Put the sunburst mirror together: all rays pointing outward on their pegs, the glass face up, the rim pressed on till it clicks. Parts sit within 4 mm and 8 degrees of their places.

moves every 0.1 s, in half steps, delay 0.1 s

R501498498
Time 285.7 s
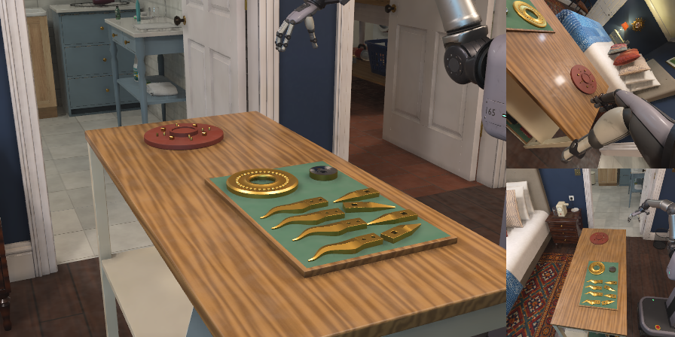C519 R528563685500600500409500459081t513490603i518589604m503590605r489590602e604500651

B504498500
B514491500
B528483500
B540475500
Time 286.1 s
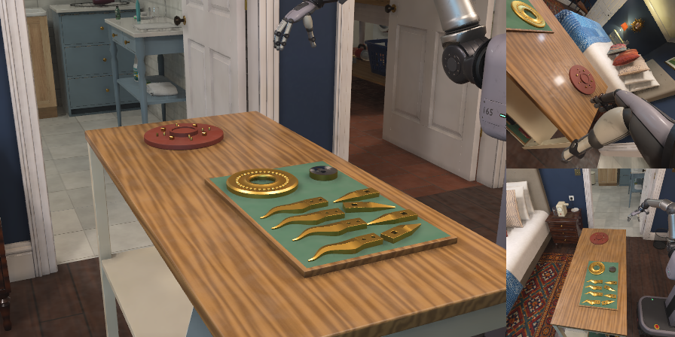C519 R526562685499600500409499459081t513490603i518589604m503590605r489590602e602500651

B547471500
B549470500
B545472500
B537477500
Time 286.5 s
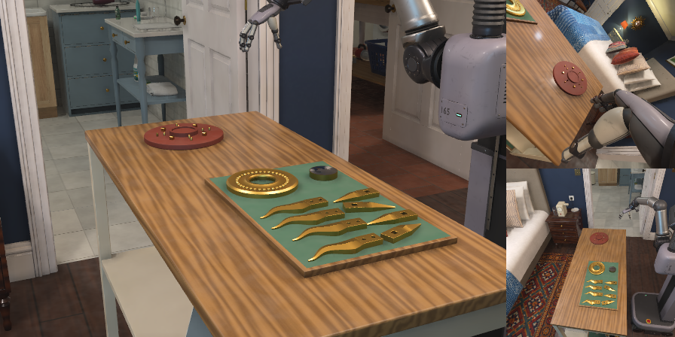C519 R501563688500600500409500459081t513490603i518589604m503590605r489590602e580500654

B525485500
B511493500
hold
hold
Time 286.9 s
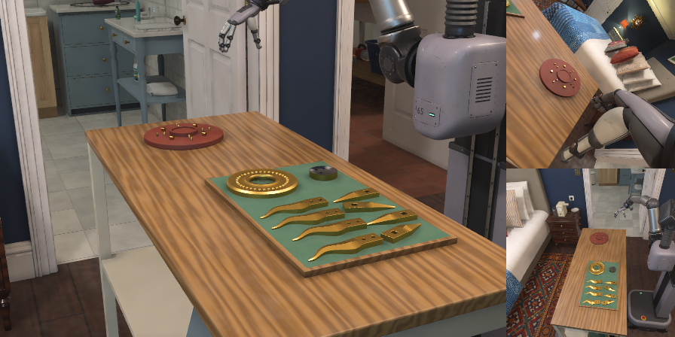C519 R491563689501600500409500459081t513490603i518589604m503590605r489590602e567500656

R503498500
hold
hold
hold
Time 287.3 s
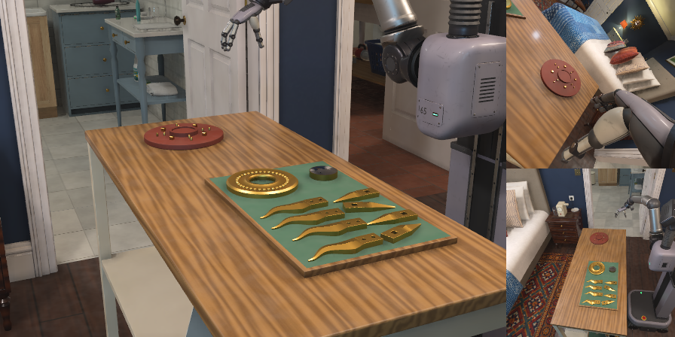C519 R492563690500600500409500459081t513490603i518589604m503590605r489590602e568500656

hold
R507502480500496500500e498498486
R509506460500490500500e496496468
R512510430500480500500e491494440
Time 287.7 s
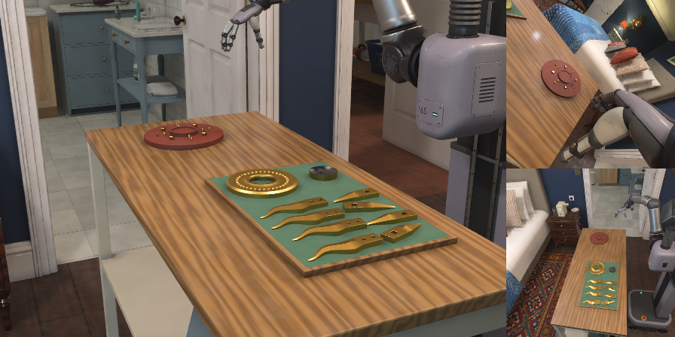C519 R492563688500600499409500458081t513490603i518589604m503590605r489590602e568500656

R516510407500474500500e486494419
R521514393500470500500e484498404
R524516385500468500500e484504394
R525520383500468500500e487512393
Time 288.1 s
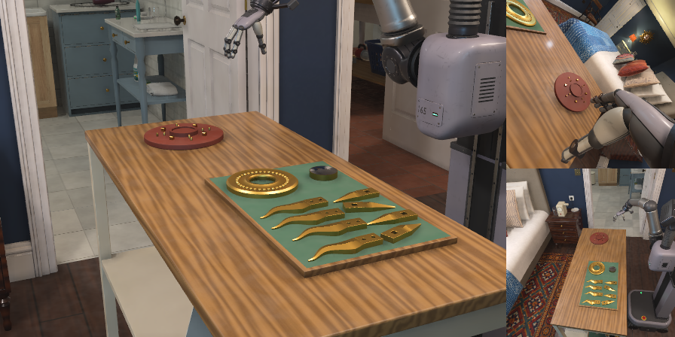C519 R494565675500600500415500447081t513490603i518589604m503590605r489590602e566499643

R523520382500468500500e498512408
R523522382500468500500e513508429
R523522382500468500500e524504444
R523522382498466499500e528504449
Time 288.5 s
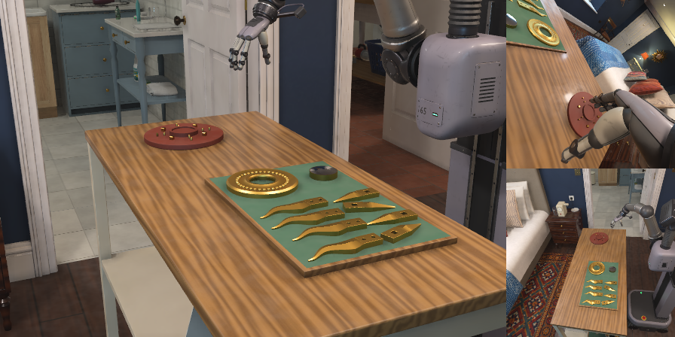C519 R498569653500600500429500430081t513490603i518589604m503590605r489590602e565500626

R523520382498466499500e528504456
R523520382498466499500e531502463
R523520382500468500500
R525522383500468500500
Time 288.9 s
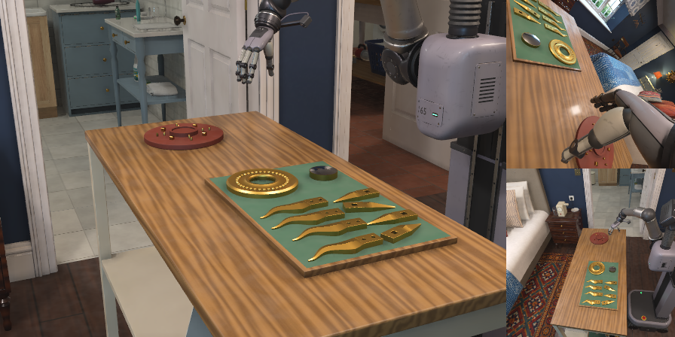C519 R502573633500600500444500417081t513490603i518589604m503590605r489590602e570501618

R526524382500468500500e525502474
R526524382498468499500e524494500
R528520383498468499500e520484524
R527518385500466500500e513486531
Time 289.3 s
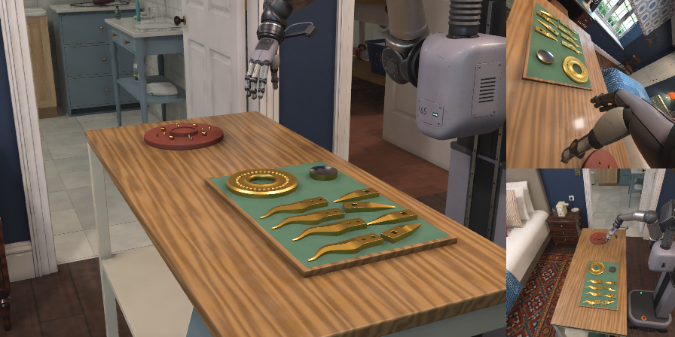C519 R506577612501600500461501408081t513490603i518589604m503590605r489590602e575501613

R527518385499466502500e502488528
R525520383499466502500e490496522
R525520381497468500500e480500511
R525520381498468499500e473506503
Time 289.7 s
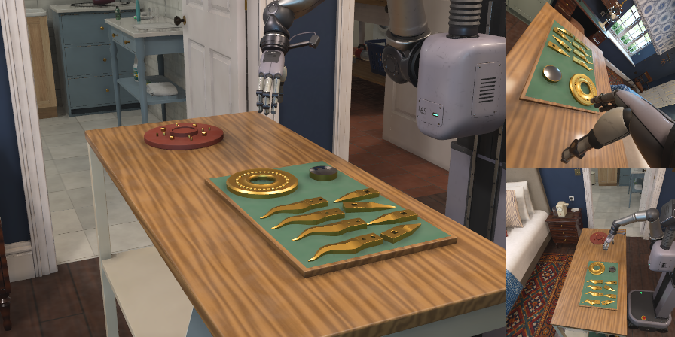C519 R510581592500600501480501402081t513490603i518589604m503590605r489590602e576499618

R526520382500468500500e466510500
R525518391500470500500e466512493
R520518404499474502500e465514490
R517514424497480500500e467514494
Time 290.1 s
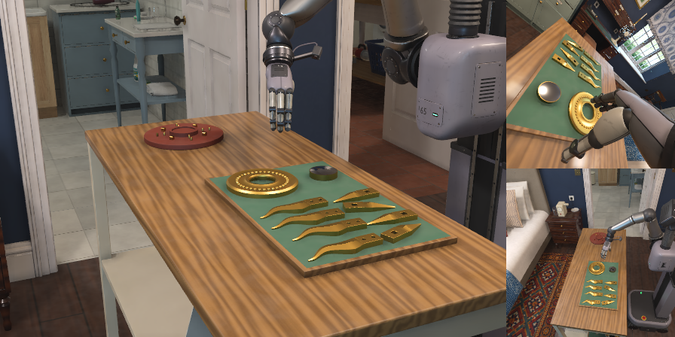C519 R513584575501600501497501400081t513490603i518589604m503590605r489590602e571501618

R513510443497486500500e473512496
R507506469
R505502486500496500500
hold
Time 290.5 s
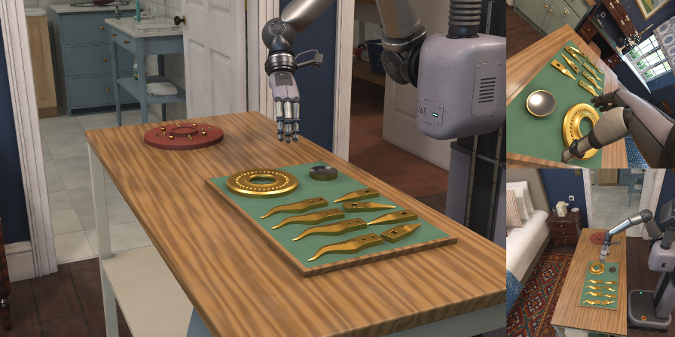C519 R515586564500600500506500400081t513490603i518589604m503590605r489590602e566503616

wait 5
R503498500
hold
hold
hold
Ri501500500r500493501
Rm501500500r500468497
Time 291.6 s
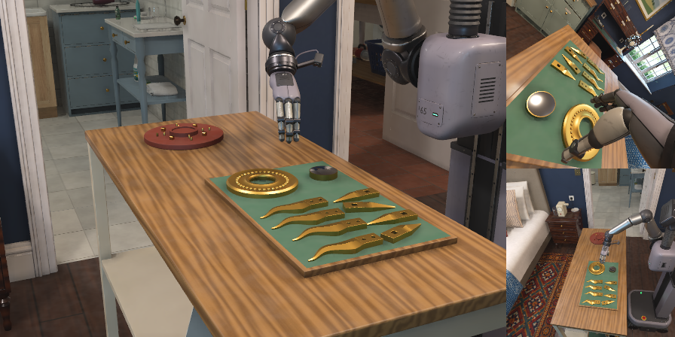C519 R516586563500600500507500400081t513490603i518589604m503590605r489590602e566503616

Ri502500500m502500500r501447476
Rr502454458
Rr501476461
Rr501494478
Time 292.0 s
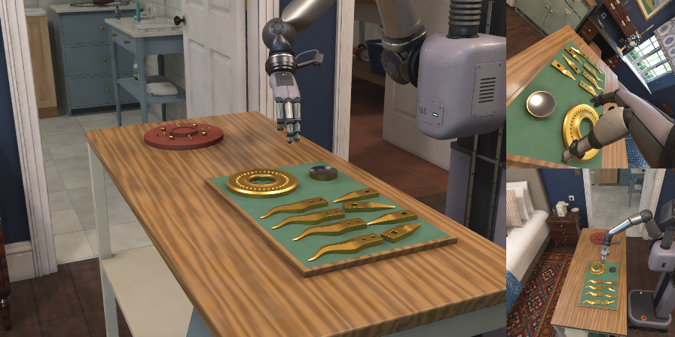C519 R516586563500600500507500400081t513490603i519589604m505590605r491546591e566503616

Rr501499493
Rr501500495
R501502491500498500500t500508501i500489501m500492500r500501496
R506506475500494500500t500512501i500485501m500488500
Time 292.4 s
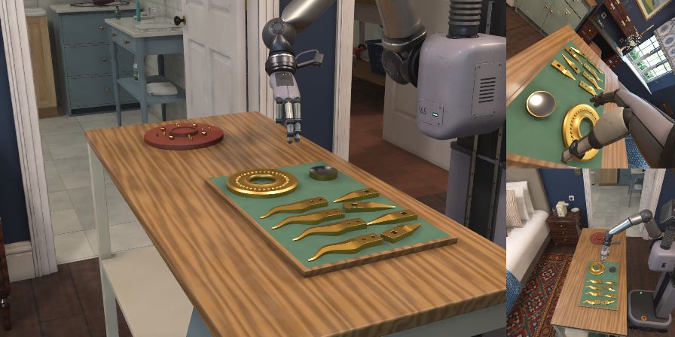C519 R516586563500600500507500400081t513489603i520589604m505590605r492533559e566503616

R512516452500488500500t500513501i500487500m500488500
R516524428500482500500t500512500i500489500m500488500e468526475
R517530409500478500500t500512500i500495500m500488500e456536472
R518534398500476500500t500506500i500495500m500495500e448546466
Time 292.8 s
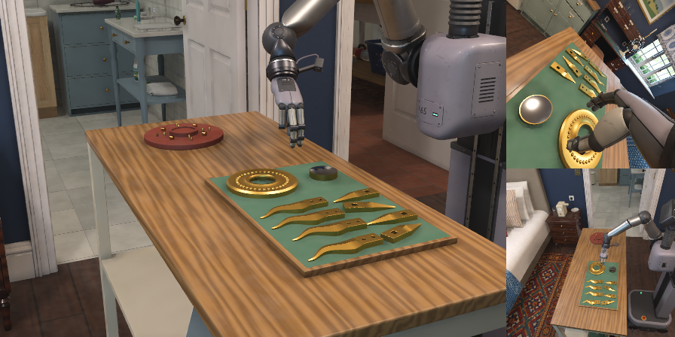C519 R517589557500600501513501401059t513503605i520573605m505576605r492534556e564505613

R517536392497474500500t500505500i500496500m500495500e448554459
R519536389497474500500t500505500i500497500e450564453
R518534393497476500500t501518497i499491499m500491498r500500498e452568454
R517530405499478502500t500504500i500497500m500497500r500500499e455570459
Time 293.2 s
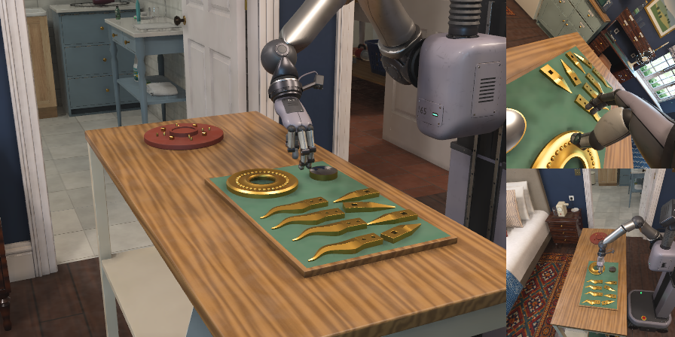C519 R520595539500600501528500404044t513511605i520567605m505568605r492534556e555514606

R515524423499482502500t500497500i500501500m500501500r500500501e464562468
R511520442499486502500m500503501r500500501e475552473
R507512461
R505506479498496499500
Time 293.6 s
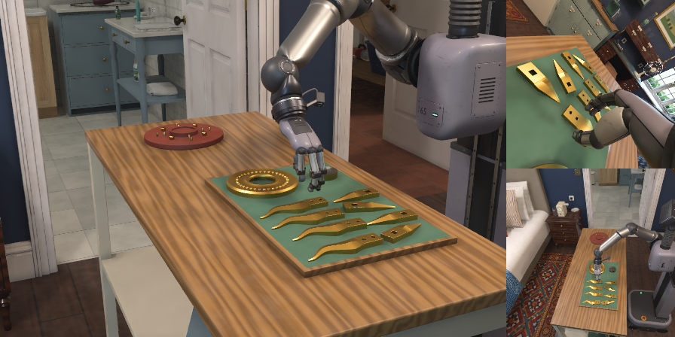C519 R522599525500600501538501408037t513516604i519565605m505566605r492534555e549525600

Rt500499500
R503500500500498500500
hold
hold
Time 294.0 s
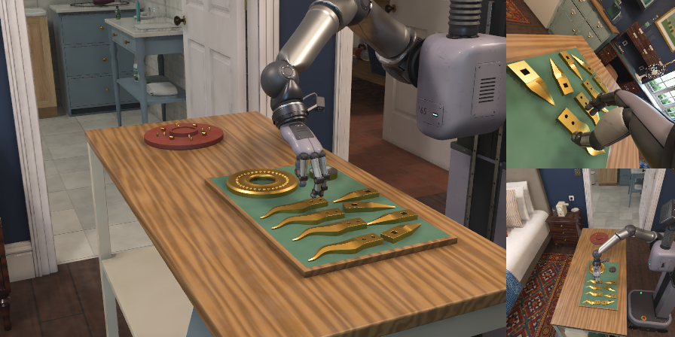C519 R522601521500600500541500409041t513513604i520566605m505566605r492534556e548528598

R502500501
R503504500
R503510500500498500500
R503512500
R503512500500496500500
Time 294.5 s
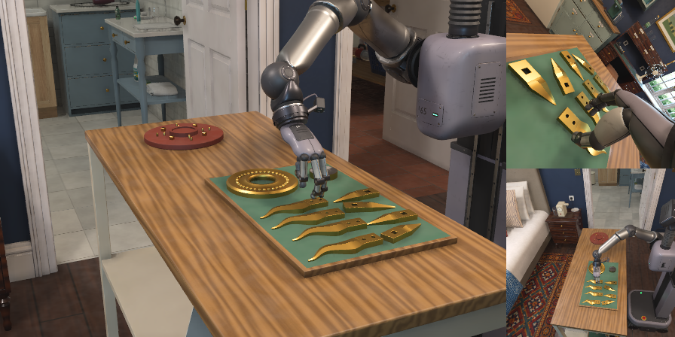C519 R522601521500600500541500409041t513512604i520566605m505566605r492534556e548528598

R501512498e489512502
R501512498499496502500e488512504
R501512498e488512504
R501510498e492508501
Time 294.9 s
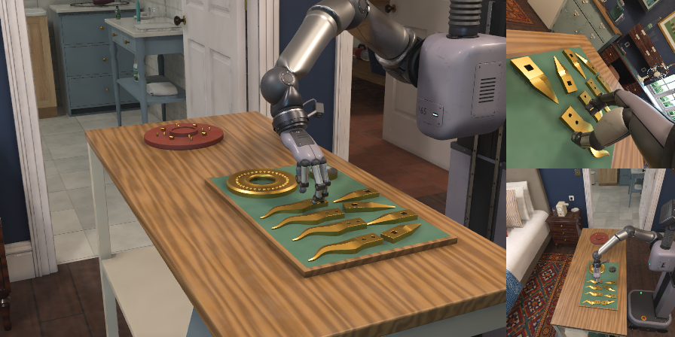C519 R522604521500600500543500410041t513512604i520566605m505566605r492534556e546530598

R501506498500498500500
hold
R502500501
hold
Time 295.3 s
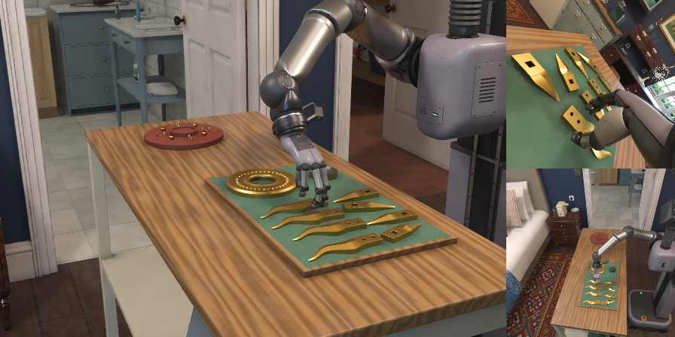C519 R522605521500600500544500410041t513512604i520566605m505566605r492534556e545532598

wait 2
R502502501
R502504501
R503506500
hold
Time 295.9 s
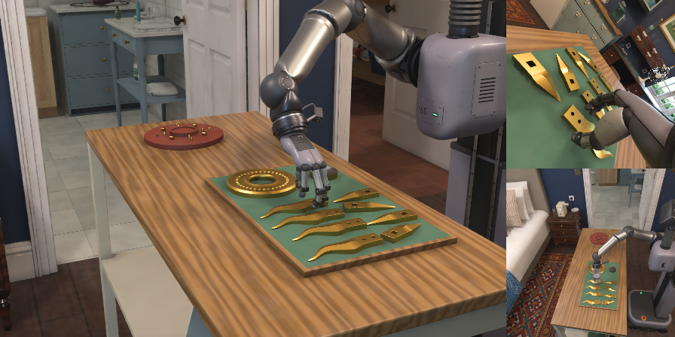C519 R522606521500600500544500410041t513512604i520566605m505566605r492534556e545532598

R501504498
R501504498
hold
R503504500
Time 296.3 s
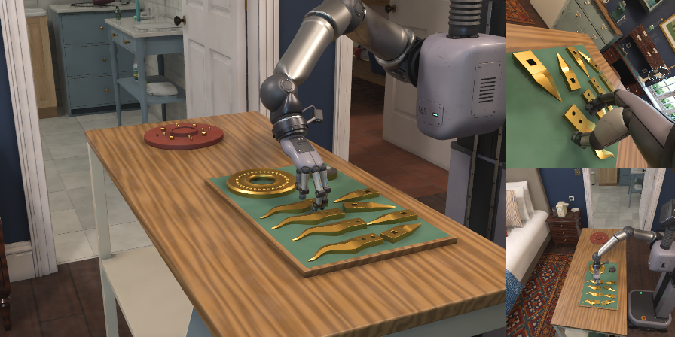C519 R522607521500600500544500410041t513512604i520566605m505566605r492534556e545532598

R502504501
R502506501
R502504501
R502504501
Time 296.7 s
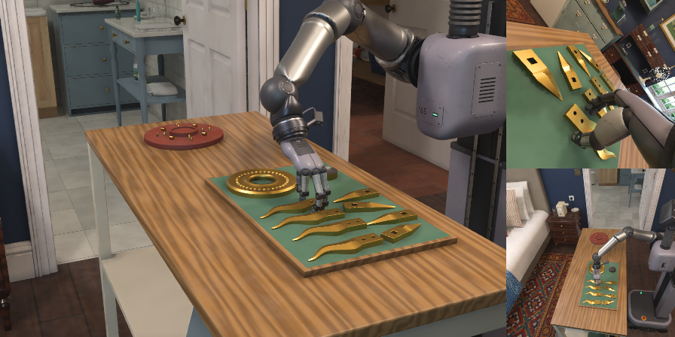C519 R522608521500600500544500410041t513512604i520566605m505566605r492534556e545533598

R503504500
R502506501
R502498501
hold
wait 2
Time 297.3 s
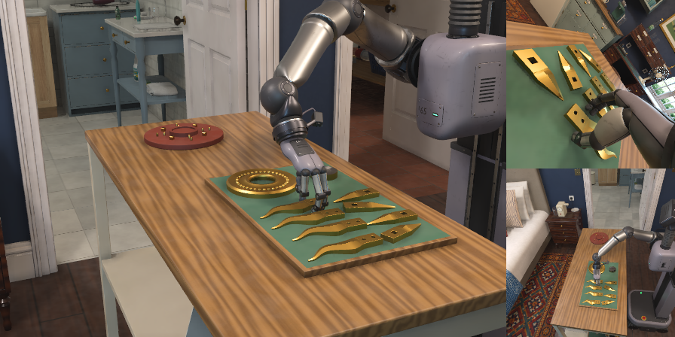C519 R522608521500600500544500410041t513512604i520566605m505566605r492534556e545533598

hold
R501500498
Rt500505500i500495500m500495500
hold
Rt500505500i500495500m500495500
Rt500504500i500495500m500495500
Rt500504500i500495500m500495500
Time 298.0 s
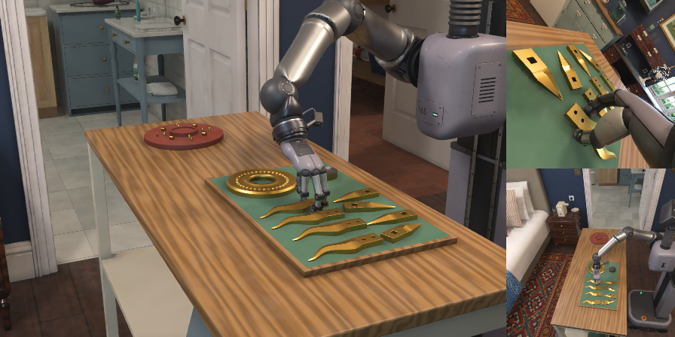C519 R522608521500600500544500410032t513517604i520561605m505562605r492534556e545533598

Ri500495500m500495500
Rt500504500i500495500m500495500
Rt500504500i500495500m500495500
Rt500499500i500497500m500499500
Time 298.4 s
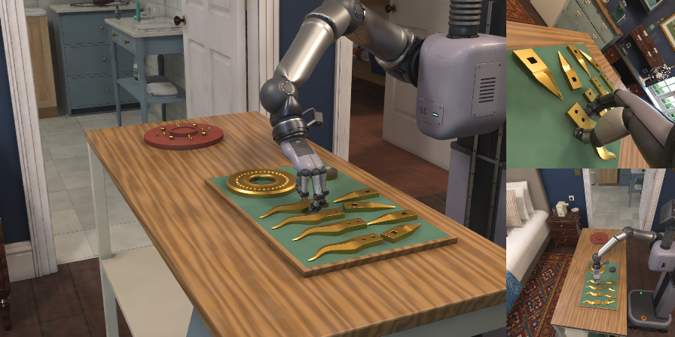C519 R522608521500600500544500410024t513519605i520556606m505556606r492534556e545533598

R502500501t500507499i500498499m500498499r500500499
R502500501t501514496i499495498m500495497r500500497
Rt502519495i499493498m500493497
Ri499493498m500493497
Ri499491497m500492497r500500498
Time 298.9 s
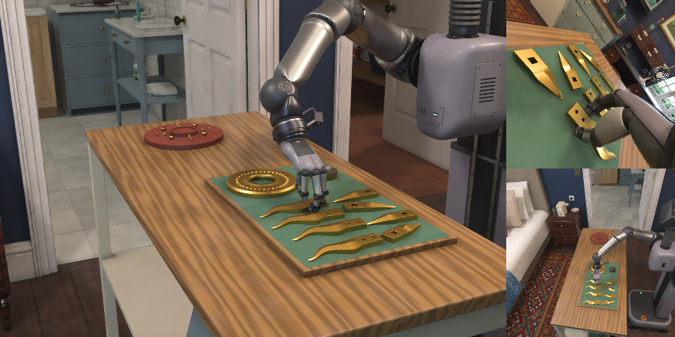C519 R522608521500600500544500410022t513521604i519555605m505555605r492534553e545533598

Rr500500498
Rr500500498
hold
Ri499492498r500500498
R502488501
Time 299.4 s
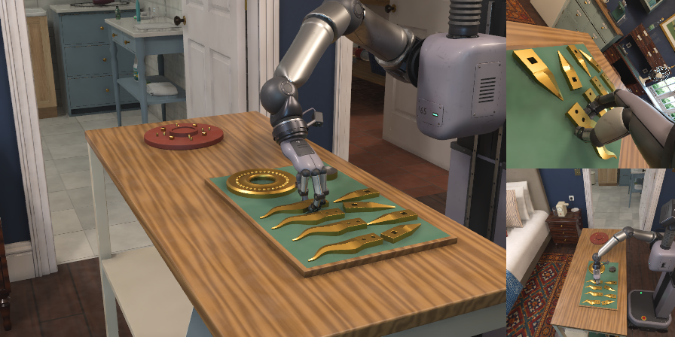C519 R522608521500600500544500410021t513521604i519555605m506555605r492534551e545533598

R502470501500502500500
R498448510500504500500r500501498
R488430524500508500500
R474428548500516500500
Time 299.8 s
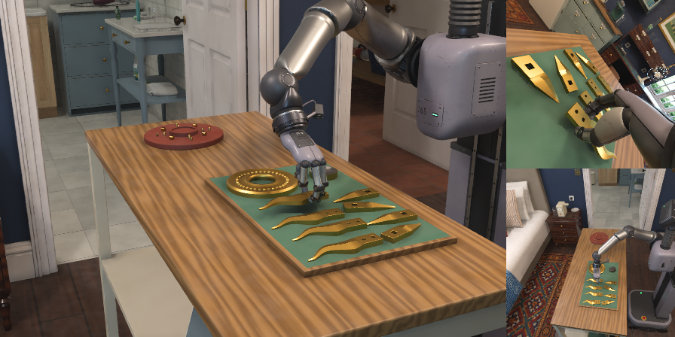C519 R522604521500600500544500410022t513521604i519555605m506555605r492534549e545531599

R461436573501524498500
R448452595501532498500r500501499
R443466609500536500500
R440478614502538501500
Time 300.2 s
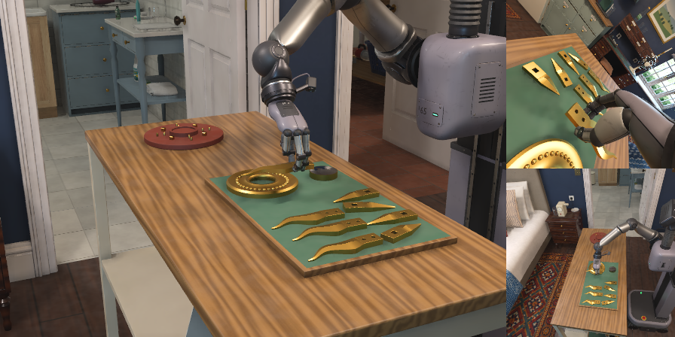C519 R515592534501600500530500404022t513521604i519555605m506555605r492535547e546521609

R438486613502538501500e506460572
R435494611502540501500e505468567
R435498611500540500500e504476564
R437500612500540500500
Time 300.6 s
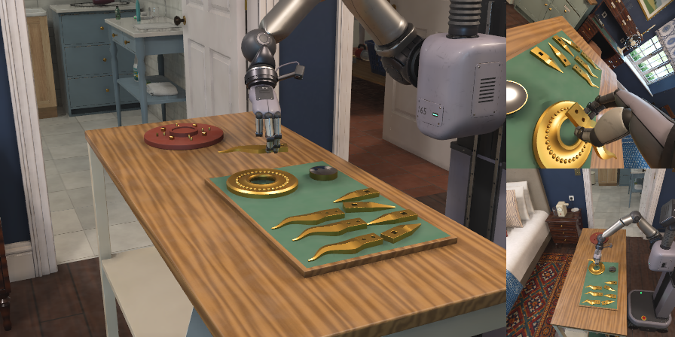C519 R504590554500600500507500400022t513521604i519555605m506555605r492536547e547513622

R437500612500538500500
R437498612502538501500
R436498614502540501500
R437496615502540501500
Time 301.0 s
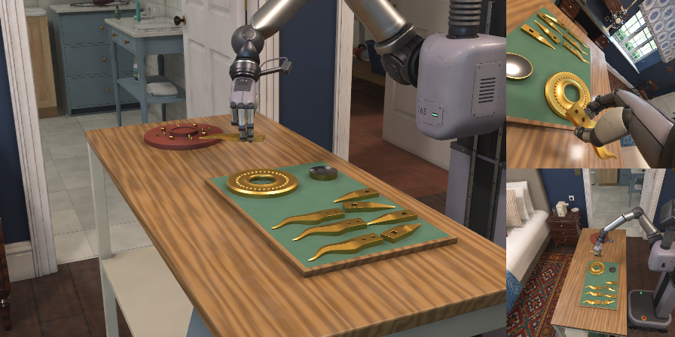C519 R493591574500600500483500401022t513521604i519555605m506555605r492536547e547510633

R441498613500540500500
R442498611502538501500
R439500611502540501500e502498533
R438498613502540501500e501500527
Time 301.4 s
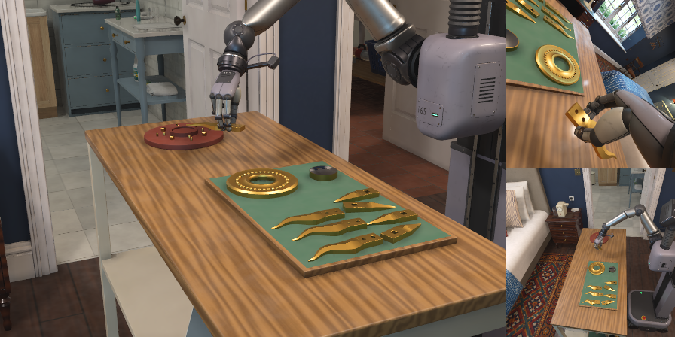C519 R483590594500600500461500408022t513521604i519555605m506555605r492536547e547510643

R437496615500540500500
R438496613500538500500
R438498613500538500500
R438500610502540501500
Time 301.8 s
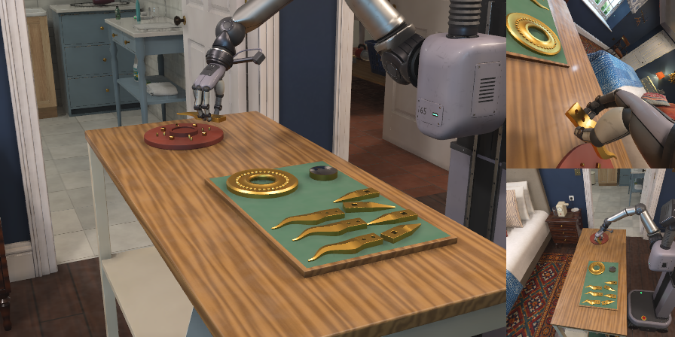C519 R472590614500600500440500420021t513521604i519555605m506555605r492536547e547510648

R437498607502540501500
R438496606502540501500
R438496606502540501500
R440504607502538501500
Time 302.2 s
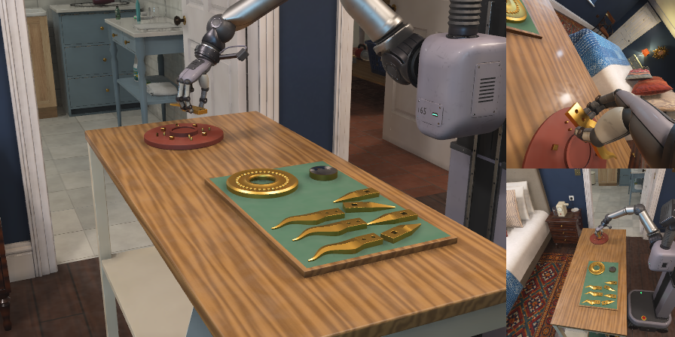C519 R461590633500600500423500436021t513521604i519555605m506555605r492536547e544513652

R443516606502534501500e465538512
R449530598500528500500
R456542584500522500500
R465544568502516501500
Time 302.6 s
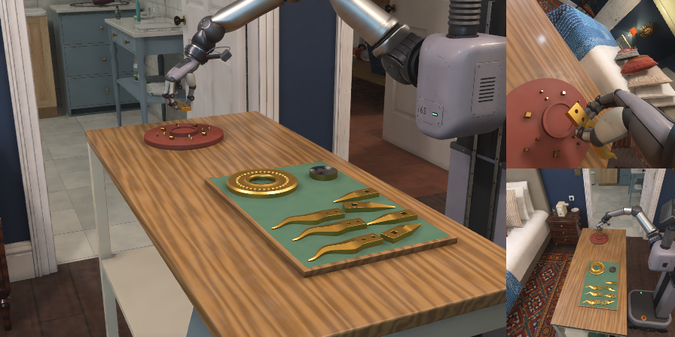C519 R451593651501600500412500452021t513521604i519555605m506555605r492536547e539519654

R473536552502512501500
R484524533502508501500
R493510517
hold
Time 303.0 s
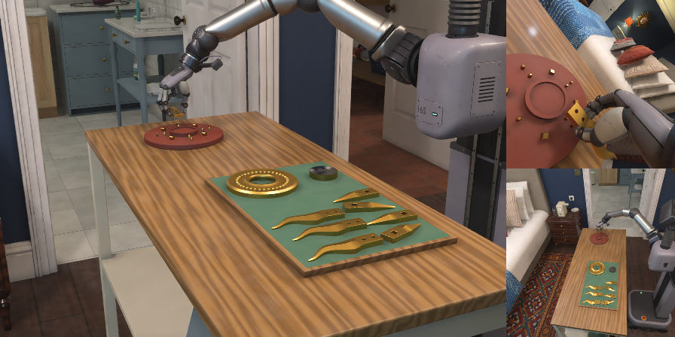C519 R447599659501600500409501458021t513521604i519555605m506555605r492536547e534527657

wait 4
R502498497
R502496497
hold
hold
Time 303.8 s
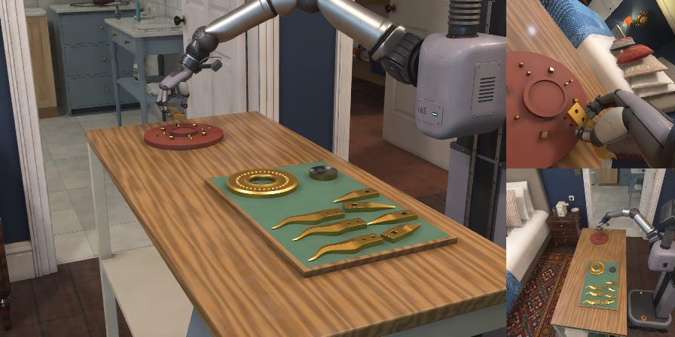C519 R447600660500600500409501459021t513521604i519555605m506555605r492536547e534527658

hold
R503504500
R503508500
R503516502
R502520501
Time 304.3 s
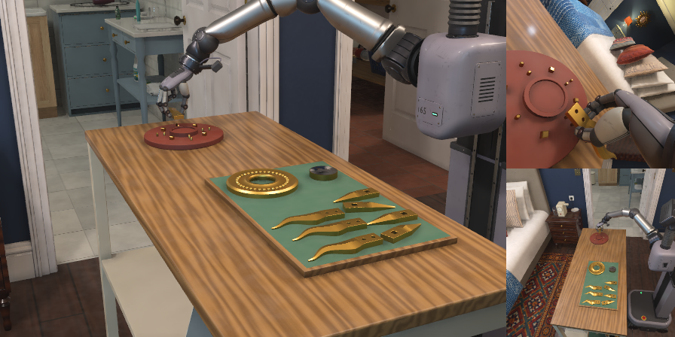C519 R447601660500600500409501459021t513521604i519555605m506555605r492536547e534527658

R502520501
R502514501
R502506501
hold
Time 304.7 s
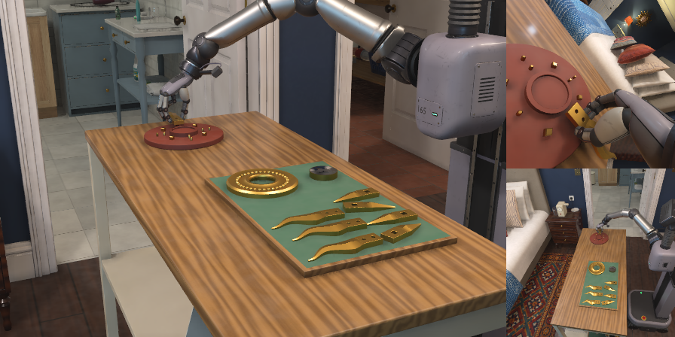C519 R447604660500600501409501459021t513521604i519555605m506555605r492536547e533529659

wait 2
R501500498
R500500500500498500500
R500502500
R500502500
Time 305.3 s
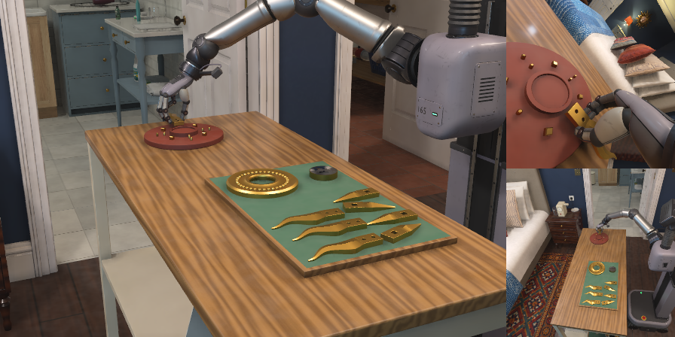C519 R446605661500600500409501458021t513521604i519555605m506555605r492536547e533530659

R501504498
R501504498
R503504500
R503504500
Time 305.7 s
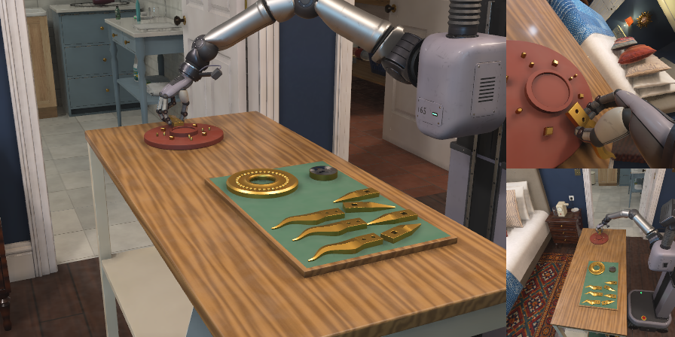C519 R446606661500600500409501458021t513521604i519555605m506555605r492536547e533530659

R503504500
R503504500
R503502500
R501504498
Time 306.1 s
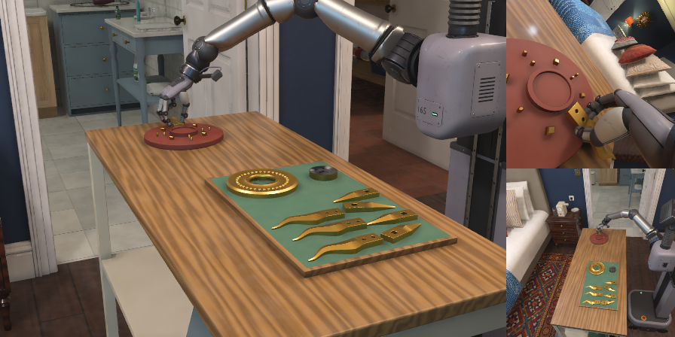C519 R446607661501600500409501458021t513521604i519555605m506555605r492536547e532531659

R501504498
R501504498
Rt502517495i500492498m498493498
hold
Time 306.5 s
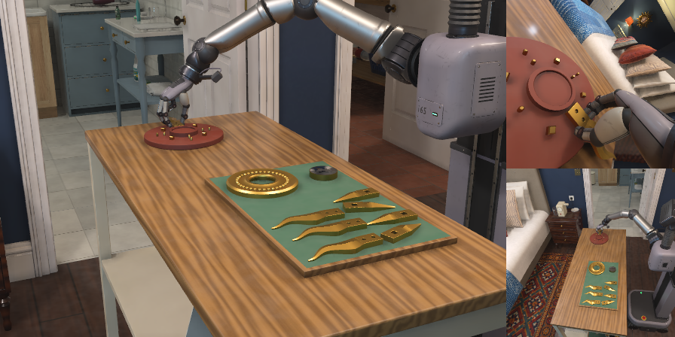C519 R446607661500600500409501458021t513521604i519555605m506555605r492536547e532531660

hold
Rt501509498i500496499m500496499
Rt499500500i499500500m501500500
Rt500498500i499502500m501501500
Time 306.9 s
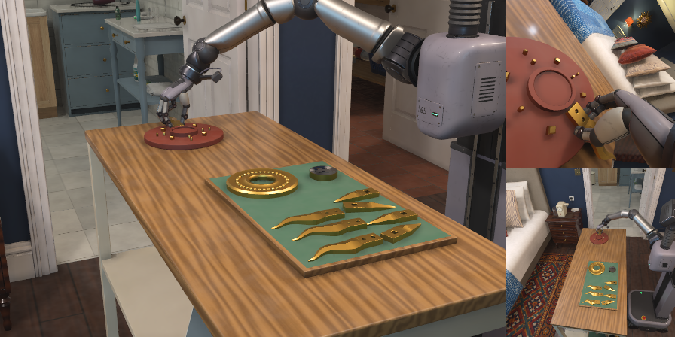C519 R446607661500600500409500458022t514520604i520555605m505555605r492536547e532531660

Rt500498500i499503500m501503500
Rt500497500i500504500m500504500
Rt500493500i500510500m500510500r500499502
Rt500492500i501511500m500510500r500499504
Rt499492500i501511500m500510500r500500505
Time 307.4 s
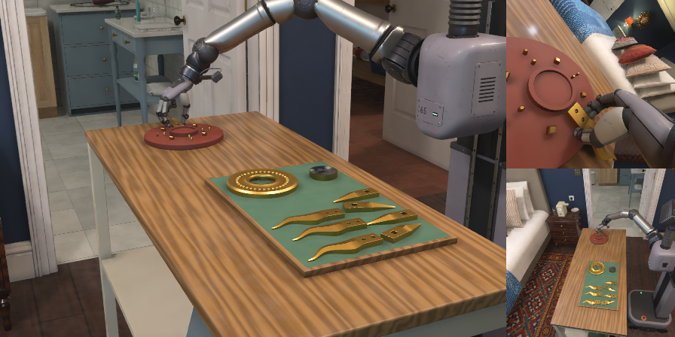C519 R446607661500600500409500458029t513517604i519558605m505559605r492536547e532531660

Rt499494500i501508500m500507500r500499505
Rt499498500i500506500r500499504
Rt500501500r500499503
Rt500506500i500500501m500500501
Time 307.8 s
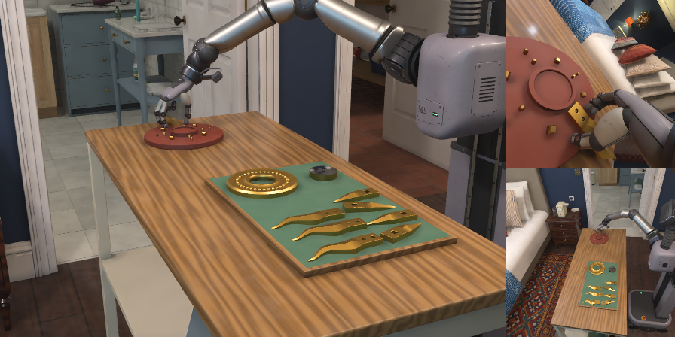C519 R447607661500600500409500458046t513510604i520568605m505568605r492534553e532531660

Rt501512499i500494500m500496500r500500499
Rt501518497i499491499m500492499r500500498
Rt501517497i499490499m500491498
Rt499493501i500499501m500500501r500500502
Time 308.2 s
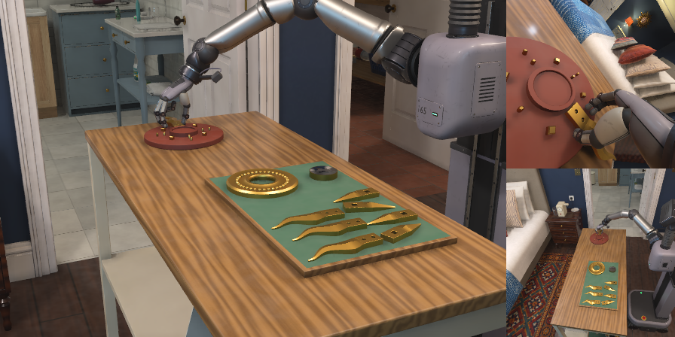C519 R446607661500600500409500458037t513517604i520567605m505567605r492534554e532531660

Rt499490501m500504501
R500500497500500500500t499489501
R501500498t500495500i501503500
R501498498t501500500i501504500
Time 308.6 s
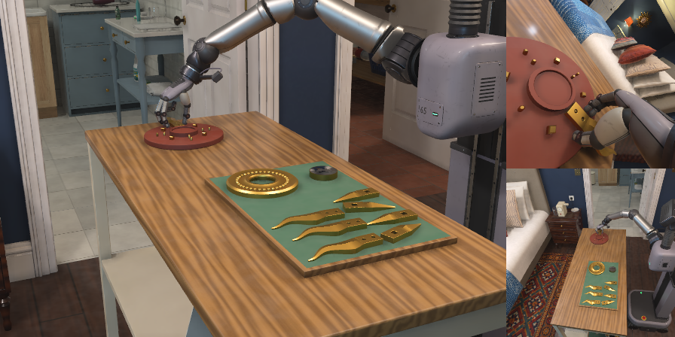C519 R447607661500600500409500458037t512514604i520563605m505565605r492534555e532531660

R501496498i501505500
hold
R500492497t500501500i500503500
R501488498i500499500
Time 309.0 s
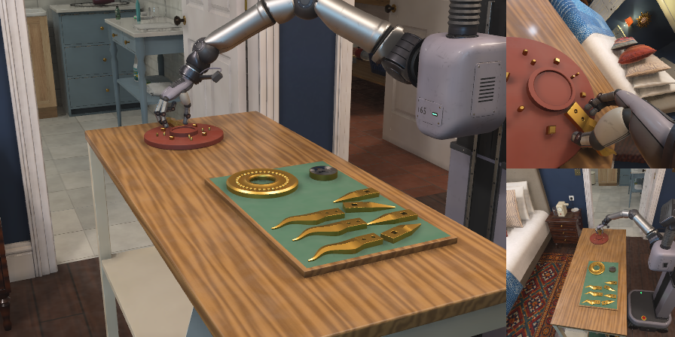C519 R446607661500600500409500458041t513512604i520566605m505566605r492534555e532531660

R501486498
R503484500
R503486500
hold
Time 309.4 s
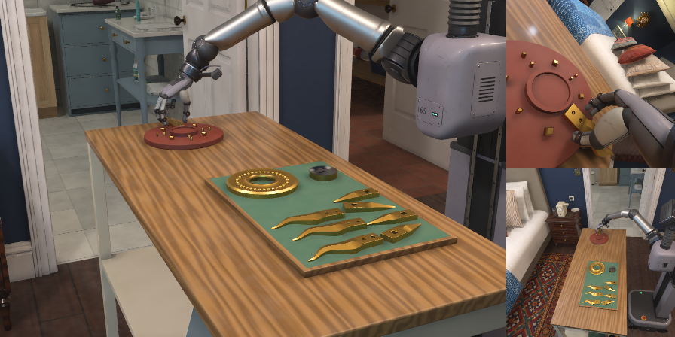C519 R446606661500600500409500458040t513513604i520566606m505566605r492534555e533530659

hold
hold
R505478493500498500500
R508458486500496500500
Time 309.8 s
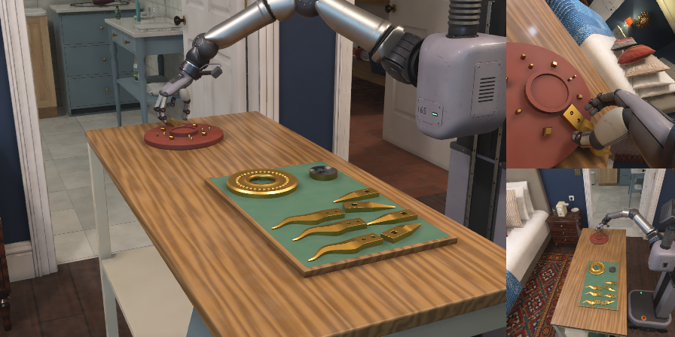C519 R446604661500600500409500458040t513513604i520566606m505566605r492534555e533530659

R517442468499492502500
R529442452499486502500
R544458426500478500500
R556478405500472500500e532454478
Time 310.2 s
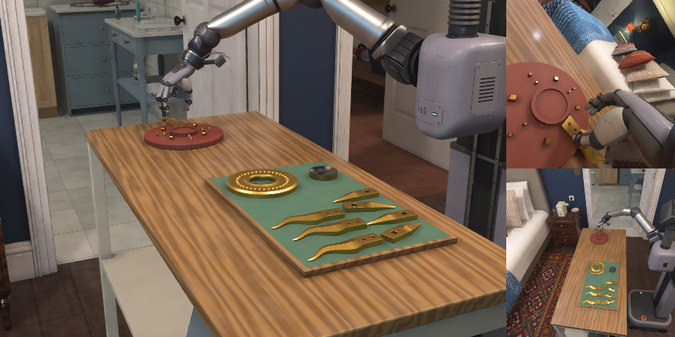C519 R449596655500600500412499453040t513513604i520566606m505566605r492534555e536524658

R565492389500468500500
R567498386500466500500
R566498388500466500500
R567500390501466498500
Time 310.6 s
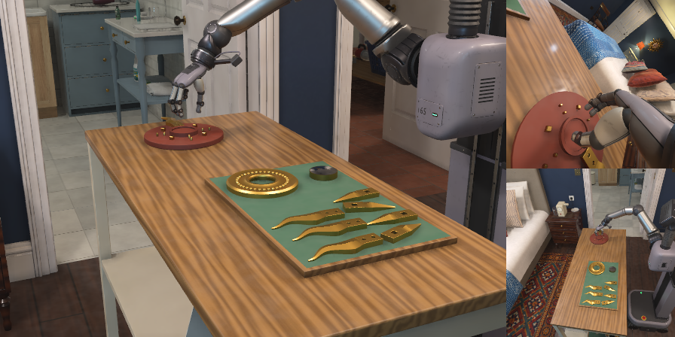C519 R458594639499600500420499439040t513513604i520566606m505566605r492534555e542517654

R565500389501466498500
R565502389500466500500
R563502388498466499500
R562500390498466499500
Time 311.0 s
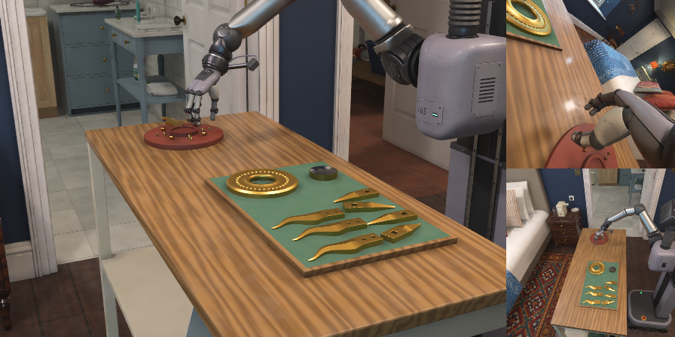C519 R470595618499600501436500423040t513513604i520566606m505566605r492534555e545513651

R563498388498466499500e505488465
R564496386500466500500
R566498388500466500500
R566498388500466500500
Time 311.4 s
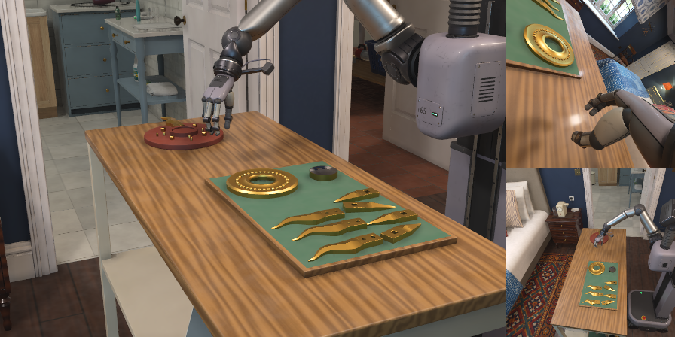C519 R479595601500600500451500413040t513513604i520566606m505566605r492534555e546510646

R566498388500466500500
R564498386498466499500
R564498386498466499500
R564498386500466500500
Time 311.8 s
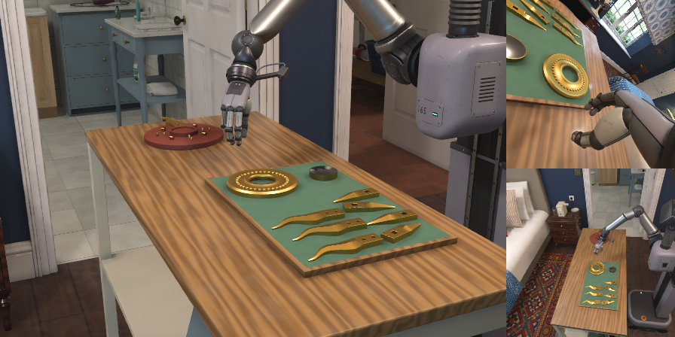C519 R490595581500600500469500405040t513513604i520566606m505566605r492534555e547510638

R566500388500466500500e503508436
R567498386500468500500
R568498384498466499500
R567496383498466499500
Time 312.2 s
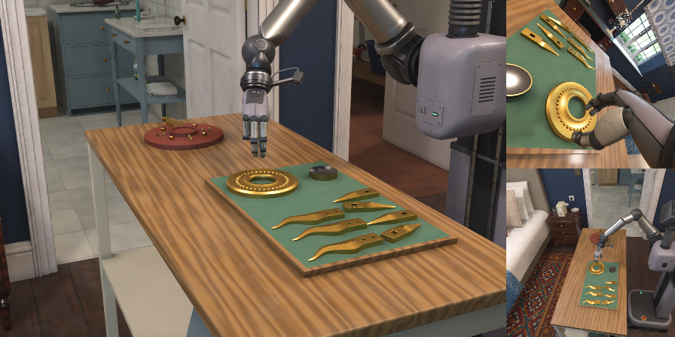C519 R502595559500600501491501400040t513513604i520566606m505566605r492534555e547511628

R564500386500466500500
R563500388500468500500
R563502388500468500500
R563502388498466499500
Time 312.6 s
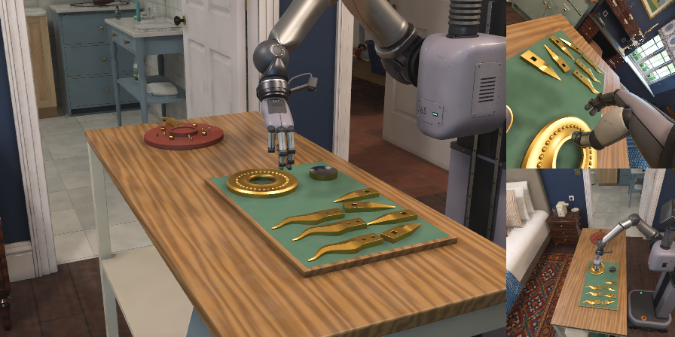C519 R513595540500600501512501401040t513513604i520566606m505566605r492534555e548515615

R562506390498466499500e513550419
R559512390497468500500e514558420
R555522404499474502500e506562431
R549532419499482502500e495562451
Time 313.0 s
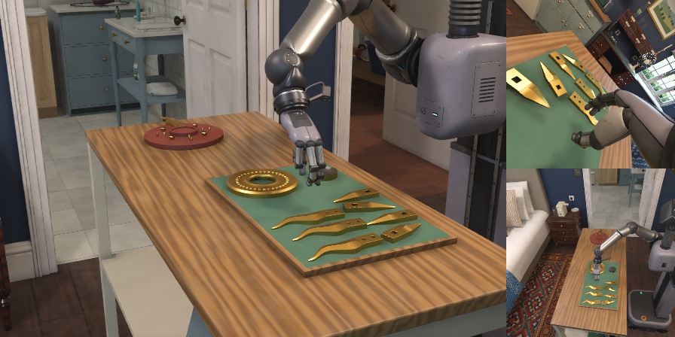C519 R521596523500600501529501404040t513513604i520566606m505566605r492534555e549523601

R534534444500488500500e490556466
R525528461e490544479
R515516479
hold
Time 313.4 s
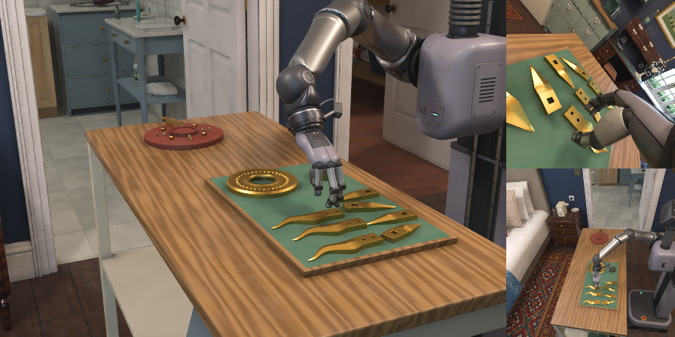C519 R528601511500600501537501407040t513513604i520566606m505566605r492534555e548533594

R504502498
hold
hold
hold
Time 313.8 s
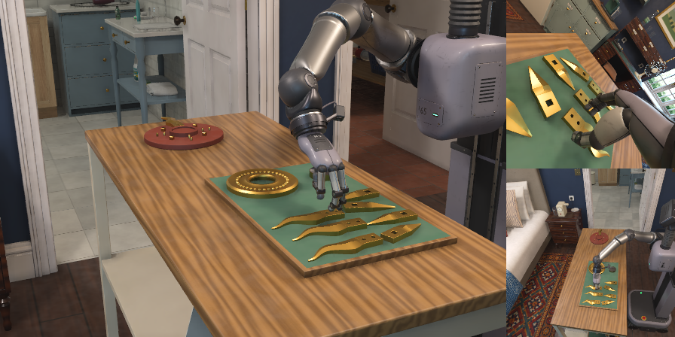C519 R529602510500600501538501407040t513513604i520566606m505566605r492534555e548535593

hold
R500498503
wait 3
R500500500
R500502500
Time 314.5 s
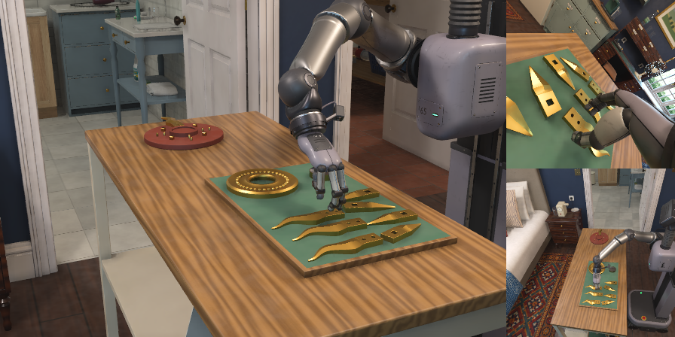C519 R529602510500600501537501407040t513513604i520566606m505566605r492534555e548534594

R500504500
R500506500e489508505
R500508500
R498508499498502499500
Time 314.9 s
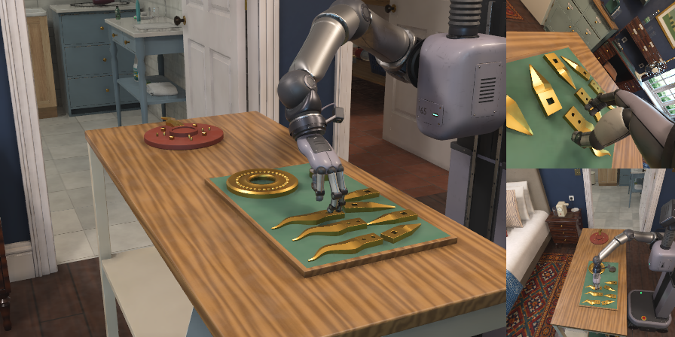C519 R529603510500600501538501407040t513513604i520566606m505566605r492534555e548535594

R498510499
R501510498
R501510498499502502500
R501512498
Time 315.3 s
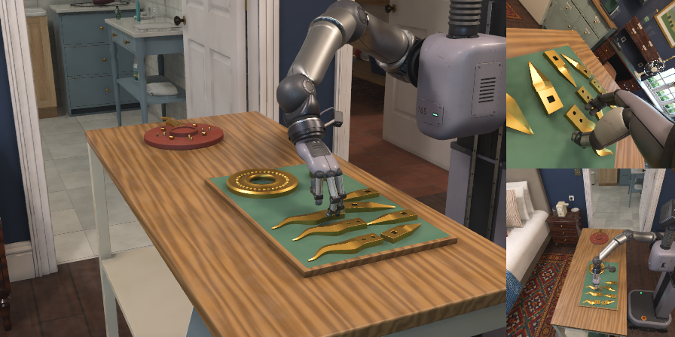C519 R528605510501600500537500407040t513513604i520566606m505566605r492534555e546537594

R501512498
R502510501
R500508500
R502506501
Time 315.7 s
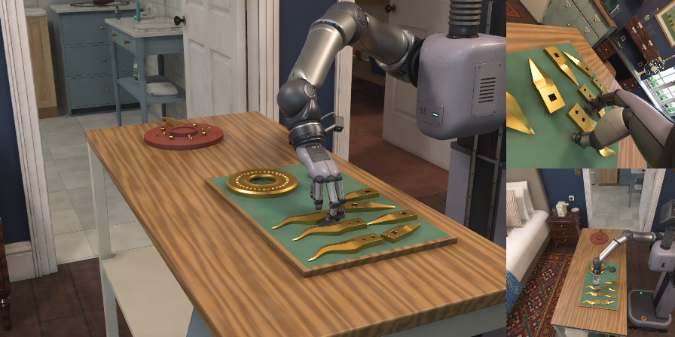C519 R528607509500600500536500407040t513513604i520566606m505566605r492534555e546537594

R502504501
R502502501
hold
Ri499500500
hold
Ri499499500
Rt500504500i500495500m500496500
Rt500505500m500495500
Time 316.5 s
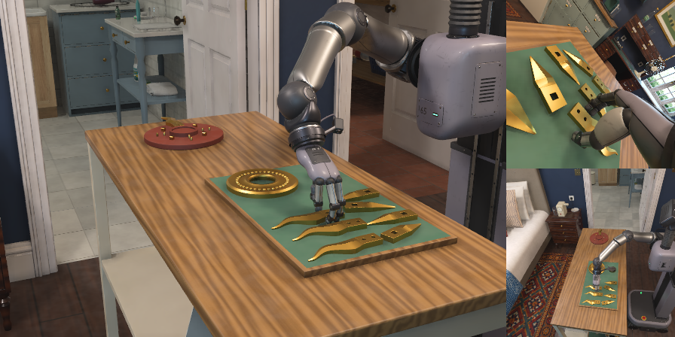C519 R528608509500600500536500407040t513513604i520566605m505566605r492534555e546538594

Ri500495500
Rt500504500i500494500m500495500
Rt500504500i500494500m500495500
Rt500504500i500494500
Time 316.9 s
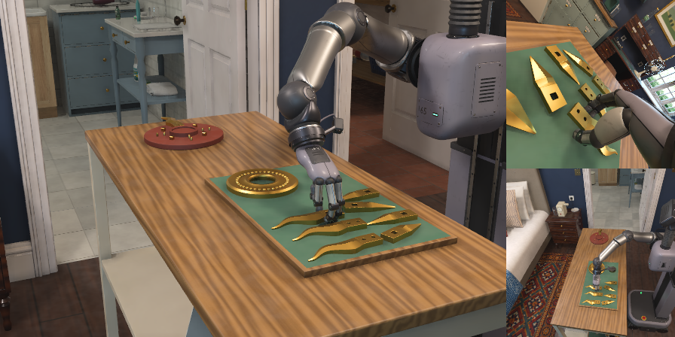C519 R528608510500600500536500407032t513517605i520561606m505561605r492534555e546538594

Rt500505500i500494500m500495500
Rt500505500i500494500m500495500
Rt500501500m500500501
Rt500507498i499496498m500498499
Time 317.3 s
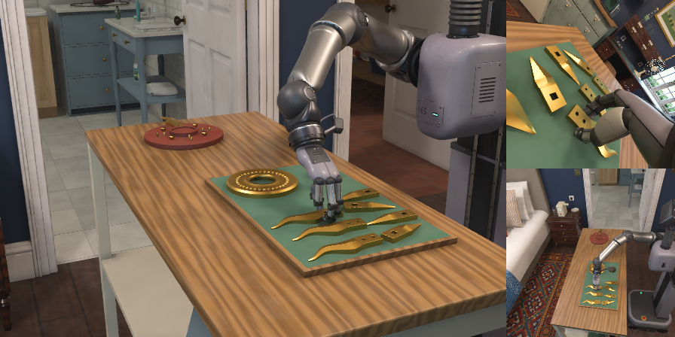C519 R528608509500600500536500407024t513519605i520555606m505556606r492534555e546538594

Rt501514496i499493497m500495497r500500498
Rt502519494i499491496m499492496
Rt502518495i499492497r500500497
Rt502518495i499491498
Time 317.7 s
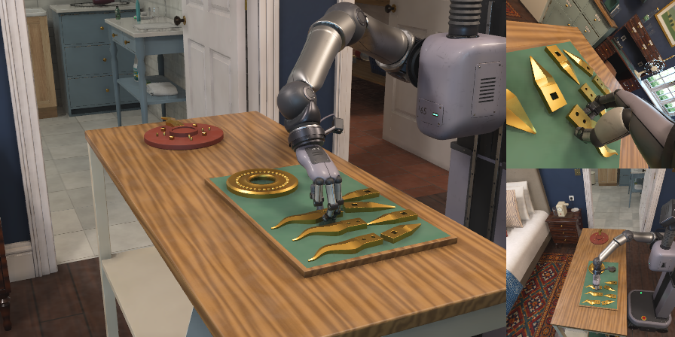C519 R528608510500600500536500407022t513520604i520554605m506555605r492534554e546538594

Rr500500498
Rr500500498
hold
Rm500493498r500500498
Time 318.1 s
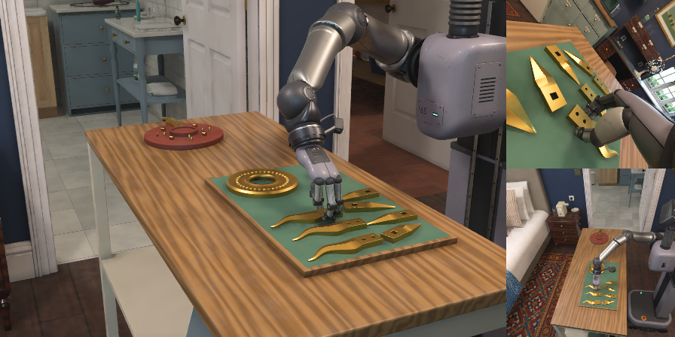C519 R528608510500600500536500407021t513521604i520554606m505555605r492534551e546538594

hold
R503502500r500501498e487510508
Re475518514
Re466526520
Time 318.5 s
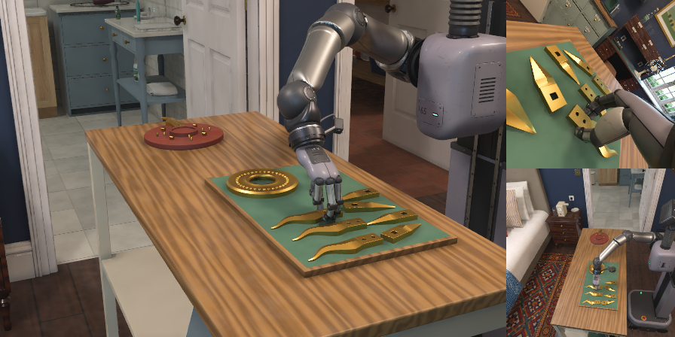C519 R528608509500600500536500407021t513521604i520554606m505555605r492535549e545538594

Rr500501498e466528520
Re466532520
Re469536520
Re470540518
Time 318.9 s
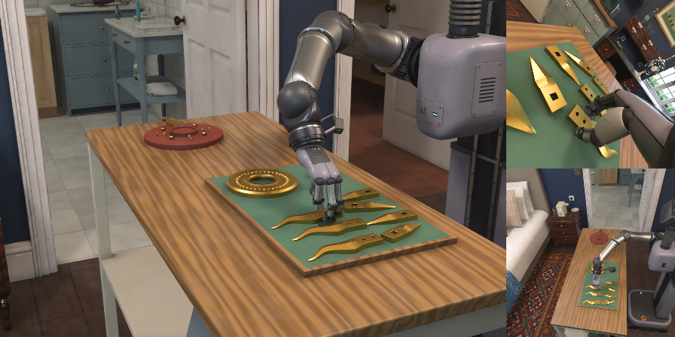C519 R528608509500600500536500407021t513521604i520554606m505555605r492536547e540542598

Re473542518
Re475544514
R500498500
R500494500e490520508
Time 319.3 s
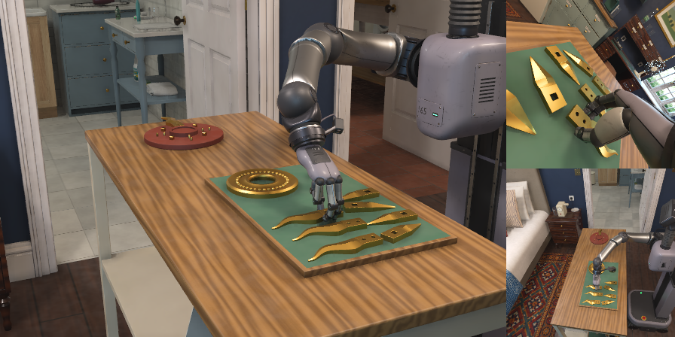C519 R528608509500600500536500407021t513521604i520554606m505555605r492536547e535549601

R500480500
R502462501
R497444508500504500500
R493434517500510500500
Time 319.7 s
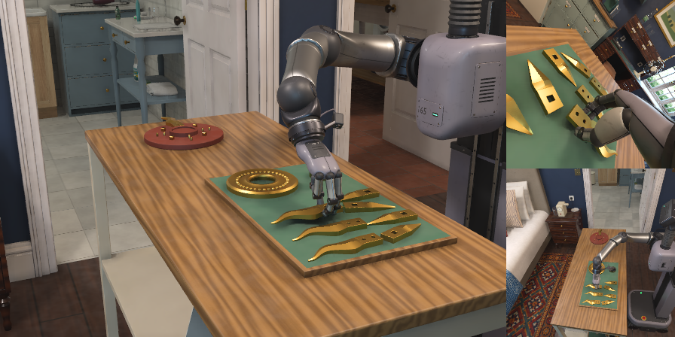C519 R528605509500600500536500407021t513521604i520554606m505555605r492536547e534550602

R485444536500522500500
R478466553500532500500
R470486567500540500500
R467494572501544498500
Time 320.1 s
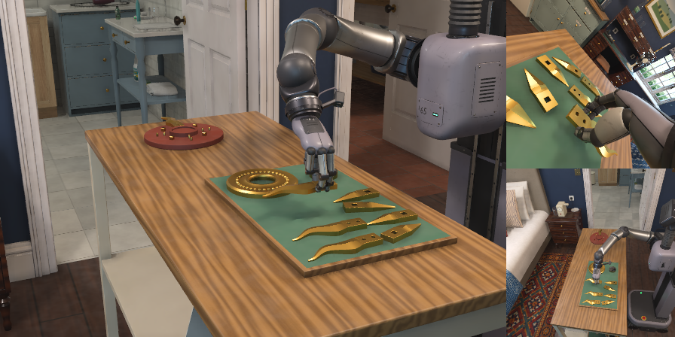C519 R526596514500600500526500403021t513521604i520554606m505555605r492536547e533542608

R469496573501544498500
R471496573501544498500
R472496571500544500500e517438556
R472494571500546500500e527436548
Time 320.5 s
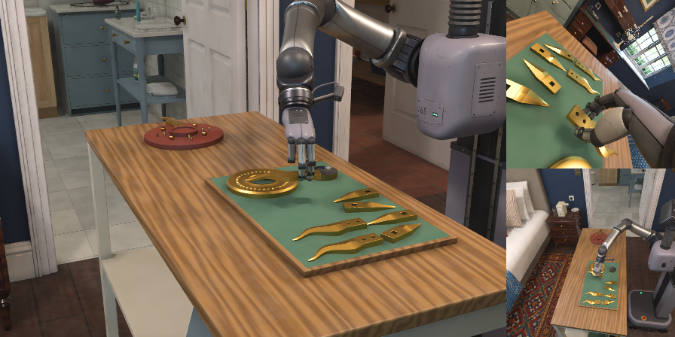C519 R520596528501600500497500400021t513521604i520554606m505555605r492536547e533531620

R471494573500546500500e535436541
R470492572502544501500e540436533
R469494573502544501500
R467494572502544501500
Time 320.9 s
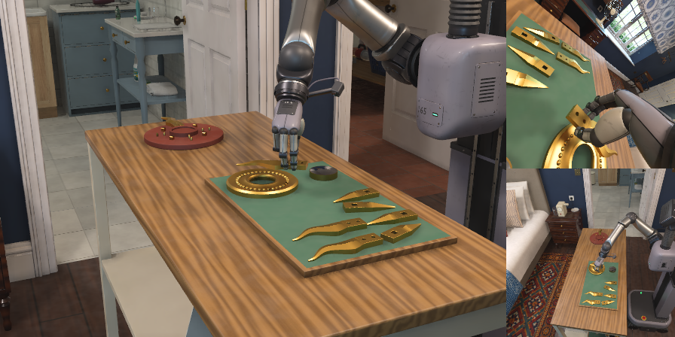C519 R514595541500600500470500405021t513521604i520554606m505555605r492536547e538520628

R469496573501546498500
R469494573501546498500
R470494572500544500500
R470494572502544501500
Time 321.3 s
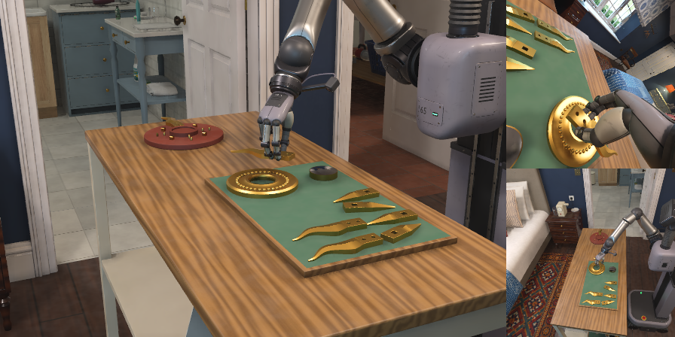C519 R509594554501600500446500416021t513521604i520554606m505555605r492536547e547511630

R470494572502544501500
R471492570502546501500
R469492569502544501500
R469494569502544501500
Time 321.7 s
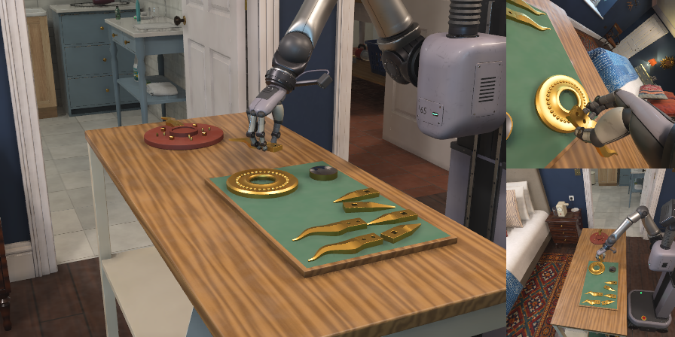C519 R504593566500600500425500433021t513521604i520554606m505555605r492536547e556504629

R469496569503544500500i498490497m500493497
R468496570501546498500
R469496569500546500500
R472498568502546501500
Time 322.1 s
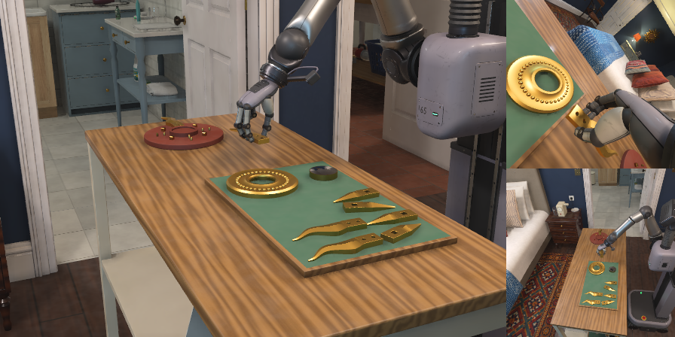C519 R499593577501600500412501452021t513521604i520554606m505555605r492536547e563501626

R476500566502544501500
R478502567502544501500
R476502566502544501500
R475502568502544501500
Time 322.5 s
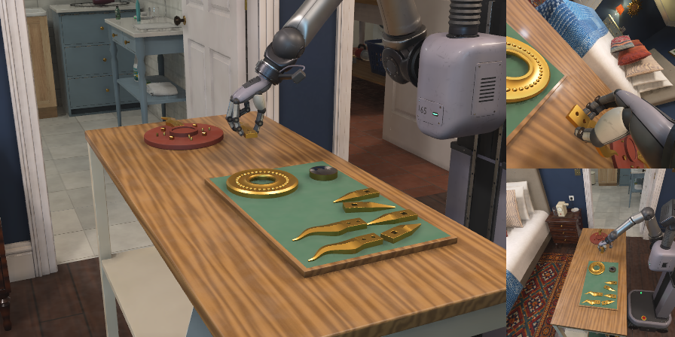C519 R494593590501600500402501481021t513521604i520554606m506555605r492536547e567501621

R475502568502544501500
R475502568500544500500
R475502568500546500500e494510484
R473504567500546500500e489512485
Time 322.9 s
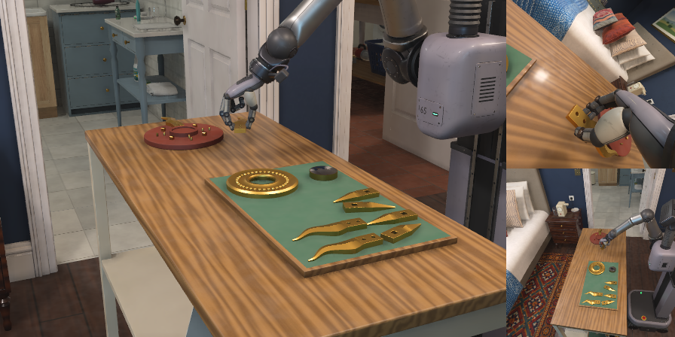C519 R489593602501600500400501507021t513521604i520554606m506555605r492536547e568502617

R471504565502546501500e485514483
R473504564502544501500
R473502564502544501500
R474500565502544501500
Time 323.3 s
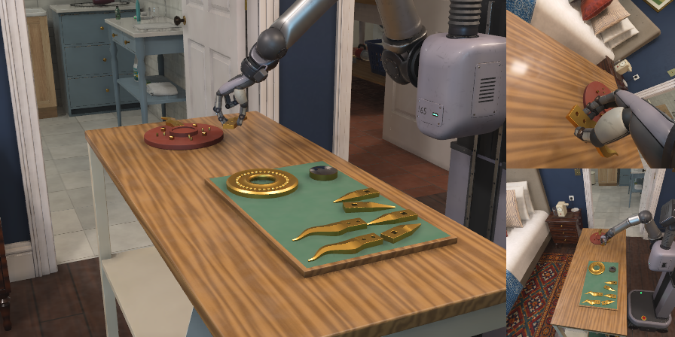C519 R485594612500600500405500531021t513521604i520554606m506555605r492536547e566504615

R473500564502544501500
R473500564500544500500
R473500564500544500500
R474502565500546500500
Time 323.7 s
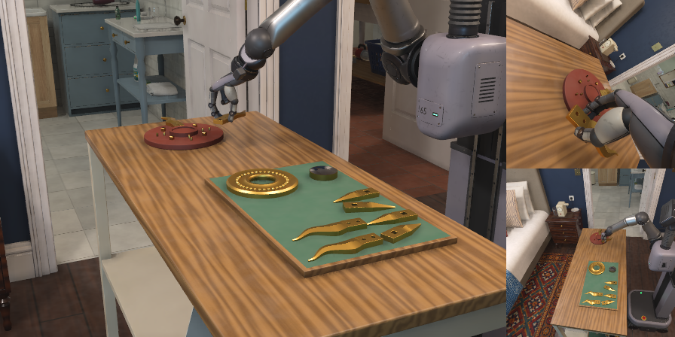C519 R480594625500600500418500557021t513521604i520554606m506555605r492536547e561507613

R475502563502546501500
R474504562502546501500
R474504562502544501500
R474506565502544501500
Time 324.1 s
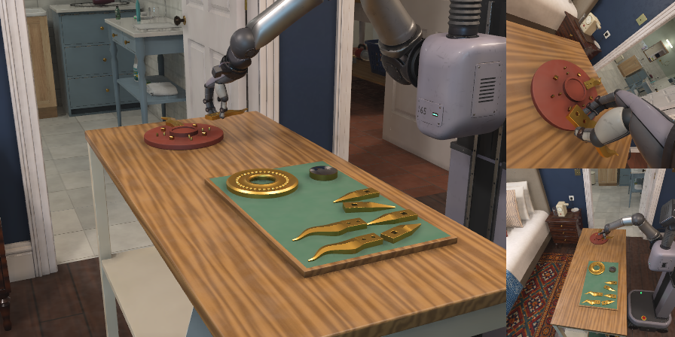C519 R476595635500600500434500575021t513521604i520554606m506555605r492536547e555511613

R477516562500540500500
R480528557500536500500
R484536547500526500500
R487536540502520501500
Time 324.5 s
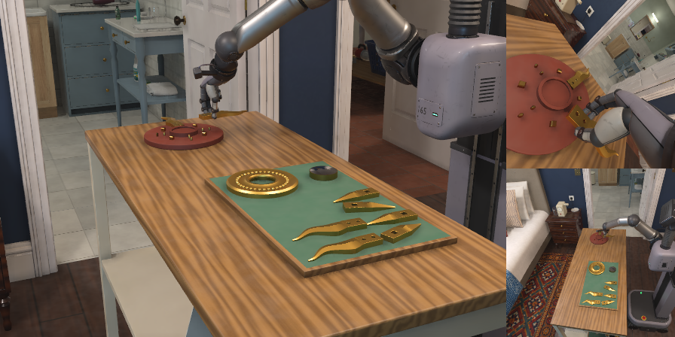C519 R471599647500600500456501590021t513521604i520554606m506555605r492536547e547516614

R493526524502512501500
R496514512
hold
hold
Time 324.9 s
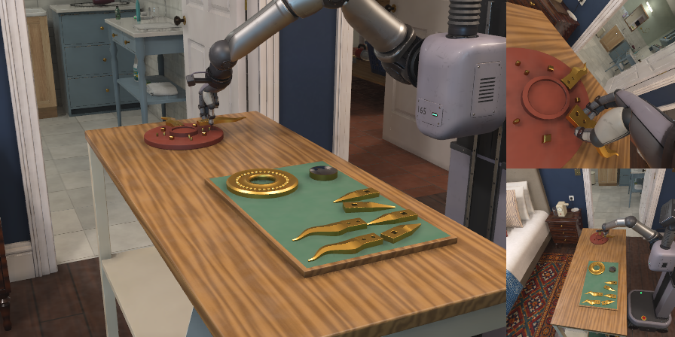C519 R469603651500600500463500593021t513521604i520554606m506555605r492536547e542520615

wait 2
Rt503518495
R504496498
R505496496
hold
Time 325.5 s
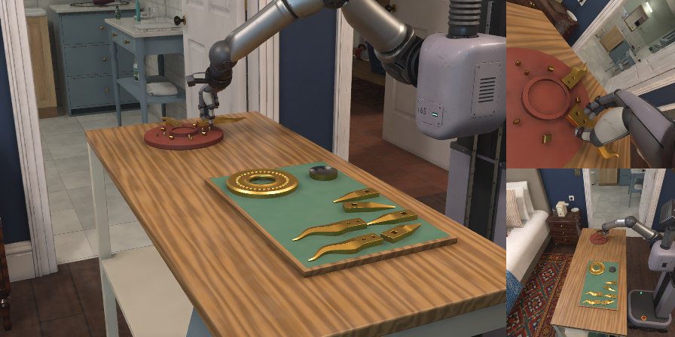C519 R469603651500600500463500593021t513521604i520554606m506554605r492536547e542521615

hold
R501498498
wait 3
R504500498
R504502498
R504504498
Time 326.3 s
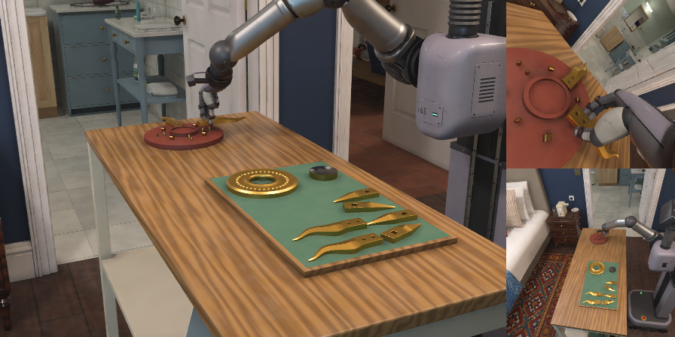C519 R469603651500600500463500593021t513521604i520554606m506554605r492536547e542521615

R504504498
R504506498e497500505
R504506498
R503506500
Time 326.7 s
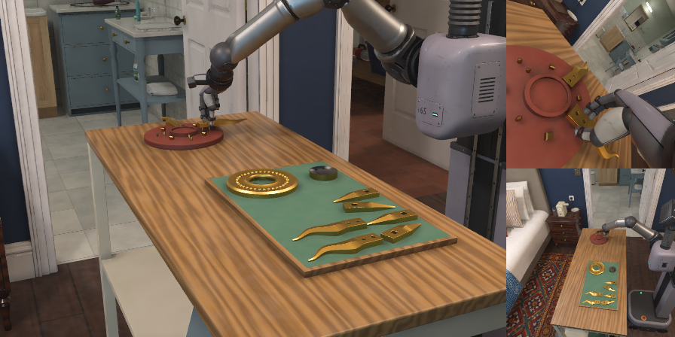C519 R470604650500600500463500593021t513521604i520554606m506554605r492536547e542521615

R502504501
R503504500
R501504498
R501504498
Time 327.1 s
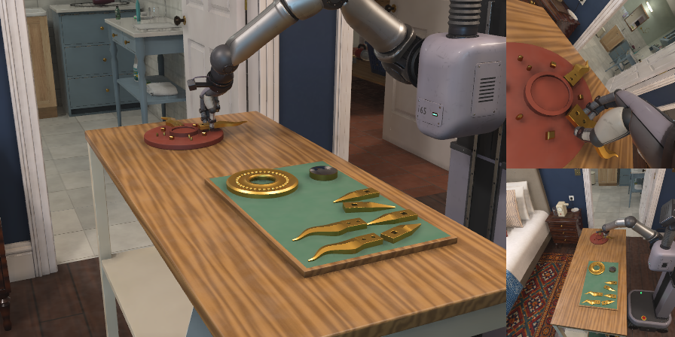C519 R470605650500600500463500593021t513521604i520554606m506554605r492536547e542521615

R501504498
R501504498t501518495
hold
hold
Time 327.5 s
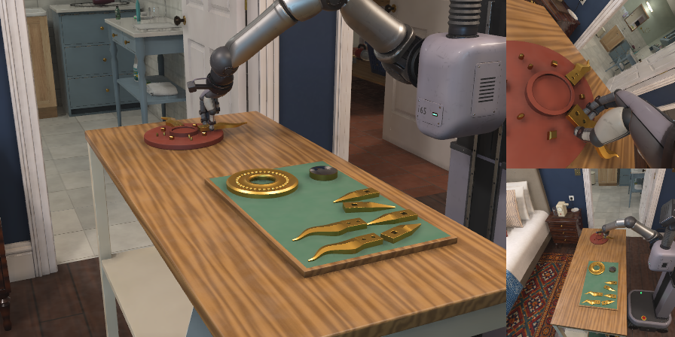C519 R470607650500600500463500593021t513521604i520554606m506554605r492536547e541522615

hold
Rt501516496i499491497m499494498
Rt500507499i499496499m500497499
Rt500499500i500501500m500501500
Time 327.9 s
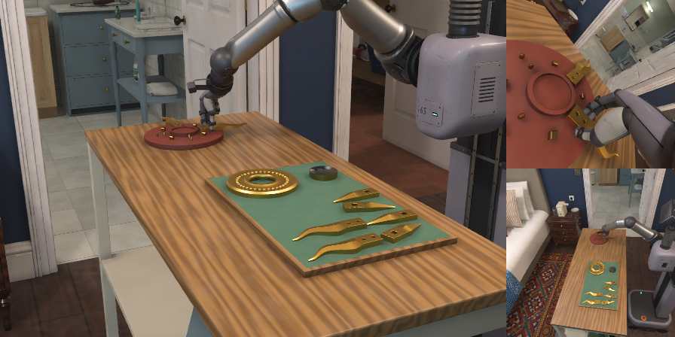C519 R470607650500600500463500593021t513521604i520554606m505554605r492536547e541522615

Rt500498500i500502500m500502500
Rt500498500i500503500m500503500
Rt500497500i500504500m500504500
Rt500493500i500510500m500508500r500499503
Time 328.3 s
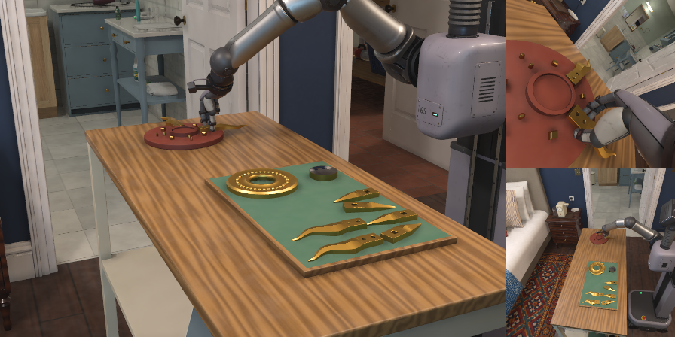C519 R470607650500600500463500593026t512518605i520556606m505557605r492536547e541522615

Rt500495500m500507500r500499504
Rt500497500m500505500r500499504
Rr500499505
Rm500501500r500499504
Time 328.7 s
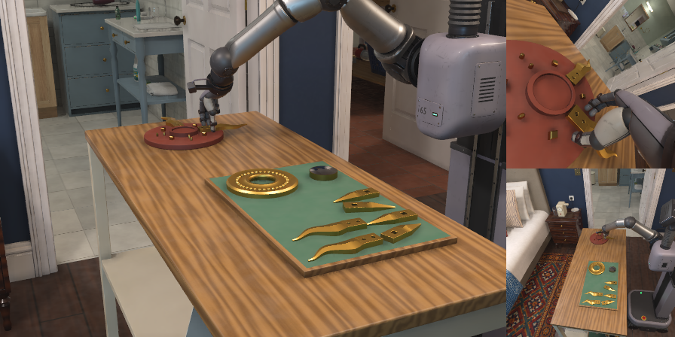C519 R470607650500600500463500593040t512513605i520566606m505565605r492535551e541522615

Rr500499504
Rr500500502
Ri500499500
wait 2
R503494500
R503488500
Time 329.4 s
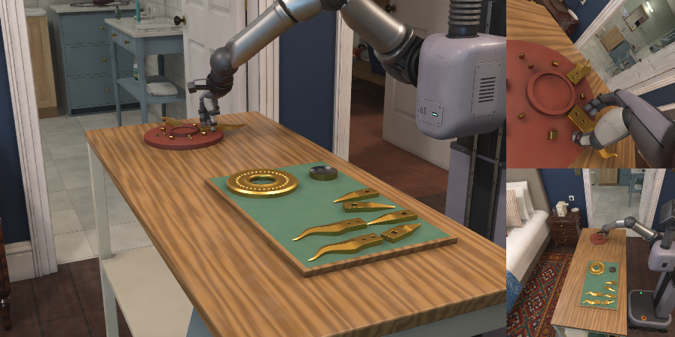C519 R470607650500600500463500593040t512513605i520565606m505565605r492534555e541522615

R503470500
R503454500
R507438493500496500500
R514436483500488500500
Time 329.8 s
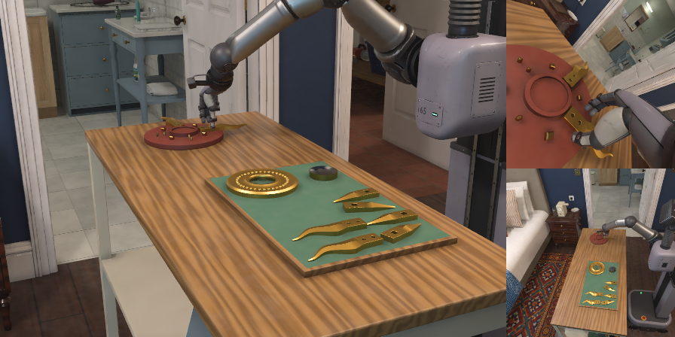C519 R470603650500600500463500593040t512513605i520565606m505565605r492534555e542520615

R524450463500476500500
R532470444500466500500
R537486433500458500500
R539492430500456500500
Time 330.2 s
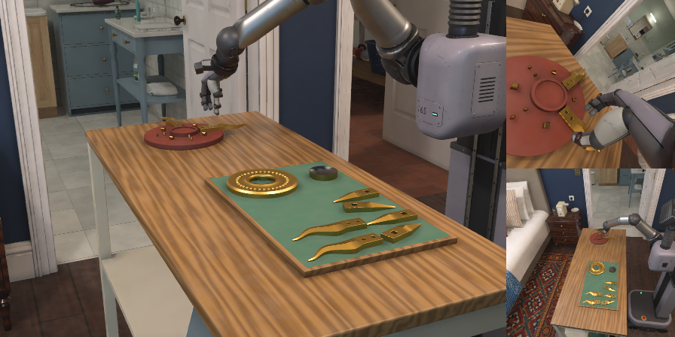C519 R472595647500600500455500589040t512513605i520565606m505565605r492534555e550514615

R539494430500456500500
R540496428500456500500
R540496428500456500500
R540498428498456499500
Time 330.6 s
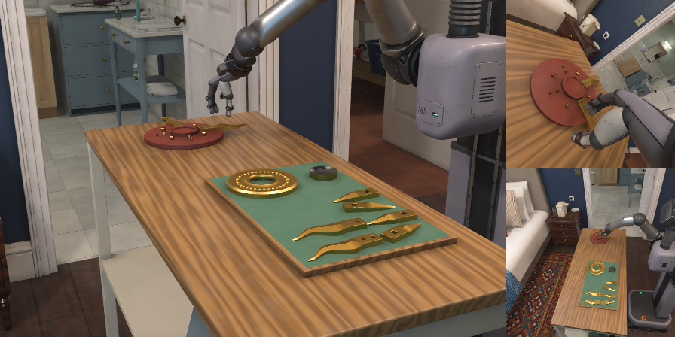C519 R479594634500600500431499572040t512513605i520565606m505565605r492534555e559509612

R541498431498456499500
R539498430498456499500
R541496431500454500500
R541496431500454500500
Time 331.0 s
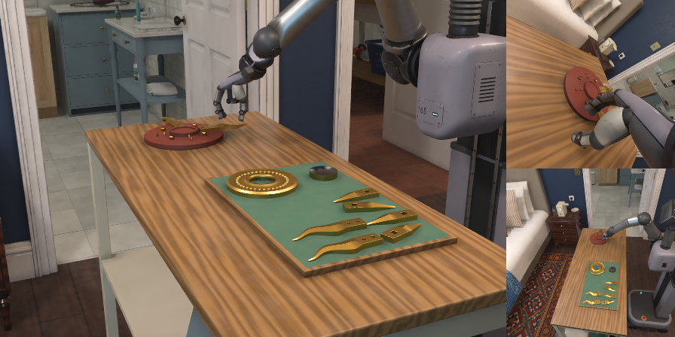C519 R486594622500600500414500552040t512513605i520565606m505565605r492534555e567505611

R541494431500456500500
R539494430498456499500
R538494429498456499500
R539496430498456499500
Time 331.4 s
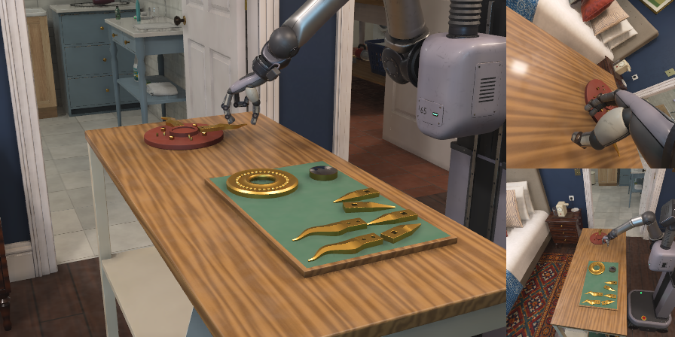C519 R492593610500600500404500527040t512513605i520565606m505565605r492534555e573502612

R539498430500456500500
R538498429500456500500
R538498429500456500500
R538498429500456500500
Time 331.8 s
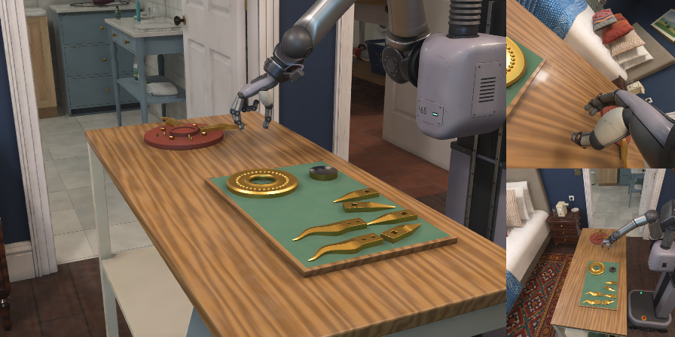C519 R498592597500600500400500501040t512513605i520565606m505565605r492534555e576500615

R539500430498456499500
R540502428498454499500
R543502428498454499500
R545502429500456500500
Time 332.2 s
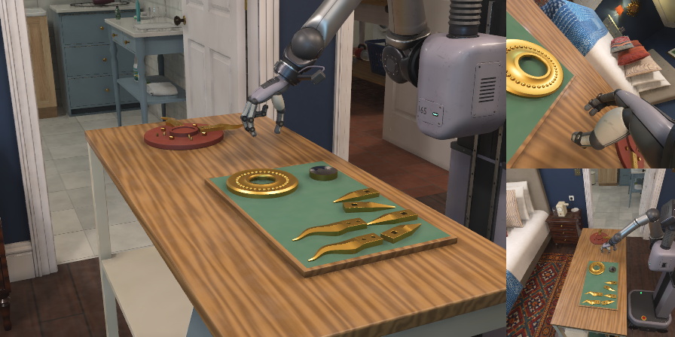C519 R505593585500600500403500475040t512513605i520565606m505565605r492534555e577499618

R546500427500456500500
R544500426500456500500
R544502426498456499500
R544504426498456499500
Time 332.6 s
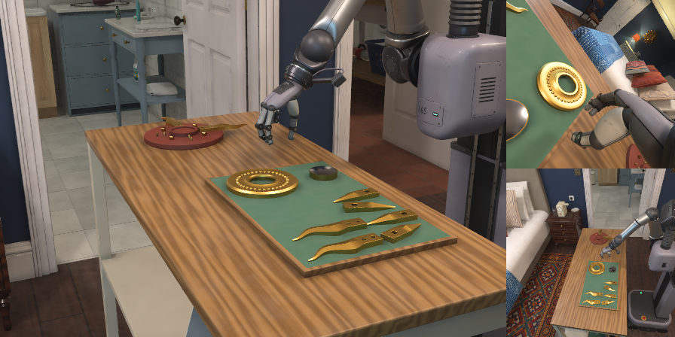C519 R512593573500600500413500450040t512513605i520565606m505565605r492534555e575499620

R547502426498456499500e461508514
R547500426500456500500e456512514
R547500426500456500500
R545502424500456500500
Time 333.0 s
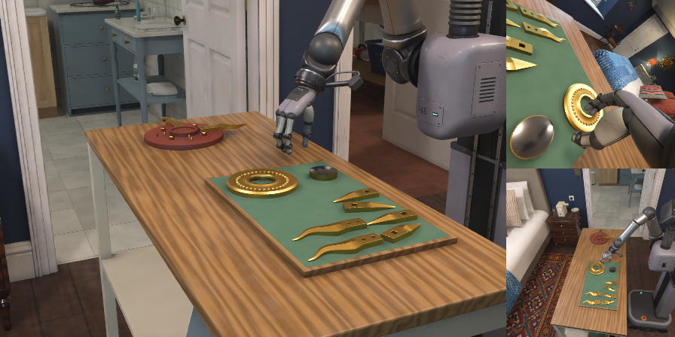C519 R520593560500600500429500429040t512513605i520565606m505565605r492534555e569500622

R545504424498456499500
R545504424498454499500
R544504426498454499500
R544504426500456500500
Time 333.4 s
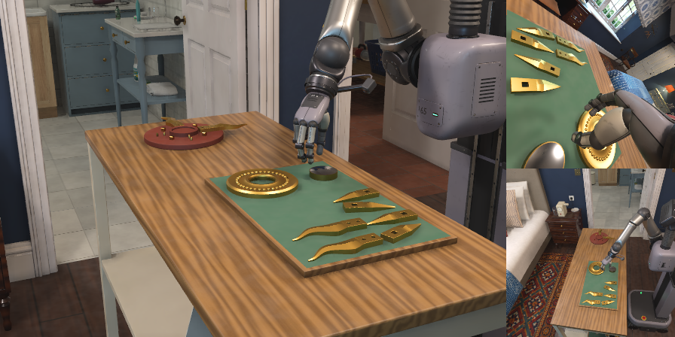C519 R527594547500600500451500413040t512513605i520565606m505565605r492534555e560504622

R544504426500456500500
R544504426500456500500
R543504425498456499500
R540508428498456499500
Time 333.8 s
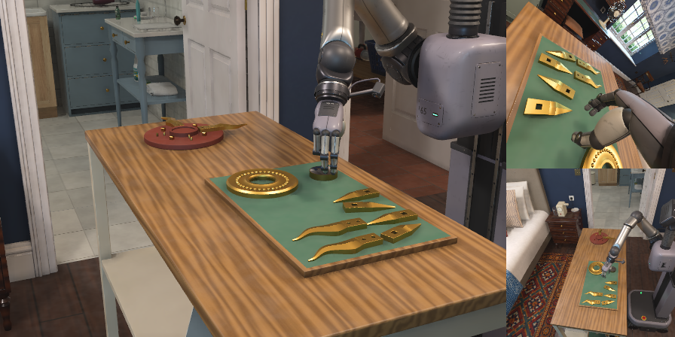C519 R535595534500600501475501403040t512513605i520565606m505565605r492534555e549512619

R540520433497460500500
R537532440500466500500
R530536453500474500500
R522534464500480500500
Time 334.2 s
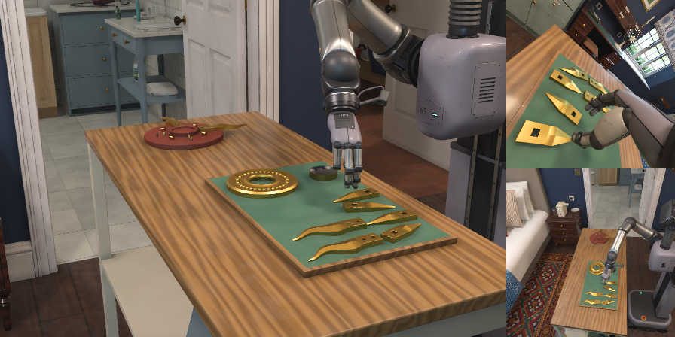C519 R541598522500600500499500400040t512513605i520565606m505565605r492534555e541524613

R514522480
R507510490
hold
hold
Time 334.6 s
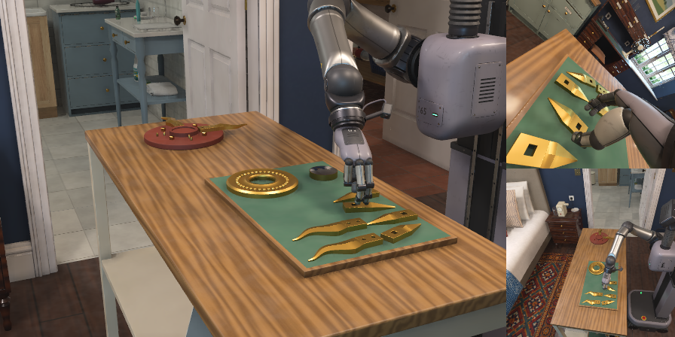C519 R543602517500600501508501400040t512513605i520565606m505565605r492534555e539529608

hold
hold
hold
R502500501
R500500503
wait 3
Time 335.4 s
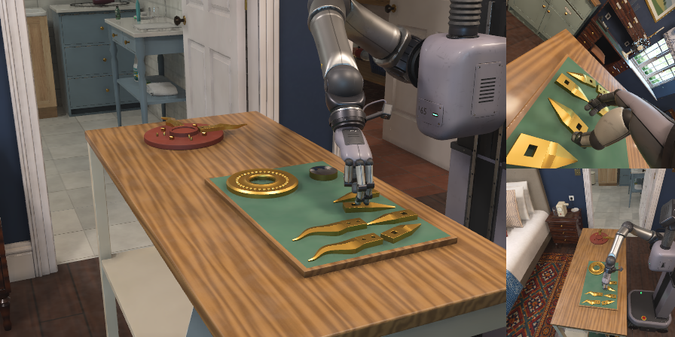C519 R543603517500600500508500400040t512513605i520565606m505565605r492534555e539529609

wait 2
R503502500
R503504500
R504508501
R503508502498498499500
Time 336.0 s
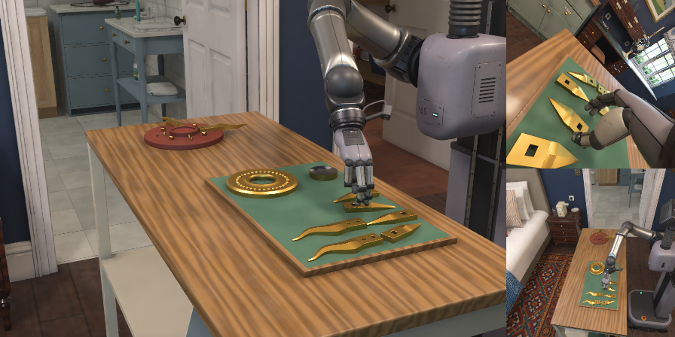C519 R544603517500600500508500400040t512513605i520565606m505565605r492534555e539529608

R503510502
R502512501
R503512500
R503512500
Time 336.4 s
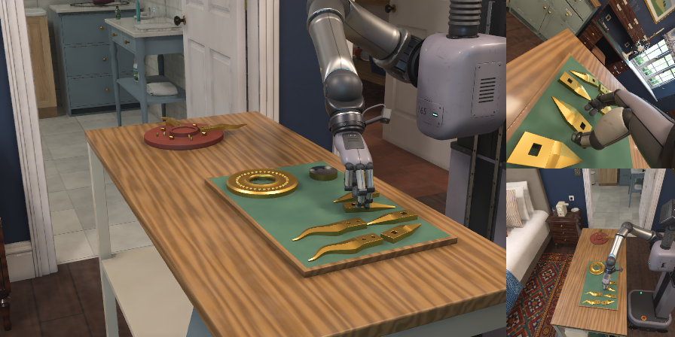C519 R544605518501600500509500400040t512513605i520565606m505565605r492534555e539530608

R503510500
R502508501
R502506501
R502504501
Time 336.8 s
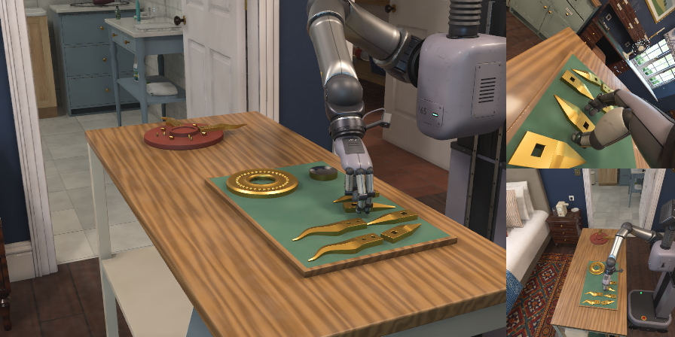C519 R544607518501600500509500400040t512513605i520565606m505565605r492534555e539531608

hold
hold
hold
Rt500505500i500495500m500496500
Ri500494500m500495500
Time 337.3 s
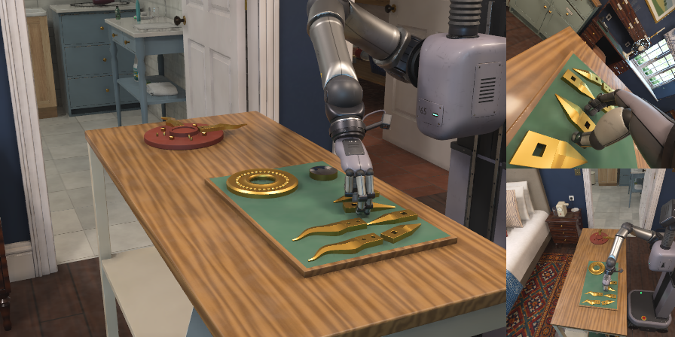C519 R544607518501600500509500400040t512513605i520565606m505565605r492534555e539531608

Rt500505500i500494500m500495500
Rt500505500i500493500m500495500
Rt500505500i500493500m500495500
Rt500505500i500493500m500495500
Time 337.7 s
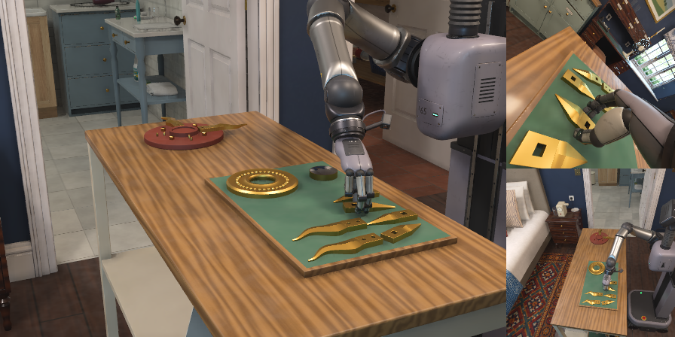C519 R544607518501600500509500400026t512519605i520557606m505559605r492534555e539531608

Rt500501500i500498499m500495500
Rm500495500
Rt501507498i499494498m500499499
Rt501514496i499492498m500497498r500500498
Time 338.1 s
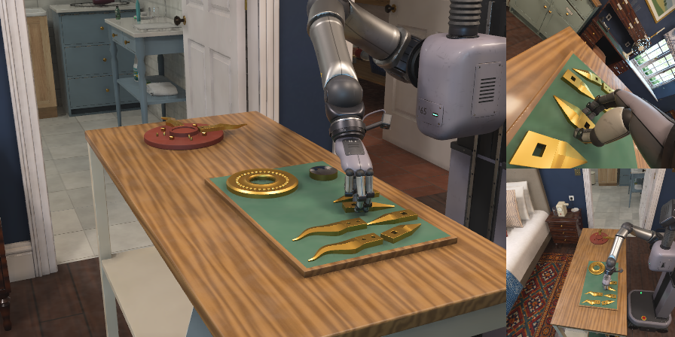C519 R544607518501600500509500400024t512518605i520555605m506554606r492534555e539531608

Rt502520495i499489498m499494497
Rt502519495m499493497r500500497
Ri498489497
Rm500492497r500500498
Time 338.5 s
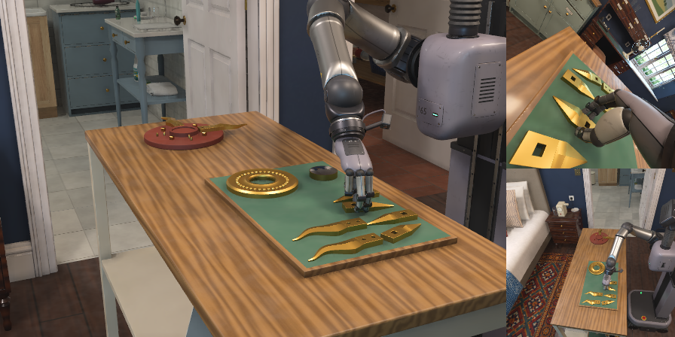C519 R544607518501600500509500400021t512521604i521554606m505555605r492534553e539531608

R501500498r500500498
hold
Rr500500498
hold
Rm499493497r500501498
R502496501
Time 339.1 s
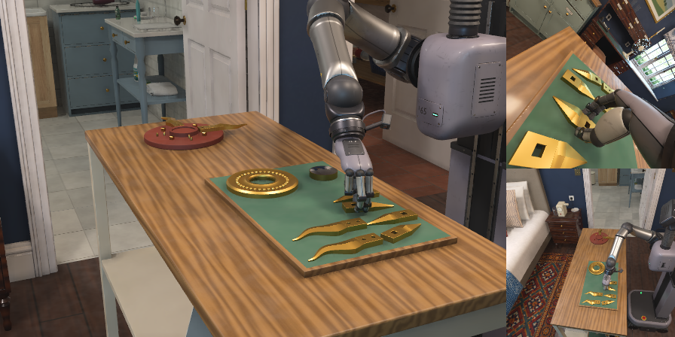C519 R544607518501600500509500400021t512521604i520553606m506555605r492534550e539531608

R502494501
R500488500r500501498
R500484500
R500470500e499494509
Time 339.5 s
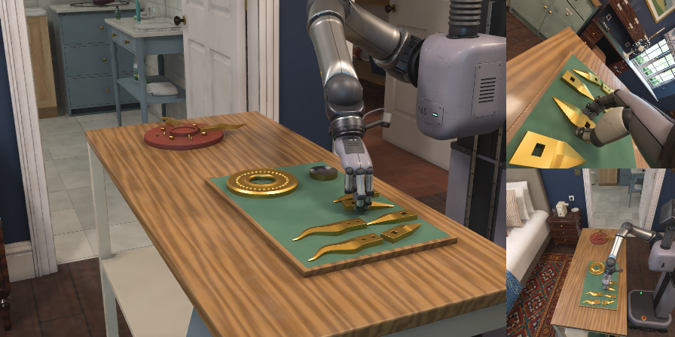C519 R544607518501600500509500400021t512521604i520554606m505555605r492535548e539531608

R500458503e499488516
R494446515500502500500e497478529
R483444535500506500500e494472544
R465456561500510500500
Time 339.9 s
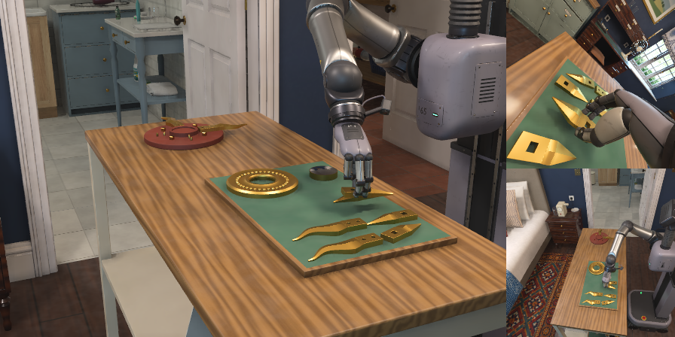C519 R543599519501600500508500400021t512521604i520554606m505555605r492536547e538529610

R447476583500512500500
R437492597502514501500
R434498602502514501500
R434498602502514501500
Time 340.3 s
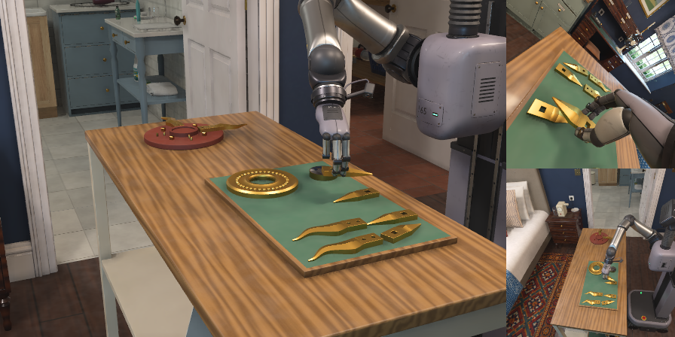C519 R534595533500600499501499400021t512521604i520554606m505555605r492536547e536524623

R434496602500514500500e485502602
R435498604500514500500e488508601
R435502604501514498500e494514600
R438502603502514501500e499516599
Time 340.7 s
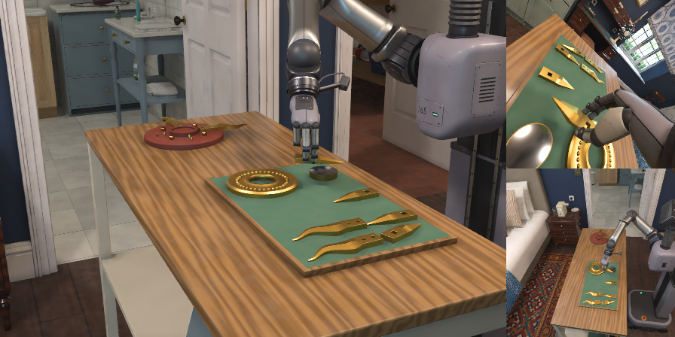C519 R523595551500600499493499400021t512521604i520554606m505555605r492536547e534523640

R438500603502514501500e505520598
R440496604502514501500
R438494603502514501500
R438496603501514498500
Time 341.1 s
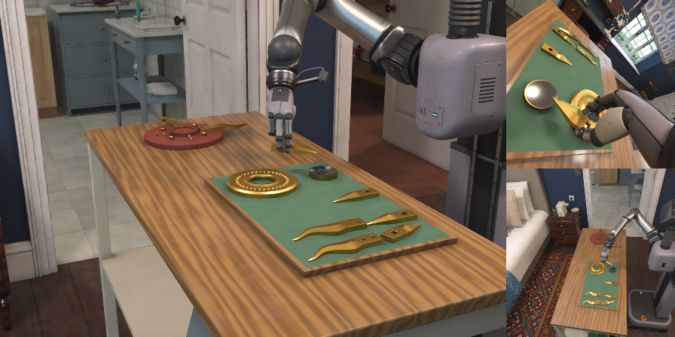C519 R513595567500600499485499401021t512521604i520554606m505555605r492536547e535526658

R439498601501514498500
R436500602501516498500
R437498600502516501500
R436496602502514501500e522542569
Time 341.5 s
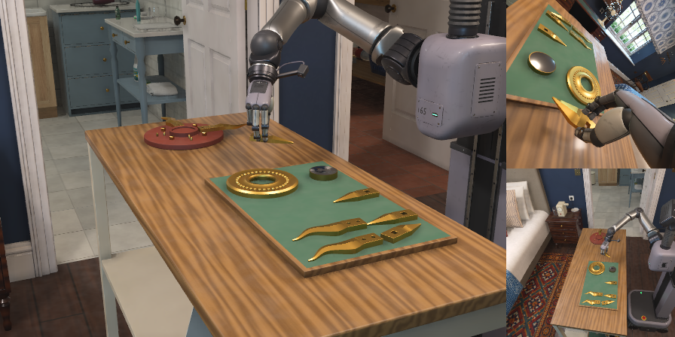C519 R503595585501600499477499403021t512521604i520554606m505555605r492536547e538532672

R435494604502514501500e521544561
R432496604502514501500e522544556
R431498603502516501500
R432498601502514501500
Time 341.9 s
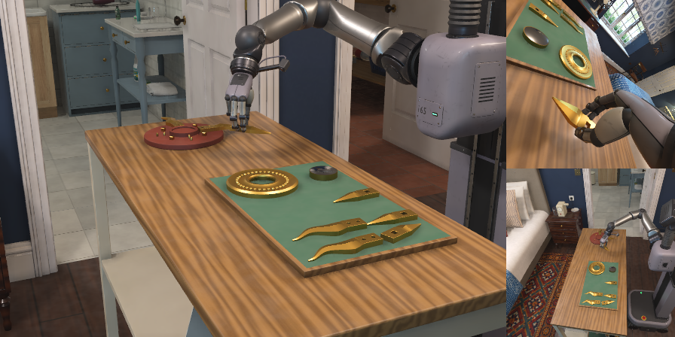C519 R490594606500600499467499405021t512521604i520554606m505555605r492536547e542539684

R433496600502514501500
R434498598500514500500
R435502596500516500500
R443518585502514501500
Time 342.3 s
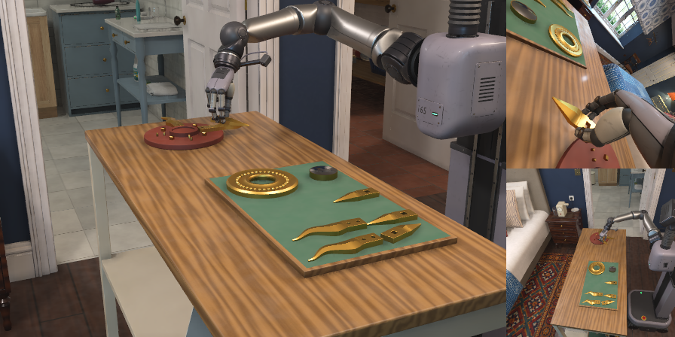C519 R478594623500600499460499409021t512521604i520554606m505555605r492536547e545544689

R452532572502512501500
R467538550502508501500
R479536534
R489522519
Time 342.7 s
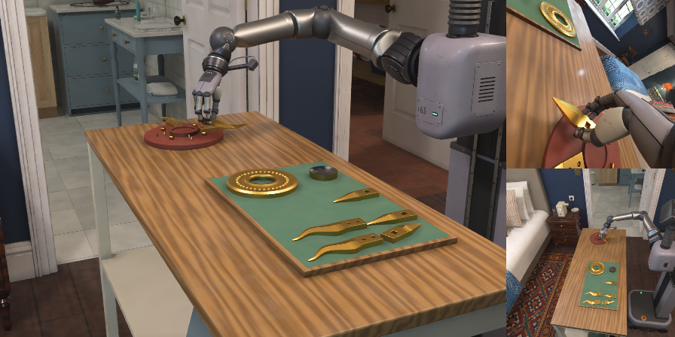C519 R471599634500600499454499411021t512521604i520554606m505555605r492536547e545548690

R495510507500502500500
hold
hold
hold
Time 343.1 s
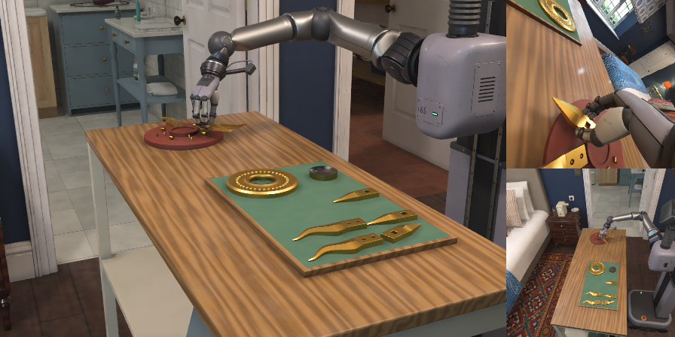C519 R469602637500600499453499412021t512521604i520554606m505555605r492536547e544549690

hold
hold
hold
hold
R502498497
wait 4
R501500498501500498500
R500502500500498497500
R500504500499498494500
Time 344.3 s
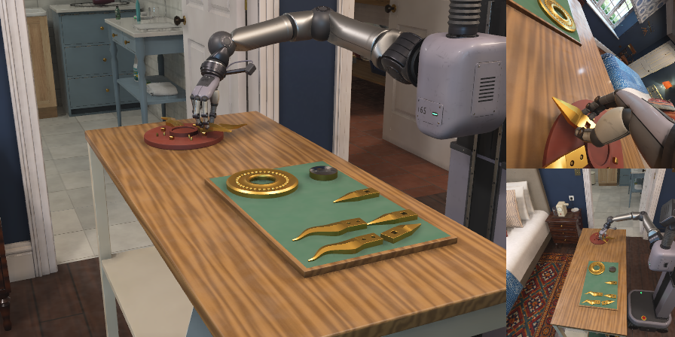C519 R469602637500600500453500412021t512521604i520554606m505555605r492536547e544548690

R500504500497498493500
R501504498497498493500
R501506498498496496500
R501504498498496496500
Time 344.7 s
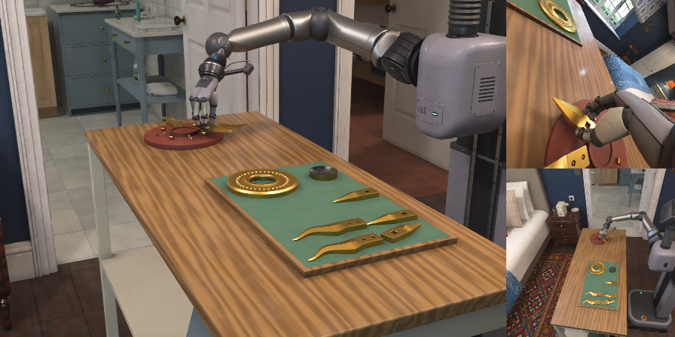C519 R469603637504600498454500411021t512521604i520554606m505555605r492536547e543548689

R501504498498498496500
R501504498
R501506498
R501504498
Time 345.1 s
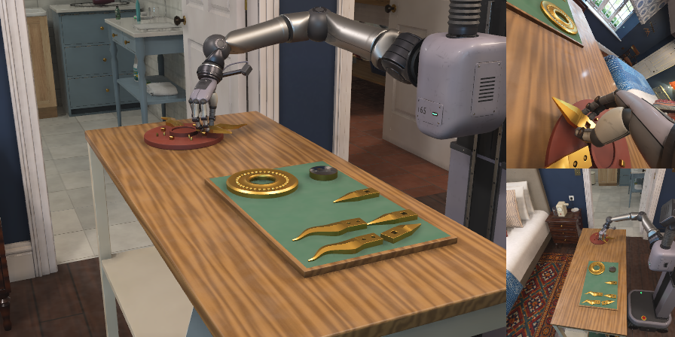C519 R469604637506600497455500411021t512521604i520554606m505555605r492536547e542549688

R501504498t503518495i498488496m500494498r500501500
R501504498
R501506498
R503506500
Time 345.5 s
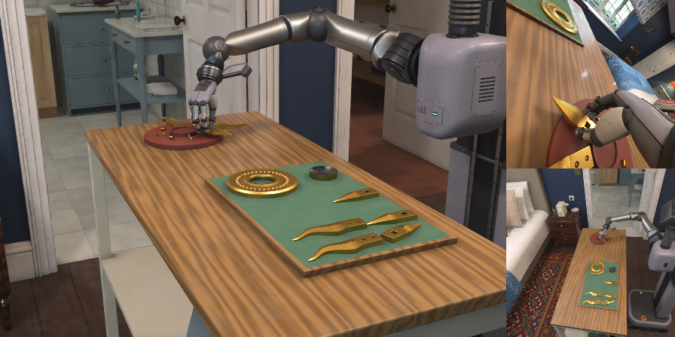C519 R469605637506600497455500411021t512521604i520554606m505555605r492536547e542549688

R503506500
R503508500
R503506500
R503504500
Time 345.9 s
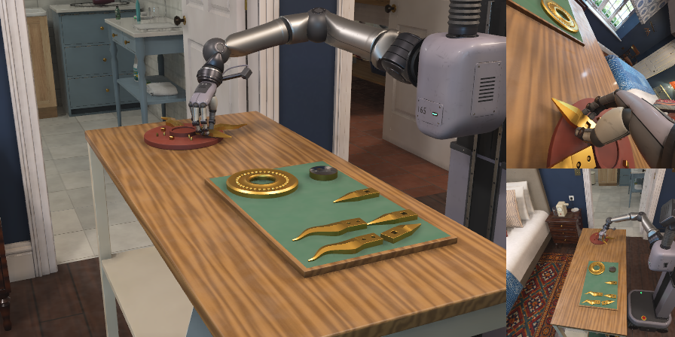C519 R469606636506600497455500411021t512521604i520554606m505555605r492537547e542549688

hold
hold
hold
Rt502509498i499494498m500497499
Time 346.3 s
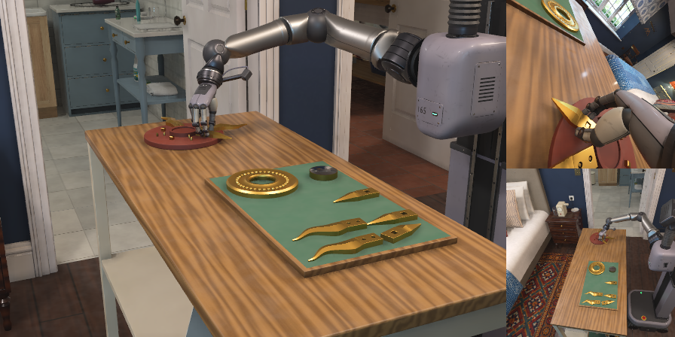C519 R469607637506600497455500411021t512521604i520554606m505555605r492537547e542549688

Rt500499500i500499500m500499500
Rt500498500i500501500m500501500
Rt500497500i500503500m500503500
Rt500497500i500504500m500504500
Rt501493500i500511499m500508500r500499502
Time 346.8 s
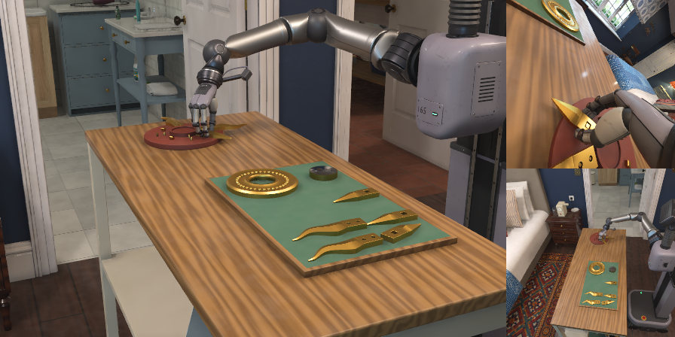C519 R469607637506600497455500411025t511518604i520556606m505557605r492537547e542549688

Rt501496500i500509499r500499504
Ri500506499r500499504
Ri500501500r500499505
Rr500499504
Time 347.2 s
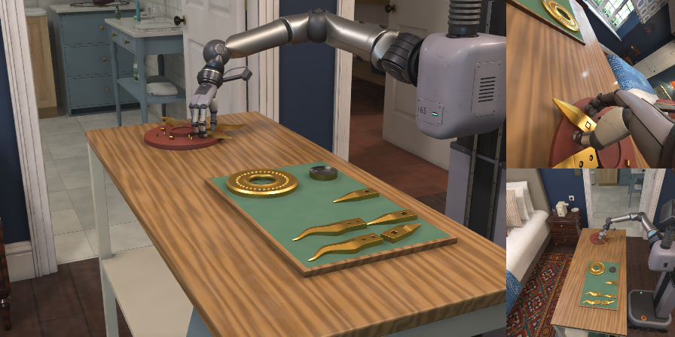C519 R469607637506600497455500411038t512514604i520565605m505564605r492535550e542549688

Rr500499504
hold
hold
R501494498
R501488498
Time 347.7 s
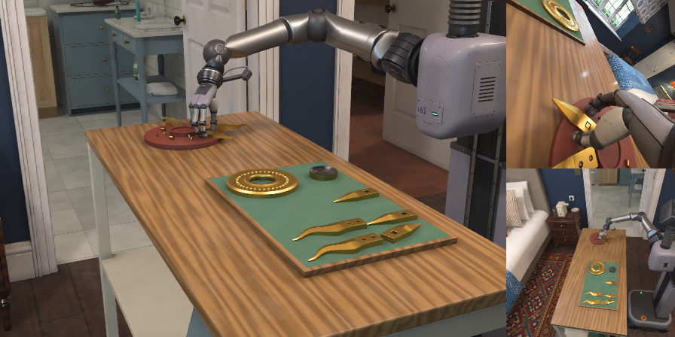C519 R469607637506600497455500411039t512513604i520565605m505565605r492534555e542549688

R503472500
R504458498
R510444485500496500500
R520442468500492500500
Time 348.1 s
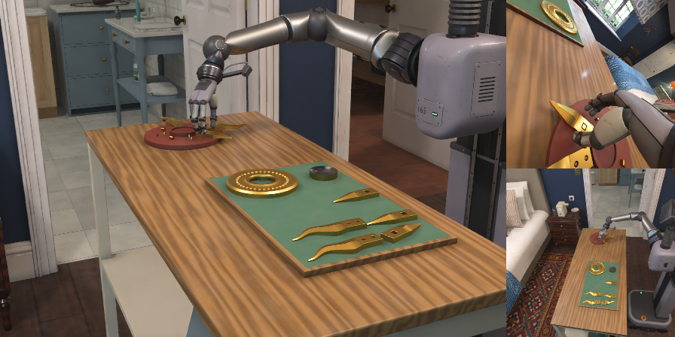C519 R469604637506600497455500411039t512513604i520565605m505565605r492534555e542548688

R538458441502484501500e502488497
R553478420502478501500
R565492404500474503500
R568496396499472502500
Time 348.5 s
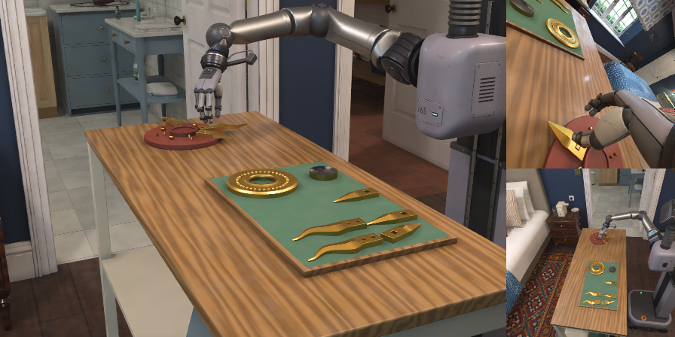C519 R473596630506600498460500408039t512513604i520565605m505565605r492534555e543546688

R569498394499472502500
R569500394499472502500
R570502395499472502500
R570502395499472502500
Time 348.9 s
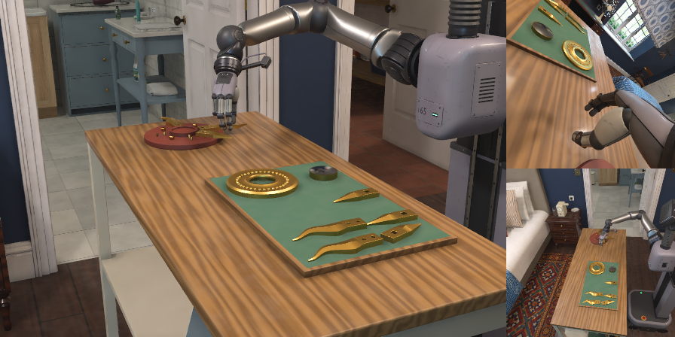C519 R485595611505600499478500403039t512514604i520565605m505565605r492534555e541542684

R569500394499472502500e473484452
R570502393500472500500e471482443
R568500392500472500500
R568500392499472502500
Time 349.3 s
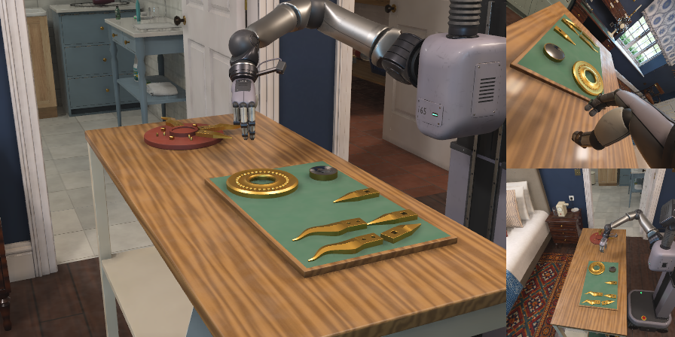C519 R497596593504600500494500400039t512514604i520565605m505565605r492534555e536538675

R568498392499472502500
R569498394499472502500
R568498396499472502500
R570498395499472502500
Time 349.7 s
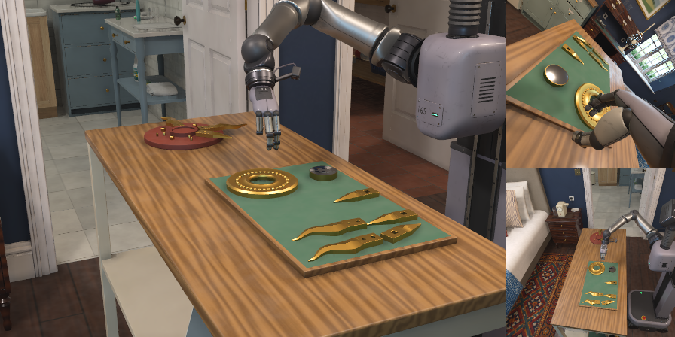C519 R508596574503600500511500401039t512514604i520565605m505565605r492534555e531534662

R570498395499472502500
R572498397499472502500
R569498397499472502500e491508408
R568498396499472502500
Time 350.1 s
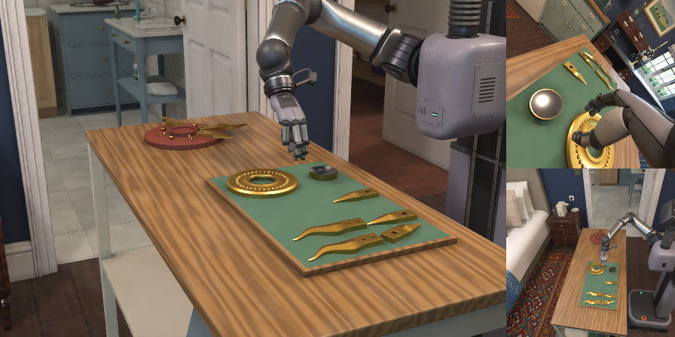C519 R519596556502600501528500404039t512514604i520565605m505565605r492534555e529533646

R565498396499472502500
R566498395499472502500
R569498394499474502500
R570500395499474502500
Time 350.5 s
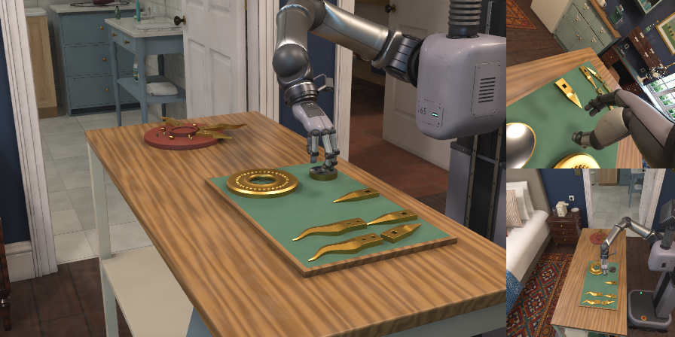C519 R530596538501600501543500410039t512514604i520565605m505565605r492534555e529535629

R569504394499474502500
R565508396499474502500
R556514405499476502500
R546518417497480500500
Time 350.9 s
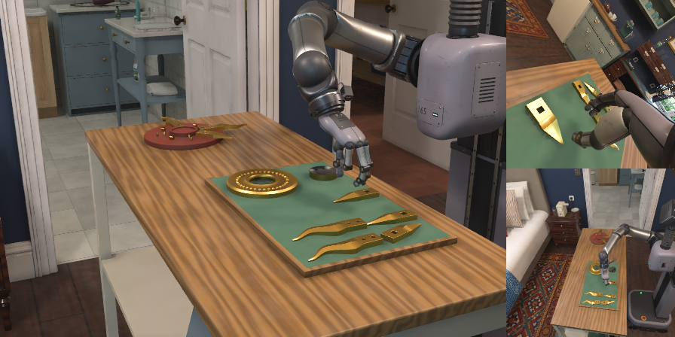C519 R541596520500600501557501418039t512514604i520565605m505565605r492534555e533539609

R533520435497484500500
R524518451498490499500
R514512473500494500500
R508504489
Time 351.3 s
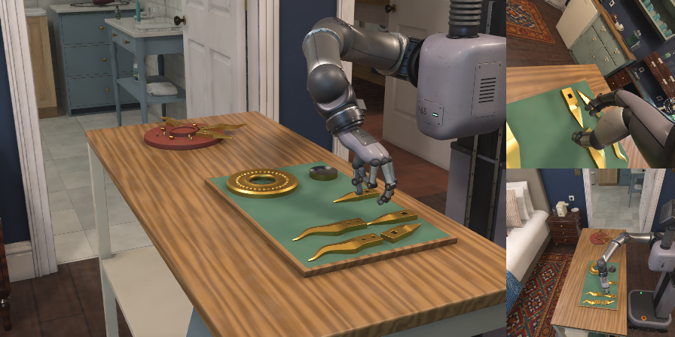C519 R548599507500600501566500424039t512514604i520565605m505565605r492534555e540547596

hold
hold
hold
hold
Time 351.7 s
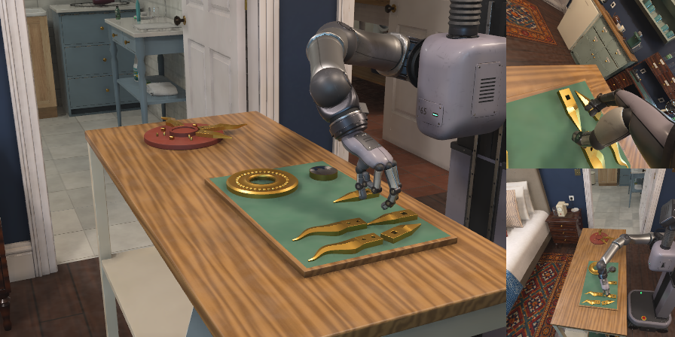C519 R549600505500600501566500425039t512514604i520565605m505565605r492534555e541548594

hold
R500500500
R499500502
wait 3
B500501500
B500510500
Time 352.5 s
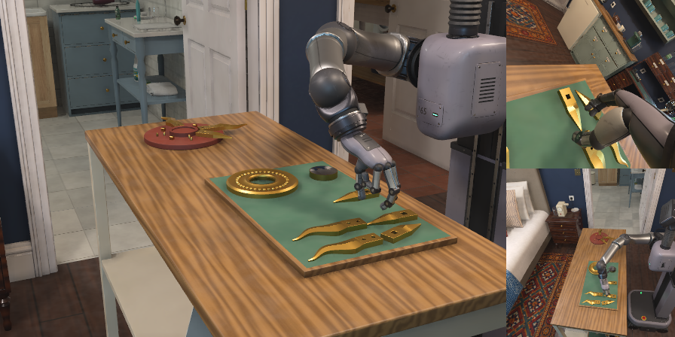C519 R548600506500600501566500425039t512514604i520565605m505565605r492534555e541548594

B500525500
B500538500
B500541500
B500533501
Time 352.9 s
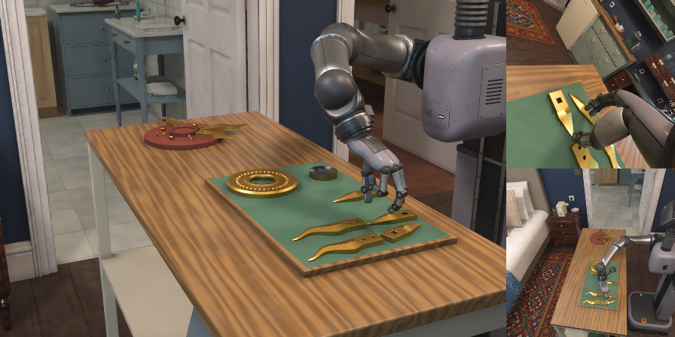C519 R550600501501600500566500425039t512514604i520565605m505565605r492534555e545548586

B500517500
hold
hold
hold
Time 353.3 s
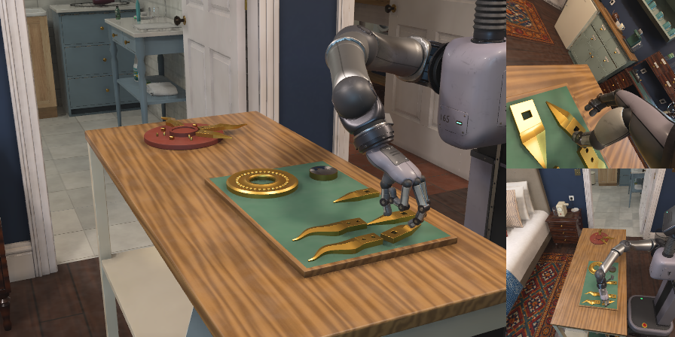C519 R556600489500600501566501425039t512514604i520565605m505565605r492534555e548548578

hold
hold
hold
hold
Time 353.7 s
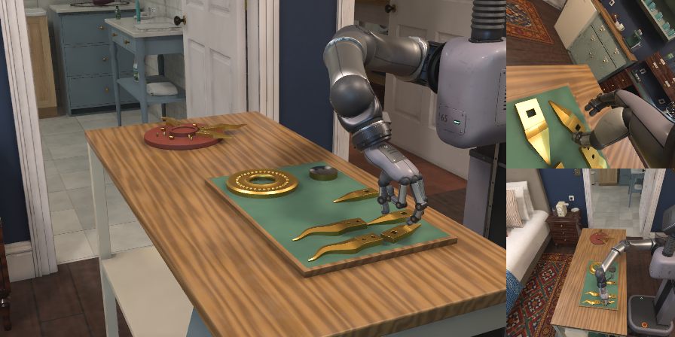C519 R555600490500600501566500425039t512514604i520565605m505565605r492534555e548548578

hold
R503502500
R503504500
R502508501
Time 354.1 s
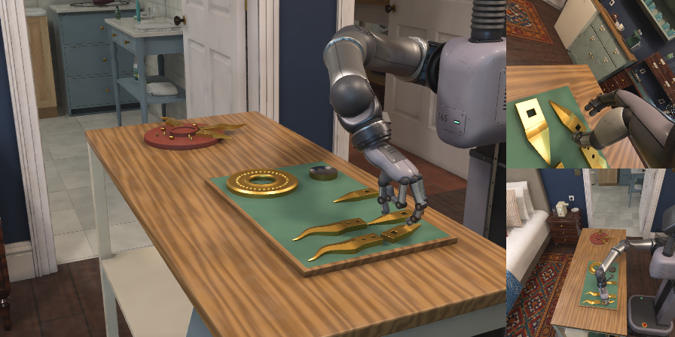C519 R555600490500600501566500425039t512514604i520565605m505565605r492534555e548548578

R502510501
R502510501
R502510501
R502510501499500502500
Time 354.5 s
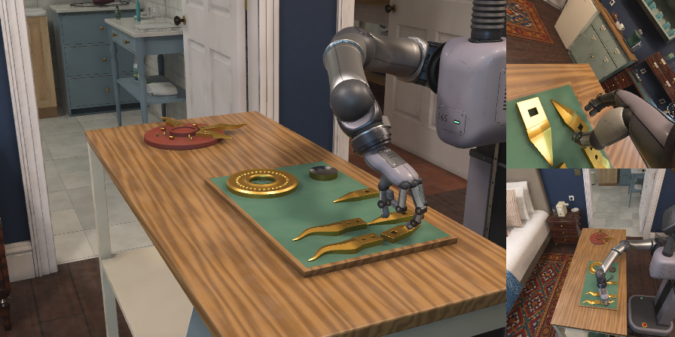C519 R555602490500600501566500425039t512514604i520565605m505565605r492534555e548549578

R502512501
R502512501
R502512501
R500512500
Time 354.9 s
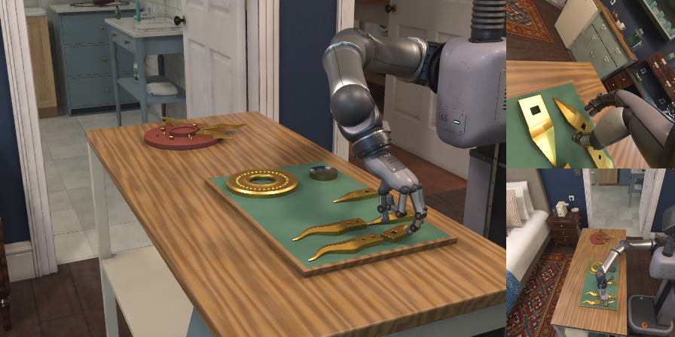C519 R555604490500600500566500425039t512514604i520565605m505565605r492534555e548549578

R500512500
R500512500
R502510501
R502508501
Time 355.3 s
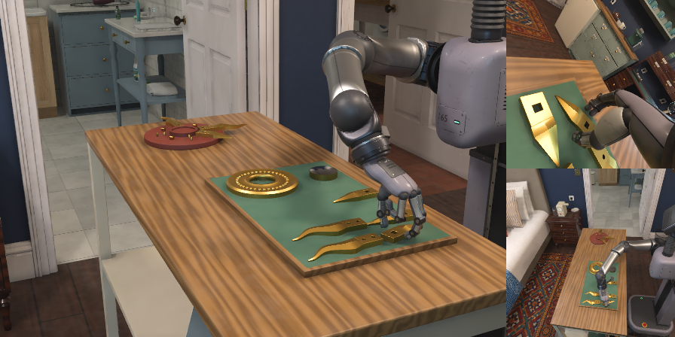C519 R555606490500600500566500425039t512514604i520565605m505565605r492534555e547550578

hold
hold
hold
Rt500504500i500496500m500497500
R503498500t500505500i500495500m500495500
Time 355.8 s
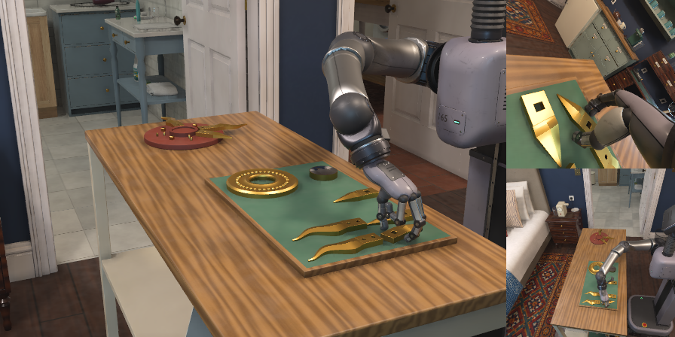C519 R555608490500600500566500425038t512514604i520565605m505565605r492534555e547551578

Rt500505500i500495500
Rt500505500i500494500m500495500
Rt500504500i500495500m500495500
Rt500504500i500494500m500495500
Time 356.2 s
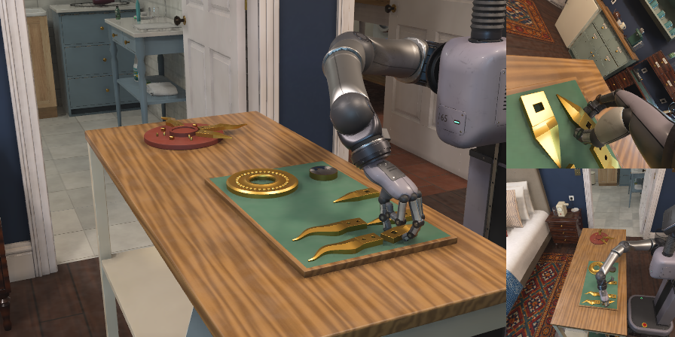C519 R555608490500600500566500425028t512519605i520559606m505560605r492534555e547551578

Rt500502500i500494500m500495500
Rt501503499i500498499m500499499
Rt501510498i499496499m500497499r500500499
Rt502517495i499494497m500495497r500500497
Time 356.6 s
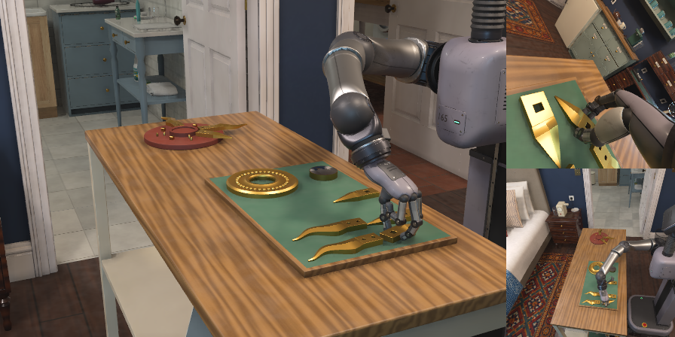C519 R555608490500600500566500425023t512519605i520555606m505555605r492534555e547551578

Rt502518495i499492497m500493497
Rt502518495i499490497m500492497
Rt501517495r500500498
Rr500500498
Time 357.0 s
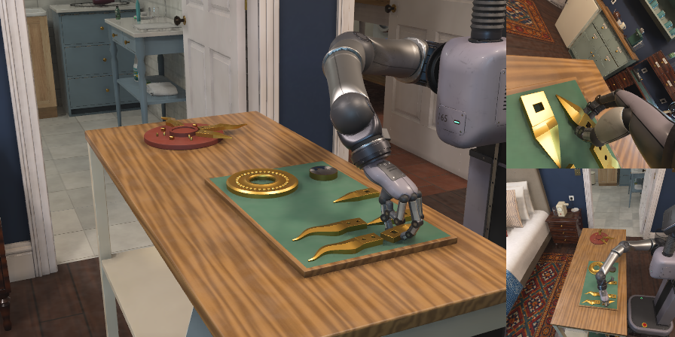C519 R555608490500600500566500425021t513522604i520555605m506556605r492534552e547551578

Rr500500498
hold
Rt502517495r500500498
R502496501
R502494501
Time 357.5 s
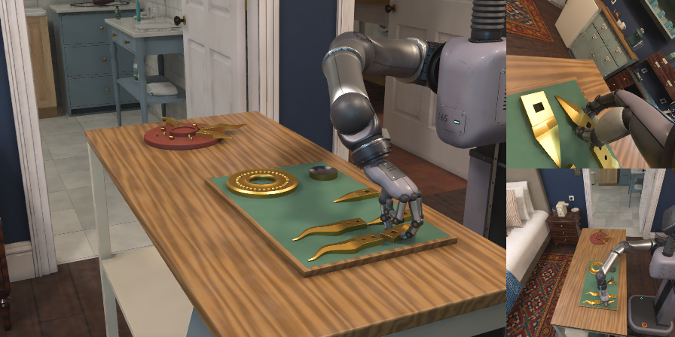C519 R555608490500600500566500425021t512522604i520555605m506556605r492534549e547551578

R502488501r500501498
R502484501
R502470501
R500458503
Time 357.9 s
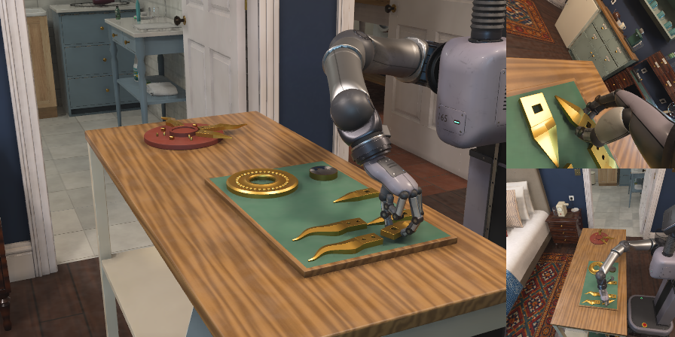C519 R555606490500600500566500425021t512522604i520555605m506556605r492535547e548550578

R492446511498506499500
R480444525498514499500
R462456547500526500500
R450474565500536500500
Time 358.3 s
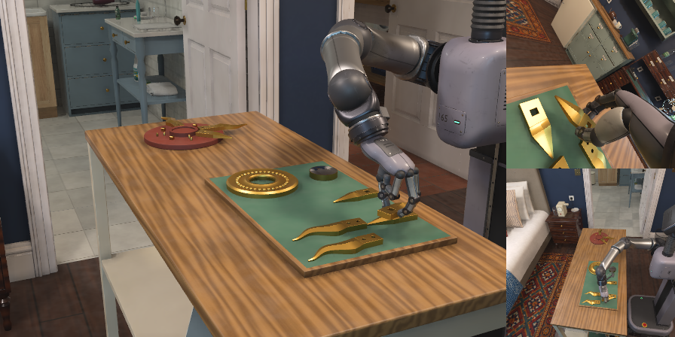C519 R553597492500600500563500422021t512522604i520555605m506556605r492535547e547545581

R442488576500542500500
R438494581500544500500
R438494581501544498500
R438494581501544498500e487458586
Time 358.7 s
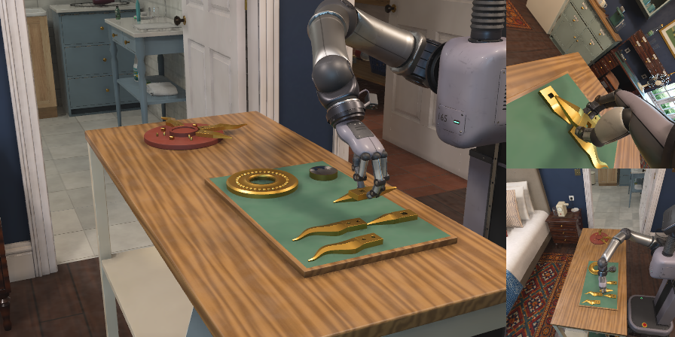C519 R543595505500600500542500409021t512522604i520555605m506556605r492535547e541535595

R440494580501544498500t503517495r500501500
R440496580500544500500
R440494580500544500500
R438494579500546500500
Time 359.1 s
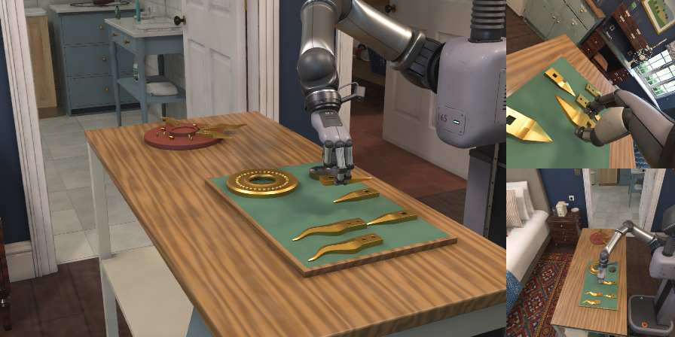C519 R533594519500600499517499401021t513522604i520555605m506555605r492536547e540528610

R438494579502546501500
R439494577502544501500
R439494577502544501500
R437496576500544500500
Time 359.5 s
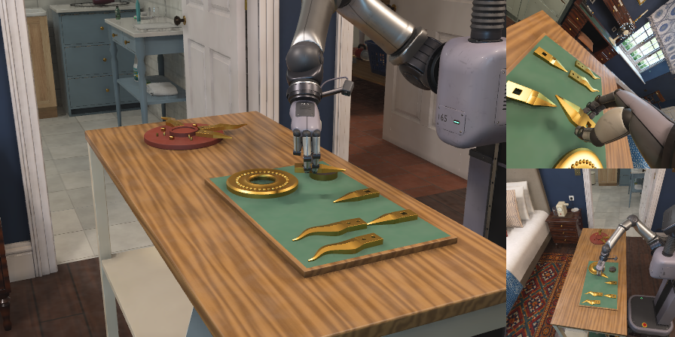C519 R522594533500600499490499401021t513522604i520555605m506555605r492536547e543521620

R436496577500546500500
R435496579500544500500
R437494580503544500500
R438494579503544500500
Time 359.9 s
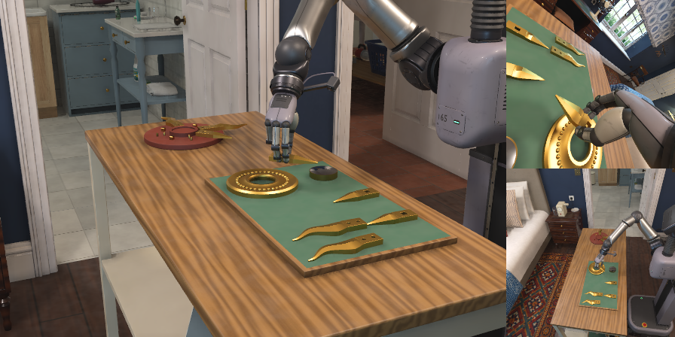C519 R511593547500600499464499407021t513522604i520555605m506555605r492536547e548515627

R438494579502546501500
R439496577502546501500
R439498577500546500500
R440500575500544500500
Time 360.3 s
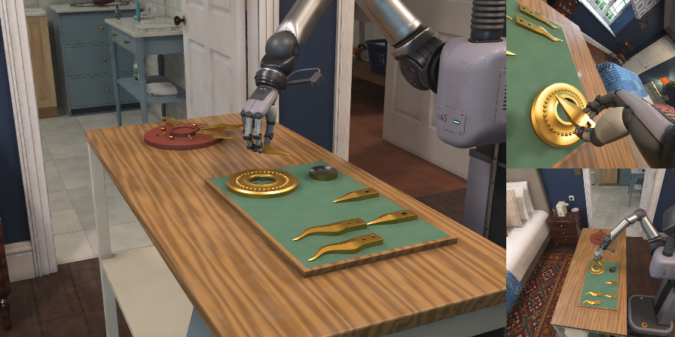C519 R500593561501600499440500420021t513522604i520555605m506555605r492536547e553511630

R439502574502544501500
R439502574502544501500
R439502574502544501500
R439500574502544501500
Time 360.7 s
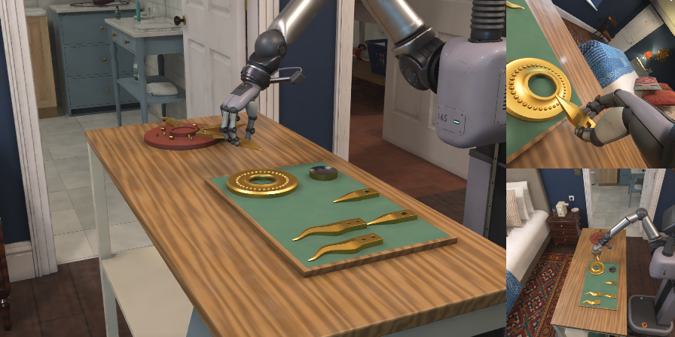C519 R489593574501600499421500438021t513522604i520555605m506555605r492536547e555509629

R440500575502546501500
R439502574502546501500
R439502574500546500500
R437502573500544500500
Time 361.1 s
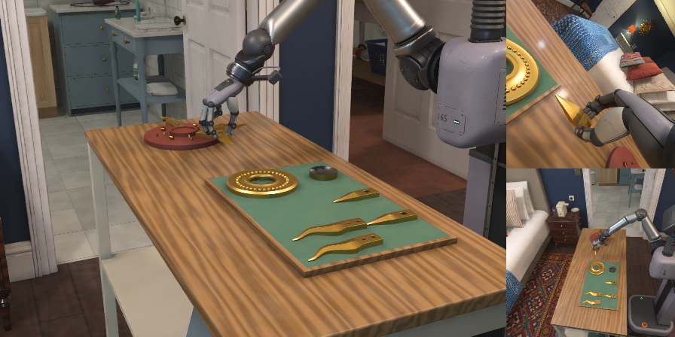C519 R480593586501600500409500459021t513522604i520555605m506555605r492536547e556508625

R439502574502544501500e483514483
R439502574502544501500
R441500574502546501500
R440500573502546501500
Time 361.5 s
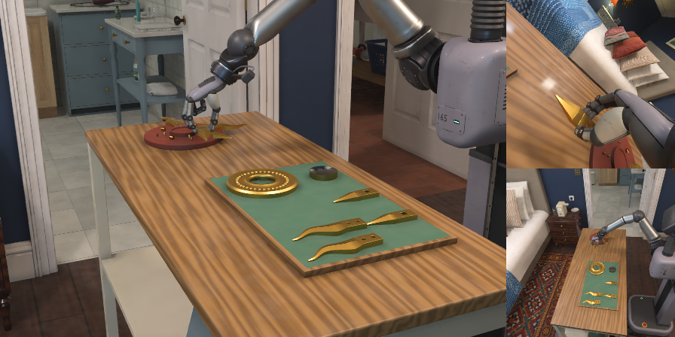C519 R468594601501600499401501487021t513522604i520555605m506555605r492536547e553511623

R440500573502546501500
R437500573502544501500
R440502575500544500500
R442506576500544500500
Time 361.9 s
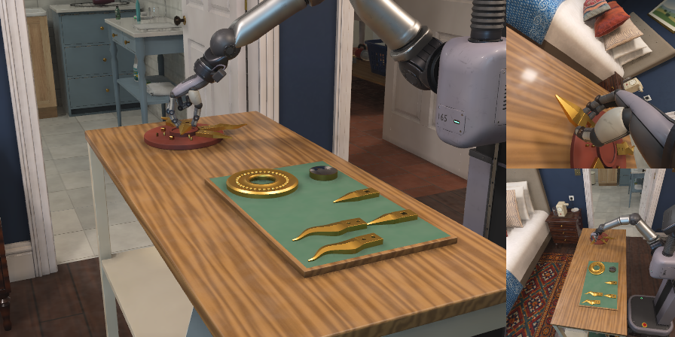C519 R457595614501600500401501514021t513522604i520555605m506555605r492536547e548516619

R450516568500540503500
R458528556500534503500
R470534543502526501500
R480534532502520501500
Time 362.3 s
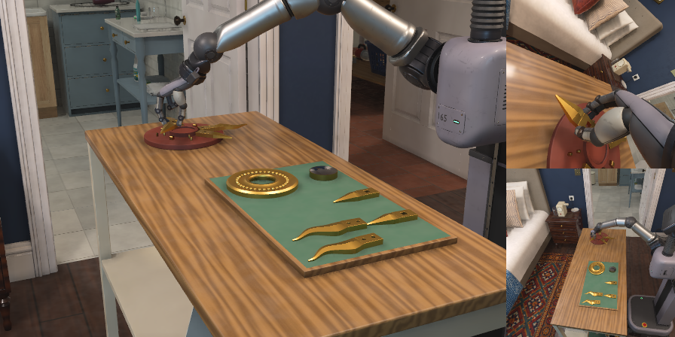C519 R449597624500600499406501535021t513522604i520555605m506555605r492536547e541524618

R489524519502512501500
R496512509
hold
hold
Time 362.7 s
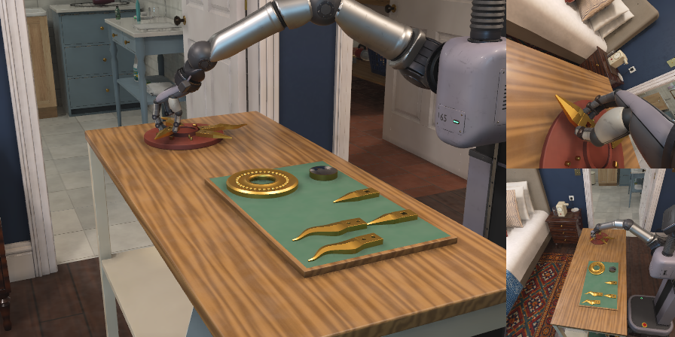C519 R446602629500600500410500543021t513522604i520555605m506555605r492536547e537530617

hold
hold
hold
R504496498
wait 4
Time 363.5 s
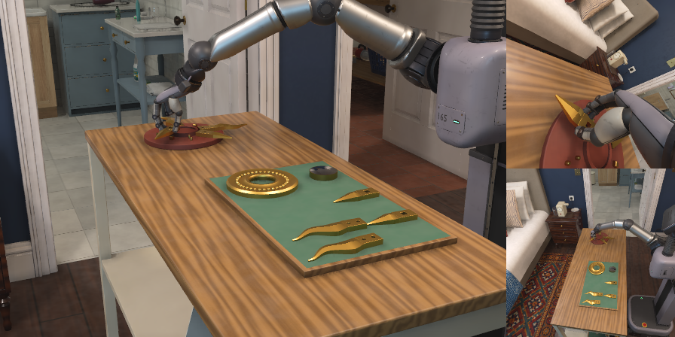C519 R447602629500600500410500543021t513522604i520555605m506555605r492536547e538530617

R502500497
R503502495
R503504495500502500500
R503504495
R501504496
R501504496
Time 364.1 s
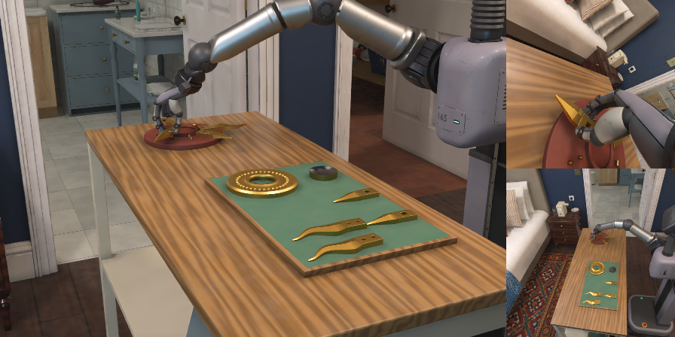C519 R447603628500600500410500544021t513522604i520555605m506555605r492536547e537530617

R501504496
R502504497
R502504497
R501506498
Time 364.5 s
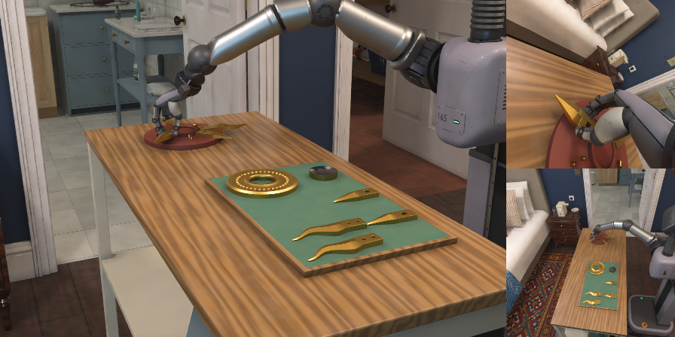C519 R446604628500600500410500544021t513522604i520555605m506555605r492536547e537531616

R501506498
R501506498
R503506500
R502508501
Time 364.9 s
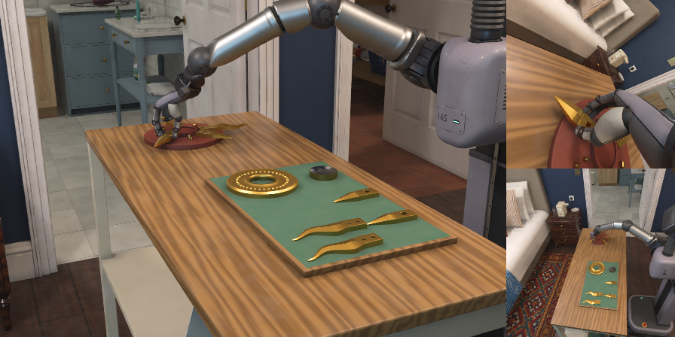C519 R446605627500600500410500544021t513522604i520555605m506555605r492536547e537532616

R502508501
R502508501t500517495m499493498
R503498500
hold
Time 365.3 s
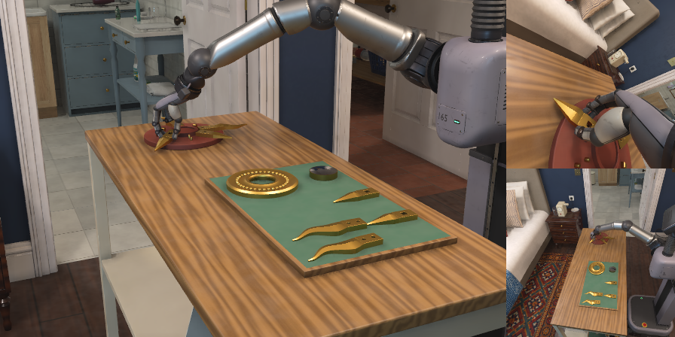C519 R446606627500600500410500544021t513522604i520555605m506555604r492536547e536532616

hold
hold
hold
hold
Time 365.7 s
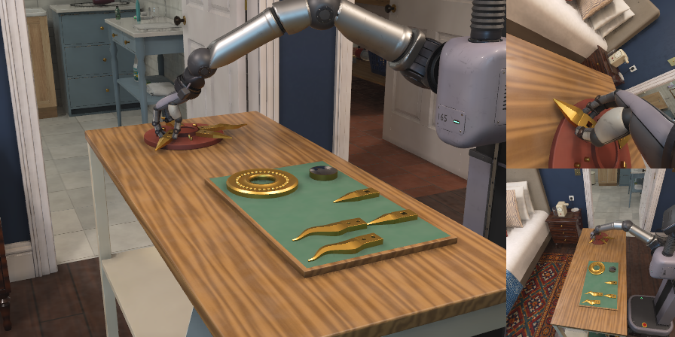C519 R446606627500600500410500544021t512522604i520555605m505555605r492536547e536532616

R502496501
R502494501
hold
R504494498
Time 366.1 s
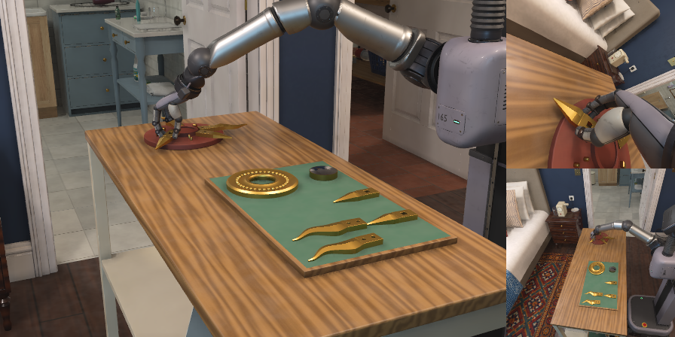C519 R446606628500600500410500544021t512522604i520555605m505556605r492536547e536532616

R504494498
R506494499
hold
hold
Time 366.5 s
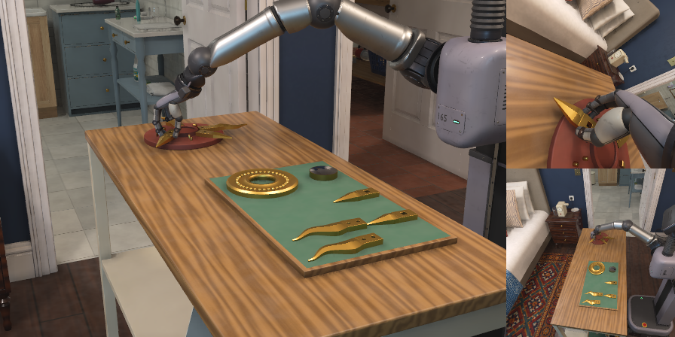C519 R447605628500600500410500544021t512522604i520555605m505556605r492536547e537531616

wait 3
R503500500
R503502500
R503504500
R503504500
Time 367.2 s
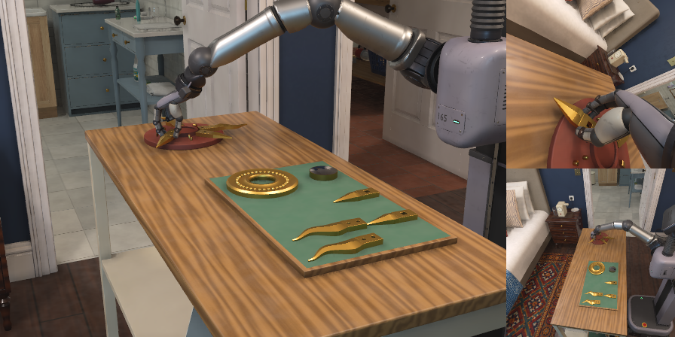C519 R447606628500600500410500544021t512522604i520555605m505556605r492536547e537531616

R504504498t503517495
R504506498
R504504498
hold
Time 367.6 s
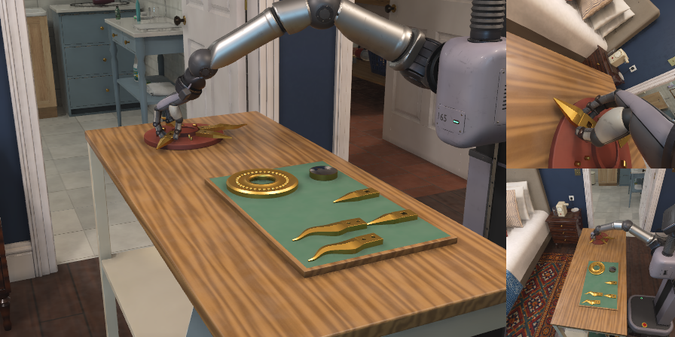C519 R447607628500600500410500544021t512522604i520555605m505556605r492536547e537532616

hold
hold
R503500500
hold
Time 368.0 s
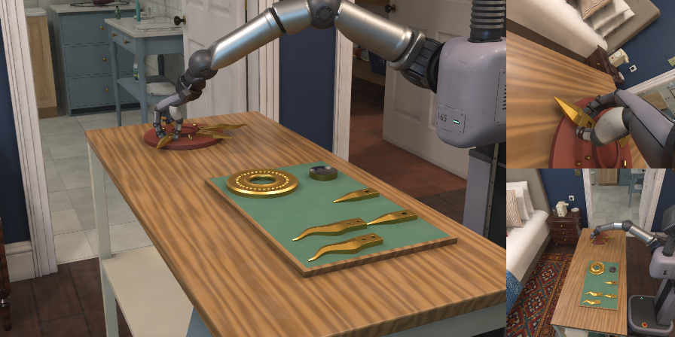C519 R447607628500600500410500544021t512522604i520555605m505556605r492536547e537532616

hold
R501500498
hold
hold
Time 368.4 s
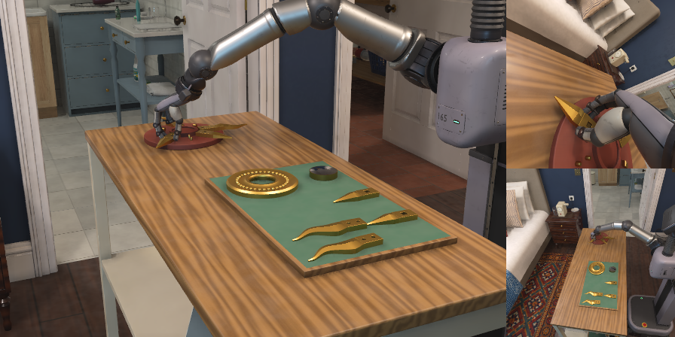C519 R447607628500600500410500544021t512522604i520555605m505556605r492536547e536532616

hold
Rt502508499i499495499m500496499
Rt500501500i500499500m500499500
Rt500499500i500502500m500501500
Rt500498500i500503500m500503500
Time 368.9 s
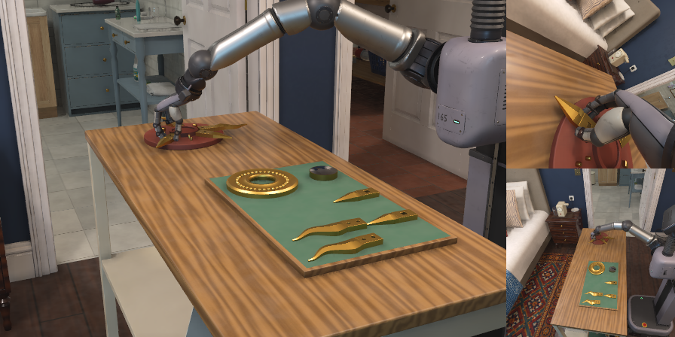C519 R447607628500600500410500544023t512520605i520556606m505557606r492536547e536532616

Rt500497500i500504500m500504500
Rt501493500i500508500m500508500r500499502
Rt501495500i500508500m500508500r500499504
Ri500508500m500508500r500499504
Rr500499505
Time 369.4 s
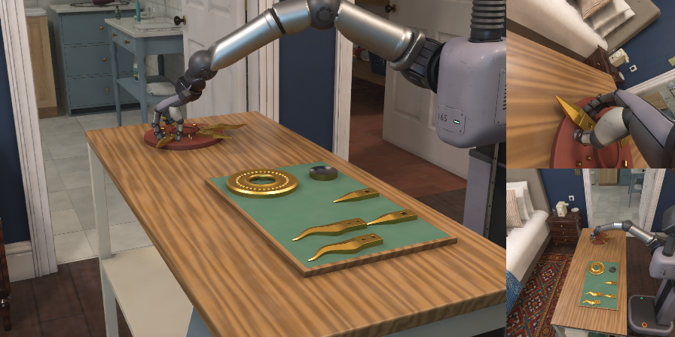C519 R447607627500600500410500544033t512516605i520561606m505562605r492536548e536532616

Rr500499504
Ri500499500r500499504
Ri500498500
Ri500497500m500500499
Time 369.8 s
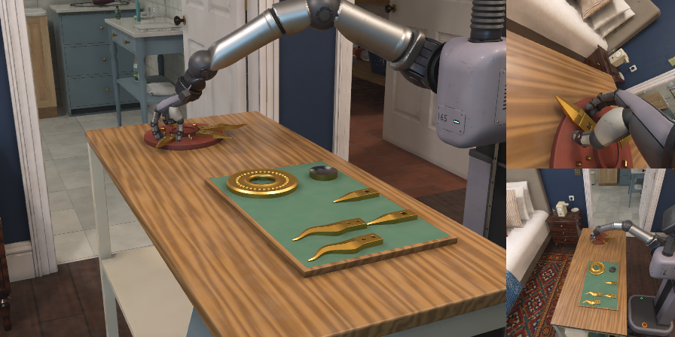C519 R447607628500600500410500544040t512514604i520567606m505567605r492534554e536532616

Ri500498500
Rm500498500
R503498500m500498501
Rm500498501
R503496500
R503494500m500499500
R503490500
R503478500
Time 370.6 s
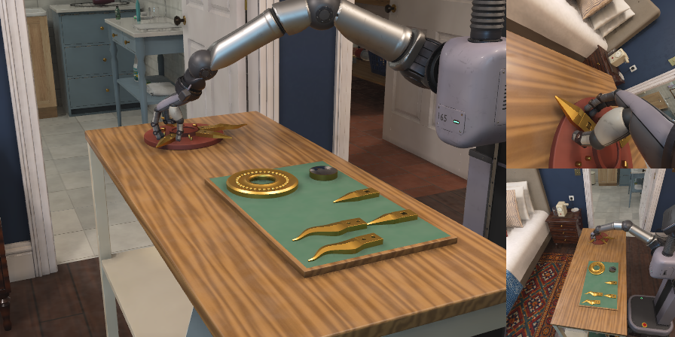C519 R447607628500600500410500544038t512514604i520565606m505565606r492534555e536532616

R503464500
R507448493500498500500
R514440483499492502500
R532446464500482500500
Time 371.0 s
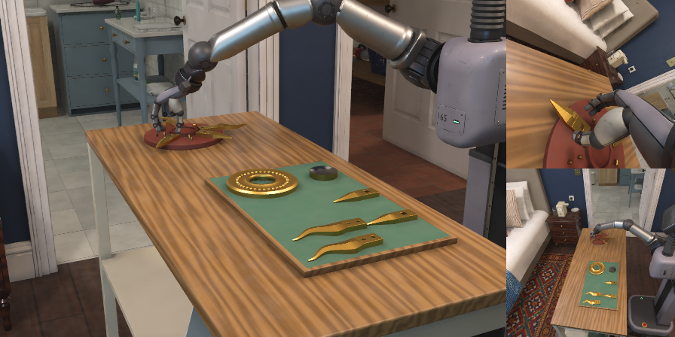C519 R447602628500600500410500544038t512514604i520565606m505565605r492534555e538530616

R552466446500470500500
R567484432500462500500
R574492425500458500500
R576496422500456500500
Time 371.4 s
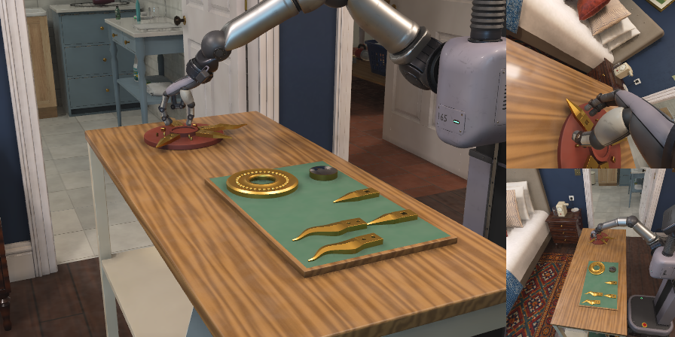C519 R455596618500600500404500527038t512514604i520565606m505565605r492534555e544520616

R576496422500456500500
R576498422500456500500
R575500423498456499500
R575500423498456499500
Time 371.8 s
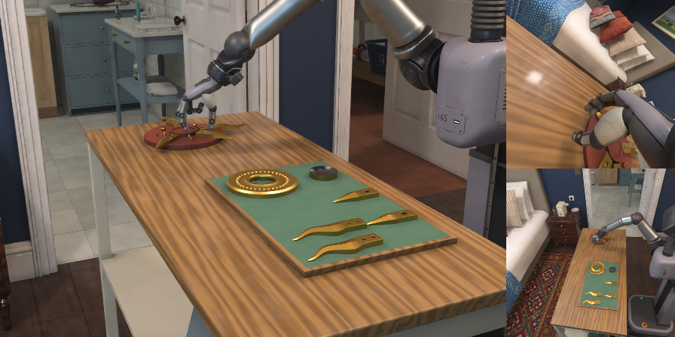C519 R468595605499600500400499501038t512514604i520565606m505565605r492534555e552512616

R575500423498456499500
R575498423500456500500
R575498423500458500500
R575496423500458500500
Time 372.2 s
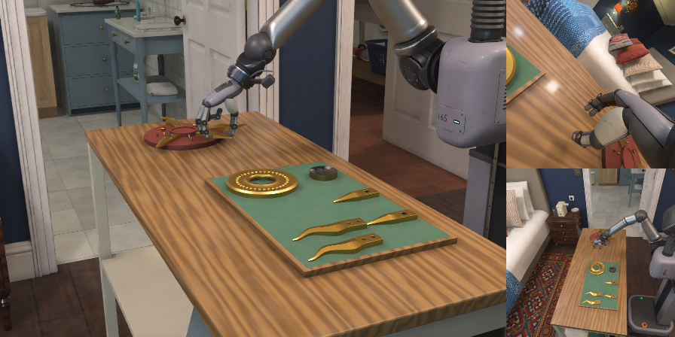C519 R480596592500600500403499475038t512514604i520565606m505565605r492534555e558507619

R575496423500456500500
R575498423500456500500
R573498424500456500500
R570500424498456499500
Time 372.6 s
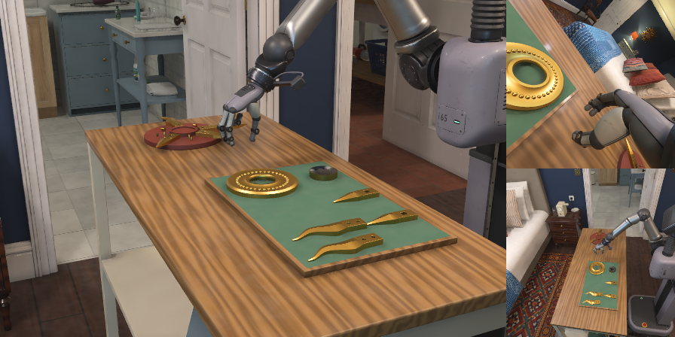C519 R493595579499600500413499451038t512514604i520565606m505565605r492534555e562504621

R571498425498456499500
R571498425500456497500
R574498422500456500500
R573498419500456500500
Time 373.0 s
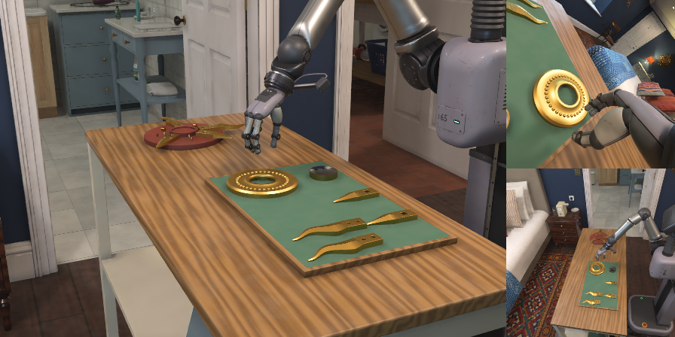C519 R505595566500600500428500430038t512514604i520565606m505565605r492534555e562504623

R575500421500456500500
R575500423500458500500
R575500423500458500500
R575498423500456500500
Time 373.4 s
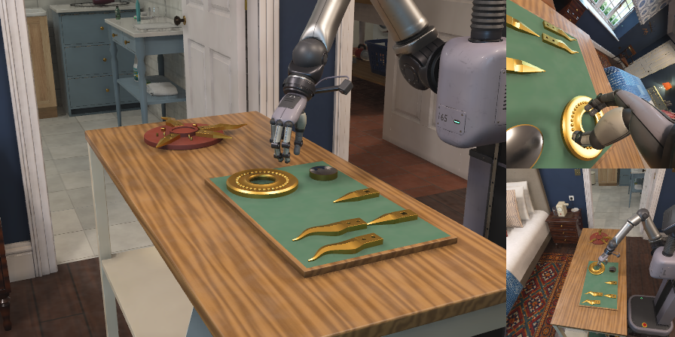C519 R517595552500600500449500414038t512514604i520565606m505565605r492534555e560505622

R574498422498456499500
R573498424498456499500e463530486
R571498423498456499500e462532481
R572498421500456500500e463536472
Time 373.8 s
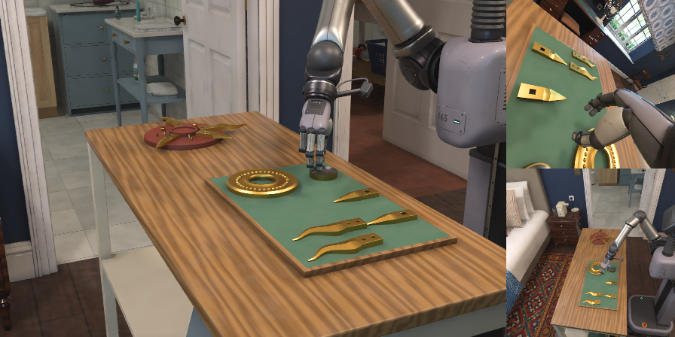C519 R529595539500600500473500404038t512514604i520565606m505565605r492534555e556509620

R572500421500458500500
R574502422500458500500
R574500422498456499500
R575500423498456499500
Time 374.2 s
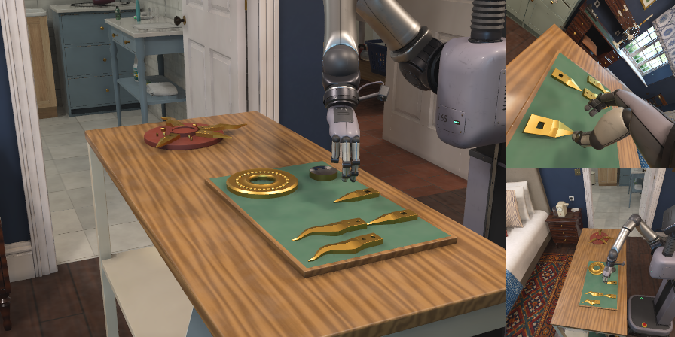C519 R540595527499600500495500400038t512514604i520565606m505565605r492534555e550515614

R575500423498456499500
R571510430500460500500
R563522437500464500500
R550532449500470500500
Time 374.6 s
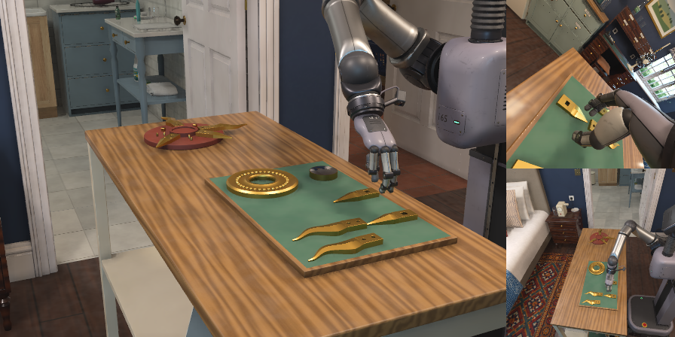C519 R553596512500600500523500403038t512514604i520565606m505565605r492534555e546522604

R538536463500478500500
R523530477500486500500
hold
R505506496
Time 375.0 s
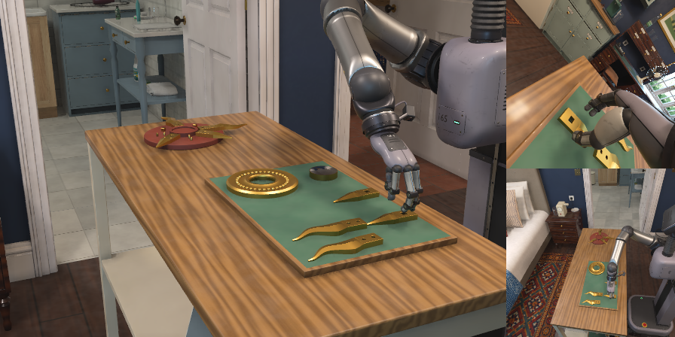C519 R559601506500600500535500406038t512514604i520565606m505565605r492534555e545529596

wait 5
R502500501
hold
hold
hold
R500498500
R500500500
R497502500
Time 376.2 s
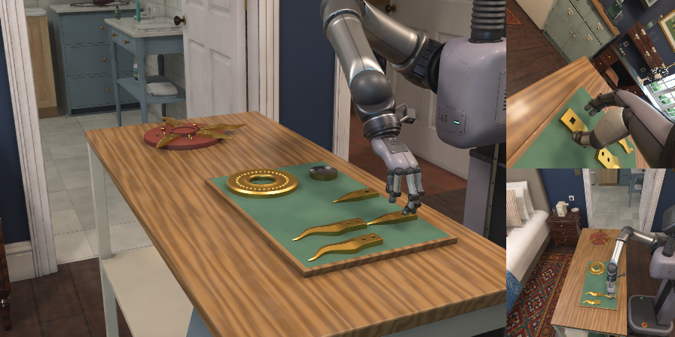C519 R560602506500600500536500407038t512514604i520565606m505565605r492534555e545530595

R497504500500498500500
R497506500
R497508500
R499510502
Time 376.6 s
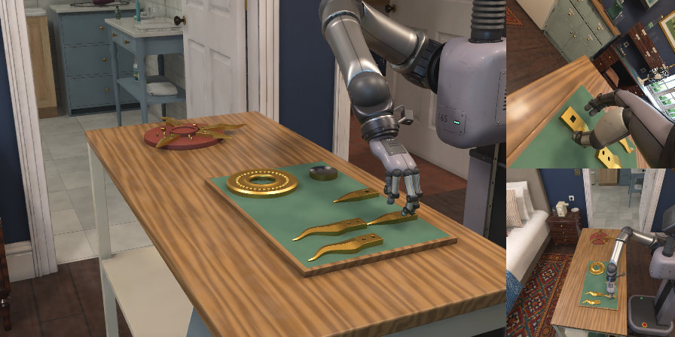C519 R559603506500600500537500407038t512514604i520565606m505565605r492534555e544531595

R500512500
R500512500
R500512500
R500510500
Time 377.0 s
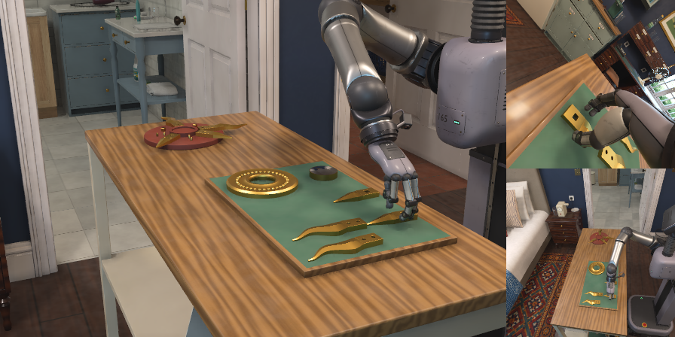C519 R559605506500600500537500407038t512514604i520565606m505565605r492534555e544532595

R500510500
R500508500
R500506500
R500504500
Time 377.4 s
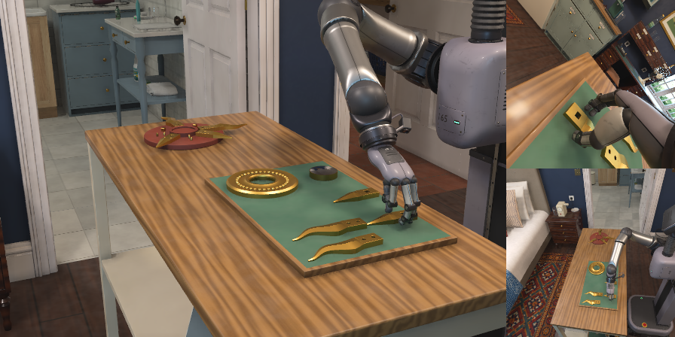C519 R558607506500600500537500407038t512514604i520565606m505565605r492534555e543533594

hold
hold
hold
Rt500504500i500495500m500495500
Rt500505500
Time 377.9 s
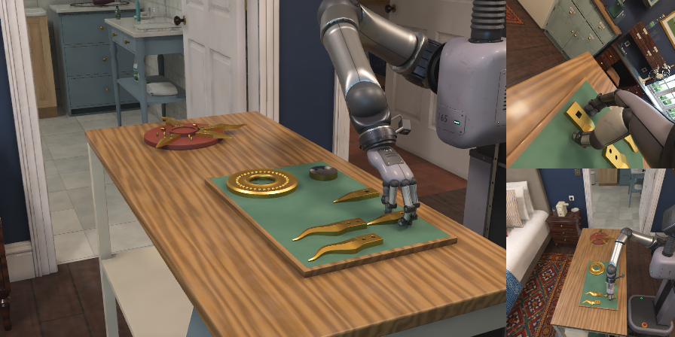C519 R558608506500600500537500407038t512514604i520564606m505565605r492534555e543533594

Ri500494500m500495500
Rt500504500i500494500m500495500
Rt500504500i500494500m500495500
Rt500504500i500494500m500495500
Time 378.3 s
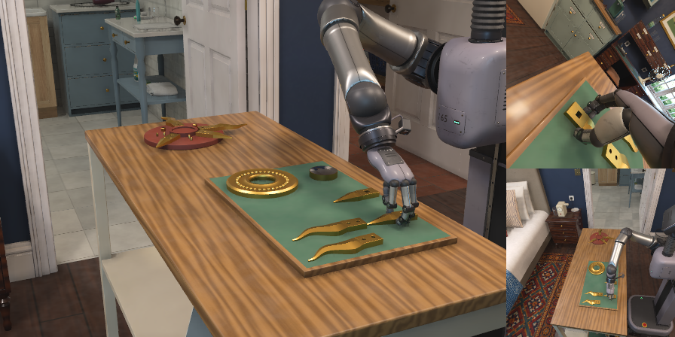C519 R558608506500600500537500407026t513519605i520557606m505558606r492534555e543533594

Rt500499500i500499500m500494500
Rt500504499i500497499m500498499
Rt501512497i499494498m500496498r500500498
Rt502519495i499492498m500495497
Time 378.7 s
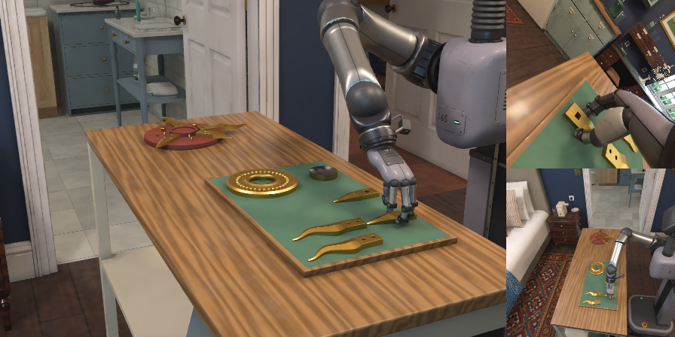C519 R558608506500600500537500407023t512519605i520554606m505555606r492534555e543533594

Rt502519495i499492498m500493497r500500497
Ri499491497m500492497
Ri498490497r500500498
Rr500500498
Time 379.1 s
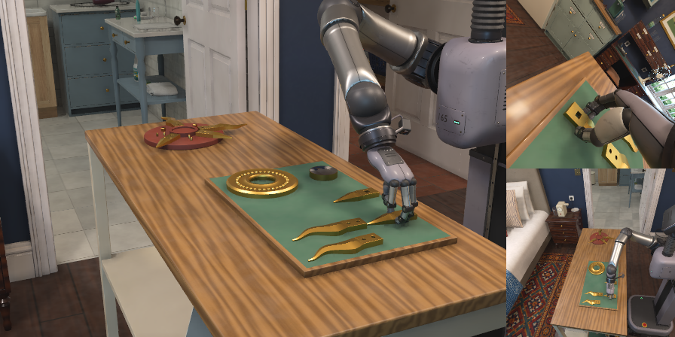C519 R558608506500600500537500407021t513521604i520555606m506555605r492534553e543533594

Rm499492497r500500498
hold
Rr500500498
R503496500
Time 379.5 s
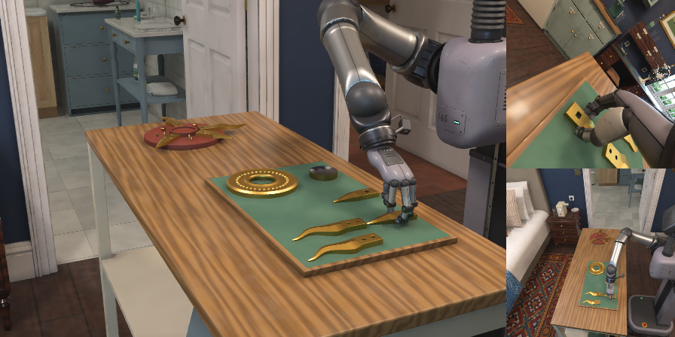C519 R558608506500600500537500407021t513521604i520554606m505555605r492534550e543533594

R503494500
R503488500r500501498
R502484501
R502470501
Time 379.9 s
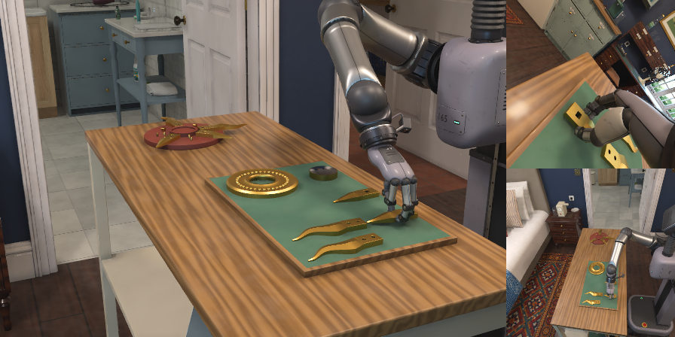C519 R558607506500600500537500407021t513521604i520554606m505555605r492534548e543533594

R498456503
R491444513498506499500r500501499
R481442531500514497500
R464458555501524498500
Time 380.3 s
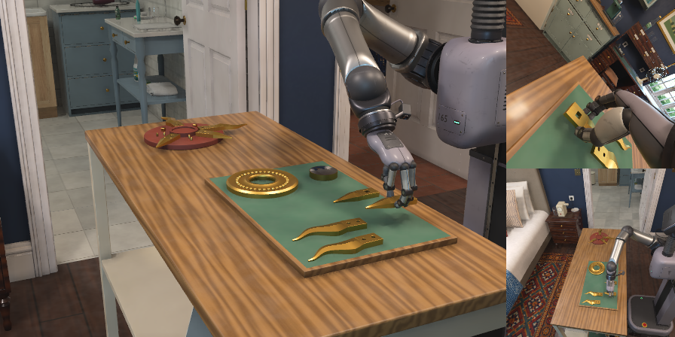C519 R558601506500600500536500407021t513521604i520554606m505555605r492535547e544530596

R447476575500534500500
R439490587500540500500e510448580
R439494591500544500500e517450580
R439494594503544500500e525452576
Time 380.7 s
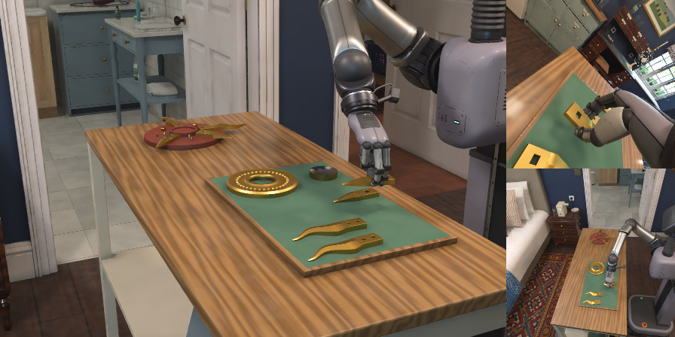C519 R549595520501600499516499401021t513521604i520554606m505555605r492536547e545521608

R440494593502542501500
R440494590502542501500
R440494590500542500500
R439496591501544498500
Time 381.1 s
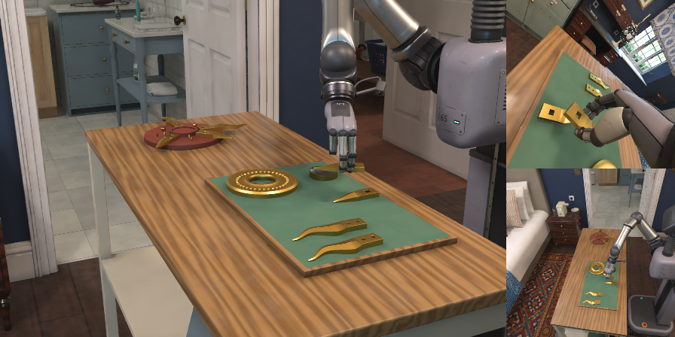C519 R538594536500600499490499400021t513521604i520554606m505555605r492536547e550513621

R436496595503544500500
R436496595503544500500
R436496595502542501500
R436498595502542501500
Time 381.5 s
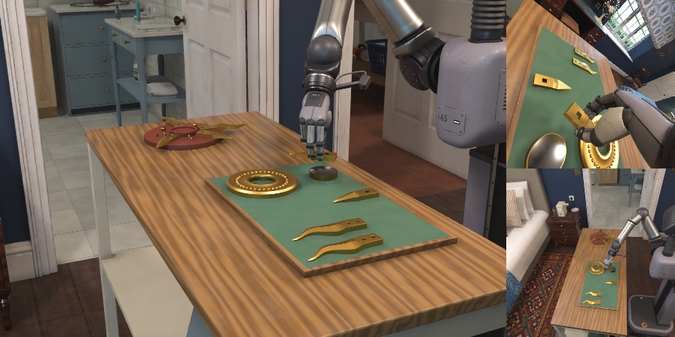C519 R529594550501600500468500405021t513521604i520554606m505555605r492536547e557508630

R436500595502542501500
R438498596502544501500
R438496593502544501500
R439494594502544501500
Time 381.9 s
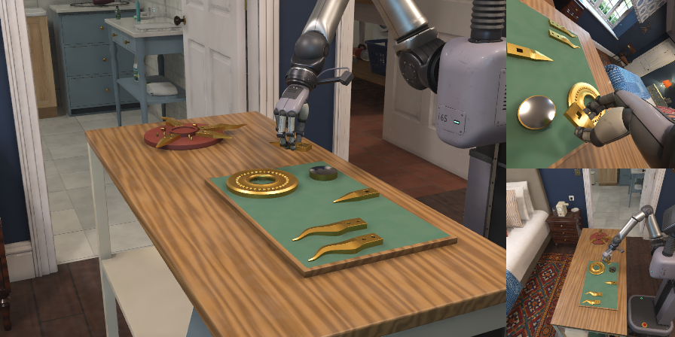C519 R516594569501600499442500418021t513521604i520554606m505555605r492536547e563505636

R439496594503544500500
R440500597502544501500
R439502599502542501500
R440502600502542501500
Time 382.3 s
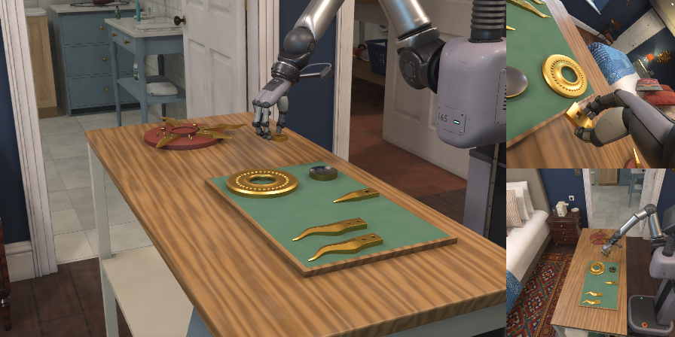C519 R507593584501600499425500434021t513521604i520554606m505555605r492536547e567503639

R439500601502542501500
R441500603502544501500
R439500601500544500500
R439502601500544500500
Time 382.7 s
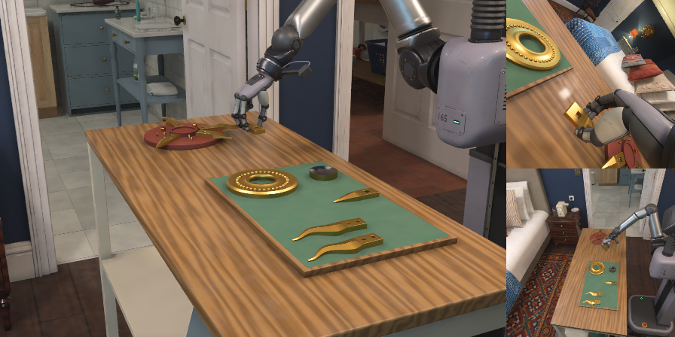C519 R496594604501600499409500457021t513521604i520554606m505555605r492536547e568503640

R439502601502544501500
R436504602502544501500
R435502601503542500500
R433502600502542501500
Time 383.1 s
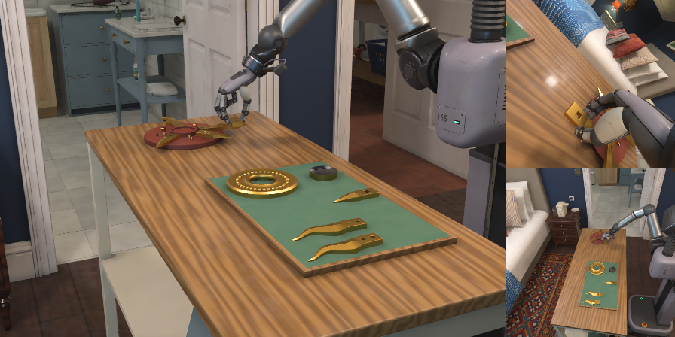C519 R485595622501600499402500482021t513521604i520554606m505555605r492536547e565504640

R435502601502544501500e463522501
R436502599502544501500e460526501
R437502600502544501500e457530502
R437506597502542501500t501518495i499491497e453536497
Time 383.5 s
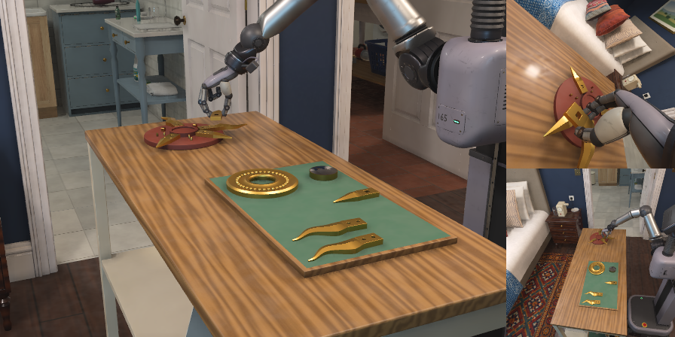C519 R474595639501600499400501508021t513521604i520554606m505555605r492536547e559508641

R440510597502542501500
R449522584502538501500
R460532567502534501500
R472536547502526501500
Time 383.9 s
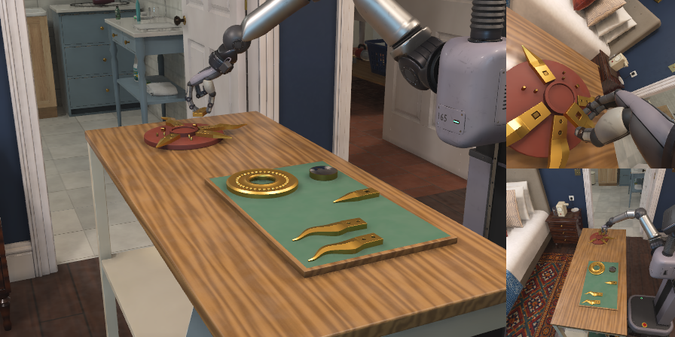C519 R464598656501600499405501532021t512521604i520554605m505555605r492536547e551515641

R481532531500518500500
R490520518500510500500
hold
hold
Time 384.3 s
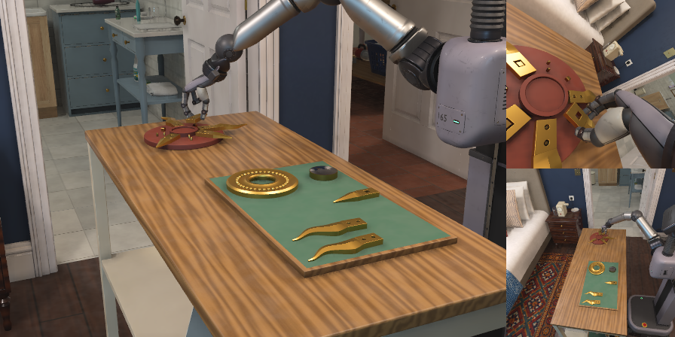C519 R460603661501600499409501541021t512521604i520554605m505555605r492536547e545521640

R501498498502500501500
hold
R501498498
hold
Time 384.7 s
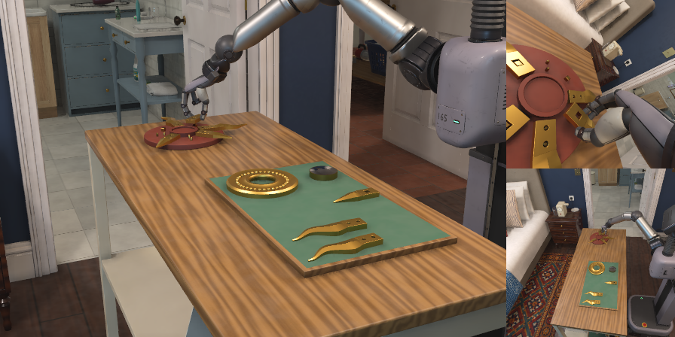C519 R460603661501600500409501542021t512521604i520554605m505555605r492536547e545521639

R504500498
R505502496
R506504495500502500500
hold
R505502496
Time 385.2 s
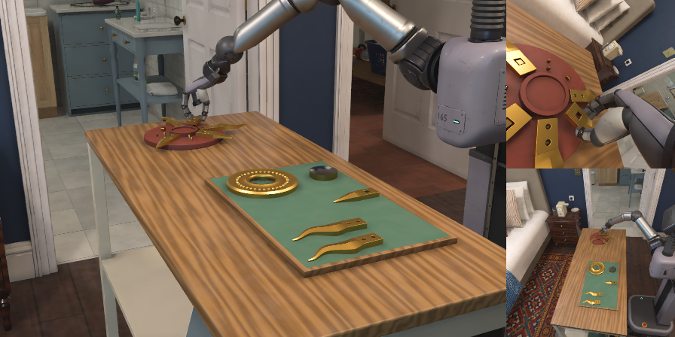C519 R461604661501600500409501542021t512521604i520554605m505555605r492536547e545521639

hold
hold
R503498500
hold
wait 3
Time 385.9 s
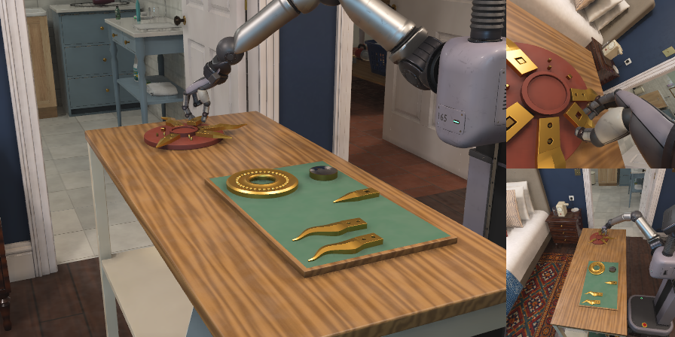C519 R461605661501600500409501542021t512521604i520554605m505555605r492536547e545521638

R502496497
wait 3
R502498501
R500498503
hold
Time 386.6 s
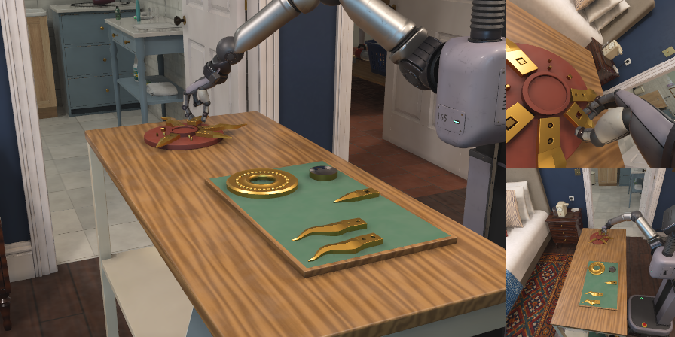C519 R461604661501600500409501542021t512521604i520554605m505555605r492536547e545521638

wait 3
R501500498
R501502498
hold
R501502498
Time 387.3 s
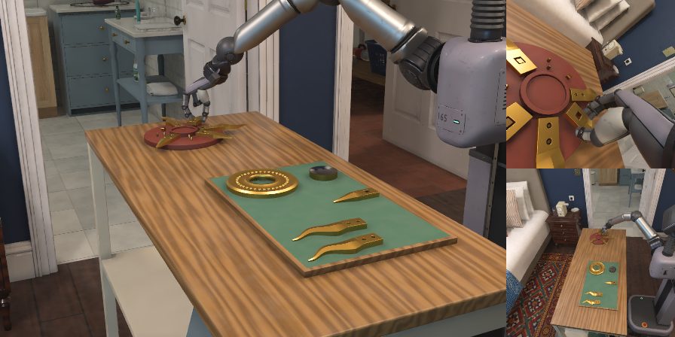C519 R461605661501600500409501542021t512521604i520554605m505555605r492536547e544521638

R501504498
R502504497
R501504498
R501502498
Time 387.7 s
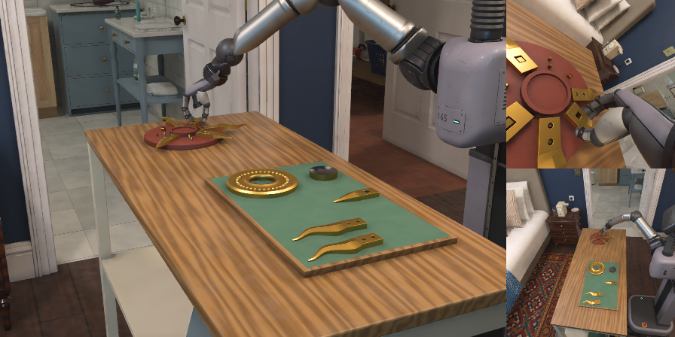C519 R461606661501600500409501542021t512521604i520554605m505555605r492536547e544522638

R501502498t503518495
R501504498
R503504500
R501504498
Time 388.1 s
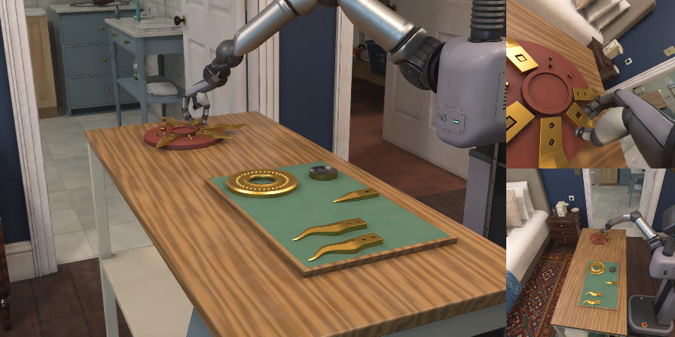C519 R461606661501600500409501542021t512521604i520554605m505555605r492536547e544522638

hold
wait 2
Rt502514497i500493499m499494498
Rt501505499i500498499m500498499
Rt500499500i500501500m500501500
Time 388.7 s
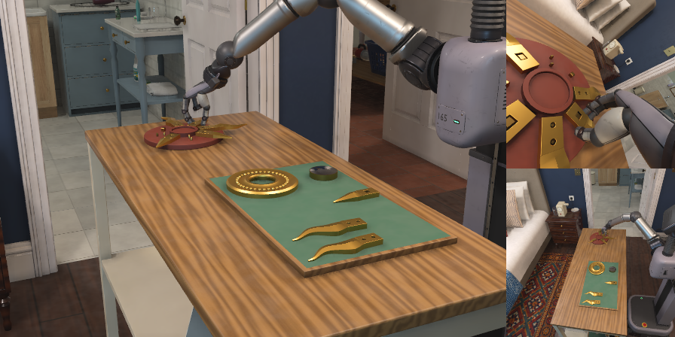C519 R461607661501600500409501542021t512521604i520554605m505555605r492536547e543523638

Rt500498500i499502500m500502500
Rt500497500i499503500m500503500
Rt500496500i500504500m500504500
Rt500494500i500508500m500507500r500499504
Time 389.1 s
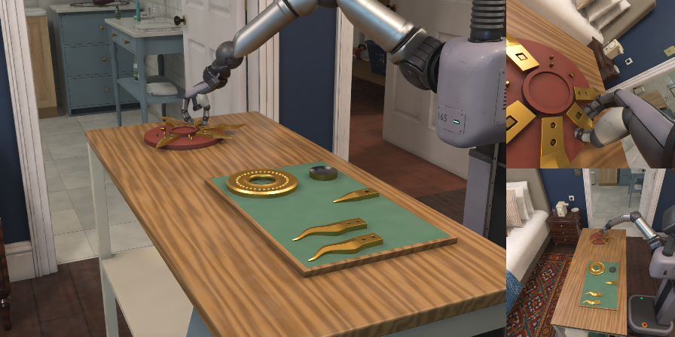C519 R461607661501600500409501542027t512518605i519557606m505558605r492536547e543523638

Rt500496500
Rr500499504
Rr500499505
Rt501500500
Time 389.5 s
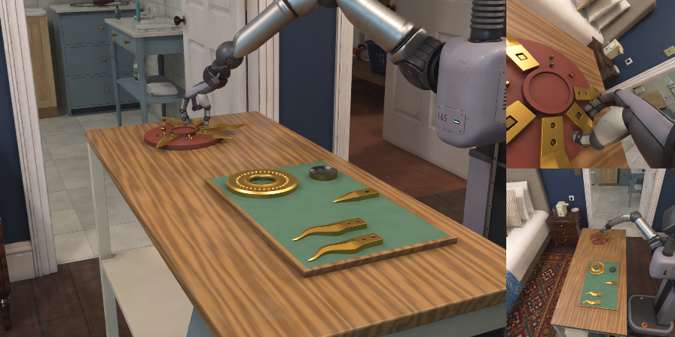C519 R461607661501600500409501542038t512514605i520564606m505564605r492535551e543523638

Rr500500504
Rr500500502
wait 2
R503498500e502500511
Re506502523
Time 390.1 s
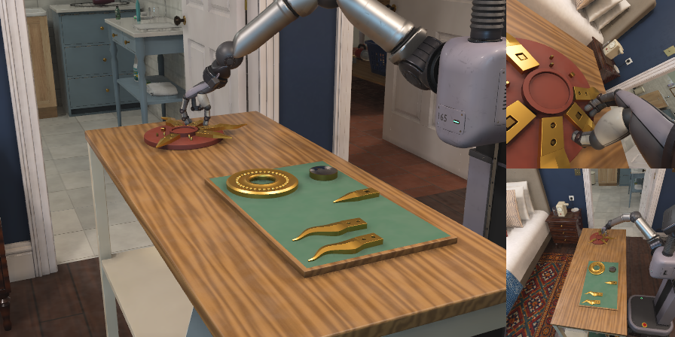C519 R461607661501600500409501542038t513514604i520564606m505564605r492534555e543523638

Re508502535
Re509506543
Re510508546
Re511512551
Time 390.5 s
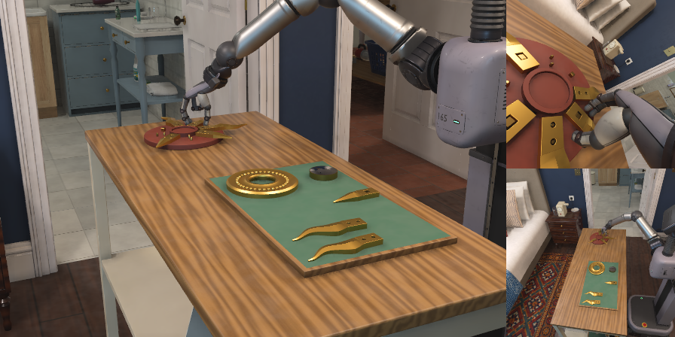C519 R461607661501600500409501542038t513514604i520565606m505564605r492534555e544523642

Re512516557
Re513522562
Re515528566
Re515536569
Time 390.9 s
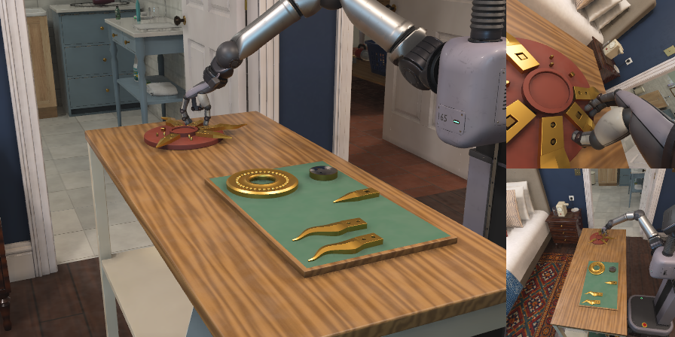C519 R461607661501600500409501542038t513514604i520565606m505564605r492534555e547525651

Re515544569
Re515552569
Re513560565
Re512566560
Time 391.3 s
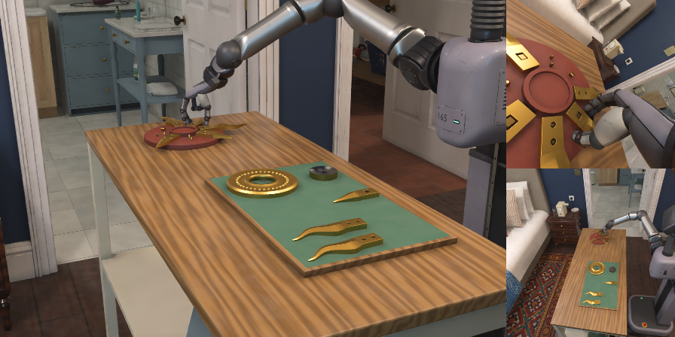C519 R461607661501600500409501542038t513514604i520565606m505564605r492534555e549532663

Re511568551
hold
R500494500e505528518
R501492498
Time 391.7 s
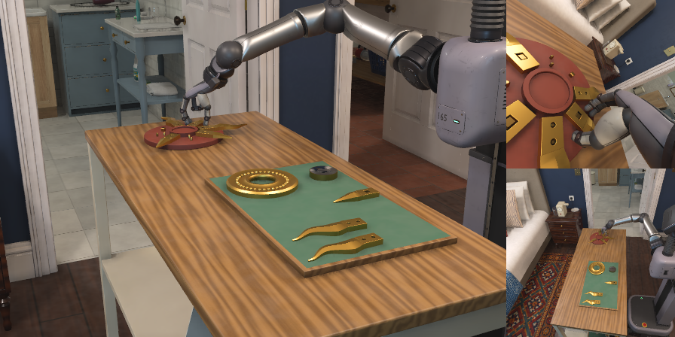C519 R461607661501600500409501542038t513514604i520565606m505564605r492534555e552542672

R501488498
R503474500
R502456497
R509444484500502500500
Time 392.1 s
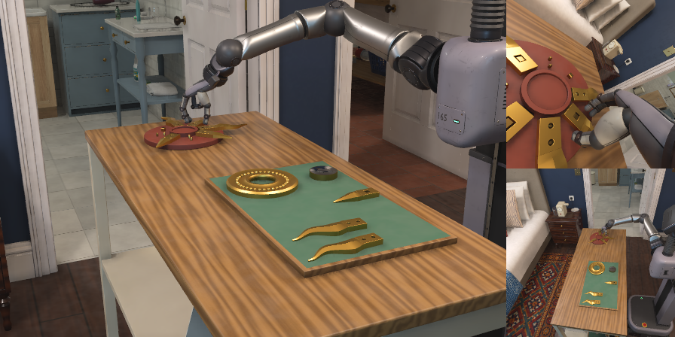C519 R461605661501600500409501542038t513514604i520565606m505564605r492534555e552543673

R518438467500504500500
R533452438500510500500
R546472410500514500500e501468484
R554488391500518500500e494466474
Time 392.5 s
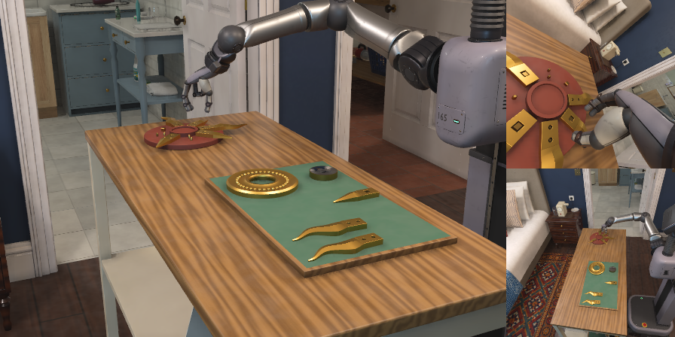C519 R463596656501600500410501545038t513514604i520565606m505564605r492534555e554539673

R556496385500518500500
R557500384500520500500
R557502384500520500500
R556502381500520500500e475460434
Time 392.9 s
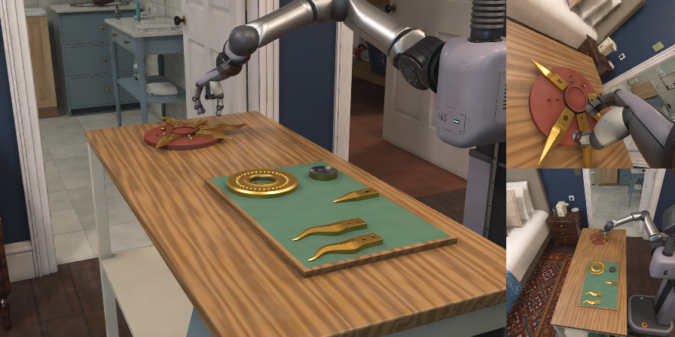C519 R472595637500600500416500554038t513514604i520565606m505564605r492534555e552532667

R556502381500518500500e474466428
R556500381500518500500e474470421
R556498381500518500500e476470415
R558496382498518499500e480472410
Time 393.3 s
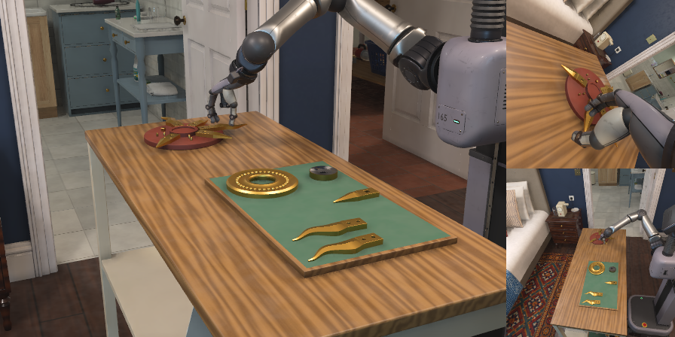C519 R481595617500600500423500563038t513514604i520565606m505564605r492534555e548526655

R559496380498518499500e483476405
R559498380498518499500e485482402
R560496379500520500500e487488396
R557496379500520500500e491494394
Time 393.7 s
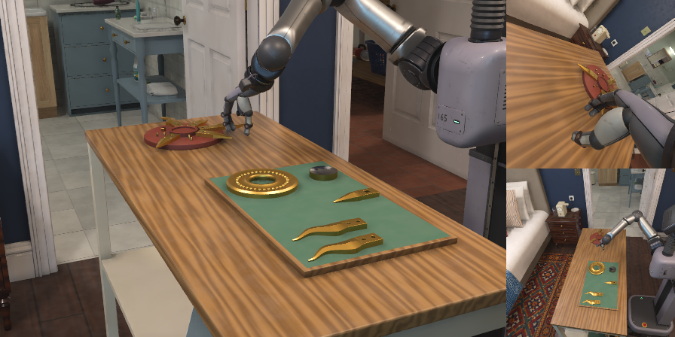C519 R491595597500600500430500572038t513514604i520565606m505564605r492534555e545521639

R560498379500520500500e495500392
R560500379500518500500e501506391
R562502380500518500500e505512391
R559500380500518500500e509518392
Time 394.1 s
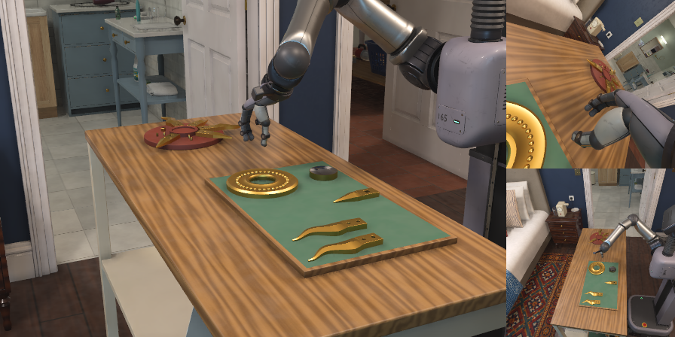C519 R500595576499600500439500579038t513514604i520565606m505564605r492534555e543521620

R559500380498518499500
R560498383498518499500
R561500384498518499500
R560504386500518500500e530544397
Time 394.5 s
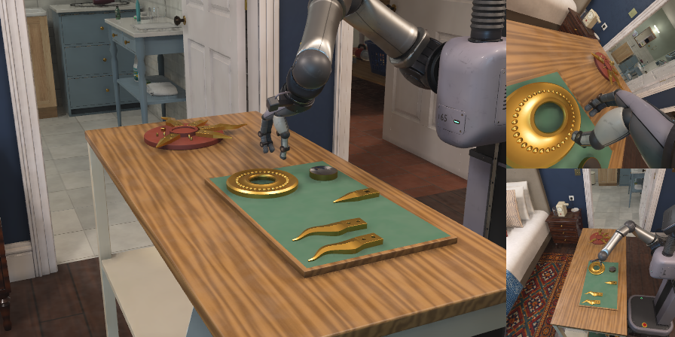C519 R510595555500600500448500586038t513514604i520565606m505564605r492534555e546524601

R559512387500518500500e528562400
R553518396500516500500e530568409
R547522408500514500500e535568415
R537520426499510502500e535558429
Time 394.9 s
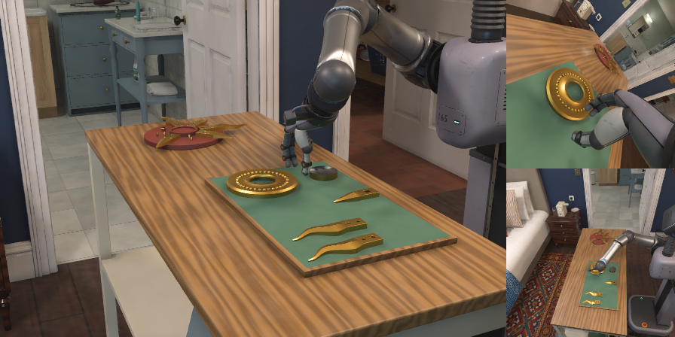C519 R520597536500600500458500591038t513514604i520565606m505564605r492534555e551533583

R529518445499508502500
R517510465
R509504484
hold
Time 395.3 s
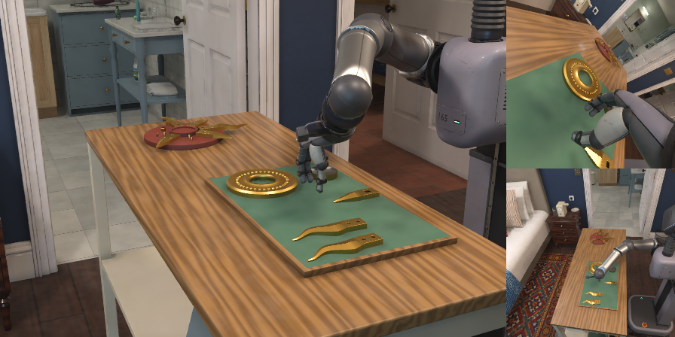C519 R525600525500600500463500593038t513514604i520565606m505564605r492534555e556542573

hold
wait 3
R499500502
hold
hold
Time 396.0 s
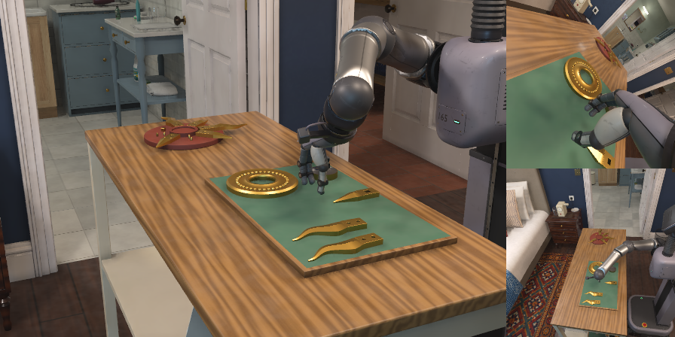C519 R525600524499600500463500593038t513514604i520565606m505564605r492534555e556543572

hold
hold
Re492508504
Re484516506
Re477524508
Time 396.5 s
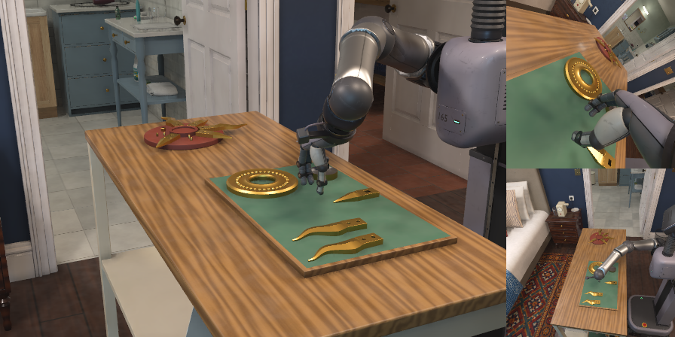C519 R525600524499600500463500593038t513514604i520565606m505564605r492534555e556543572

R502498501e476528510
Re480528508
hold
hold
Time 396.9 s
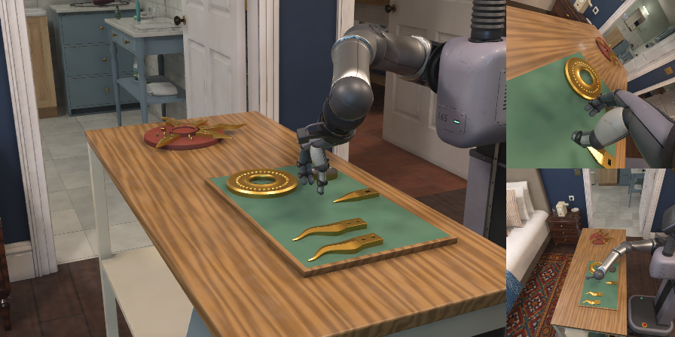C519 R525600524500600500463500593038t513514604i520565606m505564605r492534555e552547574

hold
hold
B500502500
B500512500
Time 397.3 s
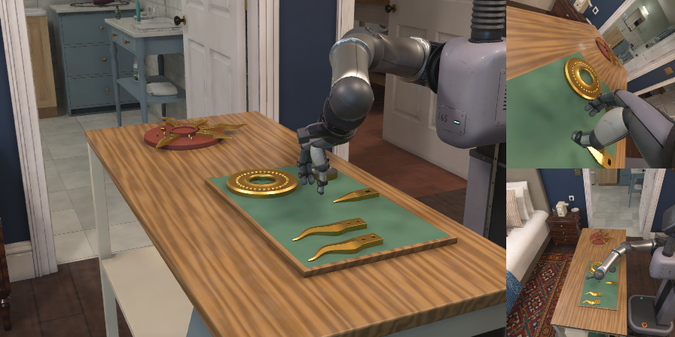C519 R525600524499600500463500593038t513514604i520565606m505564605r492534555e552548574

B500528500
B500543500
B500552500
B500552500
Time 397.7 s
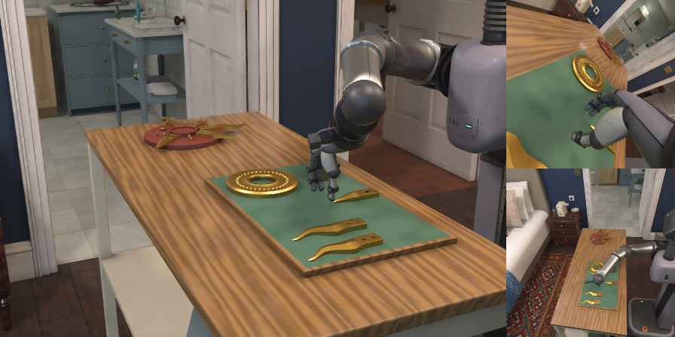C519 R530600513500600500463500593038t513514604i520565606m505564605r492534555e556548565

B500544500
B500530500
hold
hold
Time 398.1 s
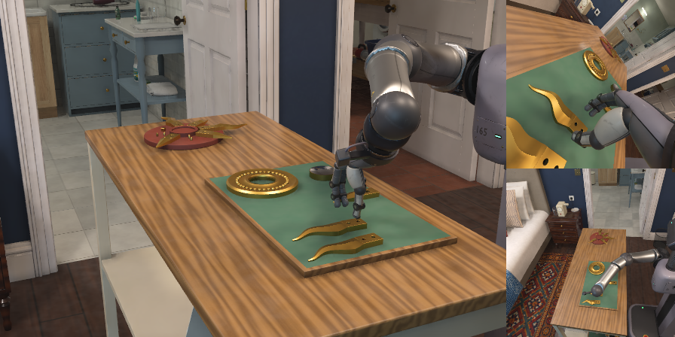C519 R537600497499600500463499593038t513514604i520565606m505564605r492534555e563548548

hold
hold
hold
hold
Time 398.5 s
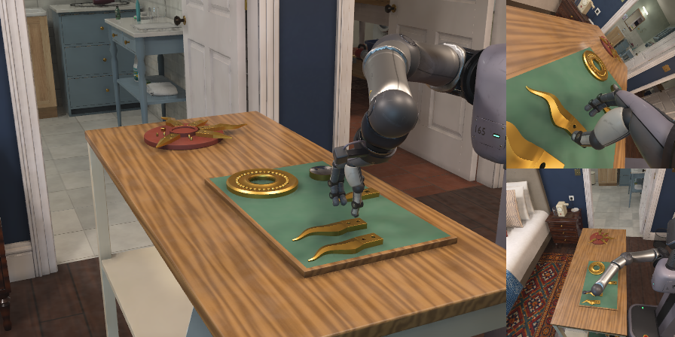C519 R536600498500600500463500593038t513514604i520565606m505564605r492534555e563548548

hold
hold
R502500501
R502502501
R502504501e502496497
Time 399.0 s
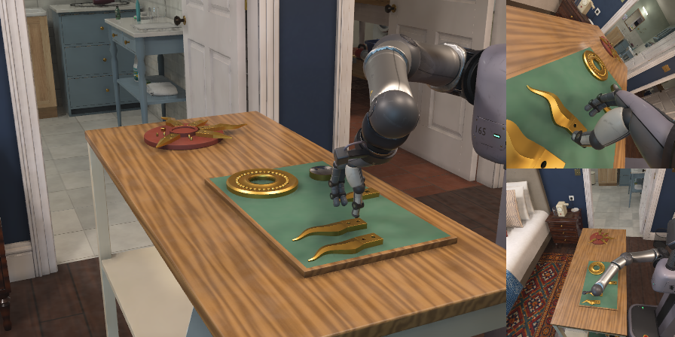C519 R536600498499600500463500593038t513514604i520565606m505564605r492534555e563548548

R502506501e504494498
R502508501e504494498
R502510501
R502510501
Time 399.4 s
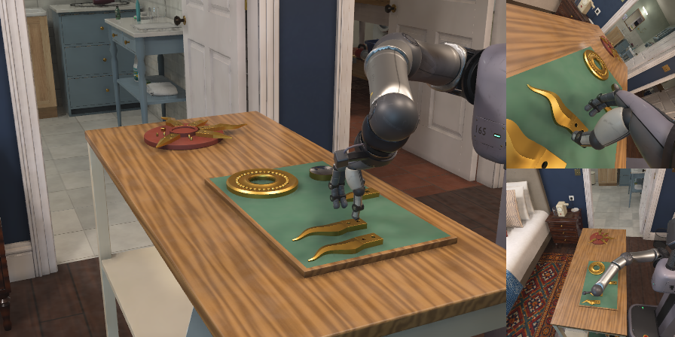C519 R537601498500600500463500593038t513514604i520565606m505564605r492534555e564548548

R503510502
R503512502
R503512502
R503512502
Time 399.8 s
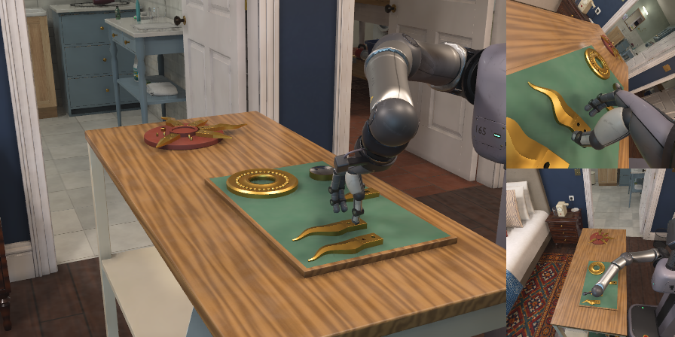C519 R537603498499600500463500593038t513514604i520565606m505564605r492534555e563548548

R502512501
R500512503
R502510501
R502510501
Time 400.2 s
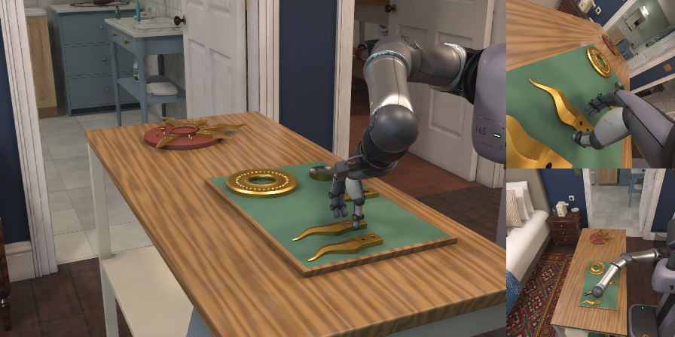C519 R537606499499600500463500593038t513514604i520565606m505564605r492534555e563549548

R502510501
R502508501
R502506501
R502504501
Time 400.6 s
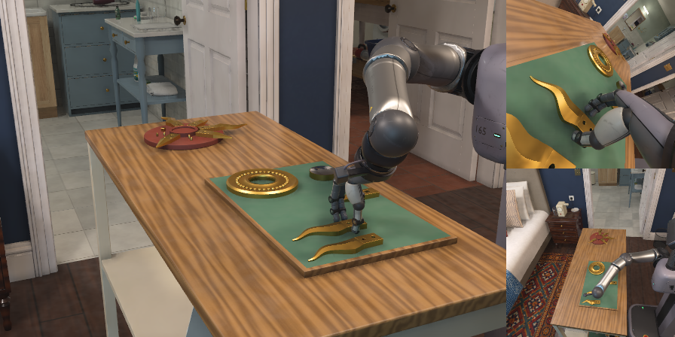C519 R537608499499600500463500593038t513514604i520565606m505564605r492534555e563550548

hold
R502498501t500501500m500501500
hold
Rt499501500
hold
Ri501500500
hold
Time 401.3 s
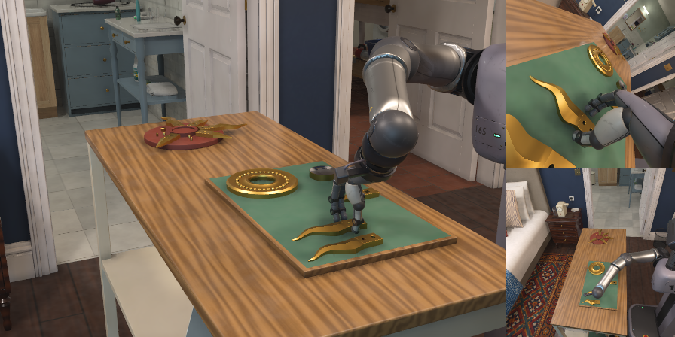C519 R537608499499600500463500593038t512514604i520564606m505565605r492534555e563549548

Rt500505500i500494500m500495500
hold
Rt500505500i500494500m500495500
Rt500504500i500494500m500495500
Rt500504500i500494500m500495500
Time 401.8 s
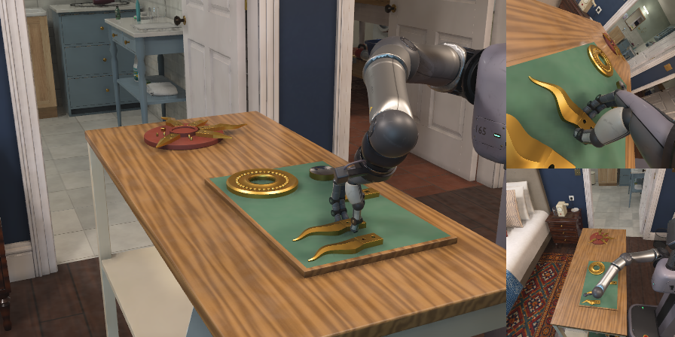C519 R537608499499600500463500593028t512519605i520559606m505560605r492534555e563549548

Rt500504500i500494500m500495500
Rt501500500i500499500m500495500
Rt501506499i499496499m500498499
Rt501513497i499493498m500496498r500500498
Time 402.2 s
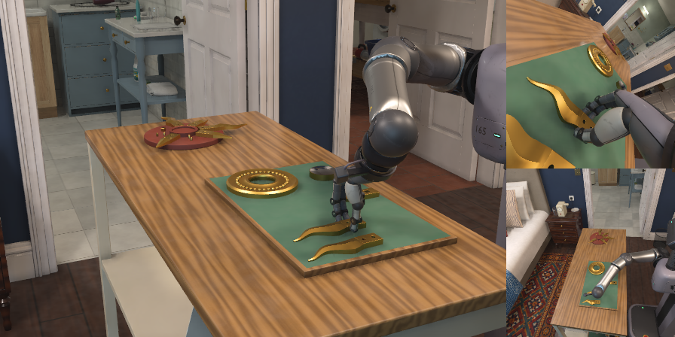C519 R537608499499600500463500593024t512519605i520555606m505555606r492534555e563549548

Rt501520494i499491497m500494497
Ri499491497r500500497
Rt502519495i498489497m500492497
Rt502518495r500500498
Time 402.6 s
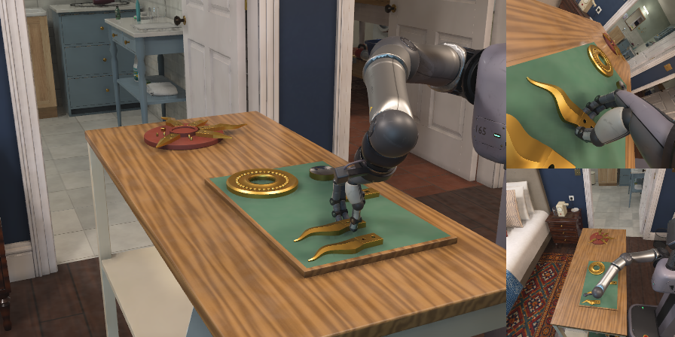C519 R537608499499600500463500593021t512522604i521555606m505556605r492534553e563549548

Rr500500498
hold
Rr500500498
hold
R503496500r500500498
R503492500
R500486500
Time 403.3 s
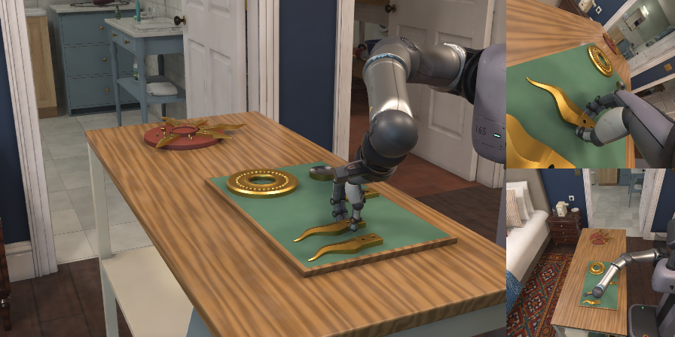C519 R537608499499600500463500593021t512522604i520554606m506556605r492534549e563549548

R499478502t503518495r500501499
R498464506
R495450514500496500500
R489436526500492500500e494442530
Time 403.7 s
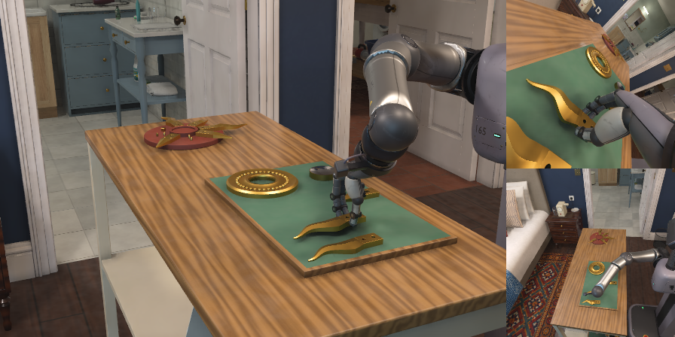C519 R537605499500600500463500593021t512521604i520554606m506556605r492534548e563548549

R476438544500486500500r499501499e491424548
R462456569500478500500e485414567
R448478588500470500500e479416586
R442492601501466498500e472430600
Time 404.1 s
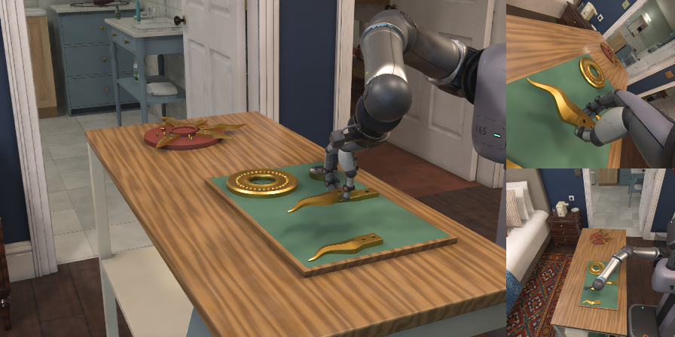C519 R533595506499600500456500590021t513521605i520554606m506555605r491536547e561536556

R440496607501466498500e471444609
R442498608500466500500e470458613
R440498607500466500500e474468614
R440496604500464500500e480476613
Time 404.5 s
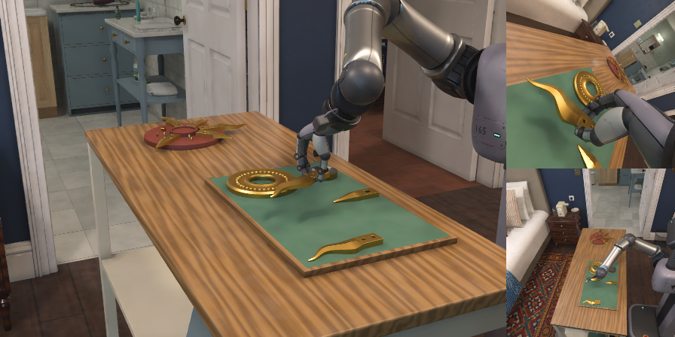C519 R524594521500600500441500581021t513521605i520554606m506555605r491536547e557526573

R436496602500464500500e484484613
R435498604500464500500e489492614
R434500605500464500500e493500615
R436500606500464500500e499506614
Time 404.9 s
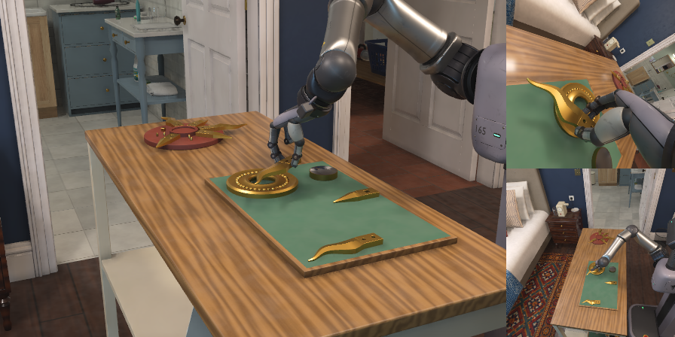C519 R513594539500600499425500566021t513521605i520554606m506555605r491536547e554522593

R438498603500466500500e503512612
R436500602502466501500e507520609
R436500602502466501500
R436500602502464501500
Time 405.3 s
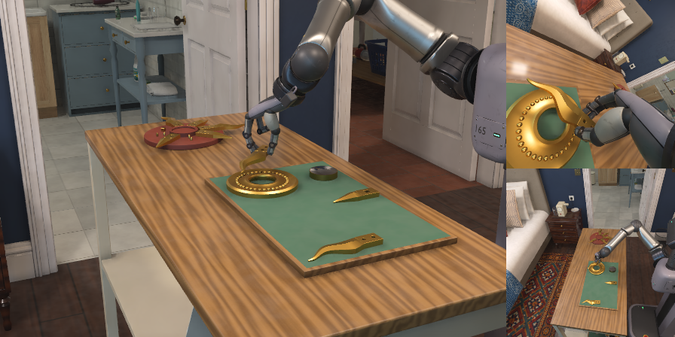C519 R502594558501600499413501549021t513521605i520554606m506555605r491536547e554524613

R437498600500464500500
R437498600500464500500
R436496602499466502500e521548583
R438498603499464502500e521552578
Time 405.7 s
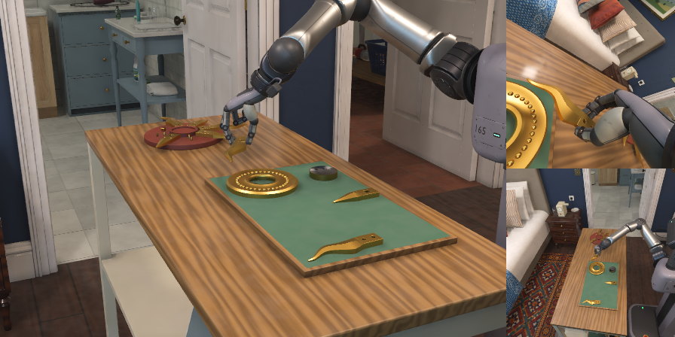C519 R489594578501600499404501527021t513521605i520554606m506555605r491536547e557529629

R438496606502464501500e521552568
R440496607502464501500
R438496606502464501500
R437498605500464500500
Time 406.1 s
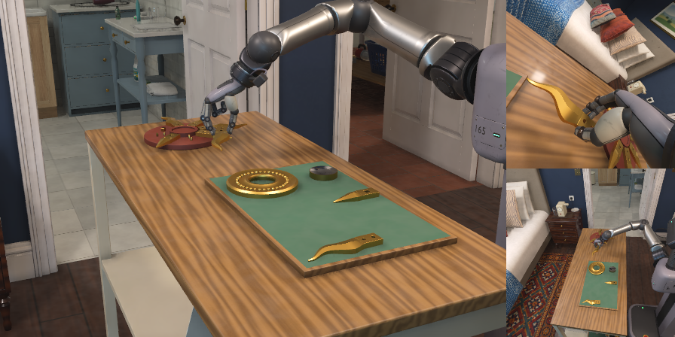C519 R478594596501600499400501506021t513521605i520554606m506555605r491536547e561538641

R436500602500464500500
R437504600500466503500
R445516593500468503500
R453532577500474503500
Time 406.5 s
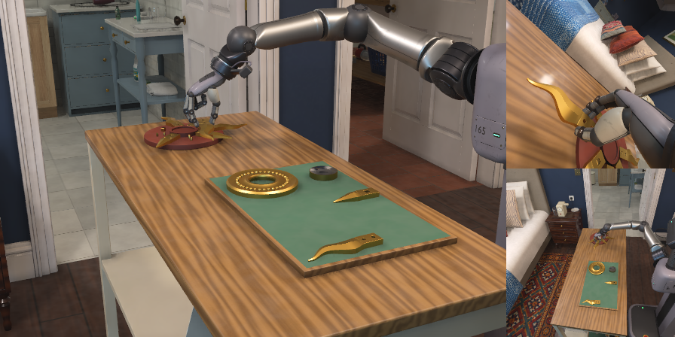C519 R468594614502600499401501485021t513521605i520554606m506555605r491536547e560544644

R467542558502480501500
R476542537502486501500
R486532524
R494518513
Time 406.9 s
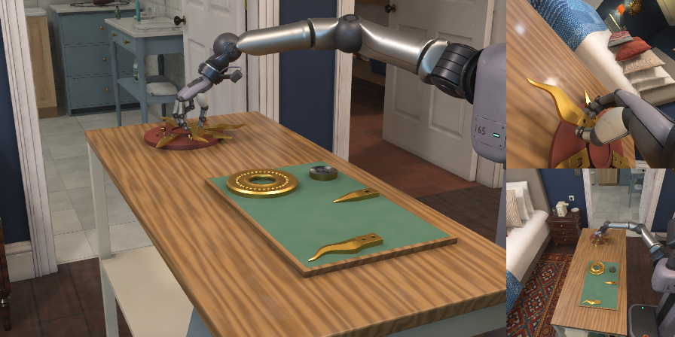C519 R461601626501600499404501472021t513521605i520554606m506555605r491536547e556549641

hold
R501500498
hold
Rt501518494m499492497
R503498500500498500500
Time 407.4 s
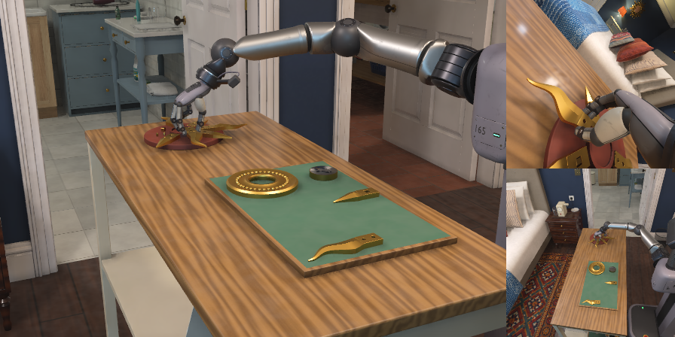C519 R459603628501600499404501471021t513521605i520554606m506555605r491536547e555551640

R503500500
R503502500500496500500
R504504498
R504506498500496500500
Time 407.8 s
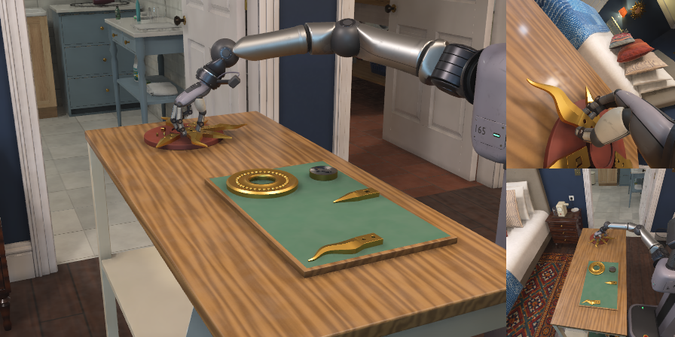C519 R459603628501600499405501470021t512521604i520554606m505555605r491536547e555551640

hold
R503504500
R503504500
R503504500
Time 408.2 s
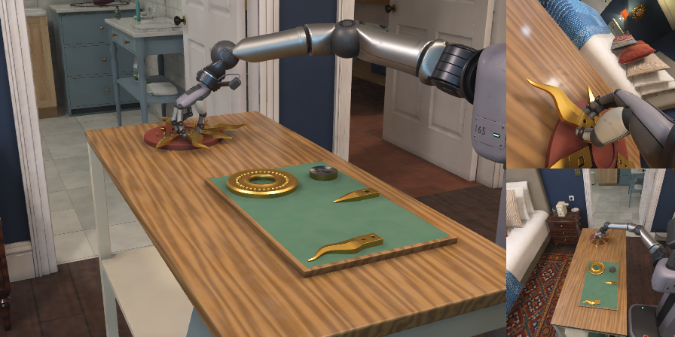C519 R460605628501600499405501468021t512522604i520554606m505555605r491536547e555552640

R501504498
R501504498
R501506498
R501506498
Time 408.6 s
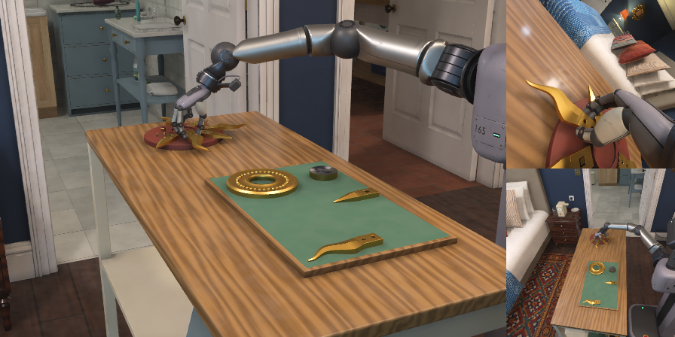C519 R460606628501600499405501468021t512521604i520554606m505555605r491536547e554552640

R501504498
R502502497
hold
R504500498
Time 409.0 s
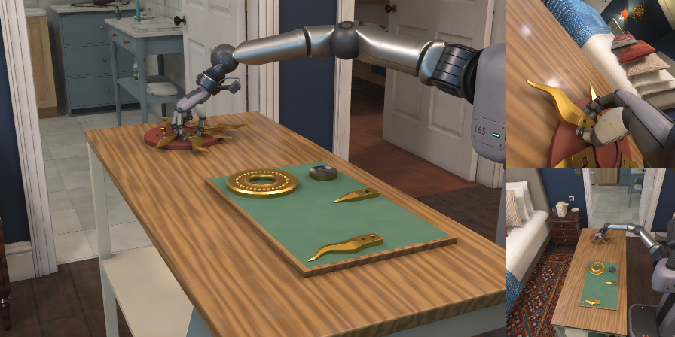C519 R459607628501600499405501468021t512521604i520554606m505555605r491536547e554553640

hold
hold
Rt503518495
Rt502510498i500494498m500496498
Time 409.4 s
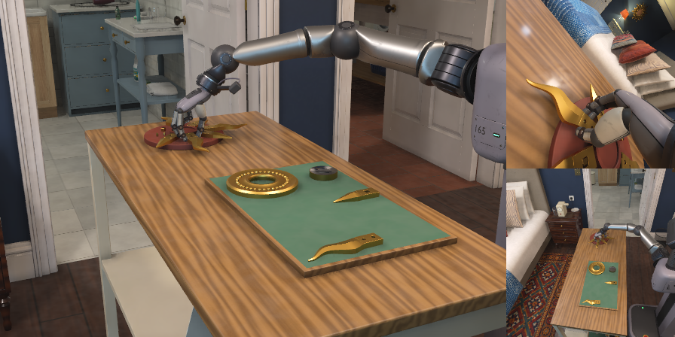C519 R460607628501600499405501468021t511521604i520554606m505555605r491536547e554553640

Rt500501500i500499500m500499500
Rt500499500i500501500m500501500
Rt500498500i499503500m500503500
Rt500497500i499504500m500504500
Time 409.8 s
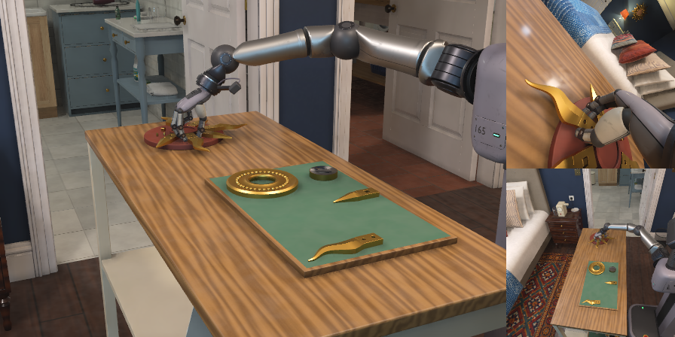C519 R460607628501600499405501468023t511520604i520555606m505556605r491536547e554553640

Rt501494500i500510500m500507500r500499502
Rt501494500i500509499r500499504
Rt501497500r500499504
Rt501499500r501499505
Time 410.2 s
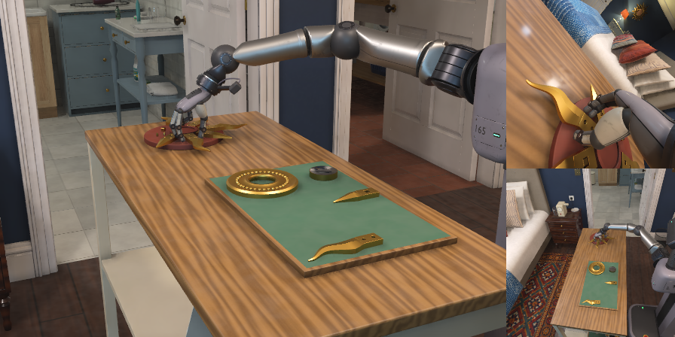C519 R460607627501600499405501468036t512515604i520563606m505563605r491535549e554553640

Ri501500500r501499504
Ri500499500r500499504
Rr500500502
hold
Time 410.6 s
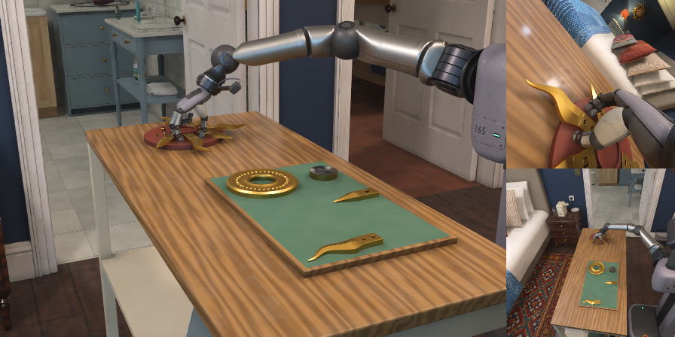C519 R460607628501600499405501468038t512514604i520565605m505564605r492533555e554553640

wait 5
R504494498
R504492498
R502490497
R502486497
R501472498
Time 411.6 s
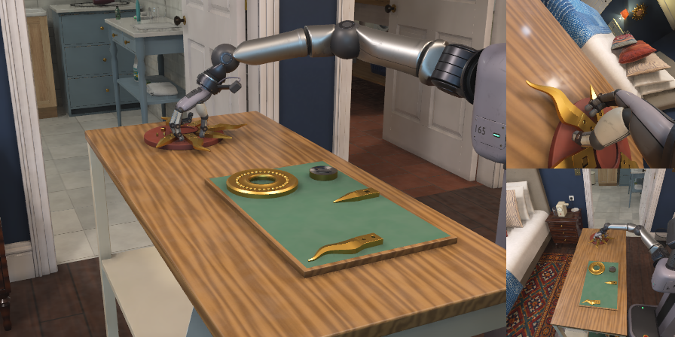C519 R460607627501600499405501468038t512514604i520565605m505564605r492534555e555552640

R503454495
R513442482502506501500e514480512
R525440461502514501500
R541454434500526500500
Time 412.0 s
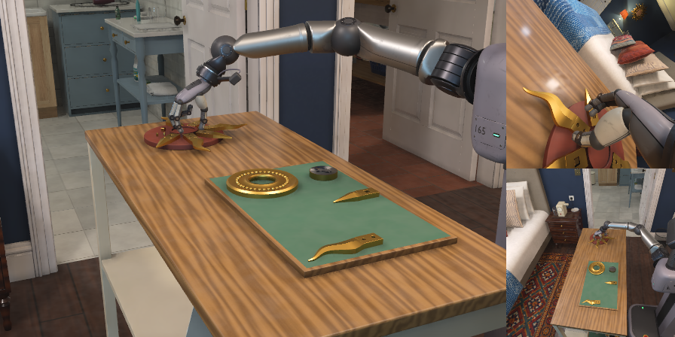C519 R460602627501600499405501468038t512514604i520565605m505564605r492534555e555550640

R556474412500536500500
R566490398500542500500
R571496391500544500500e517462500
R572498389500544500500e504460483
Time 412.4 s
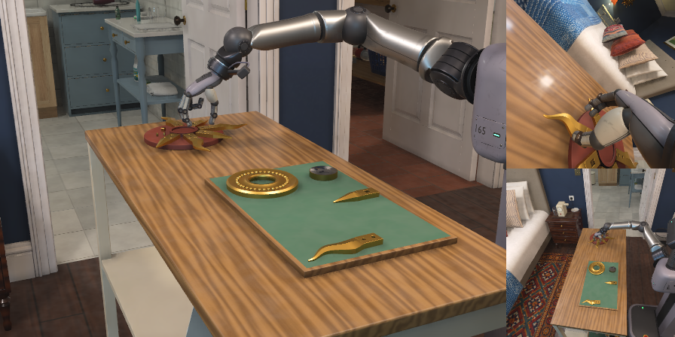C519 R468595614501600500401501486038t512514604i520565605m505564605r492534555e561544644

R571498388499544502500e493458468
R571498388499544502500e487450452
R573500388500546500500e482448439
R573500388500546500500
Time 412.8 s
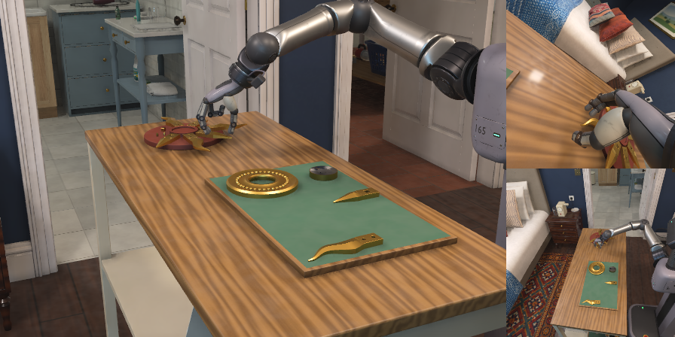C519 R479595597500600500400500509038t512514604i520565605m505564605r492534555e560536640

R572502389500546500500
R569502390498544499500
R568502389498544499500e478466395
R569502390500544500500e480474389
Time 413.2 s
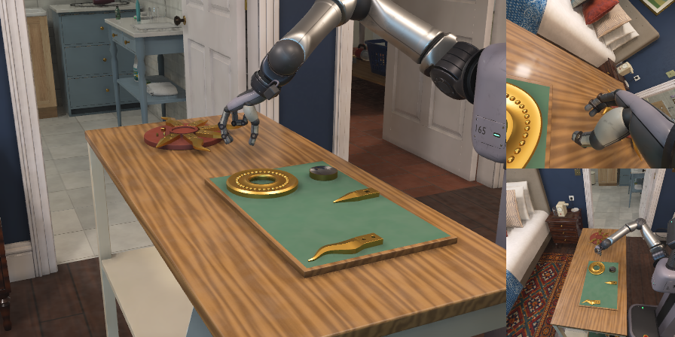C519 R492595575500600500408500538038t512514604i520565605m505564605r492534555e556527625

R571500388500544500500e485482385
R572498387500544500500e491486379
R572498387500544500500e495494377
R569500387500544500500e501504376
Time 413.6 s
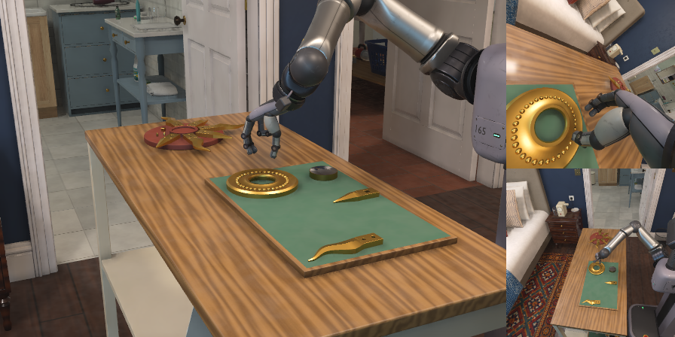C519 R504595556500600500421500561038t512514604i520565605m505564605r492534555e553523605

R566502388500544500500e505514377
R564504386500544500500e511522379
R565506389500542500500e515530381
R559514397500536500500e518536393
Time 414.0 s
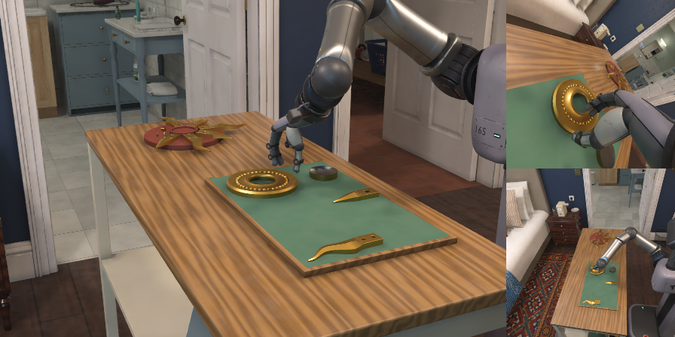C519 R515596537499600500440499580038t512514604i520565605m505564605r492534555e554525584

R548520409500528500500e520540409
R536522430500518500500e516538428
R527520448500512500500
R516514470
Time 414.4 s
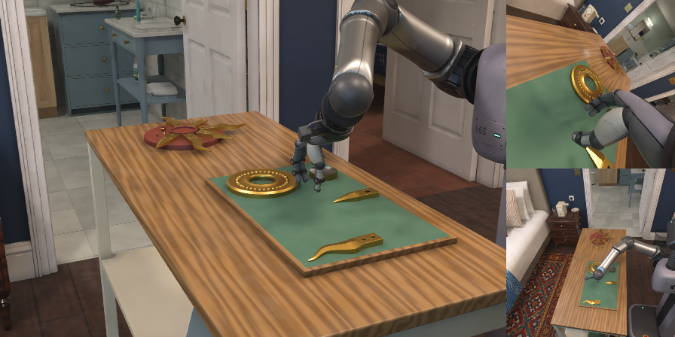C519 R523598522500600501455499589038t512514604i520565605m505564605r492534555e557531566

R509506487497504500500
hold
hold
R502498501500500500500
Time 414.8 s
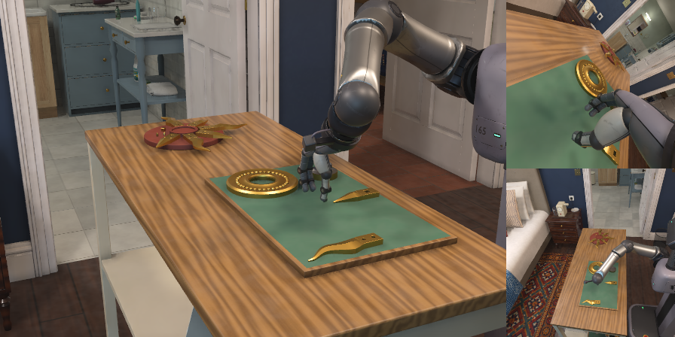C519 R525601517500600500459500591038t512514604i520565605m505564605r492534555e557534563

B500501500
B500509500
B500523500
B500539500
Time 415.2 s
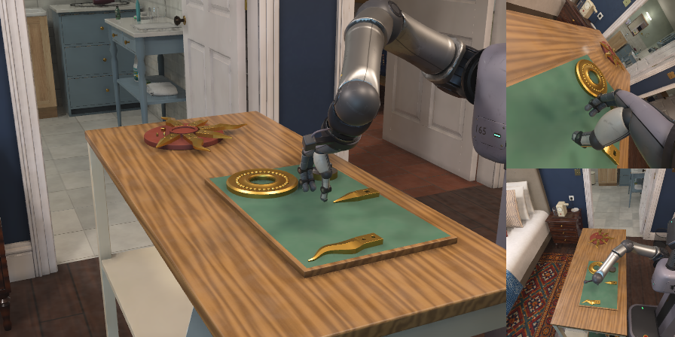C519 R525601516500600500459500591038t512514604i520565605m505564605r492534555e558534562

B500550500
B500557500
B500557500
B500551500
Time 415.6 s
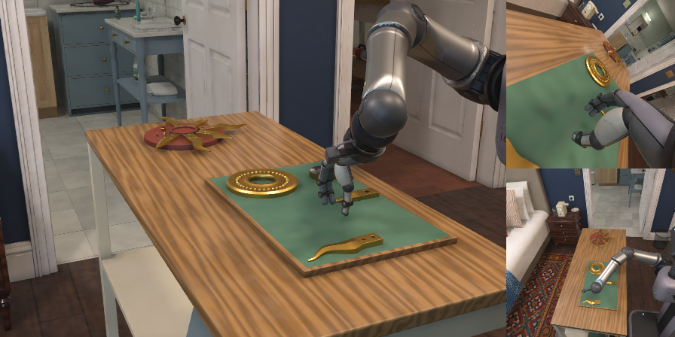C519 R534601498500600500458500591038t512514604i520565605m505564605r492534555e566534544

B500539500
B500524500
hold
hold
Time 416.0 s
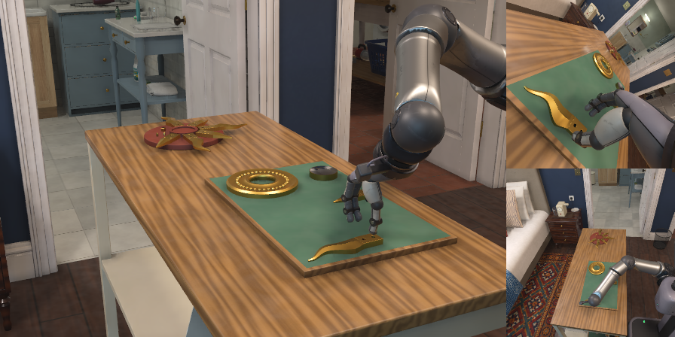C519 R541601482499600501459499591038t512514604i520565605m505564605r492534555e573534529

hold
hold
hold
hold
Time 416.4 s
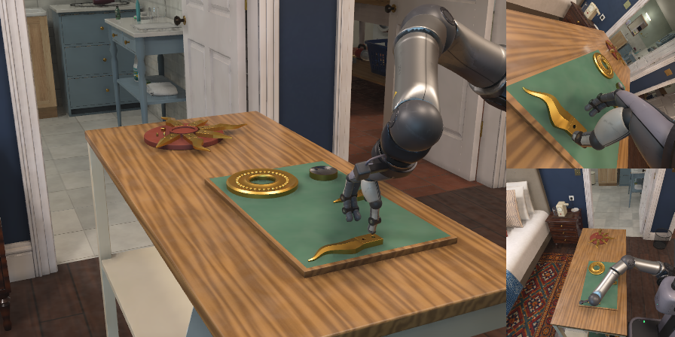C519 R540601483500600500459500591038t512514604i520565605m505564605r492534555e573534529

hold
hold
R502500501
R502502501
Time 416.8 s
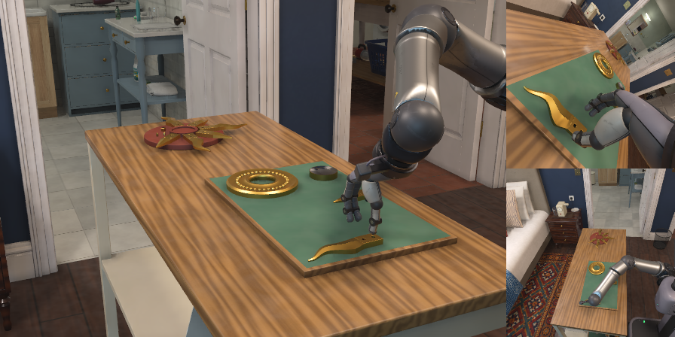C519 R540601483500600500458500591038t512514604i520565605m505564605r492534555e573534529

R502506501
R503508500
R503510500
R503512500
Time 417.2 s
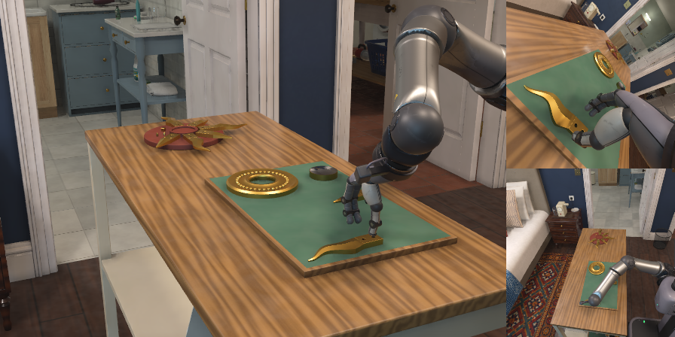C519 R540602483500600500459500591038t512514604i520565605m505564605r492534555e572534529

R503512500
R503512500500502500500
R503512500
R503512500
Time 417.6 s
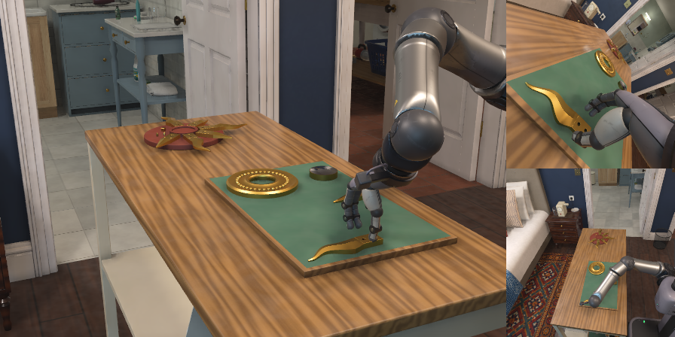C519 R540604483500600500459500591038t512514604i520565605m505564605r492534555e572535528

R503512500
R503512500
R503510500
R503508500
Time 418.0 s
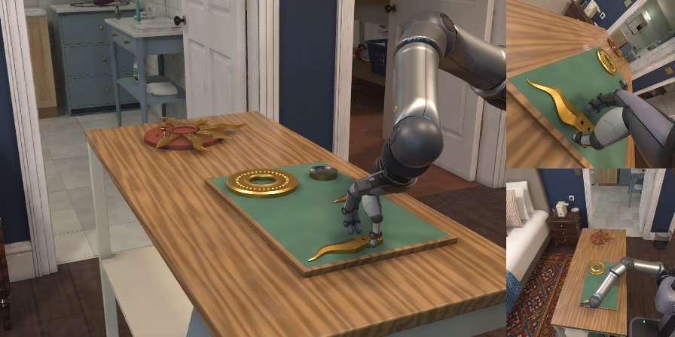C519 R541606483500600500459500591038t512514604i520565605m505564605r492534555e572536528

R501506498
R501506498
hold
hold
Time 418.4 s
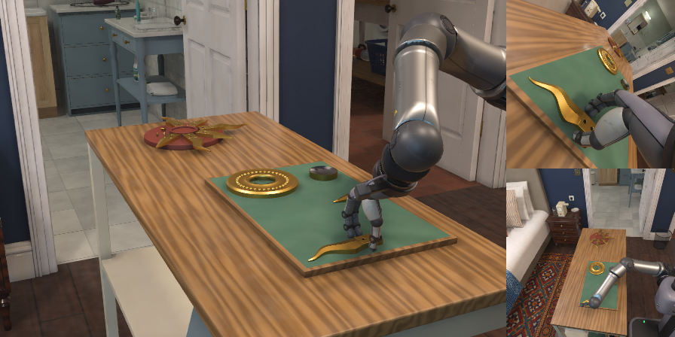C519 R541608482500600500459500591038t512514604i520565605m505564605r492534555e572537527

hold
hold
Rm501501500
R502500501
hold
Rt500501500
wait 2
Rt500505500i500496500m500495500
hold
Rt500505500i500496500
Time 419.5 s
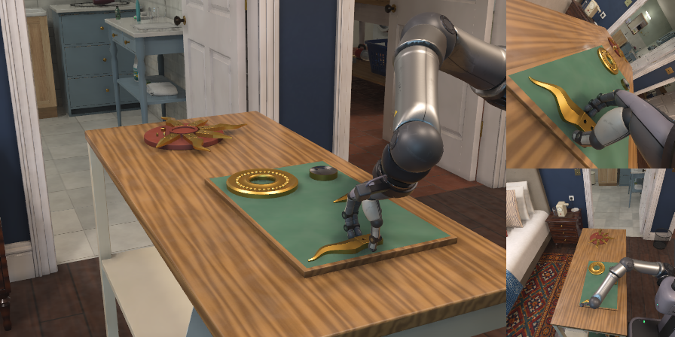C519 R541608482500600500459500591035t513515604i520563605m506563605r492534555e572537527

Rt500505500i500496500m500495500
Ri500496500m500495500
Rt500505500i500496500m500495500
Rt500505500i500496500m500495500
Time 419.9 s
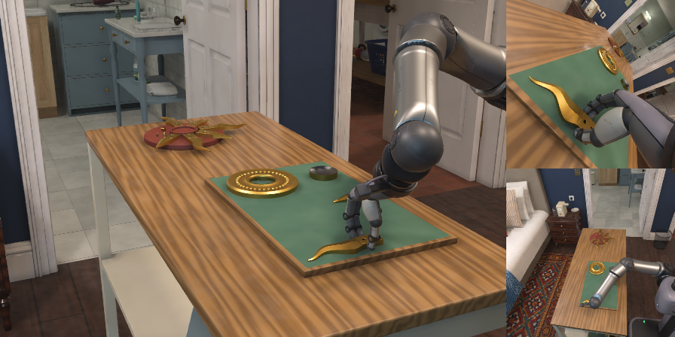C519 R541608482500600500459500591026t513519605i520558605m506557605r492534555e572537527

Rt500501500i500496500m499500500
Ri500496500
Rt500504499i501500500m500498499
Rt501512497i500498499m500494498r500500499
Rt501518495i499495498m500492497r500500497
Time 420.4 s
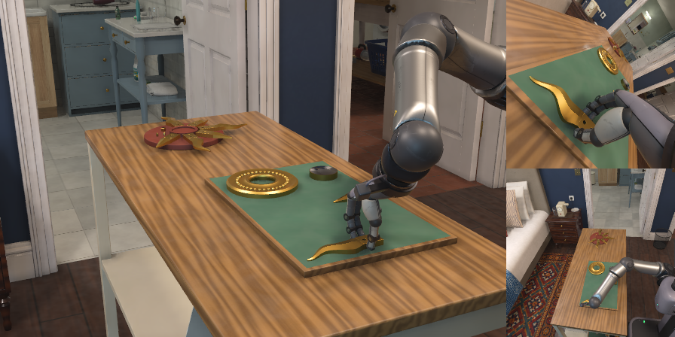C519 R541608483500600500459500591024t513519605i520555605m505556605r492534555e572537527

Rt502520495i499492498m499491497
Ri499492498
Rr500500498
Rt501517495r500500498
Rm500490496r500500498
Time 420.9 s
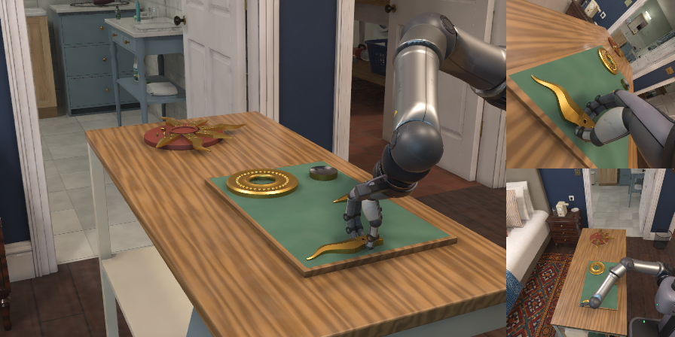C519 R541608482500600500459500591021t513521605i520555605m505555605r492534552e572537527

hold
Rr500500498
R502496501
R502492501
R500488500r500501498
R500480500
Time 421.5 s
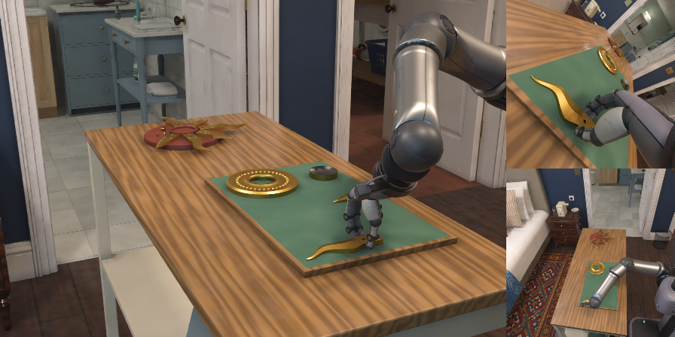C519 R541608483500600500459500591021t513521605i520555605m505555605r492534549e572536527

R499464502
R495448507e500480517
R487434518r500501500e499470526
R470436533e503462531
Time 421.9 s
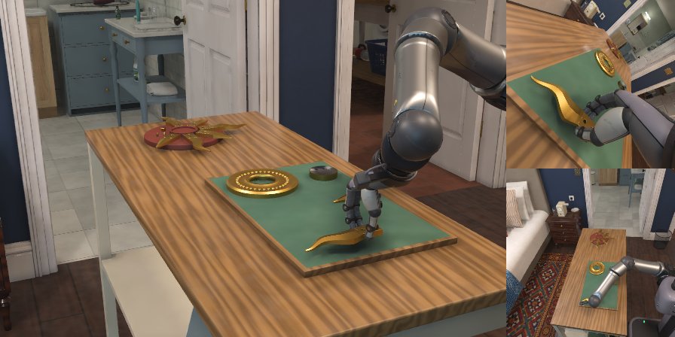C519 R540602483500600500459500591021t513521605i520555605m505555605r492535547e573534528

R445452554500502500500e500464539
R425474569e488480545
R410490581500504500500
R406498583
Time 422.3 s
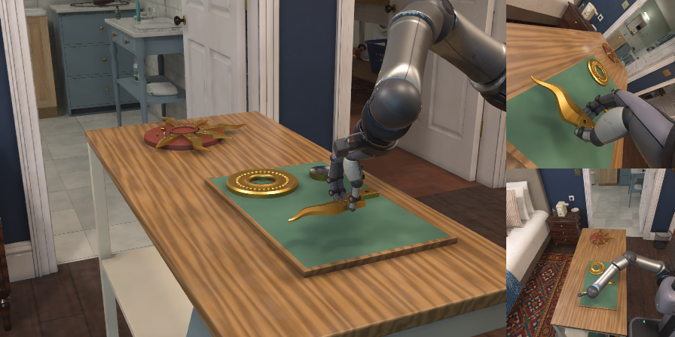C519 R532594491500600500460500592021t513521605i520555605m505555605r492536547e572529535

R404500582500504500500
R406498579
R408496580e474520538
R412494578499502502500e473524535
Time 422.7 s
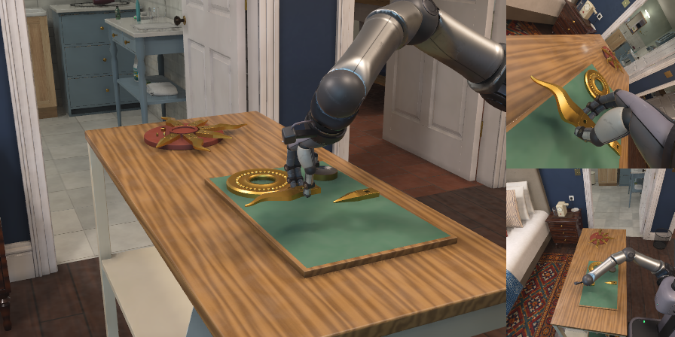C519 R516594505500600500462500592021t513521605i520555605m505555605r492536547e568530542

R421494572500504503500e478526528
R433494561
R450496548
R466496535
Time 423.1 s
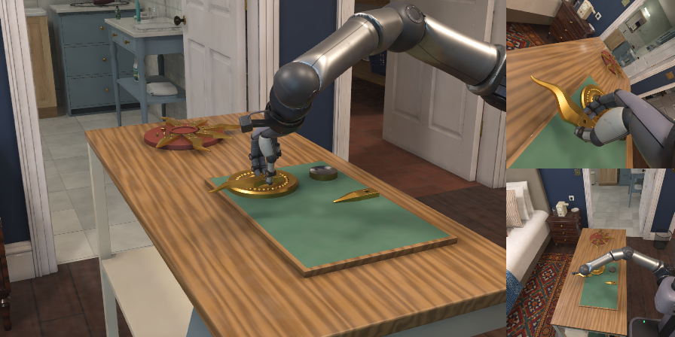C519 R501593518500600499463501593021t513521605i520555605m505555605r492536547e564534547

hold
R495496507500500500500
hold
hold
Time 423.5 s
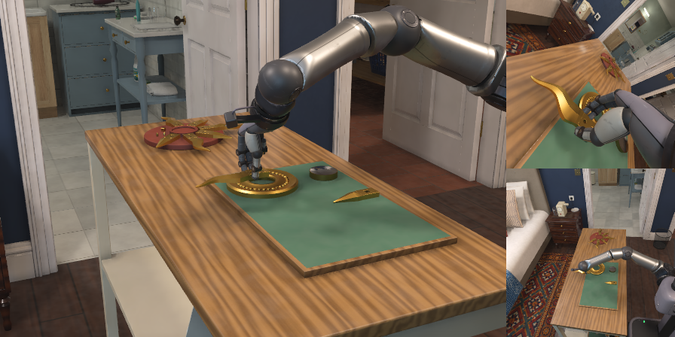C519 R497593522500600500464500593021t513521605i520555605m505555605r492536547e563536549

hold
hold
hold
hold
R504498498
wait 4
B500496500
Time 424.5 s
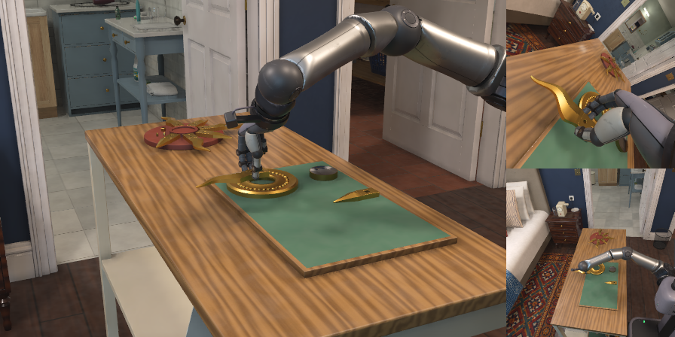C519 R497593522500600500464500593021t513521605i520555605m505555605r492536547e563536548

B500489500
B500479500
R499498504 B500470500
B500461500
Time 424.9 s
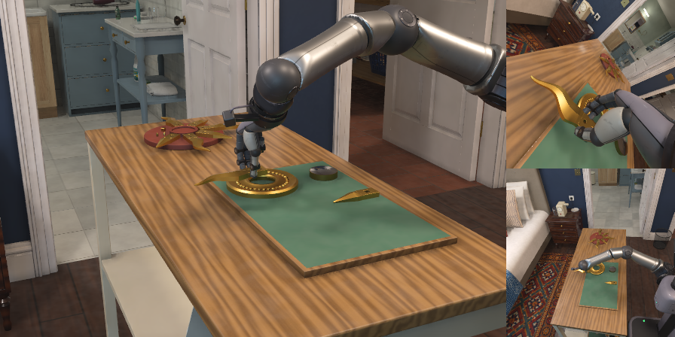C519 R496593525500600500464500593021t513521605i520555605m505555605r492536547e561536552

B500453500
Rt502517495i498491497 B500446500
B500440500
B500435500
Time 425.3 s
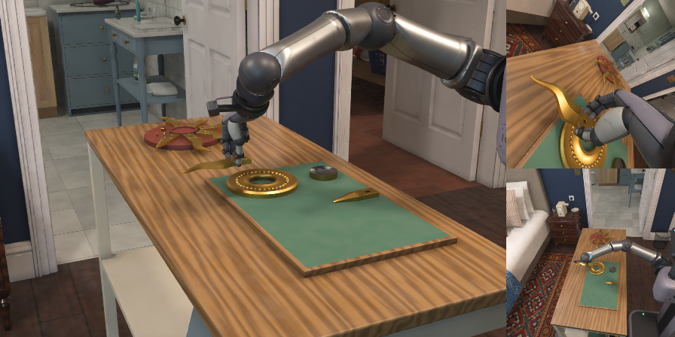C519 R488593542500600500464500593021t513521605i520555605m505555605r492536547e554536569

B500431501
B500429501
B500428500
B500427500
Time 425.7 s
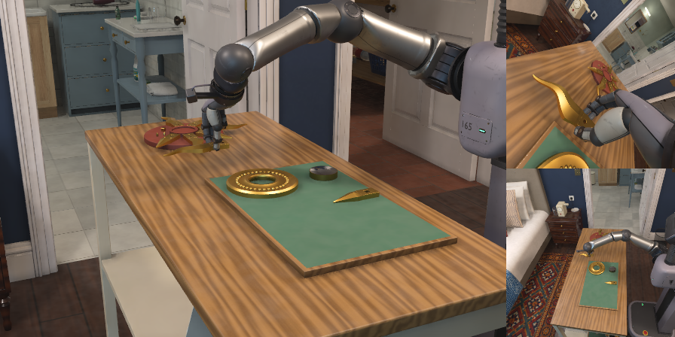C519 R476593568500600500463500593021t514521605i519555605m505554605r492536547e542536595

B500428500
B500431500
B500436500
B500441500
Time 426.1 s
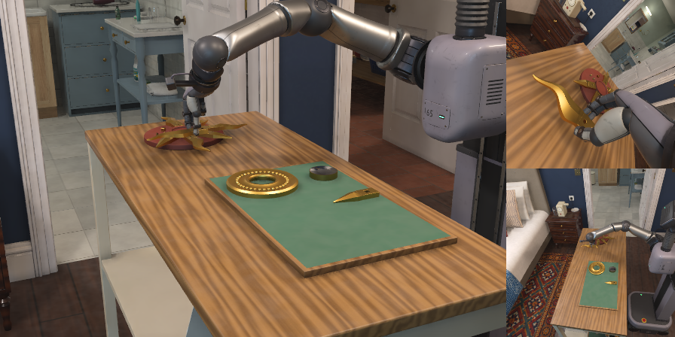C519 R465593592500600500463500593021t514521605i519555605m505554605r492536547e530536622

Rt500517495 B500447500
B500454500
B500462500
B500471500
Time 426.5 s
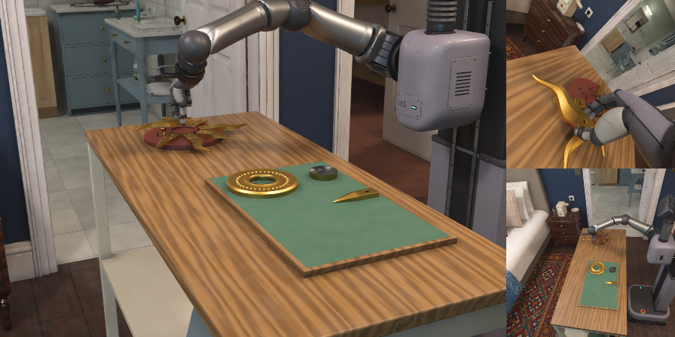C519 R455593616500600500463500593021t513521605i519555605m505554605r492536547e521536642

B500480500
B500490500
hold
hold
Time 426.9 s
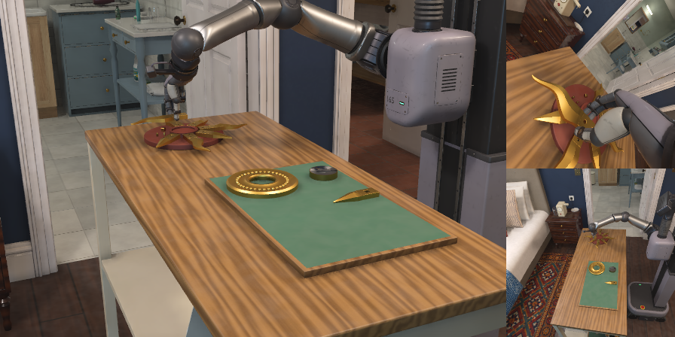C519 R451593624500600500463500593021t513521605i519555605m505554605r492536547e517536651

hold
hold
hold
hold
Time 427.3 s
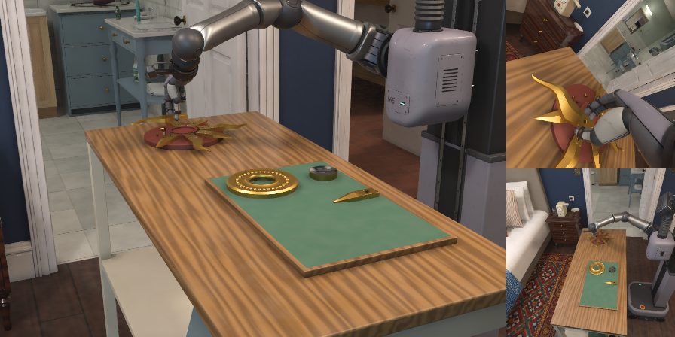C519 R451593624500600500463500593021t513521605i519555605m505554605r492536547e517536651

hold
R494500508
R485504519
R470510533
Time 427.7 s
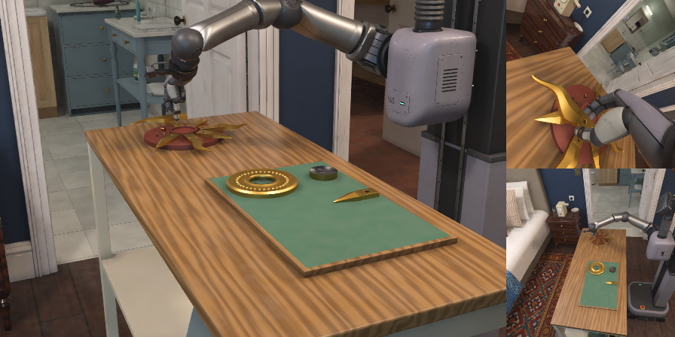C519 R451593625500600500463500593021t513521605i519555605m505554605r492536547e517536651

R461514541
R456518550t499517495
R456522550
R461526541i500492498
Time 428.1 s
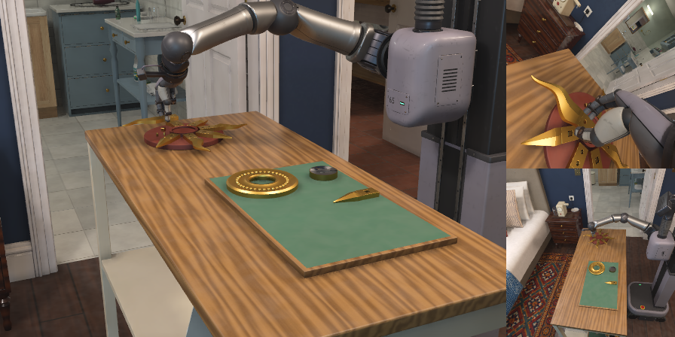C519 R445595631500600500463500593021t513521605i519554605m505554605r492536547e515539652

R469530530
R481530516
R489526509
R497516505t502518495
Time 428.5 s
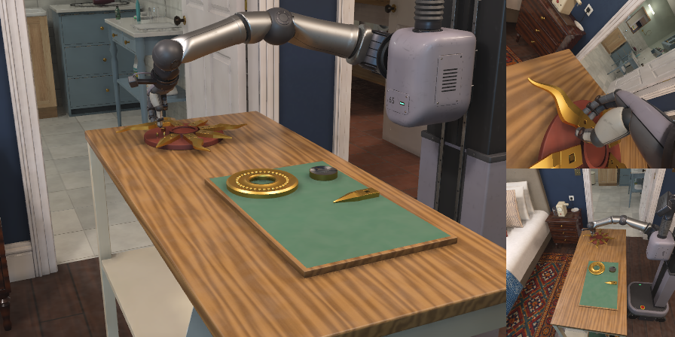C519 R438601638500600500464500593021t511521604i520554605m505554605r492536547e513545652

hold
R503500500
hold
hold
R502500497500504500500
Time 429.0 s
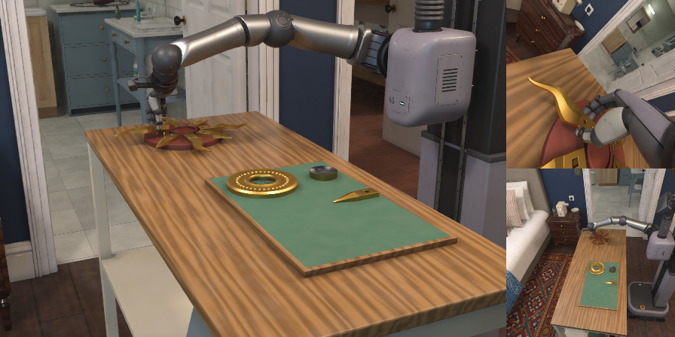C519 R438603638500600500463500593021t511521604i520554605m505554605r492536547e513547652

R502502497500506500500
R502504497500508500500
R502504497t503518495
R502502497502504501500
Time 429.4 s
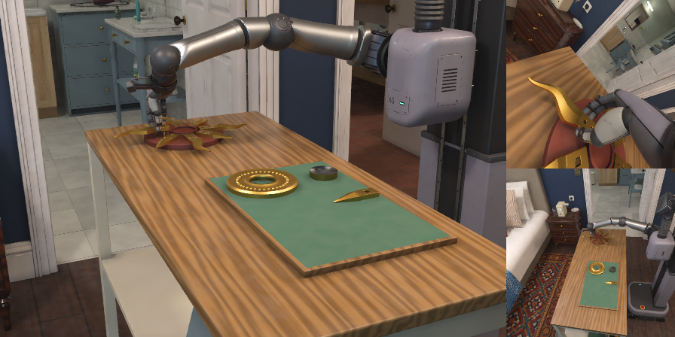C519 R438604638500600500467500594021t512521604i520554605m505554605r492536547e513549651

hold
R503498500
hold
hold
hold
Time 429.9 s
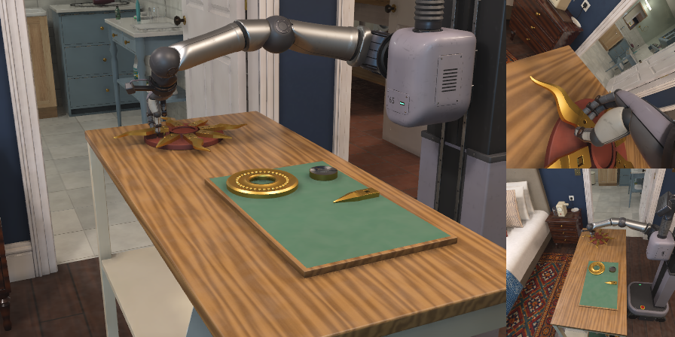C519 R438604637500600500468500595021t513521605i520554605m505554605r492536547e513550650

R503498500499496502500
R503500500499494502500
R503500500500494500500
R503502500500496500500
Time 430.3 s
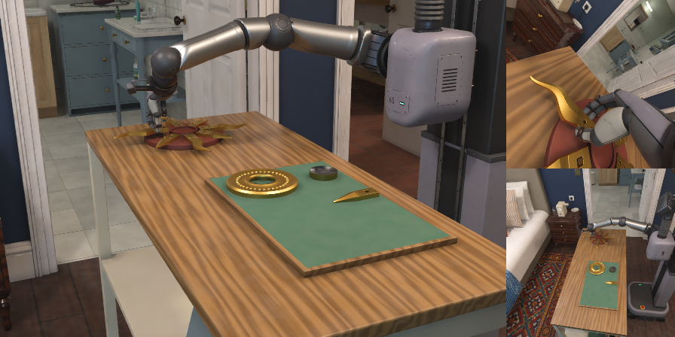C519 R438605638499600500466500594021t513521605i520554605m505554605r492536547e513549651

hold
R502504497
hold
R504504498
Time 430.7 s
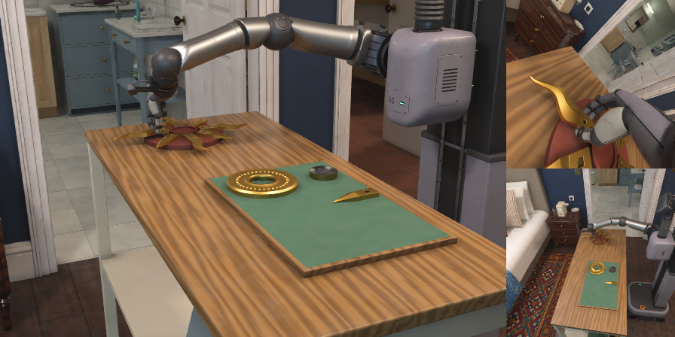C519 R438605637500600500465500593021t513521605i520554605m505554605r492536547e513548651

R504504498
R504506498
R501498498
hold
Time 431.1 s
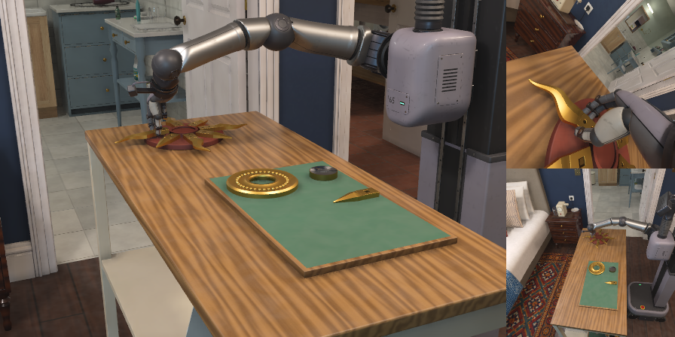C519 R438606638499600500465500594021t513521605i520554605m505554605r492536547e513549651

hold
R504496498
hold
hold
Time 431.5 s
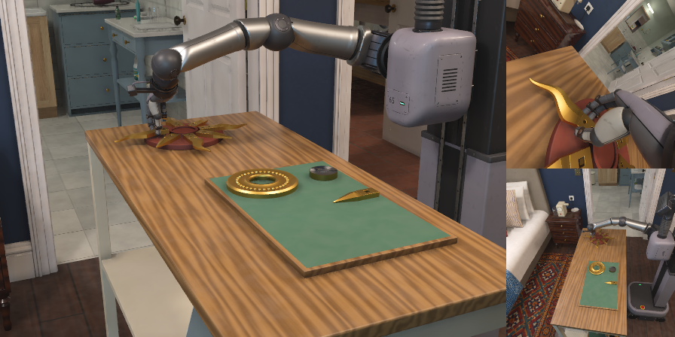C519 R438606638500600500464500593021t513521605i520554605m505554605r492536547e513549651

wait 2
R503498500
R503500500
R503502500
hold
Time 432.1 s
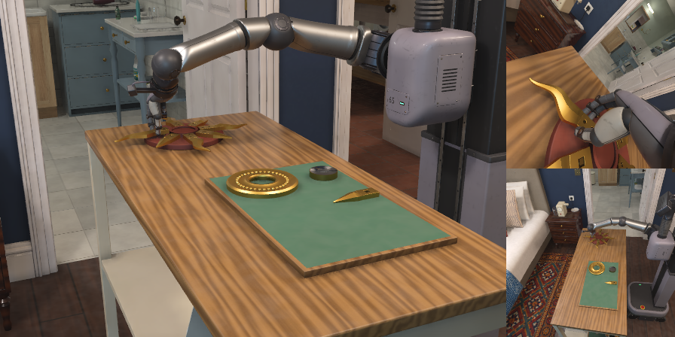C519 R438606638500600500464500593021t513521605i520554605m505554605r492536547e513548651

R503504500
hold
R504502498
hold
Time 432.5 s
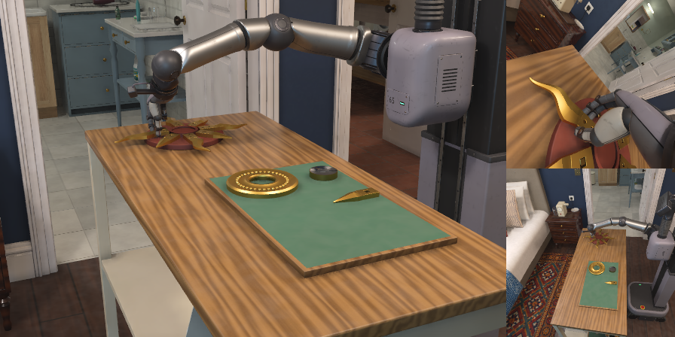C519 R438607638500600500464500593021t513521605i520554605m505554605r492536547e512549651

hold
hold
Rt501513497i499494498m500493498
Rt500505499i500498499m500498499
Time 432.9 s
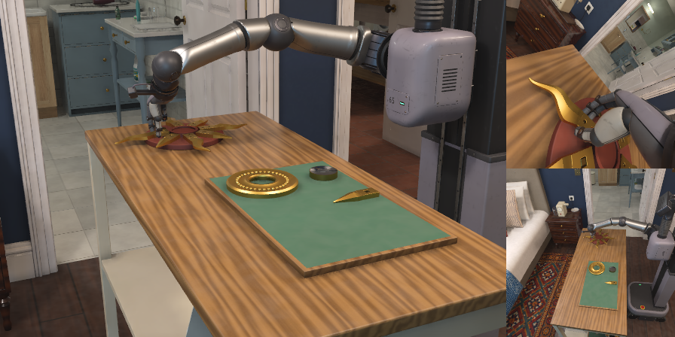C519 R438607638500600500464500593021t513521605i520554605m505554605r492536547e512549651

Rt500499500i500501500m500501500
Rt500498500i500502500m500502500
Rt500497500i500503500m500503500
Rt500496500i500504500m500504500
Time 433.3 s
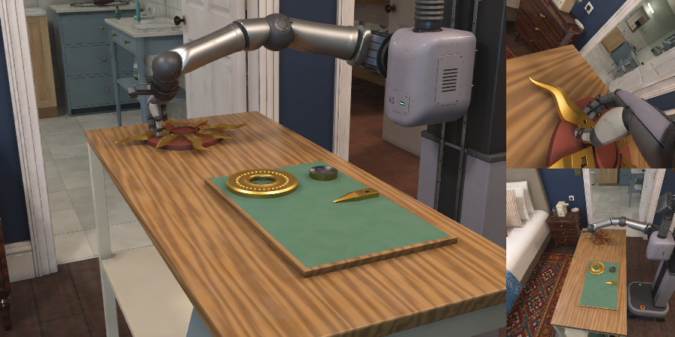C519 R438607637500600500464500593025t513519605i520556605m505556605r492536547e512549651

Rt500494500i500507500m500508500r500499504
Rt500496500i500506500m500506500r500498505
Rt500498500r500498506
Ri500502500r500499504
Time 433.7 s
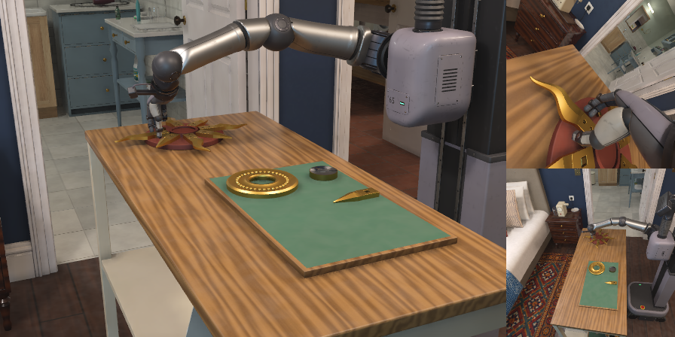C519 R438607637500600500464500593037t512514605i520563605m505564605r492534551e513549651

Rr500500503
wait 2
R503496500r500500501
R503494500
R501490498
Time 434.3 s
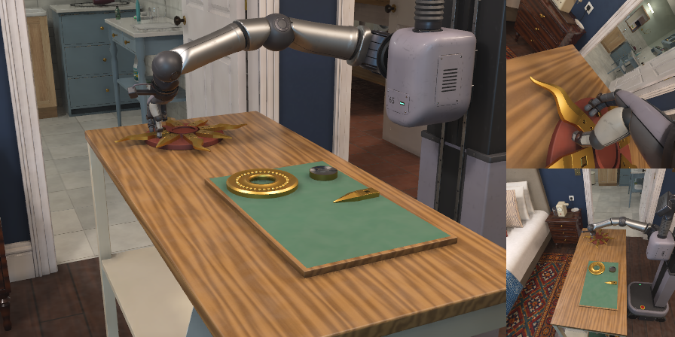C519 R438607637500600500464500593038t512514605i520564605m506564605r492534555e512549651

R500486500
R500470500
R503454500
R512440494500494500500
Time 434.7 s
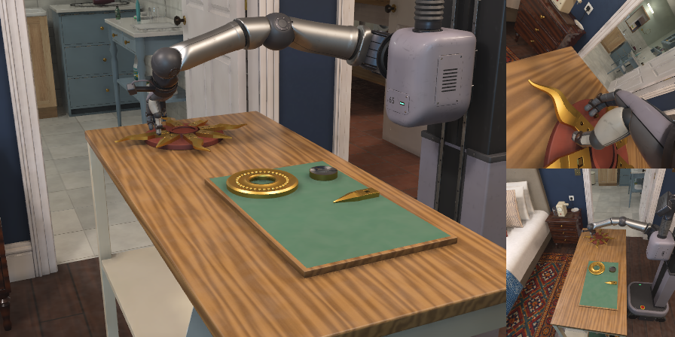C519 R438604638500600500464500593038t512514605i520564605m506564605r492534556e513548651

R523440484500486500500
R535454474500476500500
R546472462500466500500
R552488453500460500500
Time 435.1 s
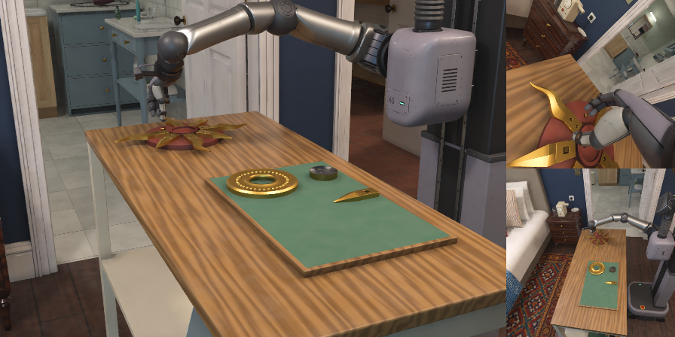C519 R441595635500600500456500590038t512514605i520564605m506564605r492534556e515540653

R556496451500456500500e519450533
R556496451500456500500
R556496451500456500500
R555494453500456500500
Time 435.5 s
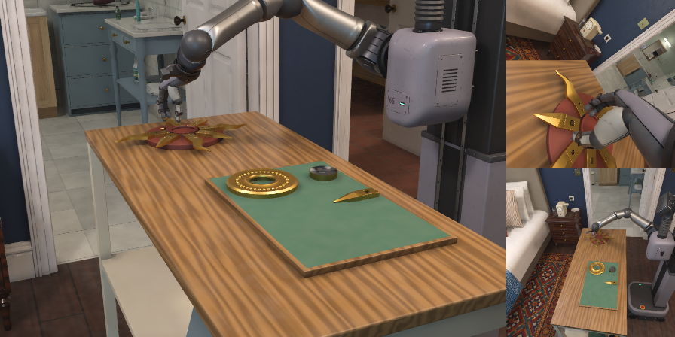C519 R450594627499600500435500576038t512514605i520564605m505564605r492534556e518530659

R553494452500456500500
R554496454498456499500
R554498454500456497500e513478519
R554498454501456498500e512482518
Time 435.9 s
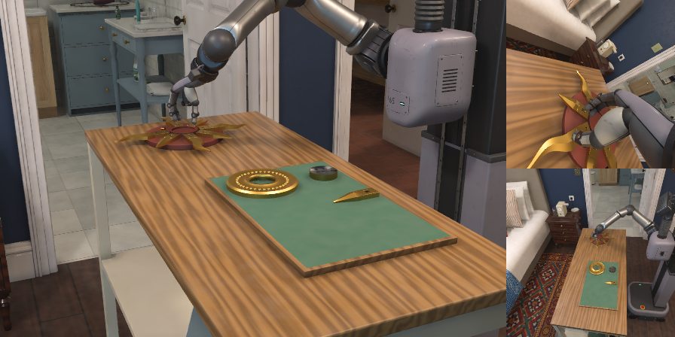C519 R459594618499600500417500556038t512514605i520564605m505564605r492534556e522524662

R554498454500456500500e510484514
R553496452500456500500e511484512
R553496452500456500500
R553496452500458500500
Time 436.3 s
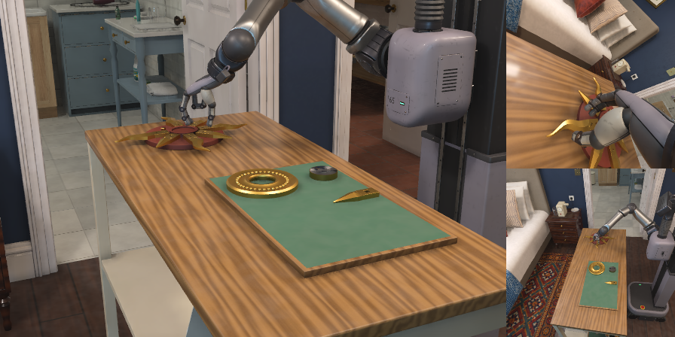C519 R466594612500600500406500535038t512514605i520564605m505564605r492534556e524521664

R553498452500458500500
R553496452500456500500
R553496452500456500500
R553496452498456499500e503498507
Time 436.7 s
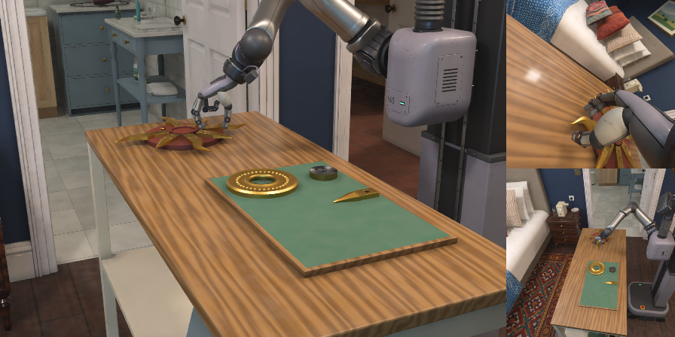C519 R476593602500600500400500507038t512514605i520564605m505564605r492534556e526518665

R553496452498456499500e500500507
R553496452498456499500e499500504
R552494453500456500500e500498500
R553494452500456500500e501500498
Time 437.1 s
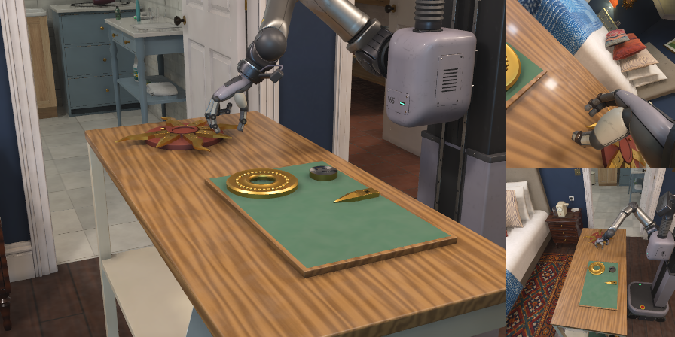C519 R485593594500600499402500481038t512514605i520564605m505564605r492534556e526518666

R556494451500456500500e501500496
R556498451500456500500e499502492
R556500451500456500500e497504491
R555502448500456500500e495506487
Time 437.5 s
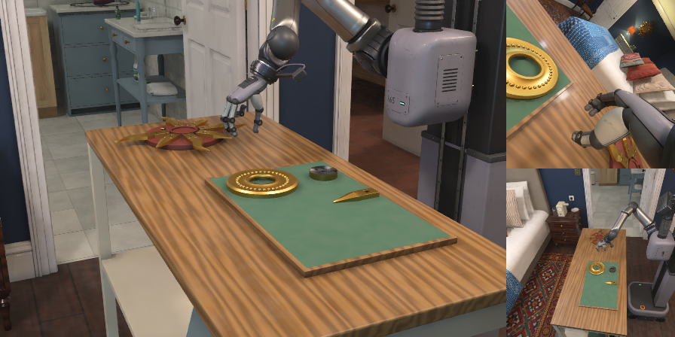C519 R493592587500600500409500459038t512514605i520564605m505564605r492534556e527518665

R555500448500456500500e494508484
R555500448500456500500
R555500448500456500500
R555500448498456499500
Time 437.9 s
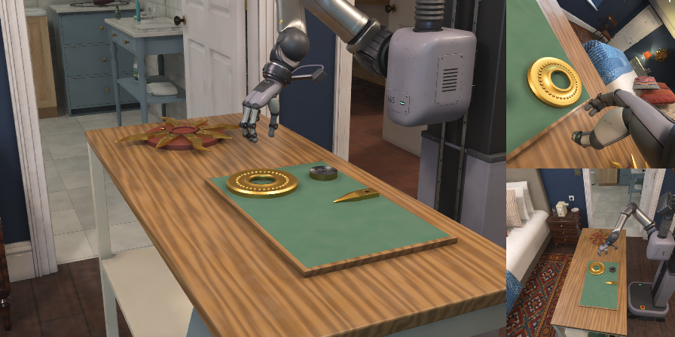C519 R503593577500600500425500434038t512514605i520564605m505564605r492534556e526519662

R554500447498458499500
R553500449500458500500
R554502450500456500500e488522475
R554504450500456500500e486526475
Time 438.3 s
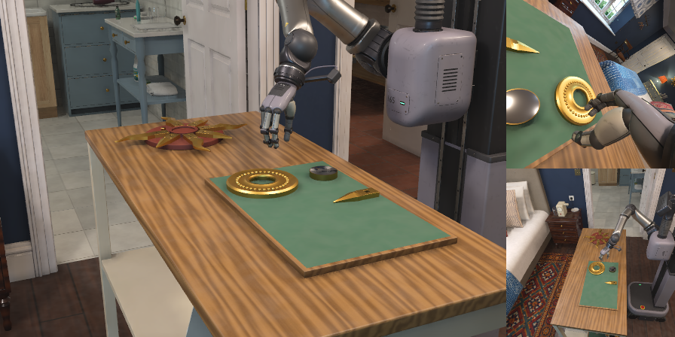C519 R512593568500600500444500417038t512514605i520564605m505564605r492534556e525520658

R554504450498456499500
R553504449498456499500
R553504449500456500500
R553504449500456500500
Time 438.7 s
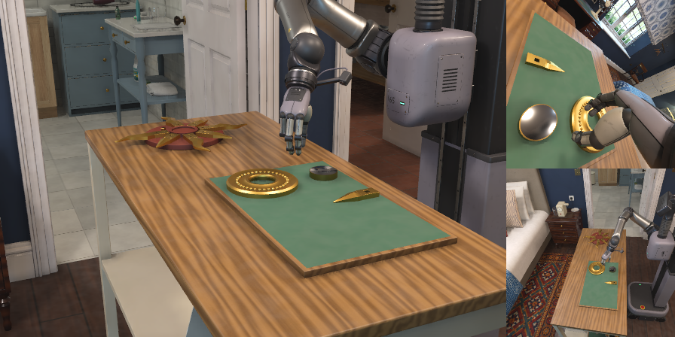C519 R521594559500600500468500405038t512514605i520564605m505564605r492534556e523525653

R554502447500456500500
R553502449500456500500
R553502452500456500500e490548459
R553504452500456500500
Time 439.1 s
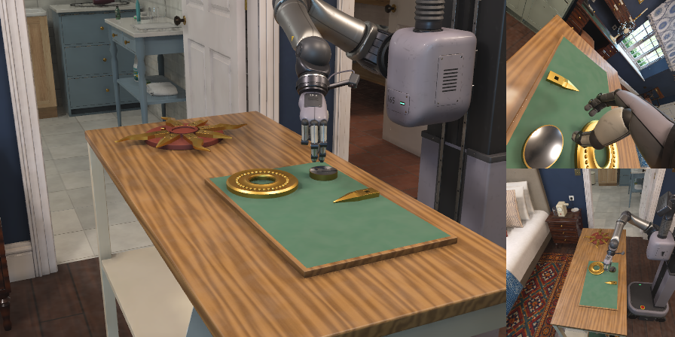C519 R530594550500600500494500400038t512514605i520564605m505564605r492534556e521531646

R554504450498456499500
R555506448498456499500
R555508448498458499500
R551520451500462500500
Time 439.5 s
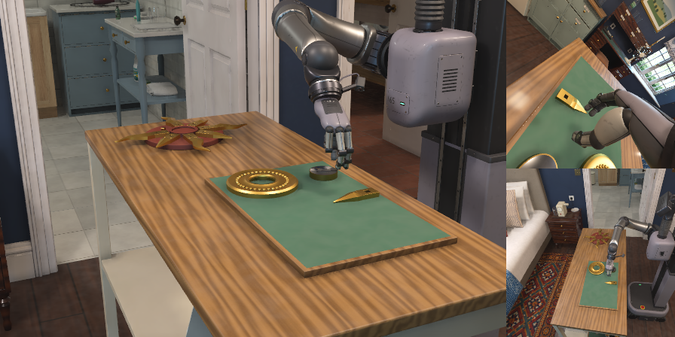C519 R539595541500600500520500402038t512514605i520564605m505564605r492534556e520539638

R546530454500466500500
R538536463499474502500
R529534472499482502500
R519524484499490502500
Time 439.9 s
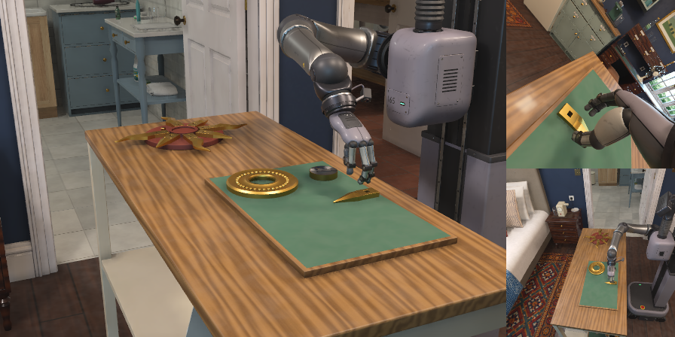C519 R546600534500600500539500408038t512514605i520564605m505564605r492534556e523547628

R510512492
hold
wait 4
R499500502
hold
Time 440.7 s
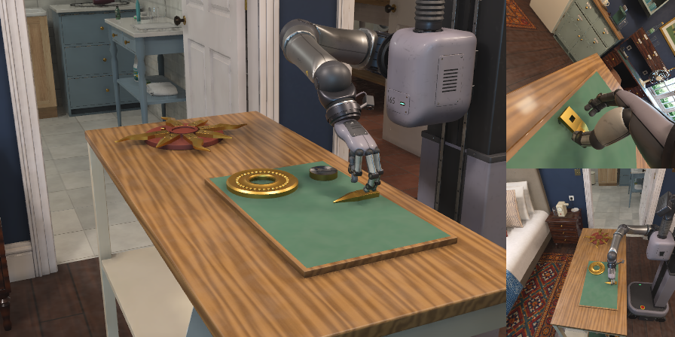C519 R547603532500600500541500409038t512514605i520564605m505564605r492534556e525550625

hold
R502498501
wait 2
R502500501
R500502500
R500504500501498498500
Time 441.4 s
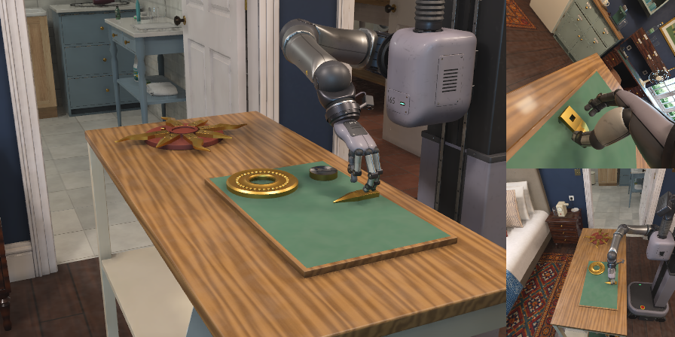C519 R547603532500600500541500409038t512514605i520564605m505564605r492534556e524550625

R500506500
R503508500e497514500
R504510501
R504512501
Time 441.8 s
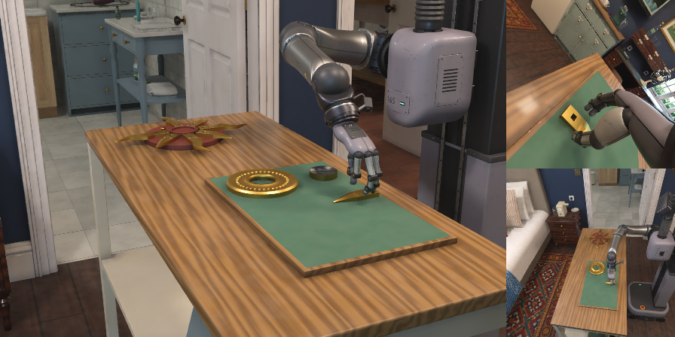C519 R547604532501600500542500409038t512514605i520564605m505564605r492534556e524551625

R503512500
R503512500
R500510500
R500508500
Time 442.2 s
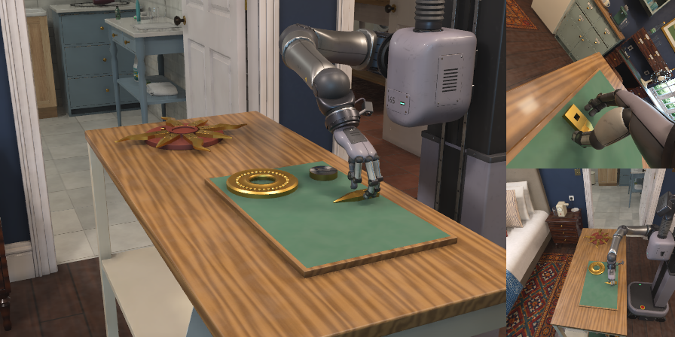C519 R548606532501600501542500409038t512514605i520564605m505564605r492534556e524552625

hold
R502504501
hold
hold
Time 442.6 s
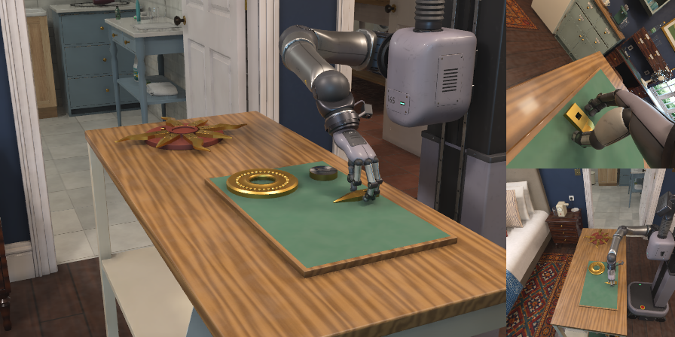C519 R547607532501600501542500409038t512514605i520564605m505564605r492534556e524553625

hold
Rt500505500i500496500m500495500
Ri500495500
Rt500505500m500495500
Rt500505500i500495500m500495500
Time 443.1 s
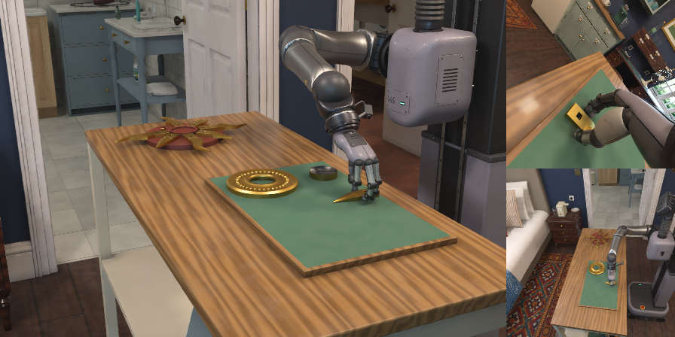C519 R547607532501600501542500409030t513517605i520561605m505560605r492534556e524553625

Rt500505500i500495500m500495500
Rt500505500m500495500
Rt500500499i500495500m500499500
Rt500505499i499498500m500497499
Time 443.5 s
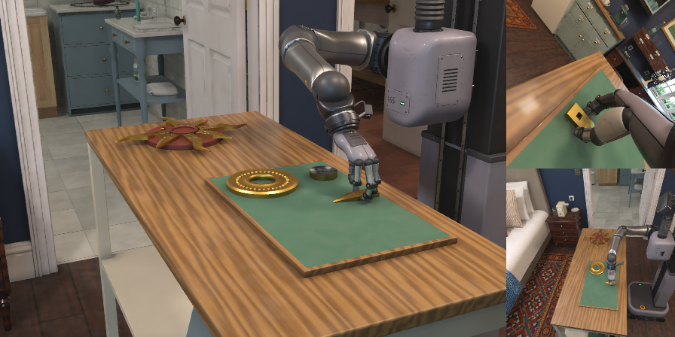C519 R547607532501600500542500409023t513520605i520556605m506556606r492534556e524553625

Rt501512497i499496499m500495498r500500498
Rt502519495i499494498m499492497
Rt502519495i499493498r500500497
Ri499491497m499491496
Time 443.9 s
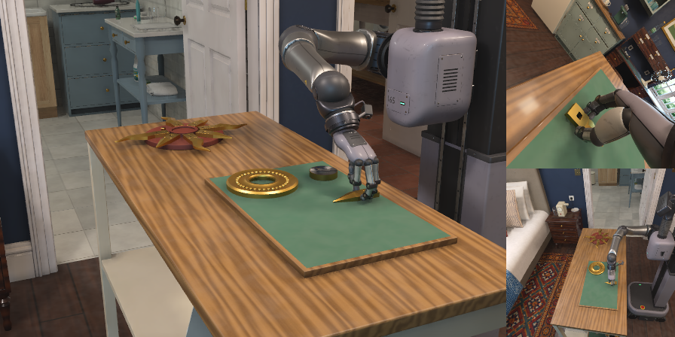C519 R547607532501600501542500409022t513522604i520556605m506556606r492534554e524553625

Rm500490496r500500498
Rr500500498
Rt501518495i499492498m500491497r500500498
hold
Rr500500498
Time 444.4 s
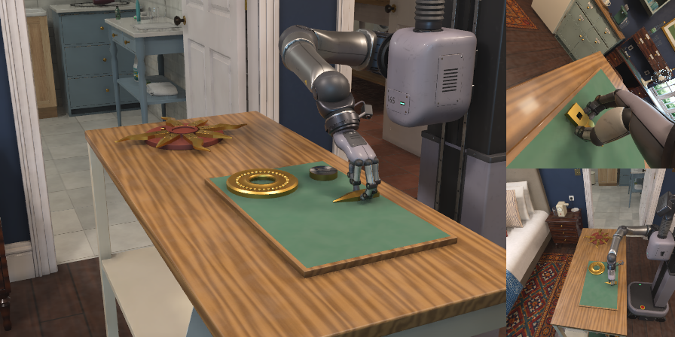C519 R547607532501600501542500409021t513522605i520555605m506555605r492534551e524553625

R500496500
R500492500
R500488500r500501498
R502482501
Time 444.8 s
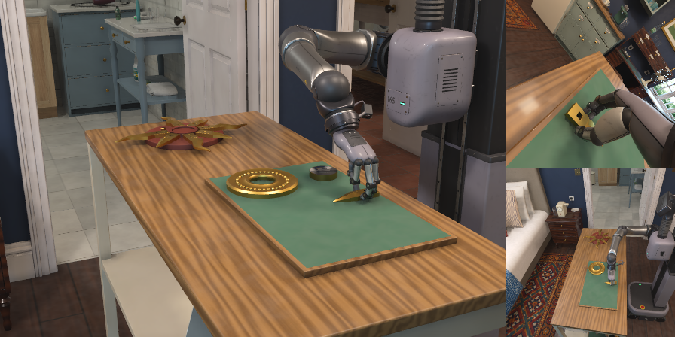C519 R547607532501600501542500409021t513522605i520556605m506556606r492534549e524553625

R502470501
R500458503
R491446513498502499500t501517495r500501499
R478442528498506499500
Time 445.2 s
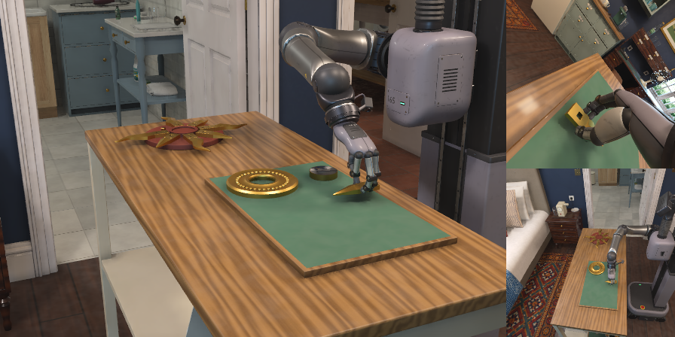C519 R547603533501600501542500409021t513522605i520556605m506556606r492535548e524551625

R455456551500510500500e469476559
R436476570500514500500e459482576
R422492584500516500500e456488591
R418496589500518500500e459490598
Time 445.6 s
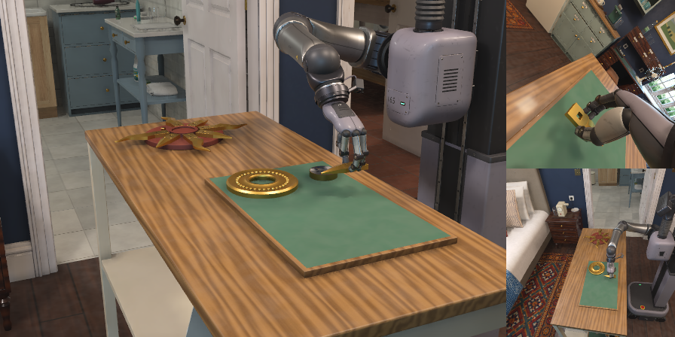C519 R541595540501600500538500407021t513522605i520556605m506556606r492536547e520546634

R417498591502518501500
R417496591502518501500
R416498593500518500500
R414500591501518498500e483508598
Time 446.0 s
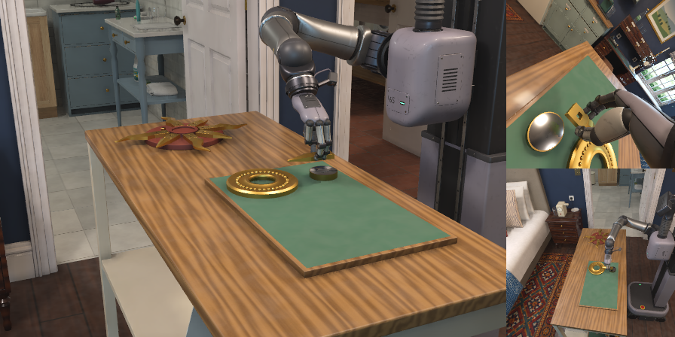C519 R528595553501600500529499404021t513522605i520556605m506556606r492536547e514544651

R414500591501518498500e488512594
R416498590503518500500e493514590
R416498590502516501500
R417500588502516501500
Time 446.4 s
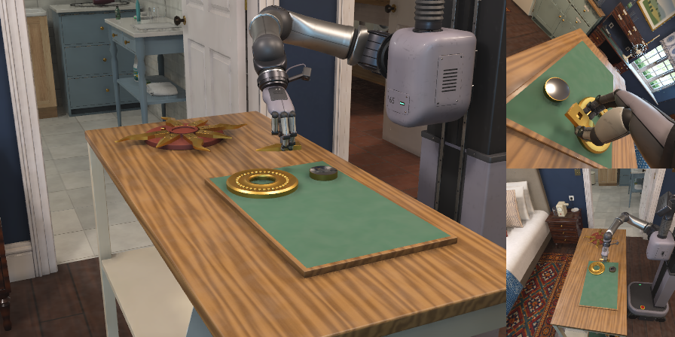C519 R512595571501600499517499401021t513522605i520556605m506556606r492536547e511546668

R415502587500518500500
R416500585500518500500
R417498588502518501500e510520566
R417498591502518501500e513520562
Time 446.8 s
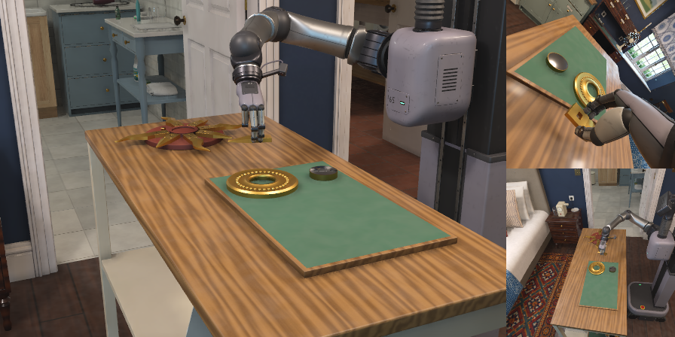C519 R497595587501600499506499400021t513522605i520556605m506556606r492536547e513548681

R416498593502518501500
R417498591500518500500
R416498590500518500500
R414500589500518500500
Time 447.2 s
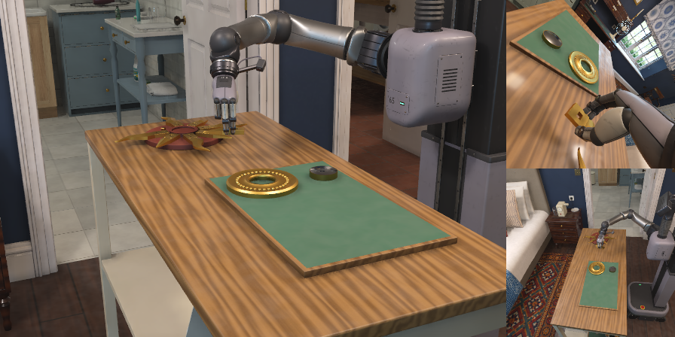C519 R484595601501600500497500400021t513522605i520556605m506556606r492536547e515551692

R413502590502518501500
R414502591502518501500
R414500591502518501500e506516519
R414498589500518500500
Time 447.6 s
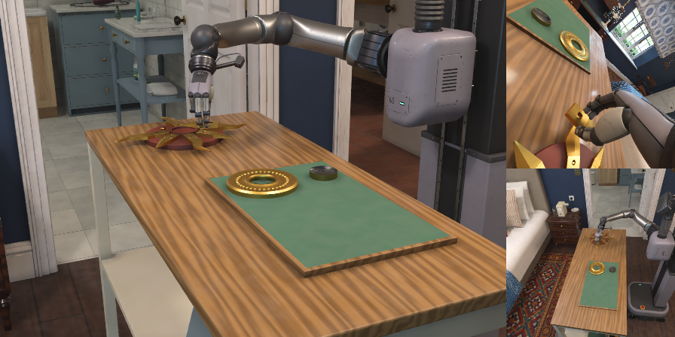C519 R467595619501600499485499401021t513522605i520556605m506556606r492536547e517552698

R415498587500518500500
R418498587502518501500
R421502586502518501500
R424508584502518501500
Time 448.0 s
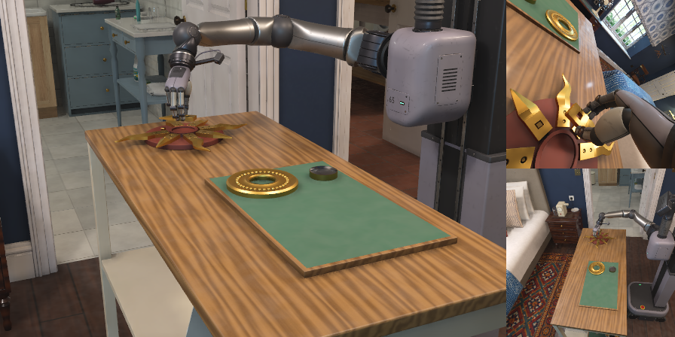C519 R454595633501600499476499403021t513522605i520556605m506556606r492536547e517554699

R436522570502516501500
R452534555502514501500
R466538538502512501500
R477534526
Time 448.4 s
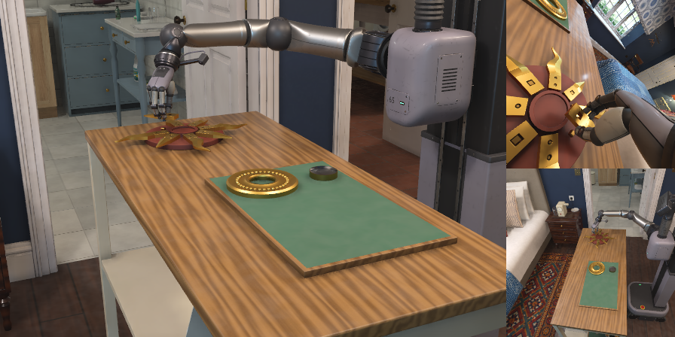C519 R441599648501600500465500406021t513522605i520556605m506556606r492536547e516556696

R488520514499506502500
R495508507
hold
hold
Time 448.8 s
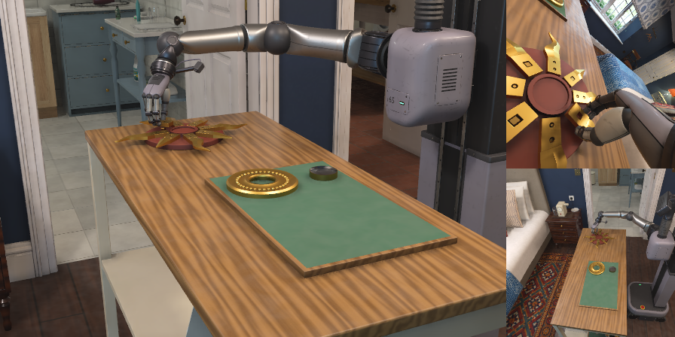C519 R438603651501600499462500408021t513522605i520556605m506556606r492536547e515558695

hold
hold
hold
R504498498
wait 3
R500498497
R500500497
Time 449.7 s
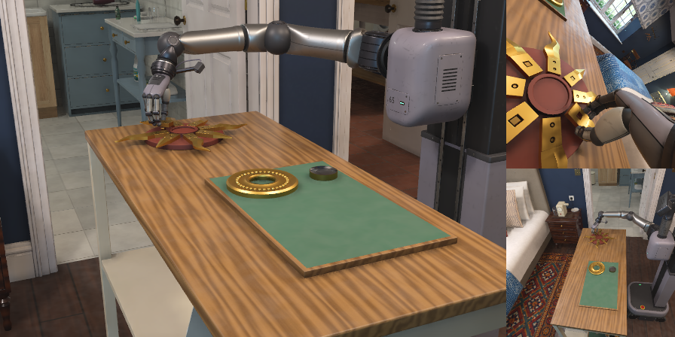C519 R438603651500600499461499408021t513522605i520556605m506556606r492536547e515558695

R498502496
hold
hold
hold
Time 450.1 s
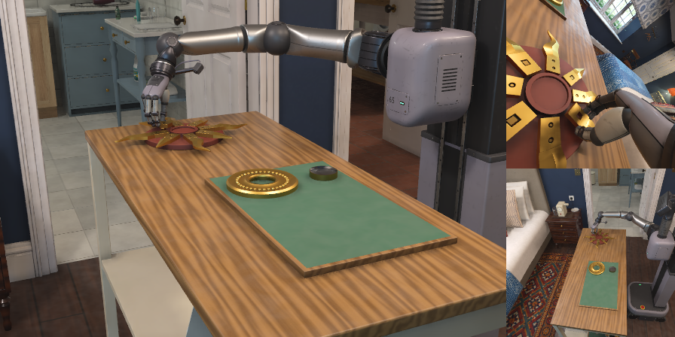C519 R437604651500600499461499408021t513522605i520556605m506556606r492536547e515558694

hold
R501500498500502500500
R501504498
R501506498
R502506497
R502504497
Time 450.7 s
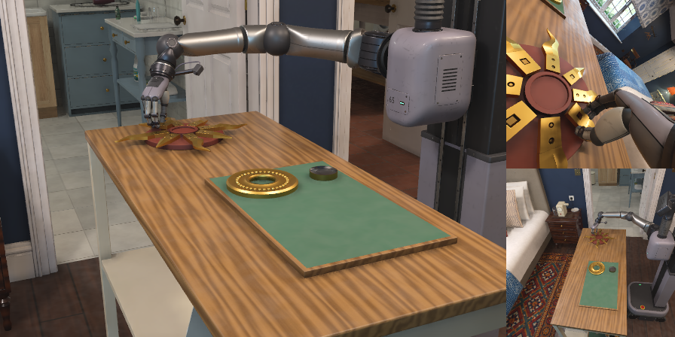C519 R437605651501600499461499408021t513522605i520556605m506556606r492536547e515559694

R504504498
hold
R503504500
R501504498
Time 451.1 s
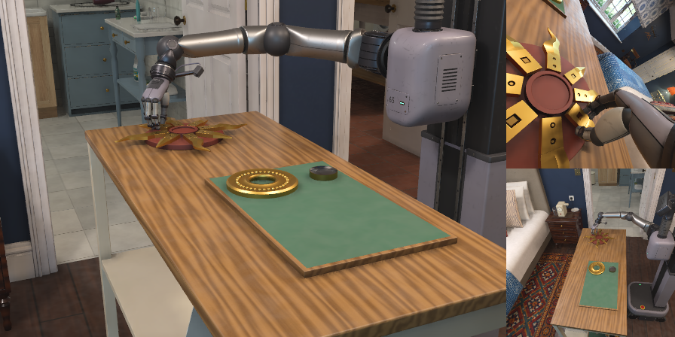C519 R437606651500600499461499408021t512522604i520556605m506556606r492536547e515559694

R501504498
R501502498
R501502498
hold
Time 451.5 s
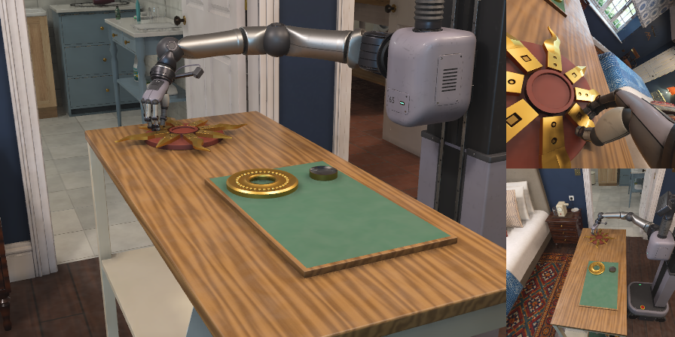C519 R437607651501600499461499408021t512522604i520556605m506556606r492536547e515559694

hold
hold
Rt501509498i500496499m500495498
Rt500499500i500499500m500499500
Rt500499500i500502500m500502500
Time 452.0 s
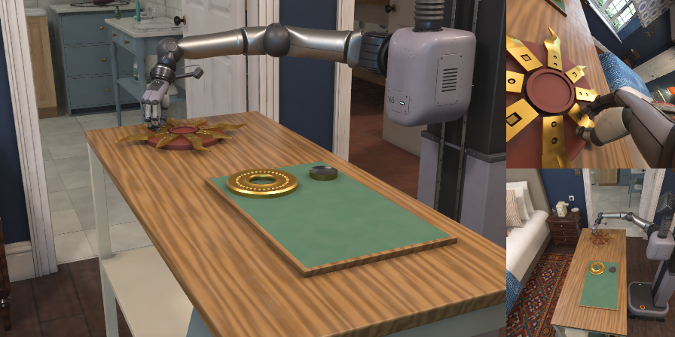C519 R437607651500600499461499408022t512521605i520556605m506556606r492536547e515560694

Rt500498500i500503500m500503500
Rt500497500i500504500m500504500
Rt500493500i500507500m500508500r500499502
Rt500494500r500499504
Rt500497500m500504500r500498506
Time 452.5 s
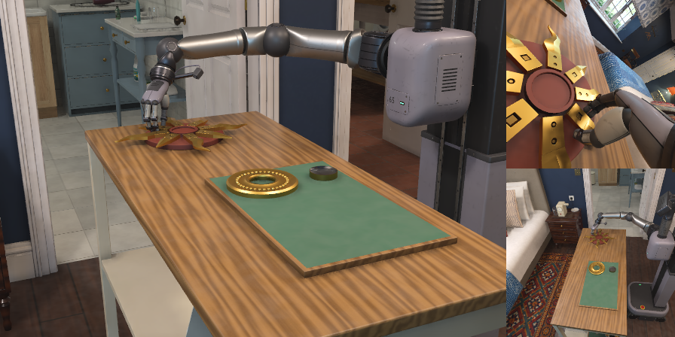C519 R437607650501600499461499408031t512517605i520560605m506561606r492535547e514560694

Rr500499505
Rr500499505
Rr500500503
hold
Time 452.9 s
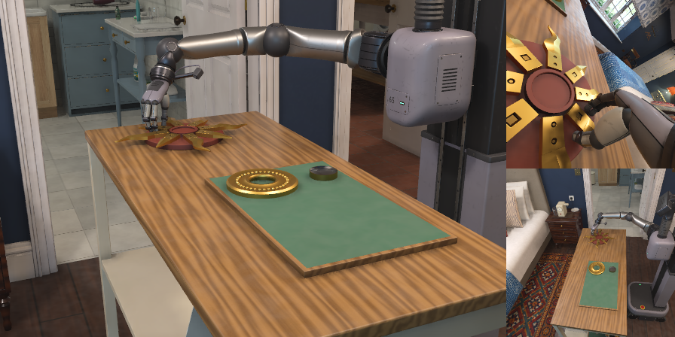C519 R437607650501600499461499408038t512514605i520564605m506565606r492533554e515560694

hold
R503494500
R503490500
R503482500
R503476500
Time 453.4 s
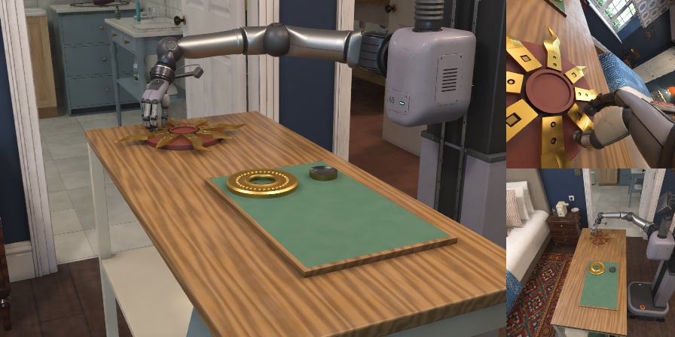C519 R437606651500600499461499408038t512514605i520564605m506565606r492534555e515559694

R503470500
R503470500e500496500
R501478498
hold
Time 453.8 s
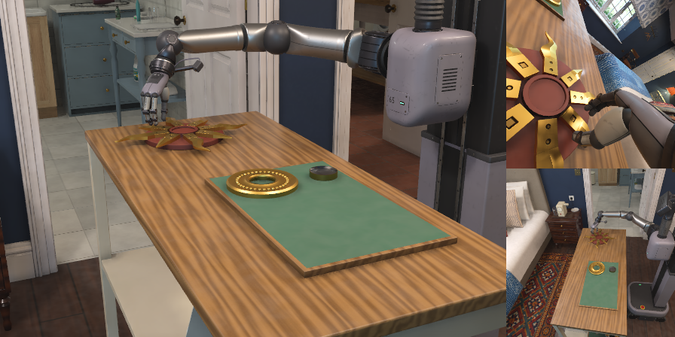C519 R437602651500600499461499408038t512514605i520564605m506565606r492534555e515558694

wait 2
R503498500
R504496498t501496500i500504500m500503500
R514486488502502501500t501488500i500512500m500512500
R526474477502506501500t500484500i500516500m500516500
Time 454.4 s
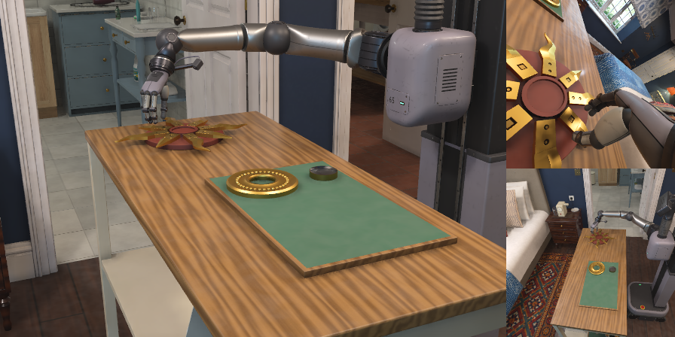C519 R437601651501600499461499408039t512514605i520565605m506565606r492534555e515558694

R546460459500510500500
R562454446500514500500
R578462430500516500500
R589478421500518500500i500501500e524480536
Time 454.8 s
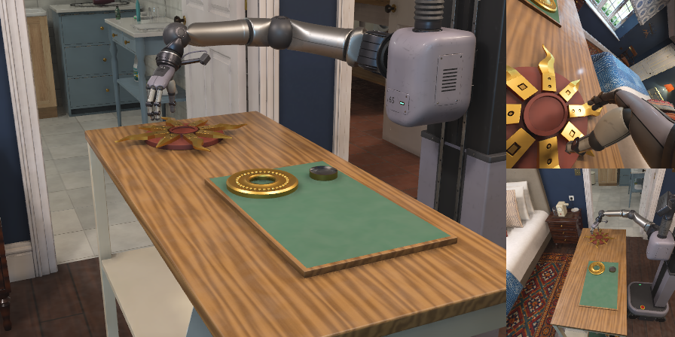C519 R443596645500600500456500410070t512498605i520580605m506580606r492534555e517554699

R595494415500520500500e519486528
R597500414500520500500e513488516
R598500415500522500500
R598500415498522499500
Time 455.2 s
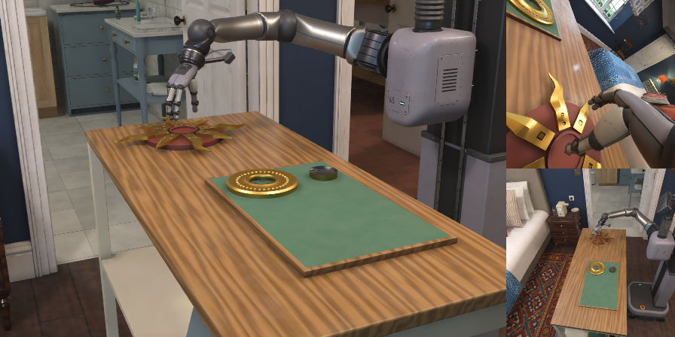C519 R456594633500600500447500415071t512497605i520581605m506581606r492534555e521551704

R597498417498522499500
R597500417498520499500
R597500414500520500500e486472461
R599500410500520500500e482470446
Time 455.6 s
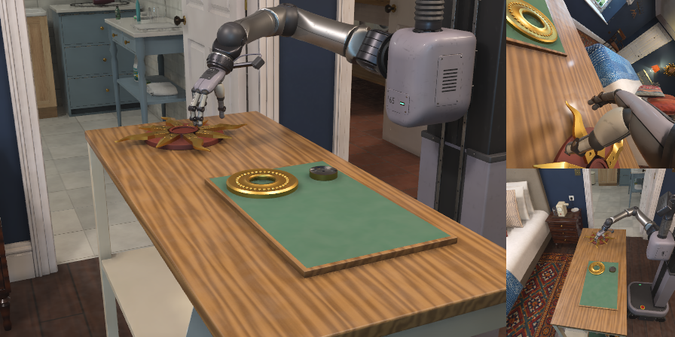C519 R474594617500600500436500423071t512497605i520581605m506581606r492534555e521546702

R597500409500522500500e479468432
R596502408498522499500e480464420
R596502411498522499500e482464410
R599502413498520499500e487464403
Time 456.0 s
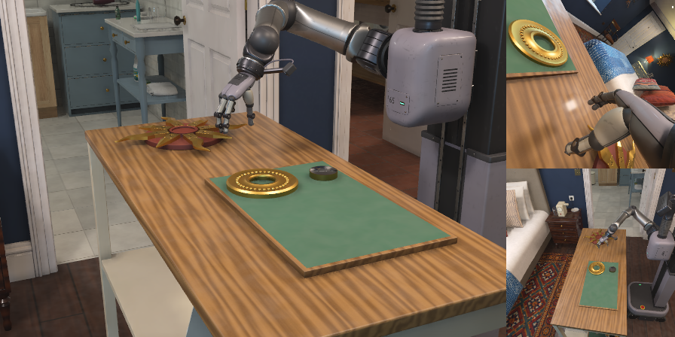C519 R490594601499600500427500432071t512497605i520581605m506581606r492534555e518541691

R603502416500520500500e493466395
R601502414500522500500e500468385
R598502415500522500500e507472378
R595500415500522500500e516474375
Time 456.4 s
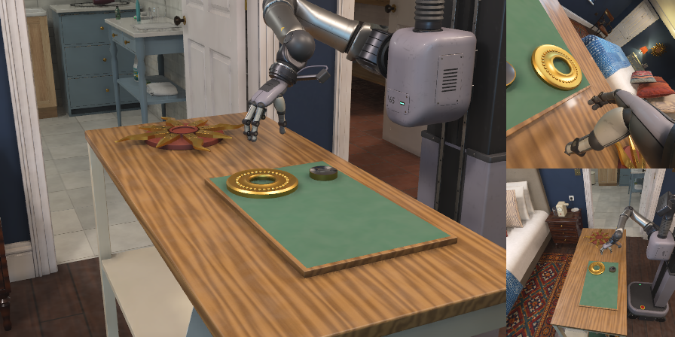C519 R505595588500600500420500440071t512497605i520581605m506581606r492534555e516535674

R594500417500520500500e524480375
R593504419500520500500e531486378
R581516430500518500500e532498391
R566528441500514500500
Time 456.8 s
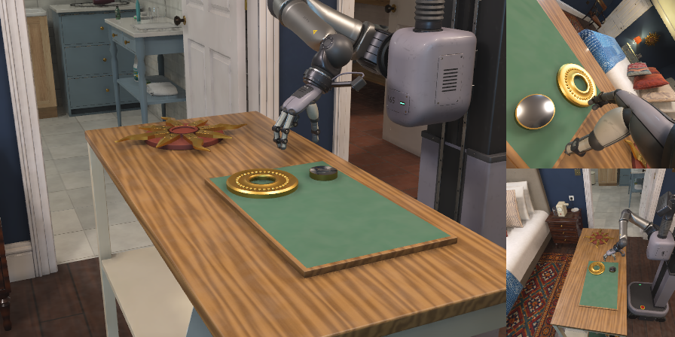C519 R523595572500600500412500452071t512497605i520581605m506581606r492534555e519531652

R544534458500510500500
R528534471
R516524484
hold
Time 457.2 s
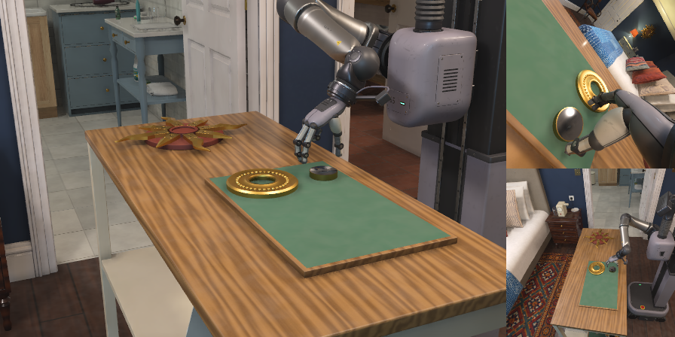C519 R532600563500600501409500459071t512497605i520581605m506581606r492534555e524532638

hold
hold
R500500500500502500500
hold
hold
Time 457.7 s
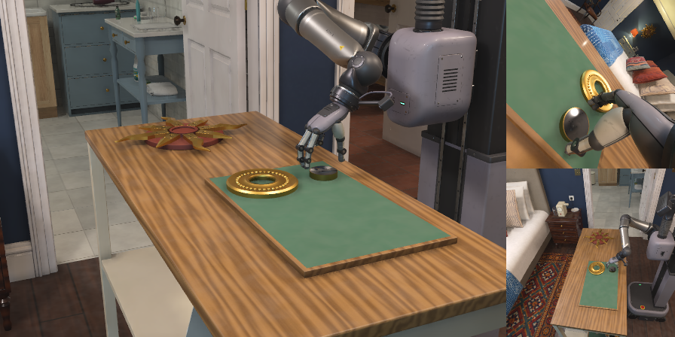C519 R533602562500600500409500459071t512497605i520581605m506581606r492534555e524533637

R500502500
R500504500
R500508500498500499500
R500510500
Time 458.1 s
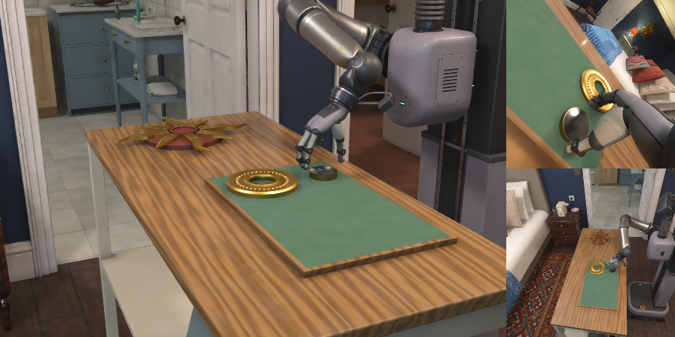C519 R533602562500600500408500460071t512497605i520581605m506581606r492534555e524533637

R500512503
R500512503
R502512501
R500512500
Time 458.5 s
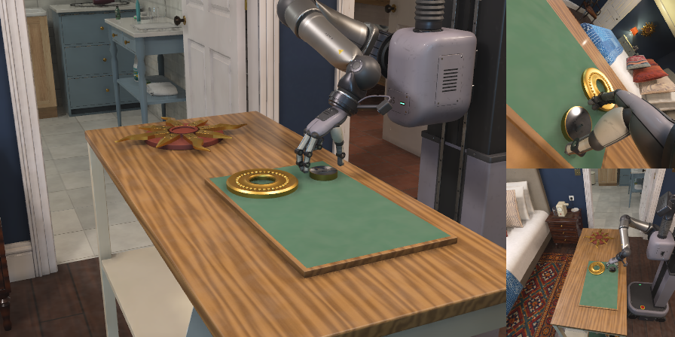C519 R533604563500600500408500460071t512497605i520581605m506581606r492534555e523534637

R500510500
R502508501
R502506501
R502504501
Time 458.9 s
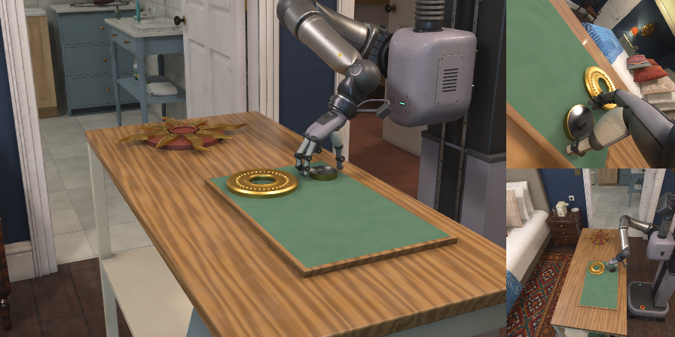C519 R532606563500600500408500460071t512497605i520581605m506581606r492534555e523535636

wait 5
R500500500
hold
hold
Rt500504500i500496500m500496500
hold
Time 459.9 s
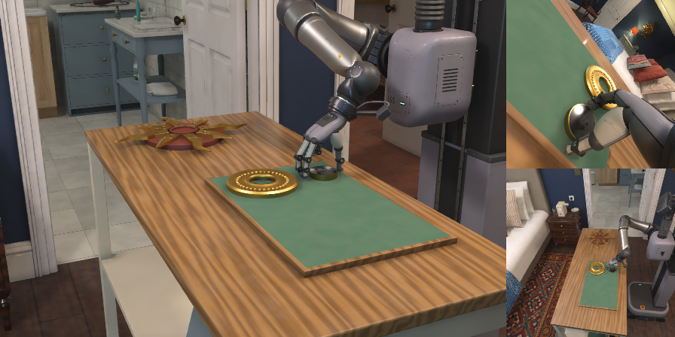C519 R532607563500600500408500460071t512497605i520581605m506581606r492534555e523535636

Ri500496500m500496500
Rt500503500i500496500m500496500
Rt500503500i500496500m500496500
Rt500503500i500496500m500495500
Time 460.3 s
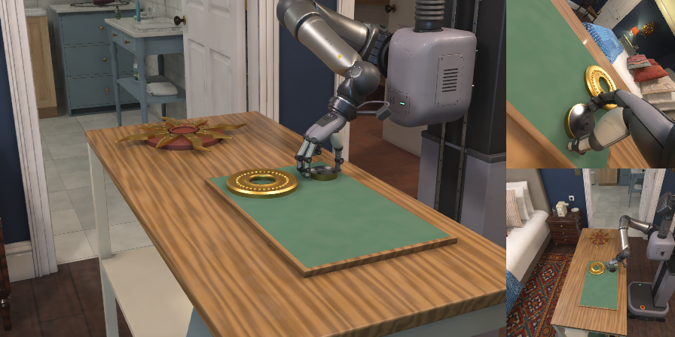C519 R532607563500600500408500460061t512502605i520576605m506576606r492534555e523535636

Rt500503500i500496500m500495500
Rt500503500i500495500m500495500
Rt500503500i500495500m500495500
Rt501500500i499500500m500499499
Rt500506500i500499500m500498499
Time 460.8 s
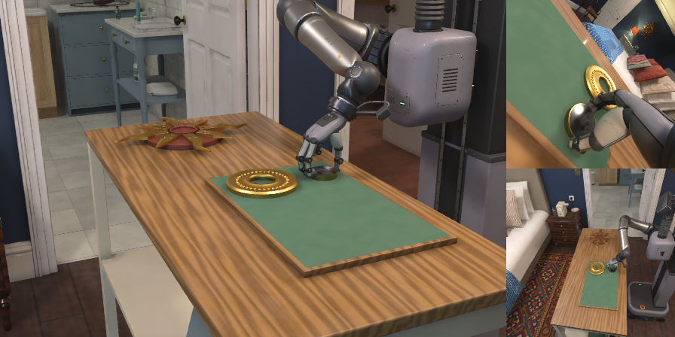C519 R532607563500600500408500460054t512504605i520571605m506571606r492534555e523535636

Rt501513500i500496500m500496499r500500498
Rt500516500i500494500m499494499
Rm499493499r500500497
Rt500514499i499492500m500492499
Rr500500498
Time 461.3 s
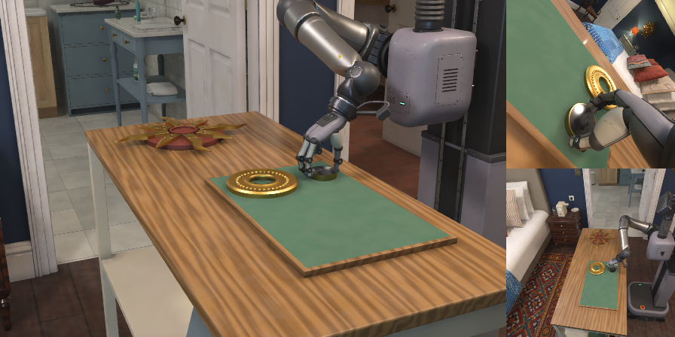C519 R532607563500600500408500460052t513506605i520571606m505570605r492534553e523535636

Rr500500498
hold
Rr500500498
hold
R502498501r500500498
R502496501
R502492501
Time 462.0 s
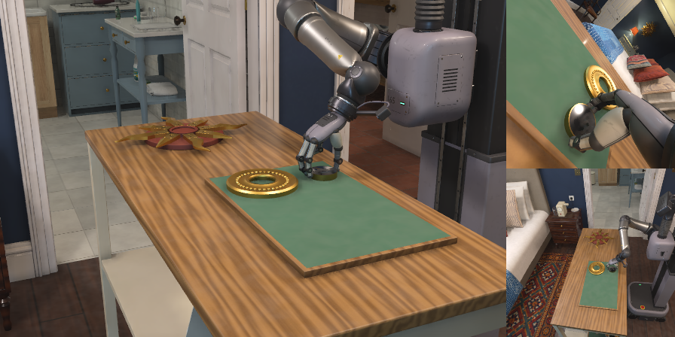C519 R532607563500600500408500460052t512506605i520570606m506570605r492534549e523535636

R503486500r500501499e498500503
R503476500
R501464498
R493452507
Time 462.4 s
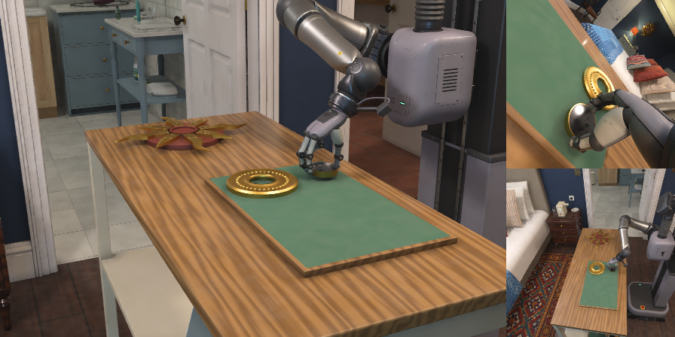C519 R533604563501600500408500460052t512506605i520570606m506570605r492535548e523535637

R481442521r500501499
R460448543e481480565
R437466566e472490590
R418484582e467502606
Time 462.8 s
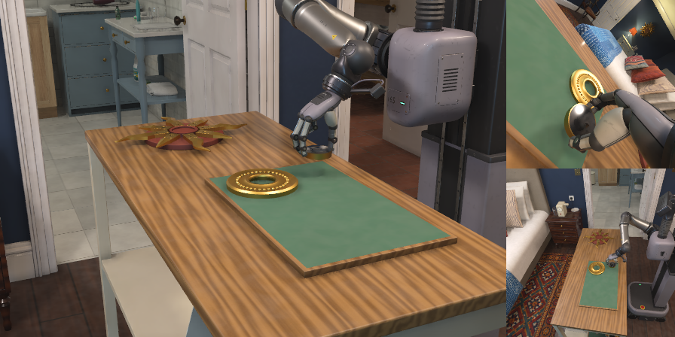C519 R528596567500600500408500460052t512506605i520570606m506570605r492536547e522531643

R410494591e471508611
R410496591e476512615
R412496592e483516615
R413498590e492520614
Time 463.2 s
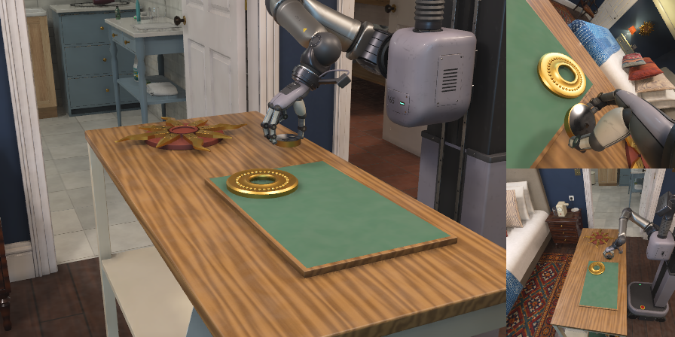C519 R513595583501600499408500460052t512506605i520570606m506570605r492536547e517531661

R411498589
R411498589
R411498589
R411500589
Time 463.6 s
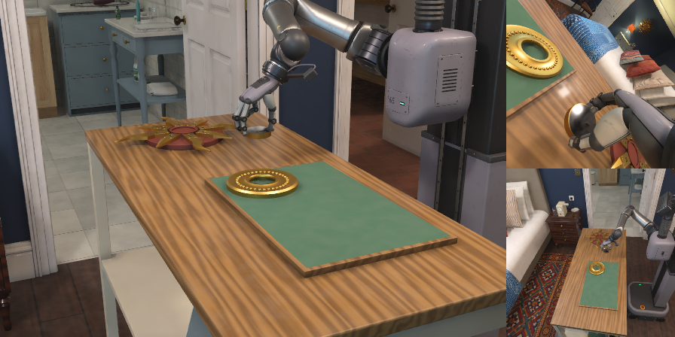C519 R498594598501600499409500460052t512506605i520570606m506570605r492536547e517535680

R412500592e517536587
R410500594e519540581
R409498595
R409498592
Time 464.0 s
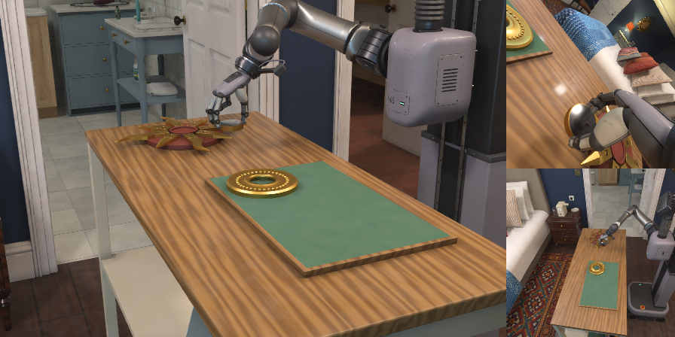C519 R482595615501600499409500460052t512506605i520570606m506570605r492536547e520541696

R410498591500500503500
R411500589
R414502589
R422510580
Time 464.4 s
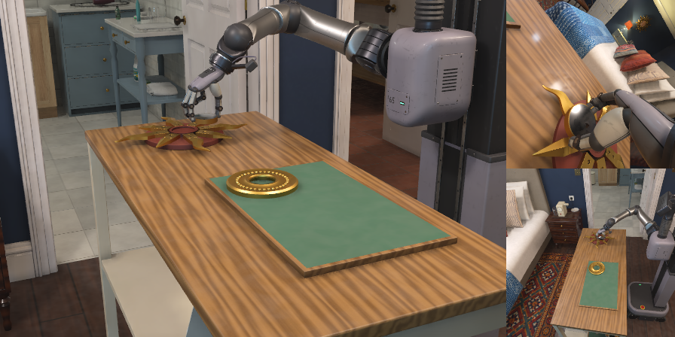C519 R466595631500600499409500459052t512506605i520570606m506570605r492536547e524545706

R434524566
R450534551e500526510
R468536536
R481528523
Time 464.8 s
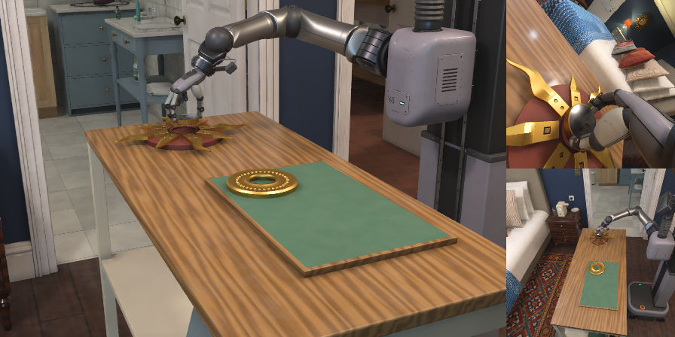C519 R455599642500600500409500459052t512506605i520570606m506570605r492536547e525549709

R493516510
hold
hold
hold
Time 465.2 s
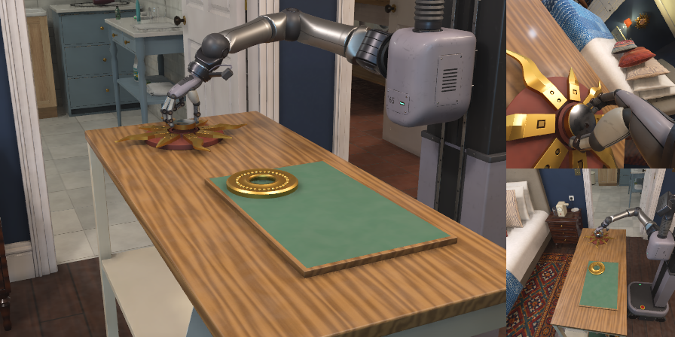C519 R453602644500600500409500459052t512506605i520570606m506570605r492536547e525551710

hold
hold
hold
R502496497
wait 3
R501500498
R500504500
R498508499
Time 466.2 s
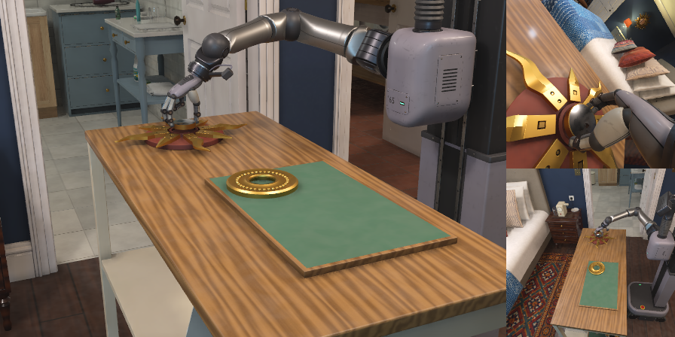C519 R454602644500600500409499460052t512506605i520570606m506570605r492536547e525551709

R498508499
hold
R501500498500498500500
hold
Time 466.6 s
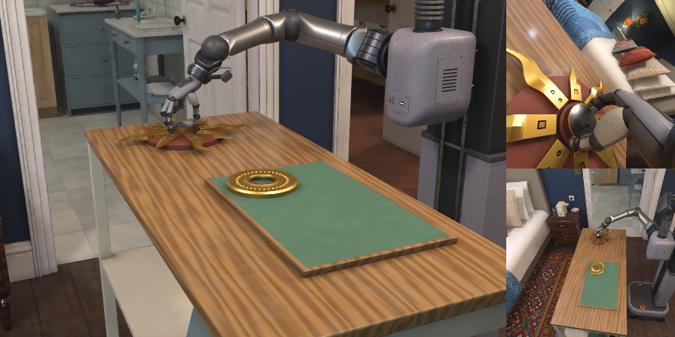C519 R453604644500600500409500460052t512506605i520570606m506570605r492536547e525551709

R503498500
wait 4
R501498498
R501500498
hold
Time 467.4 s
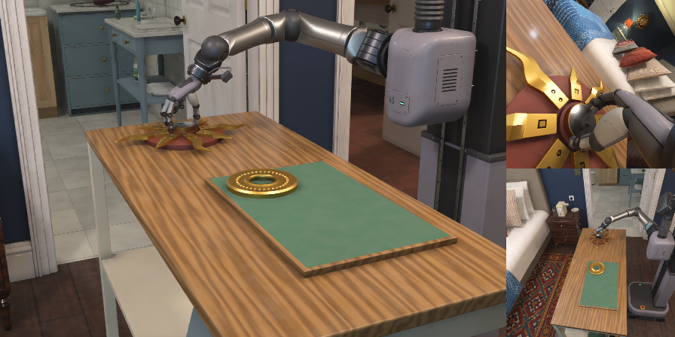C519 R453604644500600500409500459052t512506605i520570606m506570605r492536547e525551709

R501502498
R503502500
R503504500
hold
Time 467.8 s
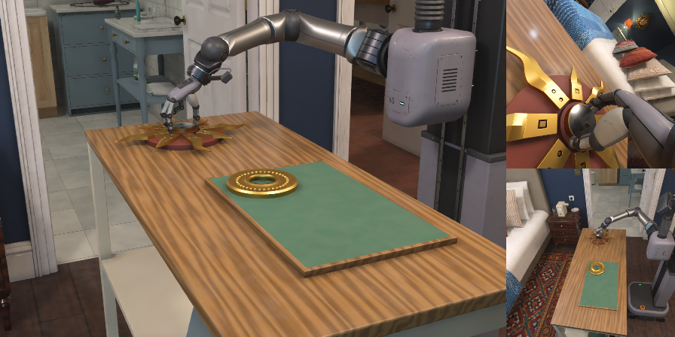C519 R453605644500600500409500459052t512506605i520570606m506570605r492536547e525551709

hold
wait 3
R501502498
hold
hold
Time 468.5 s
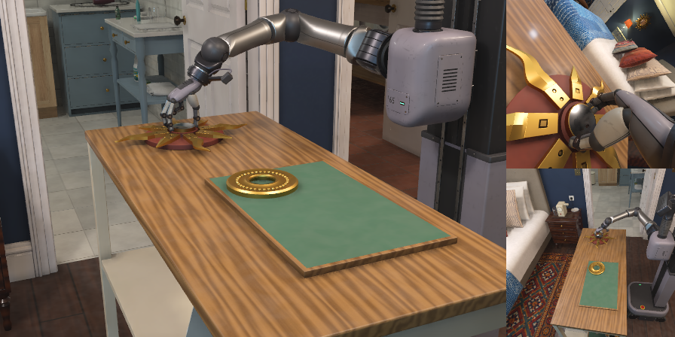C519 R453605644500600500409499459052t512506605i520570606m506570605r492536547e525552709

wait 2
R501504498t500507500i500497500m500497500
Rt500501500i500501500m500500501
Rt500499500i500502500m500502500
Rt500498500i500503500m500503500
Rt500497500i500504500m500505500
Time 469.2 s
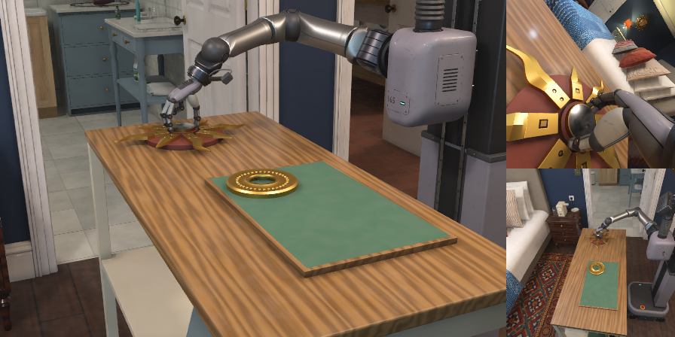C519 R453605644499600499409499459054t512504605i520571606m505570605r492536547e525552709

Rt500493500i500508500m500511500r500499502
Rt501492500m500513501r500499504
Rt501491499m500511500r500498505
Rt501491498m500506500r500499505
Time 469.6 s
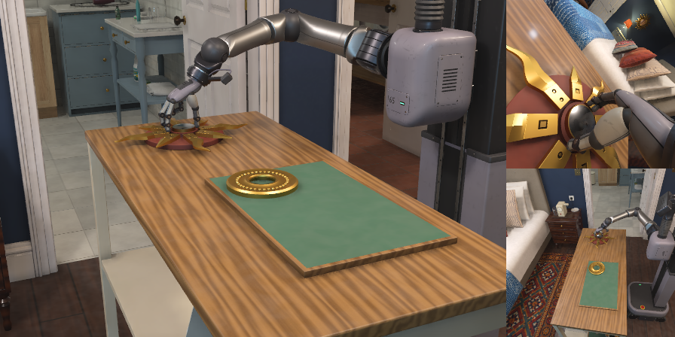C519 R453605644499600499409499459063t512502606i520579606m505577605r492535549e524552709

Rt501489498m500506500r500500505
Rt501489498
R504502501t501489498r500500502
Rt501488497
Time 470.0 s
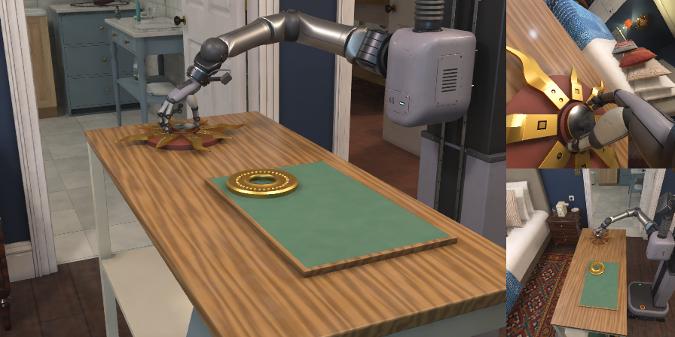C519 R453605644499600499409499459067t512501605i520580606m505582605r492534555e524552709

Rt501487497m500501500
Rt501486497
Rt501486497
Rt501496499i500501500m500499500
R506500502t500503500i500499500m500496500r500500499
Rt500509500i500496500m500493500r500500497
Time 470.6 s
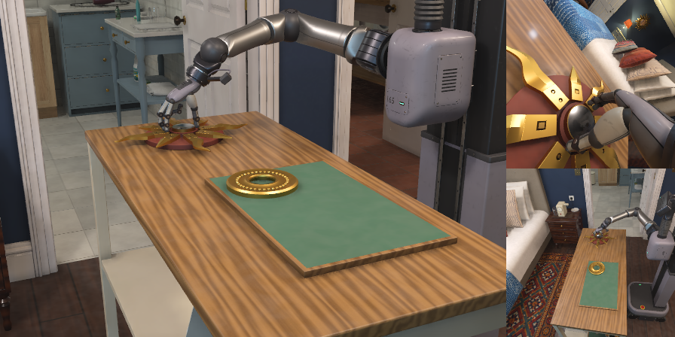C519 R453605644499600499409499459068t512501605i520581606m505582605r492534555e524552709

R504498501t501512500i499494500m500492500
Rt501512500i500494500m500493500
R501496498t500494499i500501499m500502500r500500503
R500492497t500492499
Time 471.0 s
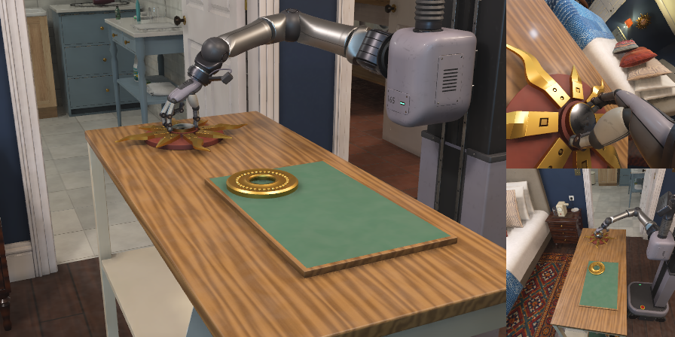C519 R453605644500600500409500459055t513507605i519575606m505574605r492534553e525552709

R500488497t500491498
R501482498t500496499i500502500
R501476498t500499500
R501472498t500501500
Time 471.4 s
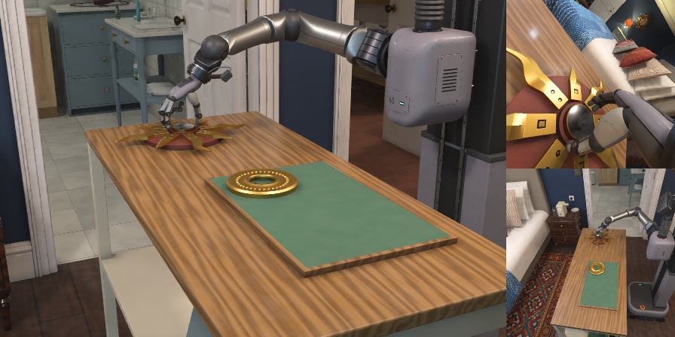C519 R453603644500600500409500459066t513499604i520578605m505578605r492534556e525551709

R501472498
R502476497t500501500
hold
hold
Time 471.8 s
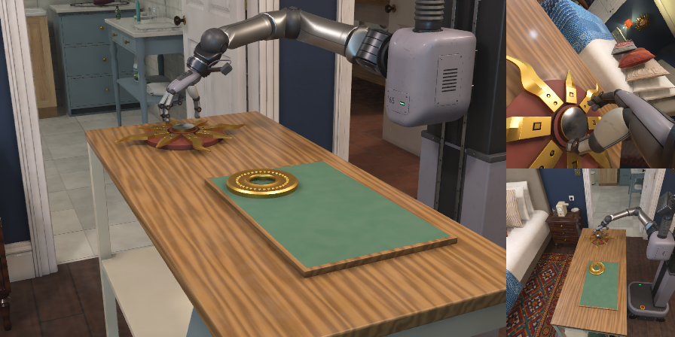C519 R453599644500600500409500459066t512500604i520579605m505578605r492534556e525550709

hold
hold
R509488484500498500500t500504500i500498500m500499500
R514476466500496500500t500509501i500495501m500496501r500500498
R526470438500490500500t500504500i500498500m500498500r500500499
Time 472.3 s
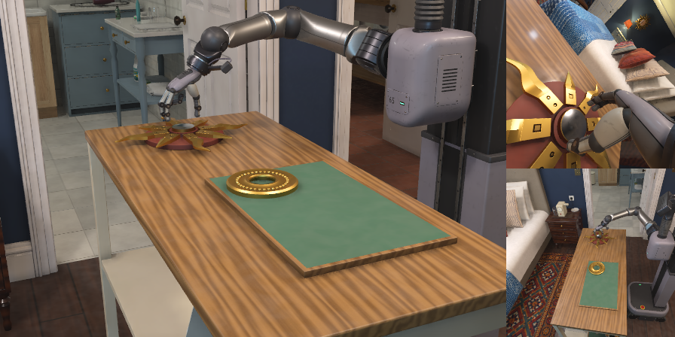C519 R453598644500600500409500459065t512501604i520578605m505578605r492534556e525550709

R535476415501488498500t500508500i500495500m500496500r500500499
R543486396501484498500t500498500i500499500m500499500r500500501e474480450
R547496387501484498500e471482441
R549500381501484498500e469484432
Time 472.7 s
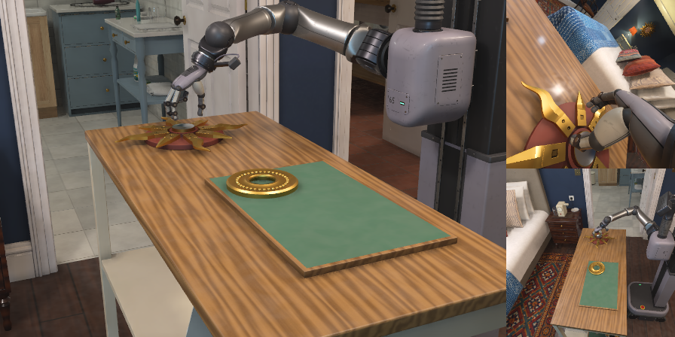C519 R459594628501600500412501452054t512507605i520574605m505574605r492534555e522546703

R547502379501484498500e470482423
R546500378501484498500e474480418
R545500380501482498500e476484415
R546498381501482498500e480486413
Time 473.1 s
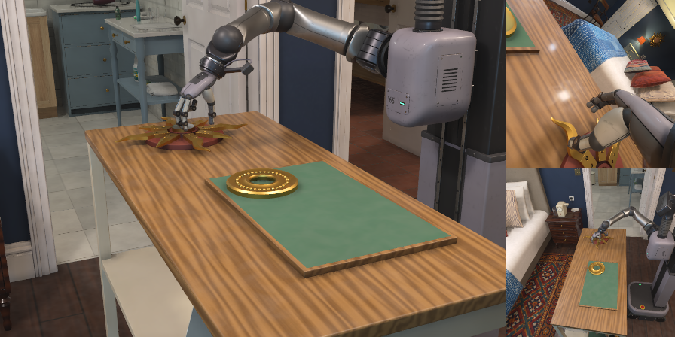C519 R467595608502600501417502444057t512504605i520574606m505574605r492534556e517542691

R547496379500482500500e485488409
R550498379501484498500e490492405
R551498377500484500500e494496401
R552498380501484498500e498502401
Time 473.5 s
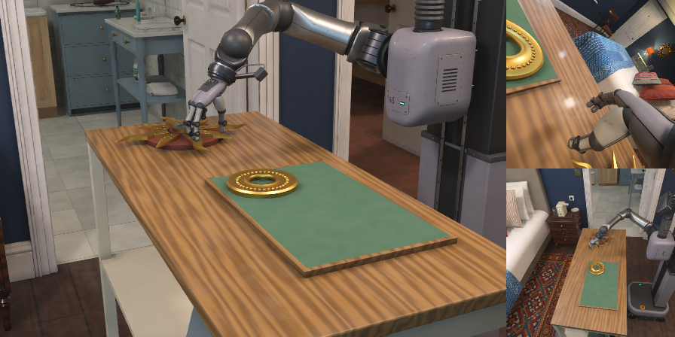C519 R473594590502600502423503436057t512504605i520574606m505574605r492534556e514540675

R551500382501484498500e504504400
R551496382501482498500e509508399
R551496382500482500500e516510397
R552496380500482500500e523514394
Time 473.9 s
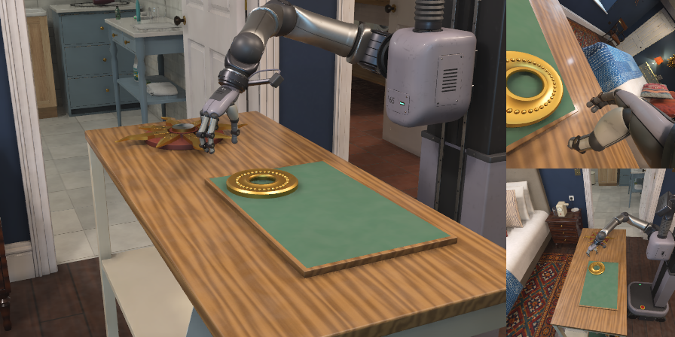C519 R482594567503600504431505428057t512504605i520574606m505574605r492534556e514541657

R551500385500484500500e529520396
R546510398500486500500e529526406
R541524417500488500500
R530532440498490499500
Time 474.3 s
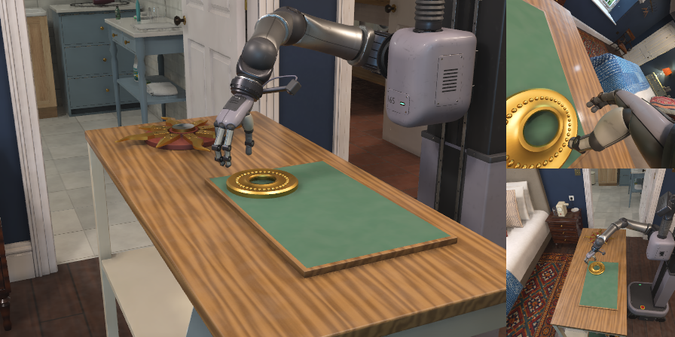C519 R490595548504600505438506422057t512504605i520574606m505574605r492534556e518544639

R520534460498492499500
R512524479
R506512492
hold
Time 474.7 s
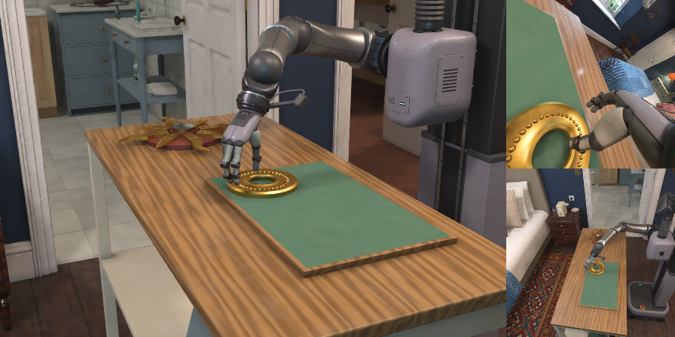C519 R493600541504600505441506419057t512504605i520574606m505574605r492534556e521548631

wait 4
R502498501
hold
hold
R502500501
R502502501
R503504500
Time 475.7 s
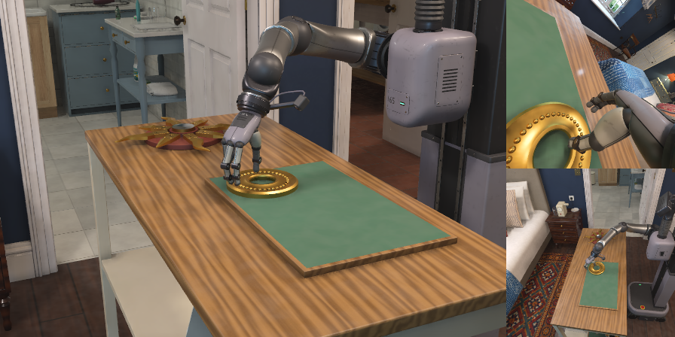C519 R493601541504600504441506419057t512504605i520574606m505574605r492534556e521548631

R503506500
R504508498500500503500
R506510499
R506512499
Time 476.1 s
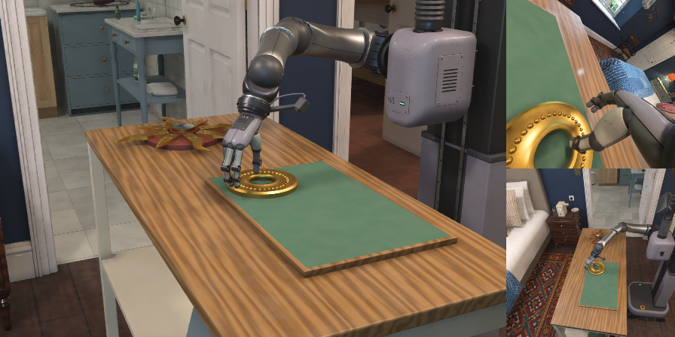C519 R493602541503600504441506419057t512504605i520574606m505574605r492534556e521549631

R504512501
R504512501
R504510501
R503510500
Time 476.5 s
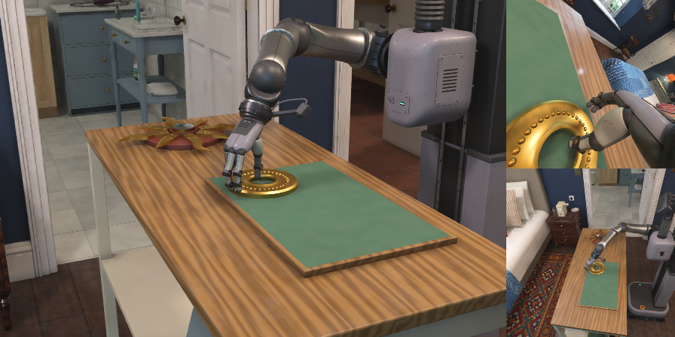C519 R494604541503600504441505419057t512504605i520574606m505574605r492534556e521549631

R502510501
R502510501
R502508501
R502506501
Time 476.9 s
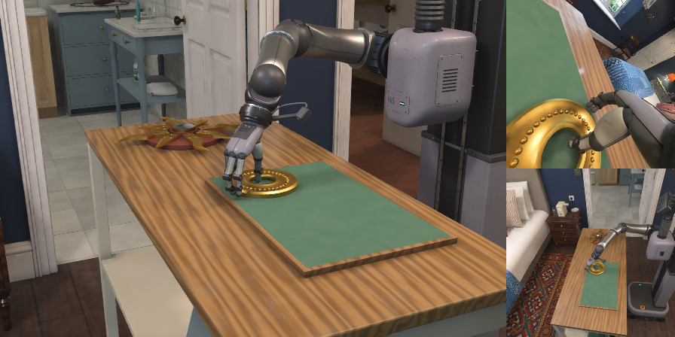C519 R494606541503600504441505419057t512504605i520574606m505574605r492534556e521550631

R501506498
hold
hold
R502500501m500501500
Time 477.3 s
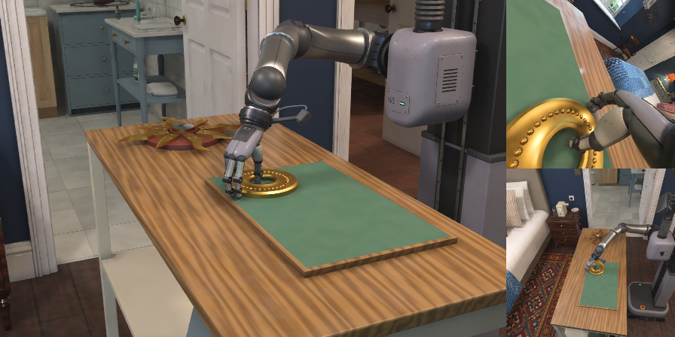C519 R494607541503600504441505419057t512504605i520574606m505574605r492534556e521551631

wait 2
Rt500503500i500497500m500496500
Rt500504500i500496500m500495500
hold
Rt500504500i500496500m500495500
Rt500504500i500496500m500495500
Ri500496500m500495500
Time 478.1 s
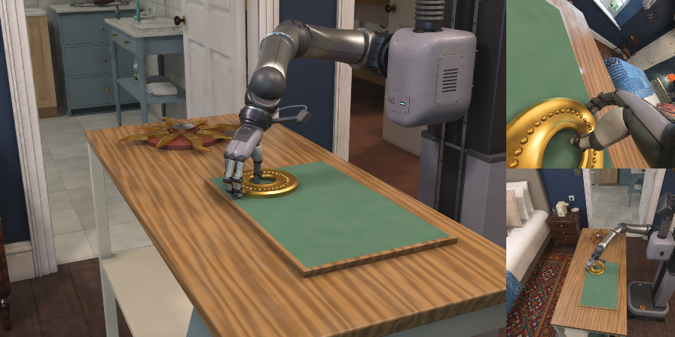C519 R494607541503600504441505419050t513508605i520571606m505569605r492534556e521551631

Rt500504500i500495500m500495500
Rt500504500m500495500
Rt500499500i500495500m500501500
Ri500495500m500501500
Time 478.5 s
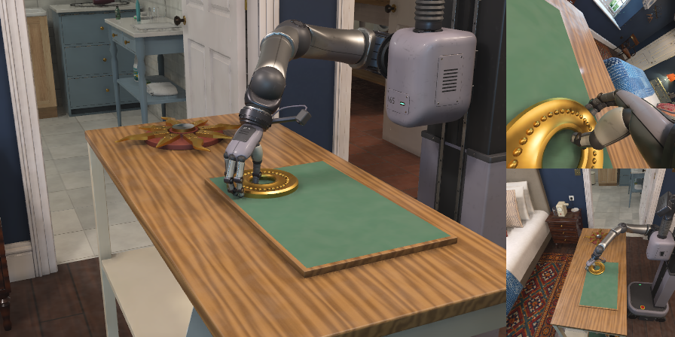C519 R494607541503600504441505419042t513511605i520567606m505565606r492534556e521551631

Ri500494500
Ri500499500m500499500
Rt501512499i499495499m500494499r500500499
Rt502523496i499490498m500489497r500500497
Rt502530493i499486497m500487496
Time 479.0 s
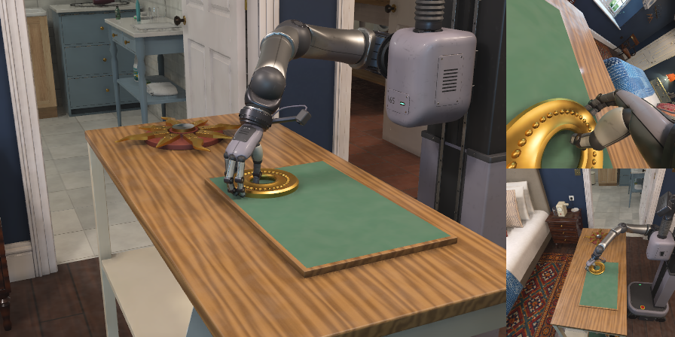C519 R494607541503600504441505419042t512510605i520563606m505565605r492534556e521551631

hold
Rt502529492i498483496m499485495r500500498
Rr500500498
Rr500500498
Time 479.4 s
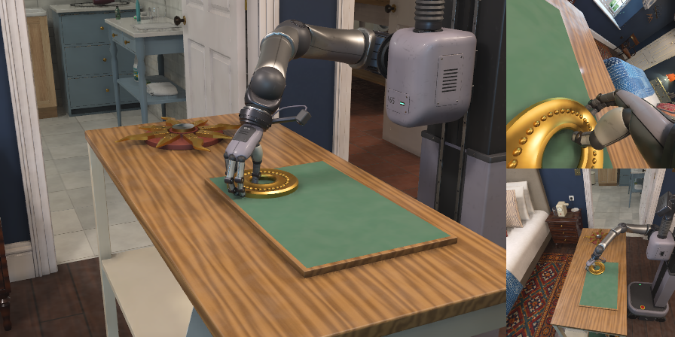C519 R494608541503600504441505419038t512513605i520563605m506564605r492534552e521551631

hold
Ri499484496r500500498
R502498501
R502496501
R503492500r500501498
R503486500
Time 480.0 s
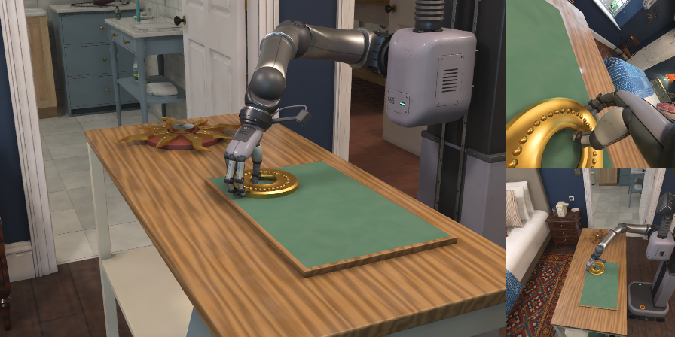C519 R494607541503600504441505419037t512513605i520563605m505563605r492534549e521551631

R501480498
R501478498
R501476498r499501499
R502474501
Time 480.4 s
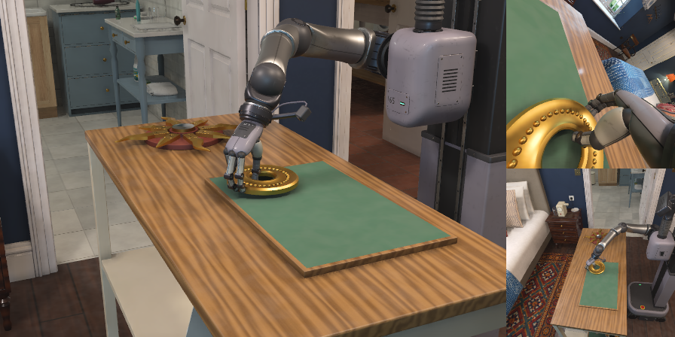C519 R494605541503600504441505419037t512513605i520563605m505563605r492535548e521549631

R502472501e500494507
R503474502
R502480501
R502490501
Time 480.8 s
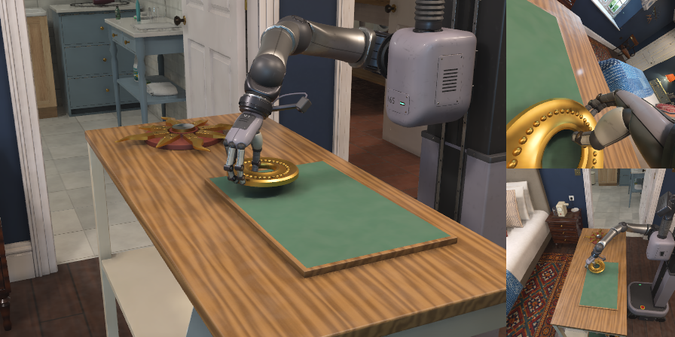C519 R494601541503600504441505419037t512513605i520562605m505563605r491536547e521548631

hold
hold
R496490512
R489482526
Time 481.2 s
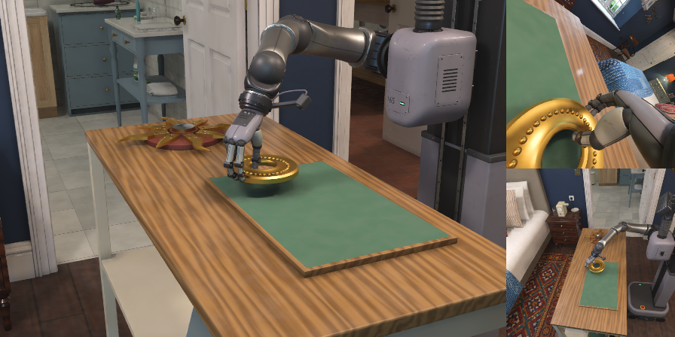C519 R494600541503600504441505419037t512513605i520562605m505563605r491536547e521548631

R477470547
R469468562
R462472576500502500500e471484573
R457480582500504500500
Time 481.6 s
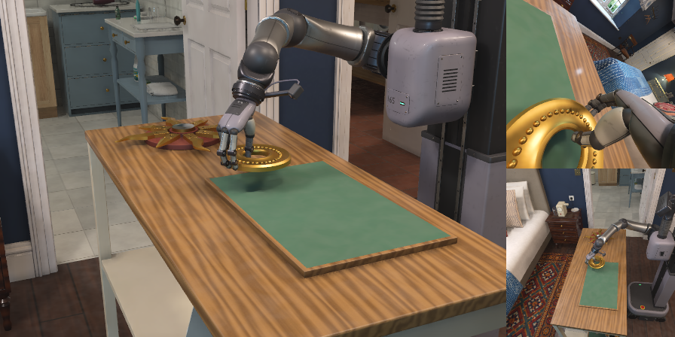C519 R490596549502600504441505419037t512513605i520562605m505563605r491536547e518545638

R455488588500504500500
R454492590500506500500
R456496591500506500500e483498583
R456498591500506500500e486504583
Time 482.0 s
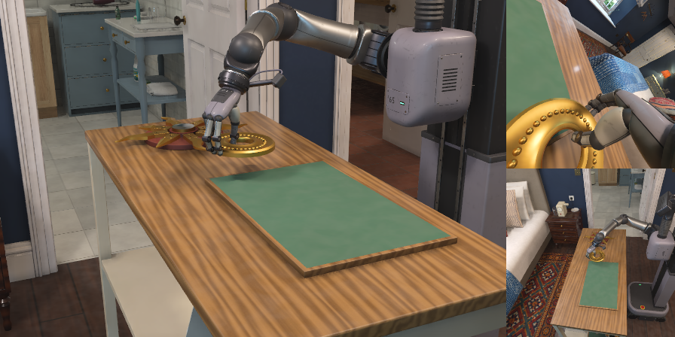C519 R483594562502600504439504421037t512513605i520562605m505563605r491536547e514543651

R454500590500506500500
R453500592500506500500
R452498591500506500500
R450496592
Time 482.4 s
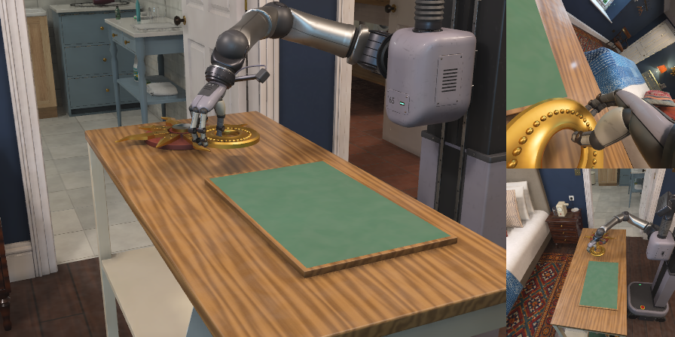C519 R474594580502600503436504423037t512513605i520562605m505563605r491536547e512543665

R452496591500504500500e501516572
R452498591499506502500
R454498590500506500500
R455496588500506500500
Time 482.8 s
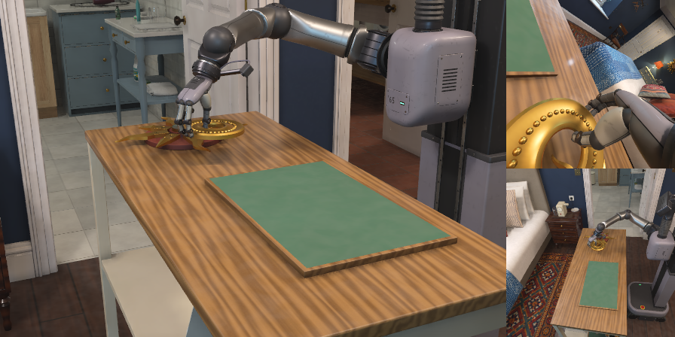C519 R465594596502600502434503425037t512513605i520562605m505563605r491536547e512545678

R454496587500506500500
R454498587499506502500
R451500588500506503500e512520550
R452500591500506500500
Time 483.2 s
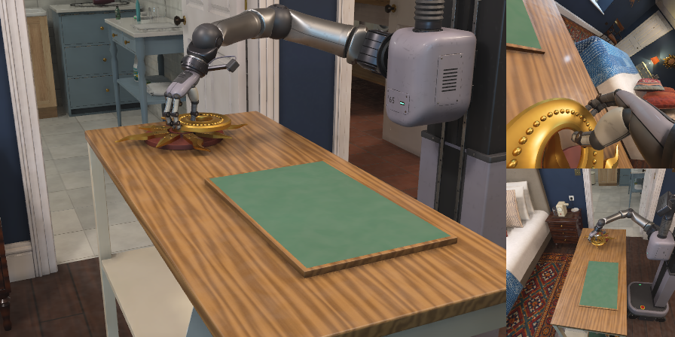C519 R457594611502600501431502428037t512513605i520562605m505563605r491536547e514547687

R453504589500506500500
R456506584500506500500
R465514575
R473520564
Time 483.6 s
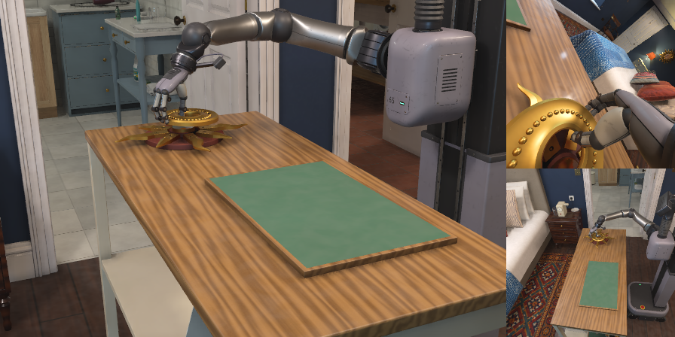C519 R449595626502600501429502430037t512513605i520562605m505563605r491536547e516550695

R478522548
R483518535
R491510520
hold
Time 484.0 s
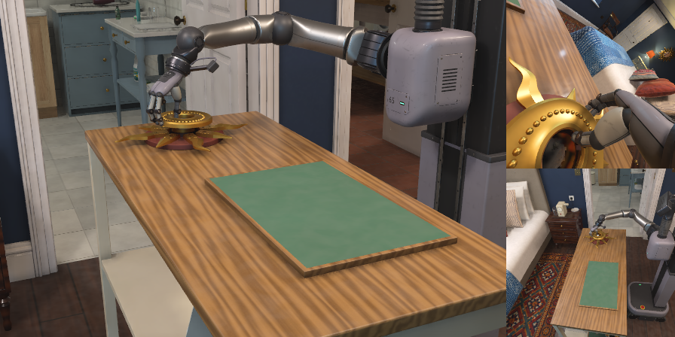C519 R445598634502600501428502430037t512513605i520562605m505563605r491536547e517552698

hold
hold
R501498498
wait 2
R501500498
R501502498
R501506498
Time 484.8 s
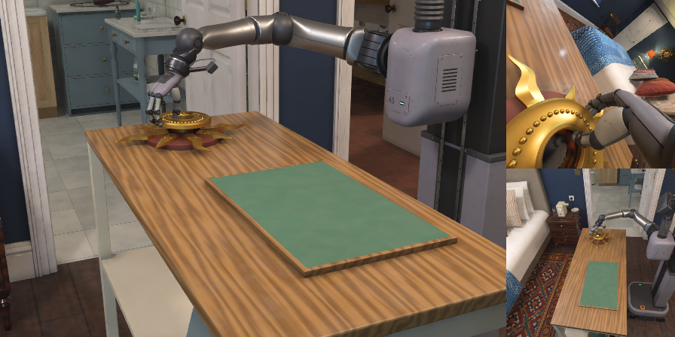C519 R444599635502600501428502430037t512513605i520562605m505563605r491536547e517553698

R501506498
R501508498
R501506498
R503506500
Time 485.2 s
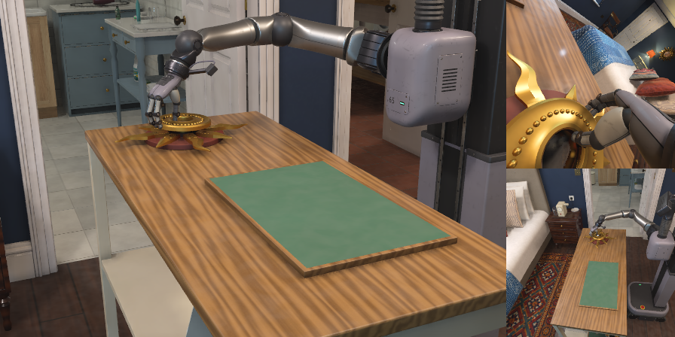C519 R444600635502600501428502430037t512513605i520562605m505563605r491536547e517553698

hold
R503500500
hold
hold
hold
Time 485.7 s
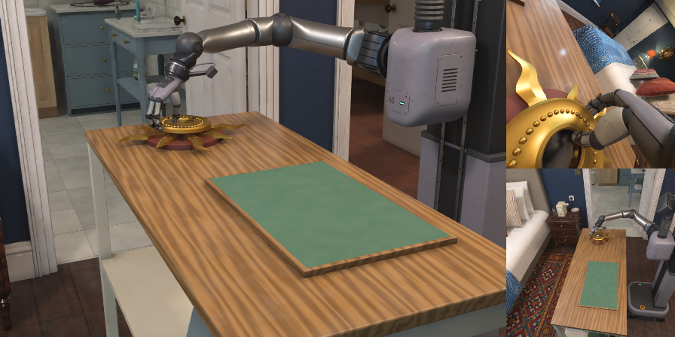C519 R444602635502600501428502430037t512513605i520562605m505563605r491536547e517553698

hold
R502496497
Rt501529491m500486496
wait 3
R503498500
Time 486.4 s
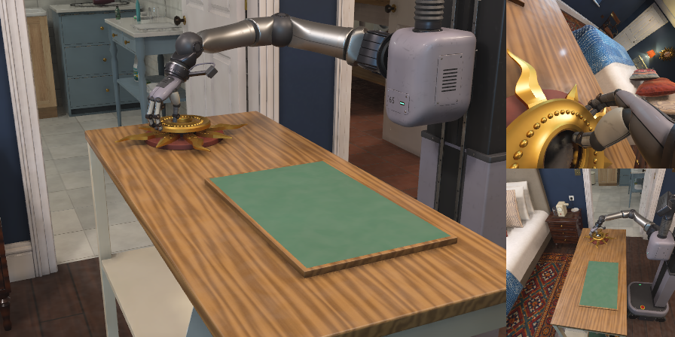C519 R444602635502600501428502430037t511513604i520562605m505563605r491536547e517553698

hold
R504500501t504529492
hold
hold
R502500501
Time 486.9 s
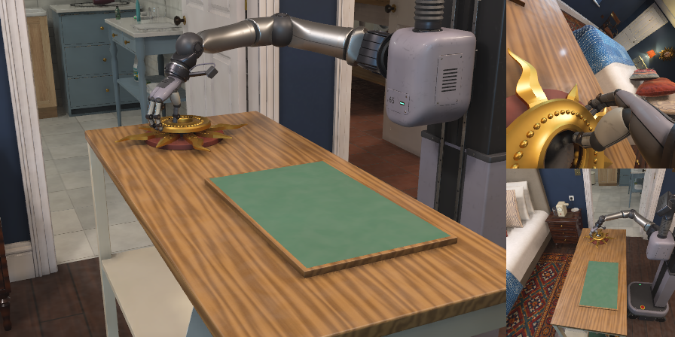C519 R444602635502600501428502430037t511513604i520562605m505564605r491536547e517553698

R503502500
hold
R501502498
hold
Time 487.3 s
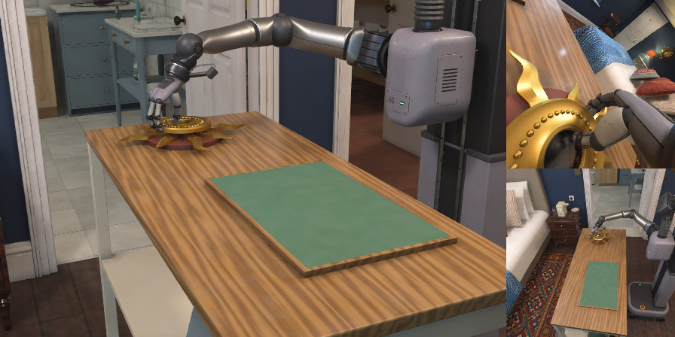C519 R444602635502600501428502430037t511513604i520562605m505563605r491536547e517553698

R501500498
R504500498
R504502498
Rt504529492
R503502500
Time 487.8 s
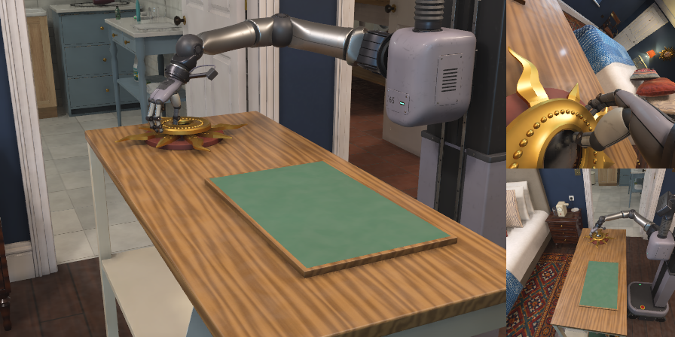C519 R444603635502600501428502430037t511513604i520562605m505563605r491536547e517554698

R501498498
hold
hold
R503498500
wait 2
Rt504525494i498486497m500488497
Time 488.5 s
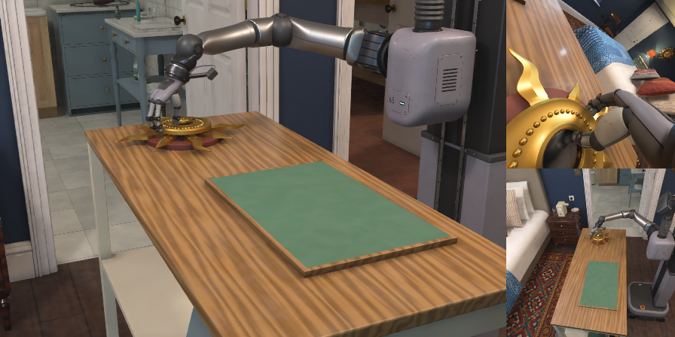C519 R444603635502600501428502430037t512513604i520562605m505563605r491536547e517554698

Rt501511499i499494499m500495499
Rt500499500i500501500m500501500
Rt499498500i500502500m500502500
Rt499498500i500503500m500503500
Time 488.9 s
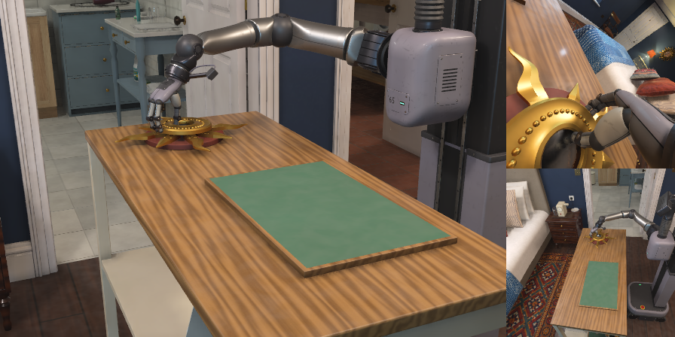C519 R444603635502600501428502430039t513511605i520563605m506564605r491536547e517554698

Rt500497500i500504500m500504500
Rt500493500i500508500m500507500r500499503
Rt500494500i500506500r501498505
Rt500497500i500504500r501498506
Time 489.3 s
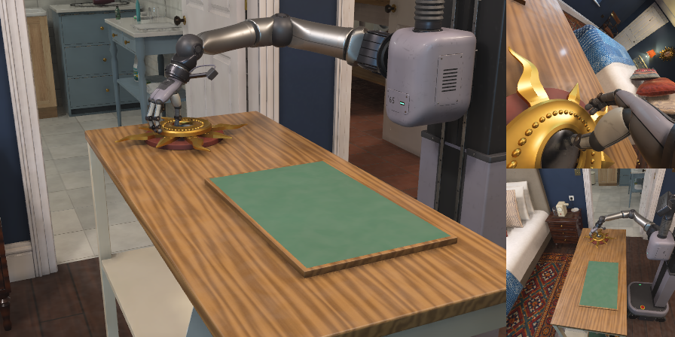C519 R444603635502600501428502430048t512508605i520568605m506569605r491536547e517554698

Rt500501500r500499505
Rr500500504
Rt500502500
hold
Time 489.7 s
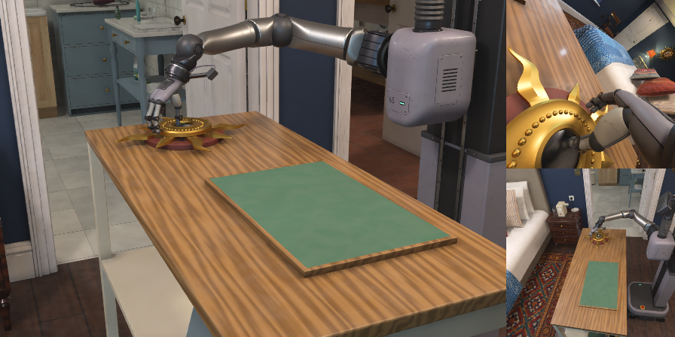C519 R444603635502600501428502430054t512505605i520572605m506572605r492534554e517554698

hold
R501492498t500496500i500505500m500504500
R501488498
R503482500
R504482501
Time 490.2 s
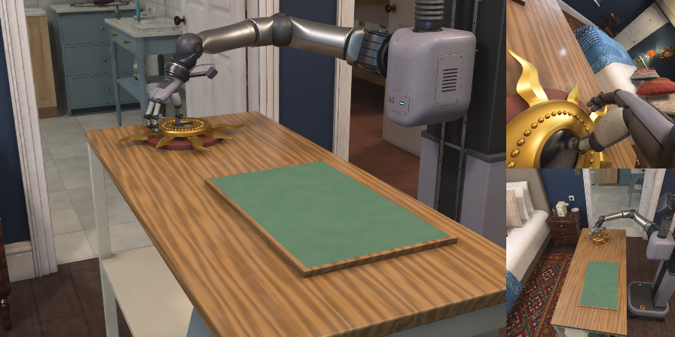C519 R444602635502600501428502430060t512503605i520576606m506576605r492534555e517553698

R509480504499500502500
R513482509
R519486515
R524490522
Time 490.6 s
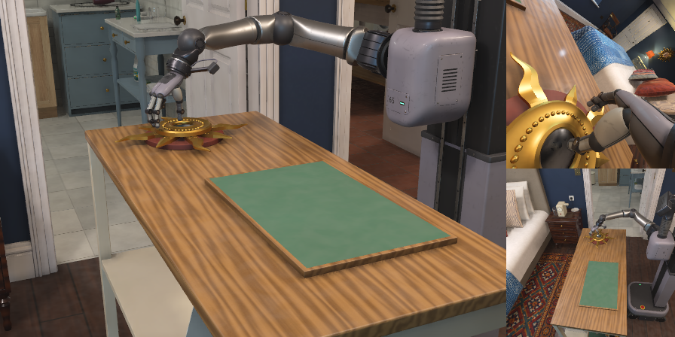C519 R445599636501600501428501430062t512502605i520577606m506576605r492534555e518552699

R527496524499500502500
R529498525
R529500525499500502500
R527500524
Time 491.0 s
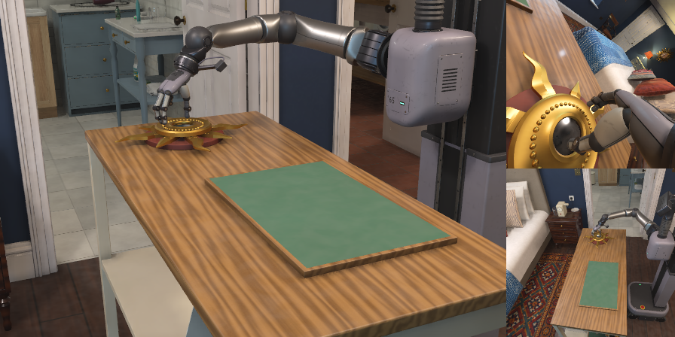C519 R450599641500600500428500430062t512502605i520577606m506576605r492534555e521552705

R522502520
R517504514
R511510508500500500500
R506512502
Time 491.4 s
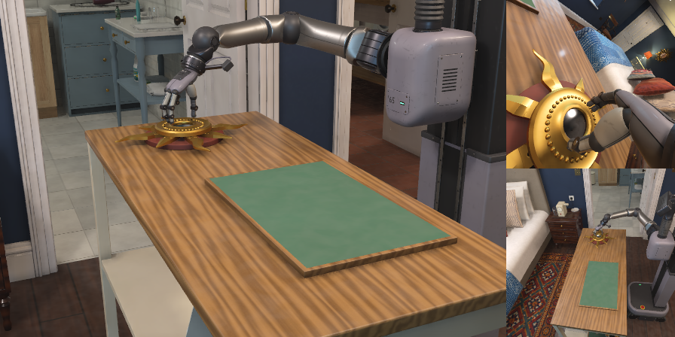C519 R453599644500600500428500430062t512502605i520577606m506576605r492534555e525553710

hold
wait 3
R503500500
hold
hold
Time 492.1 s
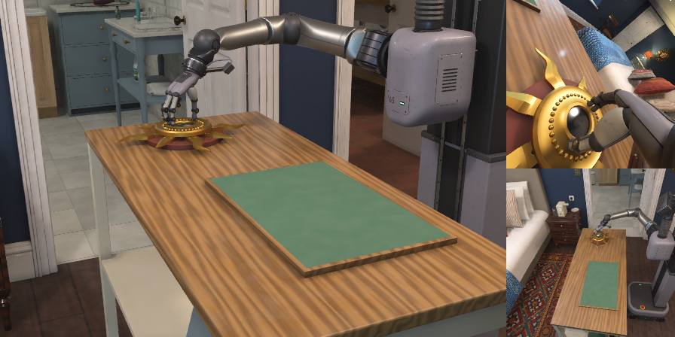C519 R453601644500600500428500430062t512502605i520577606m506576605r492534555e525554710

R501502498
hold
R501502498
R501502498
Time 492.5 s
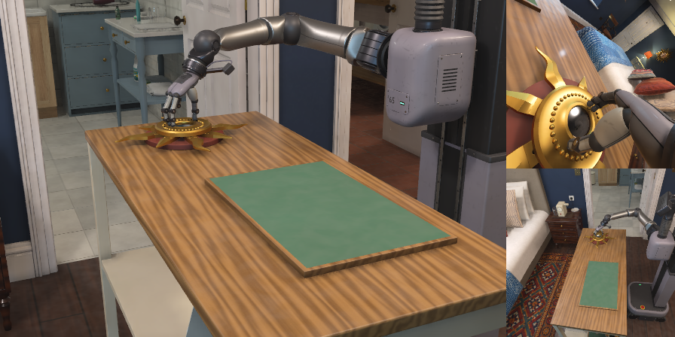C519 R453601644500600500428500430062t512502605i520577606m506576605r492534555e525554710

hold
R501502498
R501504498m499501500
hold
R501504498500500500500
R501504498
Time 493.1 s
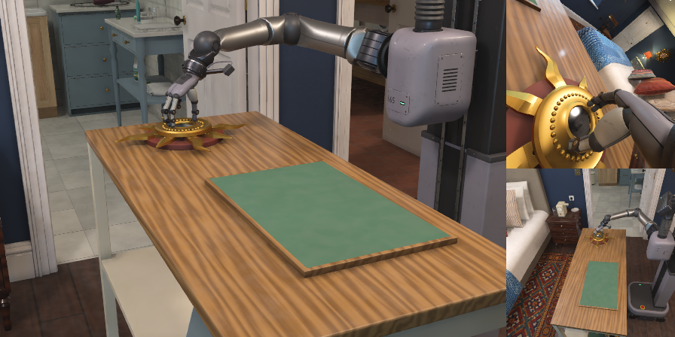C519 R453602644500600500428500430062t512502604i520577606m505576605r492534555e525554710

R501506498m500502500
hold
R501508498t501500500
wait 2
R500510500m500503501
hold
R501512498
R503514500t502501500m501503501
R503516500
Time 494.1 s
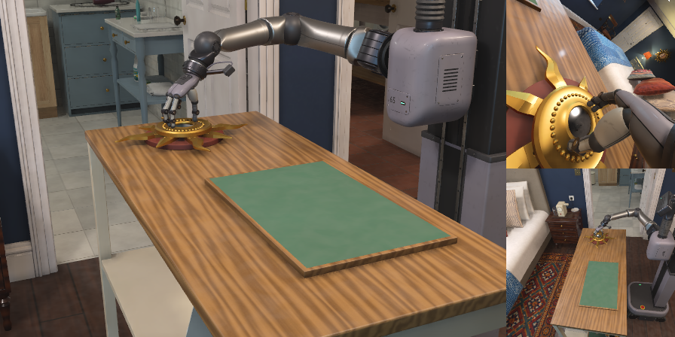C519 R453602644499600499428499430062t512502604i520577605m505576605r492534555e525554710

R501518498m501504501
R501518498
R500520500
hold
R500522500
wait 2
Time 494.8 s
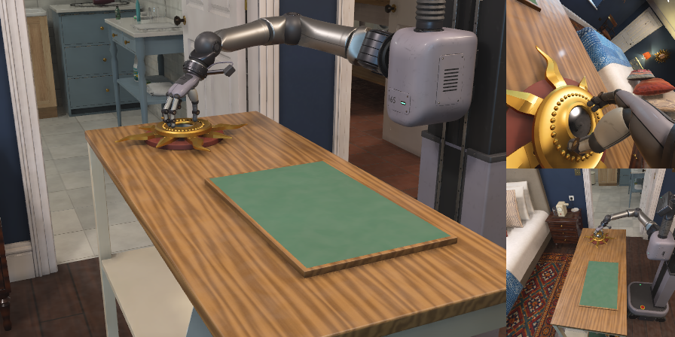C519 R454602644499600499428499430062t512502604i520577605m505576605r492534555e525554710

R501516498t503500501m501504501
R501510498
R501504498
R501496498
R500492497m500504501
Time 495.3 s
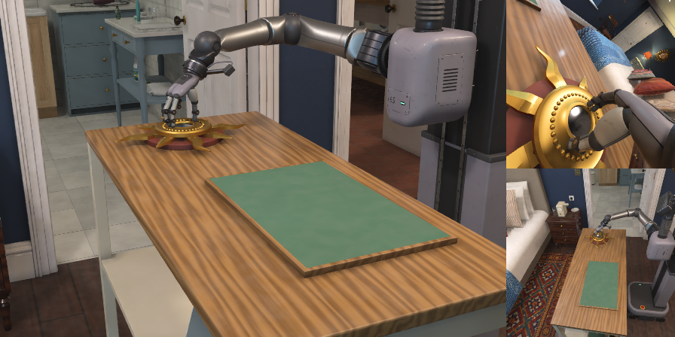C519 R454602644499600500428499430062t513502605i520577605m506577605r492534555e525554710

R499488494t500500501m500501500
R494484491501500498500t499507500i500496500m499494499r500500499
R492482487502500497500t499518499i499491500m499488498r500500497
R487488481506498495500t498498499i500501500m500499500r500500501
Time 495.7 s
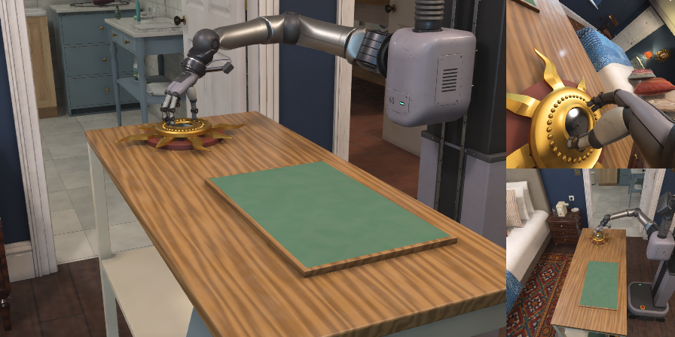C519 R453600644500600500428500430057t514505606i520575606m505576605r492534555e525553710

R480492476508498491500t499493499
R477498474511498488500r500500502e469496449
R475498473511500488500
R477500474512500489500
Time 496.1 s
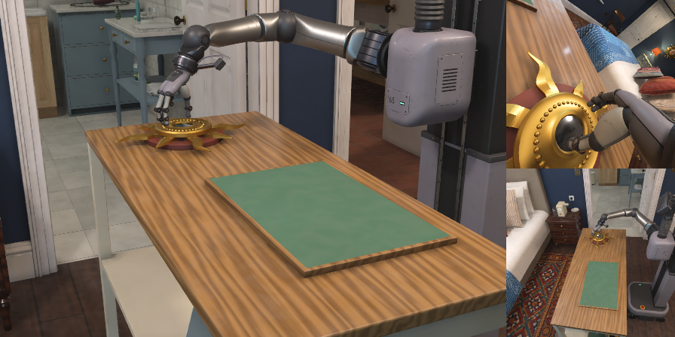C519 R449599640506600505429508430061t513503605i520576606m505576606r492534556e520551703

R478500472511498491500
R480502476510498492500
R485502480507498493500
R489504488
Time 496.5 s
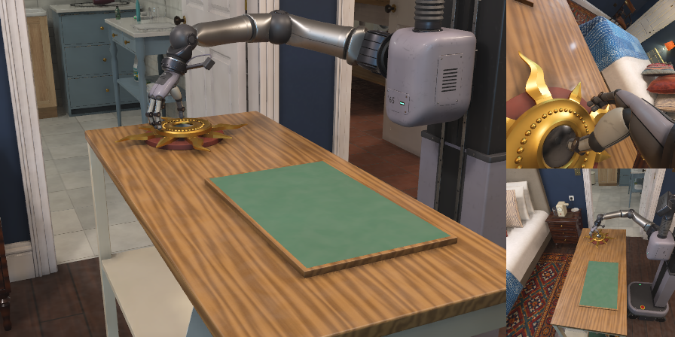C519 R445599636512599511430516430062t513502604i520577606m506576606r492534556e516551693

R496506492
R500506497
hold
hold
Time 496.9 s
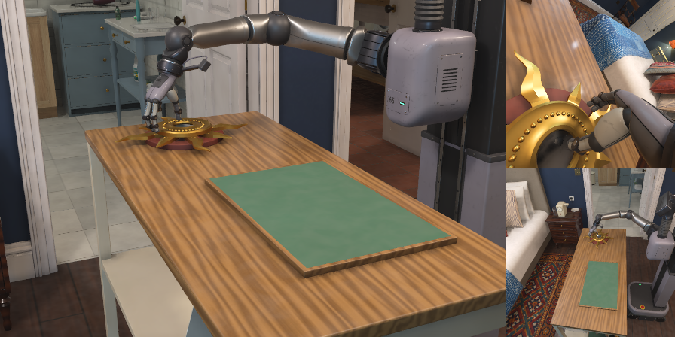C519 R444601635513598512431518430062t513502604i520577606m506576606r492534556e514551690

hold
Rt500505500i500497500m500496500
Ri500496500
R503500500i500496500
R503502500t500507500i500497500m500497499r500500499
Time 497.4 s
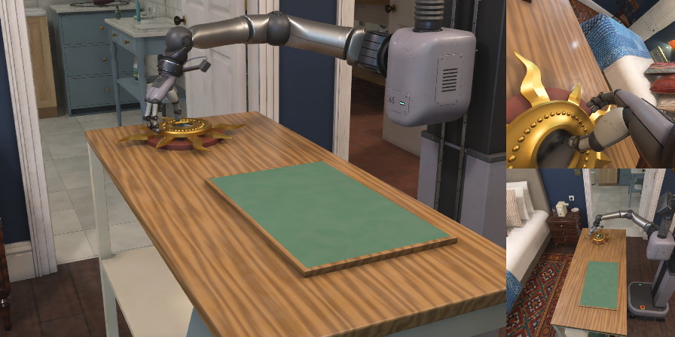C519 R444601635513598512431518430056t513505604i520574606m505573606r492534556e514551690

R504504501t500501500i500499500m500499500r500499500
R503506502r500499500
R505506503500500503500m500501500r500500501
R504506501r500501500
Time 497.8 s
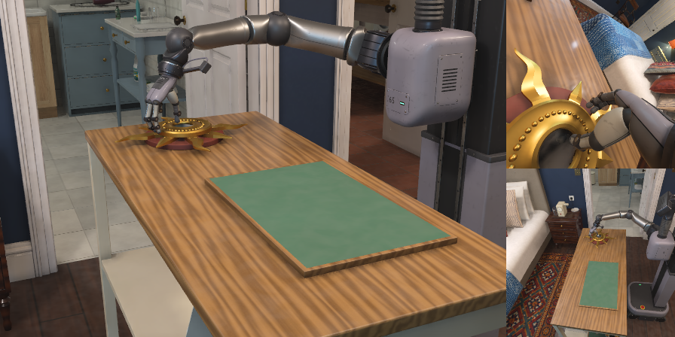C519 R444602635513598512431518430051t513508604i520572605m505572605r492533555e514551690

R504506498t500499500
R503504500
R503504500
R503504500
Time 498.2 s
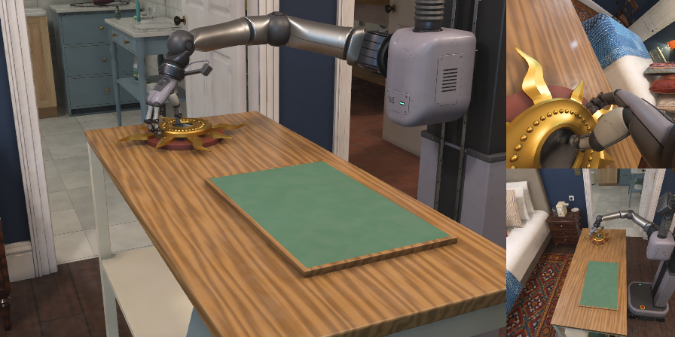C519 R445603636512598512431517430053t513507604i520572605m505572605r492534555e514552691

hold
hold
hold
R501498498t500504500i500496500m500496500
Rt500505500m500495500
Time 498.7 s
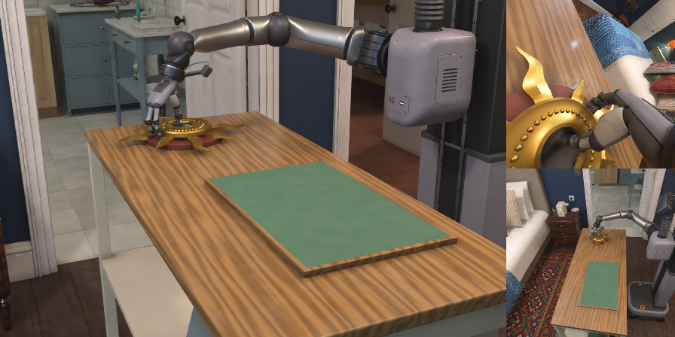C519 R445604636512598512431517430053t513507604i520572605m505572605r492534555e514552691

Ri500496500m500495500
Rt500505500i500495500m500495500
Rt500504500i500495500m500495500
Rt500504500i500495500m499500500
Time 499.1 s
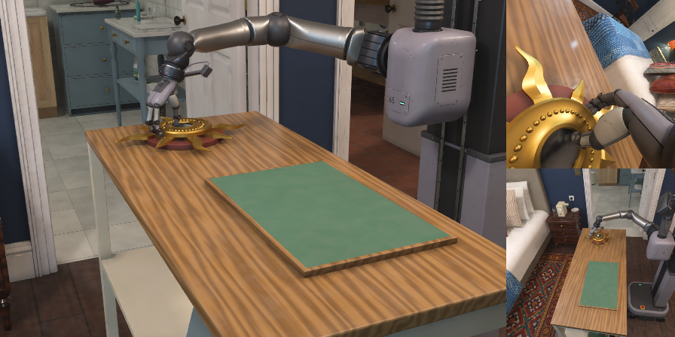C519 R445604635512598512431517430041t513513605i520566606m505567605r492534555e514552691

Rt499500500i500499500m500499500
Rt500506499i500497499m500496499r500500499
Rt501513498i499494499m500493498r500500497
Rt501517497i499491499m500491498
Rt501513498i499492499m500492498
Rt501514497i499490498m500490498r500500498
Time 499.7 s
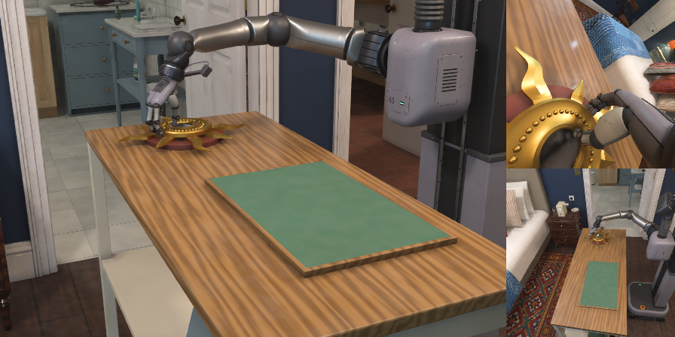C519 R444603635512598512431517430034t513518604i520564605m505565605r492534553e514552691

Rt501515497r500500498
Rr500500498
Rr500500498
hold
Rr500500498
hold
R504498501
Rr500501499
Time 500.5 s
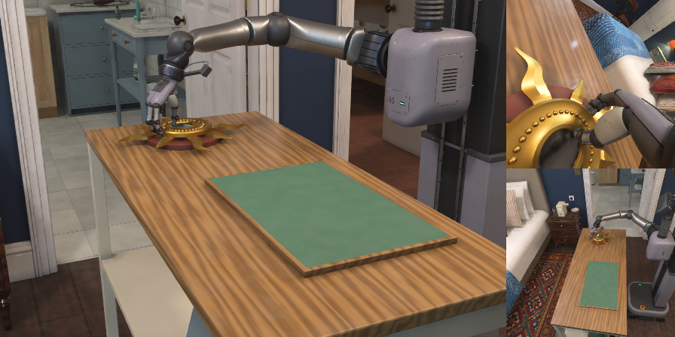C519 R444603635512598513431518430033t513518604i520564605m506564605r492534548e514552690

hold
R503496500
hold
R504494501i500491499r500501499
hold
Rt501513497
Rt501512497m499491498
Rt501511497i499492498m499492498
Rt500510498i499493499
Rt500509498m500493498
Rt501512497i499491499m500491498
Rt501513497
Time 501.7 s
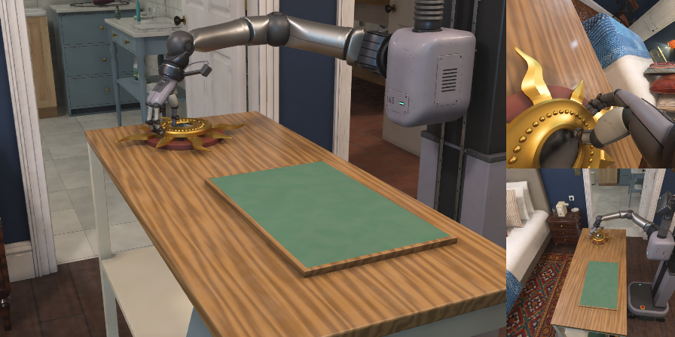C519 R444603635512598512431518430033t513518604i520564606m505564605r492536547e514552691

hold
hold
R503496500
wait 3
Rt500508498i500495499m500495498
Rt500501500i500499500m500499500
Rt500499500i500501500m500501500
Rt500497500i500503500m500503500
Rt500496500i500504500m500504500
R503498500t500491500i500506500m500506500r500499501
Rt500491500i500506500m500506500r500499504
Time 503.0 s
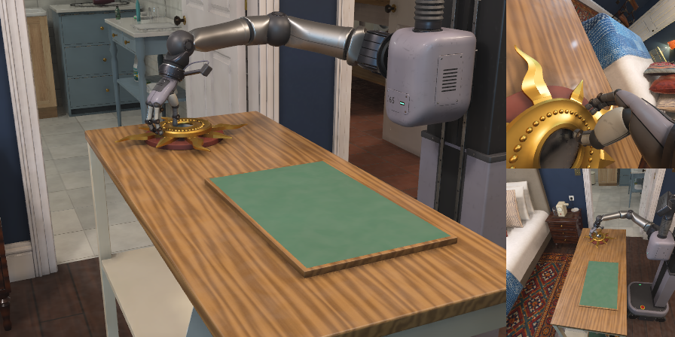C519 R445603635512598512431517430040t513515604i520568606m505568606r492536547e514552691

Ri500504500m500503500
Rt500496500r500499505
Rr500499504
Rr500499504
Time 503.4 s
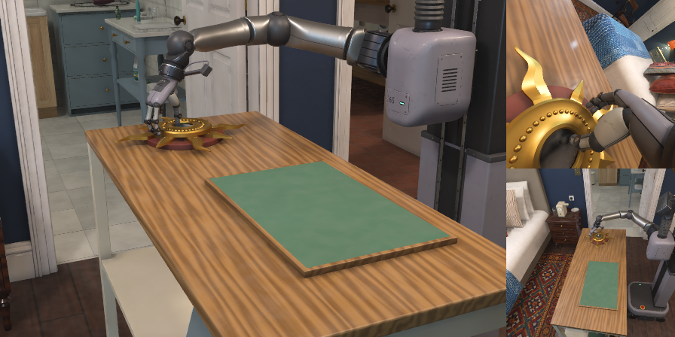C519 R445603635512598512431517430052t513507604i520573606m505572606r492535552e514552691

Ri500499499
hold
Rr500500501
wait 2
R503490500t500494500i500506500m500506499
R503482500t500486500i500515501m500514500
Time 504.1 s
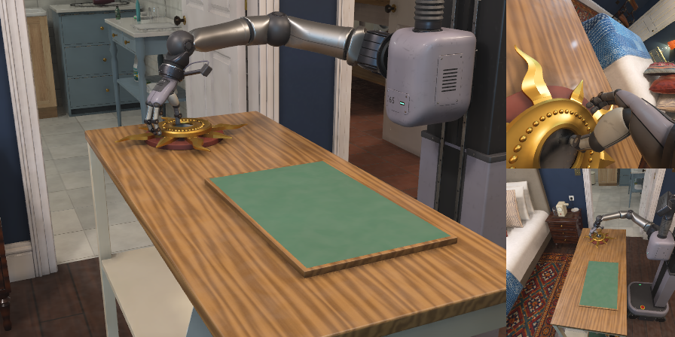C519 R445603635512598512431517430053t513507604i520572605m505573606r492534556e514552691

R502472501t500483499i500516500m500516500
R502466501
R503458500i500504499
R506450502500502500500
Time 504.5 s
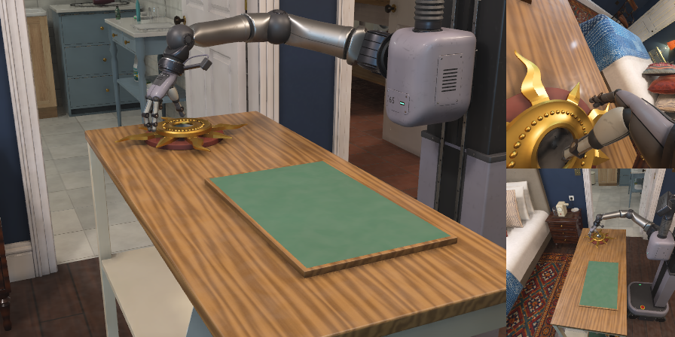C519 R444599636512598512431517430081t513490603i520588605m506589606r492534556e515550691

R510434510499504502500
R517424524498506503500
R527418545493510507500
R538422565490514510500e542490580
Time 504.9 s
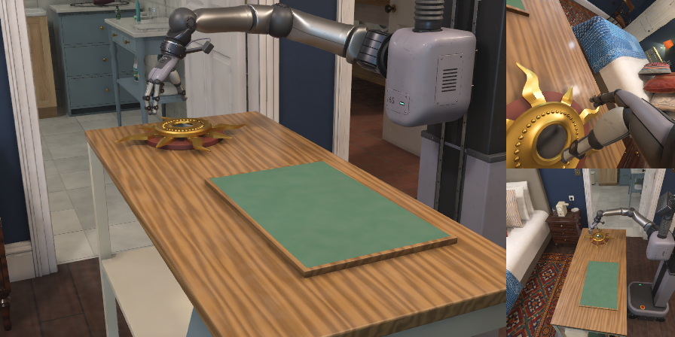C519 R446588638511599511429516432081t513489603i520589604m506589605r492534556e516546692

R545426575489518512500e552502593
R549428576489518512500
R547436569490516510500
R542444559492514509500
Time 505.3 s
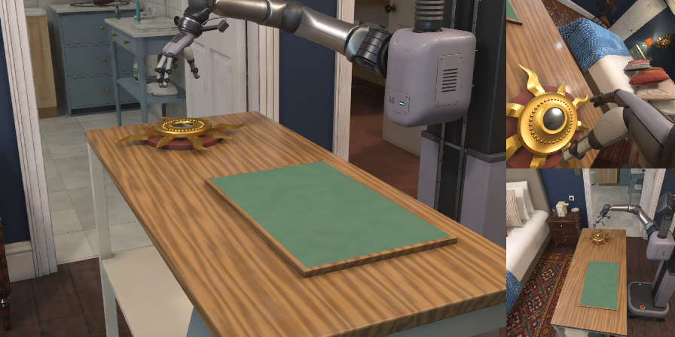C519 R452577649506600505422507438081t513489603i520589605m506589605r492534556e525545707

R533456547494512508500
R524466536497508505500
R514480522498506503500
hold
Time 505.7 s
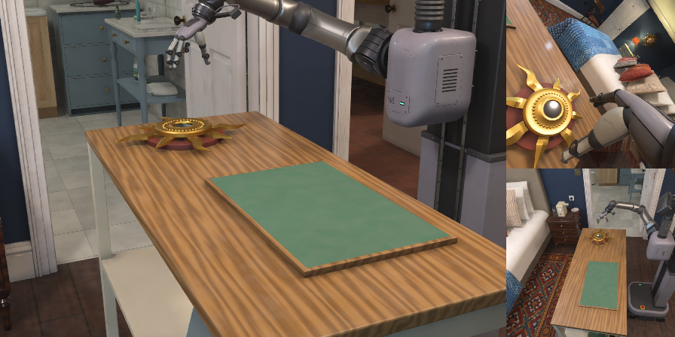C519 R458569658500600500418500443081t513489603i520589605m506589605r492534556e532548716

hold
hold
hold
hold
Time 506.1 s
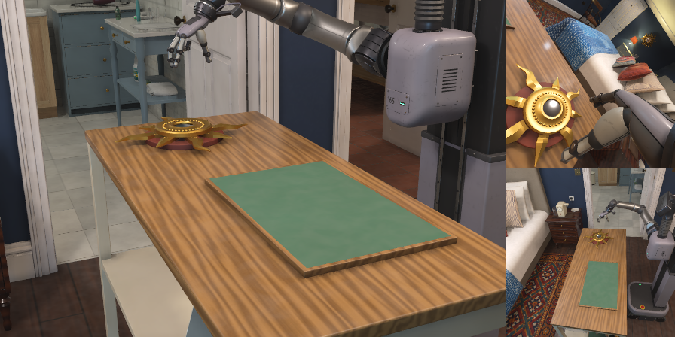C519 R459568659500600499417500445081t513489603i520589605m506589605r492534556e533548717

hold
hold
hold
hold
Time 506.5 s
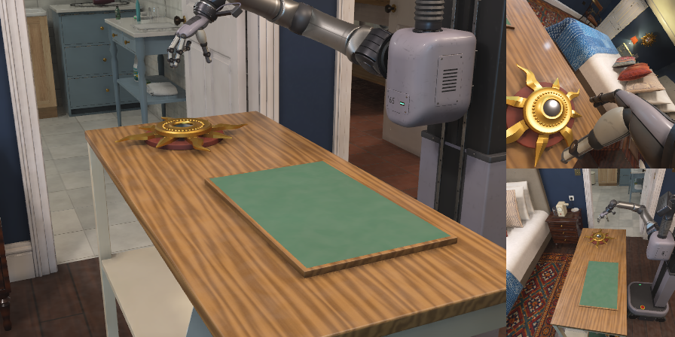C519 R459568659500600499417500445081t513489603i520589605m506589605r492534556e533548717

done
